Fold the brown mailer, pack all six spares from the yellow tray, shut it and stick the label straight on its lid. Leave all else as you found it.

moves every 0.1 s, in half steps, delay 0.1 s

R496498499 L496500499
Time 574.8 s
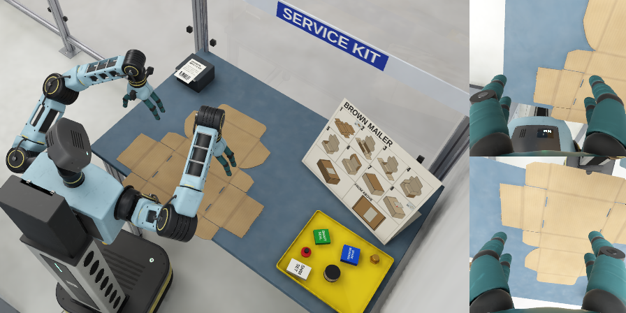C558 R489823450500600500409500540112t519434631i519566631m481566631r481434631e466802385 L426838515500600500591500459112t519566631i519434631m481434631r481566631e357817516

R496496499 L496496499
R498490500e502492500 L496490499e502492500
R498482500e502482500 L498482500e502482499
R498472500e502472500 L498472500e502472500
R496462499e500462500 L499462498e500462500
R496450499e500452500 L497450497e500452498
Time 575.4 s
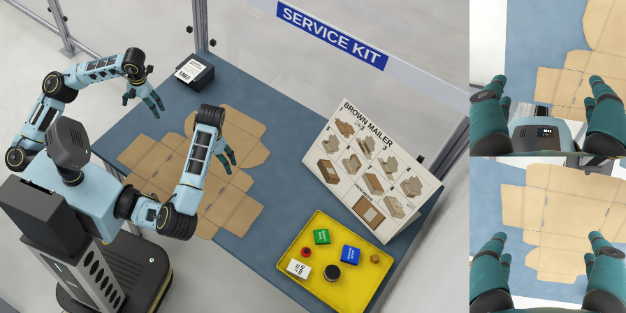C558 R489820450499600500409499540112t519434631i519566631m481566631r481434631e466800385 L426835515500600500591500459112t519566631i519434631m481434631r481566631e357815516

R496440499e500444502 L496440499e503444497
R497430497e499438506 L496430499e503438495
R499430498e499438504 L498430500e503438495
R498432500e499438504 L498432500e503438495
R496436499e500440502 L499438498e502440499
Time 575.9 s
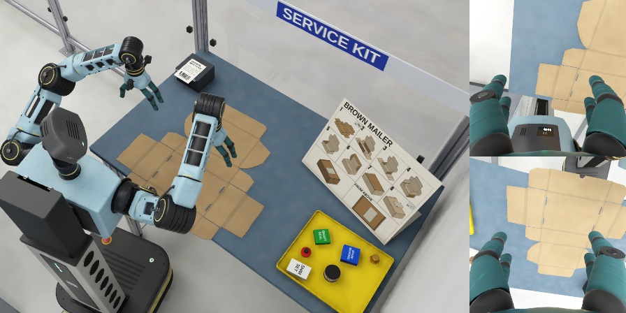C558 R489808450499600500409499541112t519434631i519566631m481566631r481434631e466789385 L426823515500600500591500459112t519566631i519434631m481434631r481566631e358804516

R496438499e500440502 L496440499e500440500
R496438499e500440500 L496440499e500442500
R496438499e502440500 L496440499e500440500
R496438499e502440500 L496438499e502440499
R498440500e502442500 L498440500e502442500
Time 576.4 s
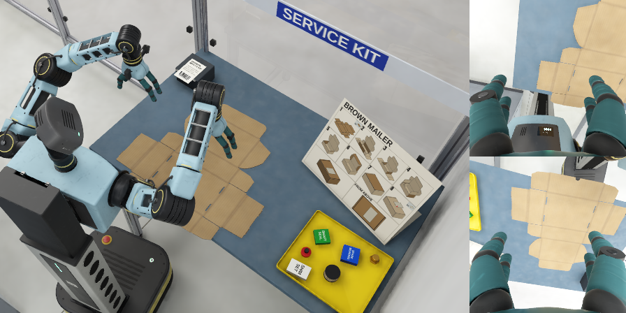C558 R489796450499600500409499541112t519434631i519566631m481566631r481434631e466778386 L426811515500600500591500459112t519566631i519434631m481434631r481566631e358792515

R499442498e502442500 L498442500e502442500
R499440498e500442500 L497440497e502442500
R496442499e500442500 L497442497e500442500
R496438499e500440502 L496438499e500440498
R496440499e500442500 L496440499e500442500
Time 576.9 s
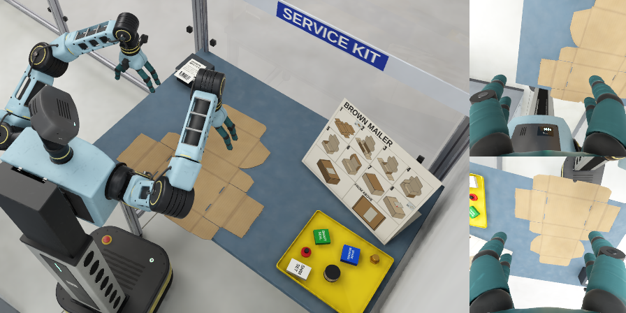C558 R489785450499600500409499540112t519434631i519566631m481566631r481434631e466766385 L426800515500600500591500459112t519566631i519434631m481434631r481566631e358781515

R496438499e501440502 L496438499e502440499
R496440499e502442500 L496442499e502442500
R496440499e502442500 L496440499e502442499
R496442499e500442500 L496444499e500444500
R496442499e500442500 L496442499e502444500
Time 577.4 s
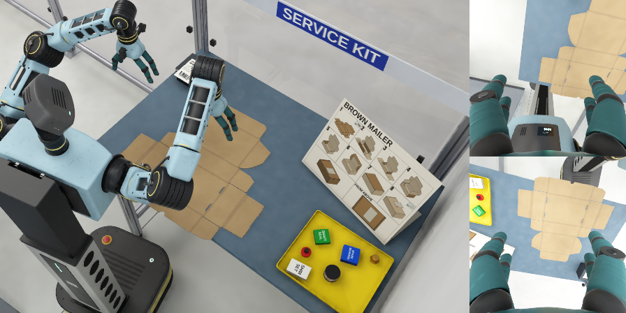C558 R489774450499600500409499540112t519434631i519566631m481566631r481434631e466755386 L426788515500600500591500459112t519566631i519434631m481434631r481566631e358770515

R496442499e500442500 L497442497e502442500
R497442497e502442500 L499442498e502442500
R497440497e502442500 L499440498e502440499
R497440497e502440500 L496440499e502440499
R496438499e501440502 L496438499e500440498
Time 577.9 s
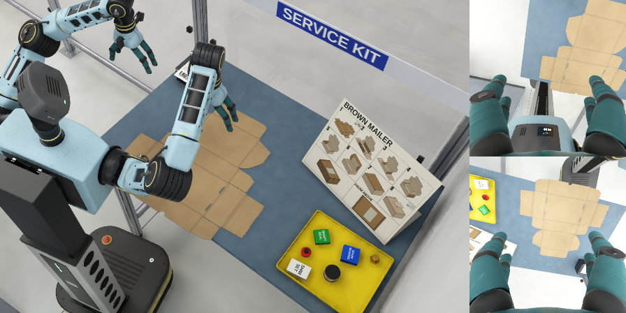C558 R489763450499600500409499540112t519434631i519566631m481566631r481434631e466744385 L426777515500600500591500459112t519566631i519434631m481434631r481566631e358758515

R496438499e501440502 L496440499e500442500
R496438499e501440502 L496440499e500442500
R496442499e502440500 L496442499e500442500
R496446499e502442499 L496446499e499444504
R496454499e503448497 L496454499e499448506
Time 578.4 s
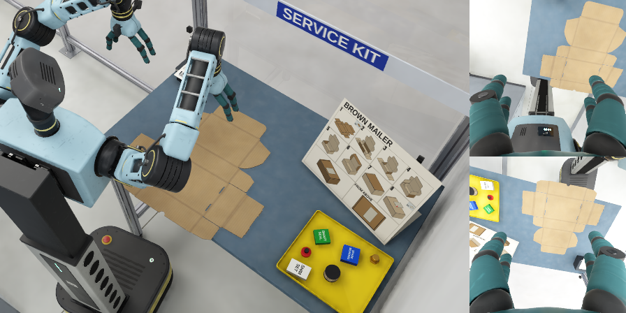C558 R489751450499600500409499540112t519434631i519566631m481566631r481434631e466732385 L426766515500600500591500459112t519566631i519434631m481434631r481566631e358747515

R496464499e503458497 L496464499e499460504
R496476499e502472499 L496476499e500474502
hold
hold
hold
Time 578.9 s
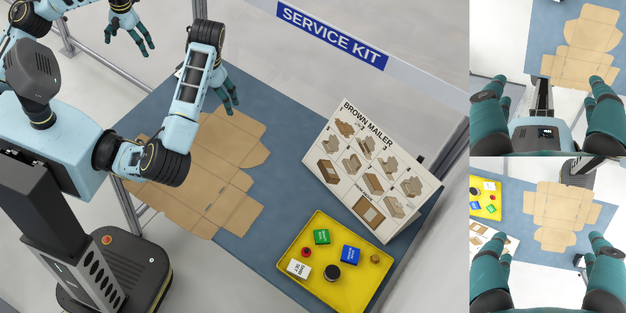C558 R489746450500600500409499540112t519434631i519566631m481566631r481434631e466724385 L426760515500600500591500459112t519566631i519434631m481434631r481566631e357739516

hold
B499499499
B494495496
B485487491
B475479485
R502498484 B466472479
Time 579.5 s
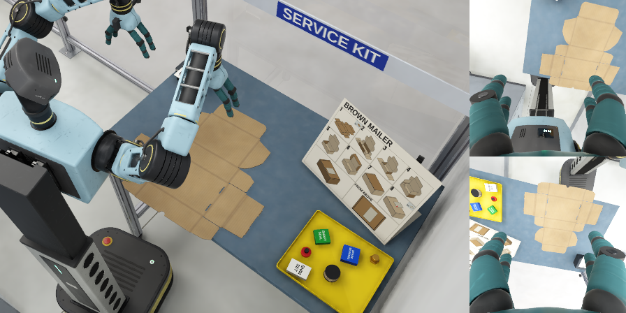C558 R490745447500600500409500542112t519434631i519566631m481566631r481434631e467724380 L427760513500600499591500458112t519566631i519434631m481434631r481566631e359739513

B459466474
B453461471
B449458469
L498500501 B447457468
B447458468
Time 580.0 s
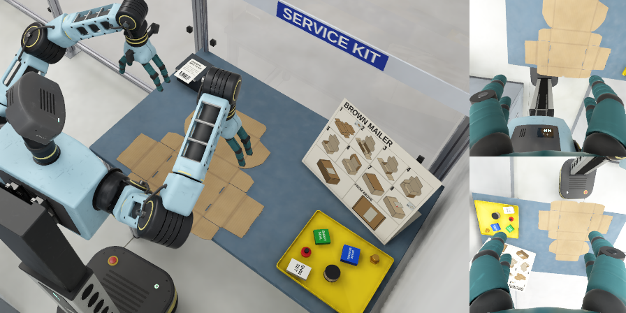C558 R499746407499600501413499550112t519434631i519566631m481566631r481434631e469724345 L443760479500600500586500450112t519566631i519434631m481434631r481566631e374739487

B450460469
B454463471
B461467475
R497498505 B468473480
B477481486
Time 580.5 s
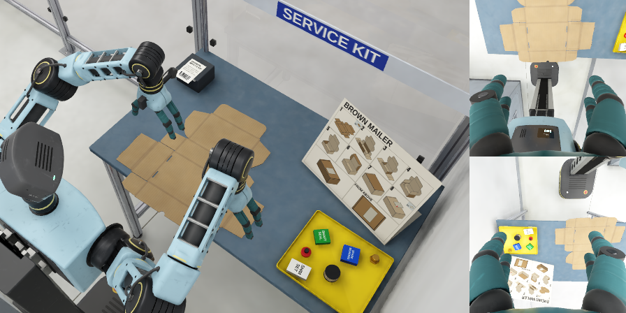C558 R503745362500600501419499559112t519434631i519566631m481566631r481434631e467724305 L455760439500600500581500441112t519566631i519434631m481434631r481566631e388739456

B487489492
hold
hold
hold
hold
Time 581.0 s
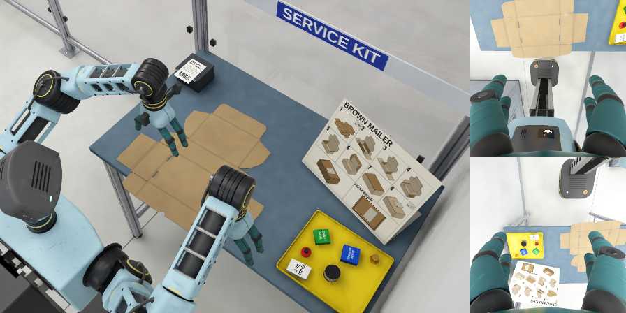C558 R503745352500600501421499561112t519434631i519566631m481566631r481434631e466724294 L457760430500600500579500439112t519566631i519434631m481434631r481566631e391739448

hold
hold
hold
hold
hold
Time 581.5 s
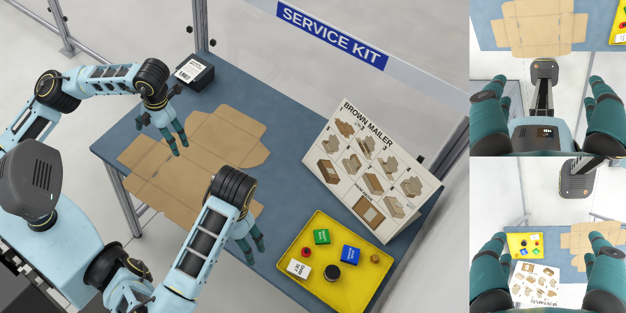C558 R504745351500600501421499561112t519434631i519566631m481566631r481434631e466724294 L458760430500600500579500439112t519566631i519434631m481434631r481566631e391739447

hold
hold
hold
hold
hold
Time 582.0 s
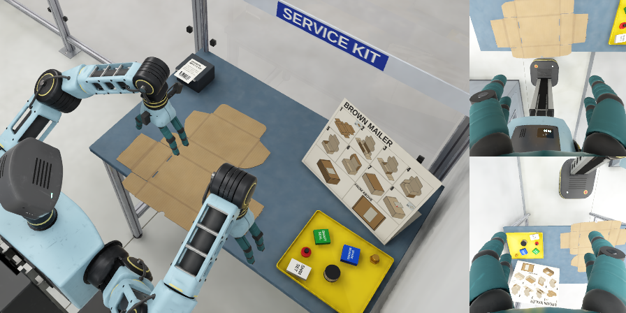C558 R504745352500600501421499561112t519434631i519566631m481566631r481434631e466724294 L458760430500600500579500439112t519566631i519434631m481434631r481566631e391739447

L498500500498500500500
L504504493491502496500
L513510481480506489500e495508511
L523514465465508481500e488512522
L531512448449510473500e482518531
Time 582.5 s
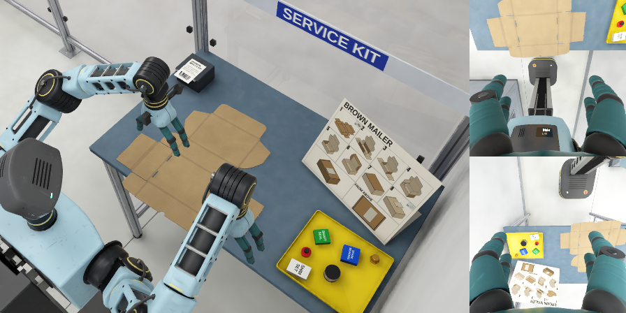C558 R504745352500600500421499561112t519434631i519566631m481566631r481434631e466724294 L459760429501600496578497438112t519566631i519434631m481434631r481566631e391740448

L539506433434508467500e476526539
L545490425417504459500e474534547
L551470420404498456500e469540552
L553442427390488452500e459548558
L557416446378474451500e454554561
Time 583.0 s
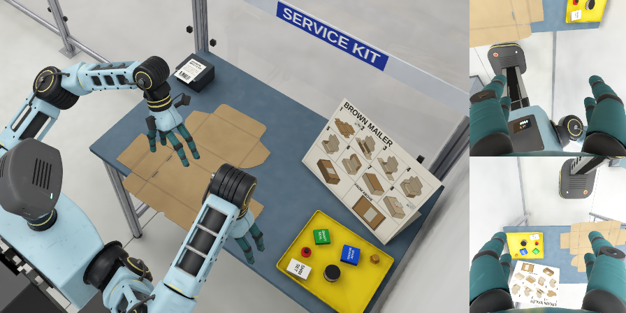C558 R504745352500600501421499561112t519434631i519566631m481566631r481434631e466724294 L468761416521587456570455445112t519566631i519434631m481434631r481566631e387744455

L562392482367458455500e445562563
L566382533361442462500e440568561
L571388596358424473500e436574558
L572416658359410488500e431574553
L567466714363398505500e424572547
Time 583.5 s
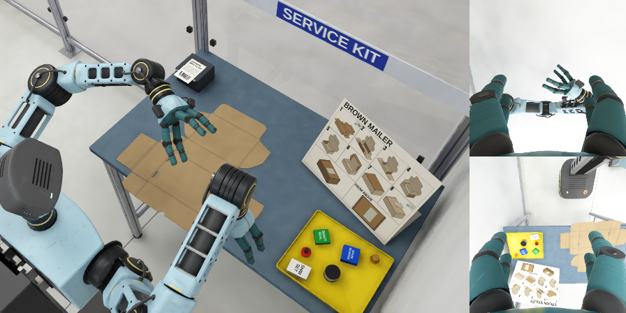C558 R504745352500600501421499561112t519434631i519566631m481566631r481434631e466724294 L481741412557519420554418520112t519566631i519434631m481434631r481566631e377755466

L553530752369390523500e424576541
L528602771378386542500e423574535
L497670763389388559500e419570527
L462728736399394574500
L428766692409404585500e428556515
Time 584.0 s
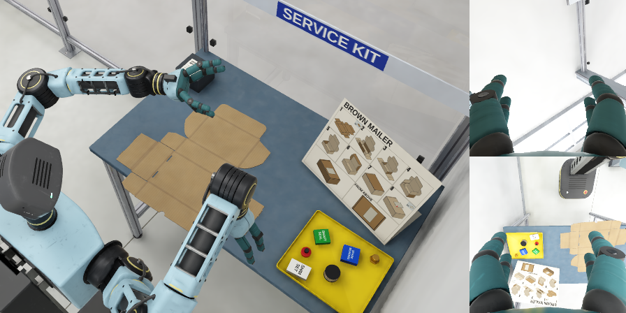C558 R504745352499600501421499561112t519434631i519566631m481566631r481434631e467724294 L491744459597482482514477596112t519566631i519434631m481434631r481566631e363768473

L398774648420416590500e434546508
L375764599430430590500e441536504
L364738557440444586500e446530501
L366704525450456578500e457522500
L380662503459468566500e467520498
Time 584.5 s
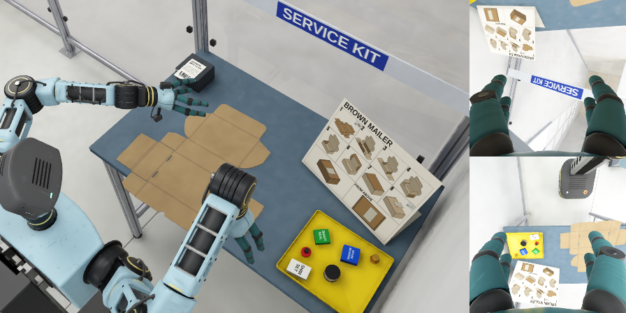C558 R504745352500600501421499561112t519434631i519566631m481566631r481434631e466724294 L473795488587539530459522589112t519566631i519434631m481434631r481566631e349777475

L402620495469478552500
L432576492479486536500
hold
L483518496
hold
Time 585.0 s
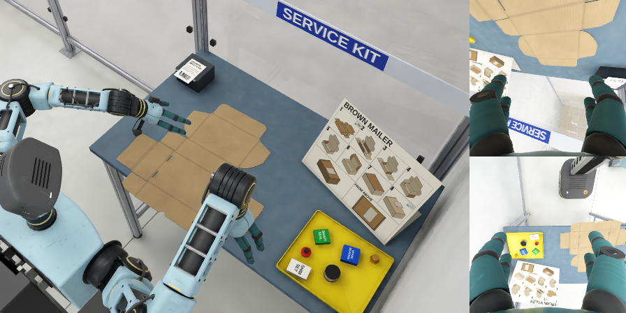C558 R504745352500600500421499561112t519434631i519566631m481566631r481434631e467724294 L455819488564570531439523576112t519566631i519434631m481434631r481566631e344780475

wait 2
L496498499
hold
R499502504504498501500
R502508515516492504500e507508496
R508518533531482510500e515518487
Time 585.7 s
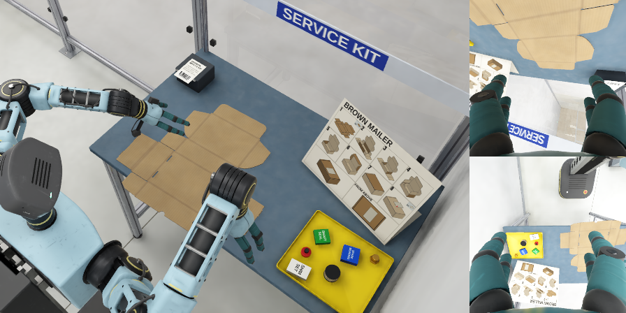C558 R504745352499600501420499560112t519434631i519566631m481566631r481434631e467724294 L455820488563572530438523575112t519566631i519434631m481434631r481566631e344780475

R513524557552474513500e523530481
R519526581574466516500e533544473
R523518607597462518500e541558467
R529502627617464517500e552572465
R538478639634472517500e558586467
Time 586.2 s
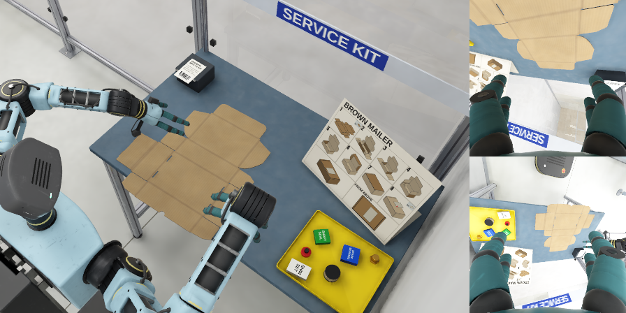C558 R507750367485591540412469537112t519434631i519566631m481566631r481434631e471730290 L455820488563572530438523575112t519566631i519434631m481434631r481566631e344780475

R556452641647486516500e564598473
R580434633650506516500e572608483
R612432620644530519500e572614491
R641452605628554525500e575618506
R662492594603572534500e573616520
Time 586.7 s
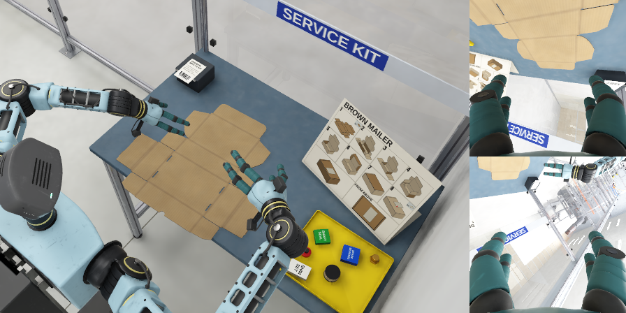C558 R520739394476520595417446490112t519434631i519566631m481566631r481434631e484748286 L455820488563572530438523575112t519566631i519434631m481434631r481566631e344780475

R668548589572582542500e571610536
R655608592537586550500
R622666598503580554500
R577706604474566555500
R526726603450548552500
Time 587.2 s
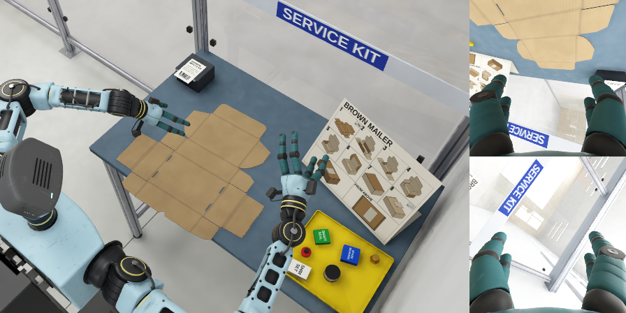C558 R551752413527484595434425506112t519434631i519566631m481566631r481434631e497768293 L455820488563572530438523575112t519566631i519434631m481434631r481566631e344780475

R481728592437532546500
R444714577430516541500e537546569
R426686558433504531500e528532561
R424644541443496523500e522522553
R436602525455494516500e517514541
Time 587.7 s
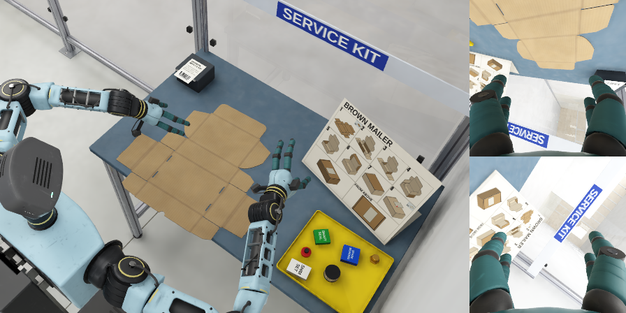C558 R548793429542529586459422547112t519434631i519566631m481566631r481434631e505780306 L455820488563572530438523575112t519566631i519434631m481434631r481566631e344780475

R455562514
hold
R489512501493498502500
hold
hold
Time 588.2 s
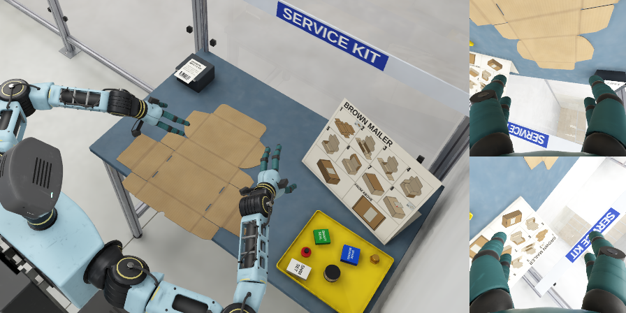C558 R541805431538545581462428558112t519434631i519566631m481566631r481434631e507781311 L455820488563572530438523575112t519566631i519434631m481434631r481566631e343780475

hold
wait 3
R495496497
hold
hold
hold
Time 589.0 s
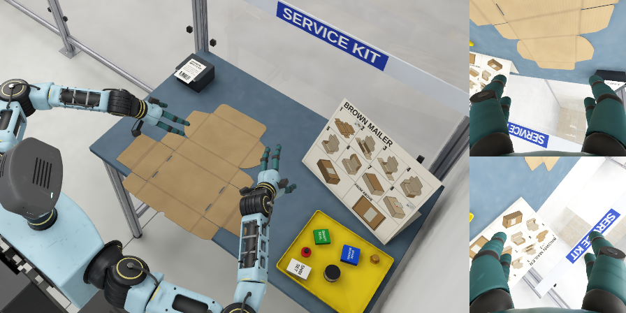C558 R541804431537545581462428558112t519434631i519566631m481566631r481434631e507781311 L455820488563572530438523575112t519566631i519434631m481434631r481566631e343780475

hold
R460522486488492505500t500511500i500489500m500489500r500511500 L502524484495496513500
R424546473475484508500t500512500i500488500m500488500r500512500 L505550470487494526500
R397566460464476512500t500511500i500489500m500489500r500511500 L511572457483490537500
R387574456460472513500t500511499i500490499m500490499r500510499 L513580454480488540500
R383576455458470512500t500511500i500489500m500489500r500511500 L513582454477488542500
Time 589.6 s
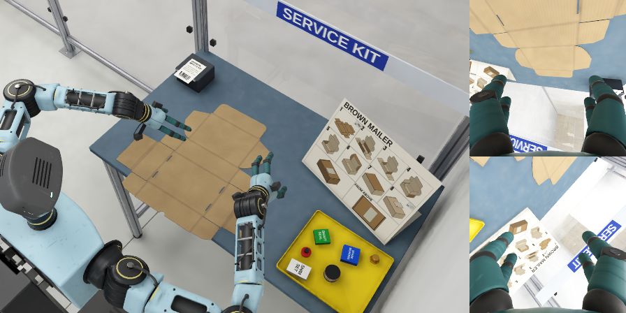C558 R532810428531554578460432562094t519445631i519555631m481555631r481445632e506780309 L455826485555579528434520572112t519566631i519434631m481434631r481566631e349781475

R381578454456470512500t500511500i500489500m500489500r500511500 L513584454477488542500
R381580454456470510500t500512500i500488500m500488500r500512500 L511584453477488542500
R380580454455470507500t500512500i500489500m500489500r500511500 L511586453477488542500e591518473
R380580454455470505500t500512500i500489500m500489500r500511500 L513584454475488541500
R380578454454470503500t500512500i500488500m500488500r500512500 L513584454474488539500
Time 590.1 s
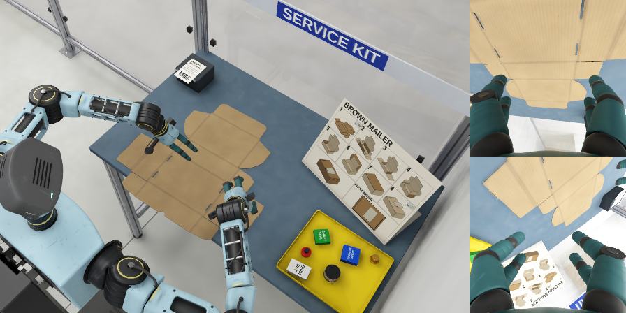C558 R510826419514575565451448570062t519462631i519540631m481540631r481460631e506780307 L458843476528594518424511564112t519566631i519434631m481434631r481566631e366784472

R381578454454472503500t500512500i500488500m500488500r500512500 L513586456474488539500
R381578454454472501500t500512500i500488500m500488500r500512500 L512582460474488537500
R381582454455472499500t500512500i500487500m500487500r500513500 L507560471483492527500
R379582456455470497500t500511500i500487500m500487500r500513500 L502534482
R380584454456470495500t500506500i500488500m500488500r500512500e509552580 L498512491
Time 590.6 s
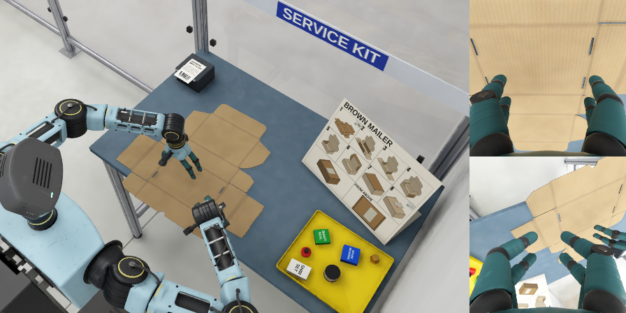C558 R488842409503591541438469572028t519480631i519524631m481524631r481476632e508785314 L461859468502600501418501557112t519566631i519434631m481434631r481566631e384790463

R375582455456470493500t500504500i500494500m500494500r500506500e504560592
R377582455457472491500t500502499i500498499m500498499r500503499e497564602
R384578459459474490500t500506498i500493497m500493497r500507497e488566606
R417556469469480492500t500501500i500498500m500498500r500502500
R451532482
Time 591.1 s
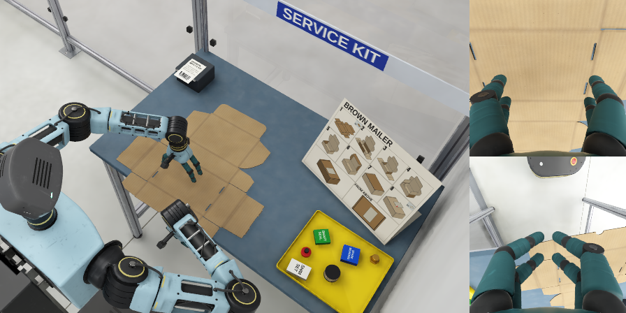C558 R465858400503599514424493564009t519488631i519514631m481514631r481487631e508797331 L461861467500600500417500556112t519566631i519434631m481434631r481566631e386791462

Ri500501501m500501501
hold
hold
hold
hold
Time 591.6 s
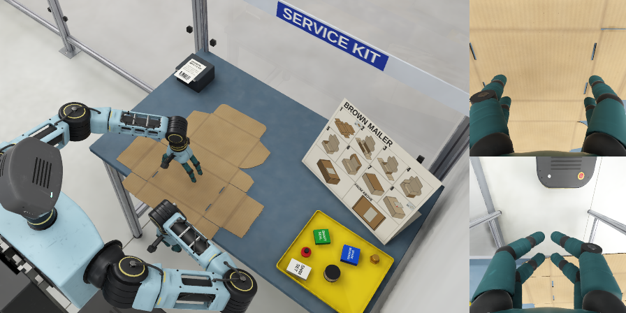C558 R459863397504600506420499561007t519488631i519512631m481512631r481488631e506801337 L461861467500600501417500556112t519566631i519434631m481434631r481566631e385791462

hold
L496498499
R498500501 L494496499
hold
hold
R498500500
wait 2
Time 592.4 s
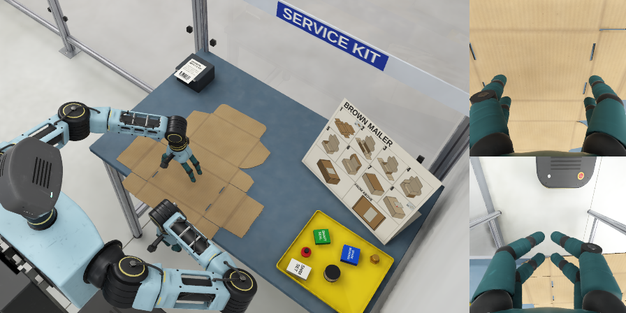C558 R459863398504600506421499561007t519488631i519512631m481512631r481488631e506801337 L460861467500600501417500556112t519566631i519434631m481434631r481566631e385791463

Rt500505500i500495500m500495500r500506500 L496528499
L496556499
Rt500505500i500495500m500495500r500506500 L496578499
Rt500504500i500495500m500495500r500505500 L496580499
Rt500507497i500490496m500490496r500511495 L496572499
Rt500517491i500476486m500476486r500525485 L496558499
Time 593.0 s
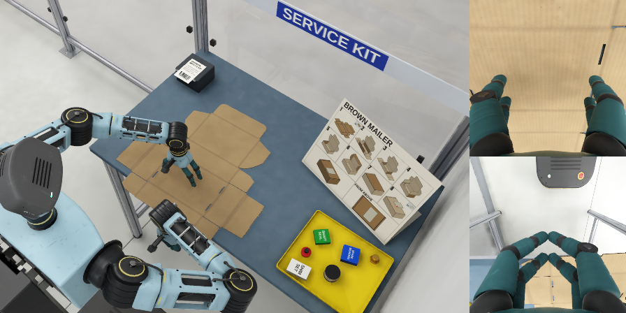C558 R459863398504600506421499561000t519493631i519508631m481508631r481493632e506801337 L460870467500600500417500556112t519566631i519434631m481434631r481566631e386796460

Rt500526483i500464472m500464472r500537471 L498536500
R493500496500500498500t500527482i500462469m500462469r500539468 L495518497
R470514488508500492500t500526482i500462469r500538468 L484514482500502500500e490502508
R444528478518500486500 L471514466
R421540468526500480500 L457514450498504501500
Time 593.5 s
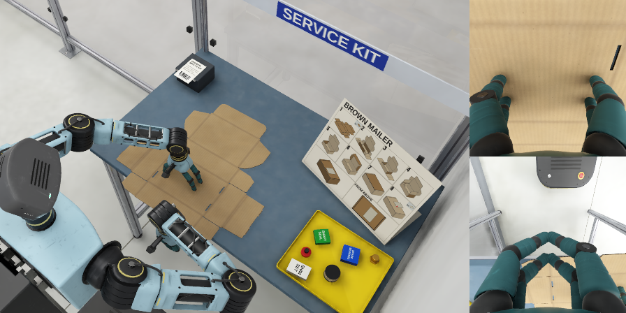C558 R458863397505600507421500561000t519496630i519506631m481505630r481496631e506801337 L460876467501600501417500556112t518567631i519433631m481433631r481567631e387798458

R408544465530500477500 L448512442498506501500t501498501i500502501r500498501
R408552473535500474500 L445512437498506501500t501497501m500503501r500497501
R413558487538500472500 L447512440498506501500t501496502i500504502
R421566503540500471500 L451512441498506501500i500505502m500504502r500496502
R429568511538500472500 L454512443498506501500t501496502i500506502
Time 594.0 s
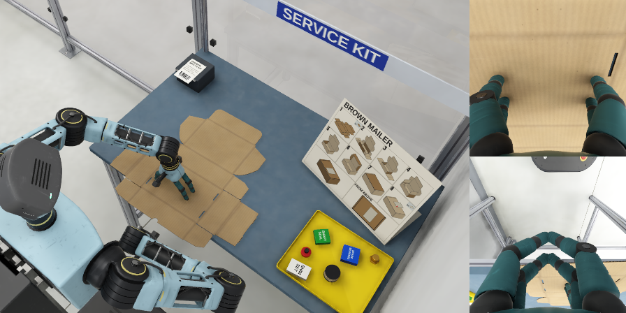C558 R443872392520594526421500561000t519496630i519506631m481505630r481496631e499814341 L452876457501600501419500559112t518568630i519431630m481432630r481568630e380798463

R448550512530500479500 L465514456t501495502m500505502r500495502
L476518471i500506503
R487510503 L485518484t501494502i500507503m500505502r500494502
R496504501
Lt501494502i500508503m500506502r500493502
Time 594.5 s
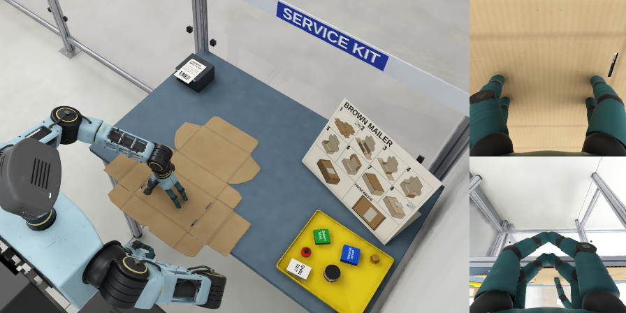C558 R434881394532585542421500561000t519496630i519506631m481505630r481496631e488825347 L447876450501600501421500561112t518568630i519431630m481432630r481568630e376799465

Lt501493502r500493503
Li500509503m500507503
Lt501493503r500492503
Lt501492503i500510503m500507503
Li500510504
Li500510504m500508503r500491504
R500500498
Lt502491504i500511504r500490504
Lm500509503
Li500512504
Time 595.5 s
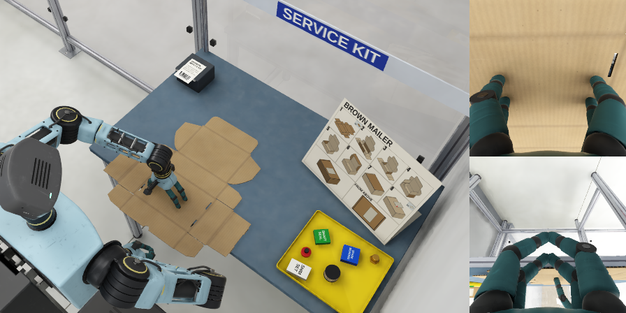C558 R434881394532585543421499561000t519496630i519506631m481505630r481496631e488825347 L447876450501600501421500561112t518567630i519432630m481432631r481568631e376799465

Lr500489503
Lt501490503i500512504m500509503
Li500512504
R506502510500498500500 L495518495i500513504r500489504
R517510525500496500500 L497516497m500510503
R528514538e516482512 L499516498t501490503
R531514543500496500500 L499516498i500513504
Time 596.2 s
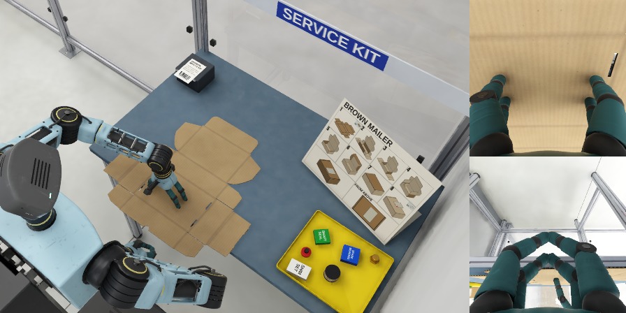C558 R436882396532585543420500560000t519496630i519506631m481505630r481496631e489824347 L448876450500600500421500561112t519567631i519433631m481433631r481567631e376799465

R529506540 Li500513504m500510504
R526498535 Lr500488504
R520486528 Li500513504
R512476517
R508466510 Lt500491503r500487504
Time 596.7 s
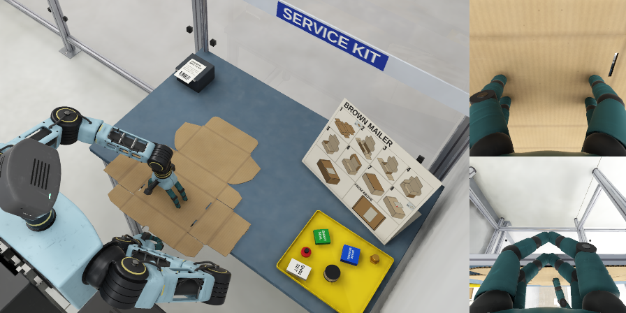C558 R440883403531585543419500559000t519496630i519506631m481505630r481496631e492821349 L448876450500600500421500561112t519566631i519434631m481434631r481567631e376799465

R508460510
R513452515495500503500
R517444525490500508500
R524440535480500514500
R531440543472500520500
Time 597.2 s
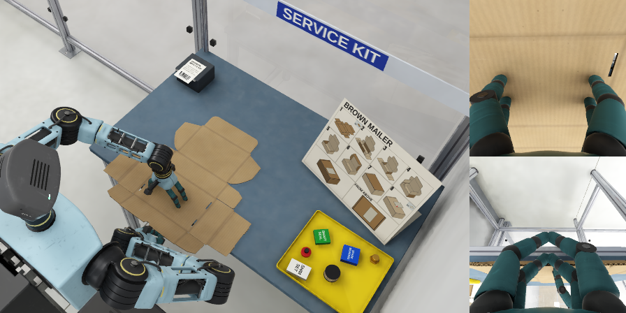C558 R442874405529587541419499559000t519496630i519506631m481505630r481496631e494818349 L448876450500600500421500561112t519566631i519435631m481434631r481566631e376799465

R535446550467500525500 Lt500492503
R541450558462500528500 Li500511504m500509503
R546460565462500530500e519456531
R553470571462502530500
R552484573464502528500
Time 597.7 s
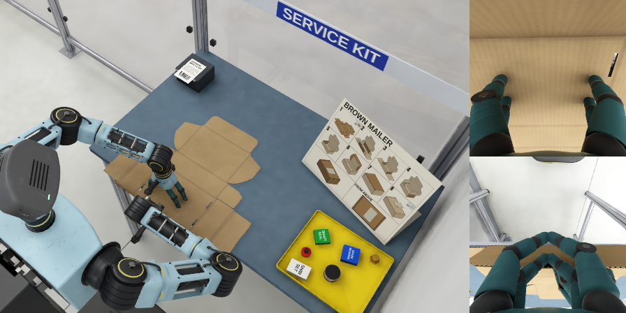C558 R448864413515597520419500558000t519496630i519506631m481505630r481496631e498811353 L448876450501600500420500561112t519565631i519435632m481434631r481565631e376799465

R551496568467502525500 Lm500509502
R541500535479500518500 Li500510503
R528496480499500504500 Lt499493503
R521498425517500490500 Lr500490504
R520508385528500478500 Lm500507503
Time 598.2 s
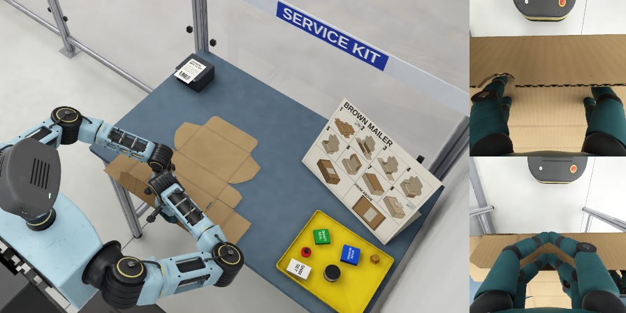C558 R456863420503600505419499559000t519496630i519506631m481505630r481496631e499807358 L448876450500600500421500561112t519565632i519435632m481435631r481565631e376799465

R524522370534500480500
R526534368536500486500 Li500509503r500490503
R525536389531498508500 Lt500493502
R526532418525494533500 Lm500506502
R528524445519490556500 Lt500494502i500508503
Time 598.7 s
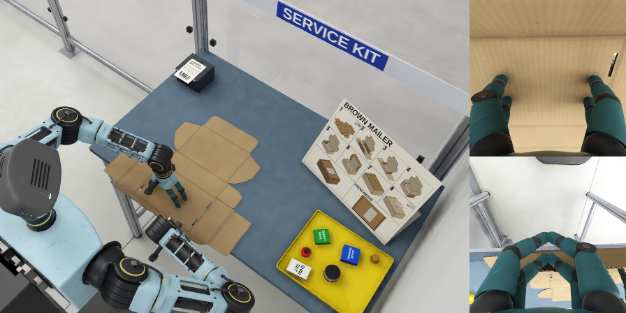C558 R461868397510596527419492558000t519496630i519506631m481505630r481496631e505804330 L448876450500600500420500561112t518565632i519435632m481435632r481565632e376799465

R532520463516488568500 Lt500494502r500491503
R534516469517490574500 Lm500505502
R537514474517492574500
R546508489517494566500
R556500508516496553500 Li500508502
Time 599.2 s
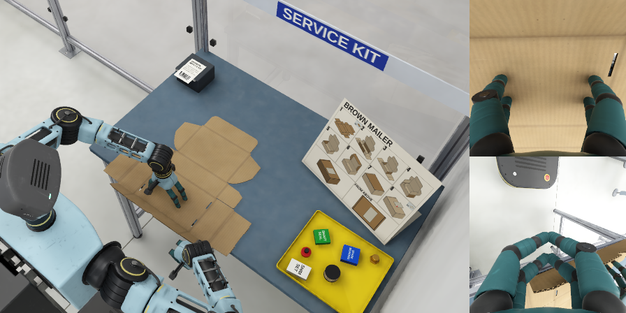C558 R466872389466588534427452549000t519496630i519506631m481505630r481496631e504789307 L448876450500600500420500561112t519565632i519435632m481435632r481565632e376799465

R559490529514498536500 Lt500495501i500507502r500492502
R556482547 Lm500504501
R549478559504500509500
R541476568501500504500
R529476575e516516551
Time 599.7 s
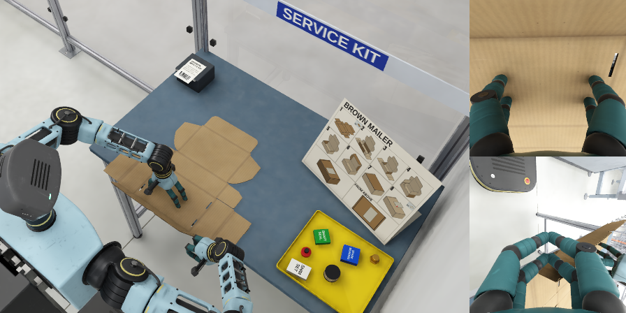C558 R476870395448577538438436545000t519496630i519506631m481505630r481496631e505789308 L448876450501600500420500561112t519566631i519435631m481435631r481565631e376799465

R516476578 Lt500495502i500506502r500492503
R501476581 Lm500503501
R490476582
R482480582
R474484582 Lt500495502r500492503
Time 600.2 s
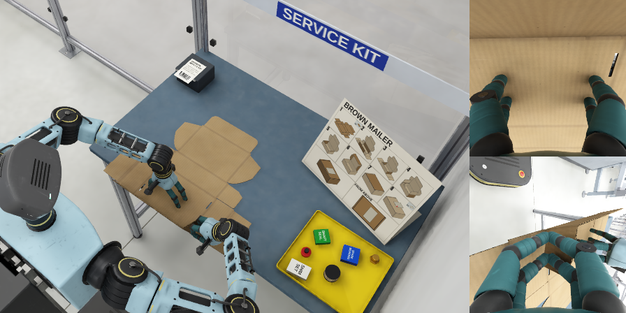C558 R478865410447576538439435545000t519496630i519506631m481505630r481496631e507793319 L448876450500600500420500561112t519566631i519435631m481435631r481566631e376799465

R463492575 Li500505502m500502501
R451500564
R439506549
R433512531e499512539
R430516516 Lt500496502
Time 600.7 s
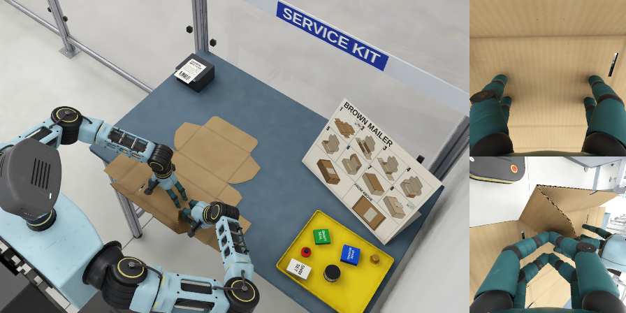C558 R469865423448576538438435545000t519496630i519506631m481505630r481496631e508797330 L448876450500600500421500561112t519565631i519434631m481435631r481565631e376799465

R435520503 Li500505502r500493503
R449518498 Lm500502501
R468512496
hold
hold
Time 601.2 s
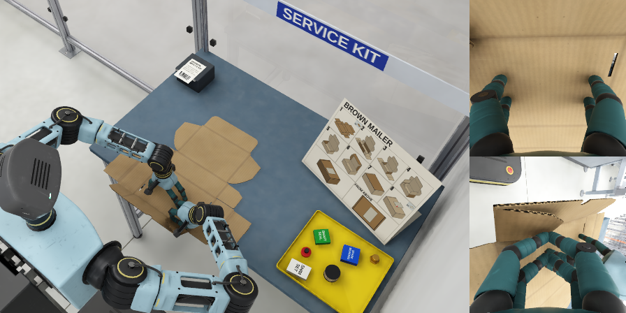C558 R459868424448576538438435545000t519496630i519506631m481505630r481496631e507799334 L448876450500600500421500561112t519566631i519434631m481435631r481566632e376799465

Lm500501501
hold
Lt499497501r500494502
Li500504502
hold
R500502502
Lt500497501i500504501
Lm500501500
hold
Lr500495501
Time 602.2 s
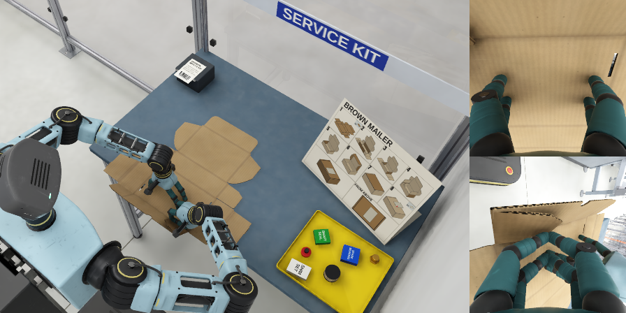C558 R459868424448576538438435545000t519497630i519506631m481505630r481496631e507799334 L448876450500600500420500561112t518566631i519434631m481434631r481566631e376799465

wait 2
R530488497t500521486i500466474m500467475r500533474 Lt500497501m500500501
R560476492t500502496i500488491m500488491r500512491 Li500503501r500495502
R587472472t500480501i500516500m500517500r500482500
R599478450t500471502i500528501m500528501r500471501 Lt500498501
R601488432t500476502r500473501
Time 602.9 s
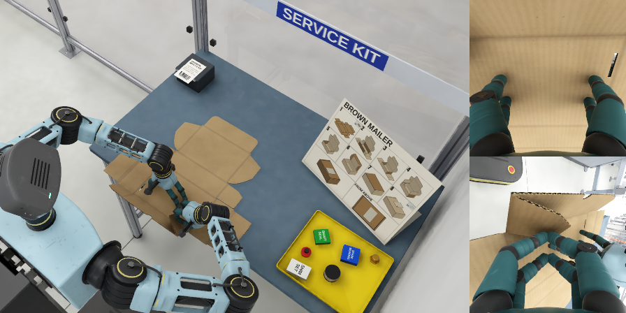C558 R466865423448576538438435545000t519492629i519506629m481507629r481494630e508797331 L448876450500600500420500561112t518566631i519434631m481434632r481565631e376799465

R604492431501504502500t500485501i500519501m500518501 Lm500500499
R603492476505514503500
R603492532506524508500t500498500r500497500e502498509 Lm500500499
R600492578508532508500 Lr500495502
R599492601510534509500
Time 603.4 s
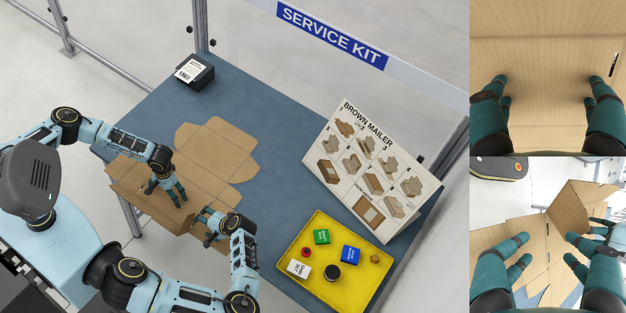C558 R486863415449574543442433547049t519467631i519533631m481533631r481468631e508793321 L448876450500600500420500561112t518566631i519435631m481434631r481566631e376799465

R596500602510530509500 Lr500495502
R596510596509526506500
R596524586507518506500 Li500502501
R589536575507510504500
R564540559
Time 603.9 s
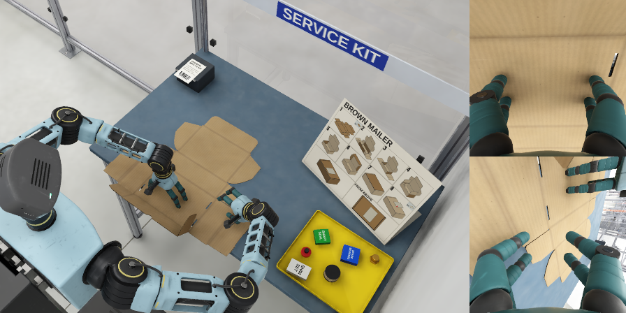C558 R505863434453569555456427552050t519467631i519533631m481533631r481467631e507799336 L448876450500600500421500561112t519566631i519434631m481434631r481566631e376799465

R535540544 Li500502501
R506530532 Li500502502
R490518524 Lm500499501r500496503
R481508520500502500500e498500516
R479500518 Lt500497501
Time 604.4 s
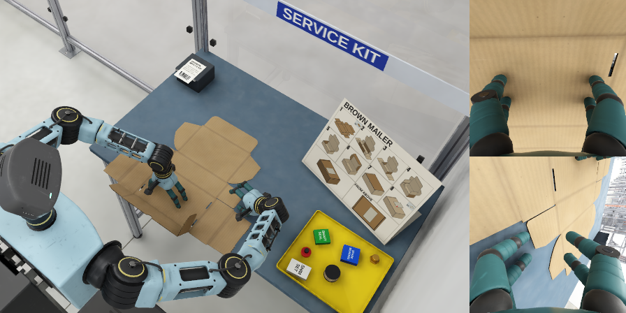C558 R513870443453566558458425551050t519467631i519533631m481533631r481467631e503805350 L448876450500600500421500561112t519566631i519434632m481434631r481566631e376799465

R482490514
R487480511 Lr500496501
R487470511500500500500 Li500502500m500499499
R487462511t500505500 Lr500495501
R485458513 Li500501500r500495501
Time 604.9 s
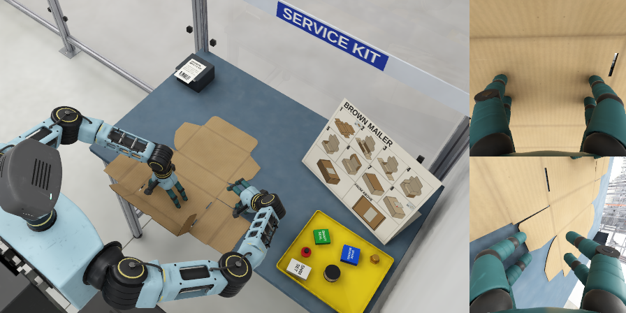C558 R510868444453567558458426552055t518462631i519533631m481533631r481467631e504803350 L448876450501600500421500561112t519566631i519435632m481434632r481566632e376799465

R480456516t501508499 Li500501500m500499499
R472456520t501509499 Lr500495501
R465460526500498500500t501510499 Lm500499499
R457468533495496497500t500510500
R447478540486492490500t500509500
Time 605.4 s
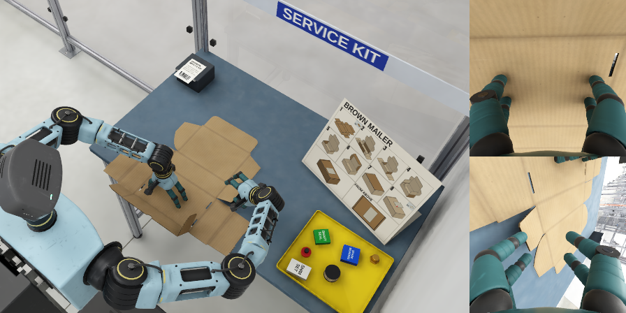C558 R508859446454568557457426552052t519465630i519533631m481533631r481467631e506799348 L448876450500600500421500561112t519566631i519434631m481434631r481566631e376799465

R437492548479488485500
R431506555476486480500t500500501e488474573 Lr500495502
R428518557475486475500t500493503
R429526555474486473500t499486504 Lm500499500
R434536552474490471500t499480505
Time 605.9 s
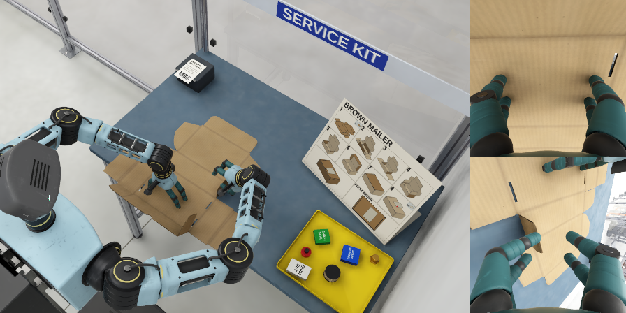C558 R497856454457579544446438557032t519485627i519533631m481533631r481467631e505794358 L448876450500600500420500561112t519566631i519434631m481434630r481566631e376799465

R437542548476494473500t499475506 Lr500496502
R444552544478498474500t499470506 Lt500498501m500500501
R448552543482500479500t499479502
R454550536486500482500t500491500
R464548528489500485500t500498499 Lt500498501
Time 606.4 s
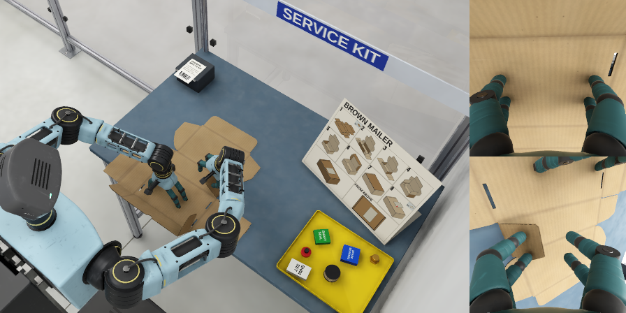C558 R485864462469591529435458563057t518459632i519533631m481533631r481467631e496793374 L448876450500600500420500561112t519566631i519434631m481433631r481566631e376799465

R477538519t500502499 Lm500501500
Rt500505499 Li500502501r500496502
R495510503t500506500
Rt501507500
Rt501508500
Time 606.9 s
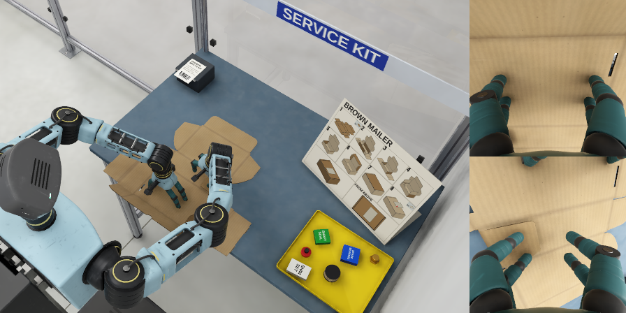C558 R481870466475594524432465565058t518459631i519533631m481533631r481467631e490795380 L448876450500600500420500561112t519566631i519434631m481434631r481566631e376799465

Rt501507500 Li500502501
Rt500497500i500508500m500508500r500492500 Lt500493500i500507500m500506500r500492500
Rt500480500i500520500m500520500r500480500 L496512499t500488500i500512500m500512500r500487500
Rt500463498i500531500m500531500r500469500 L496498499t500488500i500513500m500513500r500488500e501492502
Rt500462497i500527500m500527500 L496454507500500500500t500486501i500515501m500515501r500486501
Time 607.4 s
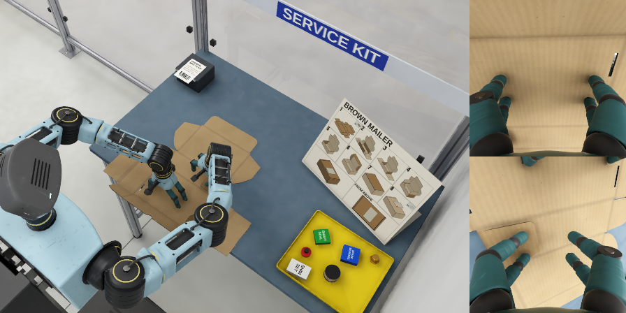C558 R481870466475594524432465565060t519463631i519539631m481539632r481461631e490795380 L448876450500600500421500561112t519564630i519435630m481434630r481565630e376799465

R501504494499500498500t499467494r500481499 L494408517498496500500t500485501i500515501m500515501r500485501
R505486489492494490500t499478492i500507499r500492499 L474372520497494495500t500487500i500514500m500514500r500487500
R500458482486490482500t499495497r500495499 L447366516492494490500t500488500i500513500m500513500r500488500
R481438469480484474500t500508503e508442510 L399396500486496480500t500488500i500513500m500513500r500488500
R458436453476484471500t500511505e511436507 L360434484478498472500t500488500i500513500m500513500r500488500
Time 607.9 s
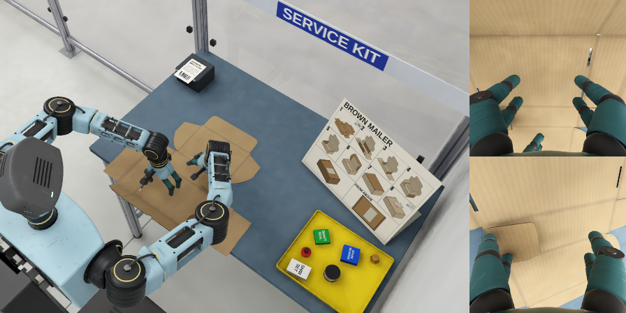C558 R481868465479596520430471565112t518421626i519566631m481566631r481435631e490792381 L445861452502600499419502559072t519544631i519455631m481455631r481546631e370792470

R427450437474484471500t500509504e507440506 L328466472473500467500t500488500i500513500m500513500r500488500
R409470426476486473500t500505502r500501500e502454507 L317484465470500464500t500488500i500512500m500512500r500488500
R411506429481488479500 L317500459470500464500t500488500i500512500m500512500r500488500
R424540434485490484500 L325518457470500462500t500488500i500512500m500512500r500488500
R445570445 L353552453470500462500t500488500i500512500m500512500r500488500
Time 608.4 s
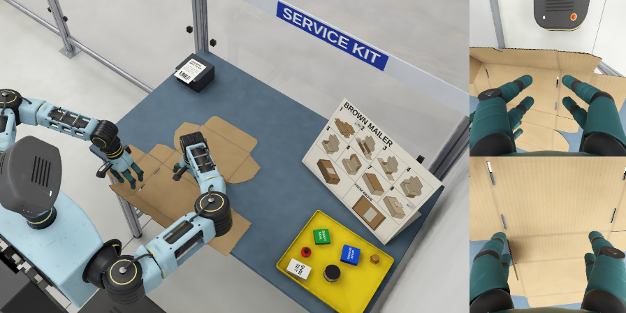C558 R470859454496600505420494560112t518434631i519566631m481566631r481433631e492781382 L416853448524596484422529556037t519526631i519472631m481472631r481529631e328788470

R462584454 L382584452470500462500t500492500i500512500m500512500r500488500
R479582468 L408610455470500464500t500495500i500505500m500505500r500489500
R492570482 L424618459473500467500t500497500i500505500m500505500r500495500
R494546484500502500500 L445592472481500475500t500495499i500507498m500507498r500493498
R490526481500506500500e500504498 L466556486491498485500t500485493i500522490m500522490r500480490
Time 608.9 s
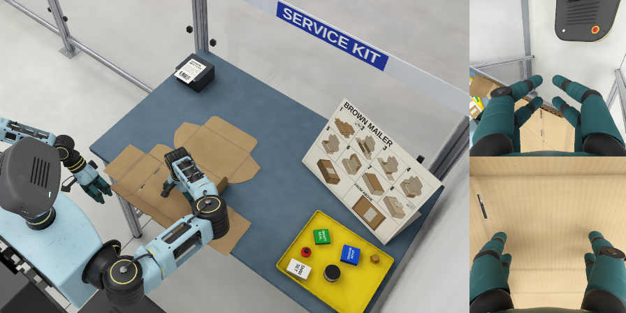C558 R462873446500600500418500558112t518434631i519566631m481566631r481434631e491788382 L393867438547581465434558547012t519514631i519485631m481485631r481514631e302783456

R487510476500508500500e505498497 Lt500496499i500506498m500506498r500493498
R486512474500508500500m500499500 Lt500503502i500496502m500496502r500503502
R491514479t501501500
R495518486m500498500 Lt500504501
R496520491r500501501
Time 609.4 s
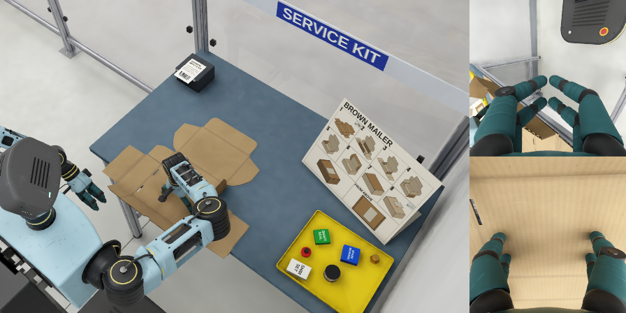C558 R460876444500600501421499561112t518433631i519567631m481568631r481433631e492788381 L389874436553576463438564545004t519510631i519490630m481490630r481510630e301784455

Rt501502501i500498501m500497501
Rt501503501
R498518491m500497501
Rt502504501r500502501
Ri500497501m500496501
Rt502504502m500496502
Rr500503501
L503500497
Rt501505502i500497502m500495502 L505500497
Ri500496502
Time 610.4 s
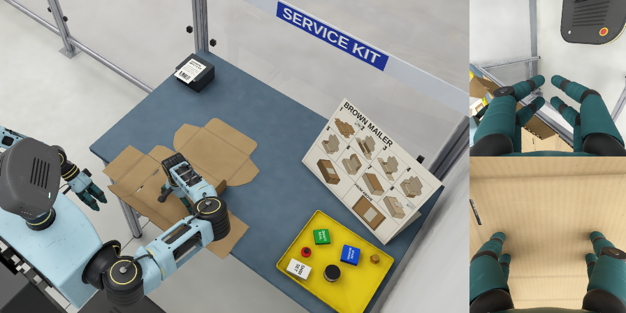C558 R460876444501600501421500561112t519433630i519567630m481567630r481433631e491788381 L389875436552577463438564545008t519512631i519488631m481488631r481512631e301784455

Rt501505502
hold
Rm500494503r500503502
Rt501505502i500495502
Rr500504502
R498520493t501506502 L506500510500502500500
R497520497i500495502 L515504531500504500500
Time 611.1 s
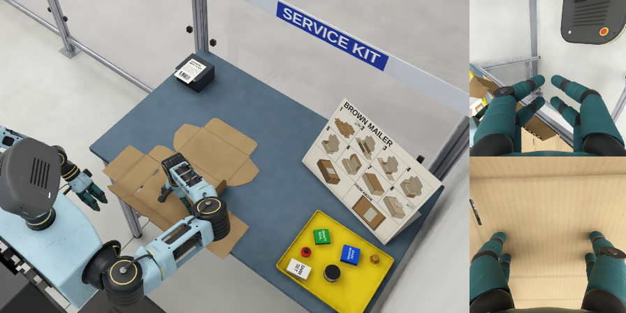C558 R460876444501600501421500561112t519433631i519567631m481567631r481433631e491788381 L390875436552577463438564545008t519512631i519488631m481488631r481512631e302785455

R496520499m500493502 L524500551
L532488561500504500500
Rt501507503i500495502 L538476565
R499520498i500495502r500505502 L542470562
Rr500506502 L550470556e531502524
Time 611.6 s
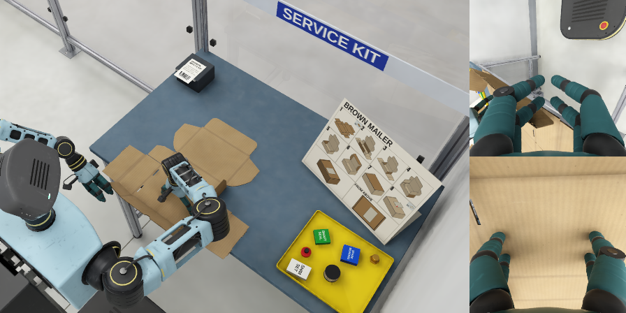C558 R460876444500600502421499561112t519432630i519566631m481566631r481432631e491788382 L394873446552576461439564546008t519512631i519488631m481488631r481512631e305786457

L558470547e537508526
Rt501508503r500507502 L565472539e539510526
Rt501509503 L569472527e545510527
Rr500508502 L574472518e547514526
L578474511e551512527
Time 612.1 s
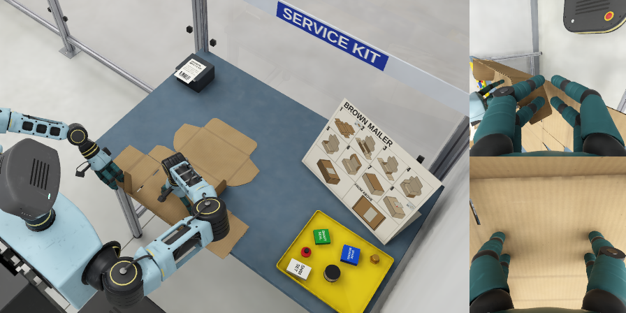C558 R460876444500600501421499561112t519433631i519566631m481566631r481432630e491788382 L405867454551576461439564546008t519512631i519488631m481488631r481512631e311788462

Rt500509504r500508503 L578478503
Rt500510504 L579484497
L576492484
Rr500508503 L571500470
L561508453
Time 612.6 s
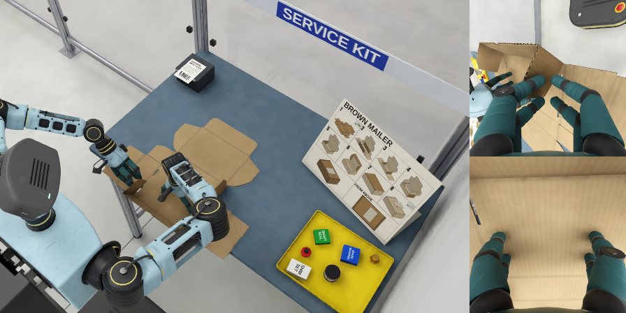C558 R460876444500600501421499561112t519433631i519566631m481566631r481433630e491788382 L420864454551577461439564546006t519512631i519490630m481488631r481512631e322791467

L547516442i500498501
Rt500511503r500509503 L532520438
L519524439i500497501
Rr500509504 L510522453
L505516470i500499500
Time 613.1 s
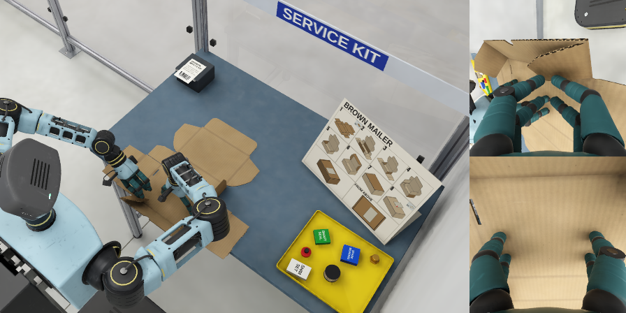C558 R460876444500600501421499561112t519434631i519566631m481566631r481434631e491788382 L428867444551577461439564546008t519512631i519488631m481488631r481512631e330795469

Ri500495502
Rm500494503 Li500501500
Rr500509503 Lt500500501
hold
hold
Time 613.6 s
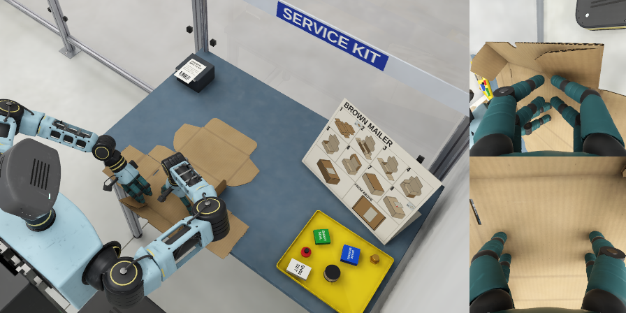C558 R460876444500600501421500561112t519434631i519566631m481567631r481434631e491788382 L429868441552577462439564546007t519512631i519488631m481488631r481512631e331796469

Rr500509503
Rm500493502 L499498506t500508500i500493500m500493500r500507500
R496520499 L488484532t500523500i500481500m500481500r500519500
L471470561t500529499i500480500m500480500r500520500e466472498
L442470576t500526498
Ri500494502 L418476581500498500500t500517497
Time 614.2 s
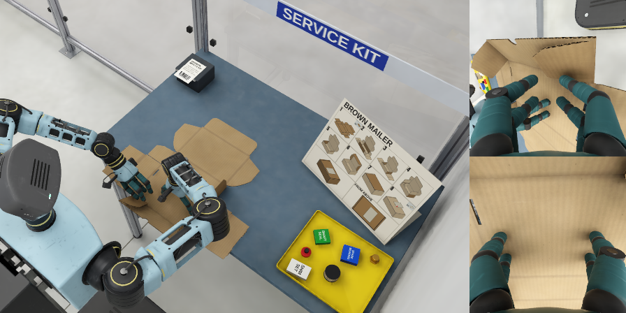C558 R460876444500600501421500561112t519434631i519566631m481566631r481434631e491788382 L427867445551577462439564546038t518529631i519475632m481475631r481525632e329795469

L404486579500496500500t500499500
L412494583499492498500t500492501
L458496595497484495500t500490502
L512496608496476491500i500509499
Rt500509503r500510502 L556492617494470490500e539516516
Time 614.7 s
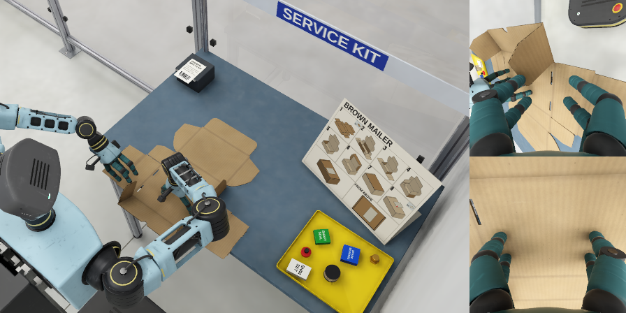C558 R460876444500600501421500561112t519434631i519566631m481566631r481434631e491788382 L412863460554576463438565543056t518536631i519463631m481467631r481533631e316789465

L573492621493468488500i500501500e556518522
L571500622495470488500
L563512621497476489500
Rr500509503 L553528618498484491500
Rt500508503 L545540608498490493500
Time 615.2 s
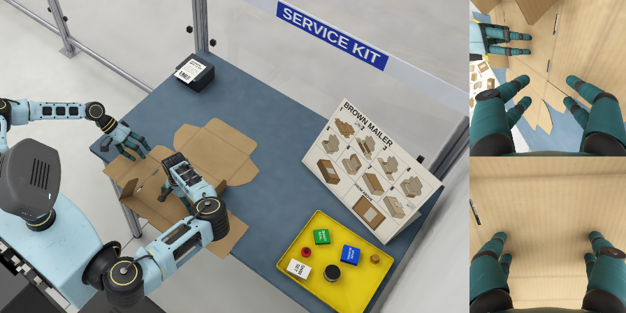C558 R460876444500600501421499561112t519434631i519566631m481566631r481435631e491788382 L423862484565570471436572529050t518533631i519467631m481467631r481533631e325793468

Rr500508503 L538546581
L531544549499496496500
L528532519
Ri500496502 L525520500
Rr500508503 L525508490
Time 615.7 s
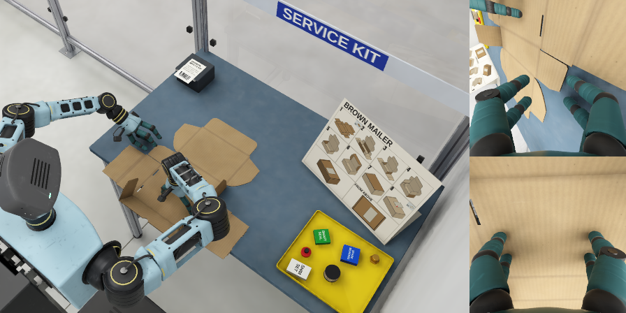C558 R460876444500600501421499561112t519434631i519565631m481566631r481435631e491788382 L430870498569567472438575525050t518533631i519467631m481467631r481533631e340801469

L522500487
L517490490
Ri500496502r500507503 L512478493
Rt500508504 L512468493500500500500
Rm500495502r500507504 L513460491t501496500e492476508
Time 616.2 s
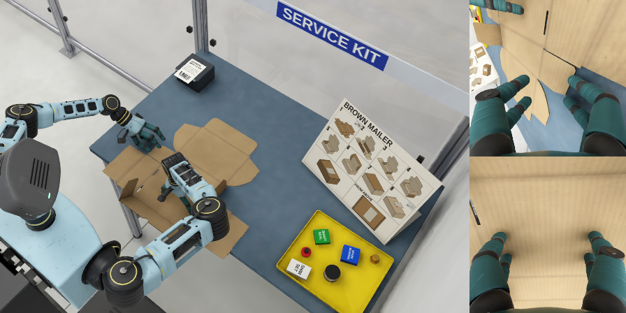C558 R460876444500600501421499561112t519434631i519565631m481565631r481434631e491788382 L434869497569567473438574525053t518537631i519467631m481467631r481532631e341801469

L517456488t501494500e494474509
Rr500507503 L523454483t501493499
Rt500509503m500496502 L526456478t500492499
Rt500509502i500498500 L533460473500502502500t500491499
Rm500497501 L541470467502504509500
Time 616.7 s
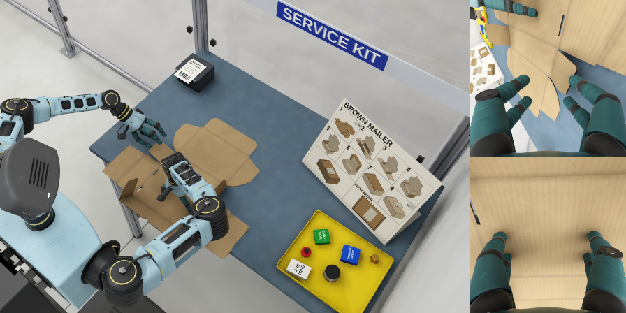C558 R460875444500600501421500561112t519433632i519565632m481565632r481434632e491788382 L435861496569568473437573526053t519536631i519467631m481467631r481532631e339796471

L550480463506508516500t500493500
Ri500498501m500497501r500507502 L562496456510512525500
Ri500499501 L570508449513516530500t500501502
Rm500497501 L575520446517516533500t500507503e594476503
Rt501508502m500497501r500507501 L573528446519514533500t500514504e599474498
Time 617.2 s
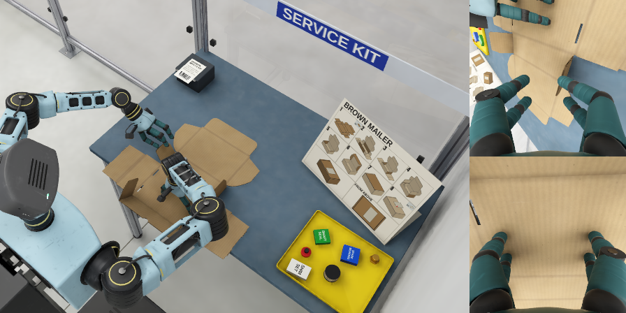C558 R460876444501600501421500561112t518435631i519566631m481565631r481435632e491788382 L444856489558576472431564532036t519519628i519467631m481467631r481533631e347791473

Rt501507502r500506501 L570538451521508532500t500520505
L564544456520504530500t500525505
L557552462518502527500t500529505
Rt500505502r500504502 L554550464515500522500t499517501
Rr500504502 L543552467514500518500
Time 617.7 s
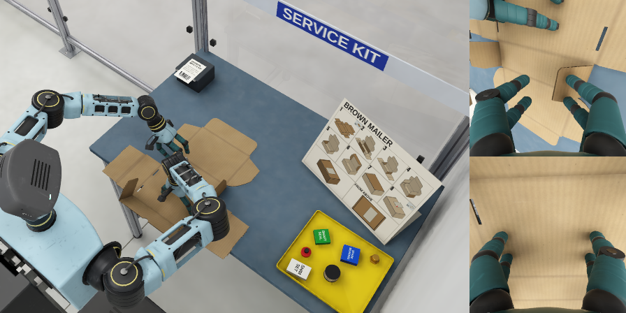C558 R460876444500600501421500561112t519436631i519567631m481567631r481436631e491788382 L457862480539589478422545543054t519537632i519467631m481467631r481533631e366788471

Rt500505502i500497501 L529546476509500513500t499502500
Rr500504502 L505510495503500503500t500498500
L480472516498500493500t500495499
Rt500505502 L457448533492498484500t500493499
L442446541490500481500t500493499e414480532
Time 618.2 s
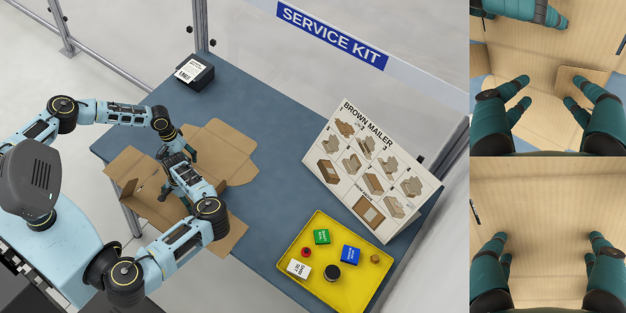C558 R460876444500600501421500561112t519435631i519566631m481566631r481435631e491788382 L461867477532593482419537545059t518542632i519467631m481467631r481533631e374790469

L439462532496504491500t500493499
Rt500505502r500504501 L443482515506508508500t500495500
L449500498515512524500
Rt500505502 L454508487520512534500
L455514483525512539500
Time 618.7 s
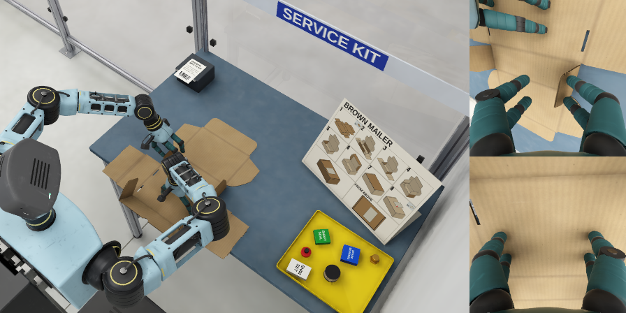C558 R460876444500600501421499561112t519434631i519566631m481565631r481434631e491788382 L450860481534592482421539547050t518533631i519467631m481467631r481533631e362785473

L455516483527512542500
R499520498r500504502 L455516483526512544500
L459514484525512541500
L470510488520510530500
hold
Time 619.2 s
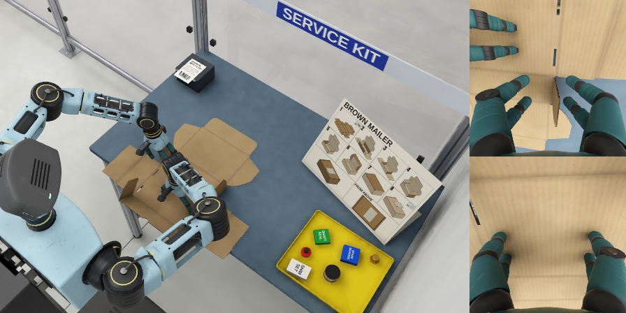C558 R460876444500600501421499561112t519434631i519566631m481565631r481434631e491788382 L441863478508600495419509558050t518533631i519467631m481467631r481533631e367780473

Ri500499501m500498502
hold
hold
Rm500498501
hold
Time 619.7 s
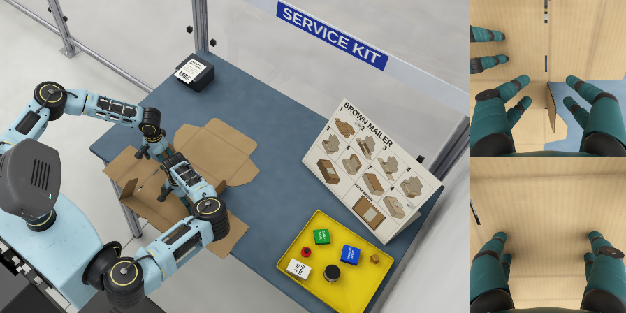C558 R460876444500600501421499561112t519434631i519566632m481566632r481434631e491788382 L439864477500600500420500560050t518533631i519467631m481467631r481533631e369779472

Rt500504501m500498500
Rr500503501 L499504504
Ri500499500m500498500
hold
Rm500498500
hold
Rt500504502
hold
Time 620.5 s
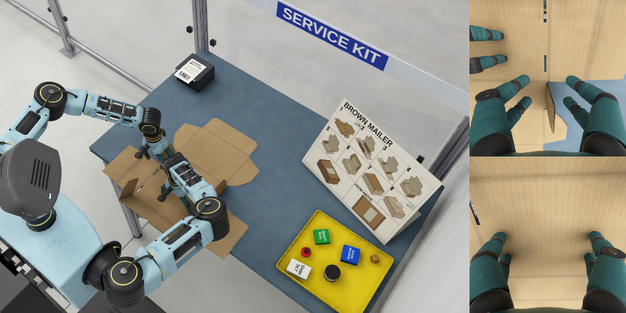C558 R460876444500600501421499561112t519434631i519566631m481566631r481434631e491788382 L439864478500600500420500560050t518533631i519467631m481467631r481533631e369779472

Lt500508500i500492500m500510500r500490500
Rm500499501 Lm500510501
Lm500516497r500484497
Lm500516496r500484496
Lm500516495r500484495
Ri500500501r500504502 Lm500515494r500485494
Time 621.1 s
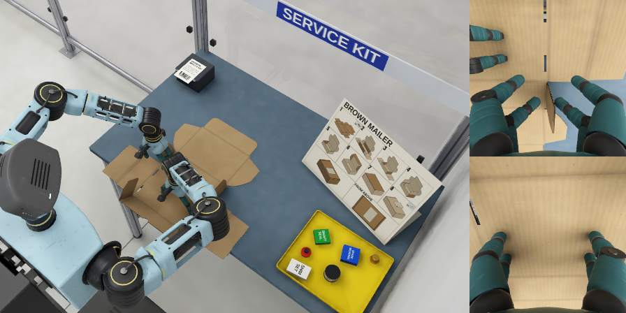C558 R460876444500600501421500561112t519434631i519566631m481566631r481434631e491788382 L439864478500600500420500560065t518541631i519459631m481484629r481516629e369779472

Lm500515493r500485493
Lm500514493r500486493
Lm500514492r500486492
Lm500514492r500486492
Rm500499501
Ri500500499
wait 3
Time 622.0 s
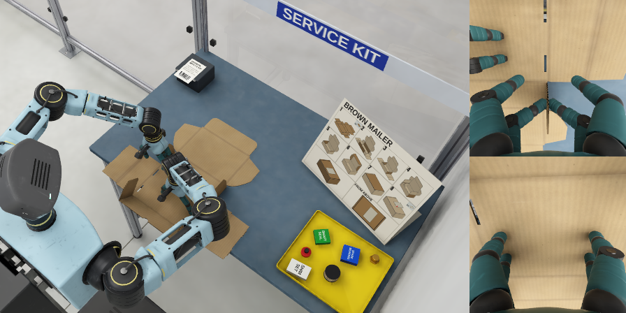C558 R460876444500600501421499561112t519434631i519566631m481566631r481434631e491788382 L439864478500600500420500560065t518541631i519459631m481493625r481507626e369779472

Rr500504501
Rt499503501 L500498500e504492499
hold
Rr500503501
hold
hold
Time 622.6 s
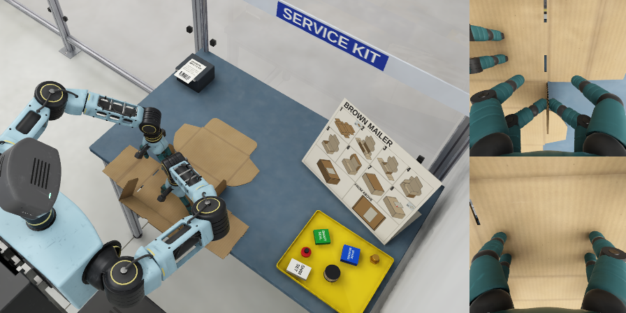C558 R460876444500600501421500561112t518434631i519566631m481566631r481434631e491788382 L439864478500600500420500560065t518541631i519459631m481493625r481507626e369778472

L495498495
Rt500504502i500500501 L491496487
L483498477
Rm500498500 L478500472
L473504467
L472508464
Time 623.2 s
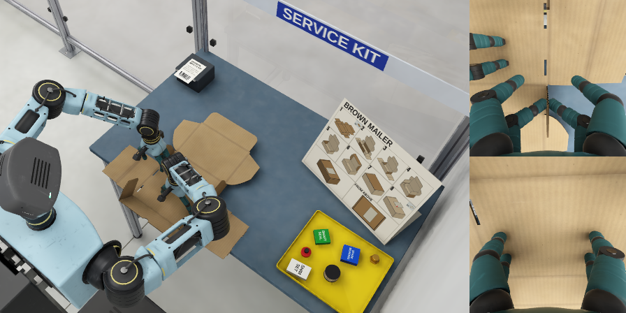C558 R460876444500600501421499561112t518434631i519566631m481566631r481434631e491788382 L437864475500600501420500560065t518541631i519459631m481493625r481507626e367778473

Ri500499500 L470514464
R500514498 L470520464
R499478496 L472526464
R496438491500500500500 L475532467
R488402481t501503501 L477536468
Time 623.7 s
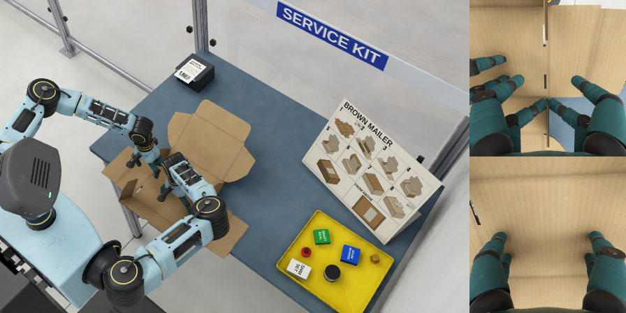C558 R460875444500600500421500561112t518435632i519566631m481566631r481435631e491788382 L432866469501600501420500560065t518541631i519459631m481493625r481507625e363778474

R478384466t500499499m500501500r500499500e531434475 L479540470497500503500e504512499
R453408439500502500500t500497498i500501500r500498499e529442474 L481542475492500506500
R432444415500504500500e522462477 L484542480487500511500
R412474396498506500500t500498499r500498499e514480483 L489532485487500509500
R404490388498508501500e506490491
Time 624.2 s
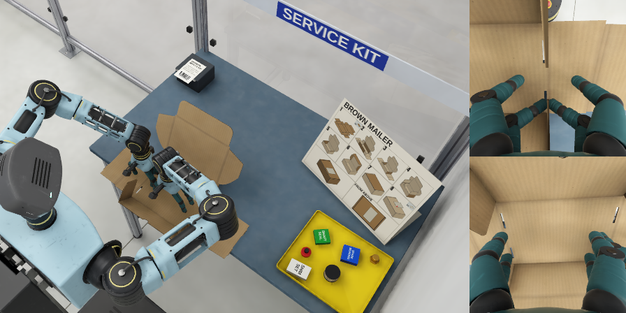C558 R454859436500600502421499561112t518435631i519566631m481566631r481435631e496778378 L429872464499600499420500560065t518541631i519459631m481494625r481507625e363780473

R399498384498510501500
R397500382498510501500i500499500
R398508386498510501500
R403520394498508501500
R421550427
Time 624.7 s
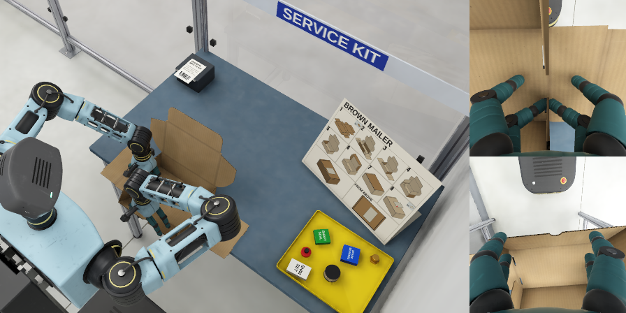C558 R436858415500600501425500566112t518434631i519566631m481566631r481434631e497777377 L428874463497600495420500560065t518541631i519459631m481494625r481507625e364781473

R447572464e468546531
R477564509
R501538539
R520504554502500500500 L499504498
R530482555
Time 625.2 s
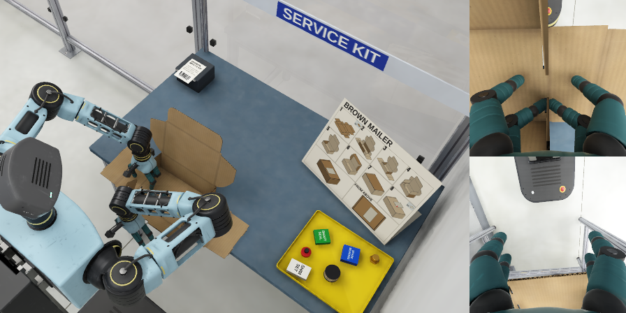C558 R426868408500600500426500568112t518434631i519566631m481566631r481434631e491784382 L428874463497600495420500560065t518541631i519459631m481494625r481507625e364781473

R535474550
R538474548
R540478547
R535482544
R525488531
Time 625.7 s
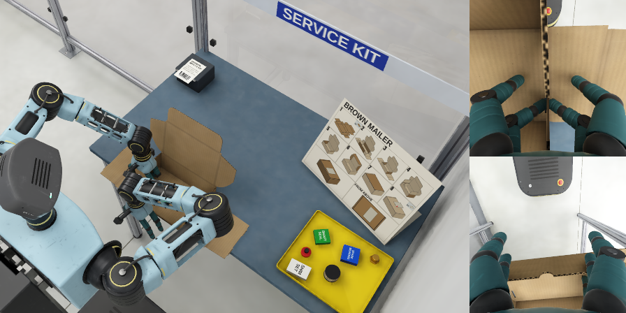C558 R432864418500600501426499567112t518434631i519566631m481567631r481434631e493781381 L428874463497600495420500560065t518541631i519459631m481494625r481507625e364781473

hold
hold
hold
R500498500
hold
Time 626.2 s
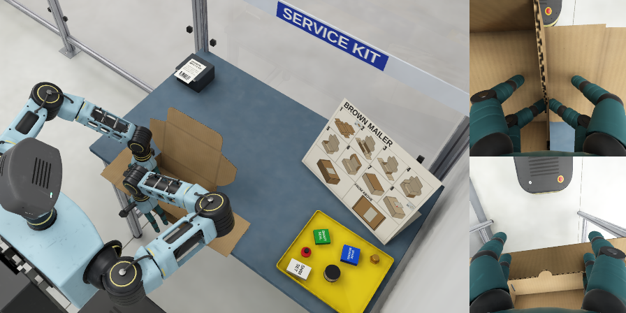C558 R435863422500600501426500567112t518434631i519566631m481565632r481434631e493781381 L428874463497600495420500560065t518541631i519459631m481494625r481507625e364781473

L499506498498500501500
R499500498m500502499 L499510498495500505500
R497500495 L499514498492498508500
Rm500503499 L499516498489498510500
L499516498487498509500
Rm500503499
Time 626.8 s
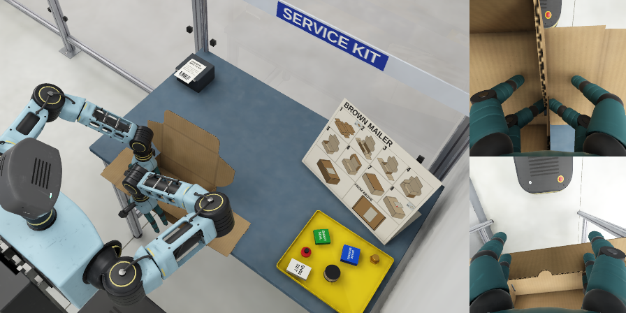C558 R435863422500600501426500567112t518434631i519566631m481565631r481434631e493781381 L428875463494599492420500560065t518541631i519459631m481494625r481507625e365783473

L498510500493500504500i500499500
Lt501501500i500498500
Lt501502500
hold
Lt501502500i500499500
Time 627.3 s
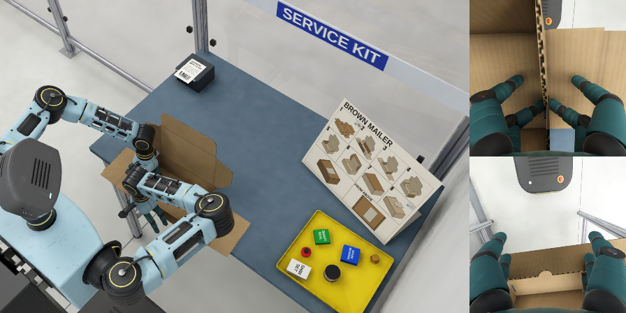C558 R435863422500600501426500568112t518434631i519566631m481566631r481434631e493781381 L428876463491599488420500559068t519542631i519458631m481493625r481507625e366784472

Li500501500
R497500495
R494500490 Lt499498500
hold
Rm500502499 Lt498497500i500502500
Lt498496500
hold
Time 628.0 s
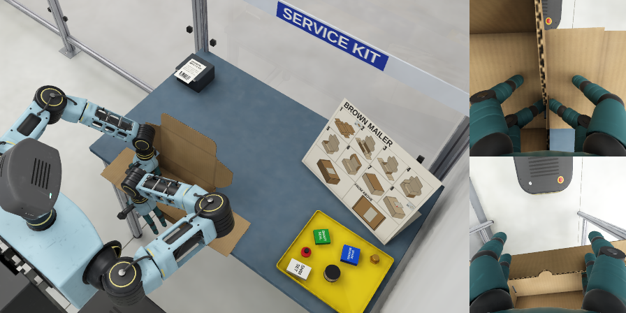C558 R434863421500600501426499568112t518434631i519566631m481567631r481434631e493781381 L428876463491599488420500559067t519542631i519458631m481493625r481507625e366784472

Li500502500
hold
Rm500501500 Lt501492500i500508500
Lt501482500i500514500
Li500512500
Lt501489501i500506501
Rm500500499 Lt500499501i500496501
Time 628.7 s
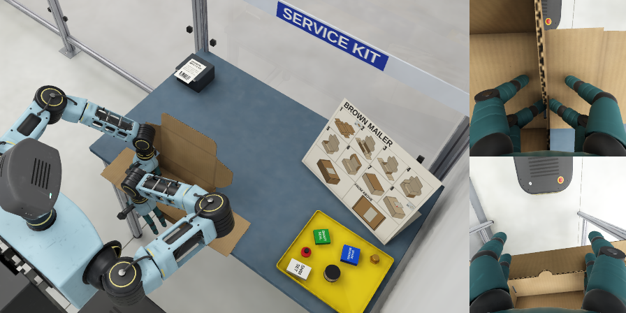C558 R434863421500600501426499568112t518434631i519566631m481567631r481434631e493781381 L428876463491599488420500559045t518529631i519468631m481493625r481507625e366784472

Rm500500499 Lt500505502i500490501
Rm500500499 Lt500508501i500486500
Rm500501500
Li500494500
Rm500500501 Lt500505501
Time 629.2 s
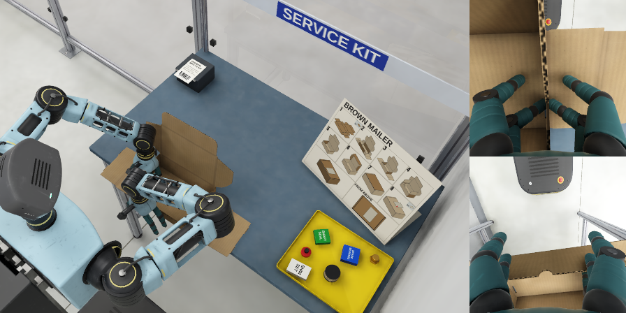C558 R434863421500600501426499568112t518434631i519566631m481566630r481434631e493781381 L428875463491599488420500560054t518529632i519458632m481494625r481507625e367784472

Lt500504501
hold
hold
Rm500499500 Lt500482499i500516499
Lt500483500i500514501
Rm500498500 Li500517499
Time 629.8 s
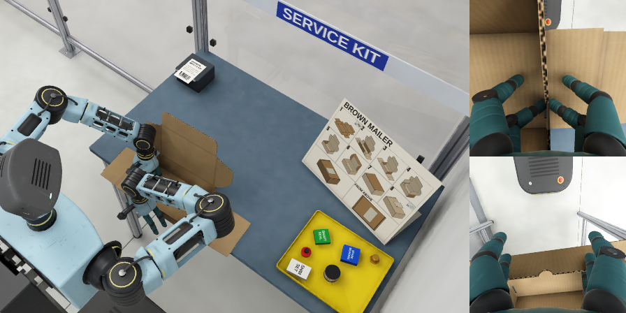C558 R434863421500600501426499567112t518434631i519566631m481566631r481434631e493781381 L428875463490599488420499559047t518525633i519462632m481494625r481507625e367784472

Rm500499500 Li500517497
Li500517497
Rm500501500 Li500516496
Rm500502499 Li500516495
Li500515494
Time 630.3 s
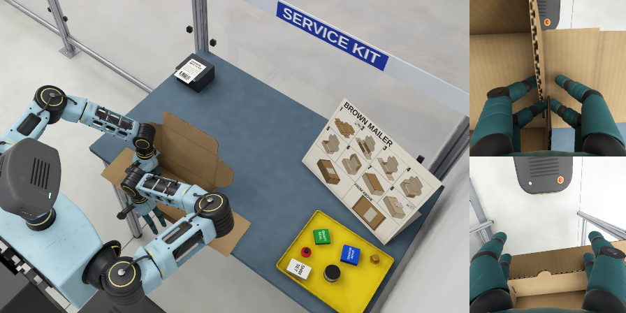C558 R434863421500600501426499568112t518434631i519566631m481565632r481434631e493781381 L427875464490599488420499560016t518518633i519485629m481493625r481507625e367784472

Li500515493
hold
Rm500502500
hold
hold
Rm500502499 L501512494496498501500
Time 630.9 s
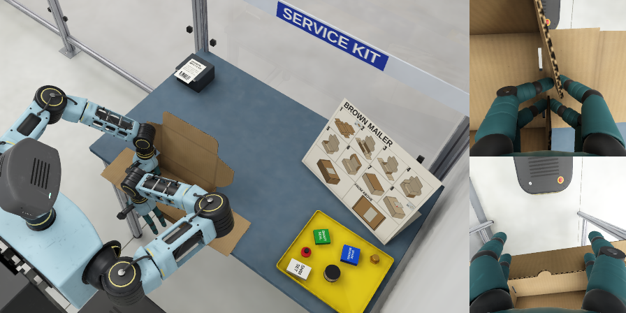C558 R434863421500600501426499568112t518434631i519566631m481566631r481434631e493781381 L427875464490599488420499560001t518518633i519501622m481494625r481507625e367784472

L503510495493498502500
L503510497489498503500
L503508497489500503500
L502508499491500504500
Lt500494499
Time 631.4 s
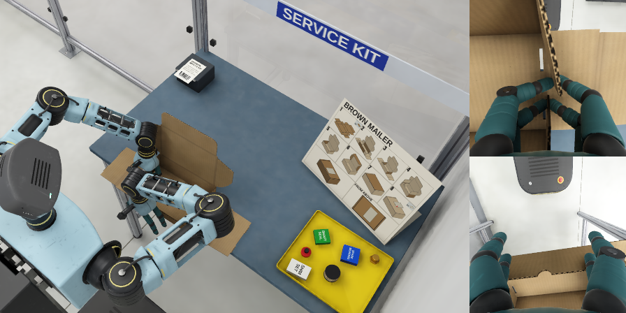C558 R434863421500600501426499568112t518434631i519566631m481566631r481434631e493781381 L428875463488598484420500559000t518516633i519501623m481494625r481507625e368785472

Lt500492499
Lt500491498i500503498
Lt500489498
Lt500489498i500505498
hold
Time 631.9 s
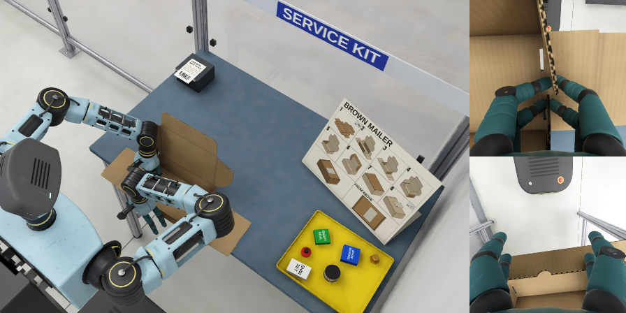C558 R434863421500600501426499568112t518434631i519566631m481566631r481434631e493781381 L428875463487598482419500559000t518513633i519498623m481494625r481507625e368785471

Rt500501500i500499500m500500499r500501500
R500486492t500513500i500488500m500488500r500513500e502486499
R500466482 Li500507497
R522446479t500512500i500489500m500488500r500512500
R553438484500496500500t500511500i500490500m500489500r500511500
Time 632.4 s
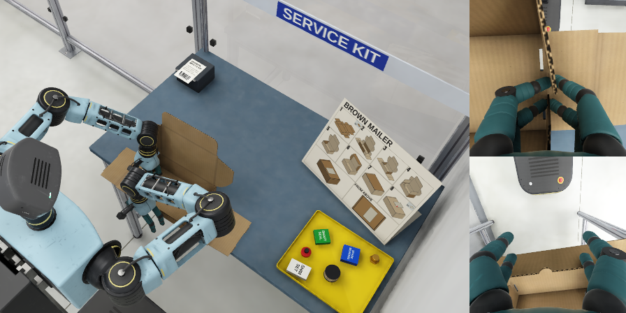C558 R434860420500600501426499568094t518446631i519556632m481556631r481445631e494779380 L428875464486597482420500559000t518512634i519498624m481494625r481507625e368785471

R592446502500492500500t500512500i500489500m500489500r500511500
R623464518498488500500t500512500i500489500m500488500r500512500 L501508496
R642482527498486500500t500511500i500490500m500489500r500511500
R649492531498484500500t500512500i500489500m500489500r500511500
R651498531500484500500t500511500i500489500m500488500r500511500e526492447
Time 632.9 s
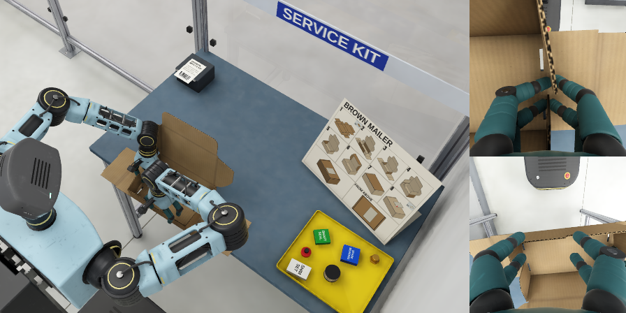C558 R453852422500600501422499563064t518462631i519542632m481541631r481459631e502773369 L428875463486597482420500559000t518512634i519498624m481494625r481507625e368785471

R650502535500484500500t500505500i500489500m500488500r500511500
R625526529500488498500t500504500i500495500m500495500r500505500
R589558522500492498500i500494500m500495500r500505500
R550584512t500504499i500495499m500495499r500505499
R524592504t500510498i500486497m500486497r500514497
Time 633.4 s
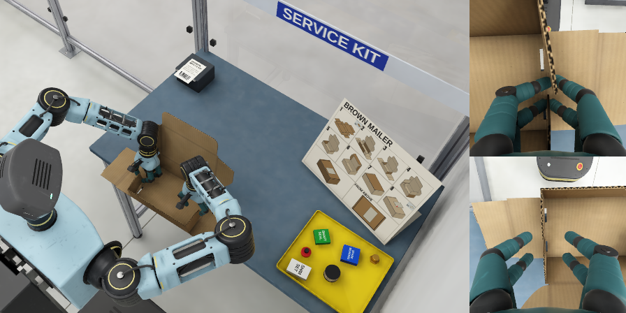C558 R478857428499600500417499556044t518471631i519531632m481530631r481470631e506774361 L428875463486597482420500559000t518512634i519498624m481494625r481507625e368786472

R509588498500498498500t500501500i500498500m500499500r500501500
R501580496i500501500e490534514
R499562498t500495501
R499538498
hold
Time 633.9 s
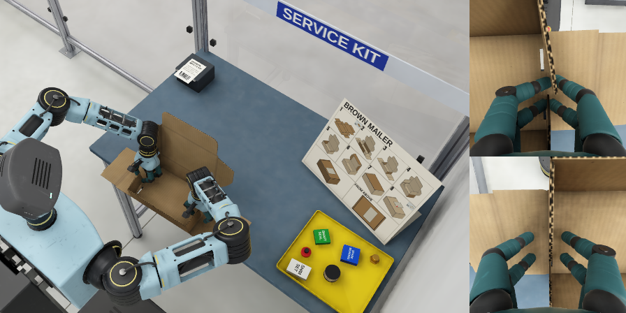C558 R480872428500600500416500555038t518473631i519527631m481527631r481473631e505782364 L428875463486597482420500559000t518512634i519498624m481494625r481507625e368785471

hold
R498502500
hold
Rt500501500i500499500m500499500r500501500
Rt500515500i500493501m500492501r500508501
Rt500521497i500484496m500484496r500516496
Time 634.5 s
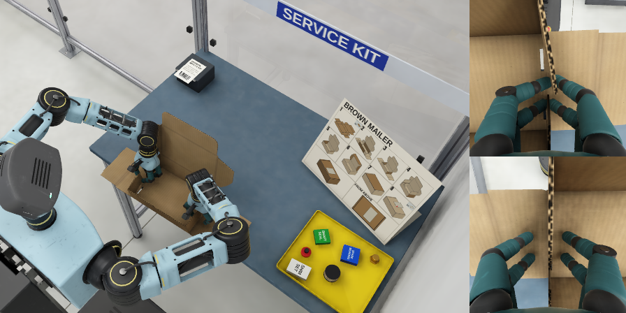C558 R480873428500600500416500555039t518473631i519528631m481528631r481473631e504783365 L428875463486597482420500559000t518512634i519498624m481494625r481507625e368785471

Rt500521496i500484496m500484496r500516496
Rt500521493i500484495m500484495r500516495
Rt500516494i500485494m500485494r500515494
Rt500513495i500485493m500485493r500515493
Rt500518491m500486492r500514492
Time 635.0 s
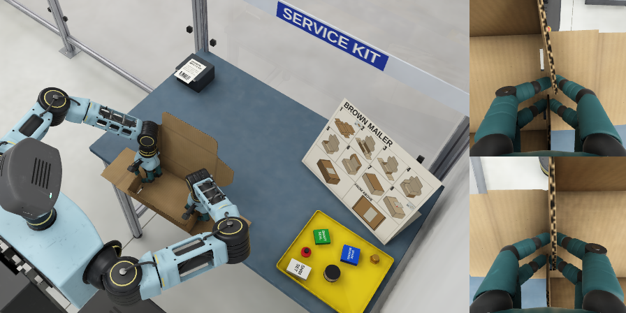C558 R480873428500600500416500555000t518498627i519512628m481508627r481492627e504783365 L428875463486597482420500559000t518512634i519498624m481494625r481507625e368785471

Rt500520488m500486492r500514492
Rt500522484
Rt500523481
Rt501522481i500481492m500487493r500513493
Rt501522480i500480491
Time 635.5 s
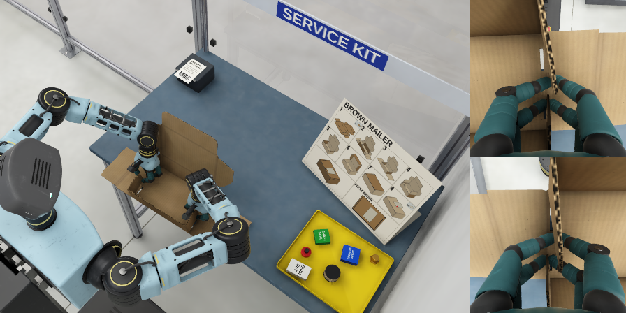C558 R480873428500600500416500555000t518504625i519517629m481507626r481493626e504783364 L428875463487597482420500559000t518512634i519498624m481494625r481507625e368785471

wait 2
Rt500501498i500485494m500491495r500509495
Rt500501500i500495499m500497499r500503499
Rt500499500i500501500m500501500r500499500
Rt500500499i500505501m500503500r500497500
Rt500500499
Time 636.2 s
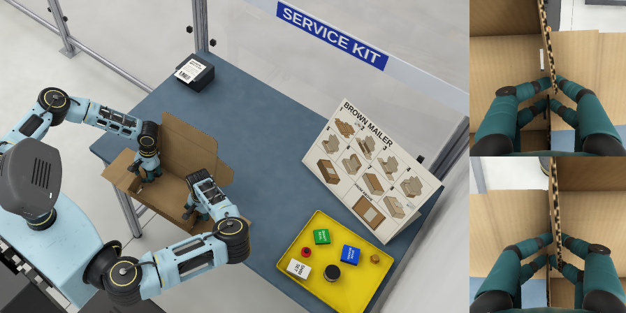C558 R480873428500600501416500555000t519501627i519517628m481508627r481492627e504783364 L428875463486597482420500559000t518512634i519498624m481494625r481507625e368785471

Ri500502500
Rm500499500r500501500
R498504501i500498500m500496500r500503500
R498506501i500495500
R498506501i500492500r500503500
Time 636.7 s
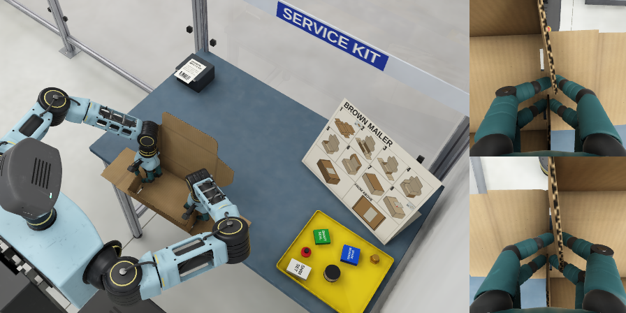C558 R480874428500600500416500555002t519501626i519520629m481508627r481491627e504783365 L428875463487597482420500559000t518512634i519498624m481494625r481507625e368785471

Ri500492499
Ri500492499m500498499r500503499
Rt500501499i500492499r500503499
Ri500492499m500497499r500504499
Ri500492498
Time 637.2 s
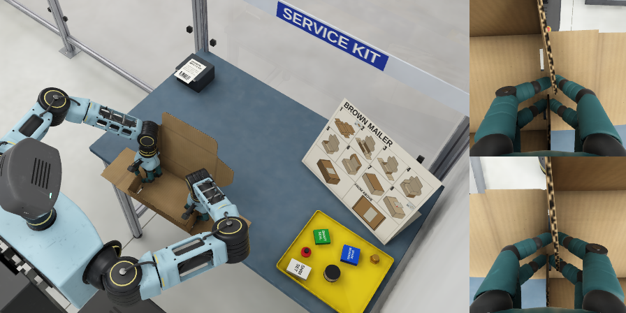C558 R479874428500600501416500555000t519499626i519515630m481508627r481492627e504783365 L428875463486597482420500559000t518512634i519498624m481494625r481507625e369785471

Rt500509497i500495502m500493500r500507500
Rt499515493i500485493m500486492r500514492
Rt499518491
R500504500t499520487i500482491
Rt500521483
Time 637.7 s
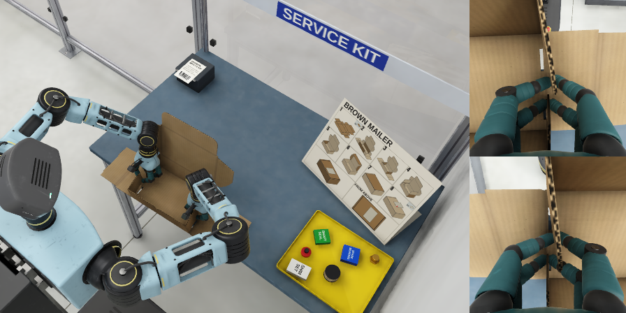C558 R479874428500600501416500555000t518504626i519517631m481507627r481493627e504783365 L428875463486597482420500559000t518512634i519498625m481494625r481507625e369785471

Rt500520481i500479491m500488493r500512493
Rt500519482
Rt500518483i500477490
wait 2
L499502498t500495498i500504498m500508496r500491496
L499494498t500499500i500501500m500501500r500499500
Lt500502500i500498500m500498500r500502500
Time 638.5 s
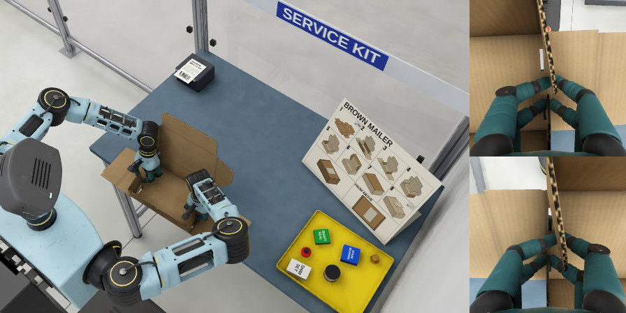C558 R479874428500600501416499555000t518507624i519520630m481507626r481493627e504783365 L428875463486597482420500559000t518512634i519498625m481493625r481507625e369785471

Lt500504499i500496500m500496500r500504500
Lt500510498i500490502m500491501r500509501
L499494498502500499500t501522496i500473505m500474505r500527504
L497484497510498492500t501519497m500475505
L495468495520494486500t500511498i500480504m500482504r500518503
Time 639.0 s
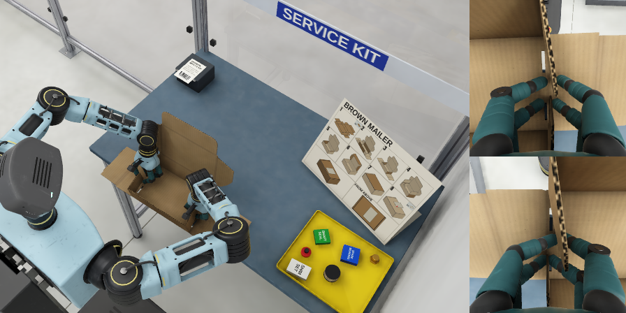C558 R479874428500600501416499555000t518507623i519520630m481507626r481493627e504783365 L428874463487597482419500559018t518523633i519488627m481484627r481517627e368785472

L492438492525494481500i500490502m500494502r500505502e461444515
L488414491523492481500t500499500i500495501m500499501e453434515
R499504498498502500500 L477398494517494480500
R499508498496502501500 L459400500508494477500i500498500
R498514500495500503500 L430424508493496469500
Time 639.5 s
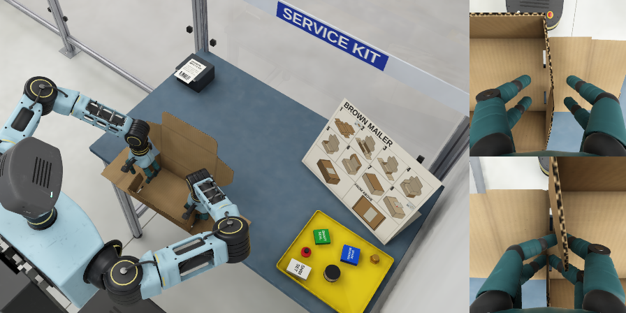C558 R479874428499600501416499555000t518507623i519520630m481507626r481493626e504783365 L427863463498600495417501556049t518534631i519468631m481467631r481533631e360775474

R496516499495500503500 L411452511482498465500
R498518500495500503500 L423476510482500473500
R498518500493500502500 L453490505488500483500
R500518498
hold
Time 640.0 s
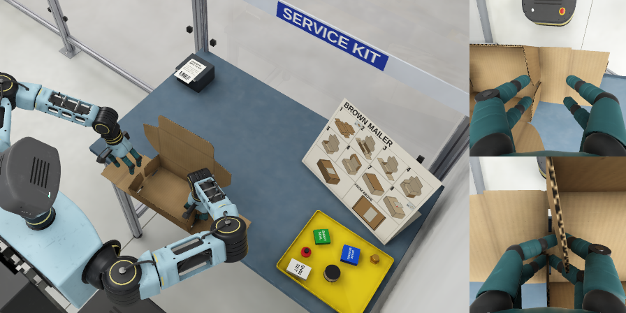C558 R479875429497600498417499555000t518507623i519520630m481507626r481493626e503785366 L414853464517598490418520554050t519533631i519467631m481467631r481533631e334772473

hold
hold
hold
L457516506489500485500
L418532509477502468500
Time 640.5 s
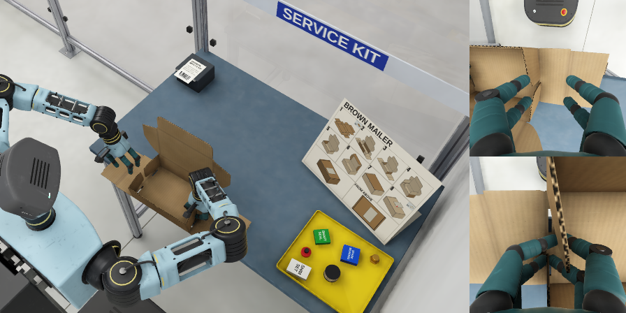C558 R479876429496600497417498555000t518508623i519520629m481507626r481493626e503785366 L414853464518598489419521554050t519533631i519467631m481467631r481533631e333773473

L381544508468502453500
L366548500466502444500
L373554473470504437500
L390562446477504433500
L418580441485502437500
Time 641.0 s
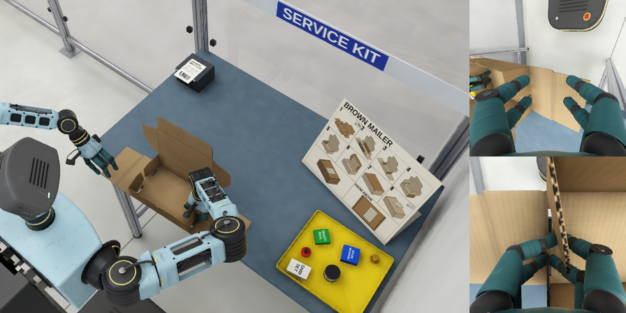C558 R479876429496600497417498555000t518508622i519520629m481507626r481493626e503785366 L393861462548582469433557548050t519533631i519467631m481467631r481533631e306779460

L446596454489500446500
L478596488493500463500
L508580518496500476500e547544536
L531550543e547542534
L541518549e537538524
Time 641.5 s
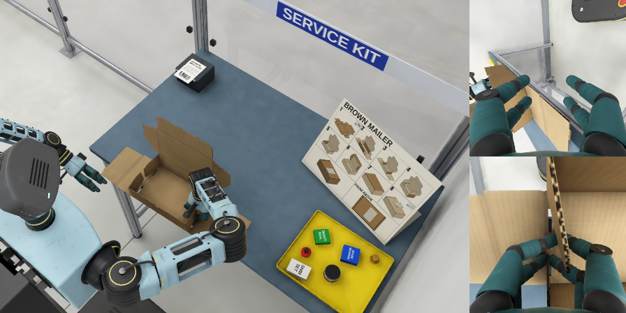C558 R479876429496600497417498555000t518508622i519520629m481507626r481493626e503785366 L386877456570562464454577544050t519533631i519467631m481467631r481533631e303783456

L534476537e507510504
L524442520499500498500
L524420518496500493500
L536414528493502488500
L554418542487504485500
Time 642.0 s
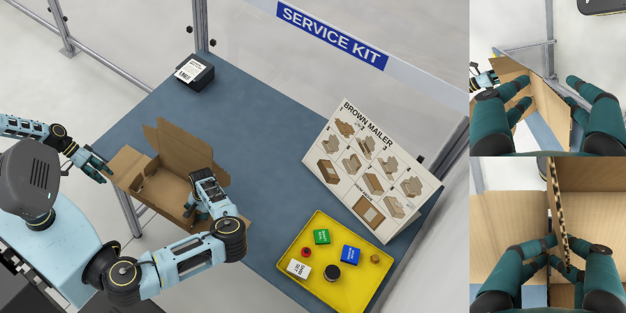C558 R479876429496600497417498555000t518508622i519520629m481507626r481493626e503785366 L391870463572559463456579543050t519533631i519467631m481467631r481533631e305785458

L566424551482504483500
L576426552475502484500
L580426544468502486500
L583426524465502485500e551528527
L583428504464502481500e545534519
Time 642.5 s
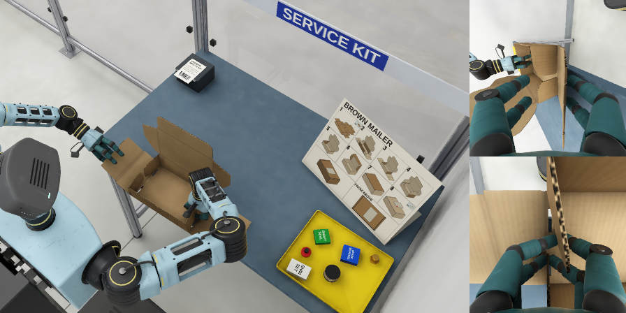C558 R479876429496600497417498555000t518508622i519520629m481507626r481493626e503785366 L404855472576546454466589531050t519533631i519467631m481467631r481535631e310786462

L588440478467502475500r500498499e539548510
L591454458472500471500e533562500
L589470448478500472500r500498499e531568493
L579486447485498478500e528568488
L555512462r500499500e524560487
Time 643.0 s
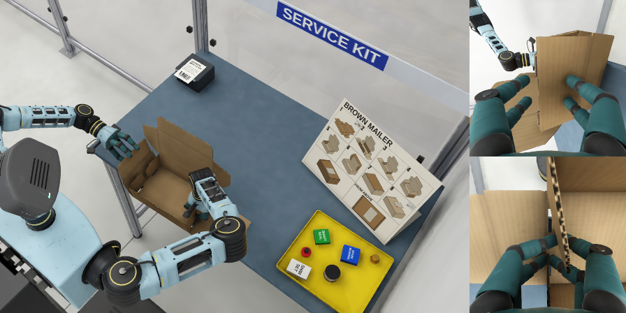C558 R479876429496600497417498555000t518508622i519520629m481507626r481493626e503785366 L421845467581523446481597513050t519533631i519467631m481467631r481532630e318795464

L530536479497498495500e516552483
L511554490504498507500r500501501e514540487
L506560493512500517500e511526490
L508552492520500530500e503508497
L511544490526500537500e502490507
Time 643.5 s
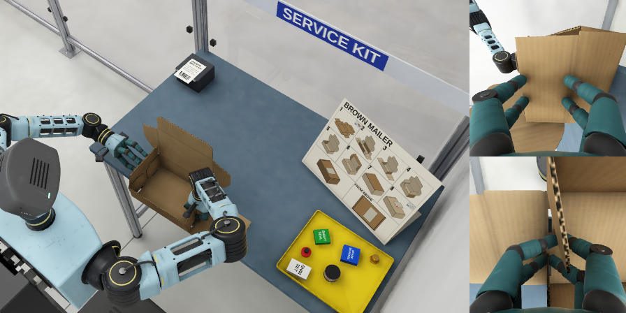C558 R479876429496600497417498555000t518508622i519520629m481507626r481493626e503785366 L426851464581523446481597513051t519528630i519460631m481460631r481527630e321804462

L513536489529500542500t500509502i500511500m500511500r500509502e504476516
L515530489530500545500t500514503i500516500m500516499r500515503e510472519
L515526487530500545500t500519504i500521500m500521499r500519503e515468522
L516528485530500545500t500523504i500525499m500525498r500523503
L516530485530500545500t500526503i500528498m500528497r500526503
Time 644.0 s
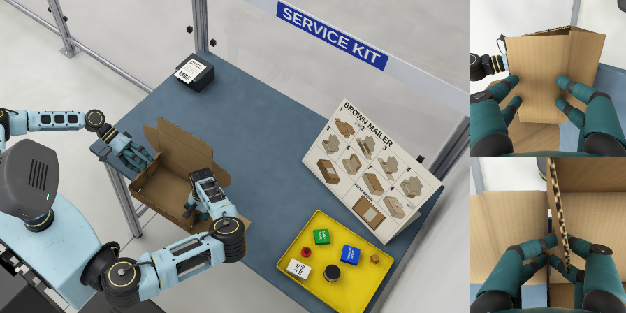C558 R479876429496600497417498555000t518508622i519520629m481507626r481493626e503785367 L428853462571553453456585530051t519519628i519452631m481452631r481519628e322800464

L516534485530500545500t500528503i500530497m500530497r500528503
L514538487530500546500t500530503i500531496m500531496r500530503
L513538489530500545500t500533503i500513498m500511499r500533503
L511536490530500545500t500535502i500494501m500493501r500535502
L511542490530500545500t500536501i500487502m500487502r500536501
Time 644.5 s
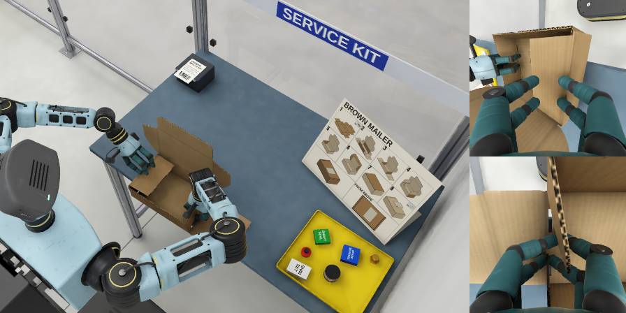C558 R479876428496600497417498555000t518508622i519520629m481507626r481493626e503785367 L431854460551579466435561544026t519522629i519480629m481480629r481522629e329794469

L508546492530500545500t500537500i500489502m500489502r500538500
L505552495530500545500t500537500r500539499e579494513
R501502504500500500500 L501504506500500500500t500533501i500501501m500501501r500535501
L496502509492500490500i500503500m500503500
Lt500529500i500503500
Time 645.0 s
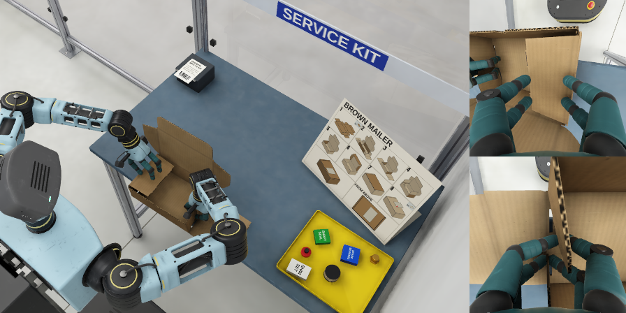C558 R479875428495600498417497556000t518509622i519521630m481507626r481493626e503786366 L434854458532592478424539552046t519531631i519469631m481469631r481531631e342790473

Lt500522499
Lt500507499r500510499
Lt500499501i500504500m500503500r500504500
Lt500492502i500509498m500509498r500489502
Lt500487503i500510498m500510498r500484503
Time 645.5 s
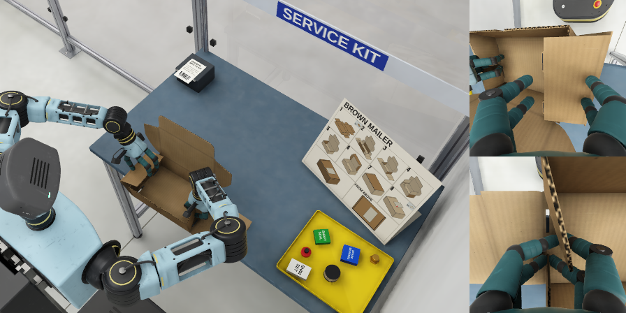C558 R479875429495600498417497555000t518509622i519521630m481507626r481493626e503785366 L432854461536590477425543550072t519561629i519472631m481472631r481561630e338790472

Lt500485503i500509498m500509498r500481503
Lt500489502i500503500m500503500r500486503
hold
hold
hold
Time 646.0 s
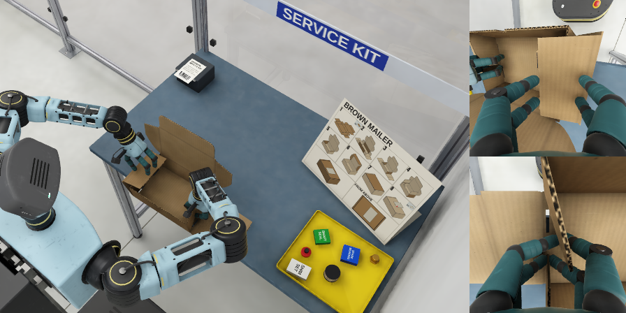C558 R479875429495600498417497555000t518509622i519521630m481507626r481493626e503785366 L432853461535591477425542551055t519551631i519480630m481480630r481551632e338790472

hold
R500508500 L496502501492502490500
R500512500 L488492507489502485500
R500514500 L478484515486500482500
R500518498 L472478520484500480500
L470478521480500472500t500499500i500501499m500501499r500495500
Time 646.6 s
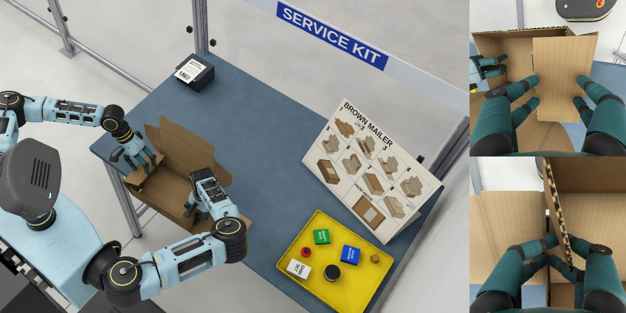C558 R479875429495600498417497555000t518509622i519521630m481507626r481493626e503785366 L431852462539588474427547549051t519548632i519480630m481480630r481548633e334790472

L470478520475502467500t500493500i500503499m500503499r500491499
L472482520472500462500t500492499i500500499m500500499r500490499
L472486522473500460500t500492499i500500499m500501499r500490498
L465492526473500458500t500491499i500501499m500501499r500489498
L455498534471500458500t500490499i500503499m500503499r500488498
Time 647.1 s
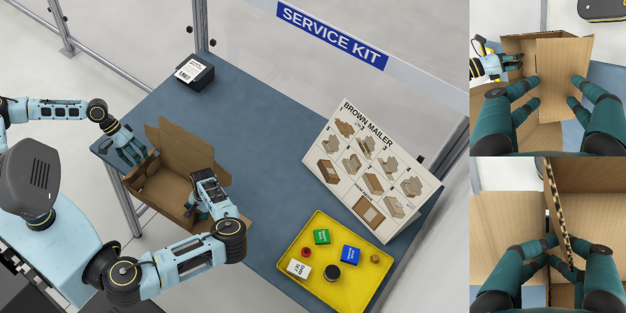C558 R479876429494600498417496555000t518509622i519521630m481507626r481493626e503786366 L425847465556573462439568541042t519540631i519481629m481481629r481537632e323791468

L445506540471500458500t500495500i500486503m500486503r500499500
L437512546471498458500i500485503m500485503
L430524551475498461500
L427536552478498466500
L427548552482500473500i500497500
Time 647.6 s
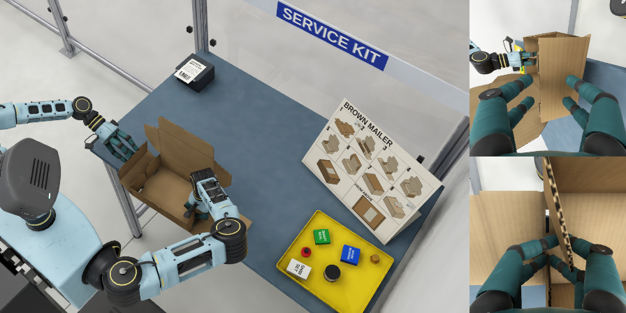C558 R479876429494600498417496555000t518509622i519521630m481507626r481493626e503786366 L415848472573547451461588526047t519533631i519470631m481470631r481532631e315794462

L433552547485500478500e510546486
L451542533491500485500
L471526518
hold
hold
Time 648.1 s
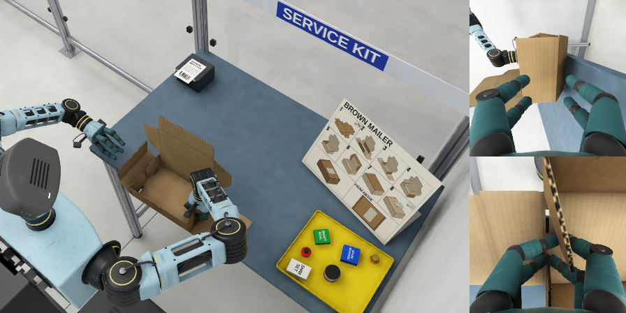C558 R479876429494600498417496555000t518509622i519521630m481507626r481493626e503786366 L403856480579531447475595518050t519533631i519467631m481467631r481533631e315801460

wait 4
L502500499
hold
hold
L529518482e512522495
L554532466e523544489
L569538455e528552486
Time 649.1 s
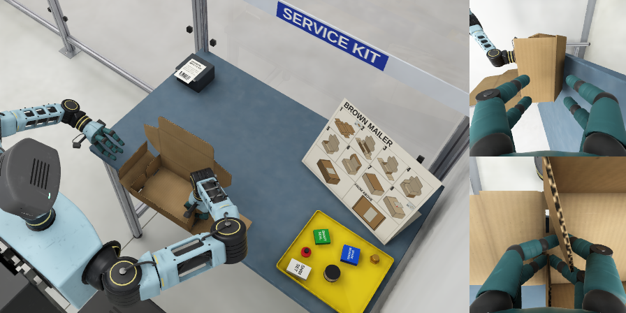C558 R479876429494600498417496555000t518509622i519521630m481507626r481493626e503786366 L403856480579531447475595518050t519533631i519467631m481467631r481533631e316801460

L571532454
L567518455
L562504456
L556486458
L551472461
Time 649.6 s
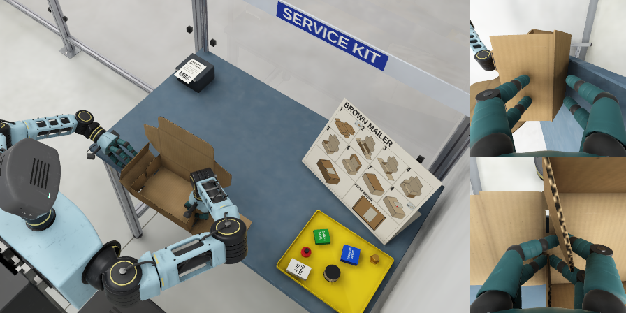C558 R479876429494600498417496555000t518509622i519521630m481507626r481493626e503786366 L416862472579531447475595518050t519533631i519467631m481467631r481533631e321809458

L550466463
L550468465501500502500
L545478470507500512500
L534484478515500522500
L525490483521500532500
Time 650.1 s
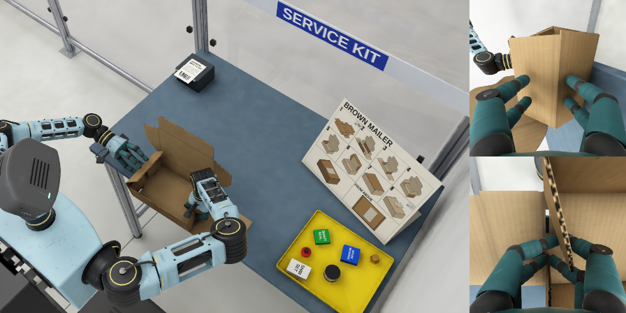C558 R479876429494600498417496555000t518509622i519521630m481507626r481493626e503786366 L426857465578533448473594519050t519534631i519467631m481467631r481534631e322809459

L519494488526500537500e509454529
L517498488527500540500
L517500490529500540500r500498500
L515504489529500542500t500499500
L515504489531500543500
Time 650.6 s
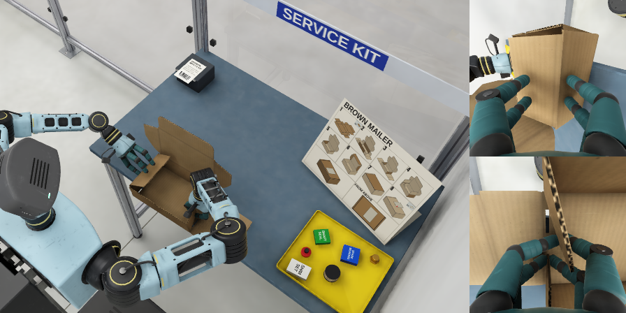C558 R479876429494600498417496555000t518509622i519521630m481507626r481493626e503786366 L430856462567558455452581533050t519534631i519467631m481467631r481534631e324802464

L515508489531500543500
L516508492531500543500
L517510490529500542500r500498499
L515512491529500542500
L515514491529500542500
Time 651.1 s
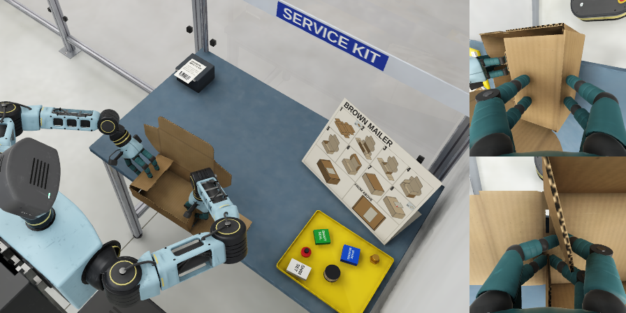C558 R479876429494600498417496555000t518509622i519521630m481507626r481493626e503786366 L432858461547582468432557546050t519533631i519467631m481467631r481533631e332797469

L513516491531500543500t499499500
L512518493531500543500r500499500e583488512
L510520494531500543500
L507522496529500542500t500499500
L502526499529500542500r500499501
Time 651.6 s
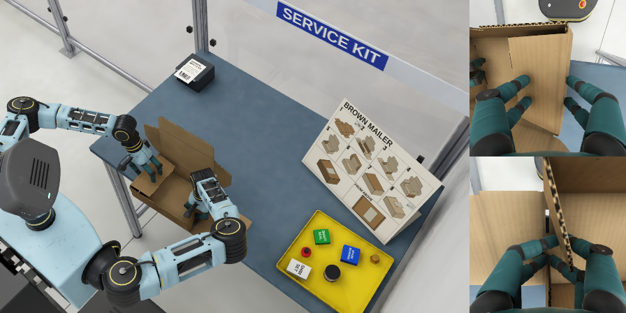C558 R479876429494600498417496555000t518509622i519521630m481507626r481493626e503786366 L433861460522596486420526554050t518533631i519467631m481467631r481533630e346795472

L495536503522500534500
L487548509517500525500i500499500m500499500
L480556514t501500500r500501500
L478556515504500507500r500501500
L481542512t500501500
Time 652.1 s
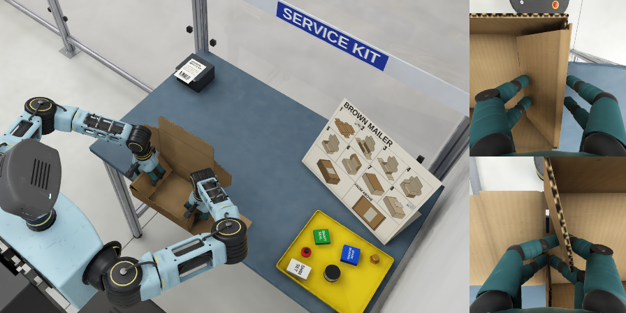C558 R479876429494600498417496555000t518509622i519521630m481507626r481493626e503786366 L432868461502600499417502556050t518532631i519467631m481467631r481532631e357796471

hold
hold
Li500501500m500501500
hold
hold
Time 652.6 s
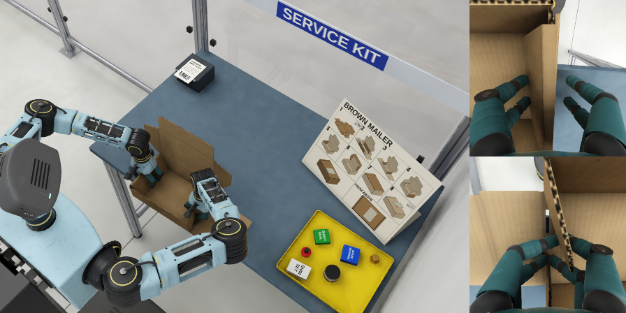C558 R479876429494600498417496555000t518509622i519521630m481507626r481493626e503786366 L429873463500600500417500556051t518533631i519466631m481466631r481533631e356798471

Lt500495500i500501500m500501500r500495500
Li500500501m500500501
Lt500495500i500500501m500500501r500495500
Lt500495500i500501500m500501500r500495500
Lt500495500i500500499m500500499r500495500
Lt500495500r500495500
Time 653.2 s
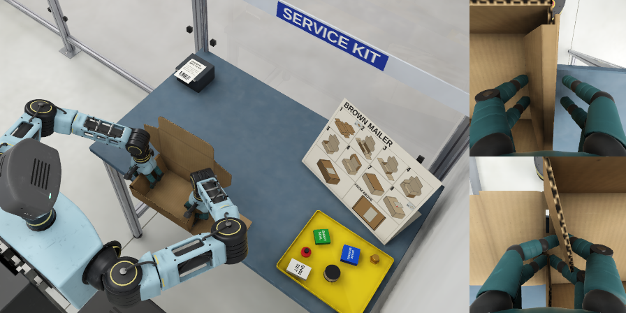C558 R479876429494600498417496555000t518509622i519521630m481507626r481493626e503786366 L429873463500600500417500556045t518527631i519465632m481465632r481527631e356798471

Lt500495500r500494500
Lt500495500r500495500
Lt500495500r500495500
Lt500495500i500500501m500500501r500494500
Lt500495500r500495500
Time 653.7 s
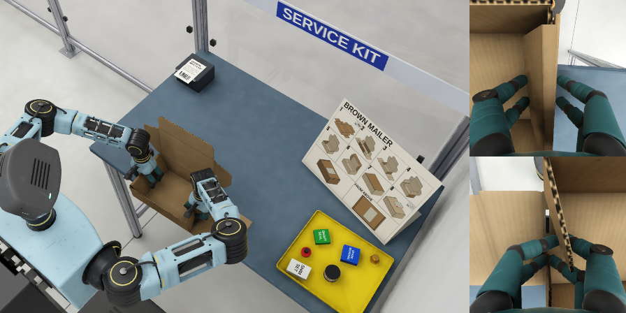C558 R479876429494600498417496555000t518509622i519521630m481507626r481493626e503786366 L429873463500600500417500556039t518519631i519464631m481464631r481520631e356798471

Lt500495500r500495500
Lt500495500r500495500
Lt500495500r500495500
Lt500495500i500500499m500500499r500495500
Lt500499500r500494500
L498504501t500495498i500509499m500509499r500492497
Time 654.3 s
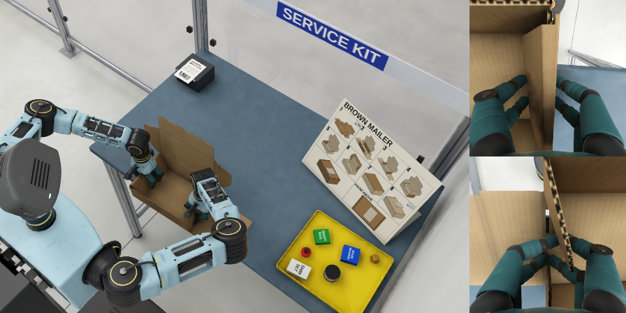C558 R479876429494600498417496555000t518509622i519521630m481507626r481493626e503786366 L429873463500600500417500556033t518512632i519463632m481463632r481513631e356798471

L495510503t500484492i500528494m500528494r500477488
L493518504t500475485i500543485m500543485r500465475
L497522503t500475484i500540483m500541483r500464472
L500520500i500534485m500534485r500467474
L507510496t500480489i500526487m500527487r500469477
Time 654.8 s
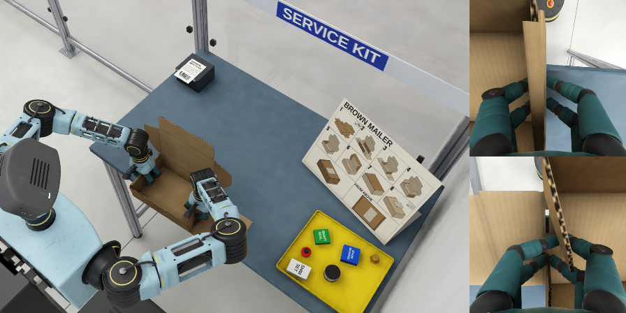C558 R479876429494600498417496555000t518509621i519521629m481507626r481493626e503786366 L428875464500600500417500556003t518501626i519482628m481482628r481501627e355798471

L508506494
hold
Lt500480488i500529485m500529485r500469476
hold
L508508494
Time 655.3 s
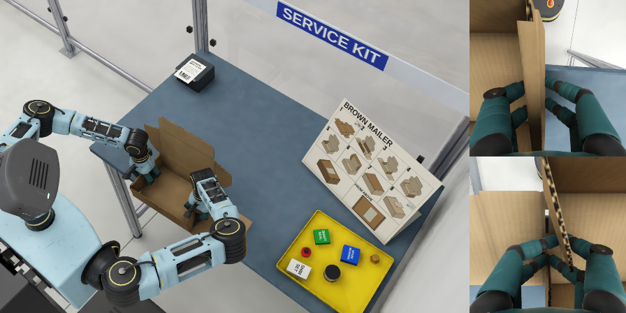C558 R479876429494600498417496555000t518509621i519521629m481507626r481493626e503786366 L427875464500600500417500556002t518501627i519482628m481482628r481501627e355798471

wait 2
R497512495499502498500 L508508494500502500500
R494510492499504498500 L508508494500504500500
R489508487499508498500 L506508493500506500500
R483508484499508498500 L504508493500508500500
R483510484499508498500 L502508492500508500500
R483510484499508498500 L502508492500508500500
R488514489
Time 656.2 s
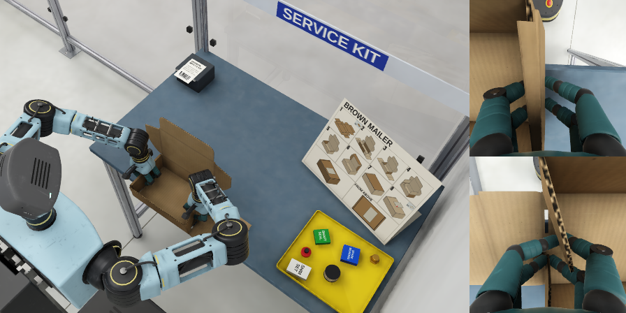C558 R478876427494600498419496558000t518509621i519521629m481507626r481493626e504785364 L428875464500600500419500559002t518501627i519482628m481482628r481501627e355798471

R492516492
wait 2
Lt500485491i500523489m500523489r500476483
Lt500495497i500508497m500508497r500491495
Lt500501500i500499500m500499500r500501500
Lt500503500i500497500m500497500r500503500
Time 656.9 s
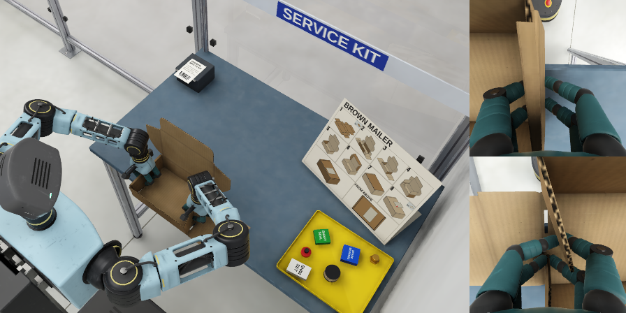C558 R477876426494600499420496560000t518509621i519521629m481507626r481493626e504785364 L428875464500600500420500560003t518501627i519481628m481481628r481501628e355798471

Lt500504500i500495500m500495500r500504500
Lt500503500i500496500m500496500
Li500498500m500498500r500502500
Lt500501500i500503500m500503500
L499498498i500506500m500506500
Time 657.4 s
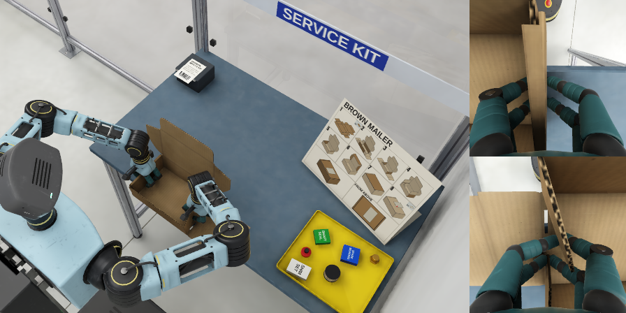C558 R477876426494600499420496560000t518509621i519521629m481507626r481493626e504785364 L428876463500600500420500561013t518506628i519477628m481477629r481506628e355799470

R497516497 L499486498i500509500m500509500
R498516500 L501468496
L505440497i500505499r500499499
L507414498i500505499m500505499e501460513
R498516500 L508396500
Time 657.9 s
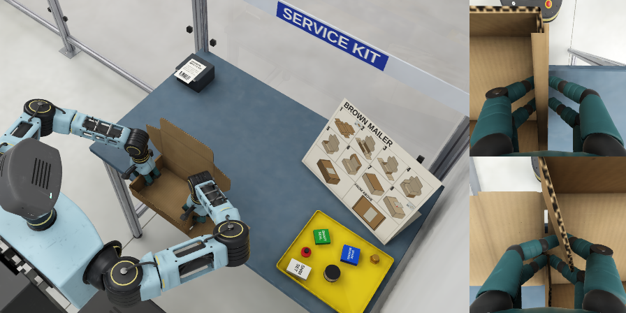C558 R477876426494600498420496560000t518509621i519521629m481507626r481493626e504786364 L428872462500600500420500561008t518507628i519484629m481484629r481508629e355797471

L508394500t500497499i500504499m500504499
L506420499i500504499m500504499r500496498
Lt500496498m500504498
Lt500505500i500499500m500499500r500505500
Lt500510502i500495502m500495502r500510502
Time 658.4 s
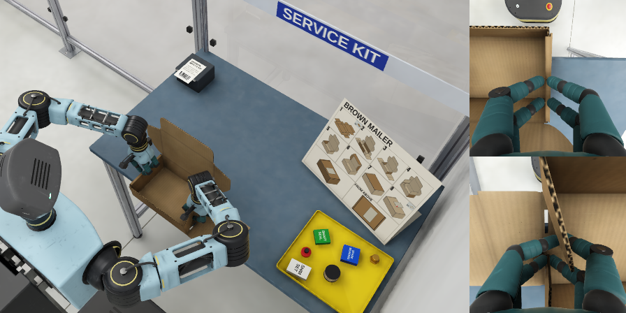C558 R477876426494600498420496560000t518509621i519521629m481507626r481493626e504786364 L430855462501600500420500561001t518506628i519488628m481488628r481506627e354790473

Lt500511503i500494503m500494503r500511503
Lt500508503i500495503m500495503r500508503
Li500496502m500496502r500505502
Lt500503501
L500500502
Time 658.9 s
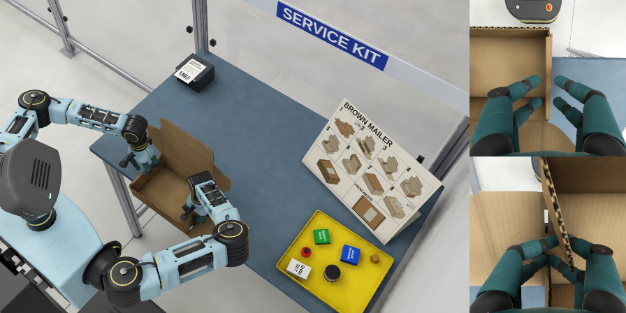C558 R477876426494600498420496560000t518509621i519521629m481507626r481493626e504786364 L430854462500600500420500561019t518518631i519482631m481482631r481517631e355790473

Lr500501500
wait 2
Lt500495500i500505500m500505500r500496500
hold
Lm500505500
Lt500495500i500505500m500505500r500496500
Lt500495500i500505500m500505500r500496500
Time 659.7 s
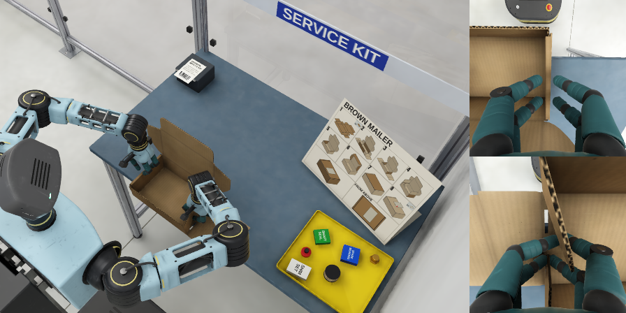C558 R477876426494600498420496560000t518509621i519521629m481507626r481493626e504786364 L430854463500600500420500561013t518515631i519485631m481485631r481515631e355790473

Lt500495500i500505500m500505500r500496500
Lt500495500i500505500m500505500r500496500
Lt500495500i500505500m500505500r500496500
Lt501495500i500505500m500505500r500496500
Li500504500r500496500
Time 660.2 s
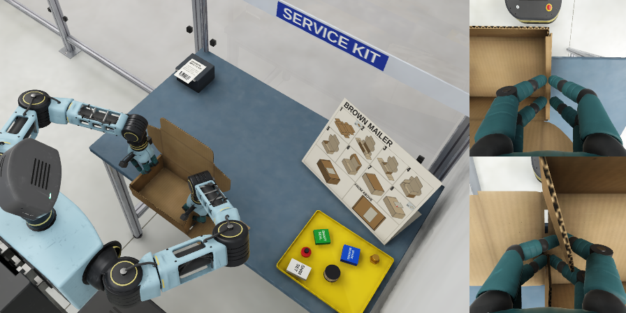C558 R477876426494600498420496560000t518509621i519521629m481507626r481493626e504786364 L430854463500600500420500561000t518507631i519492631m481492631r481510631e355790473

L500504502r500496500
L500512502t500496498i500506497m500505497r500496498
L501520502500502500500t500487493i500519490m500519490r500483491
L501526502t500478486i500532478m500532478r500470480
L502526500t500472481i500539468m500538468r500462470
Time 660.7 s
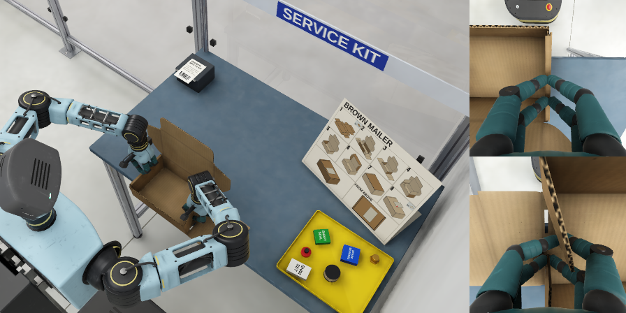C558 R477876426494600498420496560000t518509621i519521629m481507626r481493626e504786364 L430856463500600500421500561000t519505631i519494631m481495631r481507631e355790473

L502526500i500539468r500463470
L500528500m500537469
L500528502
R498512500 L500526502
R498504500 L500520502
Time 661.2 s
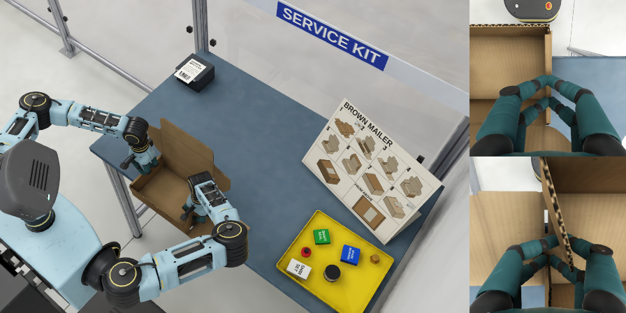C558 R477876426494600499420496560000t518509621i519521629m481507626r481493626e504786364 L430857463501600500421500562000t519504630i519495631m481497630r481506630e355791473

R498500500 L500518502
hold
L500516502
hold
R498500501
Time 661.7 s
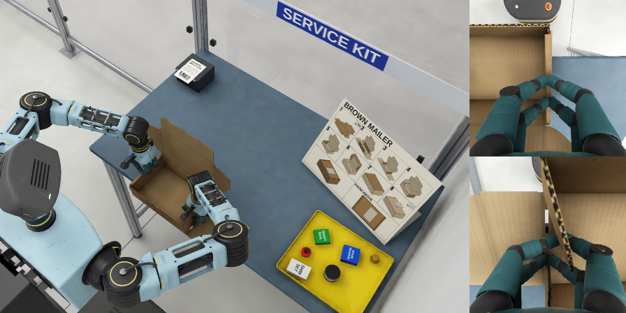C558 R477875426494600498420497560000t518509621i519522630m481507626r481493626e504786364 L430857463500600500422500562000t519504630i519495631m481497630r481506630e355791473

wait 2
Rt500508493i500487496m500494497r500506497
Rt500501500i500500499m500501500r500501500
Rt500498500i500502500m500502500r500498500
Rt500496500i500504500m500504500r500496500
Rt501481504i500510500m500512502r500487502
Rt501462507i500523500m500525503r500474503
Rt501466508i500524500m500520504r500479504
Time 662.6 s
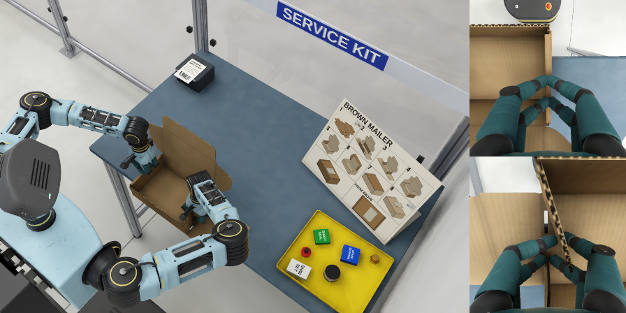C558 R477875426495600498420498560007t517503623i519526630m481512627r481488627e504785364 L430857463500600500421500562000t519504630i519495631m481497630r481506630e355791473

Ri500511500r500480503
Rt500491502i500498501m500506502r500484503
Ri500491501m500503501r500484502
R502498499i500489501r500485502
R502486499t500499500r500486501
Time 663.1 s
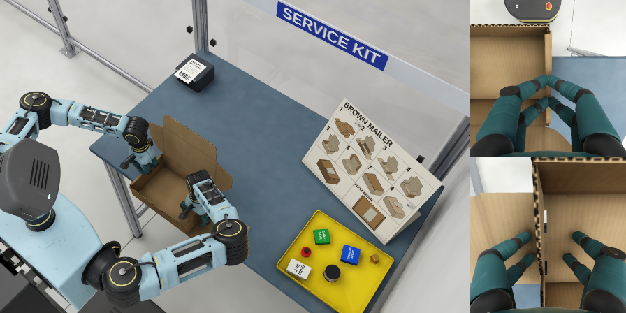C558 R477875427496600498420498560056t518468631i519541631m481532631r481470630e504785365 L430857463501600500421500562000t519504630i519495631m481497630r481506630e356791473

R500460498500500500500r500488501
R500424502503502497500r500499500e512456486
R503398495507502498500r500507500e517444471
R511390480510502500500r500510500
R528406451516500510500
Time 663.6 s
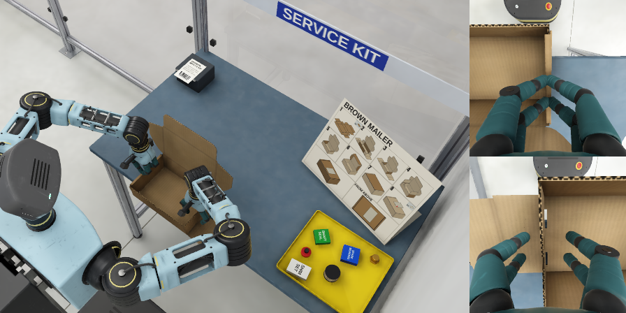C558 R477866426497600499421498561050t518467631i519533632m481532631r481459631e506780362 L430857463500600500421500562000t519504630i519495631m481497630r481506630e355791473

R546438421523500524500
R547466417522500528500
R536486439518500521500
hold
hold
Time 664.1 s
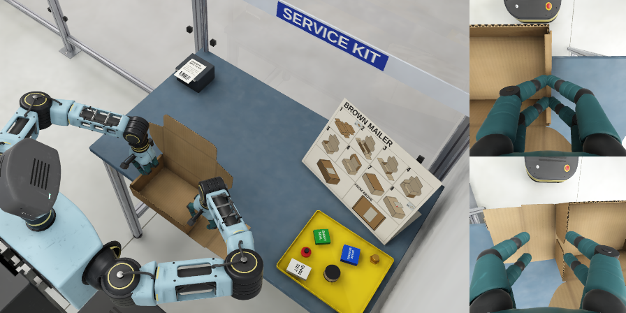C558 R484853415485598512422481560049t518467631i519533632m481532631r481466631e511776339 L430857463500600500421500562000t519504630i519495631m481497630r481506630e355791473

R500500500500500502500
hold
hold
hold
R517514465511500515500
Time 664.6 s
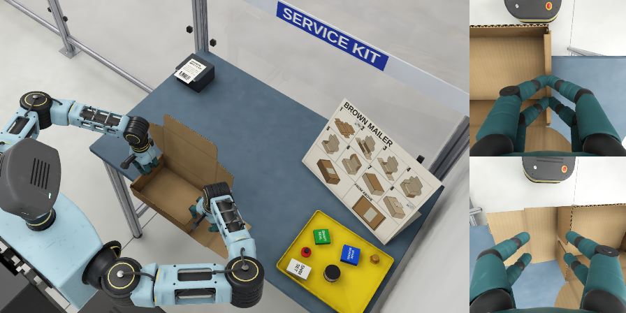C558 R485853413483598514422479559049t518467631i519533632m481532631r481466631e512776336 L430857463500600500421500562000t519504630i519495631m481497630r481506630e356791473

R534530428523498530500
R546542396535498544500
R544548381542496547500
R519554379549496545500
R492560383556496541500
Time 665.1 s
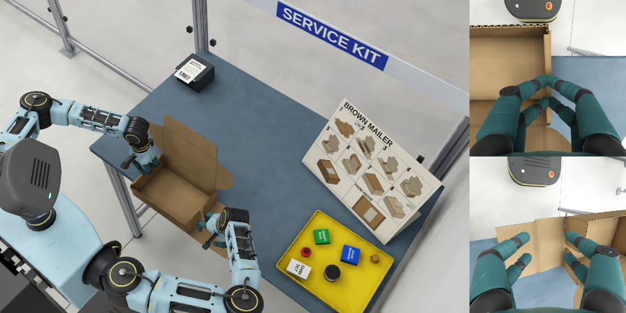C558 R490858401465590526428456554049t518467631i519533632m481533631r481467631e509779317 L431857463500600500421500562000t519504630i519495631m481497630r481506630e355791473

R474574403555498534500
R473588427551498529500
R489590469536498519500
R507580506523500514500
R522554534
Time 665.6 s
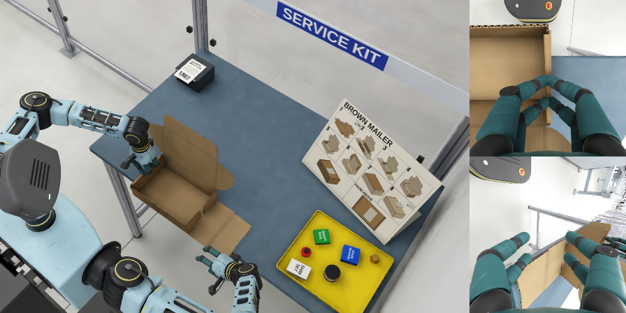C558 R487872384444565551442425532049t518467631i519533632m481533631r481467631e504783303 L430857463500600500421500562000t519504630i519495631m481497630r481506630e356791473

R529524548505500503500
R526482544
R517446533501500502500
R514424534505500505500
R516414545508498510500
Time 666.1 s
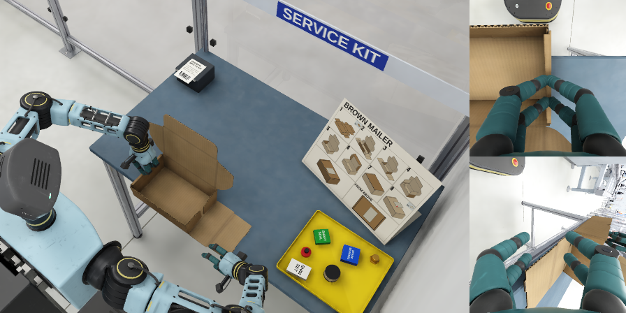C558 R492875390441560554445421527049t518467631i519533632m481533631r481467631e506788311 L431857463500600500421500562000t519504630i519495631m481497630r481506630e356791473

R524420563511498515500
R526426577512496519500
R526428587508496527500e512526550
R519428589504498532500r500502499e511536556
R504428585504498536500e507542555 Lm500536470
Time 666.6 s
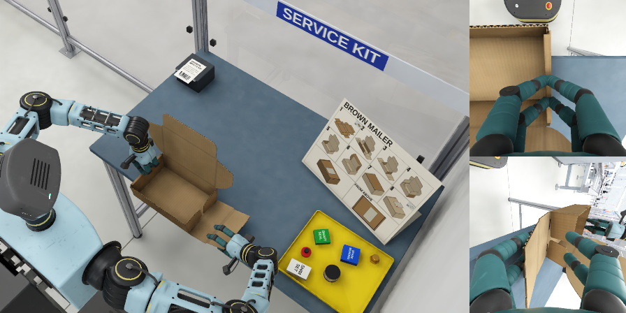C558 R496860402435551556453415522049t518467631i519533632m481533631r481465632e507787315 L430857463500600500421500561000t519504630i519495631m481497630r481506630e356791473

R486430581503498538500r500503499e502542550
R460438577508498535500e496546540
R439450572511500530500r500502500e491546527
R421466569r500502500e489544518
R413482567504502507500e488540516 Lt500475484i500537471m500534473r500465473
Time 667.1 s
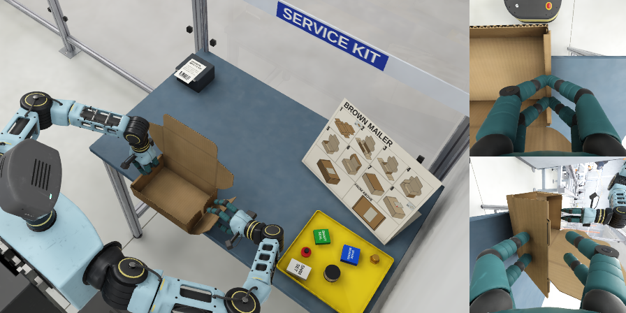C558 R492847417424533556474405519050t518467631i519533632m481533631r481467631e508795323 L431857463500600500421500561000t519504630i519495631m481497630r481506630e355791473

R407500570494500492500e492532525 Lt500479487i500532477m500530478r500469479
R411510567486500480500 Lt500481489i500530480m500528481r500472481
R440508545485502478500t501499501r500499501 Lt500480488i500531479m500529480r500471480
R475498517488502483500 Lt500479487i500532477m500530478r500470479
R520488484496502493500r500499500 Li500533476m500531478r500469478
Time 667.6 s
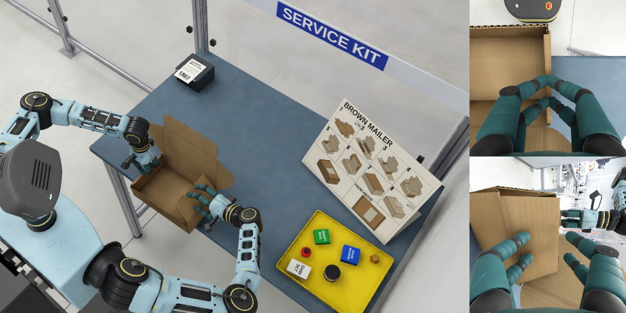C558 R477846429425537555470407522049t519467631i519533632m481533631r481468631e506800328 L431857463500600500421500561000t519504630i519494631m481497630r481507630e356791473

R556484456503500503500r500499500 Lt499478486i500534475m500531476r500468477
R581492438509500513500 Lt499477486i500535474m500532476r500467476
R591504430513500515500t500498500 Lt500476485i500536473m500533474r500466475
R594524428511500515500 Li500536472m500534474r500465474
R594544428510500511500e486530490 Lt500475484i500537471m500535472r500464473
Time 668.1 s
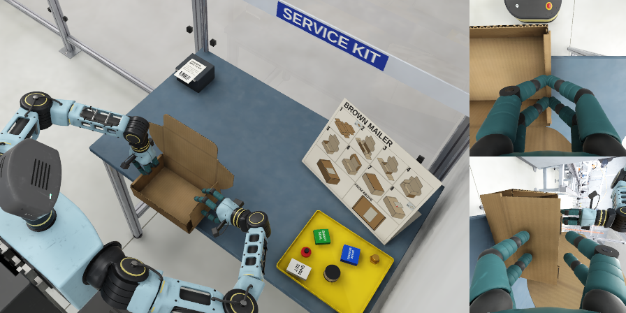C558 R486844422425536556471407522050t519466632i519533632m481533631r481467631e506798323 L431857463500600500421500561000t519504630i519494631m481497630r481506630e355791473

R591566430t499501500e482544506 Lt500475483i500538469m500535471r500464471
R586578435e479552518 Lt500474482i500539468m500536470r500463470
R561564451 Lt500476485i500536472m500534474r500466474
R536540470 Lt500479488i500532478m500529479r500470480
Lt500482490i500528482m500526483r500474483
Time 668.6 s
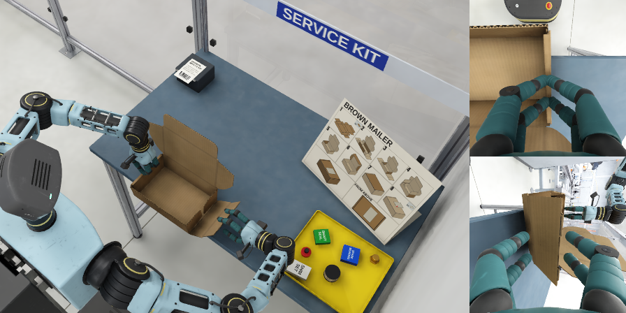C558 R503855410424530557476405518050t518466632i519533632m481533631r481467631e504805324 L431857463500600500421500561000t519504630i519494631m481497630r481506630e355791473

Li500529480m500527482r500473482
Lt500481489i500530479m500528481r500472481
Lt500480488i500531478m500529480r500471480
R500498500 Li500532477m500530479r500470479
R508488500 Lt500479487i500533476m500530478r500469478
R519480498500498500500 Lt500478486i500534475m500531477r500468477
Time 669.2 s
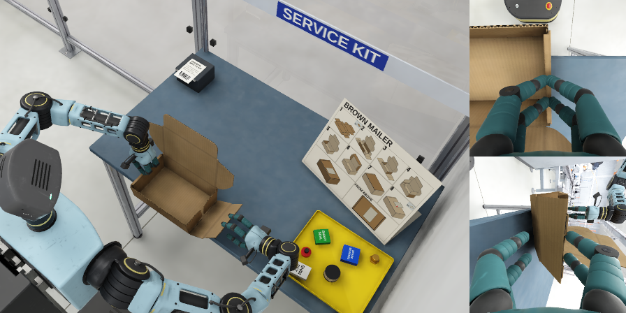C558 R505857408424530557476405518050t518467632i519533632m481533631r481467631e503807324 L431857463500600500421500561000t519504630i519494631m481497630r481507630e356791473

R531490491501498502500 Lt500477486i500535474m500532476r500467476
R535512484503498505500 Lt500477485i500536473m500533475r500466475
R519544488502498507500 Lt499476485i500536472m500534474r500465474
R495562505 Lt499475484i500537471m500535473r500465473
R460554527 Lt500475483i500538469m500535471r500464471
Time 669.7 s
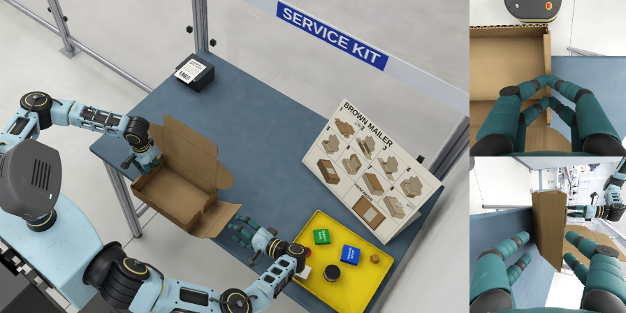C558 R510857406422528557477404516050t518467632i519533632m481533631r481467631e503808328 L431857463500600500421500562000t519504630i519494631m481497630r481506630e356791473

R435534546499500498500 Lt500474482m500536470r500463470
R423512555497500495500 Li500539468
R418498556
R423490555497500495500 Lt500475483i500538469m500536471r500464471
R427484552 Lt500478486i500534475m500531476r500468477
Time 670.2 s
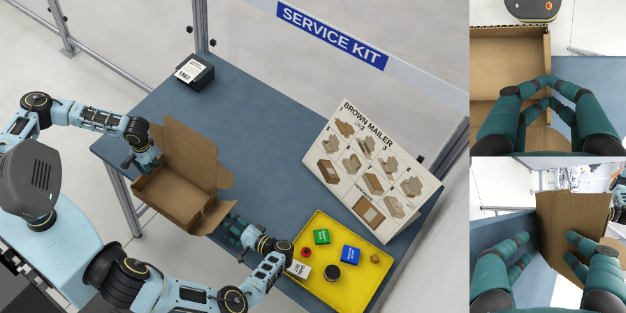C558 R500864413422528556477404517050t518467632i519533632m481533631r481467631e501812330 L431857463500600500421500562000t519504630i519494631m481497630r481506630e355791473

R435474548 Lt500481489i500529480m500527482r500472482
R438464542 Lt500483491i500527483m500524485r500475485
R443462539m500501500 Li500528482m500525483r500474483
R447464539499502498500 Lt500482490i500529481m500526483r500473483
R455474534492502490500i500501499 Lt500481489i500530480m500527482r500472482
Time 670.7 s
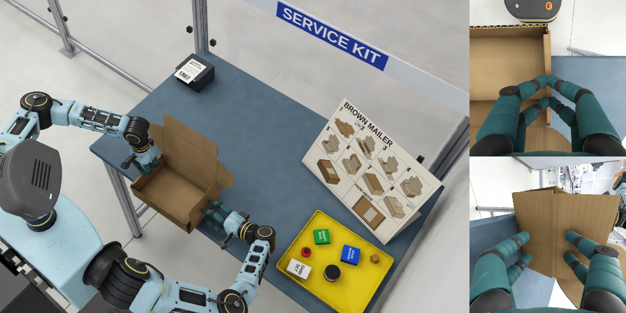C558 R487859422423530556475405518049t518467632i519532631m481533631r481467631e500812328 L431857463500600500421500562000t519504630i519494631m481497630r481507630e356791473

R462484528484500480500 Lt500480489i500531479m500528481r500471481
R472490522479500470500i500502499 Lt500479488i500532478m500529480r500470480
R480494516474500465500 Lt500479487i500533476m500530478r500469478
R485496513471500460500t500500499i500501500 Lt499478486m500531477r500468477
R485500513469500459500 Li500534474m500532476r500467476
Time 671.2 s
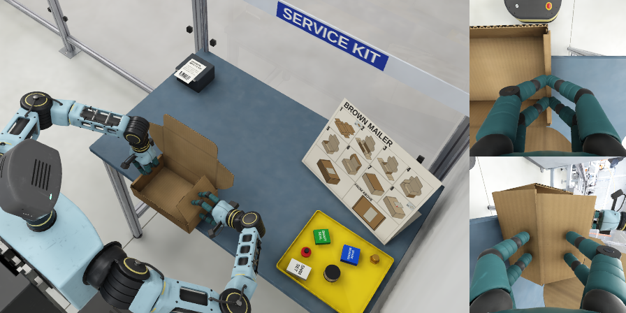C558 R480856427428545552463411527051t518466632i519533631m481533631r481467631e503808328 L431857463500600500421500562000t519504630i519494631m481497630r481507630e356791473

R485502513469500457500t500501499i500499501 Lt500477485i500535473m500533475r500466475
R484504515469500457500 Lt500476485i500536472m500533474r500466474
R484506515469500457500e516468545 Lt500475484i500537471m500534473r500465473
R485508513469500459500 Li500538470m500535472r500464472
R485510513467500459500t500500501r500501500 Lt500474483i500538469m500536471r500463471
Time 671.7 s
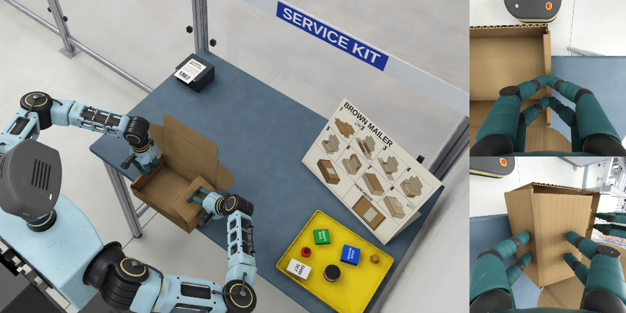C558 R478857429444572541441431542050t518467631i519533631m481533631r481466631e506802332 L431857463500600500421500562000t519504630i519494631m481497630r481507630e356791473

R485512513467500457500i500501500 Li500539468m500536470r500463470
R487514511467500457500
R487516511469500457500t501501500
R489518510469500457500i500501500
R492522508469500457500r500502500
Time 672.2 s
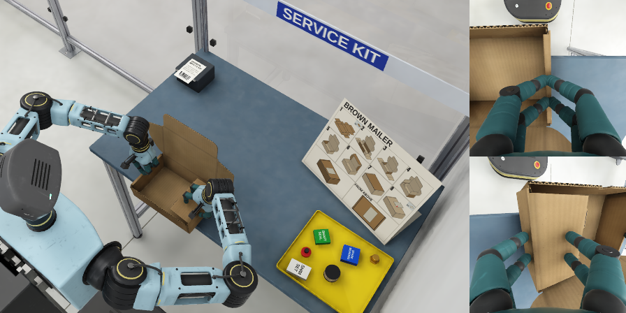C558 R476859430467591524426459554050t518466631i519533631m481533631r481466631e507798343 L431857463500600500421500562000t519504630i519494631m481497630r481507630e356791473

R495524505467500457500t500502500i500501500
R497530503469500459500
R505540497474500465500
R513550491481500475500
R520556484
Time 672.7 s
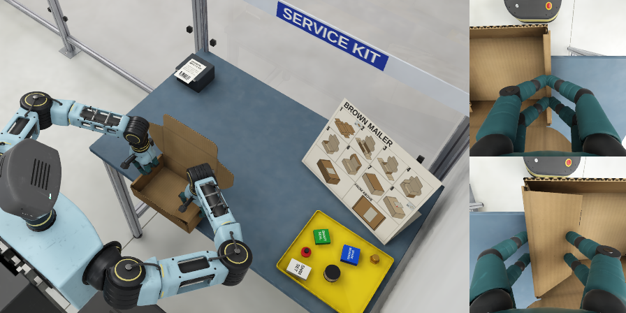C558 R476864431493600506419491558049t519467631i519533631m481533631r481467631e504797356 L430857463500600500421500562000t519504630i519494631m481497630r481506630e356791473

R521554482494500492500t500499500r500499500
R516542485
Rm500499500
hold
Rm500498500
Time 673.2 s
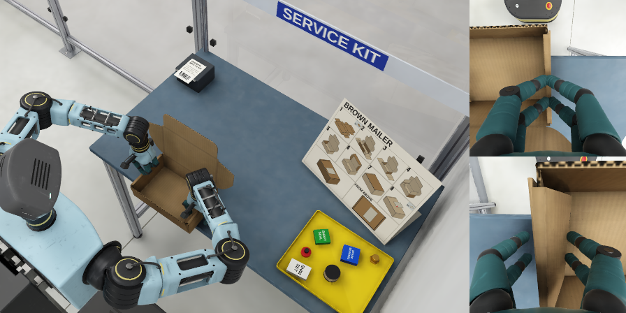C558 R479873428499600501419499558051t519467631i519534631m481534631r481467631e503800357 L430857463501600500421500562000t519504630i519494631m481497630r481506630e355791473

hold
Ri500499501
Rt500505500i500500501m500499500r500505500
Ri500499500m500499500
Rt500505500i500500499m500501500r500505500
Rt500506500m500501500r500505500
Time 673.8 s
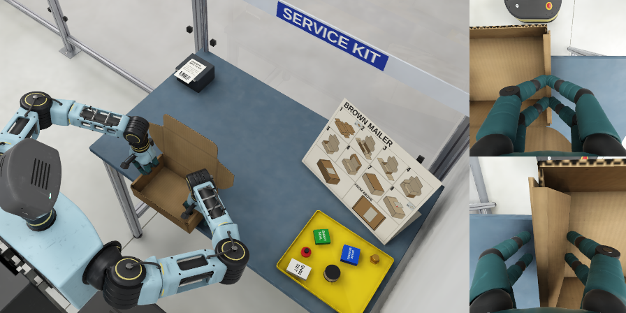C558 R479873428500600501419499558048t519470631i519534632m481534631r481470631e503800357 L430857463501600500421500562000t519503630i519494631m481497630r481506630e355791473

Rt500506500m500499500r500505500
Rt500506500m500499500r500505500
Rt500506500m500499500r500505500
Rt500506500r500505500
Rt500506500r500505500
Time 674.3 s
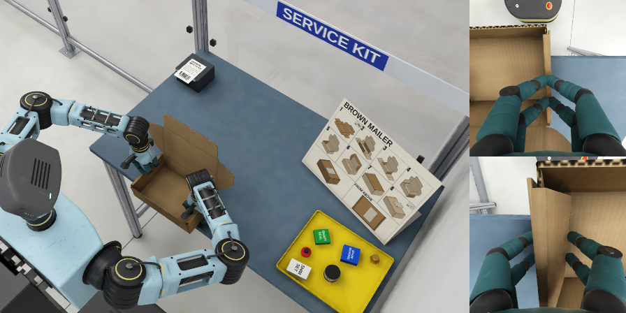C558 R480873428500600501419499558040t519478631i519535631m481535631r481476631e503800357 L431857463501600500421500562000t519503630i519494631m481497630r481507630e355791473

Rt500506500r500505500
Rt500506500r500505500
Rt500506500r500505500
Rt500501499r500505500
R502506499r500505500
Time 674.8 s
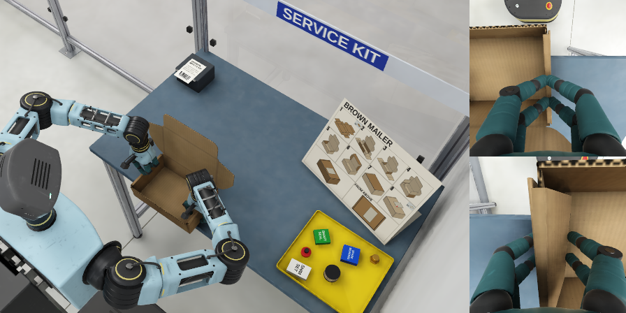C558 R480873428500600501419499558033t519486632i519535631m481535631r481483631e503800357 L431857463501600500421500562000t519503630i519494631m481497630r481507630e355791473

R507512496r500505500
R507518496t500506498i500493499m500492499r500507497
R505520497t500516493i500475494m500474494r500522488
R500510498t500525487i500460486m500460485r500533477 L498514500
R498498500t500524485i500460482m500459481r500535474 L500514500
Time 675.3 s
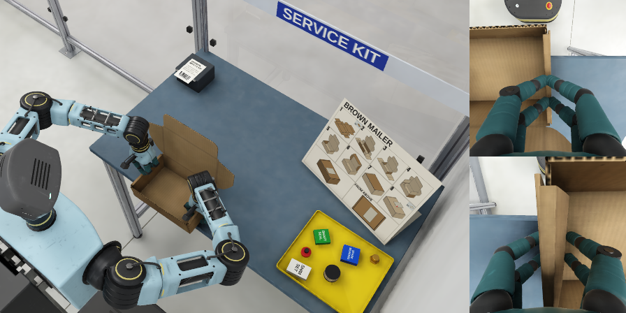C558 R481875427500600501419499558023t519490629i519530630m481531630r481491629e503800357 L431857463501600500421500561000t519503630i519494631m481497630r481507630e355791473

R498494501i500466485m500465485r500532476
Rt500520488m500475488r500531477 Lt499474482
R493492504 L500512500
Ri500475488e501492506
hold
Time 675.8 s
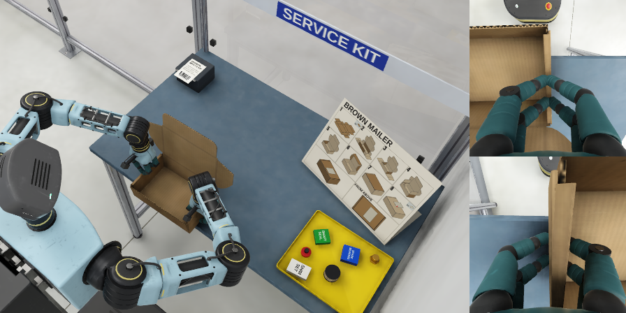C558 R481875426500600500419500559003t519497627i519516627m481516627r481497627e503800356 L430857463500600500421500561000t519504630i519495631m481497630r481507630e356791473

hold
hold
hold
B504495500
B512486500
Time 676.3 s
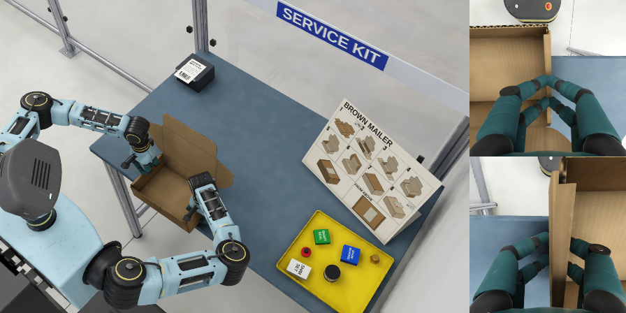C558 R481875426500600500419500559003t519497627i519516628m481516628r481497627e503799356 L430857463500600500421500561000t519504630i519495631m481497630r481507630e356791473

B521475500
B529466499
B536459499
B540453499
B543450499
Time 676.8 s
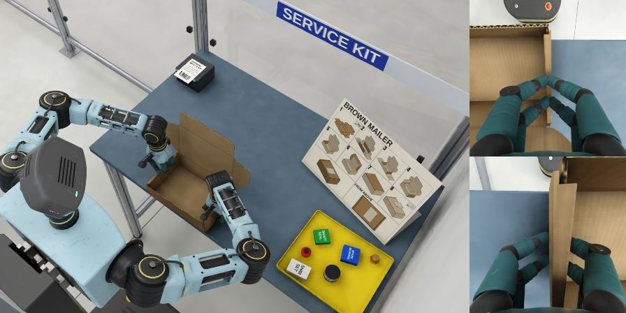C558 R498875427500600500419500559003t519497627i519516628m481517628r481498627e521799357 L448857464500600500421500561000t519504630i519495631m481497630r481507630e374791474

B543449499
B542451499
B539455499
B534461500
Ri500474486 B527469500
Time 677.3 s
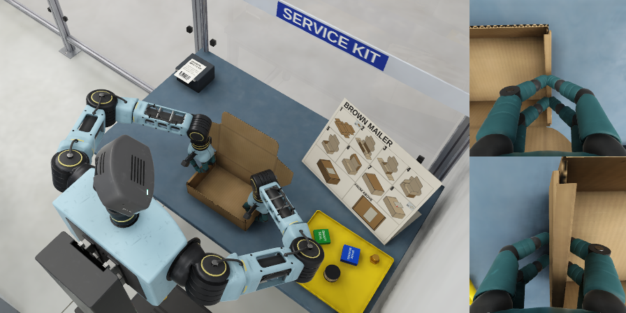C558 R532875429500600500419500559003t519497627i519516628m481517628r481498627e554799359 L482857466500600500421499562000t519504630i519495631m481497630r481507630e407791476

B519478500
B510488499
hold
hold
hold
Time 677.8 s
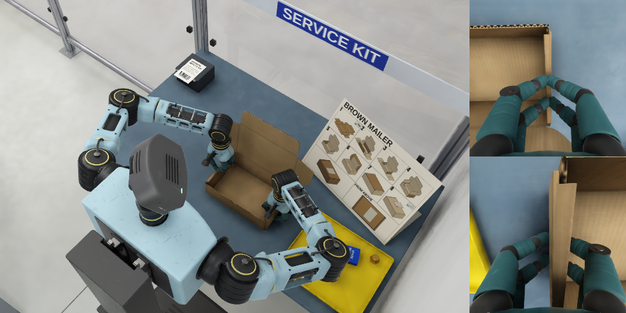C558 R545875430500600500419500559003t519497627i519516628m481517628r481498627e567799359 L495857466500600500421499562000t519504630i519495631m481497630r481507630e420791476

hold
Rt499519489i500475487m500476489r500530477
Rt500509495i500487495m500488496r500516491
Rt500499500i500501500m500501500r500499500
Rt500498500i500502500m500502500r500498500
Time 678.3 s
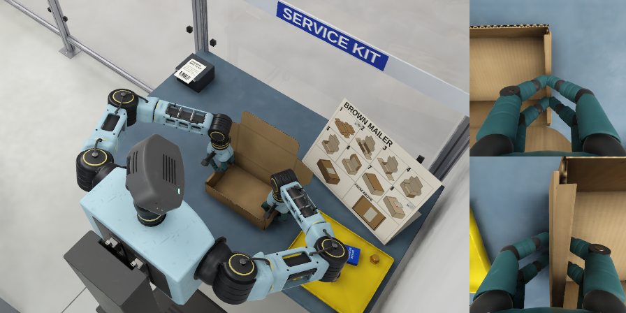C558 R545875429500600500419500559004t519497628i519517628m481517628r481497628e567799359 L495857466500600500421500562000t519504630i519495631m481497630r481507630e420791476

Rt500497500i500504500m500504500r500497500
Ri500503500r500499499
Rt500500499i500501500m500501500
Ri500497500m500497500
Rt500501498i500494499m500494499
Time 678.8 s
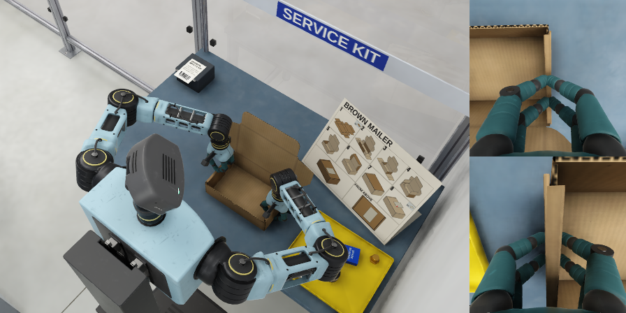C558 R544875430500600500419500559012t519492629i519520628m481520628r481492629e567799359 L495857466500600500421500562000t519504630i519495631m481497630r481507630e420791476

R498490501t500502498i500493499m500493499r500502498 L498514500
R498478501r500503498 L498516501
R496454501 L498518501
R493426504t500503499i500497500m500497500r500504498
R490404506m500497500
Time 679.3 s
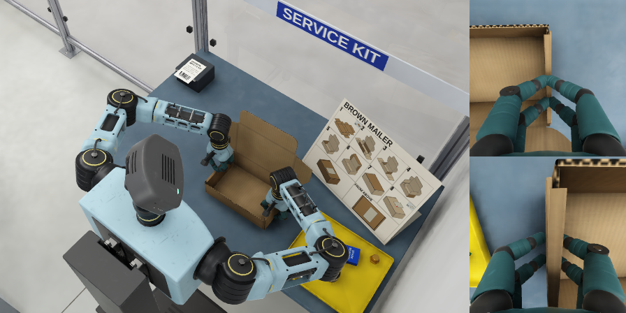C558 R544871430500600501419500559007t519491628i519514628m481514628r481491628e567799359 L494857467500600500421500562000t519504630i519495631m481498630r481507630e420791476

R490390508t500504499i500497500r500505498
R492406506i500497499m500497499 Lt500473482
R495438505t501505498m500497499r500507497
Rt501506498m500497499
Rt500507497r500508496
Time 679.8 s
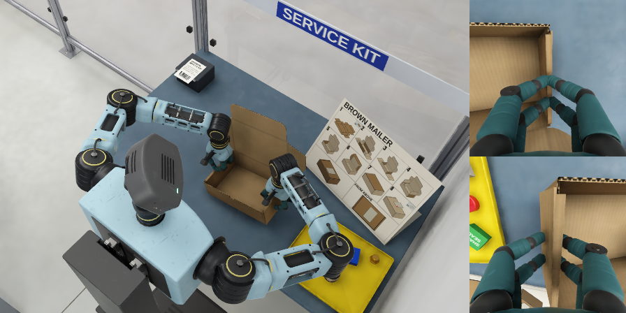C558 R543854431500600501419500559007t519490629i519513628m481513628r481490629e569793359 L494857467500600501421499562000t519505630i519496631m481498629r481507630e420791476

Rm500496499r500509497
Rt500508496i500497498m500496498r500509496
Rr500510496
R496512501t500508497 L501512496
R498532501t500509497r500511496 L500512500
R498550501m500496498
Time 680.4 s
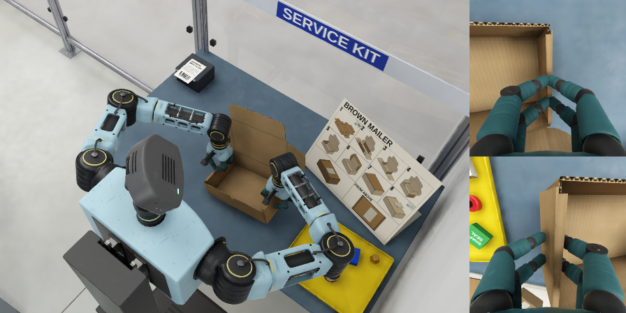C558 R543854431500600500419500559006t519491628i519513628m481513628r481490629e569792359 L494857467500600501421499562000t519505630i519496631m481498630r481507630e420791476

R495562503t500509496r500512495 L498512501
R493562504t500510496i500497499
R490556506t500510495r500512494
R490546506r500513494
R492540506t500510495e494510507 Lr500463471
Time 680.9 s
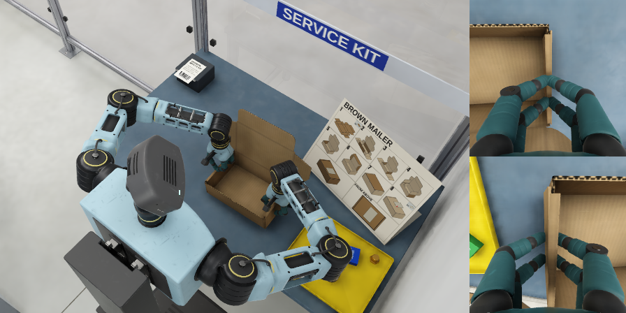C558 R544865430500600500419500559005t519491628i519513627m481512627r481491629e568796359 L495857467500600500421500562000t519504630i519495631m481497630r481506630e420791476

R493530504r500513494
Rt500510494
R493508504t500511494i500496499m500496498r500514493
Ri500496499
Rt499510495
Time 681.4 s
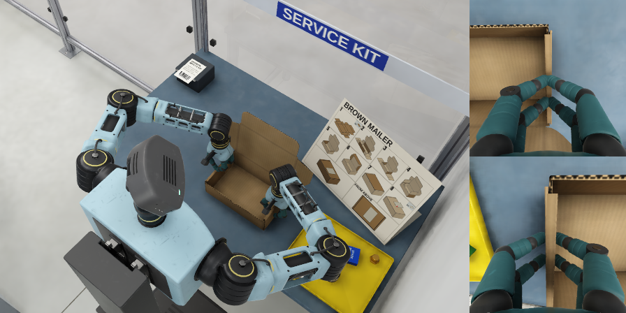C558 R544869430500600501419500559005t519493627i519513628m481513627r481492628e567797360 L495857467500600500421500562000t519504630i519495631m481497630r481506630e419791476

hold
Rt499511495i500495499m500494499r500515493
Rt500492500i500510502m500509502r500495499
Rt500485501i500515503m500515503r500488500
Rt500480502i500518503m500518503r500484501
Rt500482502i500512502m500513502r500483501
Rt500490502i500506501m500506501r500487502
Rt500495502m500502501r500491502
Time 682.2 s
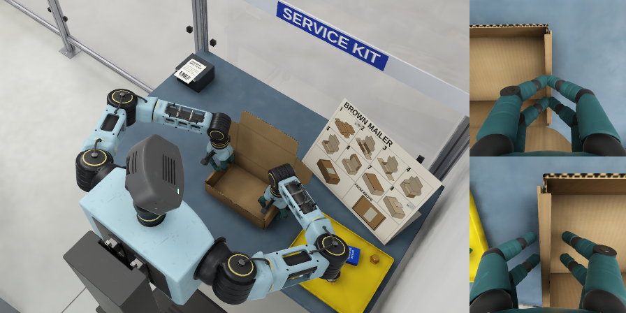C558 R542869431500600501419500559038t519474629i519529631m481528630r481478629e567798360 L494857467500600500421500562000t519504630i519495631m481497630r481506630e419791476

hold
hold
hold
R497470503t500505500i500495500m500495500r500505500
R495440503r500505500
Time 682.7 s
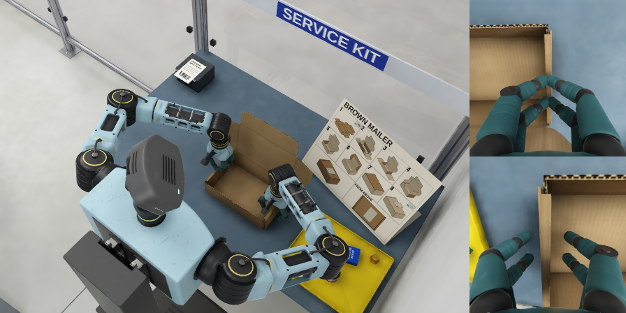C558 R543869431500600501419499559045t519469631i519531631m481530631r481470631e567798360 L495857467500600500421500562000t519504630i519495631m481497630r481506630e419791476

R495414505500502500500t500505500i500495500m500495500
R495410505t500507499i500489498m500489498r500510498
R497432505t500501500i500498500m500499500r500501500
R497460503
hold
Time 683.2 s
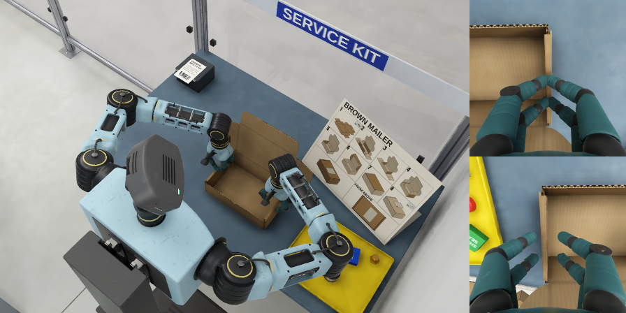C558 R542855431500600501420499559029t519477631i519522631m481522630r481478630e569793360 L495857467500600500421500562000t519504630i519495631m481497630r481506630e419791476

hold
hold
Ri500501500
Rt500505500i500495500m500495500r500504500
hold
Rt500505500i500495500r500504500
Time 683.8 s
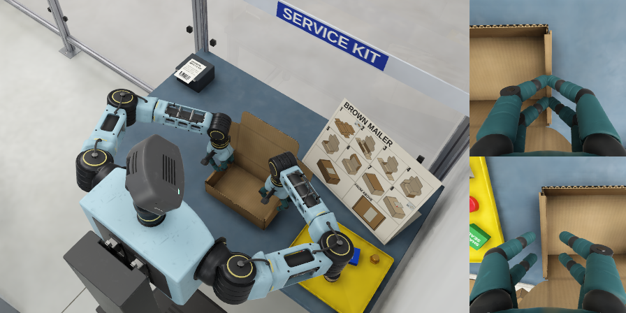C558 R542854431500600501420499559030t519477631i519523631m481523631r481476631e569792360 L495857467500600500421500562000t519504630i519495631m481497630r481506630e419791476

Rt500505500i500495500m500495500r500504500
Rt500505500i500495500m500495500r500504500
Rt500505500i500495500m500495500r500504500
Rt500505500i500495500m500495500r500504500
Rt500505500i500495500m500495500r500504500
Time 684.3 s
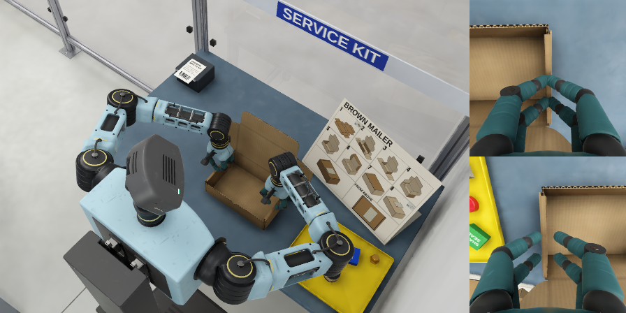C558 R542854431500600501420499559015t519485631i519516631m481516631r481482631e569792360 L495857467500600500421500562000t519504630i519495631m481497630r481506630e419791476

Rt500505500i500495500m500495500r500504500
Rt500505500i500495500m500495500r500504500
Rt500505500i500495500m500495500r500504500
Rt500505500i500495500m500495500r500504500
Rt500505500i500495500m500495500r500499500
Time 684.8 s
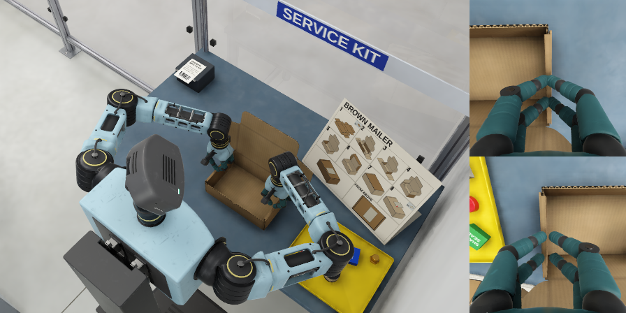C558 R542854431500600501420499559001t519492631i519509631m481510631r481488631e569792360 L495857467500600500421500562000t519504630i519495631m481497630r481506630e419791476

Ri500496500m500495500
R500502500t500508496i500488495m500490495r500510496
R500510502t500517490i500474484m500477486r500526487
R499518504t500526483i500463471m500467474r500537475
R497524503t500527482i500461468m500466472r500537473
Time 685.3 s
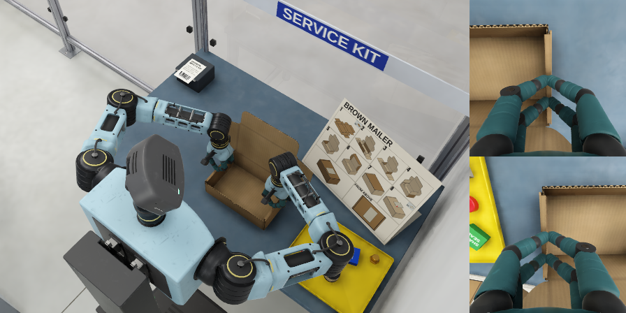C558 R542855431500600501420499559000t519496630i519506631m481502629r481492629e569792360 L495857467500600500421500562000t519504630i519495631m481497630r481506630e419791476

R498526501t500526482i500461468r500536473
R498526500
R500530500
hold
R500526500 L496512501
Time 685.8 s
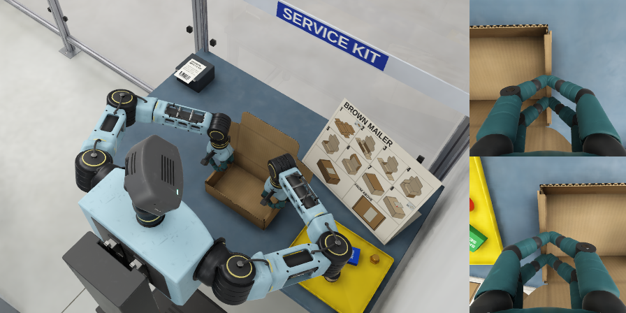C558 R542857432500600501420500560000t519498629i519506631m481503629r481494628e568793361 L494857467501600500421500562000t519504630i519495631m481497630r481506630e420791476

R502504499 L498492501
R502482499t500524484r500534475 L498472501
R502478499 L498468501
L498472500t500474483i500537470m500535471r500464472
Rr500535473 Li500538469m500536470r500463471
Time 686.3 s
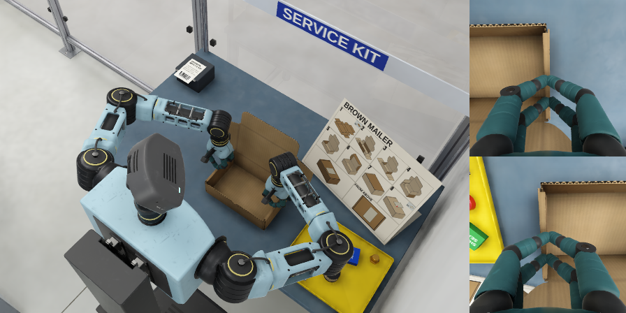C558 R543855432500600500420500560000t519497630i519506631m481503629r481493629e568793360 L494854468500600500421500562000t519504630i519495631m481497630r481506630e419790477

R495492495 Li500538468
hold
hold
R515472481t500524484i500461469m500467473r500534474 L465488502500498500500
R531446458t500507497i500478488m500483491r500518492e521466456 L427478503
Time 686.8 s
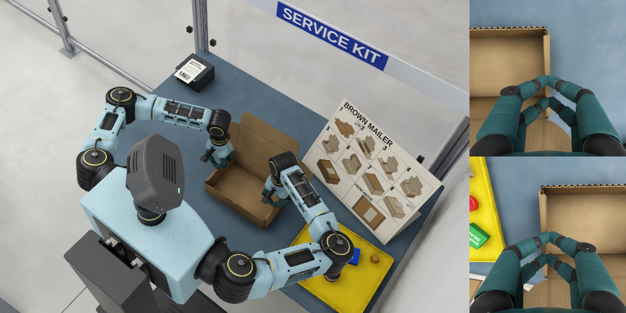C558 R542854432500600500420499559000t519497630i519506631m481503629r481493629e569793360 L494853467500600500421500562000t519504630i519495631m481497630r481506630e419790477

R551434420t500468507i500522505m500527507r500476507 L396468503
R562438390t500447504i500555501m500558503r500445503 L384466502500498500500
R569450369t500448502i500558500m500557502r500444501 L380464503
R575454362t500461495i500546496m500546496r500456496 L386466503500496502500
R574456360 L415476502
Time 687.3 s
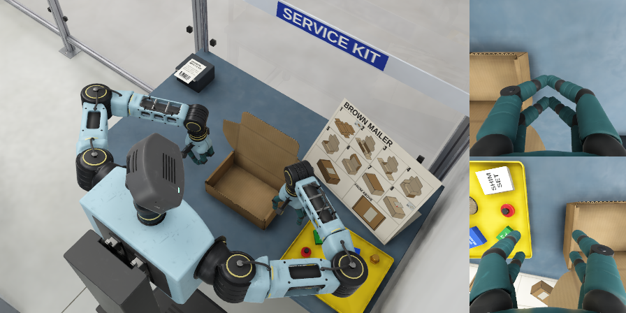C558 R553843415500600501420499560088t519447635i519551635m481550635r481448635e574786344 L475847468501600500420501561000t519504630i519495631m481497630r481506630e401786477

R572454359 L451486500
R572452359 L478494499500500502500
R576454358i500502499
R578456359
R574460366
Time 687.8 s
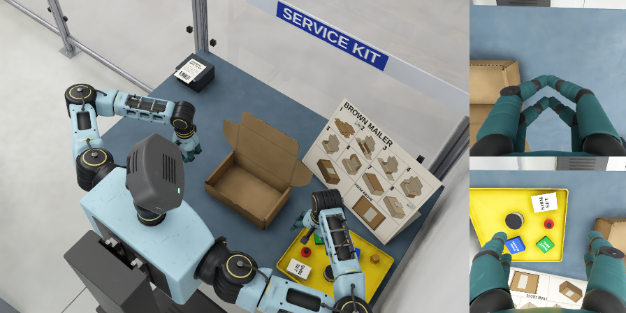C558 R568834389500600502420499559112t519434631i519566631m481565631r481434631e571779314 L467845468500600500420500560000t519504630i519495631m481497630r481506630e391784474

R554470400
hold
hold
R504498493 L500500502
hold
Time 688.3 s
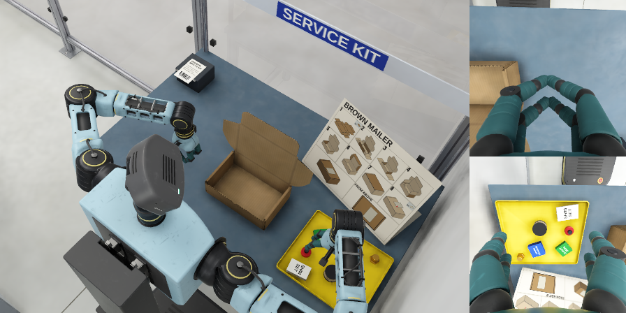C558 R577830374499600501420499559112t519434631i519566631m481565631r481434631e563774299 L467845468500600500420500560000t519504630i519495631m481497630r481506630e391784474

hold
hold
hold
R497498497 L497500497
R497498497
L497498497
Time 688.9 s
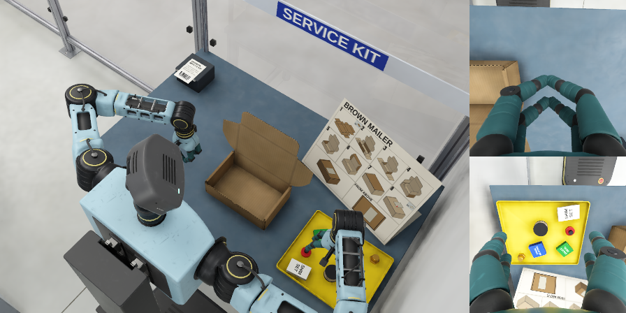C558 R577830374500600500420499560112t519434631i519566631m481565631r481434631e563774298 L467845468500600500420500560000t519504630i519495631m481497630r481506630e391784474

hold
L496498499
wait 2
R504530536500478500500
R510562575500454500500
R516590611500436500500
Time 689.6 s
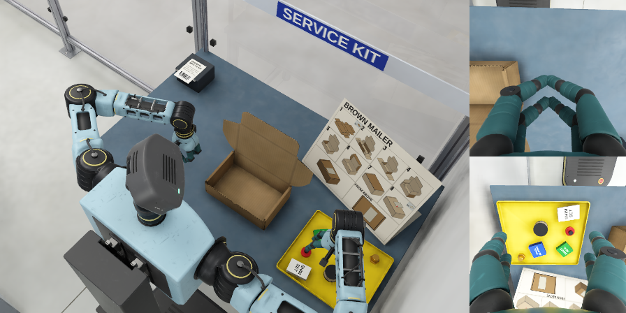C558 R577830374500600500419499558112t519434631i519566631m481565631r481434631e563774299 L467844468500600500420500560000t519504630i519495631m481497630r481506630e391784474

R518602628500428500500e556548625
R515604631502424499500
R512604627502426499500
R509608607503434497500
R506606586503448497500
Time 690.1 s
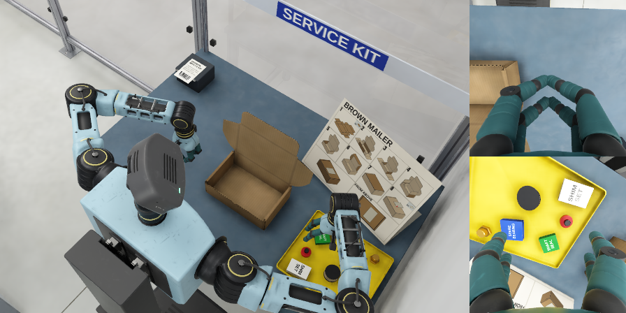C558 R580849397498600499401498516112t519434631i519566631m481566631r481434631e573783322 L467845468500600500420500560000t519504630i519495631m481497630r481506630e391784474

R503580554503466497500
R499548529
hold
R498506501
hold
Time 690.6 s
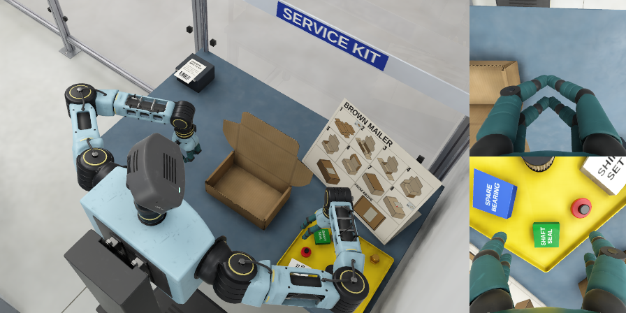C558 R581863409499600500400499493112t519434631i519566631m481566631r481434631e573789335 L467844468500600500420500560000t519504630i519495631m481497630r481506630e391784474

hold
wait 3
R500498500
hold
hold
hold
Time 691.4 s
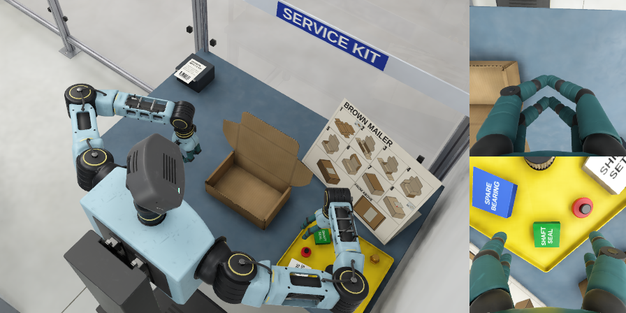C558 R581863409499600500400499493112t519434631i519566631m481566631r481434631e573790335 L466844468500600500420500560000t519504630i519495631m481497630r481506630e391784474

hold
R497506497t500506500i500494500m500495500r500506500
R497516497t500512500i500488500m500489500r500512500
R496530499i500488500m500489500
R496540499t500510500i500489500m500490500r500511500
R498550500t500511500i500489500m500490500r500510500
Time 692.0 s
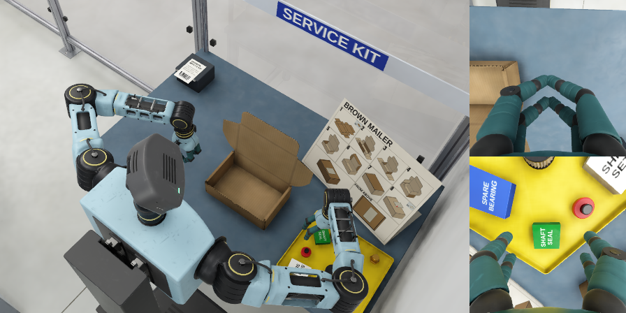C558 R581865409499600500400499493096t519444632i519557631m481557632r481443632e573790335 L466844468500600500420500560000t519504630i519495631m481497630r481506630e391784474

R497552497t500511500i500488500m500490500r500511500
R499540498m500490500r500510500
Rt500506500i500489500m500489500r500511500
Rt500502500i500497500m500498500r500502500
R499502498t500505500i500492500m500493500r500507500
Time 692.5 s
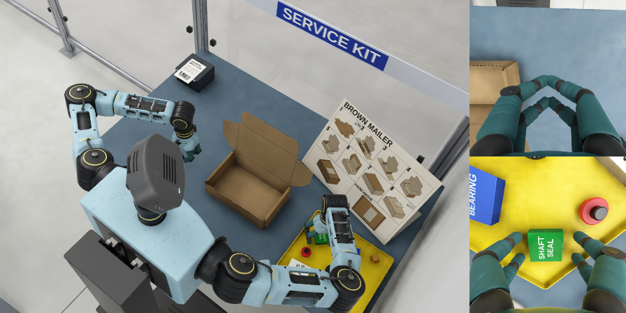C558 R581874409499600500400499493069t519457632i519543631m481544632r481457632e572794337 L467844468500600500420500560000t519504630i519495631m481497630r481506630e391784474

Rt500499500i500502500m500501500r500499500
hold
Rt500505499i500495499m500496499r500505499
Rt500511499i500489499m500490499r500511499
Rt500511500i500488500
Rt500511500i500489500m500488500r500511500
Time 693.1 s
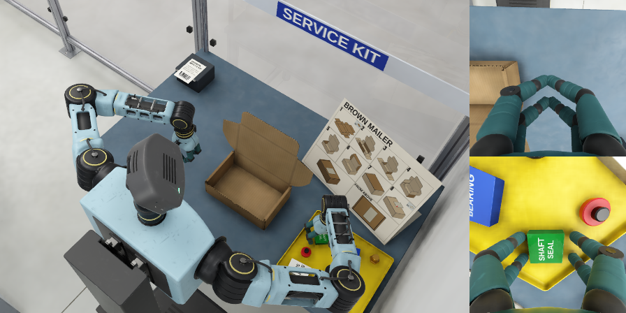C558 R581874409499600500400499493056t519464631i519536631m481538631r481464631e572794337 L466844468500600500420500560000t519504630i519495631m481497630r481506630e391784474

Rt500506499i500491499m500491499r500509499
Rt500516495i500474492m500475493r500525492
Rt500527490i500459481m500460483r500540482
Rt500529489i500456479m500457480r500542480
R496490499t500527490i500456479
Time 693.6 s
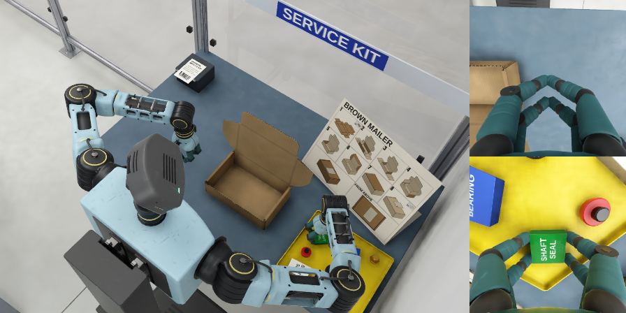C558 R581874409499600500400499493044t519471630i519531631m481531631r481471631e572794337 L467844468500600500420500560000t519504630i519495631m481497630r481506630e391784474

R490452500500504500500
R477408503500512500500e509464490
R446380509500532500500
R408376514500554500500
R369402521500570500500
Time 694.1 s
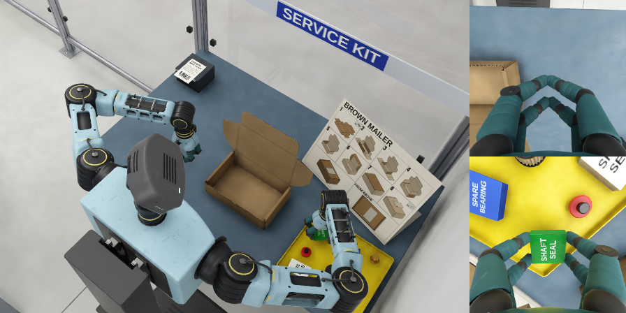C558 R578864409500600501400500498043t519471630i519530631m481531631r481471631e573790335 L467844468500600500420500560000t519504630i519495631m481497630r481506630e391784474

R342432529500578502500
R334462548500570502500
R337482567500558502500
R343492587500544502500e477526634
R346500598500534502500e464526646
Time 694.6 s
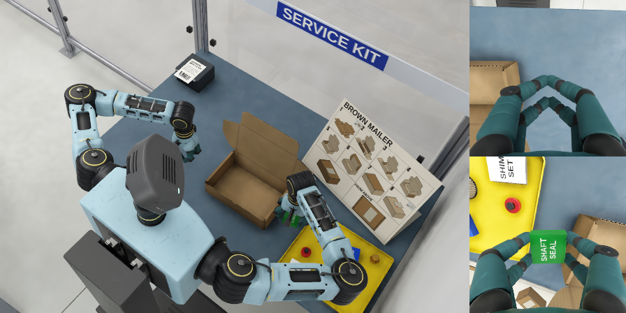C558 R551851416501600501409500542043t519471630i519530631m481531631r481471631e573789343 L466844468500600500420500560000t519504630i519495631m481497630r481506630e391784474

R359510597500526502500e453526641
R374520584500522502500e447526623
R412520557e457522582
R450514529502508500500
hold
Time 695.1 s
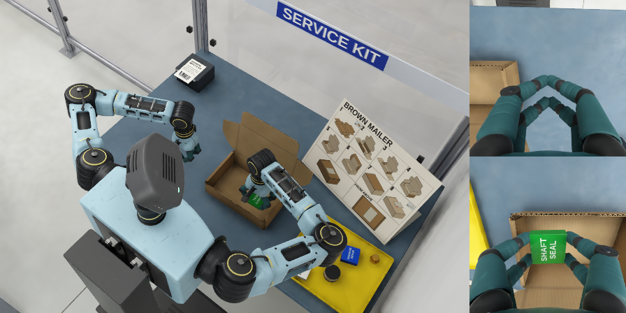C558 R525853433500600499419500559043t519471630i519530631m481531631r481471631e565794368 L466845468500600500420500560000t519504630i519495631m481497630r481506630e391784474

hold
R499500498
hold
R500504498
R501532496
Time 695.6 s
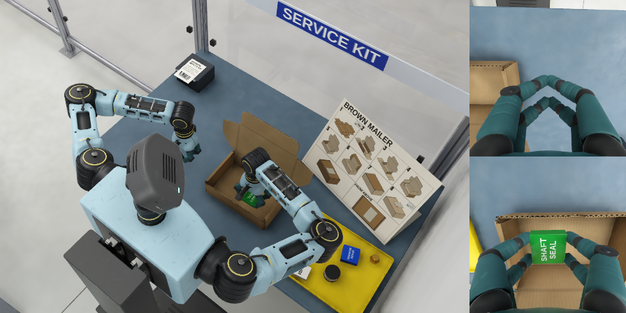C558 R522854434500600500420500560043t519471630i519530631m481531631r481471631e563795370 L466844468500600500420500560000t519504630i519495631m481497630r481506630e391784474

R501564494
R501590494
R501598494502498500500
R501586496
R499566496
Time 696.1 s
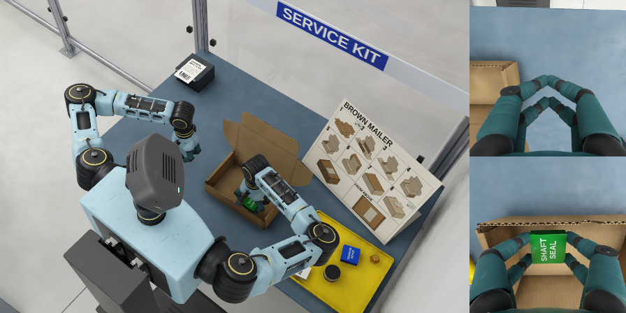C558 R522865434500600500420500560043t519471630i519530631m481531631r481471631e562800369 L466844468500600500420500560000t519504630i519495631m481497630r481506630e391784474

R499540498
hold
hold
hold
hold
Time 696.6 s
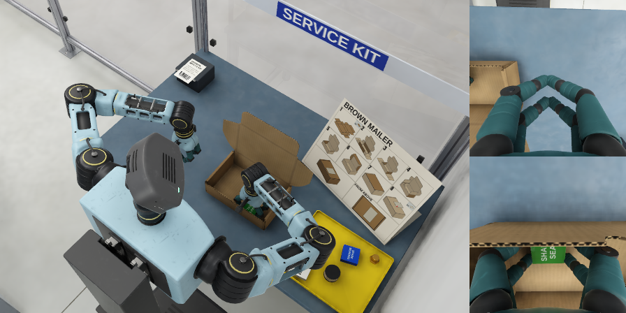C558 R522874434500600501419499559043t519471630i519530631m481531631r481471631e560804369 L466844468500600500420500560000t519504630i519495631m481497630r481506630e391784474

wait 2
Rt500514496i500476492m500477493r500522493
Rt500500501i500501500m500501500r500501500
Rt500498500i500502500m500502500r500498500
Rt500496500i500504500m500504500r500496500
Rt500493500i500506500m500507500r500492500
Rt500492500i500507500m500507500r500491500
Rt500495500i500504500m500504500r500494500
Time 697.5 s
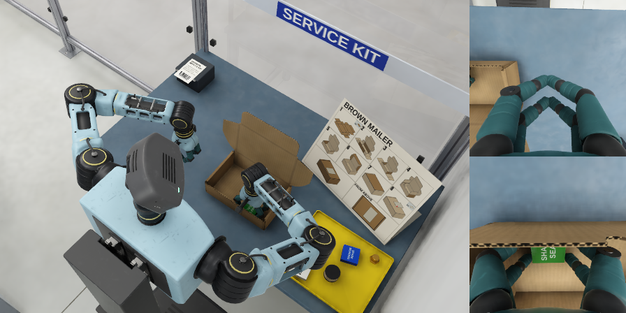C558 R522874434500600501419499559052t519467630i519535631m481535631r481467631e560804369 L466845468500600500420500560000t519504630i519495631m481497630r481506630e391784474

Rt500498500
R499472498
R498426500
R508386492e526450496
R524370479500500498500
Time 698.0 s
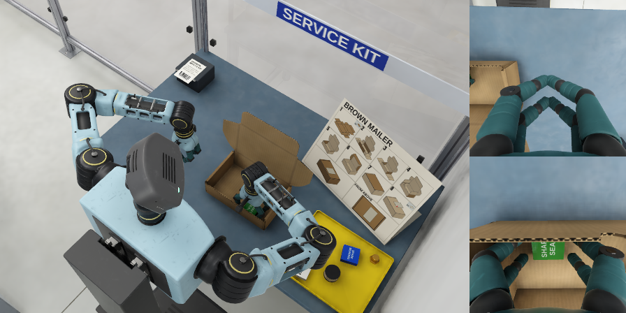C558 R522871434500600501419499559061t519462630i519538631m481539631r481461631e561803368 L466845468500600500420500560000t519504630i519495631m481497630r481506630e391784474

R554390456503498497500
R589430429508496494500
R618466405512494493500 L501498496
R631488388515492489500
R624500372517492488500
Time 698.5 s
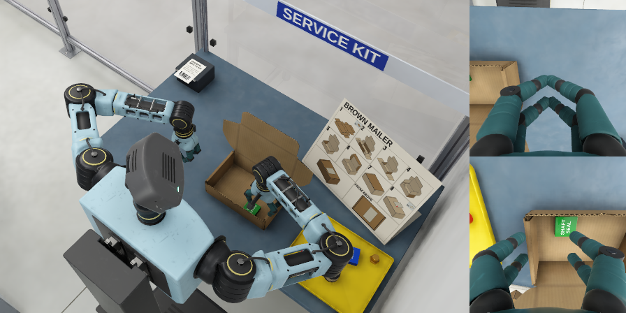C558 R534852426502600505418499558061t519462630i519538631m481539631r481461631e570793356 L466845468500600500420500560000t519504630i519495631m481497630r481506630e390784474

R605508357523490483500
R586516344525488481500
R572522334530486479500
R557536345528486480500
R540554370523490481500
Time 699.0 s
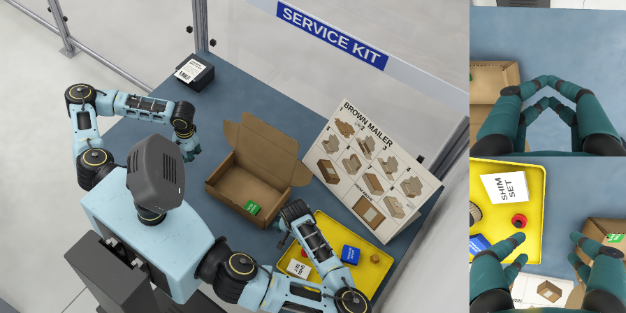C558 R555854400511597522414498552061t519462630i519538631m481539631r481461631e571785316 L467844468500600500420500560000t519504630i519495631m481497630r481506630e391784474

R524556409515492487500
R513540448
R504520476
hold
hold
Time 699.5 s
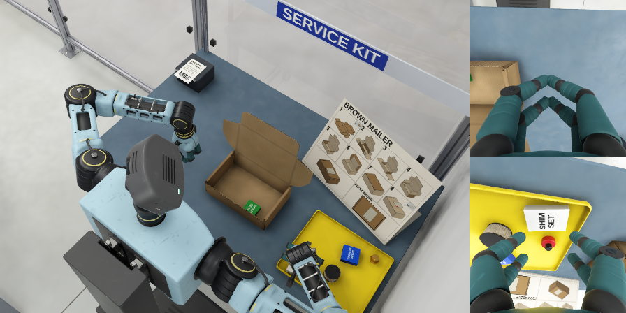C558 R562863383517593534412499547061t519462630i519538631m481539631r481461631e562777298 L467844468500600500420500560000t519504630i519495631m481497630r481506630e391784474

hold
hold
hold
R498516501t500494500i500506500m500505500r500495500
R499532504t500489500i500511500m500510500r500490500
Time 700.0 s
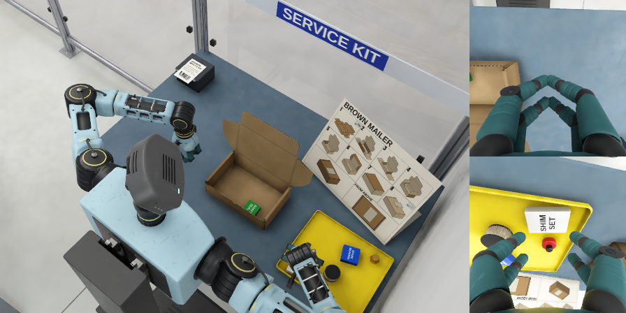C558 R561863382517593533412499547061t519462630i519538631m481539631r481461631e562777297 L467844468500600500420500560000t519504630i519495631m481497630r481506630e391784474

R498548501500502500500i500510500
R500552502
R498540500r500497500
hold
hold
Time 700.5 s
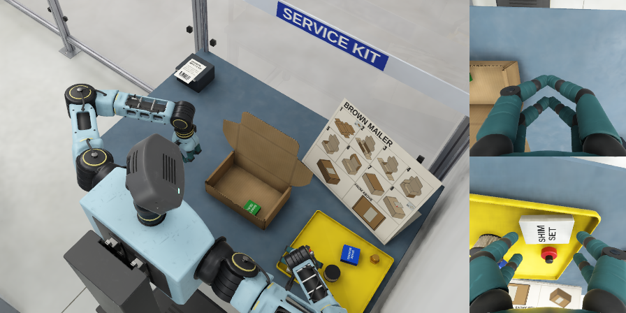C558 R562871383517593533412499547081t519451630i519548631m481548631r481452631e564780301 L467844468500600500420500560000t519504630i519495631m481497630r481506630e391784474

hold
R498500500
hold
Rt500508500i500494500m500494500r500507500
Rt500514500i500488500m500488500r500513500
Ri500488500m500488500
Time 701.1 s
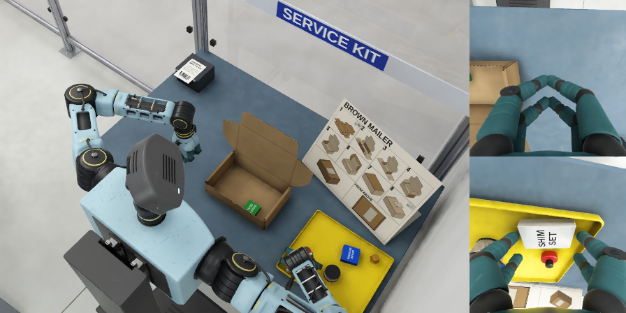C558 R562872383517593533412499548076t519454631i519547631m481546631r481454631e564781301 L467844468500600500420500560000t519504630i519495631m481497630r481506630e391784474

Rt500504500i500494500m500494500r500506500
Rt500514499i500476497m500479497r500521497
Rt500526495i500459490m500464490r500536490
R498492501t500532492i500452484m500458485r500541485
R501458513t500527494i500459489m500477492r500523492
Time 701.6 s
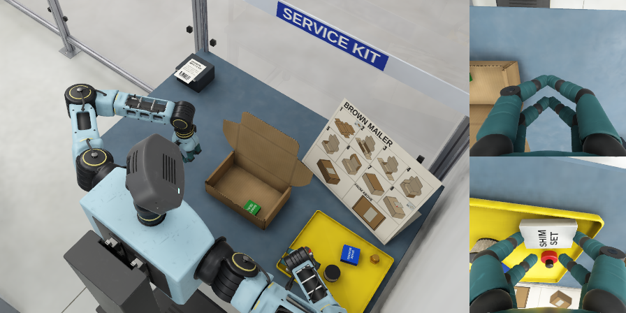C558 R562872383517593533412499548063t519461631i519541631m481517627r481484627e564781301 L467844468500600500420500560000t519504630i519495631m481497630r481506630e391784474

R503418530500502500500t500525495i500462491m500497500r500503500
R504396567500506500500t500519498i500472495m500510505r500490505
R503396606500508500500t500515499i500477497m500515506r500486506
R502418641500510500500t500512499i500482498m500516505r500484505e553538612
R503440662500510500500t500510499i500485499m500514503r500486503
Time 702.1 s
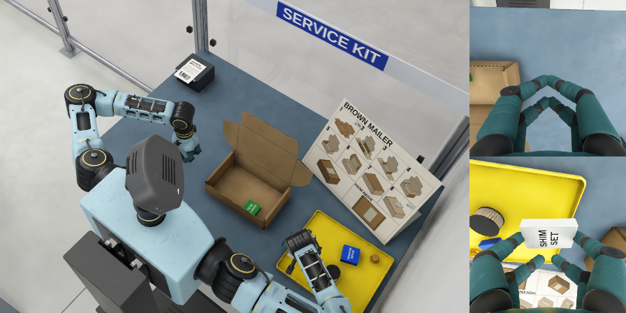C558 R562857394518593533414499550064t519461631i519542631m481515628r481485628e566780304 L466844468500600500420500560000t519504630i519495631m481497630r481506630e391784474

R501460673500510498500t500509500i500487499m500511502r500489502
R488474674500510498500t500508500i500488500m500509501r500491501
R456484662502510499500t500507500i500489500m500507501r500493501
R420492647502508499500i500490500e493536671
R389498633502506499500t500509499i500486499m500499500r500501500e475534669
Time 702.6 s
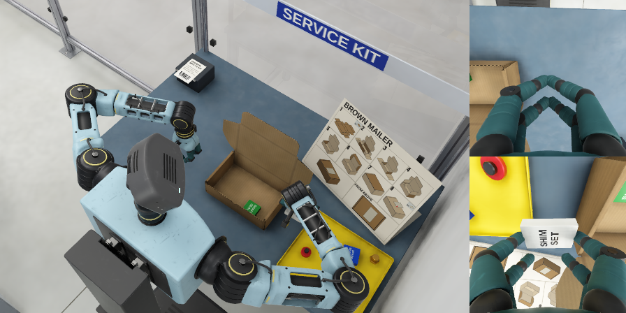C558 R560851426520593531417500556065t519461631i519543631m481530631r481471631e573789334 L467844468500600500420500560000t519504630i519495631m481497630r481506630e391784474

R373502623502504499500t500512499i500480498m500493499r500507499e460530663
R373512613502504499500t500515498i500475497m500488498r500512498e447532650
R383522597i500477497m500491498r500509498e441528630
R416522566502502500500t500512499i500481498m500498499r500502499
Rt500510500i500484499m500505501r500495501
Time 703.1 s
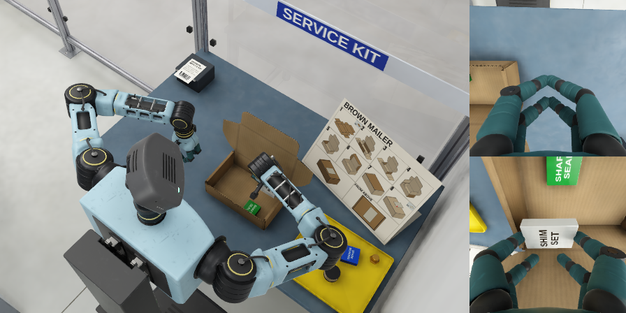C558 R537853449522593530419500559064t519462631i519542631m481521629r481479629e566795365 L466845468500600500420500560000t519504630i519495631m481497630r481506630e391784474

Rt500508499i500486499m500508501r500492501
Rt500507499i500488499m500508501r500492501
Ri500489500m500506501r500494501
Rt500507500m500504501r500496501
Rt500509500i500485499m500498500r500502500
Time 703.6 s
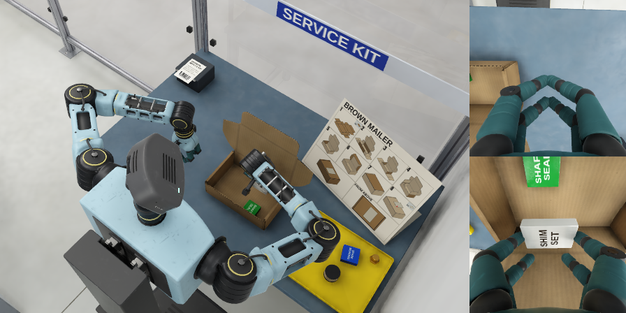C558 R533854452522593531419500559065t519462631i519543631m481530630r481471630e562797371 L466844468500600500420500560000t519504630i519495631m481497630r481506630e391784474

Rt500511499i500480498m500494499r500506499
R500516498t500513498i500477497m500491498r500509498
R501544496i500479498
R501572496t500511499i500482499m500499500r500501500
R499588496500502500500t500509500i500485499m500504501r500496501
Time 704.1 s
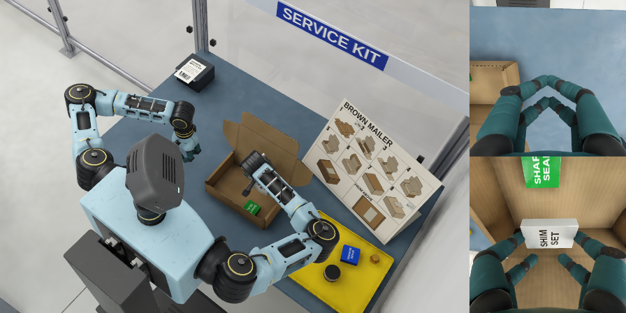C558 R533858452522593531419499559064t519462631i519543631m481523629r481478629e562798371 L466844468500600500420500560000t519504630i519495631m481497630r481506630e391784474

R499584498t500507500i500487500m500507502r500493502
R499568498i500488499m500507501r500493501
R499546498t500506500i500489500m500506501r500494501
Rm500503500r500497500
R499510496t500510499i500483499m500498500r500503500
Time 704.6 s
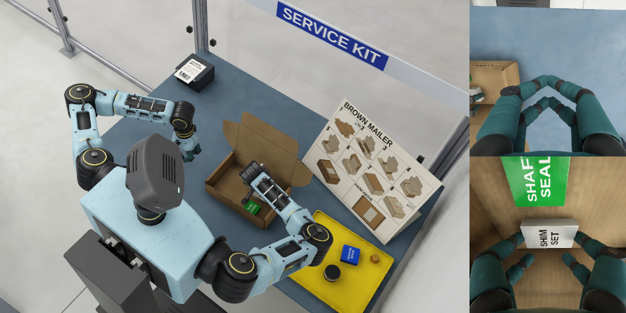C558 R533872452522593530420500560065t519461631i519543631m481530631r481470631e559804371 L466844468500600500420500560000t519504630i519495631m481497630r481506630e391784474

Rt500514498i500478497m500491498r500509498
Rt500517497i500473496m500486497r500514497
Rt500516498i500475497m500489498r500510498
Rt500512499i500480498m500498500r500501500
Rt500506500i500490500m500503501
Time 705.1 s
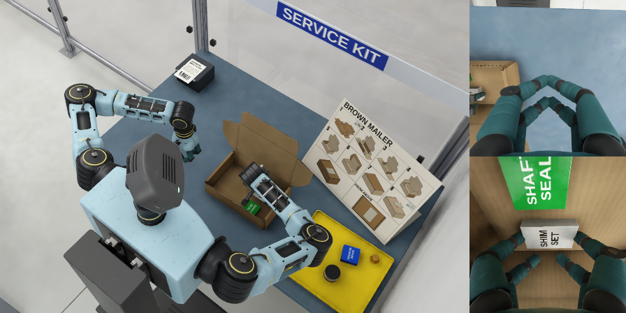C558 R533872452522593531420499559064t519462631i519543631m481519629r481481629e559805371 L466844468500600500420500560000t519504630i519495631m481497630r481506630e391784474

Rt500499500i500499500r500496501
Rt500498500i500502500m500505500r500495500
Rt500496500i500504500m500507500r500494500
Rt500490500i500510500m500518501r500482501
Rt500487500i500513500m500523502r500477502
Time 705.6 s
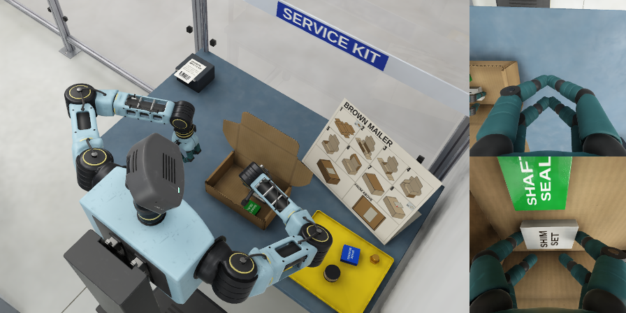C558 R533873452522593530420500559071t519459631i519546631m481526630r481475629e559805371 L466845468500600500420500560000t519504630i519495631m481497630r481506630e391784474

R500498498t500494500i500508500r500480501
Ri500500499
Ri500494500m500506500r500494500
hold
R500474498t500501500
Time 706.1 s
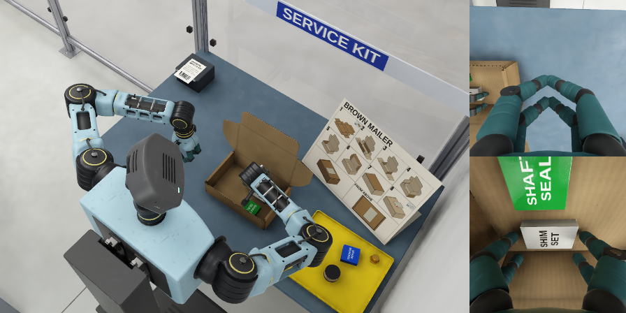C558 R533872452522593530420499559084t519451631i519551631m481547632r481453631e559805370 L466844468500600500420500560000t519504630i519495631m481497630r481506630e391784474

R500432498i500498500r500499500
R513396491500498500500
R531380475498496501500e539442475
R561398453493494502500
R594434428488492505500
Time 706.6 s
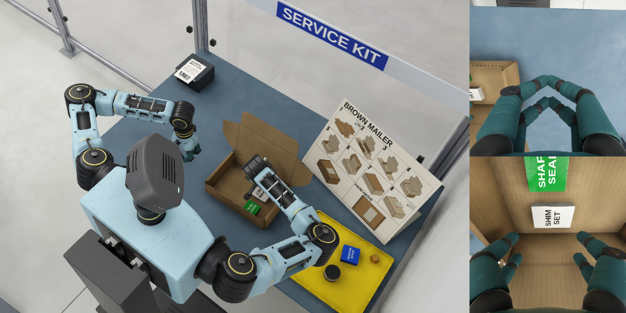C558 R536858450521593531419499559081t519451631i519549631m481548632r481452631e562800369 L466845468500600500420500560000t519504630i519495631m481497630r481506630e391784474

R619468412486490507500
R632486399485488509500
R634496393485486509500
R629502388484484508500
R625508385481484510500
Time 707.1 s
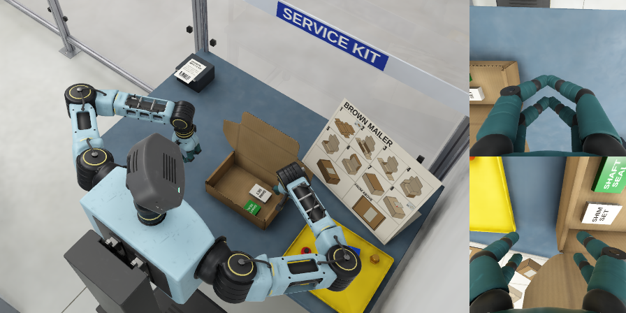C558 R559852434515596524415500552080t519452631i519548631m481548632r481452631e572792350 L467844468500600500420500560000t519504630i519495631m481497630r481506630e391784474

R623510384479482509500
R624512382479482509500e502472416
R624514380479482511500e499474430
R623516378479482511500
R621514377479480511500
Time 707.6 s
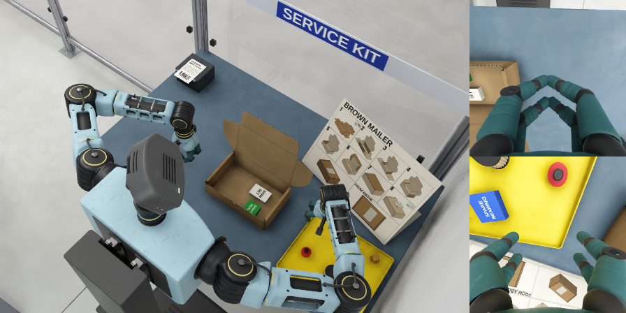C558 R583855411506599512409500541080t519452631i519548631m481548632r481452631e574787331 L467844468500600500420500560000t519504630i519495631m481497630r481506630e391784474

R608524389479482509500
R588544410484486506500
R559552436489490503500
R531540464
hold
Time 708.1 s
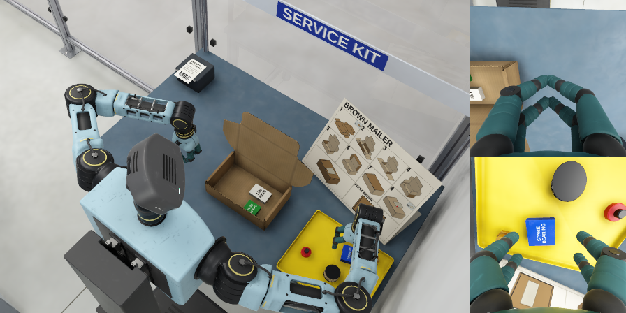C558 R602862393499600502405499532080t519452631i519548631m481548632r481452631e573786324 L467844468500600500420500560000t519504630i519495631m481497630r481506630e391784474

R503506495
hold
hold
hold
R498518500t500502500i500496500m500497500r500505500
R499536498t500513500i500480500m500481500r500520500
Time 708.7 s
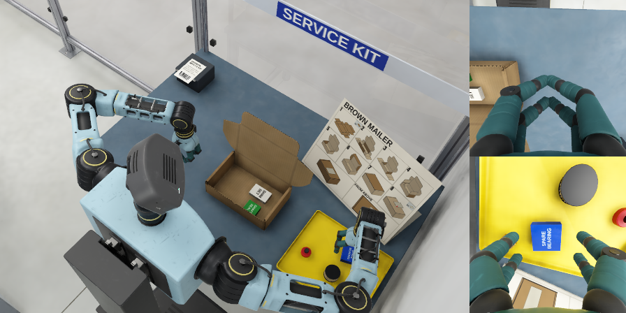C558 R603864392500600501405499531080t519452631i519548631m481548632r481452631e573787325 L467844468500600500420500560000t519504630i519495631m481497630r481506630e391784474

R499554498t500503500i500495500m500496500r500506500
R498558500t500516499i500477498m500477498r500523498
R498544500t500496499i500507499m500506499r500493499
R498526500t500496500r500492500
Rt500491500i500513500m500512500r500487500
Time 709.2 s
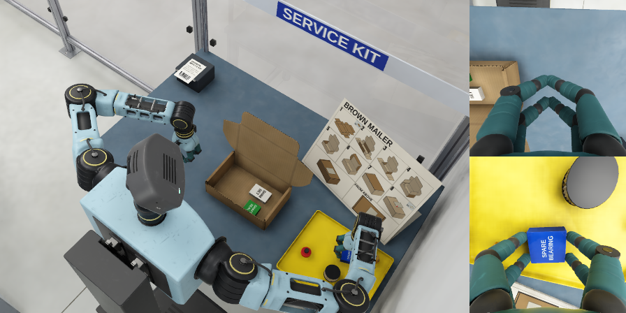C558 R603873392500600501405499531057t519462631i519535631m481536631r481464631e572790327 L467844468500600500420500560000t519504630i519495631m481497630r481506630e391784474

Rt500496500i500507500m500507500r500493500
Rm500502500r500497500
hold
Ri500499500
Ri500499500
Rt500512500i500488500m500489500r500512500
hold
Rt500512500i500488500m500489500r500512500
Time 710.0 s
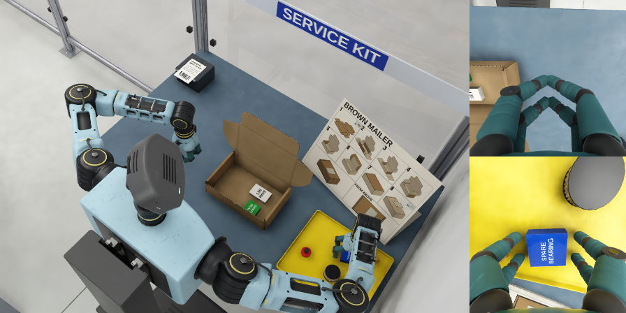C558 R603874392500600501405500531070t519457631i519543631m481543631r481456631e572790327 L467844468500600500420500560000t519504630i519495631m481497630r481506630e391784474

Rt500501500i500498500m500497500r500503500
Rt500507499i500488498m500488498r500511498
Rt500519495i500471492m500471492r500528492
Rt500530490i500457482m500457482r500542482
Ri500458482m500458482
R495476503
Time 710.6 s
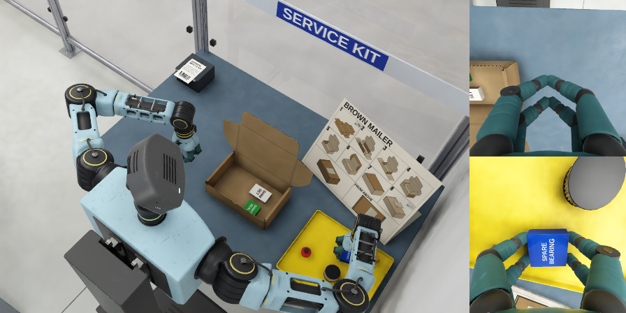C558 R603874392500600501405500531048t519468630i519533631m481533631r481468630e572791327 L467844468500600500420500560000t519504630i519495631m481497630r481506630e391784474

R490438508500502500500i500458482m500458482r500540483
R469406525500506500500e507468498
R439394549500512500500
R411400575500516500500
R395418593498520501500
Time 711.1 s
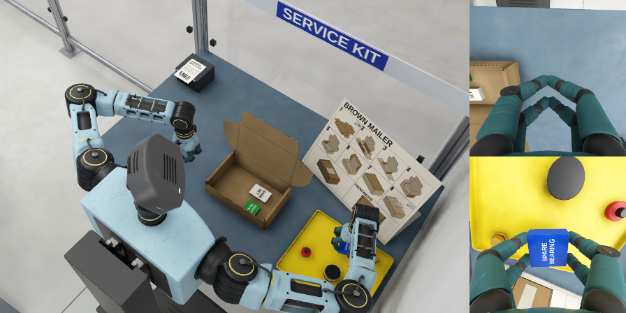C558 R598861396500600501406500534048t519468630i519533631m481533631r481469630e573787326 L467844468500600500420500560000t519504630i519495631m481497630r481506630e391784474

R385438606498520501500
R380458612500522502500
R375472613500520500500e500510599
R372480611500520500500e494510608
R368488608500518500500e486510614
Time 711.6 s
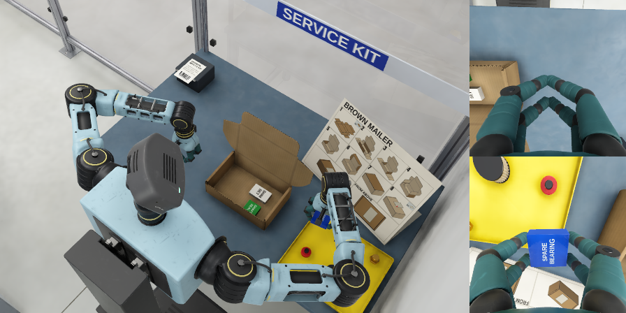C558 R576851417500600500412500547048t519468630i519533631m481533631r481469630e574787339 L467845468500600500420500560000t519504630i519495631m481497630r481506630e391784474

R366494607502514500500
R365498607502510500500
R365498605502508500500
R364498602502508500500
R362498600
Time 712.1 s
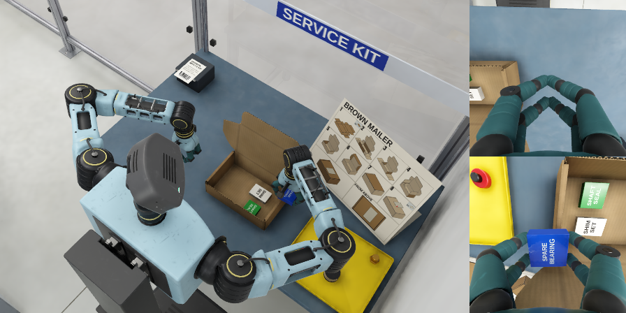C558 R550851438500600500416500555048t519468630i519533631m481533631r481469630e569790361 L467844468500600500420500560000t519504630i519495631m481497630r481506630e391784474

R362500600502506500500e426506618
R364500600502506500500
R371506596502506500500
R382516586502506500500
R408520566
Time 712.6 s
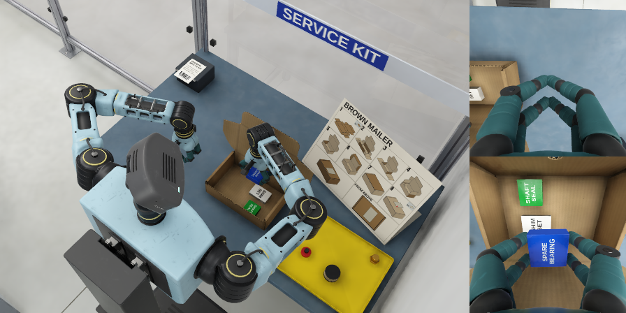C558 R524851457500600499419500558048t519468630i519533631m481533631r481469630e554791384 L466844468500600500420500560000t519504630i519495631m481497630r481506630e391784474

R443516539
hold
hold
hold
hold
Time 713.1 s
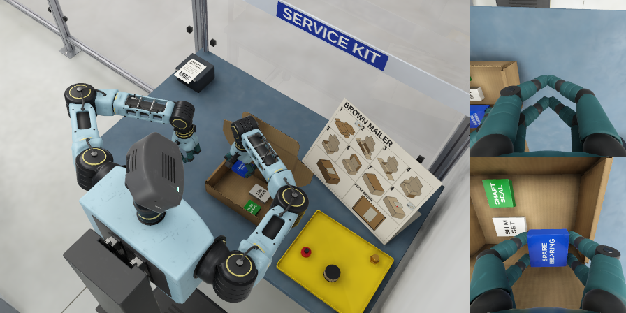C558 R514854464500600500420500559048t519468630i519533631m481533631r481469630e543793393 L466844468500600500420500560000t519504630i519495631m481497630r481506630e391784474

hold
R498530500
R500560500
R500588498
R501594494502498500500
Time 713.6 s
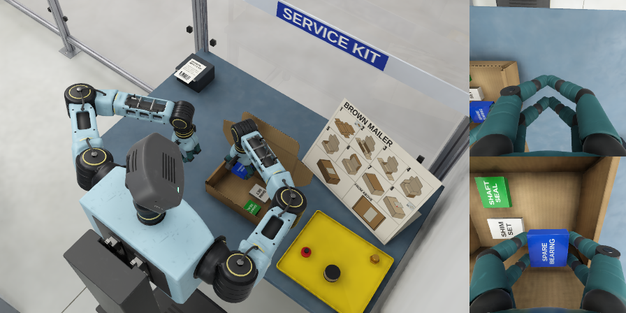C558 R514859464500600500420500559048t519468630i519533631m481533631r481469630e542794393 L466844468500600500420500560000t519504630i519495631m481497630r481506630e391784474

R499584494
R499564496
R499538496
hold
R501506496
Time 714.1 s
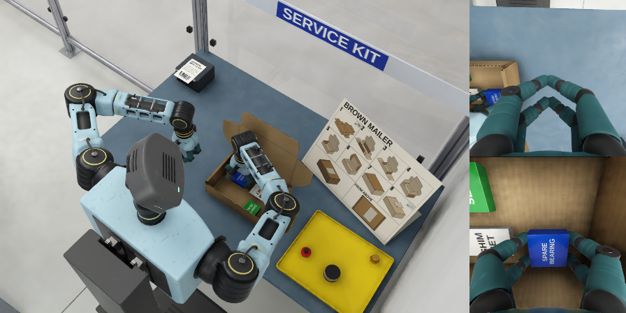C558 R514873464499600501419499559048t519468630i519533631m481533631r481469630e538801392 L466844468500600500420500560000t519504630i519495631m481497630r481506630e391784474

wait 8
R501498496t500514497i500477494m500477494r500521495
Rt500501500i500501500m500501500r500501500
Rt500498500i500502500m500502500r500498500
Rt500496500i500504500m500504500r500496500
Rt500492500i500507500m500507500r500492500
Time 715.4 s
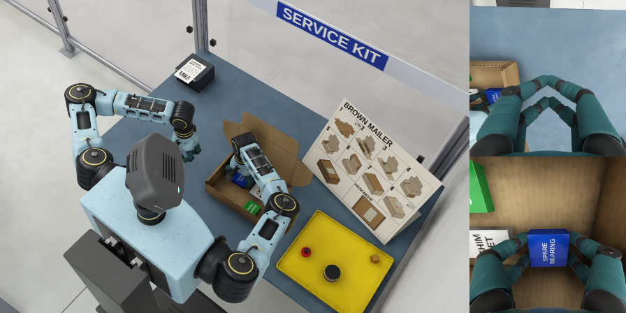C558 R514874464500600501419499559052t519467630i519535631m481536631r481467631e538801392 L466845468500600500420500560000t519504630i519495631m481497630r481506630e391784474

Rt500491500i500507500m500507500r500491500
Rt500495501i500504500m500504500r500494500
hold
R501474496e506484508
R501432496
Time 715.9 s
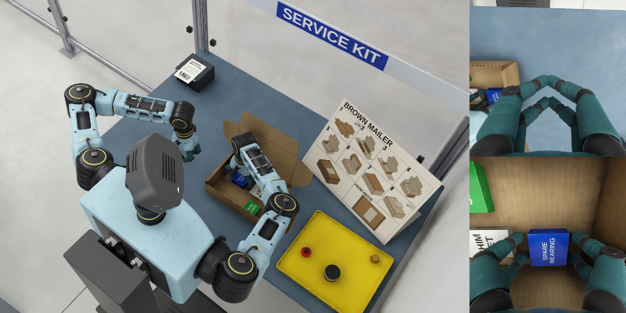C558 R514874464500600501419499559066t519459631i519541631m481542631r481459631e538801392 L466845468500600500420500560000t519504630i519495631m481497630r481506630e391784474

R509392490
R523372481
R549388459
R582426434498500500500
R610462412e593480414
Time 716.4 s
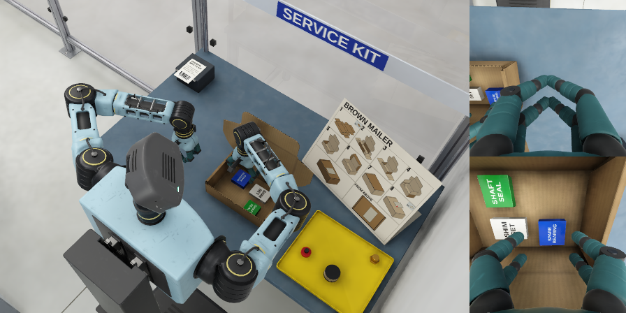C558 R517857462500600502419499559066t519459631i519541631m481541631r481459631e546794390 L466845468500600500420500560000t519504630i519495631m481497630r481506630e391784474

R626486399
R632496392
R636498391
R634500391
R634502389
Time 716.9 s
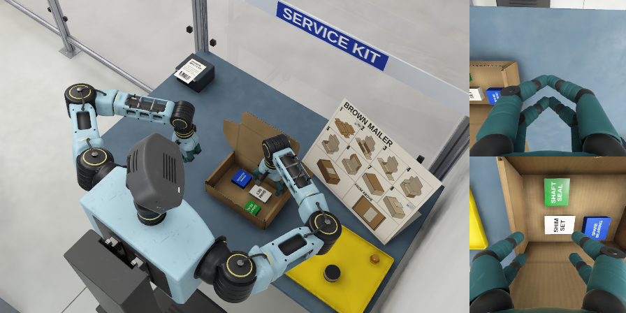C558 R540852445500600501419499559066t519459631i519541631m481541631r481459631e564791371 L466844468500600500420500560000t519504630i519495631m481497630r481506630e391784474

R624504380e543484375
R609506366e535480365
R592508352
R580510343
R573512339
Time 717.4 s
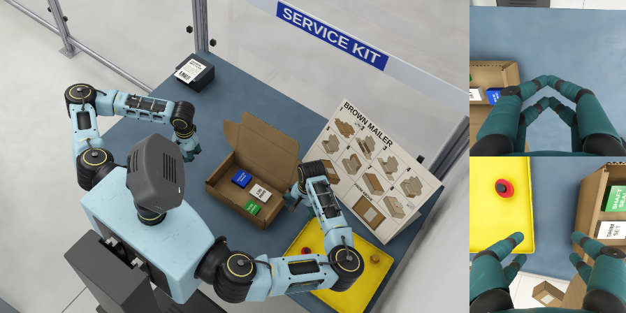C558 R564853422500600501419499559066t519459631i519541631m481541631r481459631e573789346 L467845468500600500420500560000t519504630i519495631m481497630r481506630e391784474

R568512340
R568512342
R566514341
R560526356
R550546382
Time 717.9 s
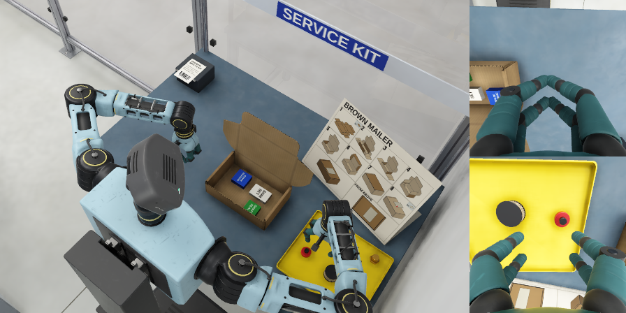C558 R579855392500600501419499559066t519459631i519541631m481541631r481459631e571783317 L467844468500600500420500560000t519504630i519495631m481497630r481506630e391784474

R535550418
R520538453
hold
hold
hold
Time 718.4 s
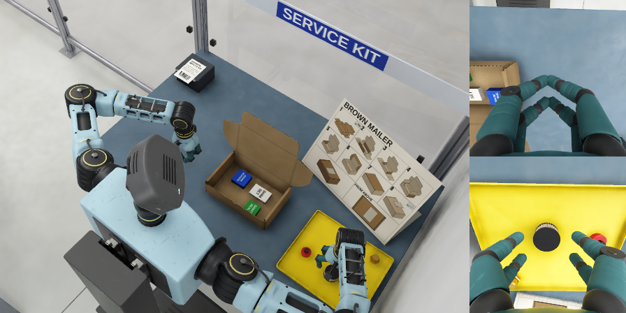C558 R586863376500600501419499559066t519459631i519541631m481541631r481459631e567781306 L467844468500600500420500560000t519504630i519495631m481497630r481506630e391784474

hold
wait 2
R498498501
R497498503
hold
hold
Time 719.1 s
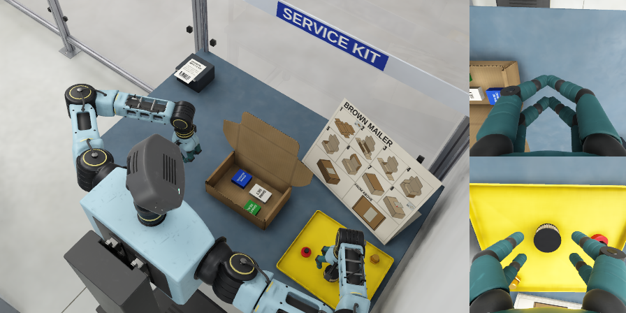C558 R586863376500600500419500559066t519459631i519541631m481541631r481459631e567781307 L467844468500600500420500560000t519504630i519495631m481497630r481506630e391784474

hold
R498518500
R498536500
R498552500
R498554500
R498542500
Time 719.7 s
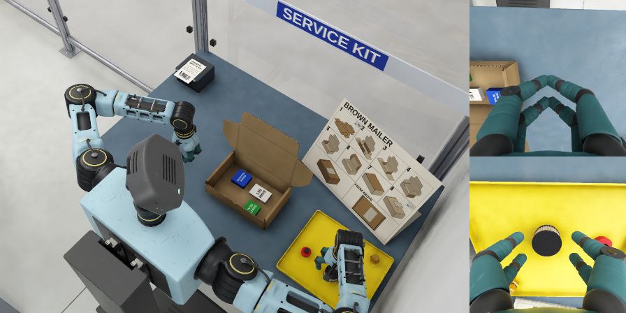C558 R586867376500600500419500559066t519459631i519541631m481541631r481459631e568782308 L467844468500600500420500560000t519504630i519495631m481497630r481506630e391784474

hold
hold
hold
hold
Rt500506500i500494500m500494500r500507500
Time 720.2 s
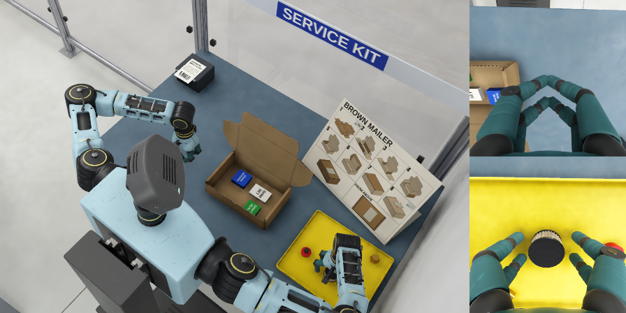C558 R586873376500600500419500559066t519459631i519541631m481541631r481459631e568784310 L467844468500600500420500560000t519504630i519495631m481497630r481506630e391784474

Rt500512500i500488500m500488500r500513500
Rt500512500i500488500m500488500
Rt500512500i500488500m500488500r500512500
Rt500512500i500488500m500488500r500512500
Rt500508500i500488500m500488500r500511500
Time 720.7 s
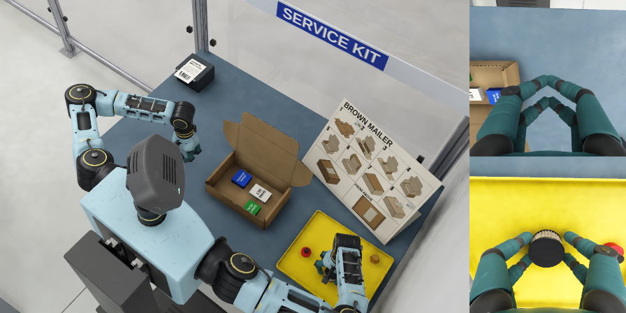C558 R586873376500600500419500559039t519473631i519529631m481529631r481472631e568784310 L467844468500600500420500560000t519504630i519495631m481497630r481506630e391784474

Rt500511497i500483496m500483496r500516496
Rt500520491i500469486m500468486r500530487
R496492501t500528485i500459475m500458475r500541476
R492458508t500527487i500460477m500459476r500540477
R480418522
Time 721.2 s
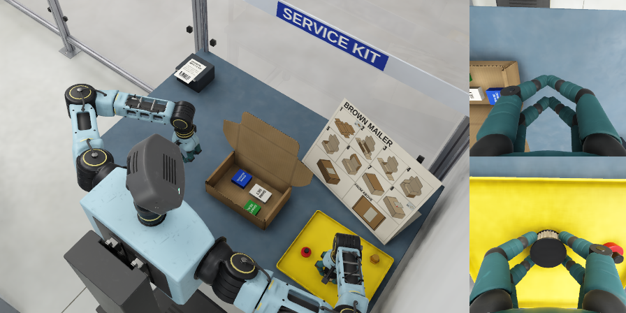C558 R586872376500600500419500559028t519478630i519523631m481524631r481477631e568784310 L467844468500600500420500560000t519504630i519495631m481497630r481506630e391784474

R455394551
R427392579e516492535
R404412604e527504566
R392434622
R383456632
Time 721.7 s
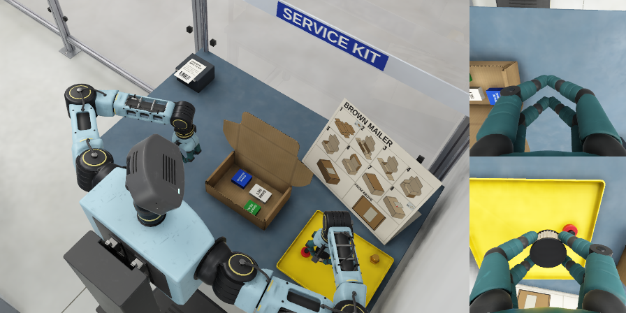C558 R575855389500600501419500559028t520479630i519523631m481523631r481477631e570782312 L467844468500600500420500560000t519504630i519495631m481497630r481506630e391784474

R378470635
R373480631
R368488624t498524489e502526649
R365494615
R360496610
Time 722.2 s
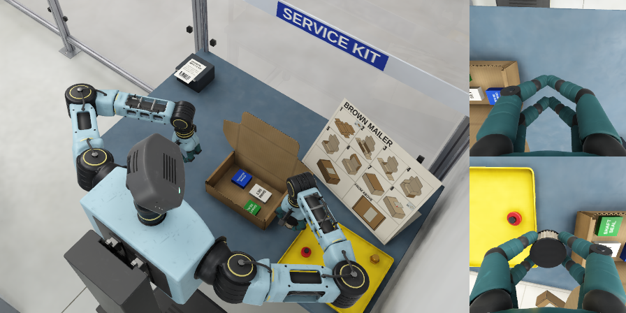C558 R551850414500600500419500559027t520479629i519522631m481523631r481477631e574788338 L467844468500600500420500560000t519504630i519495631m481497630r481506630e391784474

R358500607
R358500609
R355500611
R354502608
R361510597
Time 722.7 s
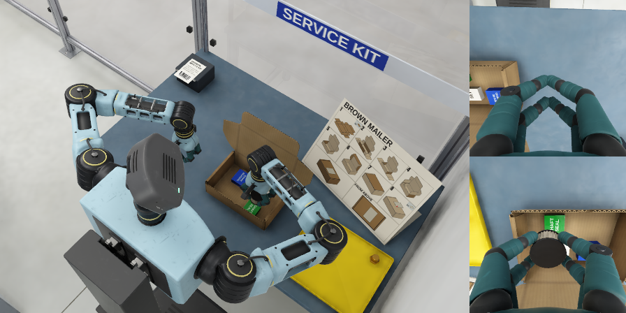C558 R524850435500600499419501559027t520479629i519522631m481523631r481477631e565792368 L466844468500600500420500560000t519504630i519495631m481497630r481506630e391784474

R377520583e411512604
R412518555
hold
hold
R498502500
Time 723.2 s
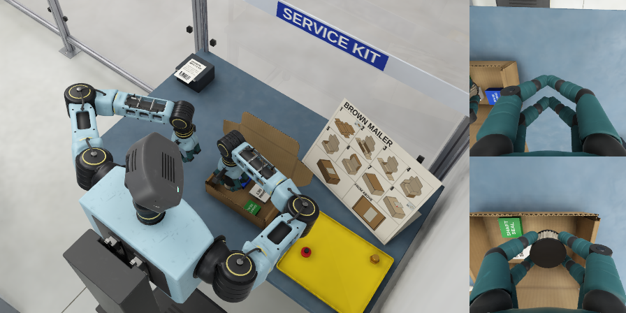C558 R504853448500600499419501559027t520479629i519522631m481523631r481477631e550795387 L466845468500600500420500560000t519504630i519495631m481497630r481506630e391784474

hold
R500500498502500500500
R500504498t498524490i501461477m501460476r501539477
R501530496i501461477m501460476r501539477
R501562494i501462477m501460476r501539477
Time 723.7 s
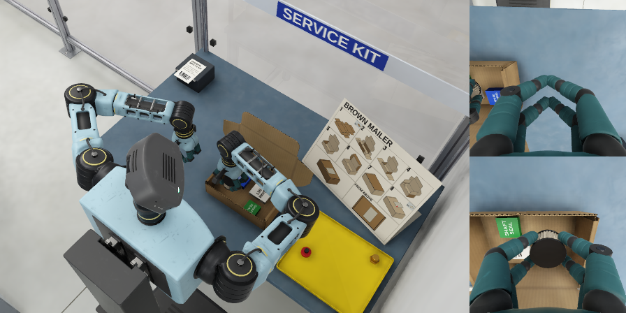C558 R504853448500600501419500559027t520479629i519522631m481523631r481477631e550795387 L466845468500600500420500560000t519504630i519495631m481497630r481506630e391784474

R501586494i501462478m501460476r501540477
R501594494i501462478m501460476r501540477
R501584496t498523490i502462478m502460476r502540477
R501568496i502462478m502460476r502540477
R503542497i502462478m502460476r502540477
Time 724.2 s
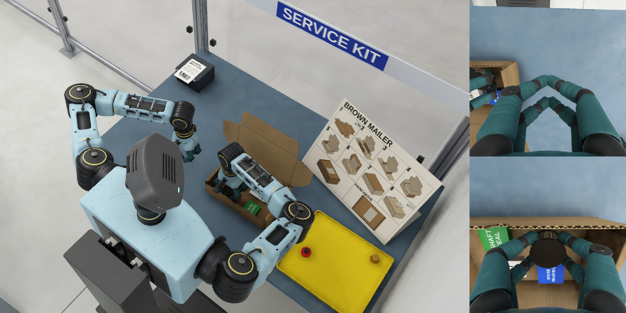C558 R504869448500600500419500559026t520479629i519522630m481523631r481477631e548801386 L466845468500600500420500560000t519504630i519495631m481497630r481506630e391784474

Ri502462478m502460476r502540477
Ri502462478m502460476r502540476
Ri502462478m502460476r502540476
Ri502462478m502460476r502540476
Ri502462478m502460476r502540476
Ri502462478m502460476r502540477
Ri502462478m502460476r502540477
Rt498523491i502462478m502460476r502540476
R501498496i502462478m502460476r502540476
Ri502462478m502460476r502540476
Ri502462478m502460476r502540476
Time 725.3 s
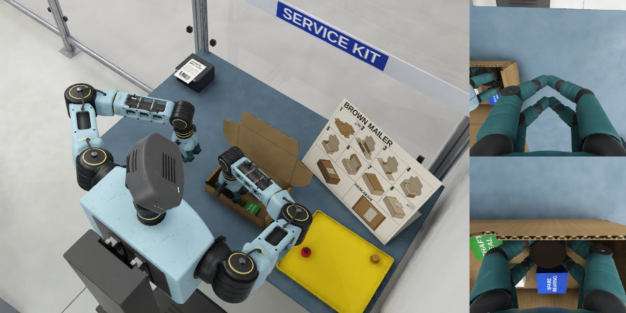C558 R505873448500600501419500559026t520479630i519522630m481523631r481477631e547803385 L466845468500600500420500560000t519504630i519495631m481497630r481506630e391784474

Ri502462478m502460476r502540476
Ri502462478m502460476r502540476
Ri502462478m502460476r502540476
Ri502462478m502460476r502540476
Rt499512496i502479492m502477491r502522491
Rt500501500i500501500m500501500r500501500
Rt500498500i500502500m500502500r500498500
Rt500496500i500504500m500504500r500496500
Rt499489501i500510500m500509500r500490500
Rt499484501i500514500m500514500r500486500
Rt499487501i500512500m500511500r500489500
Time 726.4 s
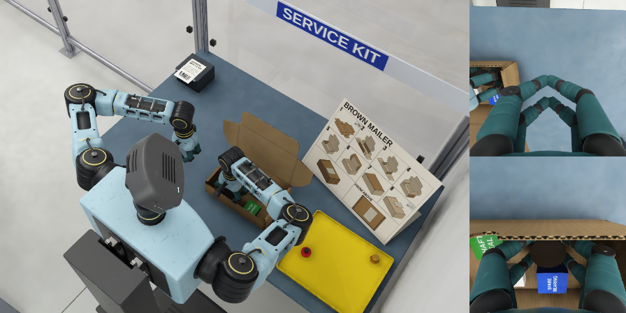C558 R505873448500600501419500559037t520474630i519527631m481528631r481472631e547803385 L466845468500600500420500560000t519504630i519495631m481497630r481506630e391784474

Rt499494500i500506500m500506500r500494500
Rm500501500r500499500
hold
R502474499
R504428499e517466504
R516390492
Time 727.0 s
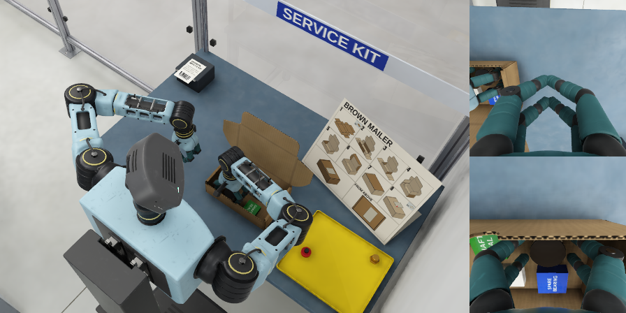C558 R505872448500600501419500559059t519463631i519538631m481538631r481462631e547803385 L466845468500600500420500560000t519504630i519495631m481497630r481506630e391784474

R532376477
R561396453500500498500
R590432427
R616466405503500497500
R632486392
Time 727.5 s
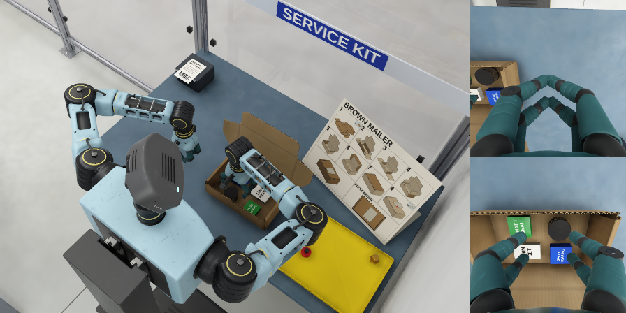C558 R512853443501600502419499559059t519463631i519538631m481538631r481463631e557795380 L466845468500600500420500560000t519504630i519495631m481497630r481506630e391784474

R637494387503502497500e575476356
R639496386503502497500
R643498389503500497500
R646500394503500495500
R651504403503500495500
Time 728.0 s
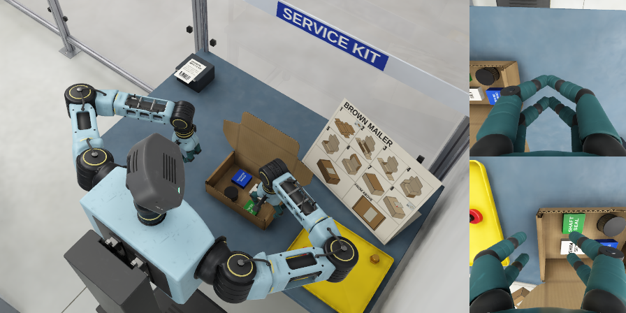C558 R539851424502600505419498559059t519463631i519538631m481538631r481463631e571791352 L466844468500600500420500560000t519504630i519495631m481497630r481506630e391784474

R657506415503500495500
R662508429504500493500
R664510437506500493500
R662510443506500493500
R664510446508500494500
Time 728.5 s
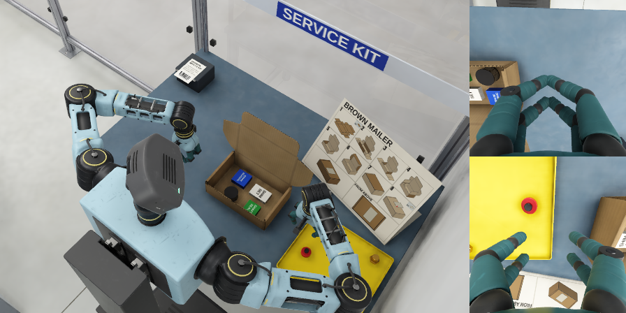C558 R569853408505600509419499559059t519463631i519538631m481538631r481463631e573786328 L467844468500600500420500560000t519504630i519495631m481497630r481506630e391784474

R666510446508500492500e495482464
R666512444508502492500
R668510447506502491500
R665510448506502491500
R649522456506500491500
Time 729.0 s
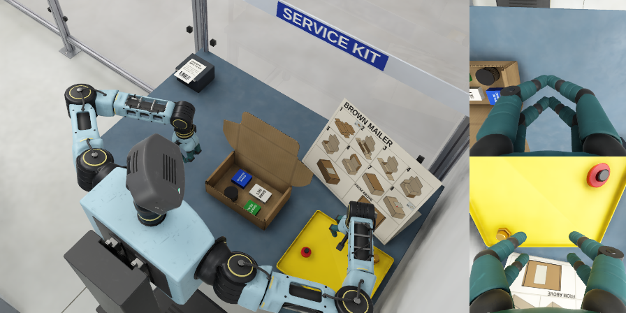C558 R602855399508599514419498559059t519463631i519538631m481538631r481463631e572783321 L467844468500600500420500560000t519504630i519495631m481497630r481506630e391784474

R620546464506500493500
R582554475
R545542484503500495500
hold
hold
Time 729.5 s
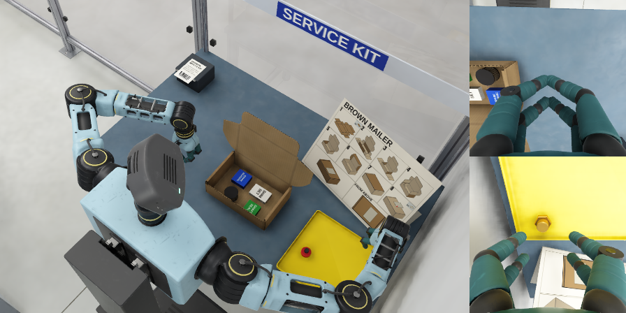C558 R625862393510598517419498559059t519463631i519538631m481538631r481463631e573787326 L467844468500600500420500560000t519504630i519495631m481497630r481506630e391784474

hold
hold
hold
hold
hold
R496498501
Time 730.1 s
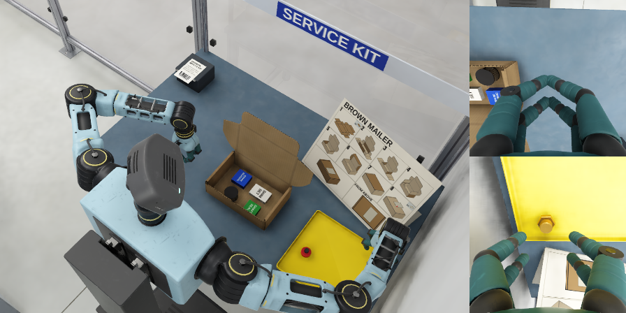C558 R625863393512598518419499559059t519463631i519538631m481538631r481463631e573787325 L467844468500600500420500560000t519504630i519495631m481497630r481506630e391784474

hold
R496498501
R496498501
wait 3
R498512501t500506500i500494500m500494500r500506500
R499526504t500503500i500495500m500495500r500505500
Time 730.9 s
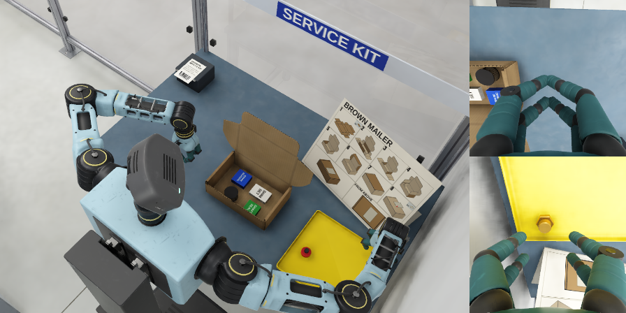C558 R625863393512598518419499559059t519463631i519537631m481538631r481463631e573787325 L467844468500600500420500560000t519504630i519495631m481497630r481506630e391784474

R499538504t500513499i500480497m500480497r500520497
R500542500t500505500i500495500m500495500r500505500
R498530500t500505500i500496500m500496500r500504500
Rt500508499i500489498m500489498r500511498
Rt500501501i500501501m500501501r500499501
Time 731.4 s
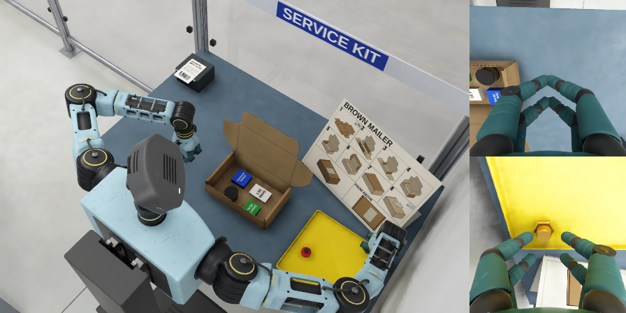C558 R625870393512598518419499559038t519472631i519527630m481527631r481473631e573790328 L467844468500600500420500560000t519504630i519495631m481497630r481506630e391784474

R499500498
Rm500506501
Rt500498500m500503500
hold
R498498500
Rt500512500i500488500m500488500r500513500
hold
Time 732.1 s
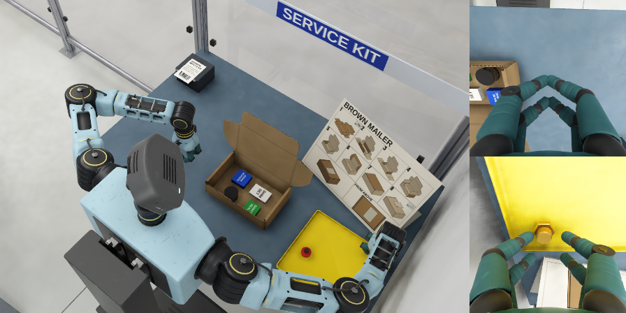C558 R625871393512598518419499559038t519473631i519527631m481527631r481473631e573790328 L467844468500600500420500560000t519504630i519495631m481497630r481506630e391784474

Rt500513500i500487500m500488500r500513500
Rt500504498i500494498m500494498r500506498
Rt500513494i500481491m500482492r500518491
Rt500522488i500467480m500470482r500530481
R489476501t500527485i500461474m500467477r500534476
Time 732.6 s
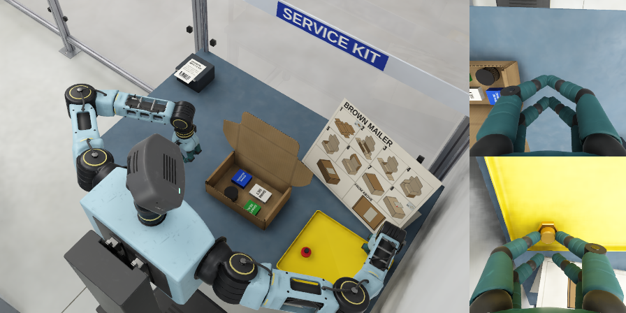C558 R625871393512598518419499559017t519484631i519517631m481512629r481489630e573790328 L467844468500600500420500560000t519504630i519495631m481497630r481506630e391784474

R476438506i500461474m500473481r500527481
R445410515t500527486i500460473m500473481r500527481
R405402528t500526486
R370412536
R345428542
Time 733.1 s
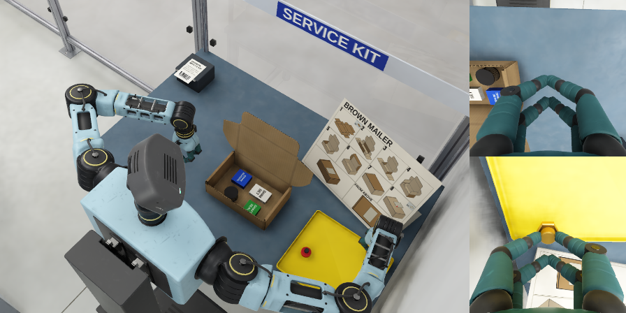C558 R619861395513598518419500559015t519485630i519516631m481506626r481496626e573786323 L467844468500600500420500560000t519504630i519495631m481497630r481506630e391784474

R332444545e498480483
R322462545
R318476546
R315488547
R317494550
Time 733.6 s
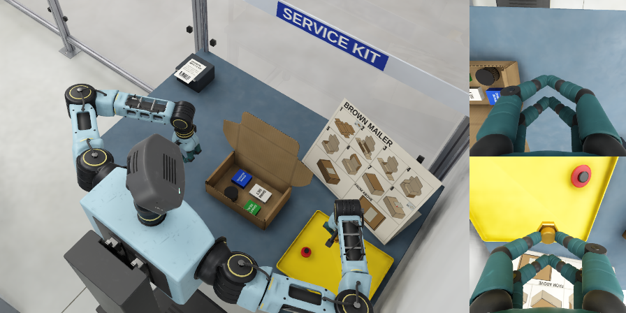C558 R588850403513598518419500559014t519485630i519516631m481506627r481496626e572783319 L467844468500600500420500560000t519504630i519495631m481497630r481506630e391784474

R316498552
R322498561500500502500e510530603
R332498578e505532631
R344496598e495532655
R355494611e479532668
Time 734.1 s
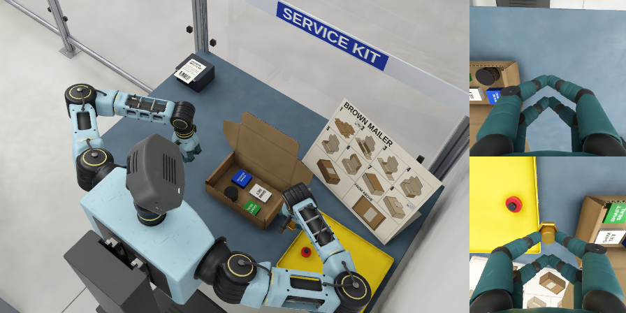C558 R554850414513598517419500559014t519485630i519516631m481506627r481496626e574787334 L467844468500600500420500560000t519504630i519495631m481497630r481506630e391784474

R367500612e464530664
R380512604e451530649
R406518582e453524614
R440514551
hold
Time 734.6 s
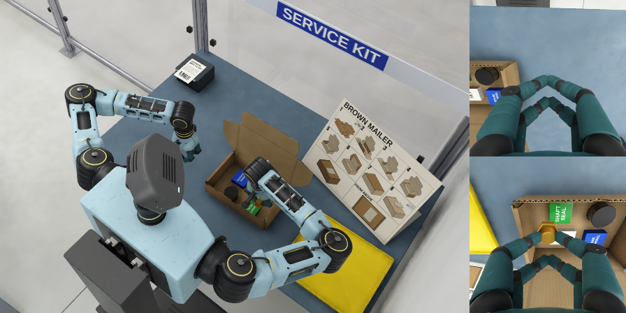C558 R528851434513598516419501559014t519485630i519516631m481506627r481496626e567793364 L466845468500600500420500560000t519504630i519495631m481497630r481506630e391784474

hold
R499500498
hold
hold
hold
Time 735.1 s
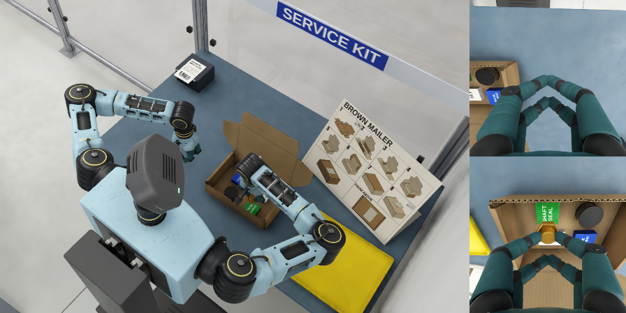C558 R525852437512598517419500559014t519485630i519516631m481506627r481496626e565794368 L466844468500600500420500560000t519504630i519495631m481497630r481506630e391784474

hold
R503498497
Rt499526487i500460472
hold
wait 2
R500538500
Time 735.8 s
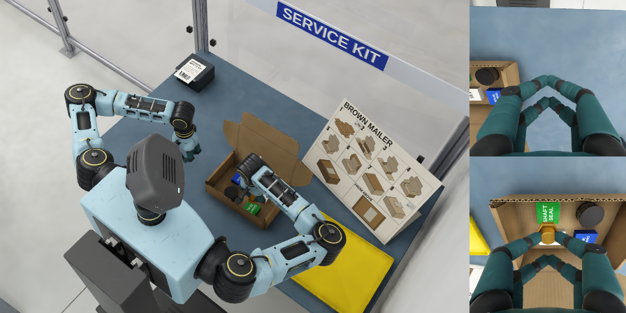C558 R525852437512598517419500559014t518485630i519516631m481506627r481496626e565794367 L466844468500600500420500560000t519504630i519495631m481497630r481506630e391784474

R500574502
R500592500
R500582498
R501554496
hold
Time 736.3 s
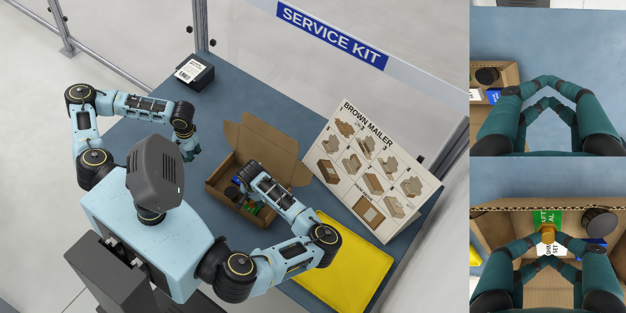C558 R525864438512598517419500559014t518485630i519516631m481506627r481496626e563799367 L466844468500600500420500560000t519504630i519495631m481497630r481506630e391784474

hold
hold
hold
hold
Rt500513495i500477489m500485492r500515492
Rt500501500i500501500m500499500r500499500
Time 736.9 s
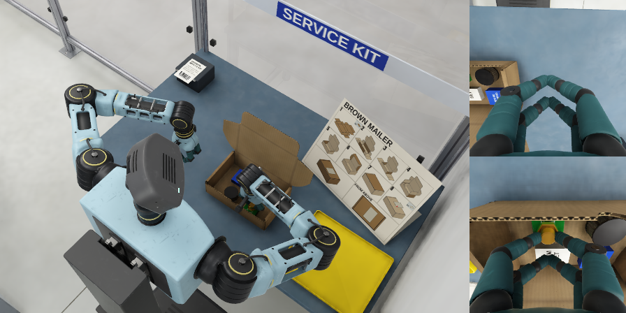C558 R525867438512598517419500559015t518485630i519516631m481506627r481496626e563801367 L466844468500600500420500560000t519504630i519495631m481497630r481506630e391784474

Rt500498500i500502500m500502500r500498500
Rt500496500i500504500m500504500r500496500
Rt500493500i500505500m500509501r500490501
Rt500492501i500506500m500512503r500487503
R499498498t500496500i500503500m500512503r500487503
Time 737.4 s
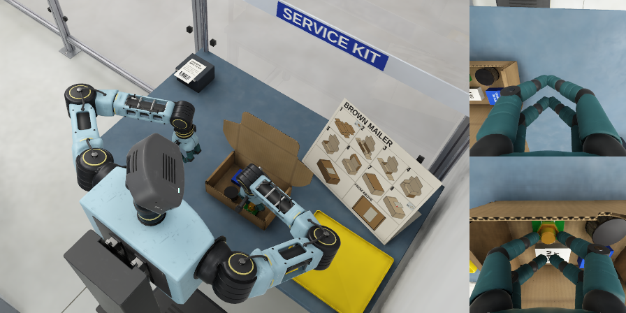C558 R525867438512598517419500559026t518479630i519521631m481512628r481489628e563801367 L466844468500600500420500560000t519504630i519495631m481497630r481506630e391784474

Rr500491503
R501472496t501500500m500506501
R501426494m500503501r500497501
R524402477500500502500m500502501
R559410451497500503500r500498500
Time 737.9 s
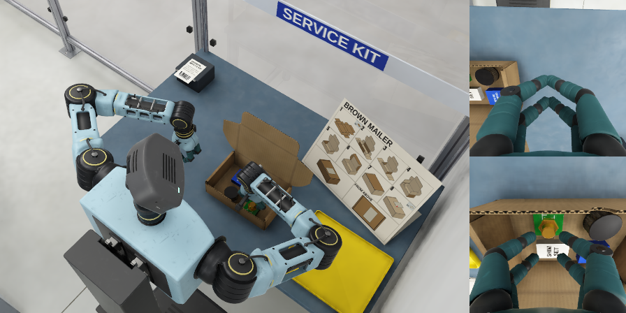C558 R526861438512598517419499559031t519476631i519524631m481522631r481478631e563799367 L466845468500600500420500560000t519504630i519495631m481497630r481506630e391784474

R599440424495500505500
R625468403493500504500e546460373
R634488391490500506500e536462363
R633500385488500507500e523462364
R628510381485502511500
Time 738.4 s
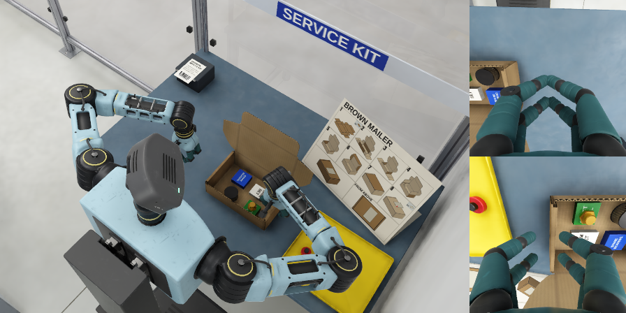C558 R545852423509599514419499559031t519476631i519524631m481523631r481476631e572791349 L467844468500600500420500560000t519504630i519495631m481497630r481506630e391784474

R621518375480502514500
R605536382480502514500
R584558401483500512500
R557562429488500507500
R530546460
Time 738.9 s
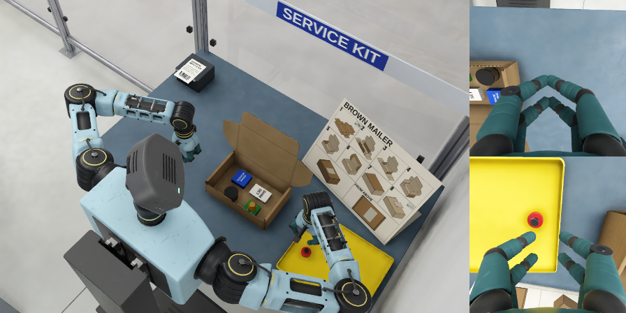C558 R567858401500600503419499559031t519476631i519524631m481523631r481476631e573787326 L467844468500600500420500560000t519504630i519495631m481497630r481506630e391784474

hold
hold
hold
hold
hold
hold
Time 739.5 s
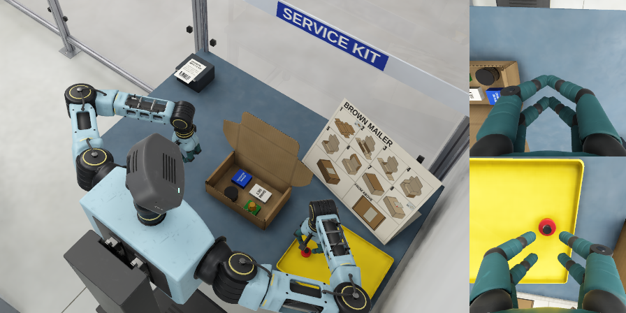C558 R569863398500600501420500559031t519476631i519524631m481523631r481476631e572787324 L467844468500600500420500560000t519504630i519495631m481497630r481506630e391784474

hold
hold
R498498500
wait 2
R498512500t500489500i500511500m500511500r500489500
R500526502
R498540501m500510500
R498546501
R498548501
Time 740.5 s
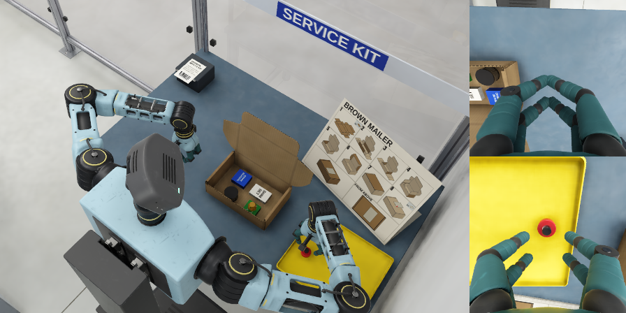C558 R570866399500600501420499559050t519466631i519532631m481532631r481467631e572788325 L467844468500600500420500560000t519504630i519495631m481497630r481506630e391784474

R498544501
R498532500
R498518500
hold
hold
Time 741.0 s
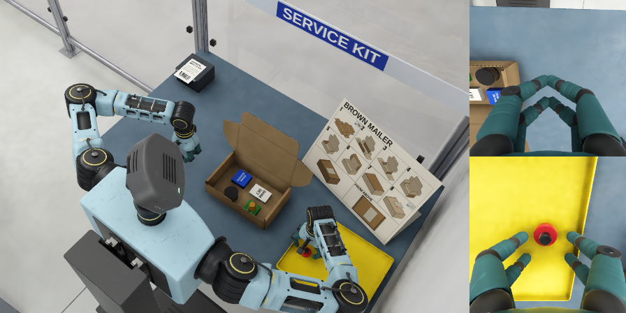C558 R569873399500600500420500559053t519465631i519534631m481534631r481466631e572791327 L467844468500600500420500560000t519504630i519495631m481497630r481506630e391784474

hold
hold
Rt500512500i500488500m500488500r500512500
hold
Rt500512500i500488500m500488500r500512500
Rt500503499i500496499m500495499r500504499
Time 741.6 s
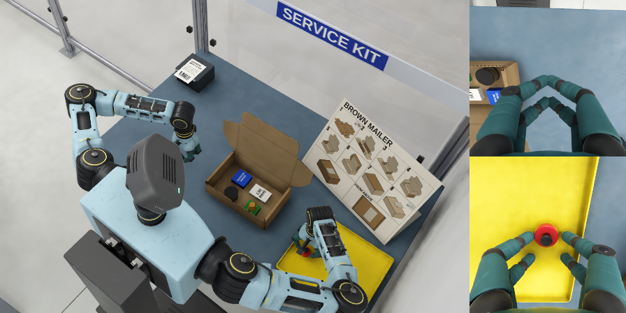C558 R569874399500600501420500559034t519475631i519526631m481525631r481474631e572792327 L467844468500600500420500560000t519504630i519495631m481497630r481506630e391784474

Rt500512496i500482494m500481494r500518494
Rt500522491i500467484m500468484r500532485
Rt500528487i500458476m500462477r500538478
Rm500474483r500527484
R497476503t499528487i500458475m500478485r500523485
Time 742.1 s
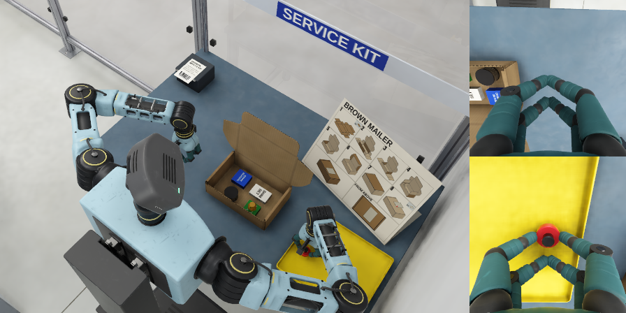C558 R569874399500600501420500559027t519479629i519522630m481505624r481495625e572792327 L467844468500600500420500560000t519504630i519495631m481497630r481506630e391784474

R495432511m500478486
R489396534e510470519
R481376569
R467390607
R457418640t501527488i500458476r500521486
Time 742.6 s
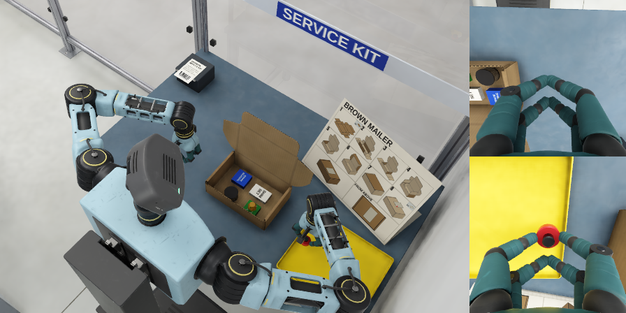C558 R568859405500600501420499559027t518479629i519522630m481505625r481495625e573788329 L467844468500600500420500560000t519504630i519495631m481497630r481506630e391784474

R441448654
R418470651t501526489i500459477m500479486r500521487
R395484641e464508654
R377492632
R371504621
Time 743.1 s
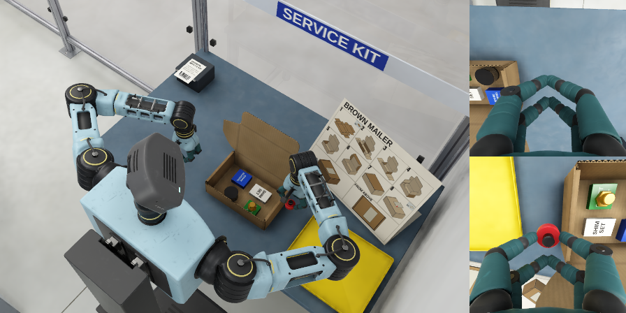C558 R554851433500600500420500559027t519479630i519522630m481505625r481495625e571789356 L467845468500600500420500560000t519504630i519495631m481497630r481506630e391784474

R377518608i500460478m500480487r500520487
R404524581
R439518549
hold
Rt500525490
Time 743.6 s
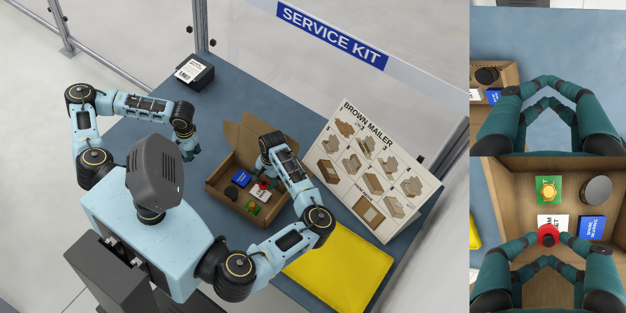C558 R534854451500600500420500559027t519479630i519522631m481505625r481495625e559792378 L466845468500600500420500560000t519504630i519495631m481497630r481506630e391784474

Rm500481488
hold
Ri500461479r500519488
Rt499524490
Ri500462480m500482489r500518489
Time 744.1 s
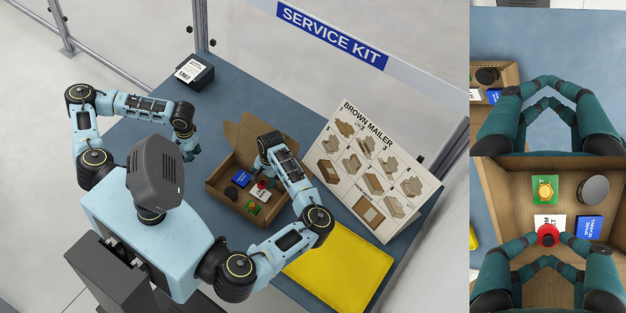C558 R534854451500600500420500559027t519479630i519522631m481505625r481495625e559792378 L466844468500600500420500560000t519504630i519495631m481497630r481506630e391784474

R501500496
hold
Rt501523491i500463481m500483490r500517490
R501500496
hold
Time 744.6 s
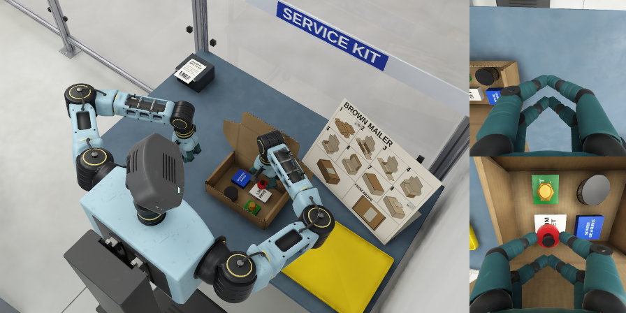C558 R534854451500600501420500559027t519479630i519522630m481505625r481495626e559792378 L466844468500600500420500560000t519504630i519495631m481497630r481506630e391784474

hold
R499540498
R498580500t499523491
R498598500
R500588500
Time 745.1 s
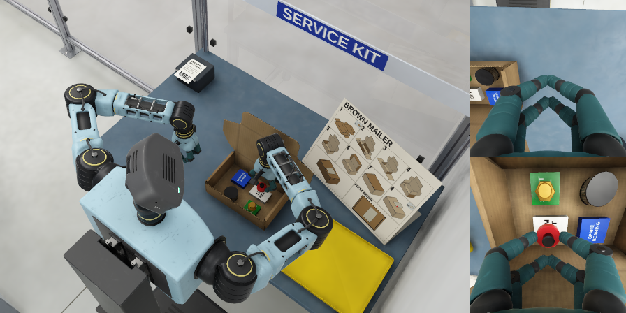C558 R534861451500600500420500559027t519479630i519522630m481505625r481495626e558794378 L466844468500600500420500560000t519504630i519495631m481497630r481506630e391784474

R502558499
hold
hold
hold
hold
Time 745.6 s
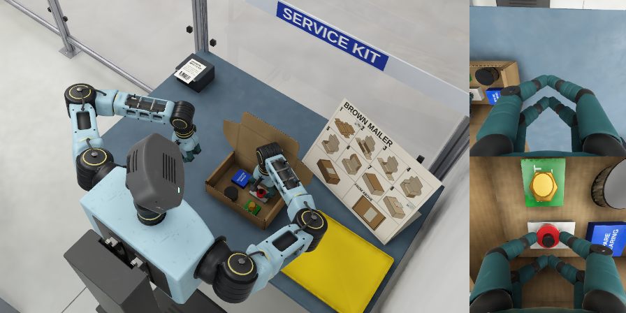C558 R534870451500600500420500559027t518479630i519522630m481505625r481495626e555799379 L466844468500600500420500560000t519504630i519495631m481497630r481506630e391784474

hold
Rt500516494i499473489m500488493r500512493 L516486518484472500500i500537470m500535471r500464472
R497492497t500505499i500492498m500496498r500504498 L531472541467442498500t500487491i500524482m500522484r500477484e523492508
R489452487t500499500i500501500m500501500r500499500e513478497 L547460561453418499500t500510500i500495497m500493498r500504498
R483408477500502502500t500497500i500503500m500503500r500497500e528458486 L551454570447408497500t500524501i500476500m500474501r500522501
R491376461499510506500t500495500i500505500m500507501r500493501 L550452572445406497500t500525502i500475501m500473501r500523501
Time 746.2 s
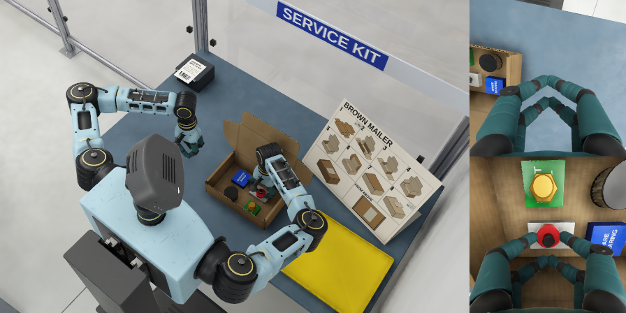C558 R533869451500600501420500559029t518478630i519524631m481506626r481493626e556799379 L470842473502599487409507540000t519506629i519495630m481496629r481507630e393783475

R507368446497524514500t500490500i500509499m500517503r500483503 L548450574445404497500m500478502r500520502
R540390428493546527500t500491501i500507500m500519504r500481504 L546450573447404497500
R571420412490566539500t500496501i500502500m500517504r500484504 L546450571447404497500
R594444402486580548500r500490502 L546452571447404497500i500498500
R603454398487588552500m500506501r500494501 L549454568447406497500
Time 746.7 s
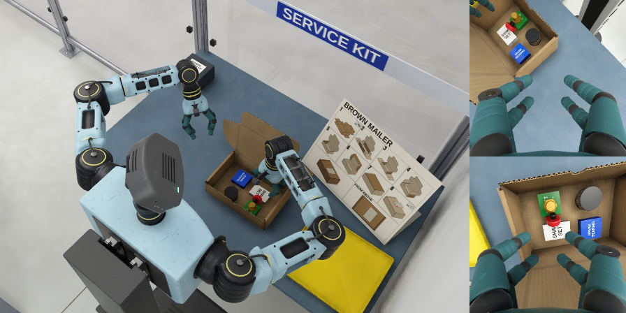C558 R537847441489599500433493574048t518468631i519532631m481524630r481476630e566791368 L480832487522588459404511474043t519530631i519471631m481470631r481529631e399783476

R605458398487590552500e535492366 L553462560449408498500
R605456407487592552500e524486376 L556474547453416497500
R602452439487592552500 L560502517466440498500
R600444477487592552500 L561528486480464497500
R596436522487592552500 L561548461
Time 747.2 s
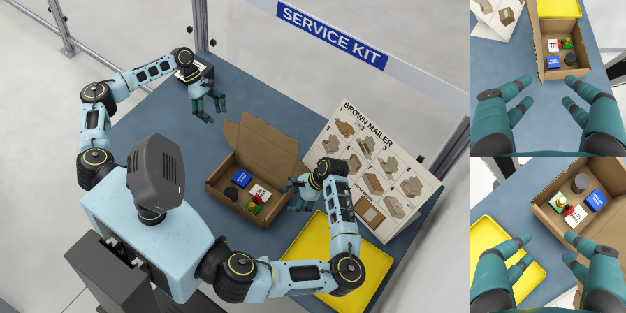C558 R556839424458591508490487599045t518469631i519530631m481530631r481470631e573790343 L491825498550572452435494424045t519531631i519470631m481470631r481530631e403785477

R591430555487590552500m500501501 L558554450
R574436576488584549500 L541542459
R552452583491576543500
R513484573495554530500
R476516562
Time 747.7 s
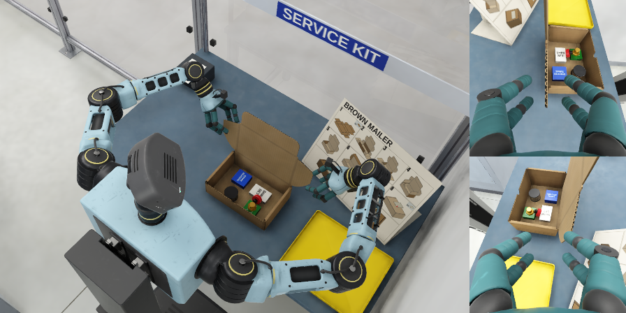C558 R573827434441575530548503588045t518469631i519530631m481531631r481470631e573789347 L501833492553570453441492420045t519531631i519470631m481470631r481530631e406790477

R452540552e491516527
R442550543e490520524 Le503494503
R455538532500502500500
R471522516
R486508505
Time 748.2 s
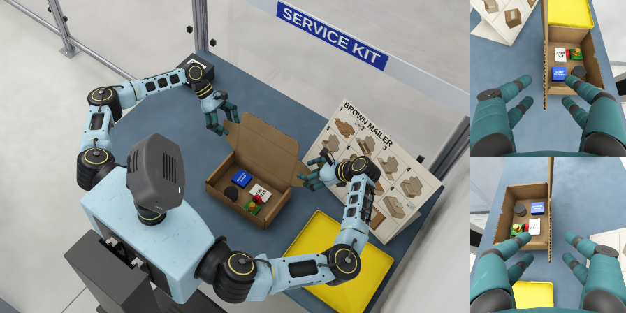C558 R566832444440571537559508580045t518469631i519530631m481531631r481470631e571792352 L501833491554570453441492420045t519531631i519470631m481470631r481530631e406789477

hold
hold
hold
Rt500505500i500495501m500494500r500504501 Lt500495500i500505500m500505500r500495500
hold
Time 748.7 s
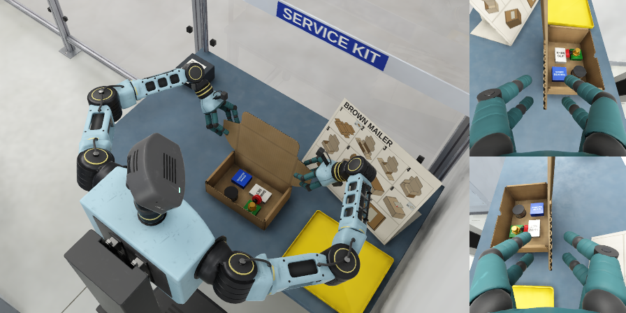C558 R565834445440571538559508580044t518469631i519530631m481531631r481470631e571793352 L501833491554570453441492420044t519531631i519470631m481470631r481530631e406789477

Rt500505500i500495500r500504500 Lt500495500r500495500
Rt500505500i500494500m500494500r500505500 Lt500495500i500505500m500505500r500495500
Rt500505500i500494500m500494500r500505500 Lt500495500i500505500m500505500r500495500
Rt500505500i500494500m500494500r500505500 Lt500495500m500505500r500495500
Rt500505500i500494500m500494500r500505500 Lt500495500i500505500m500505500r500495500
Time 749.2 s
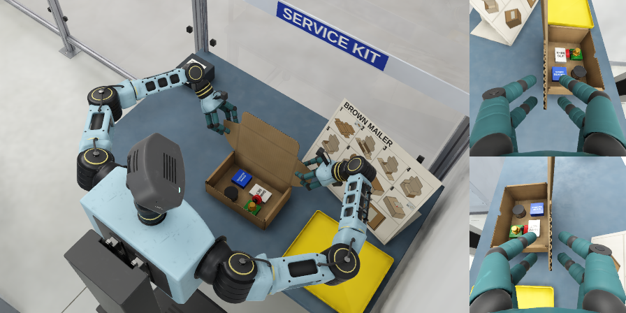C558 R565834445440571538559508580028t518478631i519522631m481522632r481477631e571793352 L502833491554570453441492420029t519523631i519477631m481477631r481523631e406789477

Rt500505500i500494500m500494500r500505500 Lt500495500i500505500m500505500r500495500
Rt500505500i500494500m500494500r500505500 Lt500495500m500505500r500495500
Rt500505500i500494500m500494500r500505500 Lt500495500i500505500m500505500r500495500
Rt500505500i500494500m500494500r500505500 Lt500495500i500504500m500505500r500495500
Rt500505500i500494500m500494500r500505500 Lt500495500i500504500m500505500r500495500
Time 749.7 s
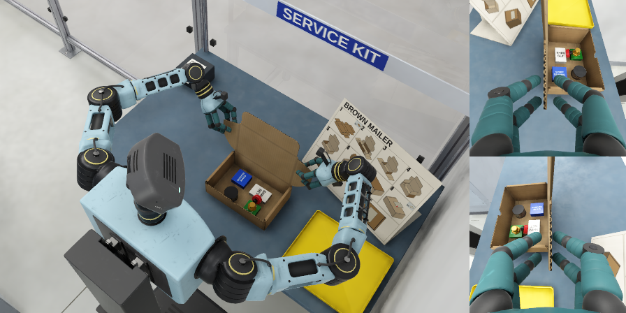C558 R565834445440571538559508580013t518485631i519514631m481514632r481483631e571793352 L501833491554570453441492420016t519515631i519483631m481484631r481516631e406789477

Rt500505500i500494500m500494500r500505500 Lt500495500i500504500m500505500r500495500
Rt500505500i500494500m500494500r500505500 Lt500495500i500504500m500505500r500495500
Rt500505500i500494500m500494500r500505500 Lt500495500i500504500m500505500r500495500
Rt500506500r500505500 Lt500495500i500504500m500505500r500495500
R497498497500504500500t500501499i500499499m500499499r500505500 L499498498502496500500t500499500i500504500m500505500r500495500
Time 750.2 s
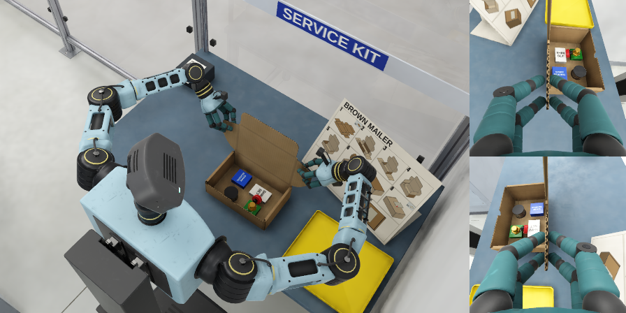C558 R565834445440571538559508580000t518491632i519508632m481507632r481490631e571793352 L502833491554570453441492420003t519508631i519489631m481490631r481509631e406789477

R492498492499522498500t501507497i500489495m500489495r500509496 L494498490501478502500i500504500m500500499r500496500
R487498486499542498500t501517490i500473483m500473483r500523486 L490498481503458503500i500505500m500500499r500500499
R480496481497560495500t500525484i500461471m500461470r500534474 L486496472503440503500t500497499i500501500m500503499r500497499
R477496478497568495500t500528481i500460467m500459466r500536471 L484494465503432503500t500487494i500515492m500520491r500483491
R472494479497572495500t500527482i500461468r500535472 L488494464503428503500t500478487i500529480m500534479r500469480
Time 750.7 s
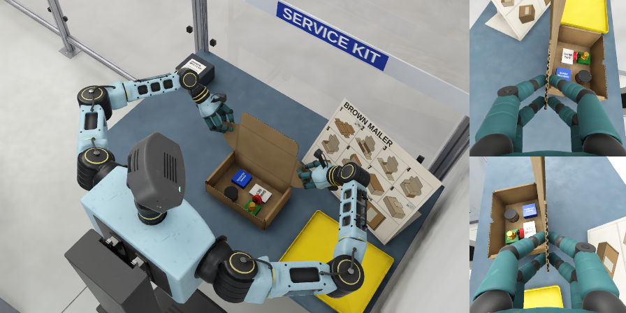C558 R563834444451573548575507565000t518493631i519505631m481506632r481494630e572793344 L501833490561572468460493409000t519508631i519491632m481490632r481507631e399788476

R471494483499572498500 L492496465501428502500t500472481i500538469m500542467r500462469
R470494487499572498500 L496496466501428502500i500537471r500464470
R468496488499572498500m500460467r500534473 L496496466501428502500t500474483r500465471
R465496491499572498500 L500496465501426502500m500541468
R466496496499572498500e502494499 L506496467501426502500r500466472e513496505
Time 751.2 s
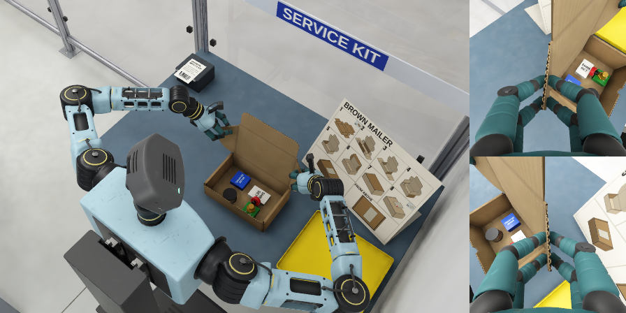C558 R559833441482575563597505523000t518493630i519505631m481506632r481494630e573789330 L499833484566575500506495400000t519505630i519493630m481491631r481503630e387784473

R465496500499572498500 L510496467502426500500
R466496504499574498500 L513496470504426501500
R468496506499574496500 L517496473504424501500
R469496511499574496500 L518496476504424501500
R468498513499574496500 L522496479504424501500
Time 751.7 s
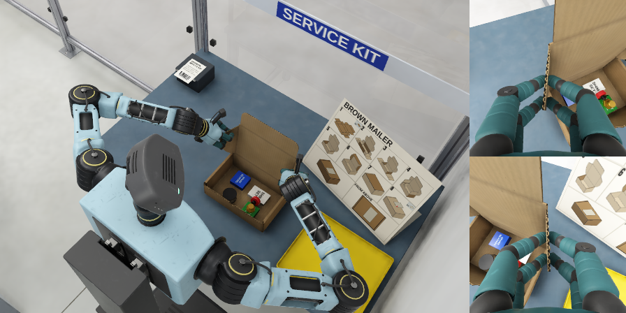C558 R554833441515577562597502475000t518494630i519506631m481506632r481494630e573790333 L501833479556577532552498415000t519505630i519493630m481491631r481503630e393785475

R469498515499570496500 L520496478504428501500e610544504
R477498511499552496500 L514496483504446501500e589538499
hold
R492498500500514498500
hold
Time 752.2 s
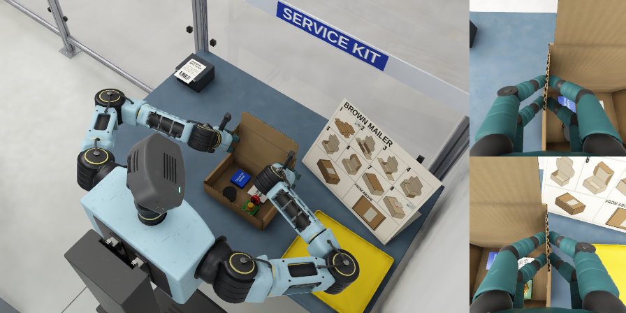C558 R550833443538576552581500442000t518494630i519506631m481506632r481494630e571796349 L504832477539576552580500440000t519505630i519493631m481491631r481503630e410792476

hold
L500500498
R499496496500496500500t500520488i500468477m500467476r500527482
R503482478501474502500t500507497i500488494m500487494r500510495 Lt500475484i500537470m500541467
R511464457501448504500t500499500i500501500m500501500r500499500
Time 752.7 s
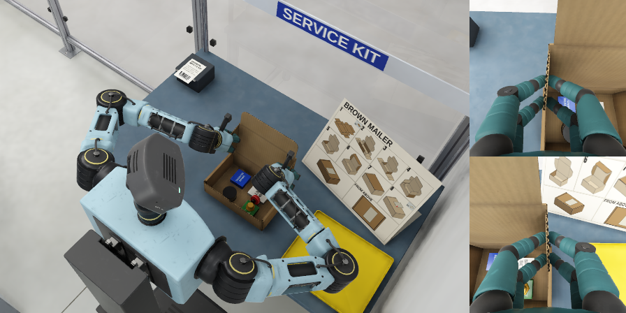C558 R550833442538576552581500442000t518493630i519506631m481506632r481494630e570796350 L504832477538576552581500441000t519505630i519493630m481491631r481503630e411792476

R522444435503426505500t500497500i500503500m500503500r500497500
R535432424505416505500t500496500i500505500m500504500r500495500
R550438432513414507500t500484499i500518499m500517498r500482500
R560454449522416510500t500480499i500519500m500521497r500482501
R575484479534422512500t500486500m500516498
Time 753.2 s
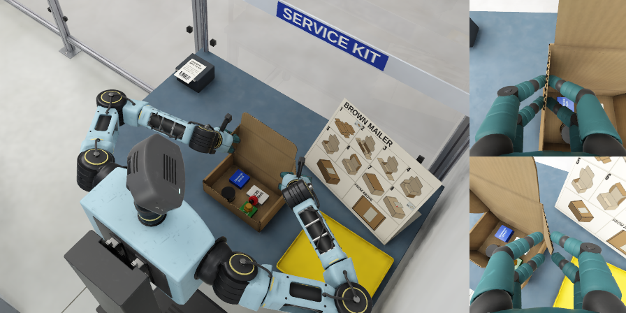C558 R555824431506576565599504487017t518482631i519515631m481517632r481484630e573786325 L504832477538576552580500440000t519505630i519493630m481491631r481503630e411792476

R592508502544426515500m500507500
R606526520550432516500t500501501
R610536529554434515500m500499500 L498498500
R586550536548434514500m500499500r500499500
R552560540540434512500
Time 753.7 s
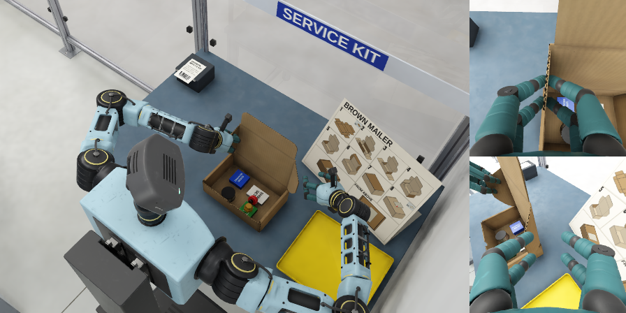C558 R572827433463556574592511537038t518473631i519527631m481528631r481474631e571787317 L504833477538576552580501440000t519505630i519493630m481491631r481503630e411792476

R503560546527438509500
R463550549515446506500 Lt500476484m500541466r500466473
R436532550506454501500e492526609
R423514545502462500500
R421502538500470498500
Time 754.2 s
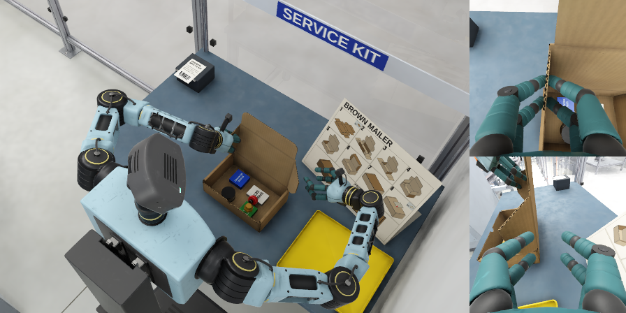C558 R570836442433542562571508570037t518473631i519527631m481527631r481473631e570800340 L504833477538576552580501440000t519505630i519493630m481491631r481503630e411792476

R420498532500474498500
R422498532500482498500
R421498538500488500500t500498500
R421498546 Lt500477486i500538469m500542465
R424498549
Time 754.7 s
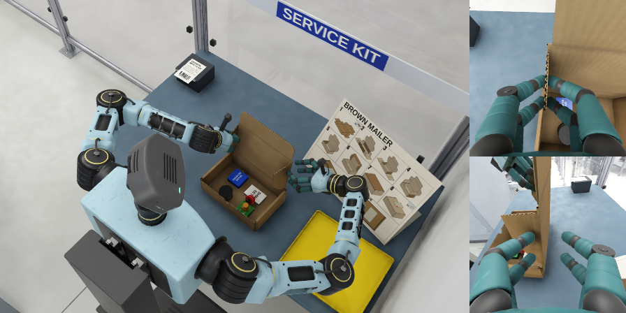C558 R556836448425542551559508580037t518473631i519527631m481527631r481473631e568801349 L504833477538576553581500441000t519505630i519492631m481491631r481503630e411792476

R445498538
Rt501500500
hold
Rt501501500
hold
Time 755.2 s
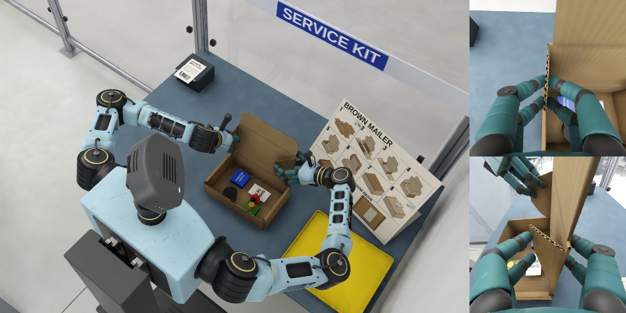C558 R548836454425542551559508580039t519472631i519527631m481527631r481473631e567803353 L504833477538576552581500441000t519505630i519493631m481491631r481503630e411792476

hold
Rt499500500i500494500m500495500r500505500 Lt500488494i500522487m500524486r500481489
Lt500499500i500499500m500499500r500499500
Rm500495500 Lt500502500i500498500m500498500r500502500
Ri500494500m500495500r500504500 Lt500504500i500496500m500496500r500504500
Ri500494500m500495500r500504500 Lt500511500i500491499m500492499r500513500
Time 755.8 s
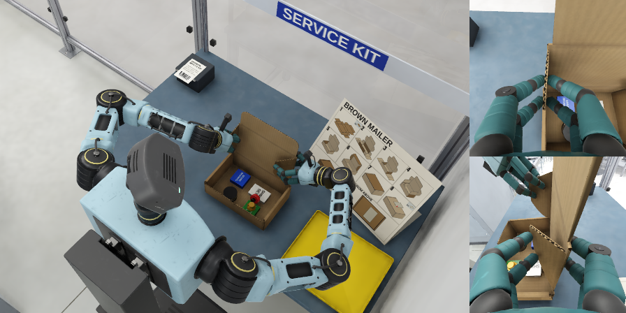C558 R548836454425542551559508580035t518471631i519522631m481523631r481478631e567803353 L504832477538576552581500441001t519507630i519489631m481488632r481505630e411792476

Ri500499499m500495500r500504500 Lt500520500i500480499m500482498r500522500
Ri500500499m500498500r500504500 Lt500517501m500481498
Rm500501500r500504500 Li500489500m500484497r500513500
Rt501507499i500489497m500491497r500508498 Li500497500
Rt501518494i500472488m500474488r500524489 Lm500496499
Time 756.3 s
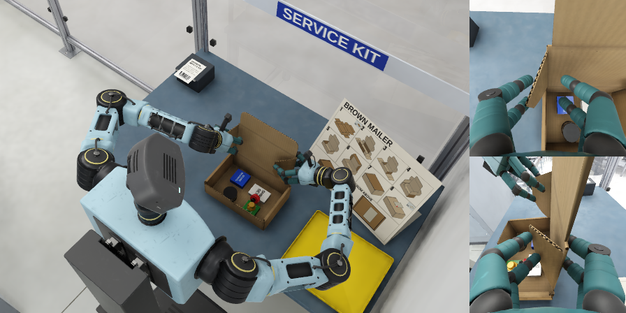C558 R548836454425542551559508580034t518471631i519521631m481521631r481481631e567803353 L504832477539576552580500441038t519526631i519472631m481467630r481526631e411792476

Rt500527489i500460477m500460477r500536478 Li500501501m500499500
Rt500524489i500464476m500464476r500536476 Lm500502501
R500498502t500515493i500474482m500473481r500531478 L488490497498514500500m500507502e474504498
R504498509 L468474496499540498500i500501500m500508502e421498493
R505498514t500514494r500531478 L444454501497564497500m500509501e367472488
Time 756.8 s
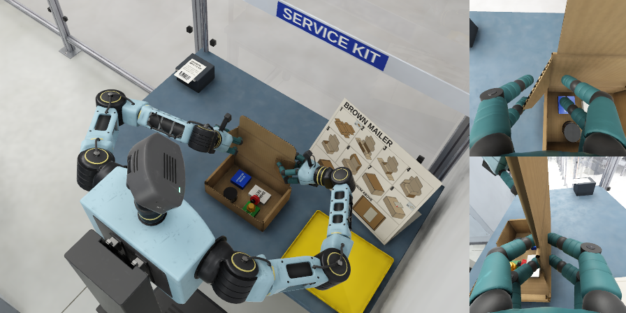C558 R548837454425542551559508580004t519485627i519505626m481507627r481490628e567803353 L503832477540576551579500438038t519527631i519472631m481466631r481527631e411792476

L423438510497580495500
L418436523496584491500m500503500
L425448535498584483500
L446470553497580470500
L468496572497574460500
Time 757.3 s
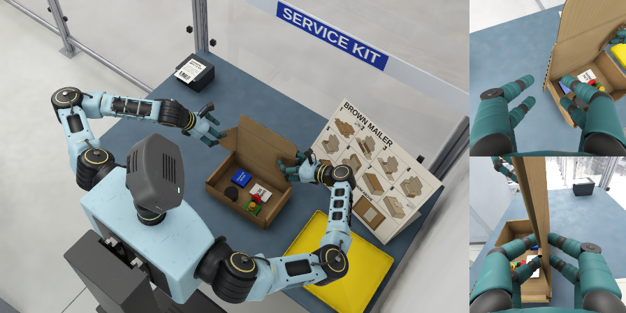C558 R548836456425542551559508580004t519485627i519505626m481507627r481490628e566803356 L491823479562575522537496407038t519527631i519473631m481473631r481527631e382784471

L484514591497568452500
L493526605498562448500
L500534607500560449500
R499498498 L511548589499562454500
L525558556499564461500
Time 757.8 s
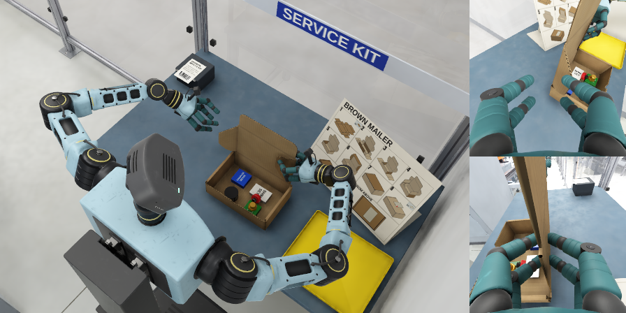C558 R548837456425542551559508580004t519485627i519505626m481507627r481490628e566803356 L488827495583555486490489401038t519527631i519473631m481473631r481527631e374784466

L544558513498560473500
L559548479500552484500e615554526
L565530454499542494500
L562512441502536499500
L556502433502530500500
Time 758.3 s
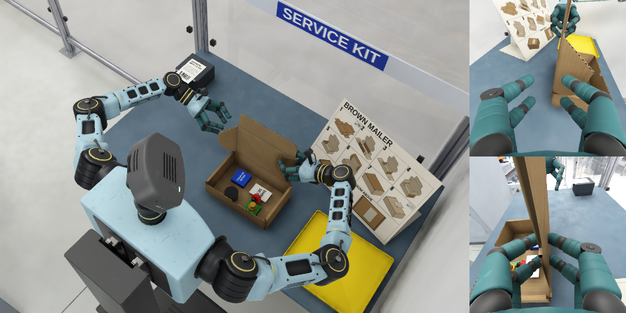C558 R548837456425542551559508580004t519485627i519505626m481507627r481490628e566803355 L497836495579542454453492412038t519527631i519473631m481473631r481527631e394797472

L550496430502524500500
L552496432500518500500
L557496436t500501500
L564498440
L563500444t500502500
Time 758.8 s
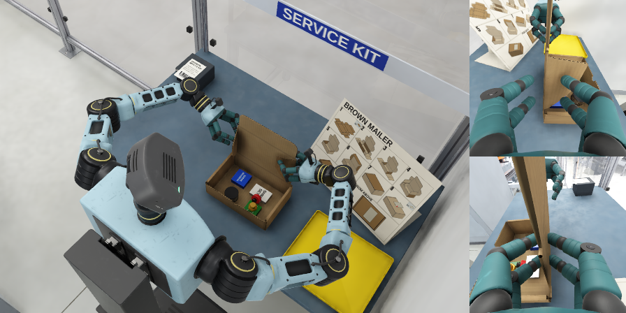C558 R548837456425542551559508580004t519485627i519505626m481507627r481490628e566803355 L508836483571542444441492420037t519526631i519473631m481473631r481527631e404800473

L547500458e531502501
hold
hold
hold
hold
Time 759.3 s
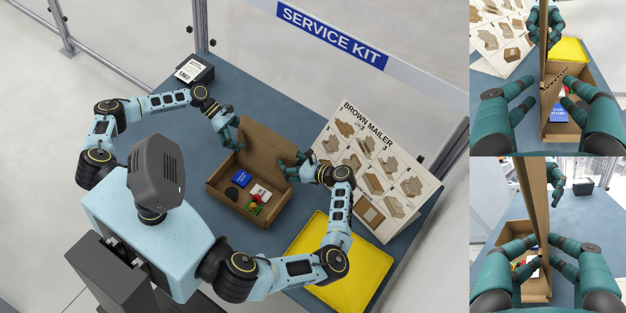C558 R549837456425542551559508580004t519485627i519505626m481507627r481490628e566803355 L515836477571542444441492420039t519528631i519473631m481473631r481527631e408800473

Lt500500501i500502500m500502500
Lt500501500i500505500m500505500r500496500
Lt501500500i500505500m500505500
Lt500500499i500505500m500505500
Lt500499500i500505500m500505500r500496501
Li500505500m500505500r500496501
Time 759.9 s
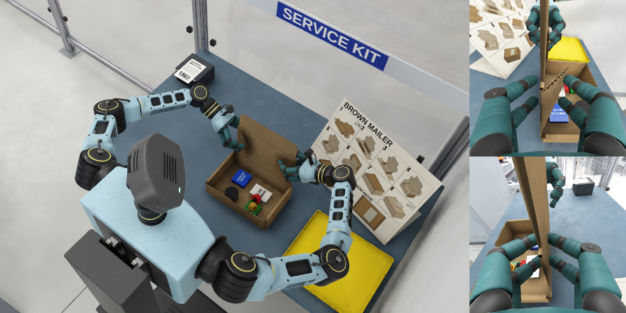C558 R548837456425542551559508580004t519485627i519505626m481507627r481490628e566803355 L515836477571542444441492420035t519529631i519478631m481478631r481524631e408800473

Lt500500501i500505500m500505500r500496500
Lt500501500i500505500m500505500r500495500
Lt500500499i500505500m500505500r500494500
L499498498i500505500m500501500
Li500505500r500500499
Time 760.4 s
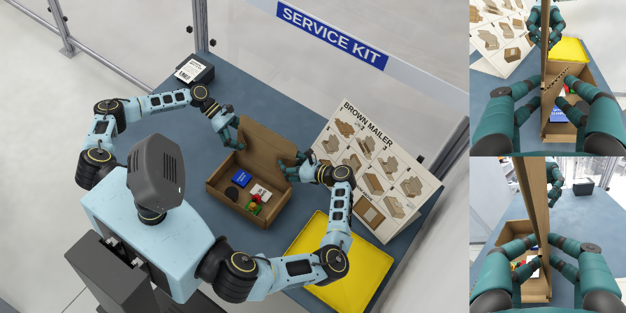C558 R548837456425542551559508580004t519485627i519505626m481507627r481490628e566803355 L515836477571542444441492420029t519530631i519485631m481483632r481518632e408800473

L502498500t500494499i500510496m500511496r500489496
L507500506t500482495i500525486m500528486r500473487
L509500506t500472490i500537474m500539475r500461476
Lt500476490i500534474m500536474r500463475
Rt500514494m500472480 L501498502t500485494i500529478m500531477
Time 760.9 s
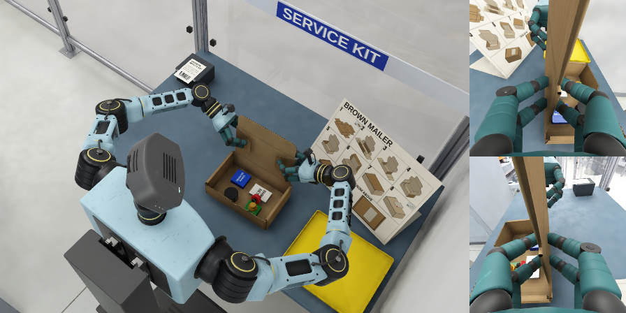C558 R548836456425542551559508580004t519485627i519505626m481507627r481490628e566803355 L516836478571542444441492420003t519515627i519496627m481494628r481511629e410800473

Lt500486494
hold
Li500528479
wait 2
R499498494t500510496i500481488m500479487r500523486 L494498499t500490496i500521486m500523485r500474485
R498498491t500503499i500494497m500494497r500507497 L492498498t500497499i500506497m500507497r500492497
R499498489t500499500i500501500m500501500r500499500 L489498495t500501500i500499500m500499500r500501500
R502496482t500497500i500503500m500503500r500497500 L482498498t500503500i500497500m500497500r500503500
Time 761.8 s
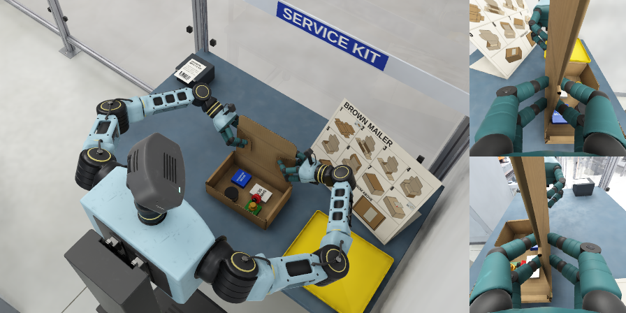C558 R548837456425542551559508580004t518485627i519505627m481508627r481490628e566803355 L517836478571542444441492420004t519516627i519496627m481493628r481511629e410800473

R524496461t500495500i500506500m500506500r500493500e511490474 L458496512t500505501i500494500m500494500r500507500
R553496437t500484502i500522502m500519502r500482501 L428496532t500517503i500476502m500478501r500518501
R582494419500498498500t500481503i500526503m500523503r500482502 L406490557503500503500t500520503i500472502m500474501r500519501
R599492417506496493500t500482503i500526502m500523502r500487502 L400476570509500506500t500520502i500477501m500480501r500513501
R590488438515488481500t500496502i500511502m500510502 L433434564522502520500t500505501i500491501m500492501
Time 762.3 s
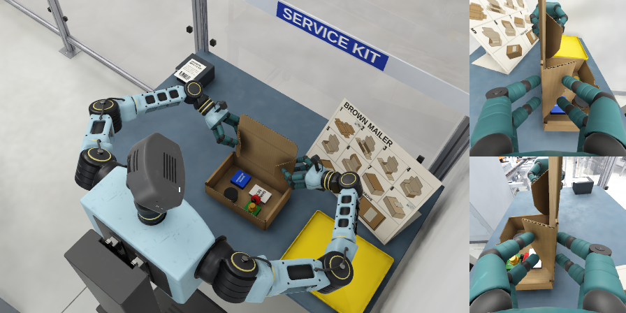C558 R555836448425542551559508580036t518470629i519523629m481523629r481475630e568801349 L508836482571542444441493419038t519531630i519477630m481476630r481525630e404799473

R569486463526480469500t500504501i500501501m500501501 L474388545537502534500t500494501i500499501m500500501e498414524
R547482487537474460500t500507500 L515350524550500547500t500491500i500502501e532392530
R533480498540470454500i500496500m500497500 L542336506559500554500e561378527
R526478502543470451500i500498500r500499500 L567346477561498554500
R523478506541470452500 L590368452559498552500
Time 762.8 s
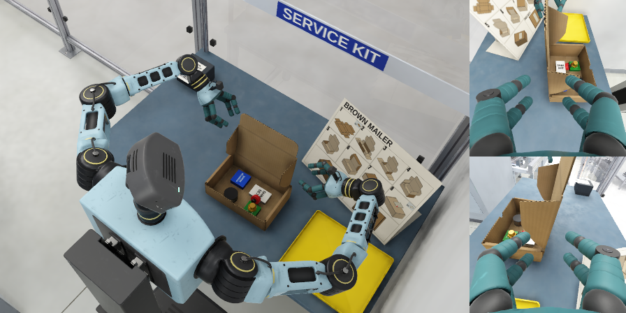C558 R568834441428547550548483586048t518468631i519532631m481532631r481470631e570799348 L502817491559568456442498419047t519532631i519468631m481469631r481531631e403784477

R516484504531478464500 L611398424556498549500
L623426409549498543500
L616466405541498535500
L602502412529498524500e633456452
L578536426519500513500
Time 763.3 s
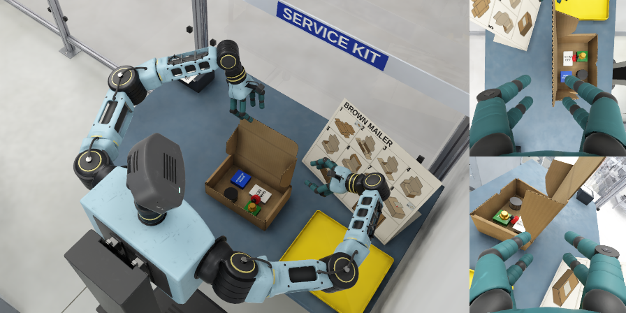C558 R572831442432553550530458585046t518469631i519531631m481531631r481469631e570797349 L522799480532593485441507419046t519531631i519469631m481469631r481531631e430765476

L557556444
L533550465
hold
hold
L499504496
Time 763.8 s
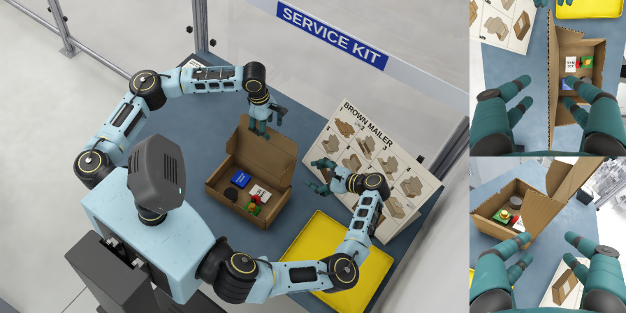C558 R572831442432553550530457585046t518469631i519531631m481531631r481469631e570797348 L534806470526596493441510420046t519531631i519469631m481469631r481531631e443765471

hold
hold
hold
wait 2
R494498501
hold
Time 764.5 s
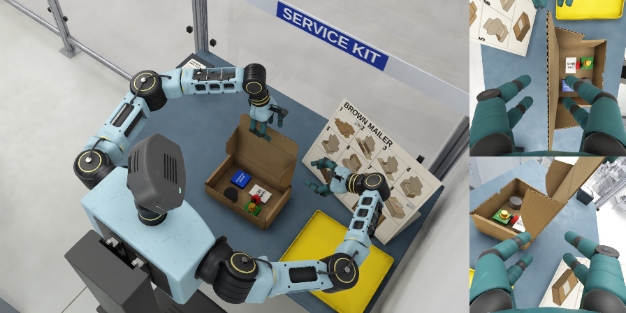C558 R572831442432553550530457585046t518469631i519531631m481531631r481469631e570797348 L535807469526596492441510420046t519531631i519469631m481469631r481531631e443765471

hold
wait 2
Rt500505500i500495500m500495500r500505500 Lt500495500i500505500m500505500r500495500
hold
Rt500505500i500495500m500495500 Lt500495500i500505500m500505500
Rt500505500i500495500m500495500r500505500 Lt500495500i500505500m500505500r500495500
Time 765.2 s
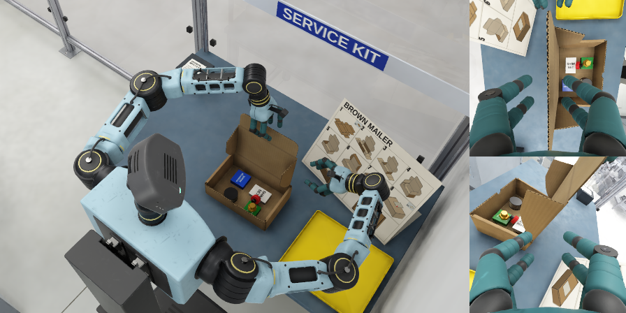C558 R572831442432553550530457585040t518472631i519529631m481529631r481472631e570797348 L535807469526596492441510420040t519528631i519471631m481472631r481528631e443765471

Rt500505500i500495500m500495500r500505500 Lt500495500i500505500m500505500r500495500
Rt500505500i500495500m500495500 Lt500495500i500505500m500505500
Rt500505500i500495500m500495500r500504500 Lt500495500i500505500m500505500r500496500
Rt500505500i500495500m500495500r500504500 Lt500495500i500505500m500505500r500496500
Rt500505500i500495500m500495500r500504500 Lt500495500i500505500m500505500r500496500
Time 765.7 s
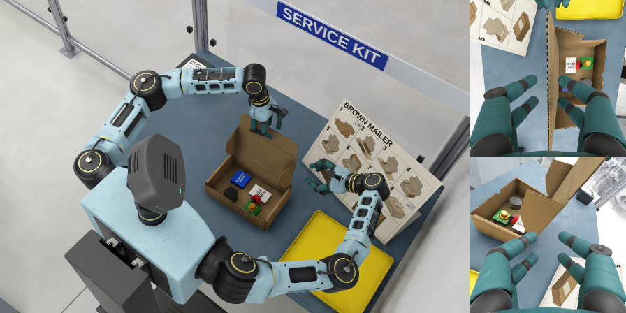C558 R572831442432553550530457585027t518479631i519522631m481522631r481478631e570797348 L535807469526596492441510420027t519521631i519478631m481478631r481522631e443765471

Rt500505500i500495500m500495500r500504500 Lt500495500i500505500m500505500r500496500
Rt500505500i500495500m500495500r500504500 Lt500495500i500505500m500505500r500496500
Rt500505500i500495500m500495500r500504500 Lt500495500i500505500m500505500r500496500
Rt500505500i500495500m500495500r500504500 Lt500495500i500505500m500505500r500496500
Rt500505500i500495500m500495500r500504500 Lt500495500i500505500m500505500r500496500
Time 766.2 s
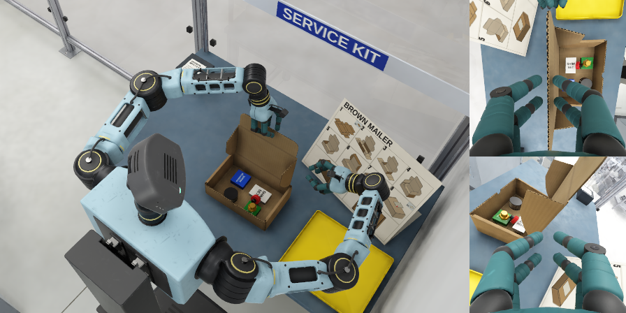C558 R572831442432553550530457585012t518487631i519515631m481515631r481483631e570797348 L535807469526596492441510420012t519513631i519485631m481485631r481517631e443765471

Rt500505500i500495500m500495500r500504500 Lt500495500i500505500m500505500r500496500
Rt500505500i500495500m500495500r500504500 Lt500495500i500505500m500505500r500496500
Rt500505500i500495500m500495500r500499500 Lt500495500i500505500m500505500r500501500
Ri500495500m500495500 Lt500499500i500501500r500501500
Rt500502499i500496499m500496499r500504499 Lt500490494i500517491m500515492r500485493
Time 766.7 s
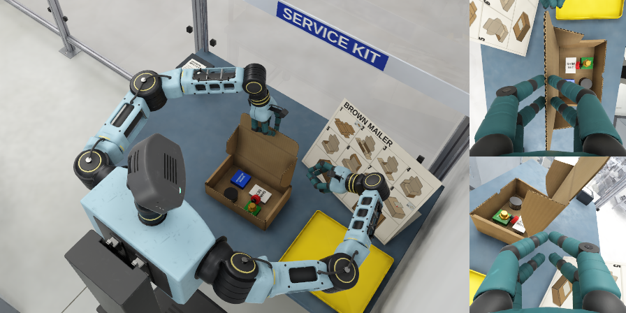C558 R572831442432553550530457585000t518494631i519509631m481508631r481488631e570797348 L534807469526596492441510420001t519507631i519490632m481492631r481512631e443765471

Rt500511494i500482491m500484491r500519492 Lt500480487i500531479m500529480r500470482
Rt500521487i500469479m500472480r500533481 Lt500473481i500539469m500536470r500462473
Rt500527482i500462469m500465471r500537473 Li500537470r500466475
R495500503506498491500t500526482 L491498494508498494500t500475483m500534472r500467476
R495506511518492478500e501496502 L481498485523498483500t500476484
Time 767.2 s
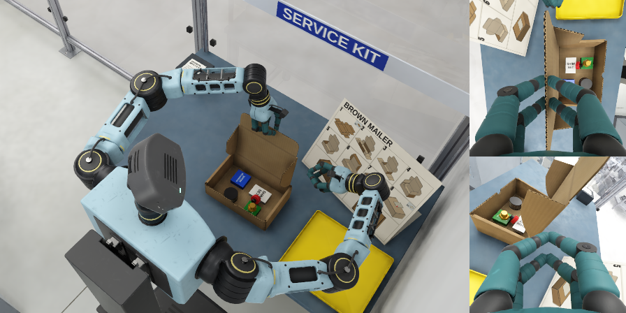C558 R572831443432553550530457585000t518497630i519506631m481503629r481493629e570797348 L535807469526596492441510420000t519505630i519493630m481495630r481508629e443765471

R496512517529486466500 L473498475535496474500
R494514523537482458500 L467500467543498467500
R494516523540480454500 L467502465546498464500
R496516526541480452500 L469506466548500462500
R498516526541480452500 L472508464548500462500
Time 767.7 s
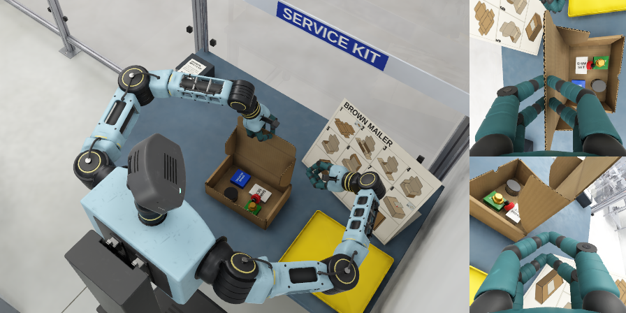C558 R571834446438556555513438578000t518497630i519506631m481503629r481493629e570798348 L531807466540591514446536424000t519505629i519492631m481495630r481508629e434763474

R498516526541480452500 L472512464550502463500
R498516526540480454500 L474518465550502463500e484502504
R495518528540480454500 L475524467550502463500t500479487i500539469m500535471r500468477
R484514533535476459500 L476530471548502462500
R465512543528468470500 L479534476548502462500
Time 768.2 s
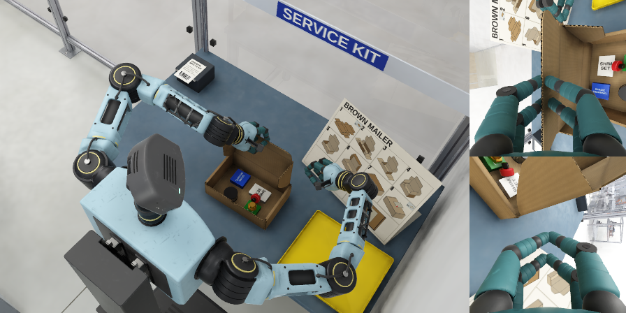C558 R571837451447558562481420557000t518497630i519506631m481503629r481493629e569801347 L527809460560569542459571442000t519502628i519490631m481494630r481507628e428763476

R446508551517460482500 L483540484550502465500i500540468m500536470r500469479
R437506555508454492500 L486544488550502465500e534544496
R431504555503456497500 L489546493550502465500t499481489i500540467m500537469r500470480e544550488
R428500557500460498500 L493546496550500465500e548552487
R425498556500464500500e462482598 L494546499550500465500i500541465r500471480e550556481
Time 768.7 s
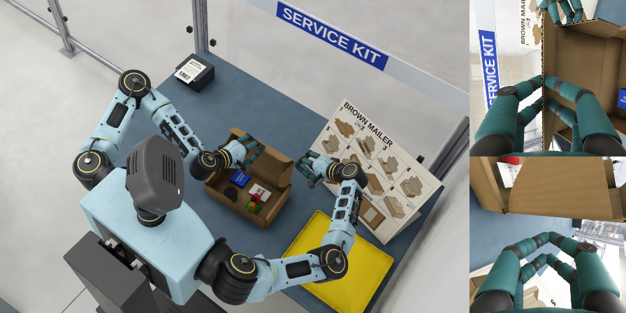C558 R562839460439557556458418538000t518497630i519506631m481503629r481493629e565802359 L524814456573535559479593471000t519502628i519491631m481493631r481505628e432770476

R423494553500468500500e460476595 L498546501550500463500e548564479
R434494543500476500500 L501544506550500463500e536578480
R454496528 L505546512550500463500e522596479
L509546515548500464500e510606476
R491498504500498498500 L510546517550498465500e501612471
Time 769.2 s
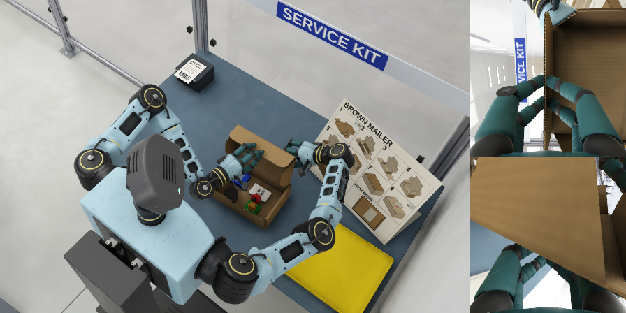C558 R549839469429556543452417529000t518497630i519506631m481503629r481493629e558799375 L525820457577496564502600504000t518503629i519491631m481493631r481505628e441783472

L507540514543500469500e498592473
L504530509e497562481
Lt500479487r500472481
hold
hold
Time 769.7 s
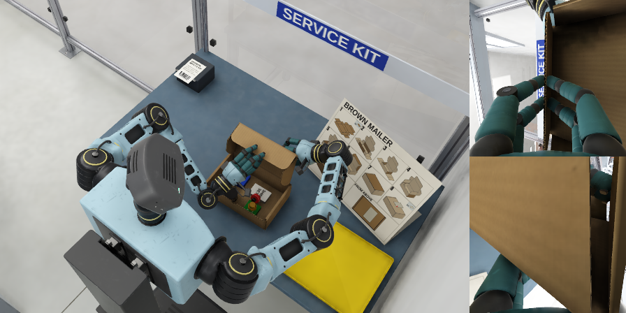C558 R548838469429557542451418529000t518497630i519506631m481503629r481493629e558799376 L526826459574466559520594528000t518504629i519492631m481493631r481505628e441798468

hold
hold
hold
R499500498
R500500498
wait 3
R499500498 L496502499483498512500t500484491i500533476m500531478r500479487e477504509
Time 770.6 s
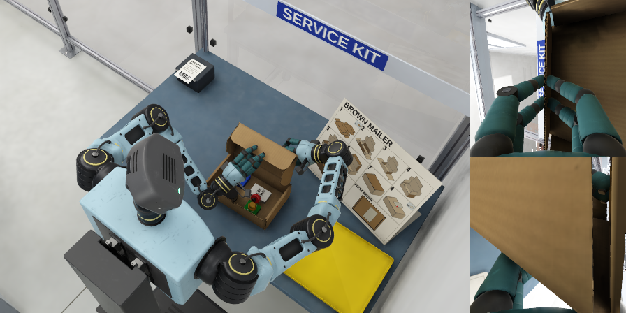C558 R548839469429557542451418529000t518497630i519506631m481503629r481493629e558799376 L526826459574466558521593529000t518504629i519492631m481493631r481505628e441798468

R497500495 L493498494467498527500t500494497i500513494m500512494r500492496
R494498490 L488490489447502540500t500501500i500499500m500499500r500501500
R488496483 L484486482437506548500t500503500i500496500m500497500r500503500
R485494478 L477480476430508551500t500504500i500495500m500496500r500505500
R478494474 L475480469427508552500t500516500i500486499m500487499r500517501e447450530
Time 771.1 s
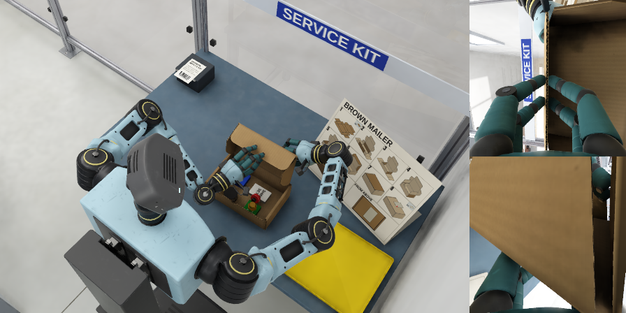C558 R548839468429557542451418529000t518497630i519506631m481503629r481493629e559800374 L525826458577492563504600507001t518507630i519489631m481489632r481506628e434796472

R469484474500502500500 L472480464427504552500t500516501m500486499r500514502e463446524
R459476473 L471484458427500554500t500512501i500491500m500488498r500511502e482450516
R460476470500504500500 L468488453430492557500m500492498e504458507
R463484466t500520487i500468477m500472479r500529480 L466494446436488560500m500497499r500503501e525464500
R468496461498504500500t500515492i500475485m500479487r500521488 L463504441442484562500e541472494
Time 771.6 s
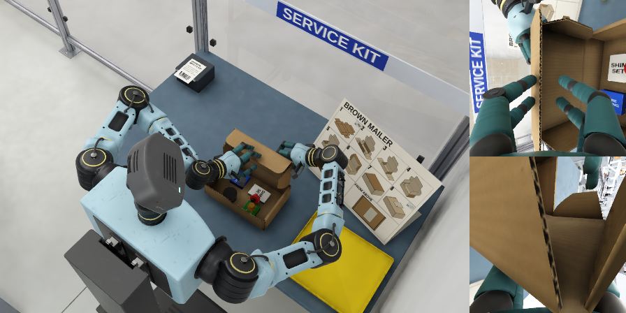C558 R543836464430557543451418529000t518497630i519506631m481503629r481493629e563802366 L520823451572547552472587460030t518523631i519476631m481472630r481521630e427787476

R471502460t500511494i500481489m500484491r500516491 L461514439449482564500i500501500m500503500e555474487
R471508460497502497500t500512494i500480488r500517491 L458526436460480560500m500505500e565486479
R471514460495504495500t500513493i500479487m500482489r500518490 L458536436472480555500m500506500
R470516462494504492500t500515492i500476485m500480487r500521488 L461546439483484545500m500508500
R473516467494504490500t500517490i500472482m500476484r500524485 L464552446491488535500m500509500
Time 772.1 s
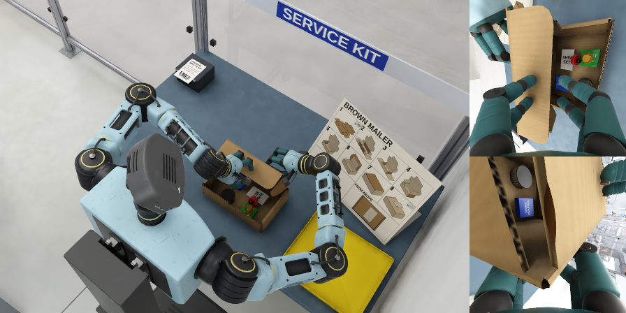C558 R537836457432559544450419532000t518497630i519507631m481503629r481493629e566803356 L513827439541583538452555432030t518523631i519477631m481470630r481523631e437782474

R476516473494502490500t500520488i500469479m500473481r500528482 L470552455499492520500m500509500
R479516478494502492500t500522486i500466475m500470477r500531478 L474550465504496507500
R482516483495502495500t500524484i500463471m500467474r500534475 L478548474509498498500m500502500
R485514486495502495500t501525483i500462469m500466472r500535473 L482548481512500493500m500499501
R489512487495502495500 L487550486513500491500
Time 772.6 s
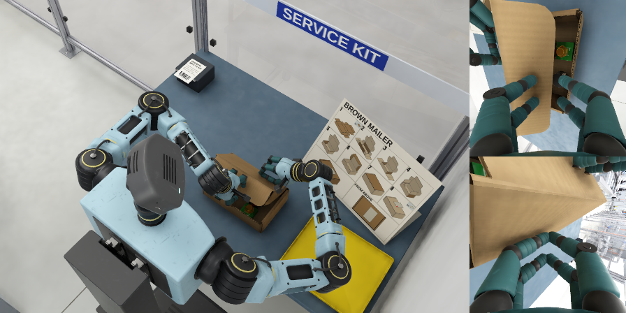C558 R533840451437564543447424536000t518497630i519506631m481503629r481493629e567803351 L507836431528588538449547428029t518523631i519477631m481479630r481523631e444787470

R488510489 L490550491513500489500m500498500
R490510491497502495500t500524483 L495552497515500489500m500499500e513516489
R492510492497502495500 L498552501515500489500i500498501
R491510494 L502550507517500488500
R494510492497502495500 L504546507515500489500i500497501m500499500
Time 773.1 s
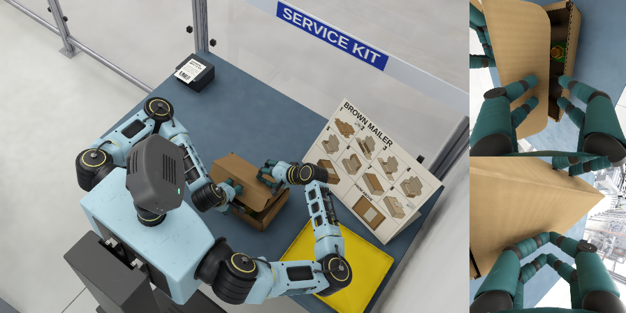C558 R531842449440567543445426539000t519497629i519506631m481503629r481493629e568803349 L506846429533582547452558434028t518523631i519478631m481478631r481523631e447791468

R492512492497500495500 L502542507515500489500
R492514490497500495500 L501536504510500492500
L500526502508500494500i500497501
Li500496501
R497502497498500500500
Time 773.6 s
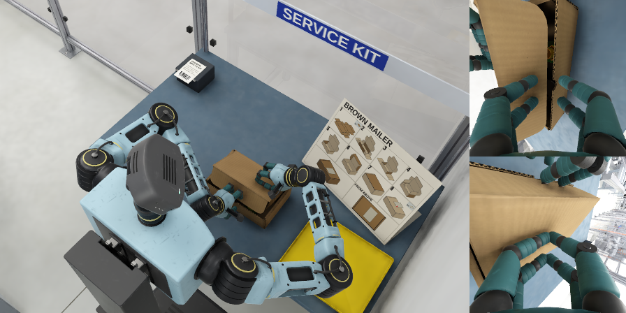C558 R531845448442570542443428540000t518498629i519507631m481503629r481493629e568803348 L506854430538575554456566439028t518523631i519479631m481478631r481523631e449794465

R496500499 Lm500499501
R496500499 Li500495501
Lm500498501
Li500494501
hold
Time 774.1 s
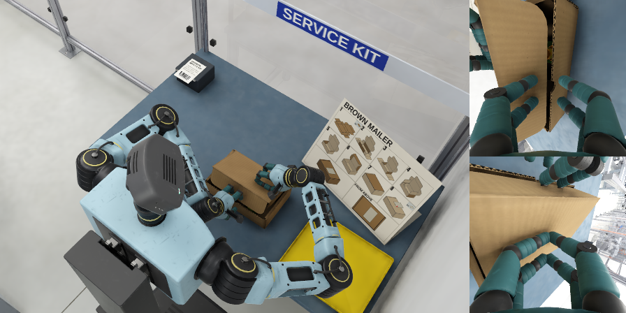C558 R530845447442570541443429541000t518498629i519507631m481503629r481493629e568803349 L506855430539574555457567440028t518523631i519478631m481478631r481523631e449795465

L499502504498500501500
L496508507
L497510512498502501500
L500510516
L504506516500500500500i500496501
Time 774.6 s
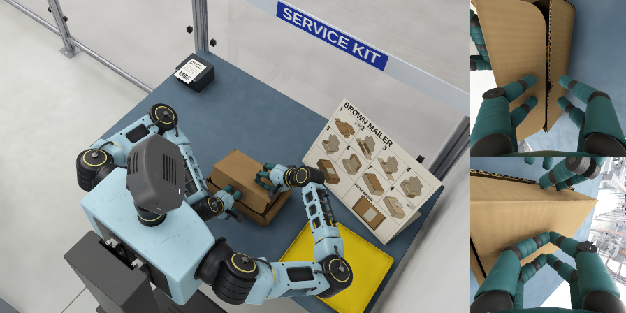C558 R530845447442570541443429541000t518498629i519507631m481503629r481493629e568803349 L506856431539575554456566440030t518523631i519476631m481477631r481523631e448795465

L503502511m500500499
hold
hold
hold
R495506497497502495500 L495506505498502501500
R493510494492506490500 L492514506497504503500e490494508
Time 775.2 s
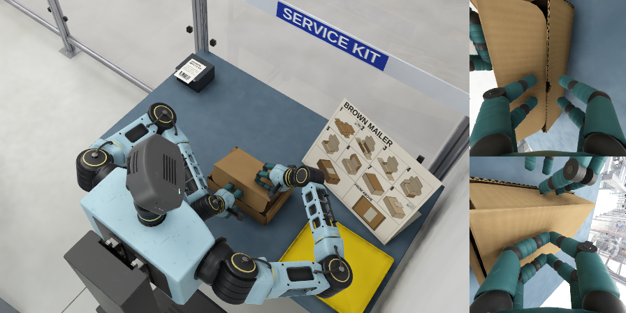C558 R530845447442570541443429541000t518498629i519507631m481503629r481493629e568803349 L507856432539575554456567440029t518523631i519477631m481477631r481523631e447795466

R491516494491506487500 L490514506498504501500i500495502m500500501e490494508
R489520493493504488500 L493512504
R491522494494502490500 L493506502
R491522494496500493500 L489496501
R493524494494500492500 L469476509
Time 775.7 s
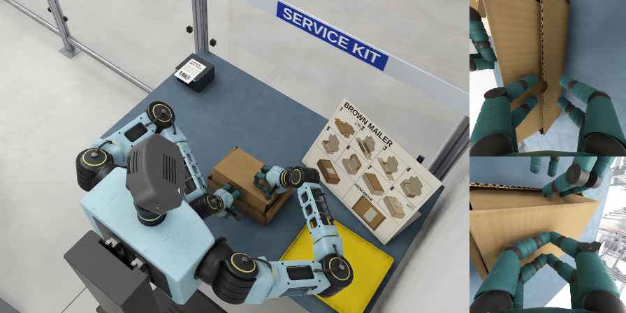C558 R529848446448576539440435545000t518498629i519507631m481503629r481493629e568802349 L506858433539576552454566440029t518523631i519477632m481477631r481523631e446794467

R493530494492500490500 L444458525
R493534496492500490500 L430456565503496503500i500500499e424456547
R495534497492500490500 L427466606507492506500i500503498e398444555
R495530497 L430476635508488510500e380438553
R496520499497500495500 L432480650505488514500i500503499e369440540
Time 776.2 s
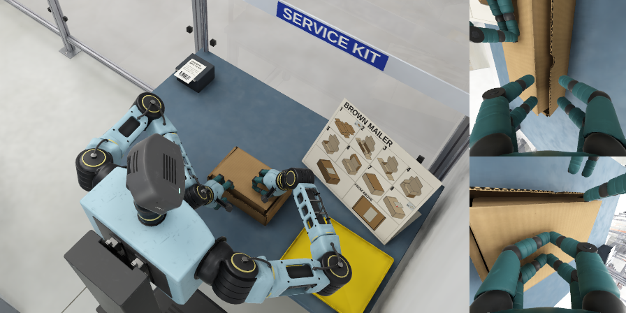C558 R529854445452580536436440548000t519498629i519507631m481503629r481493629e567803350 L497853441538575553454566440032t518523631i519474632m481477631r481523631e436789473

R498490500499502498500 L433482656499490514500e349442529
R500460500497506497500 L434486659496496509500e332448514
R505452503488526497500 L432488660498506493500e313460491
R513460505478548497500 L429488662503512478500e302474468
R518474509472566497500e508472518 L429490662508512477500e318490453
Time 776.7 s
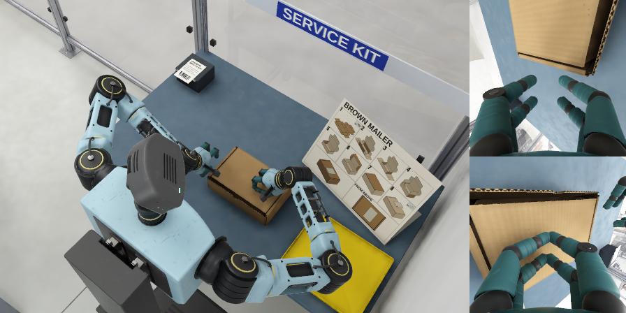C558 R529852445456582535436443552000t519498629i519507631m481503629r481494629e568802351 L484850471531578555453563438030t518523631i519477631m481477631r481523631e406778478

R524484510468576496500 L429492662508508483500e350500447
R526488513466578496500 L434496661506504491500e395506451
R528490511464580495500 L436502661505502495500e427500463
R528492511464580495500 L436504659
R528492511464580495500 L434504659505500497500
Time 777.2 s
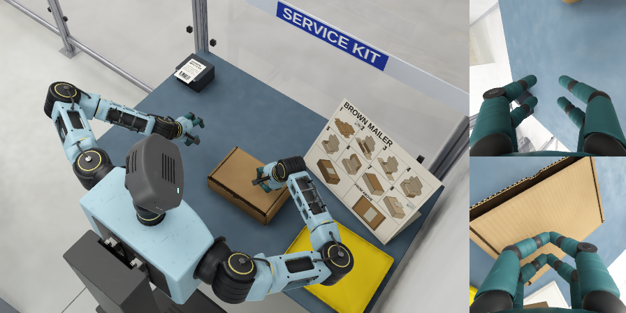C558 R534849448475591533468460586000t519498629i519507631m481503629r481494629e569797356 L471849502542572555456569443030t518523631i519477631m481477631r481523631e378777469

R528492513467582494500 L433504656505500497500
R526490511465582493500 L431506656
R526490511465580493500 L433508654505500497500
R528490511464580495500 L435508655
R530492512466580496500 L439508656e549504527
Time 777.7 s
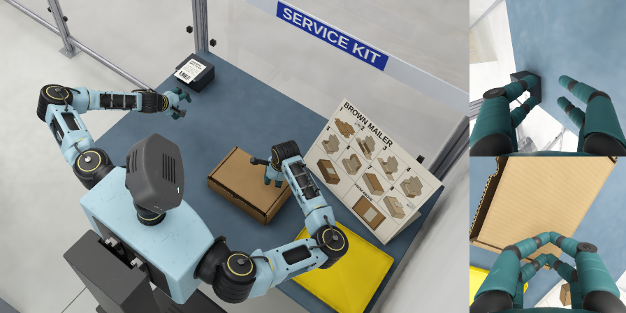C558 R540847450493598519518483597000t519498629i519507631m481503629r481494629e566794366 L457851533543571556457571444030t518523631i519477631m481477631r481523631e375776467

R528492511468576494500 L440506650505498497500e556518530
R521494507476556496500 L456500613e546522524
R512496503486532497500 L474498566
R504496499494514499500 L489496526
hold
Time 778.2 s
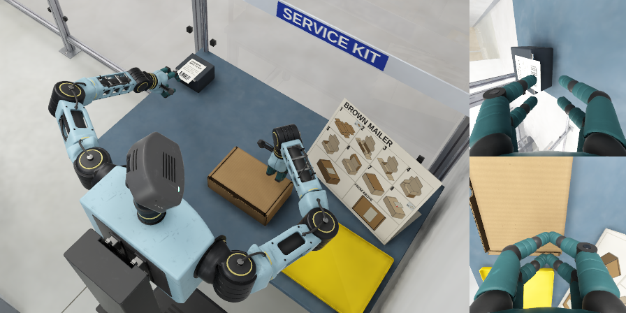C558 R545847453500600501558499581000t519498629i519507631m481503629r481494629e560792376 L446853558544569557458572445030t518523631i519477631m481477631r481523631e382778471

hold
hold
hold
hold
hold
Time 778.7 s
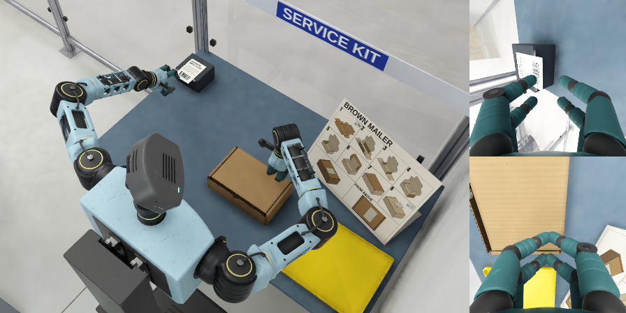C558 R545846452500600500560500580000t519498629i519507631m481503629r481494629e560792377 L446852559544568558458573446030t518523631i519477631m481477631r481523631e383779471

L503498495
R501498494 L506496493
hold
hold
hold
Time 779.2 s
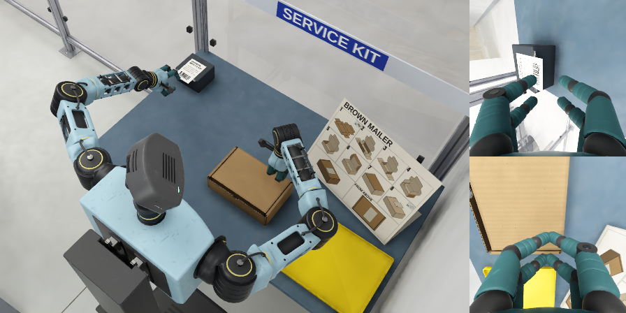C558 R545846452500600500560500580000t519498629i519507631m481503629r481494629e560792377 L446852559544568558458573446030t518523631i519477631m481477631r481523631e383779471

hold
L507514504
L515530514
L523538522
L526534529
L525522531502498500500
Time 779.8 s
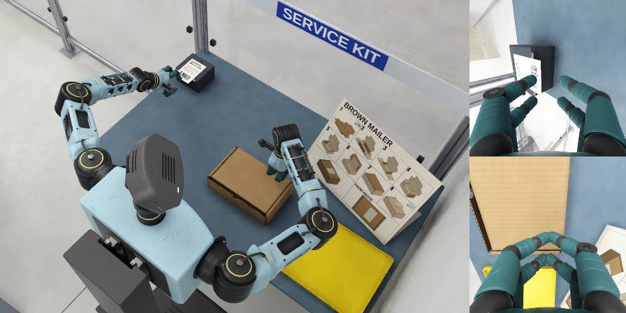C558 R545846452500600500560500580000t519498629i519507631m481503629r481494629e560792377 L448856561544569558458573446030t518523631i519477631m481477631r481523631e387781473

L525510533
L527502533
L526500529
L520500519
L512500509
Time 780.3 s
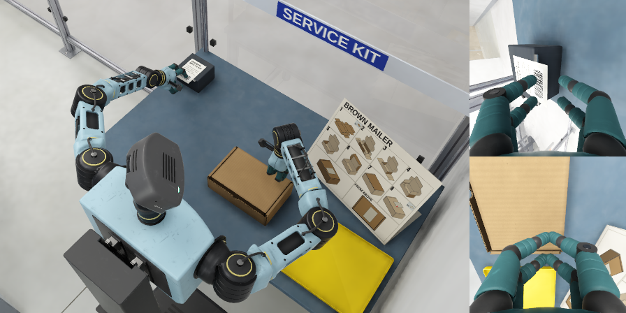C558 R545846452500600500560500580000t519498629i519507631m481503629r481494629e560792377 L453859568544568558458573446030t518523631i519477631m481477631r481523631e396787475

hold
hold
hold
L501496496
Rt500523484i500462470m500467472r500534474 Lt500496500i500505500m500506499r500496500
Rt500516490i500470480m500475482r500526483
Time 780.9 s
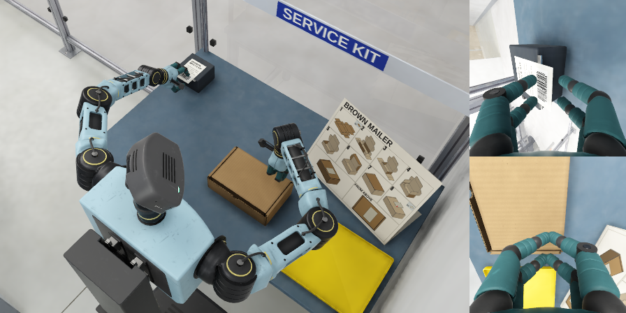C558 R545846452500600500560500580000t519498629i519507631m481503629r481494629e560792377 L455859570544568559459573446030t518523631i519477631m481477631r481523631e399789476

Rt500502498i500489493m500493495r500509495 Lt500496500m500506500r500496500
Rt500491501i500504499m500508501r500495501 Lt500496500i500505500m500505500r500496500
Rt500491502i500507501m500509502r500494502 Lt500496500i500505500m500504500r500496500
Ri500506501r500494502 Lt500496500m500505500r500496500
Rt500496501m500505501 Lt500496500i500505500m500505500r500496500
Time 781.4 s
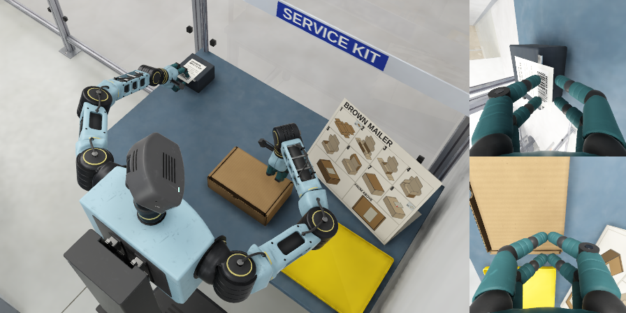C558 R545846452500600500560500580001t519491630i519509630m481508630r481491630e560792377 L455859570544568559459573446017t518517631i519484631m481484631r481517631e399789476

Lt500496500i500505500m500505500r500496500
Ri500501500 Lt500496500m500505500r500496500
Lt500496500i500505500m500505500r500496500
Lt500496500i500505500m500505500r500496500
Lt500496500i500505500m500505500r500496500
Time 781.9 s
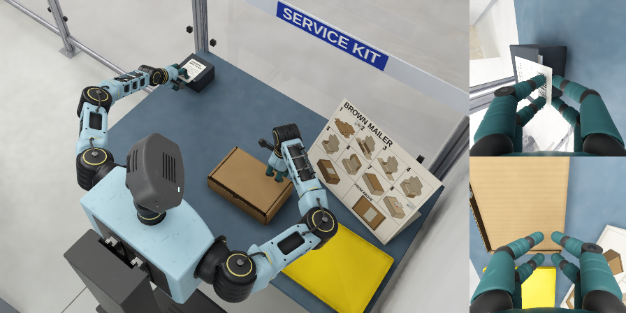C558 R545846452500600500560500580009t519487631i519513631m481513631r481487631e560792377 L455859570544568559459573446005t518511631i519490631m481490631r481512631e399789476

L499494496t500499500i500501500m500501500r500499500
L501480496t500490495i500516491m500517491r500484492
R500500498 L500460498t500480488i500530480m500531479r500470481
L502434499t500474482i500538469m500538468r500463471
L501416496498500501500t500477485i500535472m500537470r500467475
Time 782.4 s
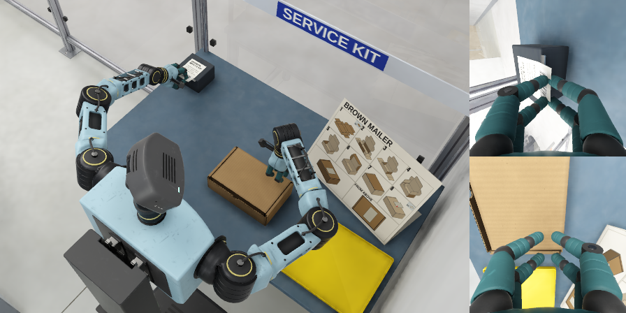C558 R545846452500600500560500580010t519487631i519513631m481513631r481487631e560792377 L455857570544568559459573446000t518507630i519494630m481494630r481506629e398787476

L499394494498500501500t500479487
L499384487495500503500t500480488r500469477e474442498
Re497500503 L504382468e463438493
L514390442495500503500
L532422403
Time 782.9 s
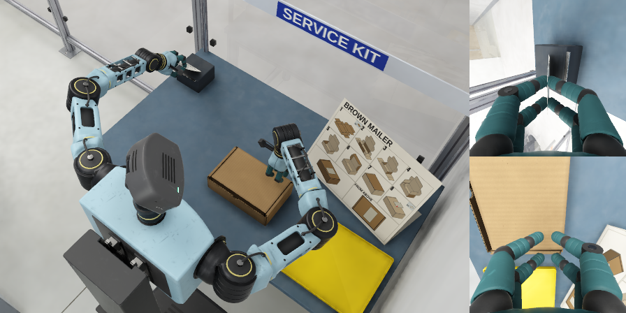C558 R545846452500600500560500580010t519487631i519513631m481513631r481487631e560792377 L455839569543570557458572445000t518505628i519495629m481495630r481505628e392777475

L549454370
L564480347
L575492339
L581496337
L584496335e502494500
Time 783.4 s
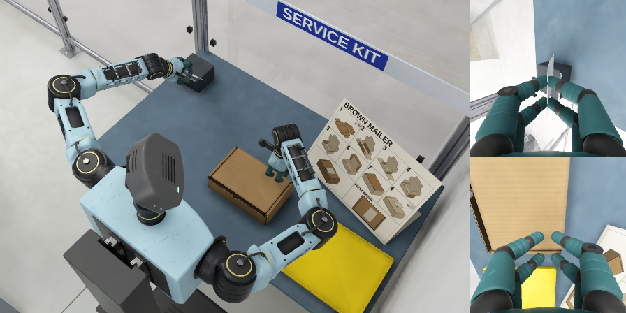C558 R545846452500600500560500580010t519487631i519513631m481513631r481487631e560792377 L464829547542571557457571443000t518505628i519495629m481495630r481505628e381771471

L582500333
L583500331500500500500
L581502330
L581502330
L582504333e587492532
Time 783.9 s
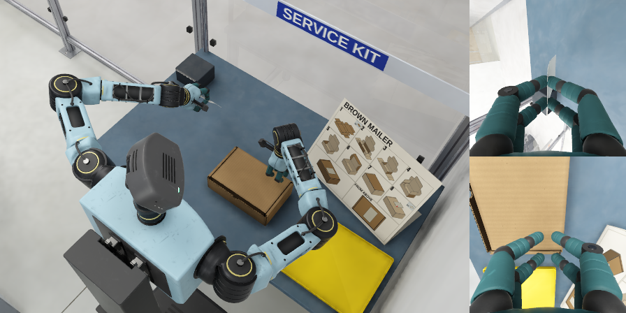C558 R545846452500600500560500580010t519487631i519513631m481513631r481487631e560792377 L480829516542571557457571444000t518505628i519495629m481495630r481505628e384771472

L582504335e610488531
L582506335e629492528
L581506337e648498518
L581506337e654504509
L580504341e662510495
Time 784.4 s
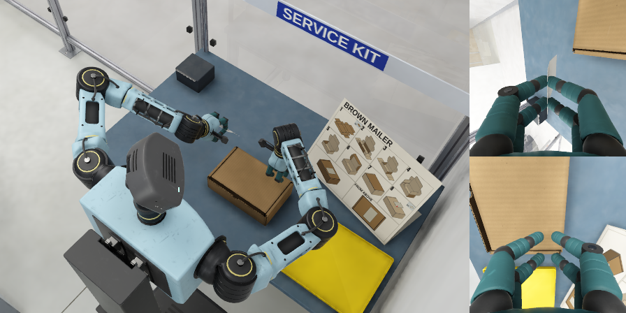C558 R545846452500600500560500580010t519487631i519513631m481513631r481487631e560792377 L497830485541571557457571444000t518505628i519495629m481495630r481505628e404770478

L580508351498498500500e661514482
L581512365t500481489i500535472m500536470r500470478e657520466
L577520387e638526460
L571526411500500498500e611526459
L549520442
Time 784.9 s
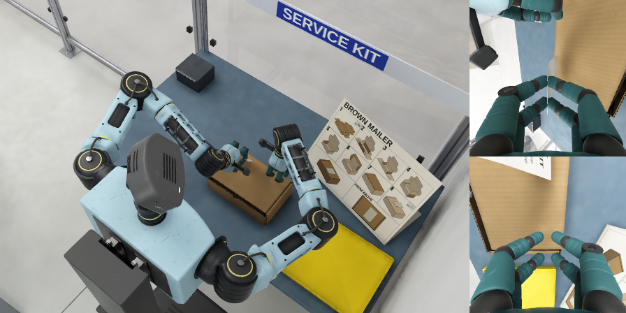C558 R545846452500600500560500580010t519487631i519513631m481513631r481487631e560792377 L513832458541571557458570443000t518505628i519495629m481495630r481505628e435772475

L527512467500502498500
hold
hold
hold
hold
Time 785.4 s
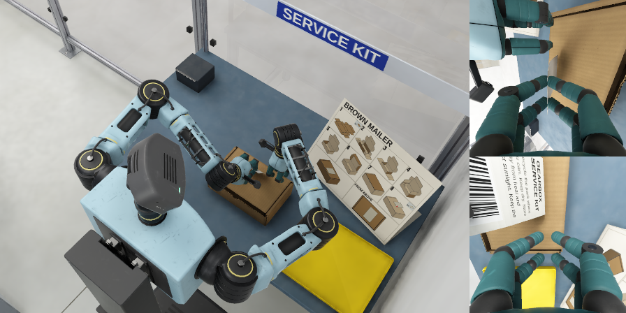C558 R545846452500600500560500580010t519487631i519513631m481513631r481487631e560792377 L520835451541571557458571443000t518505628i519495629m481495630r481505628e444775471

hold
hold
L498500501
R496498499 L495500503
Li500535471m500536469
hold
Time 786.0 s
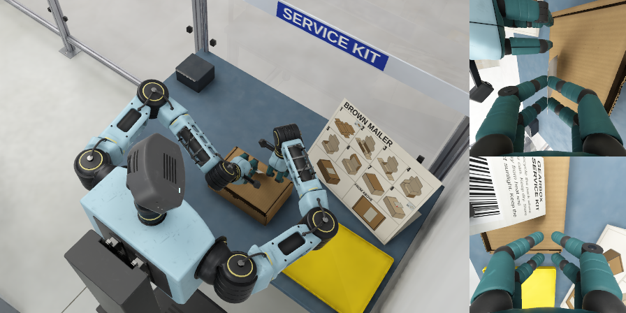C558 R545846452500600500560500580010t519487631i519513631m481513631r481487631e560792377 L520835451542571557458571443000t518505628i519495629m481495630r481505628e444775471

hold
hold
L496512499500502500500
L495528497500504500500
L486544490500504498500
R494500501 L478552480501504496500
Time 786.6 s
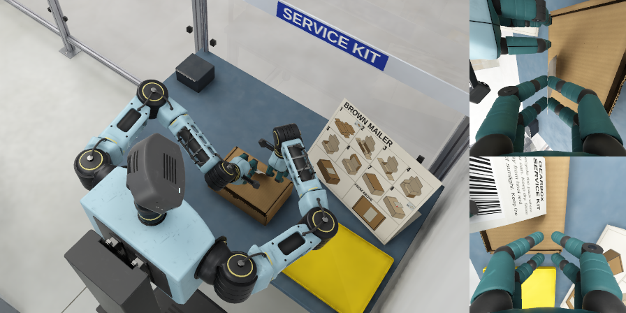C558 R545846452500600500560500580010t519487631i519513631m481513631r481487631e560792377 L519837451542571557458571443000t518505628i519495629m481495630r481505628e444775471

R466508514 L474558471503502497500
R433516529500502500500 L473560467503502497500e515536487
R406524541 L475560467503500497500e518536486
R396526544 L476556471e515530487
R415536537500502498500 L482540481e511522490
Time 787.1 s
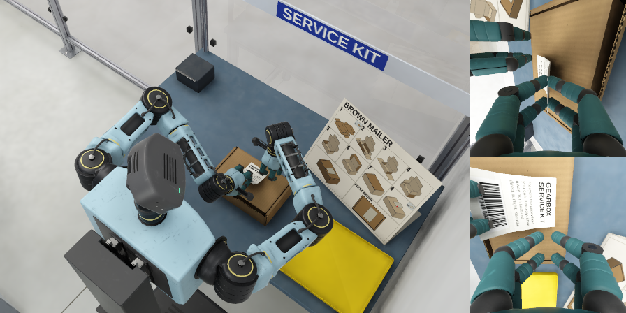C558 R538848455500600500561500580010t519487631i519513631m481513631r481487631e556793381 L515848446544569557458572445000t518505628i519495629m481495630r481505628e445782470

R440546524 Le506514493
R469554511 Lm500536468r500470479
R485552502
R495538497
R497528495
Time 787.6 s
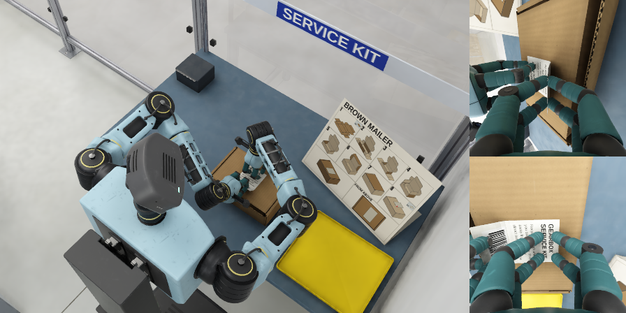C558 R526856461501600500561500579009t519487631i519512631m481512631r481487631e548796388 L513853444544569558459573445000t518505628i519495629m481495630r481505629e447785469

Ri500501501m500501501
hold
Rt500502500i500498500m500499500r500503499
Rt500505498i500493498m500493498r500508497
Rt500508497i500488495m500488496r500513495 Lt500485493i500528480m500530478r500476485
Rt500509497i500487495m500488496r500512495 Lt500495498i500511495m500511494r500491496
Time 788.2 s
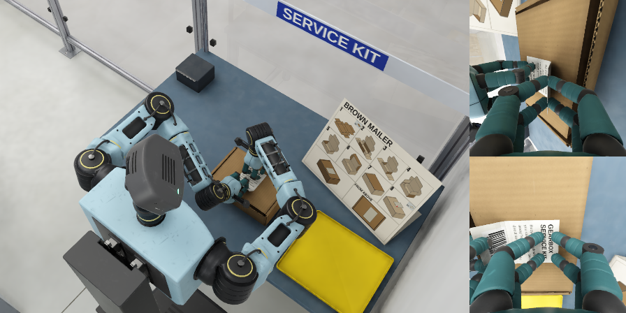C558 R526857461501600501561499579008t518488630i519512630m481512630r481489630e548797387 L513853444544569558459573445000t518505628i519495629m481496630r481505629e446785469

Rt500506498m500491497 L499494498502500500500t500501500i500499500m500499500r500501500
Rt500503499i500495498m500494498r500505498 L499494498t500503500i500497500m500497500r500503500
Rt500502500i500498499m500496499r500503499 L499494496502502500500t500505500i500495500m500495500r500505500
Rt500501500i500499500m500498500r500502500 L497494495t500509500i500490500m500489500r500508500
Rt500500501m500499501r500501500 Lt500510501i500491501m500491501r500509501
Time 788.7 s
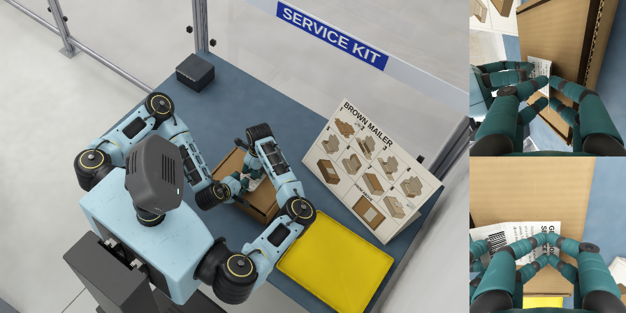C558 R526857460501600501561499579000t518493628i519505628m481507627r481495627e548797387 L513853444544568558458573446000t518509629i519493630m481493630r481509630e447785469

Ri500500501 L496496493t500509501m500493501r500509501
Rr500500501 L494498490t501506501r500507501
L493498488i500501500m500501500r500501500
Ri500501501m500500501 L491498485t500493498i500509497m500510497r500488497
Rt500499501i500502501m500501501r500499501 L490498483t500485495i500519492m500520492r500477491
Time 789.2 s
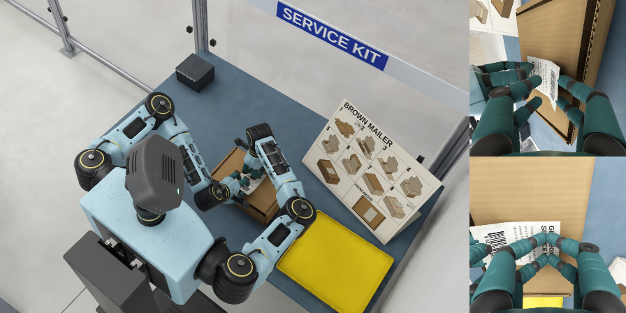C558 R526857461500600500561499579000t518492628i519505628m481507627r481494628e548797387 L513853444545568558458573446021t519521631i519484631m481484631r481521631e447785469

Ri500503501r500498501 L488496483t500479491i500527485m500527485r500469484
Rt500498502m500503502 L486496482t500488495i500516492m500515492r500481490
Rm500502502 L488492481t500494498i500504499m500506498r500488495
Rt500501501i500500501m500500501r500502501 L486492480t500497500i500501501m500502500r500492497
R502522499t500502500i500498500m500499500r500503500 L486492480t500499500i500498502m500499501r500496498
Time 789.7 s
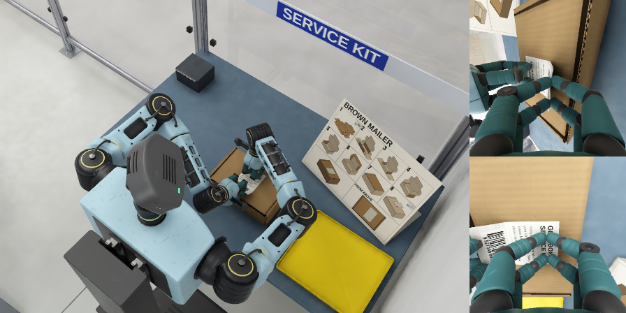C558 R525857460500600500561500579000t518491629i519506628m481506627r481493628e548797387 L512853442545568558458573446000t519511628i519499625m481497626r481509629e447786468

Lt500501501i500496503m500497502r500498499
Rt500502500i500499500m500500501r500502500 Lt500502500i500494503m500495502r500499499
Rt500501500i500501500m500501501r500501500 Lt500500501i500496502m500497502r500498499
Rt500500501i500502501m500502502r500500501 Lt500499500i500497502m500498502r500498499
Ri500503501 Lt500503500i500492501m500492501r500503499
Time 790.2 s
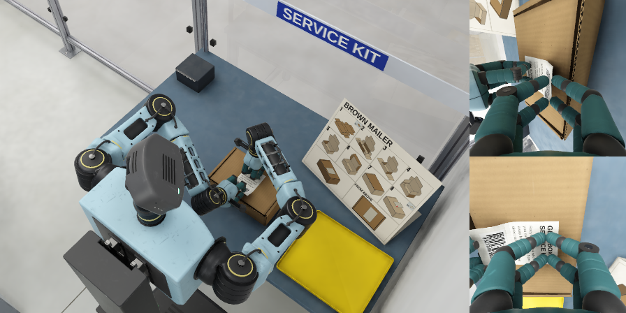C558 R525857460500600500561500579000t518491629i519505628m481506628r481493628e548797387 L511853440545568558458574447003t518513630i519494629m481494629r481511631e447786468

Ri500502501m500502501 Lt500505501i500490502m500490502r500508501
hold
Rt500499501i500503501m500503501r500498501
Rm500503502 L501502502t500501500
Rt500498501 L503502505
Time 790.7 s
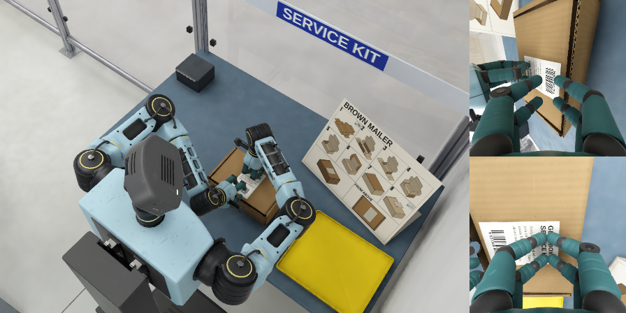C558 R525857460500600500561499579000t518492629i519506628m481507628r481494628e548797387 L510852439545568558458573446016t518517631i519484631m481484631r481516631e447786468

hold
Rt500499501i500502501m500501501r500499501 L503502505
Rt500500501i500500501m500500501r500500501
Ri500499500m500499500r500501500
Rt500501500r500502500
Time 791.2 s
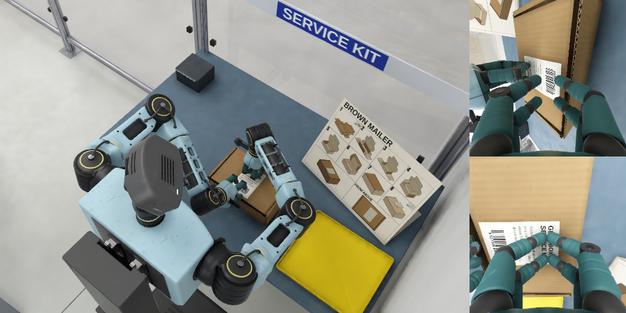C558 R526857460500600501561499579000t518492629i519506628m481507628r481494628e548797388 L510852440545568558458573446017t518517631i519484631m481484631r481517631e447786468

Rr500501500
Rt500500501i500500501m500500501 L494500499498500501500
L469494492492500508500
R500516498t500501501i500499500m500499501 L443486496482500514500e458480527
R500500498 L423480528474500522500e414462547
R499484496t500500501i500500501m500500501 L414476565467500527500e371448557
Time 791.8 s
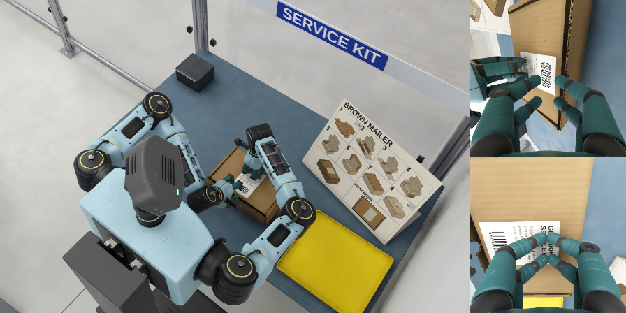C558 R526857460500600501561499579000t518492629i519506628m481507628r481494628e548797387 L506851439542573554455569443017t518517631i519484631m481484631r481517631e445786470

R490480483t500499501i500501501m500501501r500499501 L412474600461498532500e334440556
R477480470t500498501i500502501m500501501r500498501 L412472616459500531500e319438542
R467488457t500495501i500506502m500505502r500494502 L417468628459500531500
R466498455m500505502r500494502 L423468638459500531500
R477510468t500497501 L430470650459498531500
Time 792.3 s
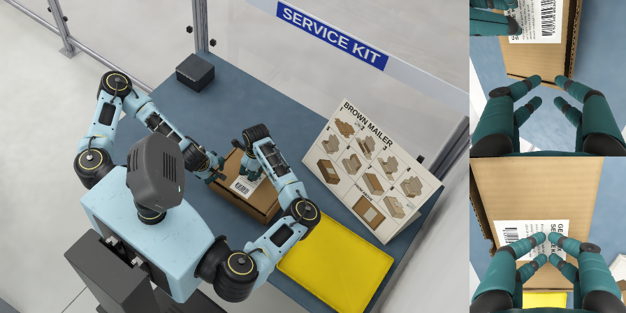C558 R522854456501600500561499579004t518489630i519509630m481510630r481490630e550797385 L488847459525591533443542429017t518517631i519483631m481483631r481517631e416775479

R490516483 L438474650462498530500
R498516493 L458482611470500520500
L476488562483500510500
hold
hold
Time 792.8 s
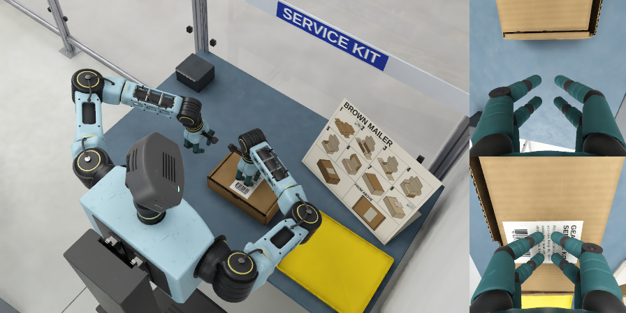C558 R520856454501600500561499579009t518487631i519512631m481513631r481487631e551798383 L478844480511598513439517423017t518517631i519483631m481483631r481517631e398771477

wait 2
Ri500501501
hold
L499498496
L499498494
L499498494
hold
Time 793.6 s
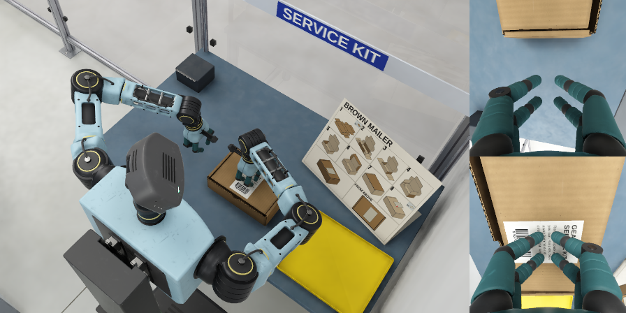C558 R520856454501600500561499579009t518487631i519513631m481513631r481487631e551798383 L478844480511599513439517422017t518517631i519483631m481483631r481517631e397771477

hold
Rt500496500i500506501m500504500r500496500
Rt500484500i500520500m500516500r500484500
Rt500473500i500536499m500528500r500473500
Rt500468500i500549496m500540499r500468500
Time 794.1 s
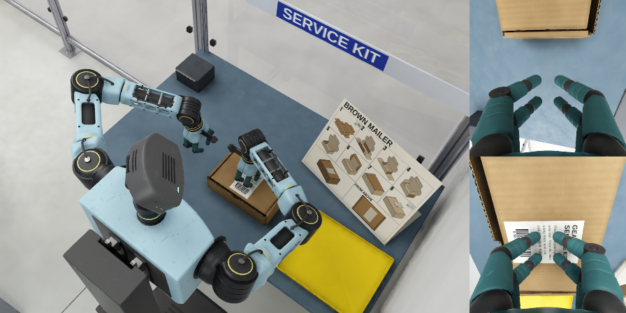C558 R520856454501600500561499579024t518478631i519519631m481519631r481480631e551798383 L478843480511598513439517422017t518517631i519483631m481483631r481517631e397771477

Ri500545493m500538497
Rt500488499i500534491m500532495
Ri500502500m500522494
Ri500488505m500500501
R499498496i500483506m500489503
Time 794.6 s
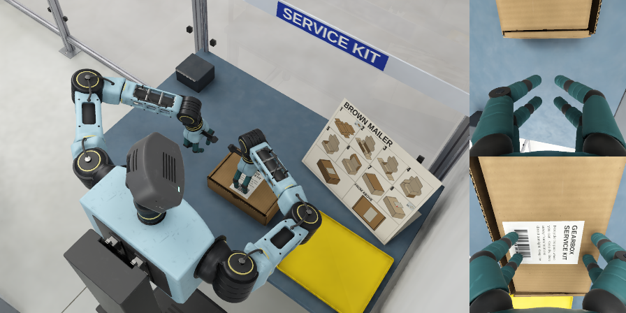C558 R520857454501600500561500579097t518451631i519564626m481563627r481452631e551799384 L478844480511599513439517422017t518517631i519483631m481483631r481517631e397771477

Rm500486504
R499500496
Ri500495501m500495501
Ri500495501
Ri500495501m500497501
Ri500494501
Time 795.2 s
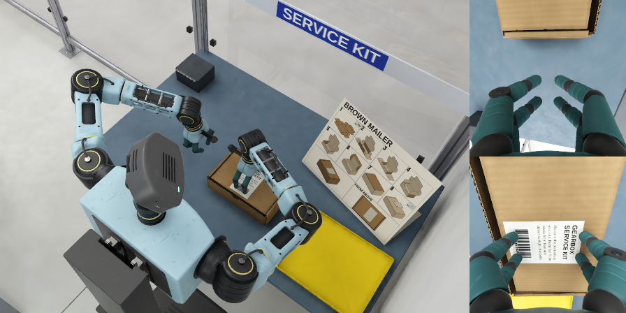C558 R520857454501600500561499579084t518451631i519551631m481551631r481452631e551799383 L478844480511599513439517422017t518517631i519483631m481483631r481517631e397771477

R499506496m500497501
R499508496i500494500
R499488496m500496500e503490503
R501460496e507478506
R511432490i500496501e517468498
R523414481i500501500m500499500e528462486
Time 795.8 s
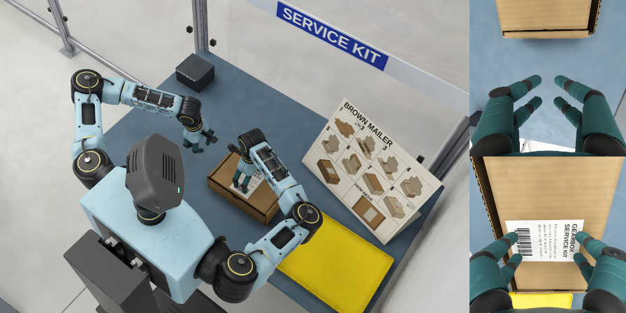C558 R520854453501600500561499579079t518451631i519546631m481548631r481452631e552798383 L478844480511599513439517422017t518517631i519483631m481483631r481517631e397771477

R549422461i500503500m500501500
R576436441m500502500
R597452425
R603462418
R582472434i500501500
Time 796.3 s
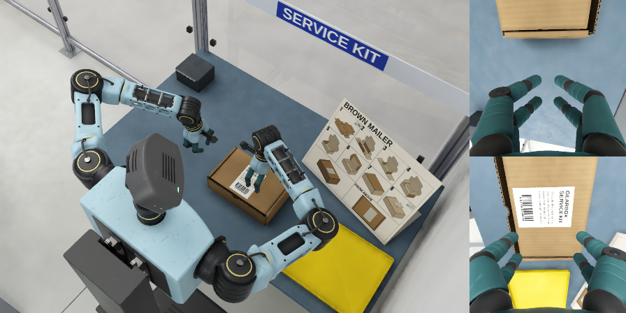C558 R532841445501600501561499579081t518451631i519548631m481549631r481451631e561792376 L478844480511599513439517422017t518517631i519483631m481483631r481517631e397771477

hold
R521492481
hold
hold
hold
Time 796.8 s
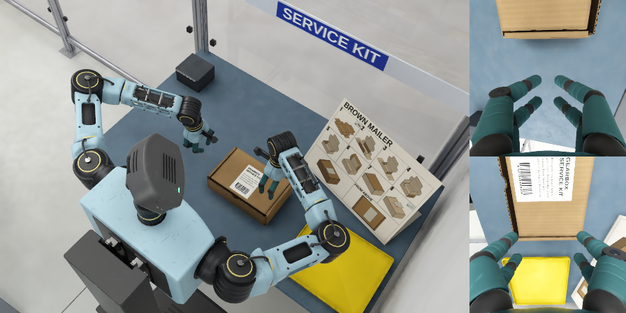C558 R540838439501600500561500579081t518451631i519549631m481549631r481451631e566791367 L478844480511599513439517422017t518517631i519483631m481483631r481517631e397771477

hold
hold
hold
R501500496
hold
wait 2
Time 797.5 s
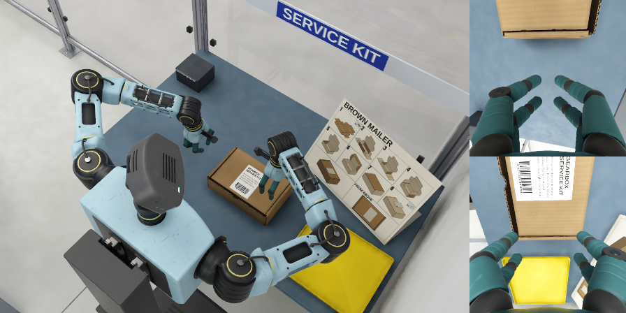C558 R541838439501600500561500579081t518451631i519549631m481549631r481451631e566791367 L478844480511599513439517422017t518517631i519483631m481483631r481517631e397771477

hold
hold
hold
hold
hold
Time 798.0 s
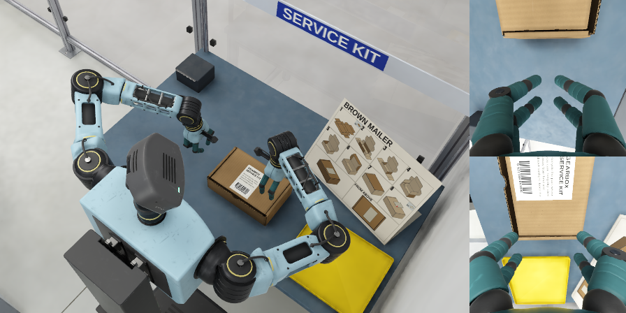C558 R541838439501600500561500579081t518451631i519549631m481549631r481451631e566791367 L478844480511599513439517422017t518517631i519483631m481483631r481517631e397771477

hold
hold
hold
hold
hold
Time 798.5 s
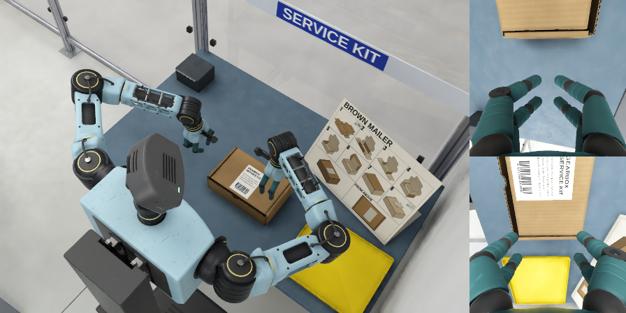C558 R541838439501600500561500579081t518451631i519549631m481549631r481451631e566791367 L478844480511599513439517422017t518517631i519483631m481483631r481517631e397771477

done
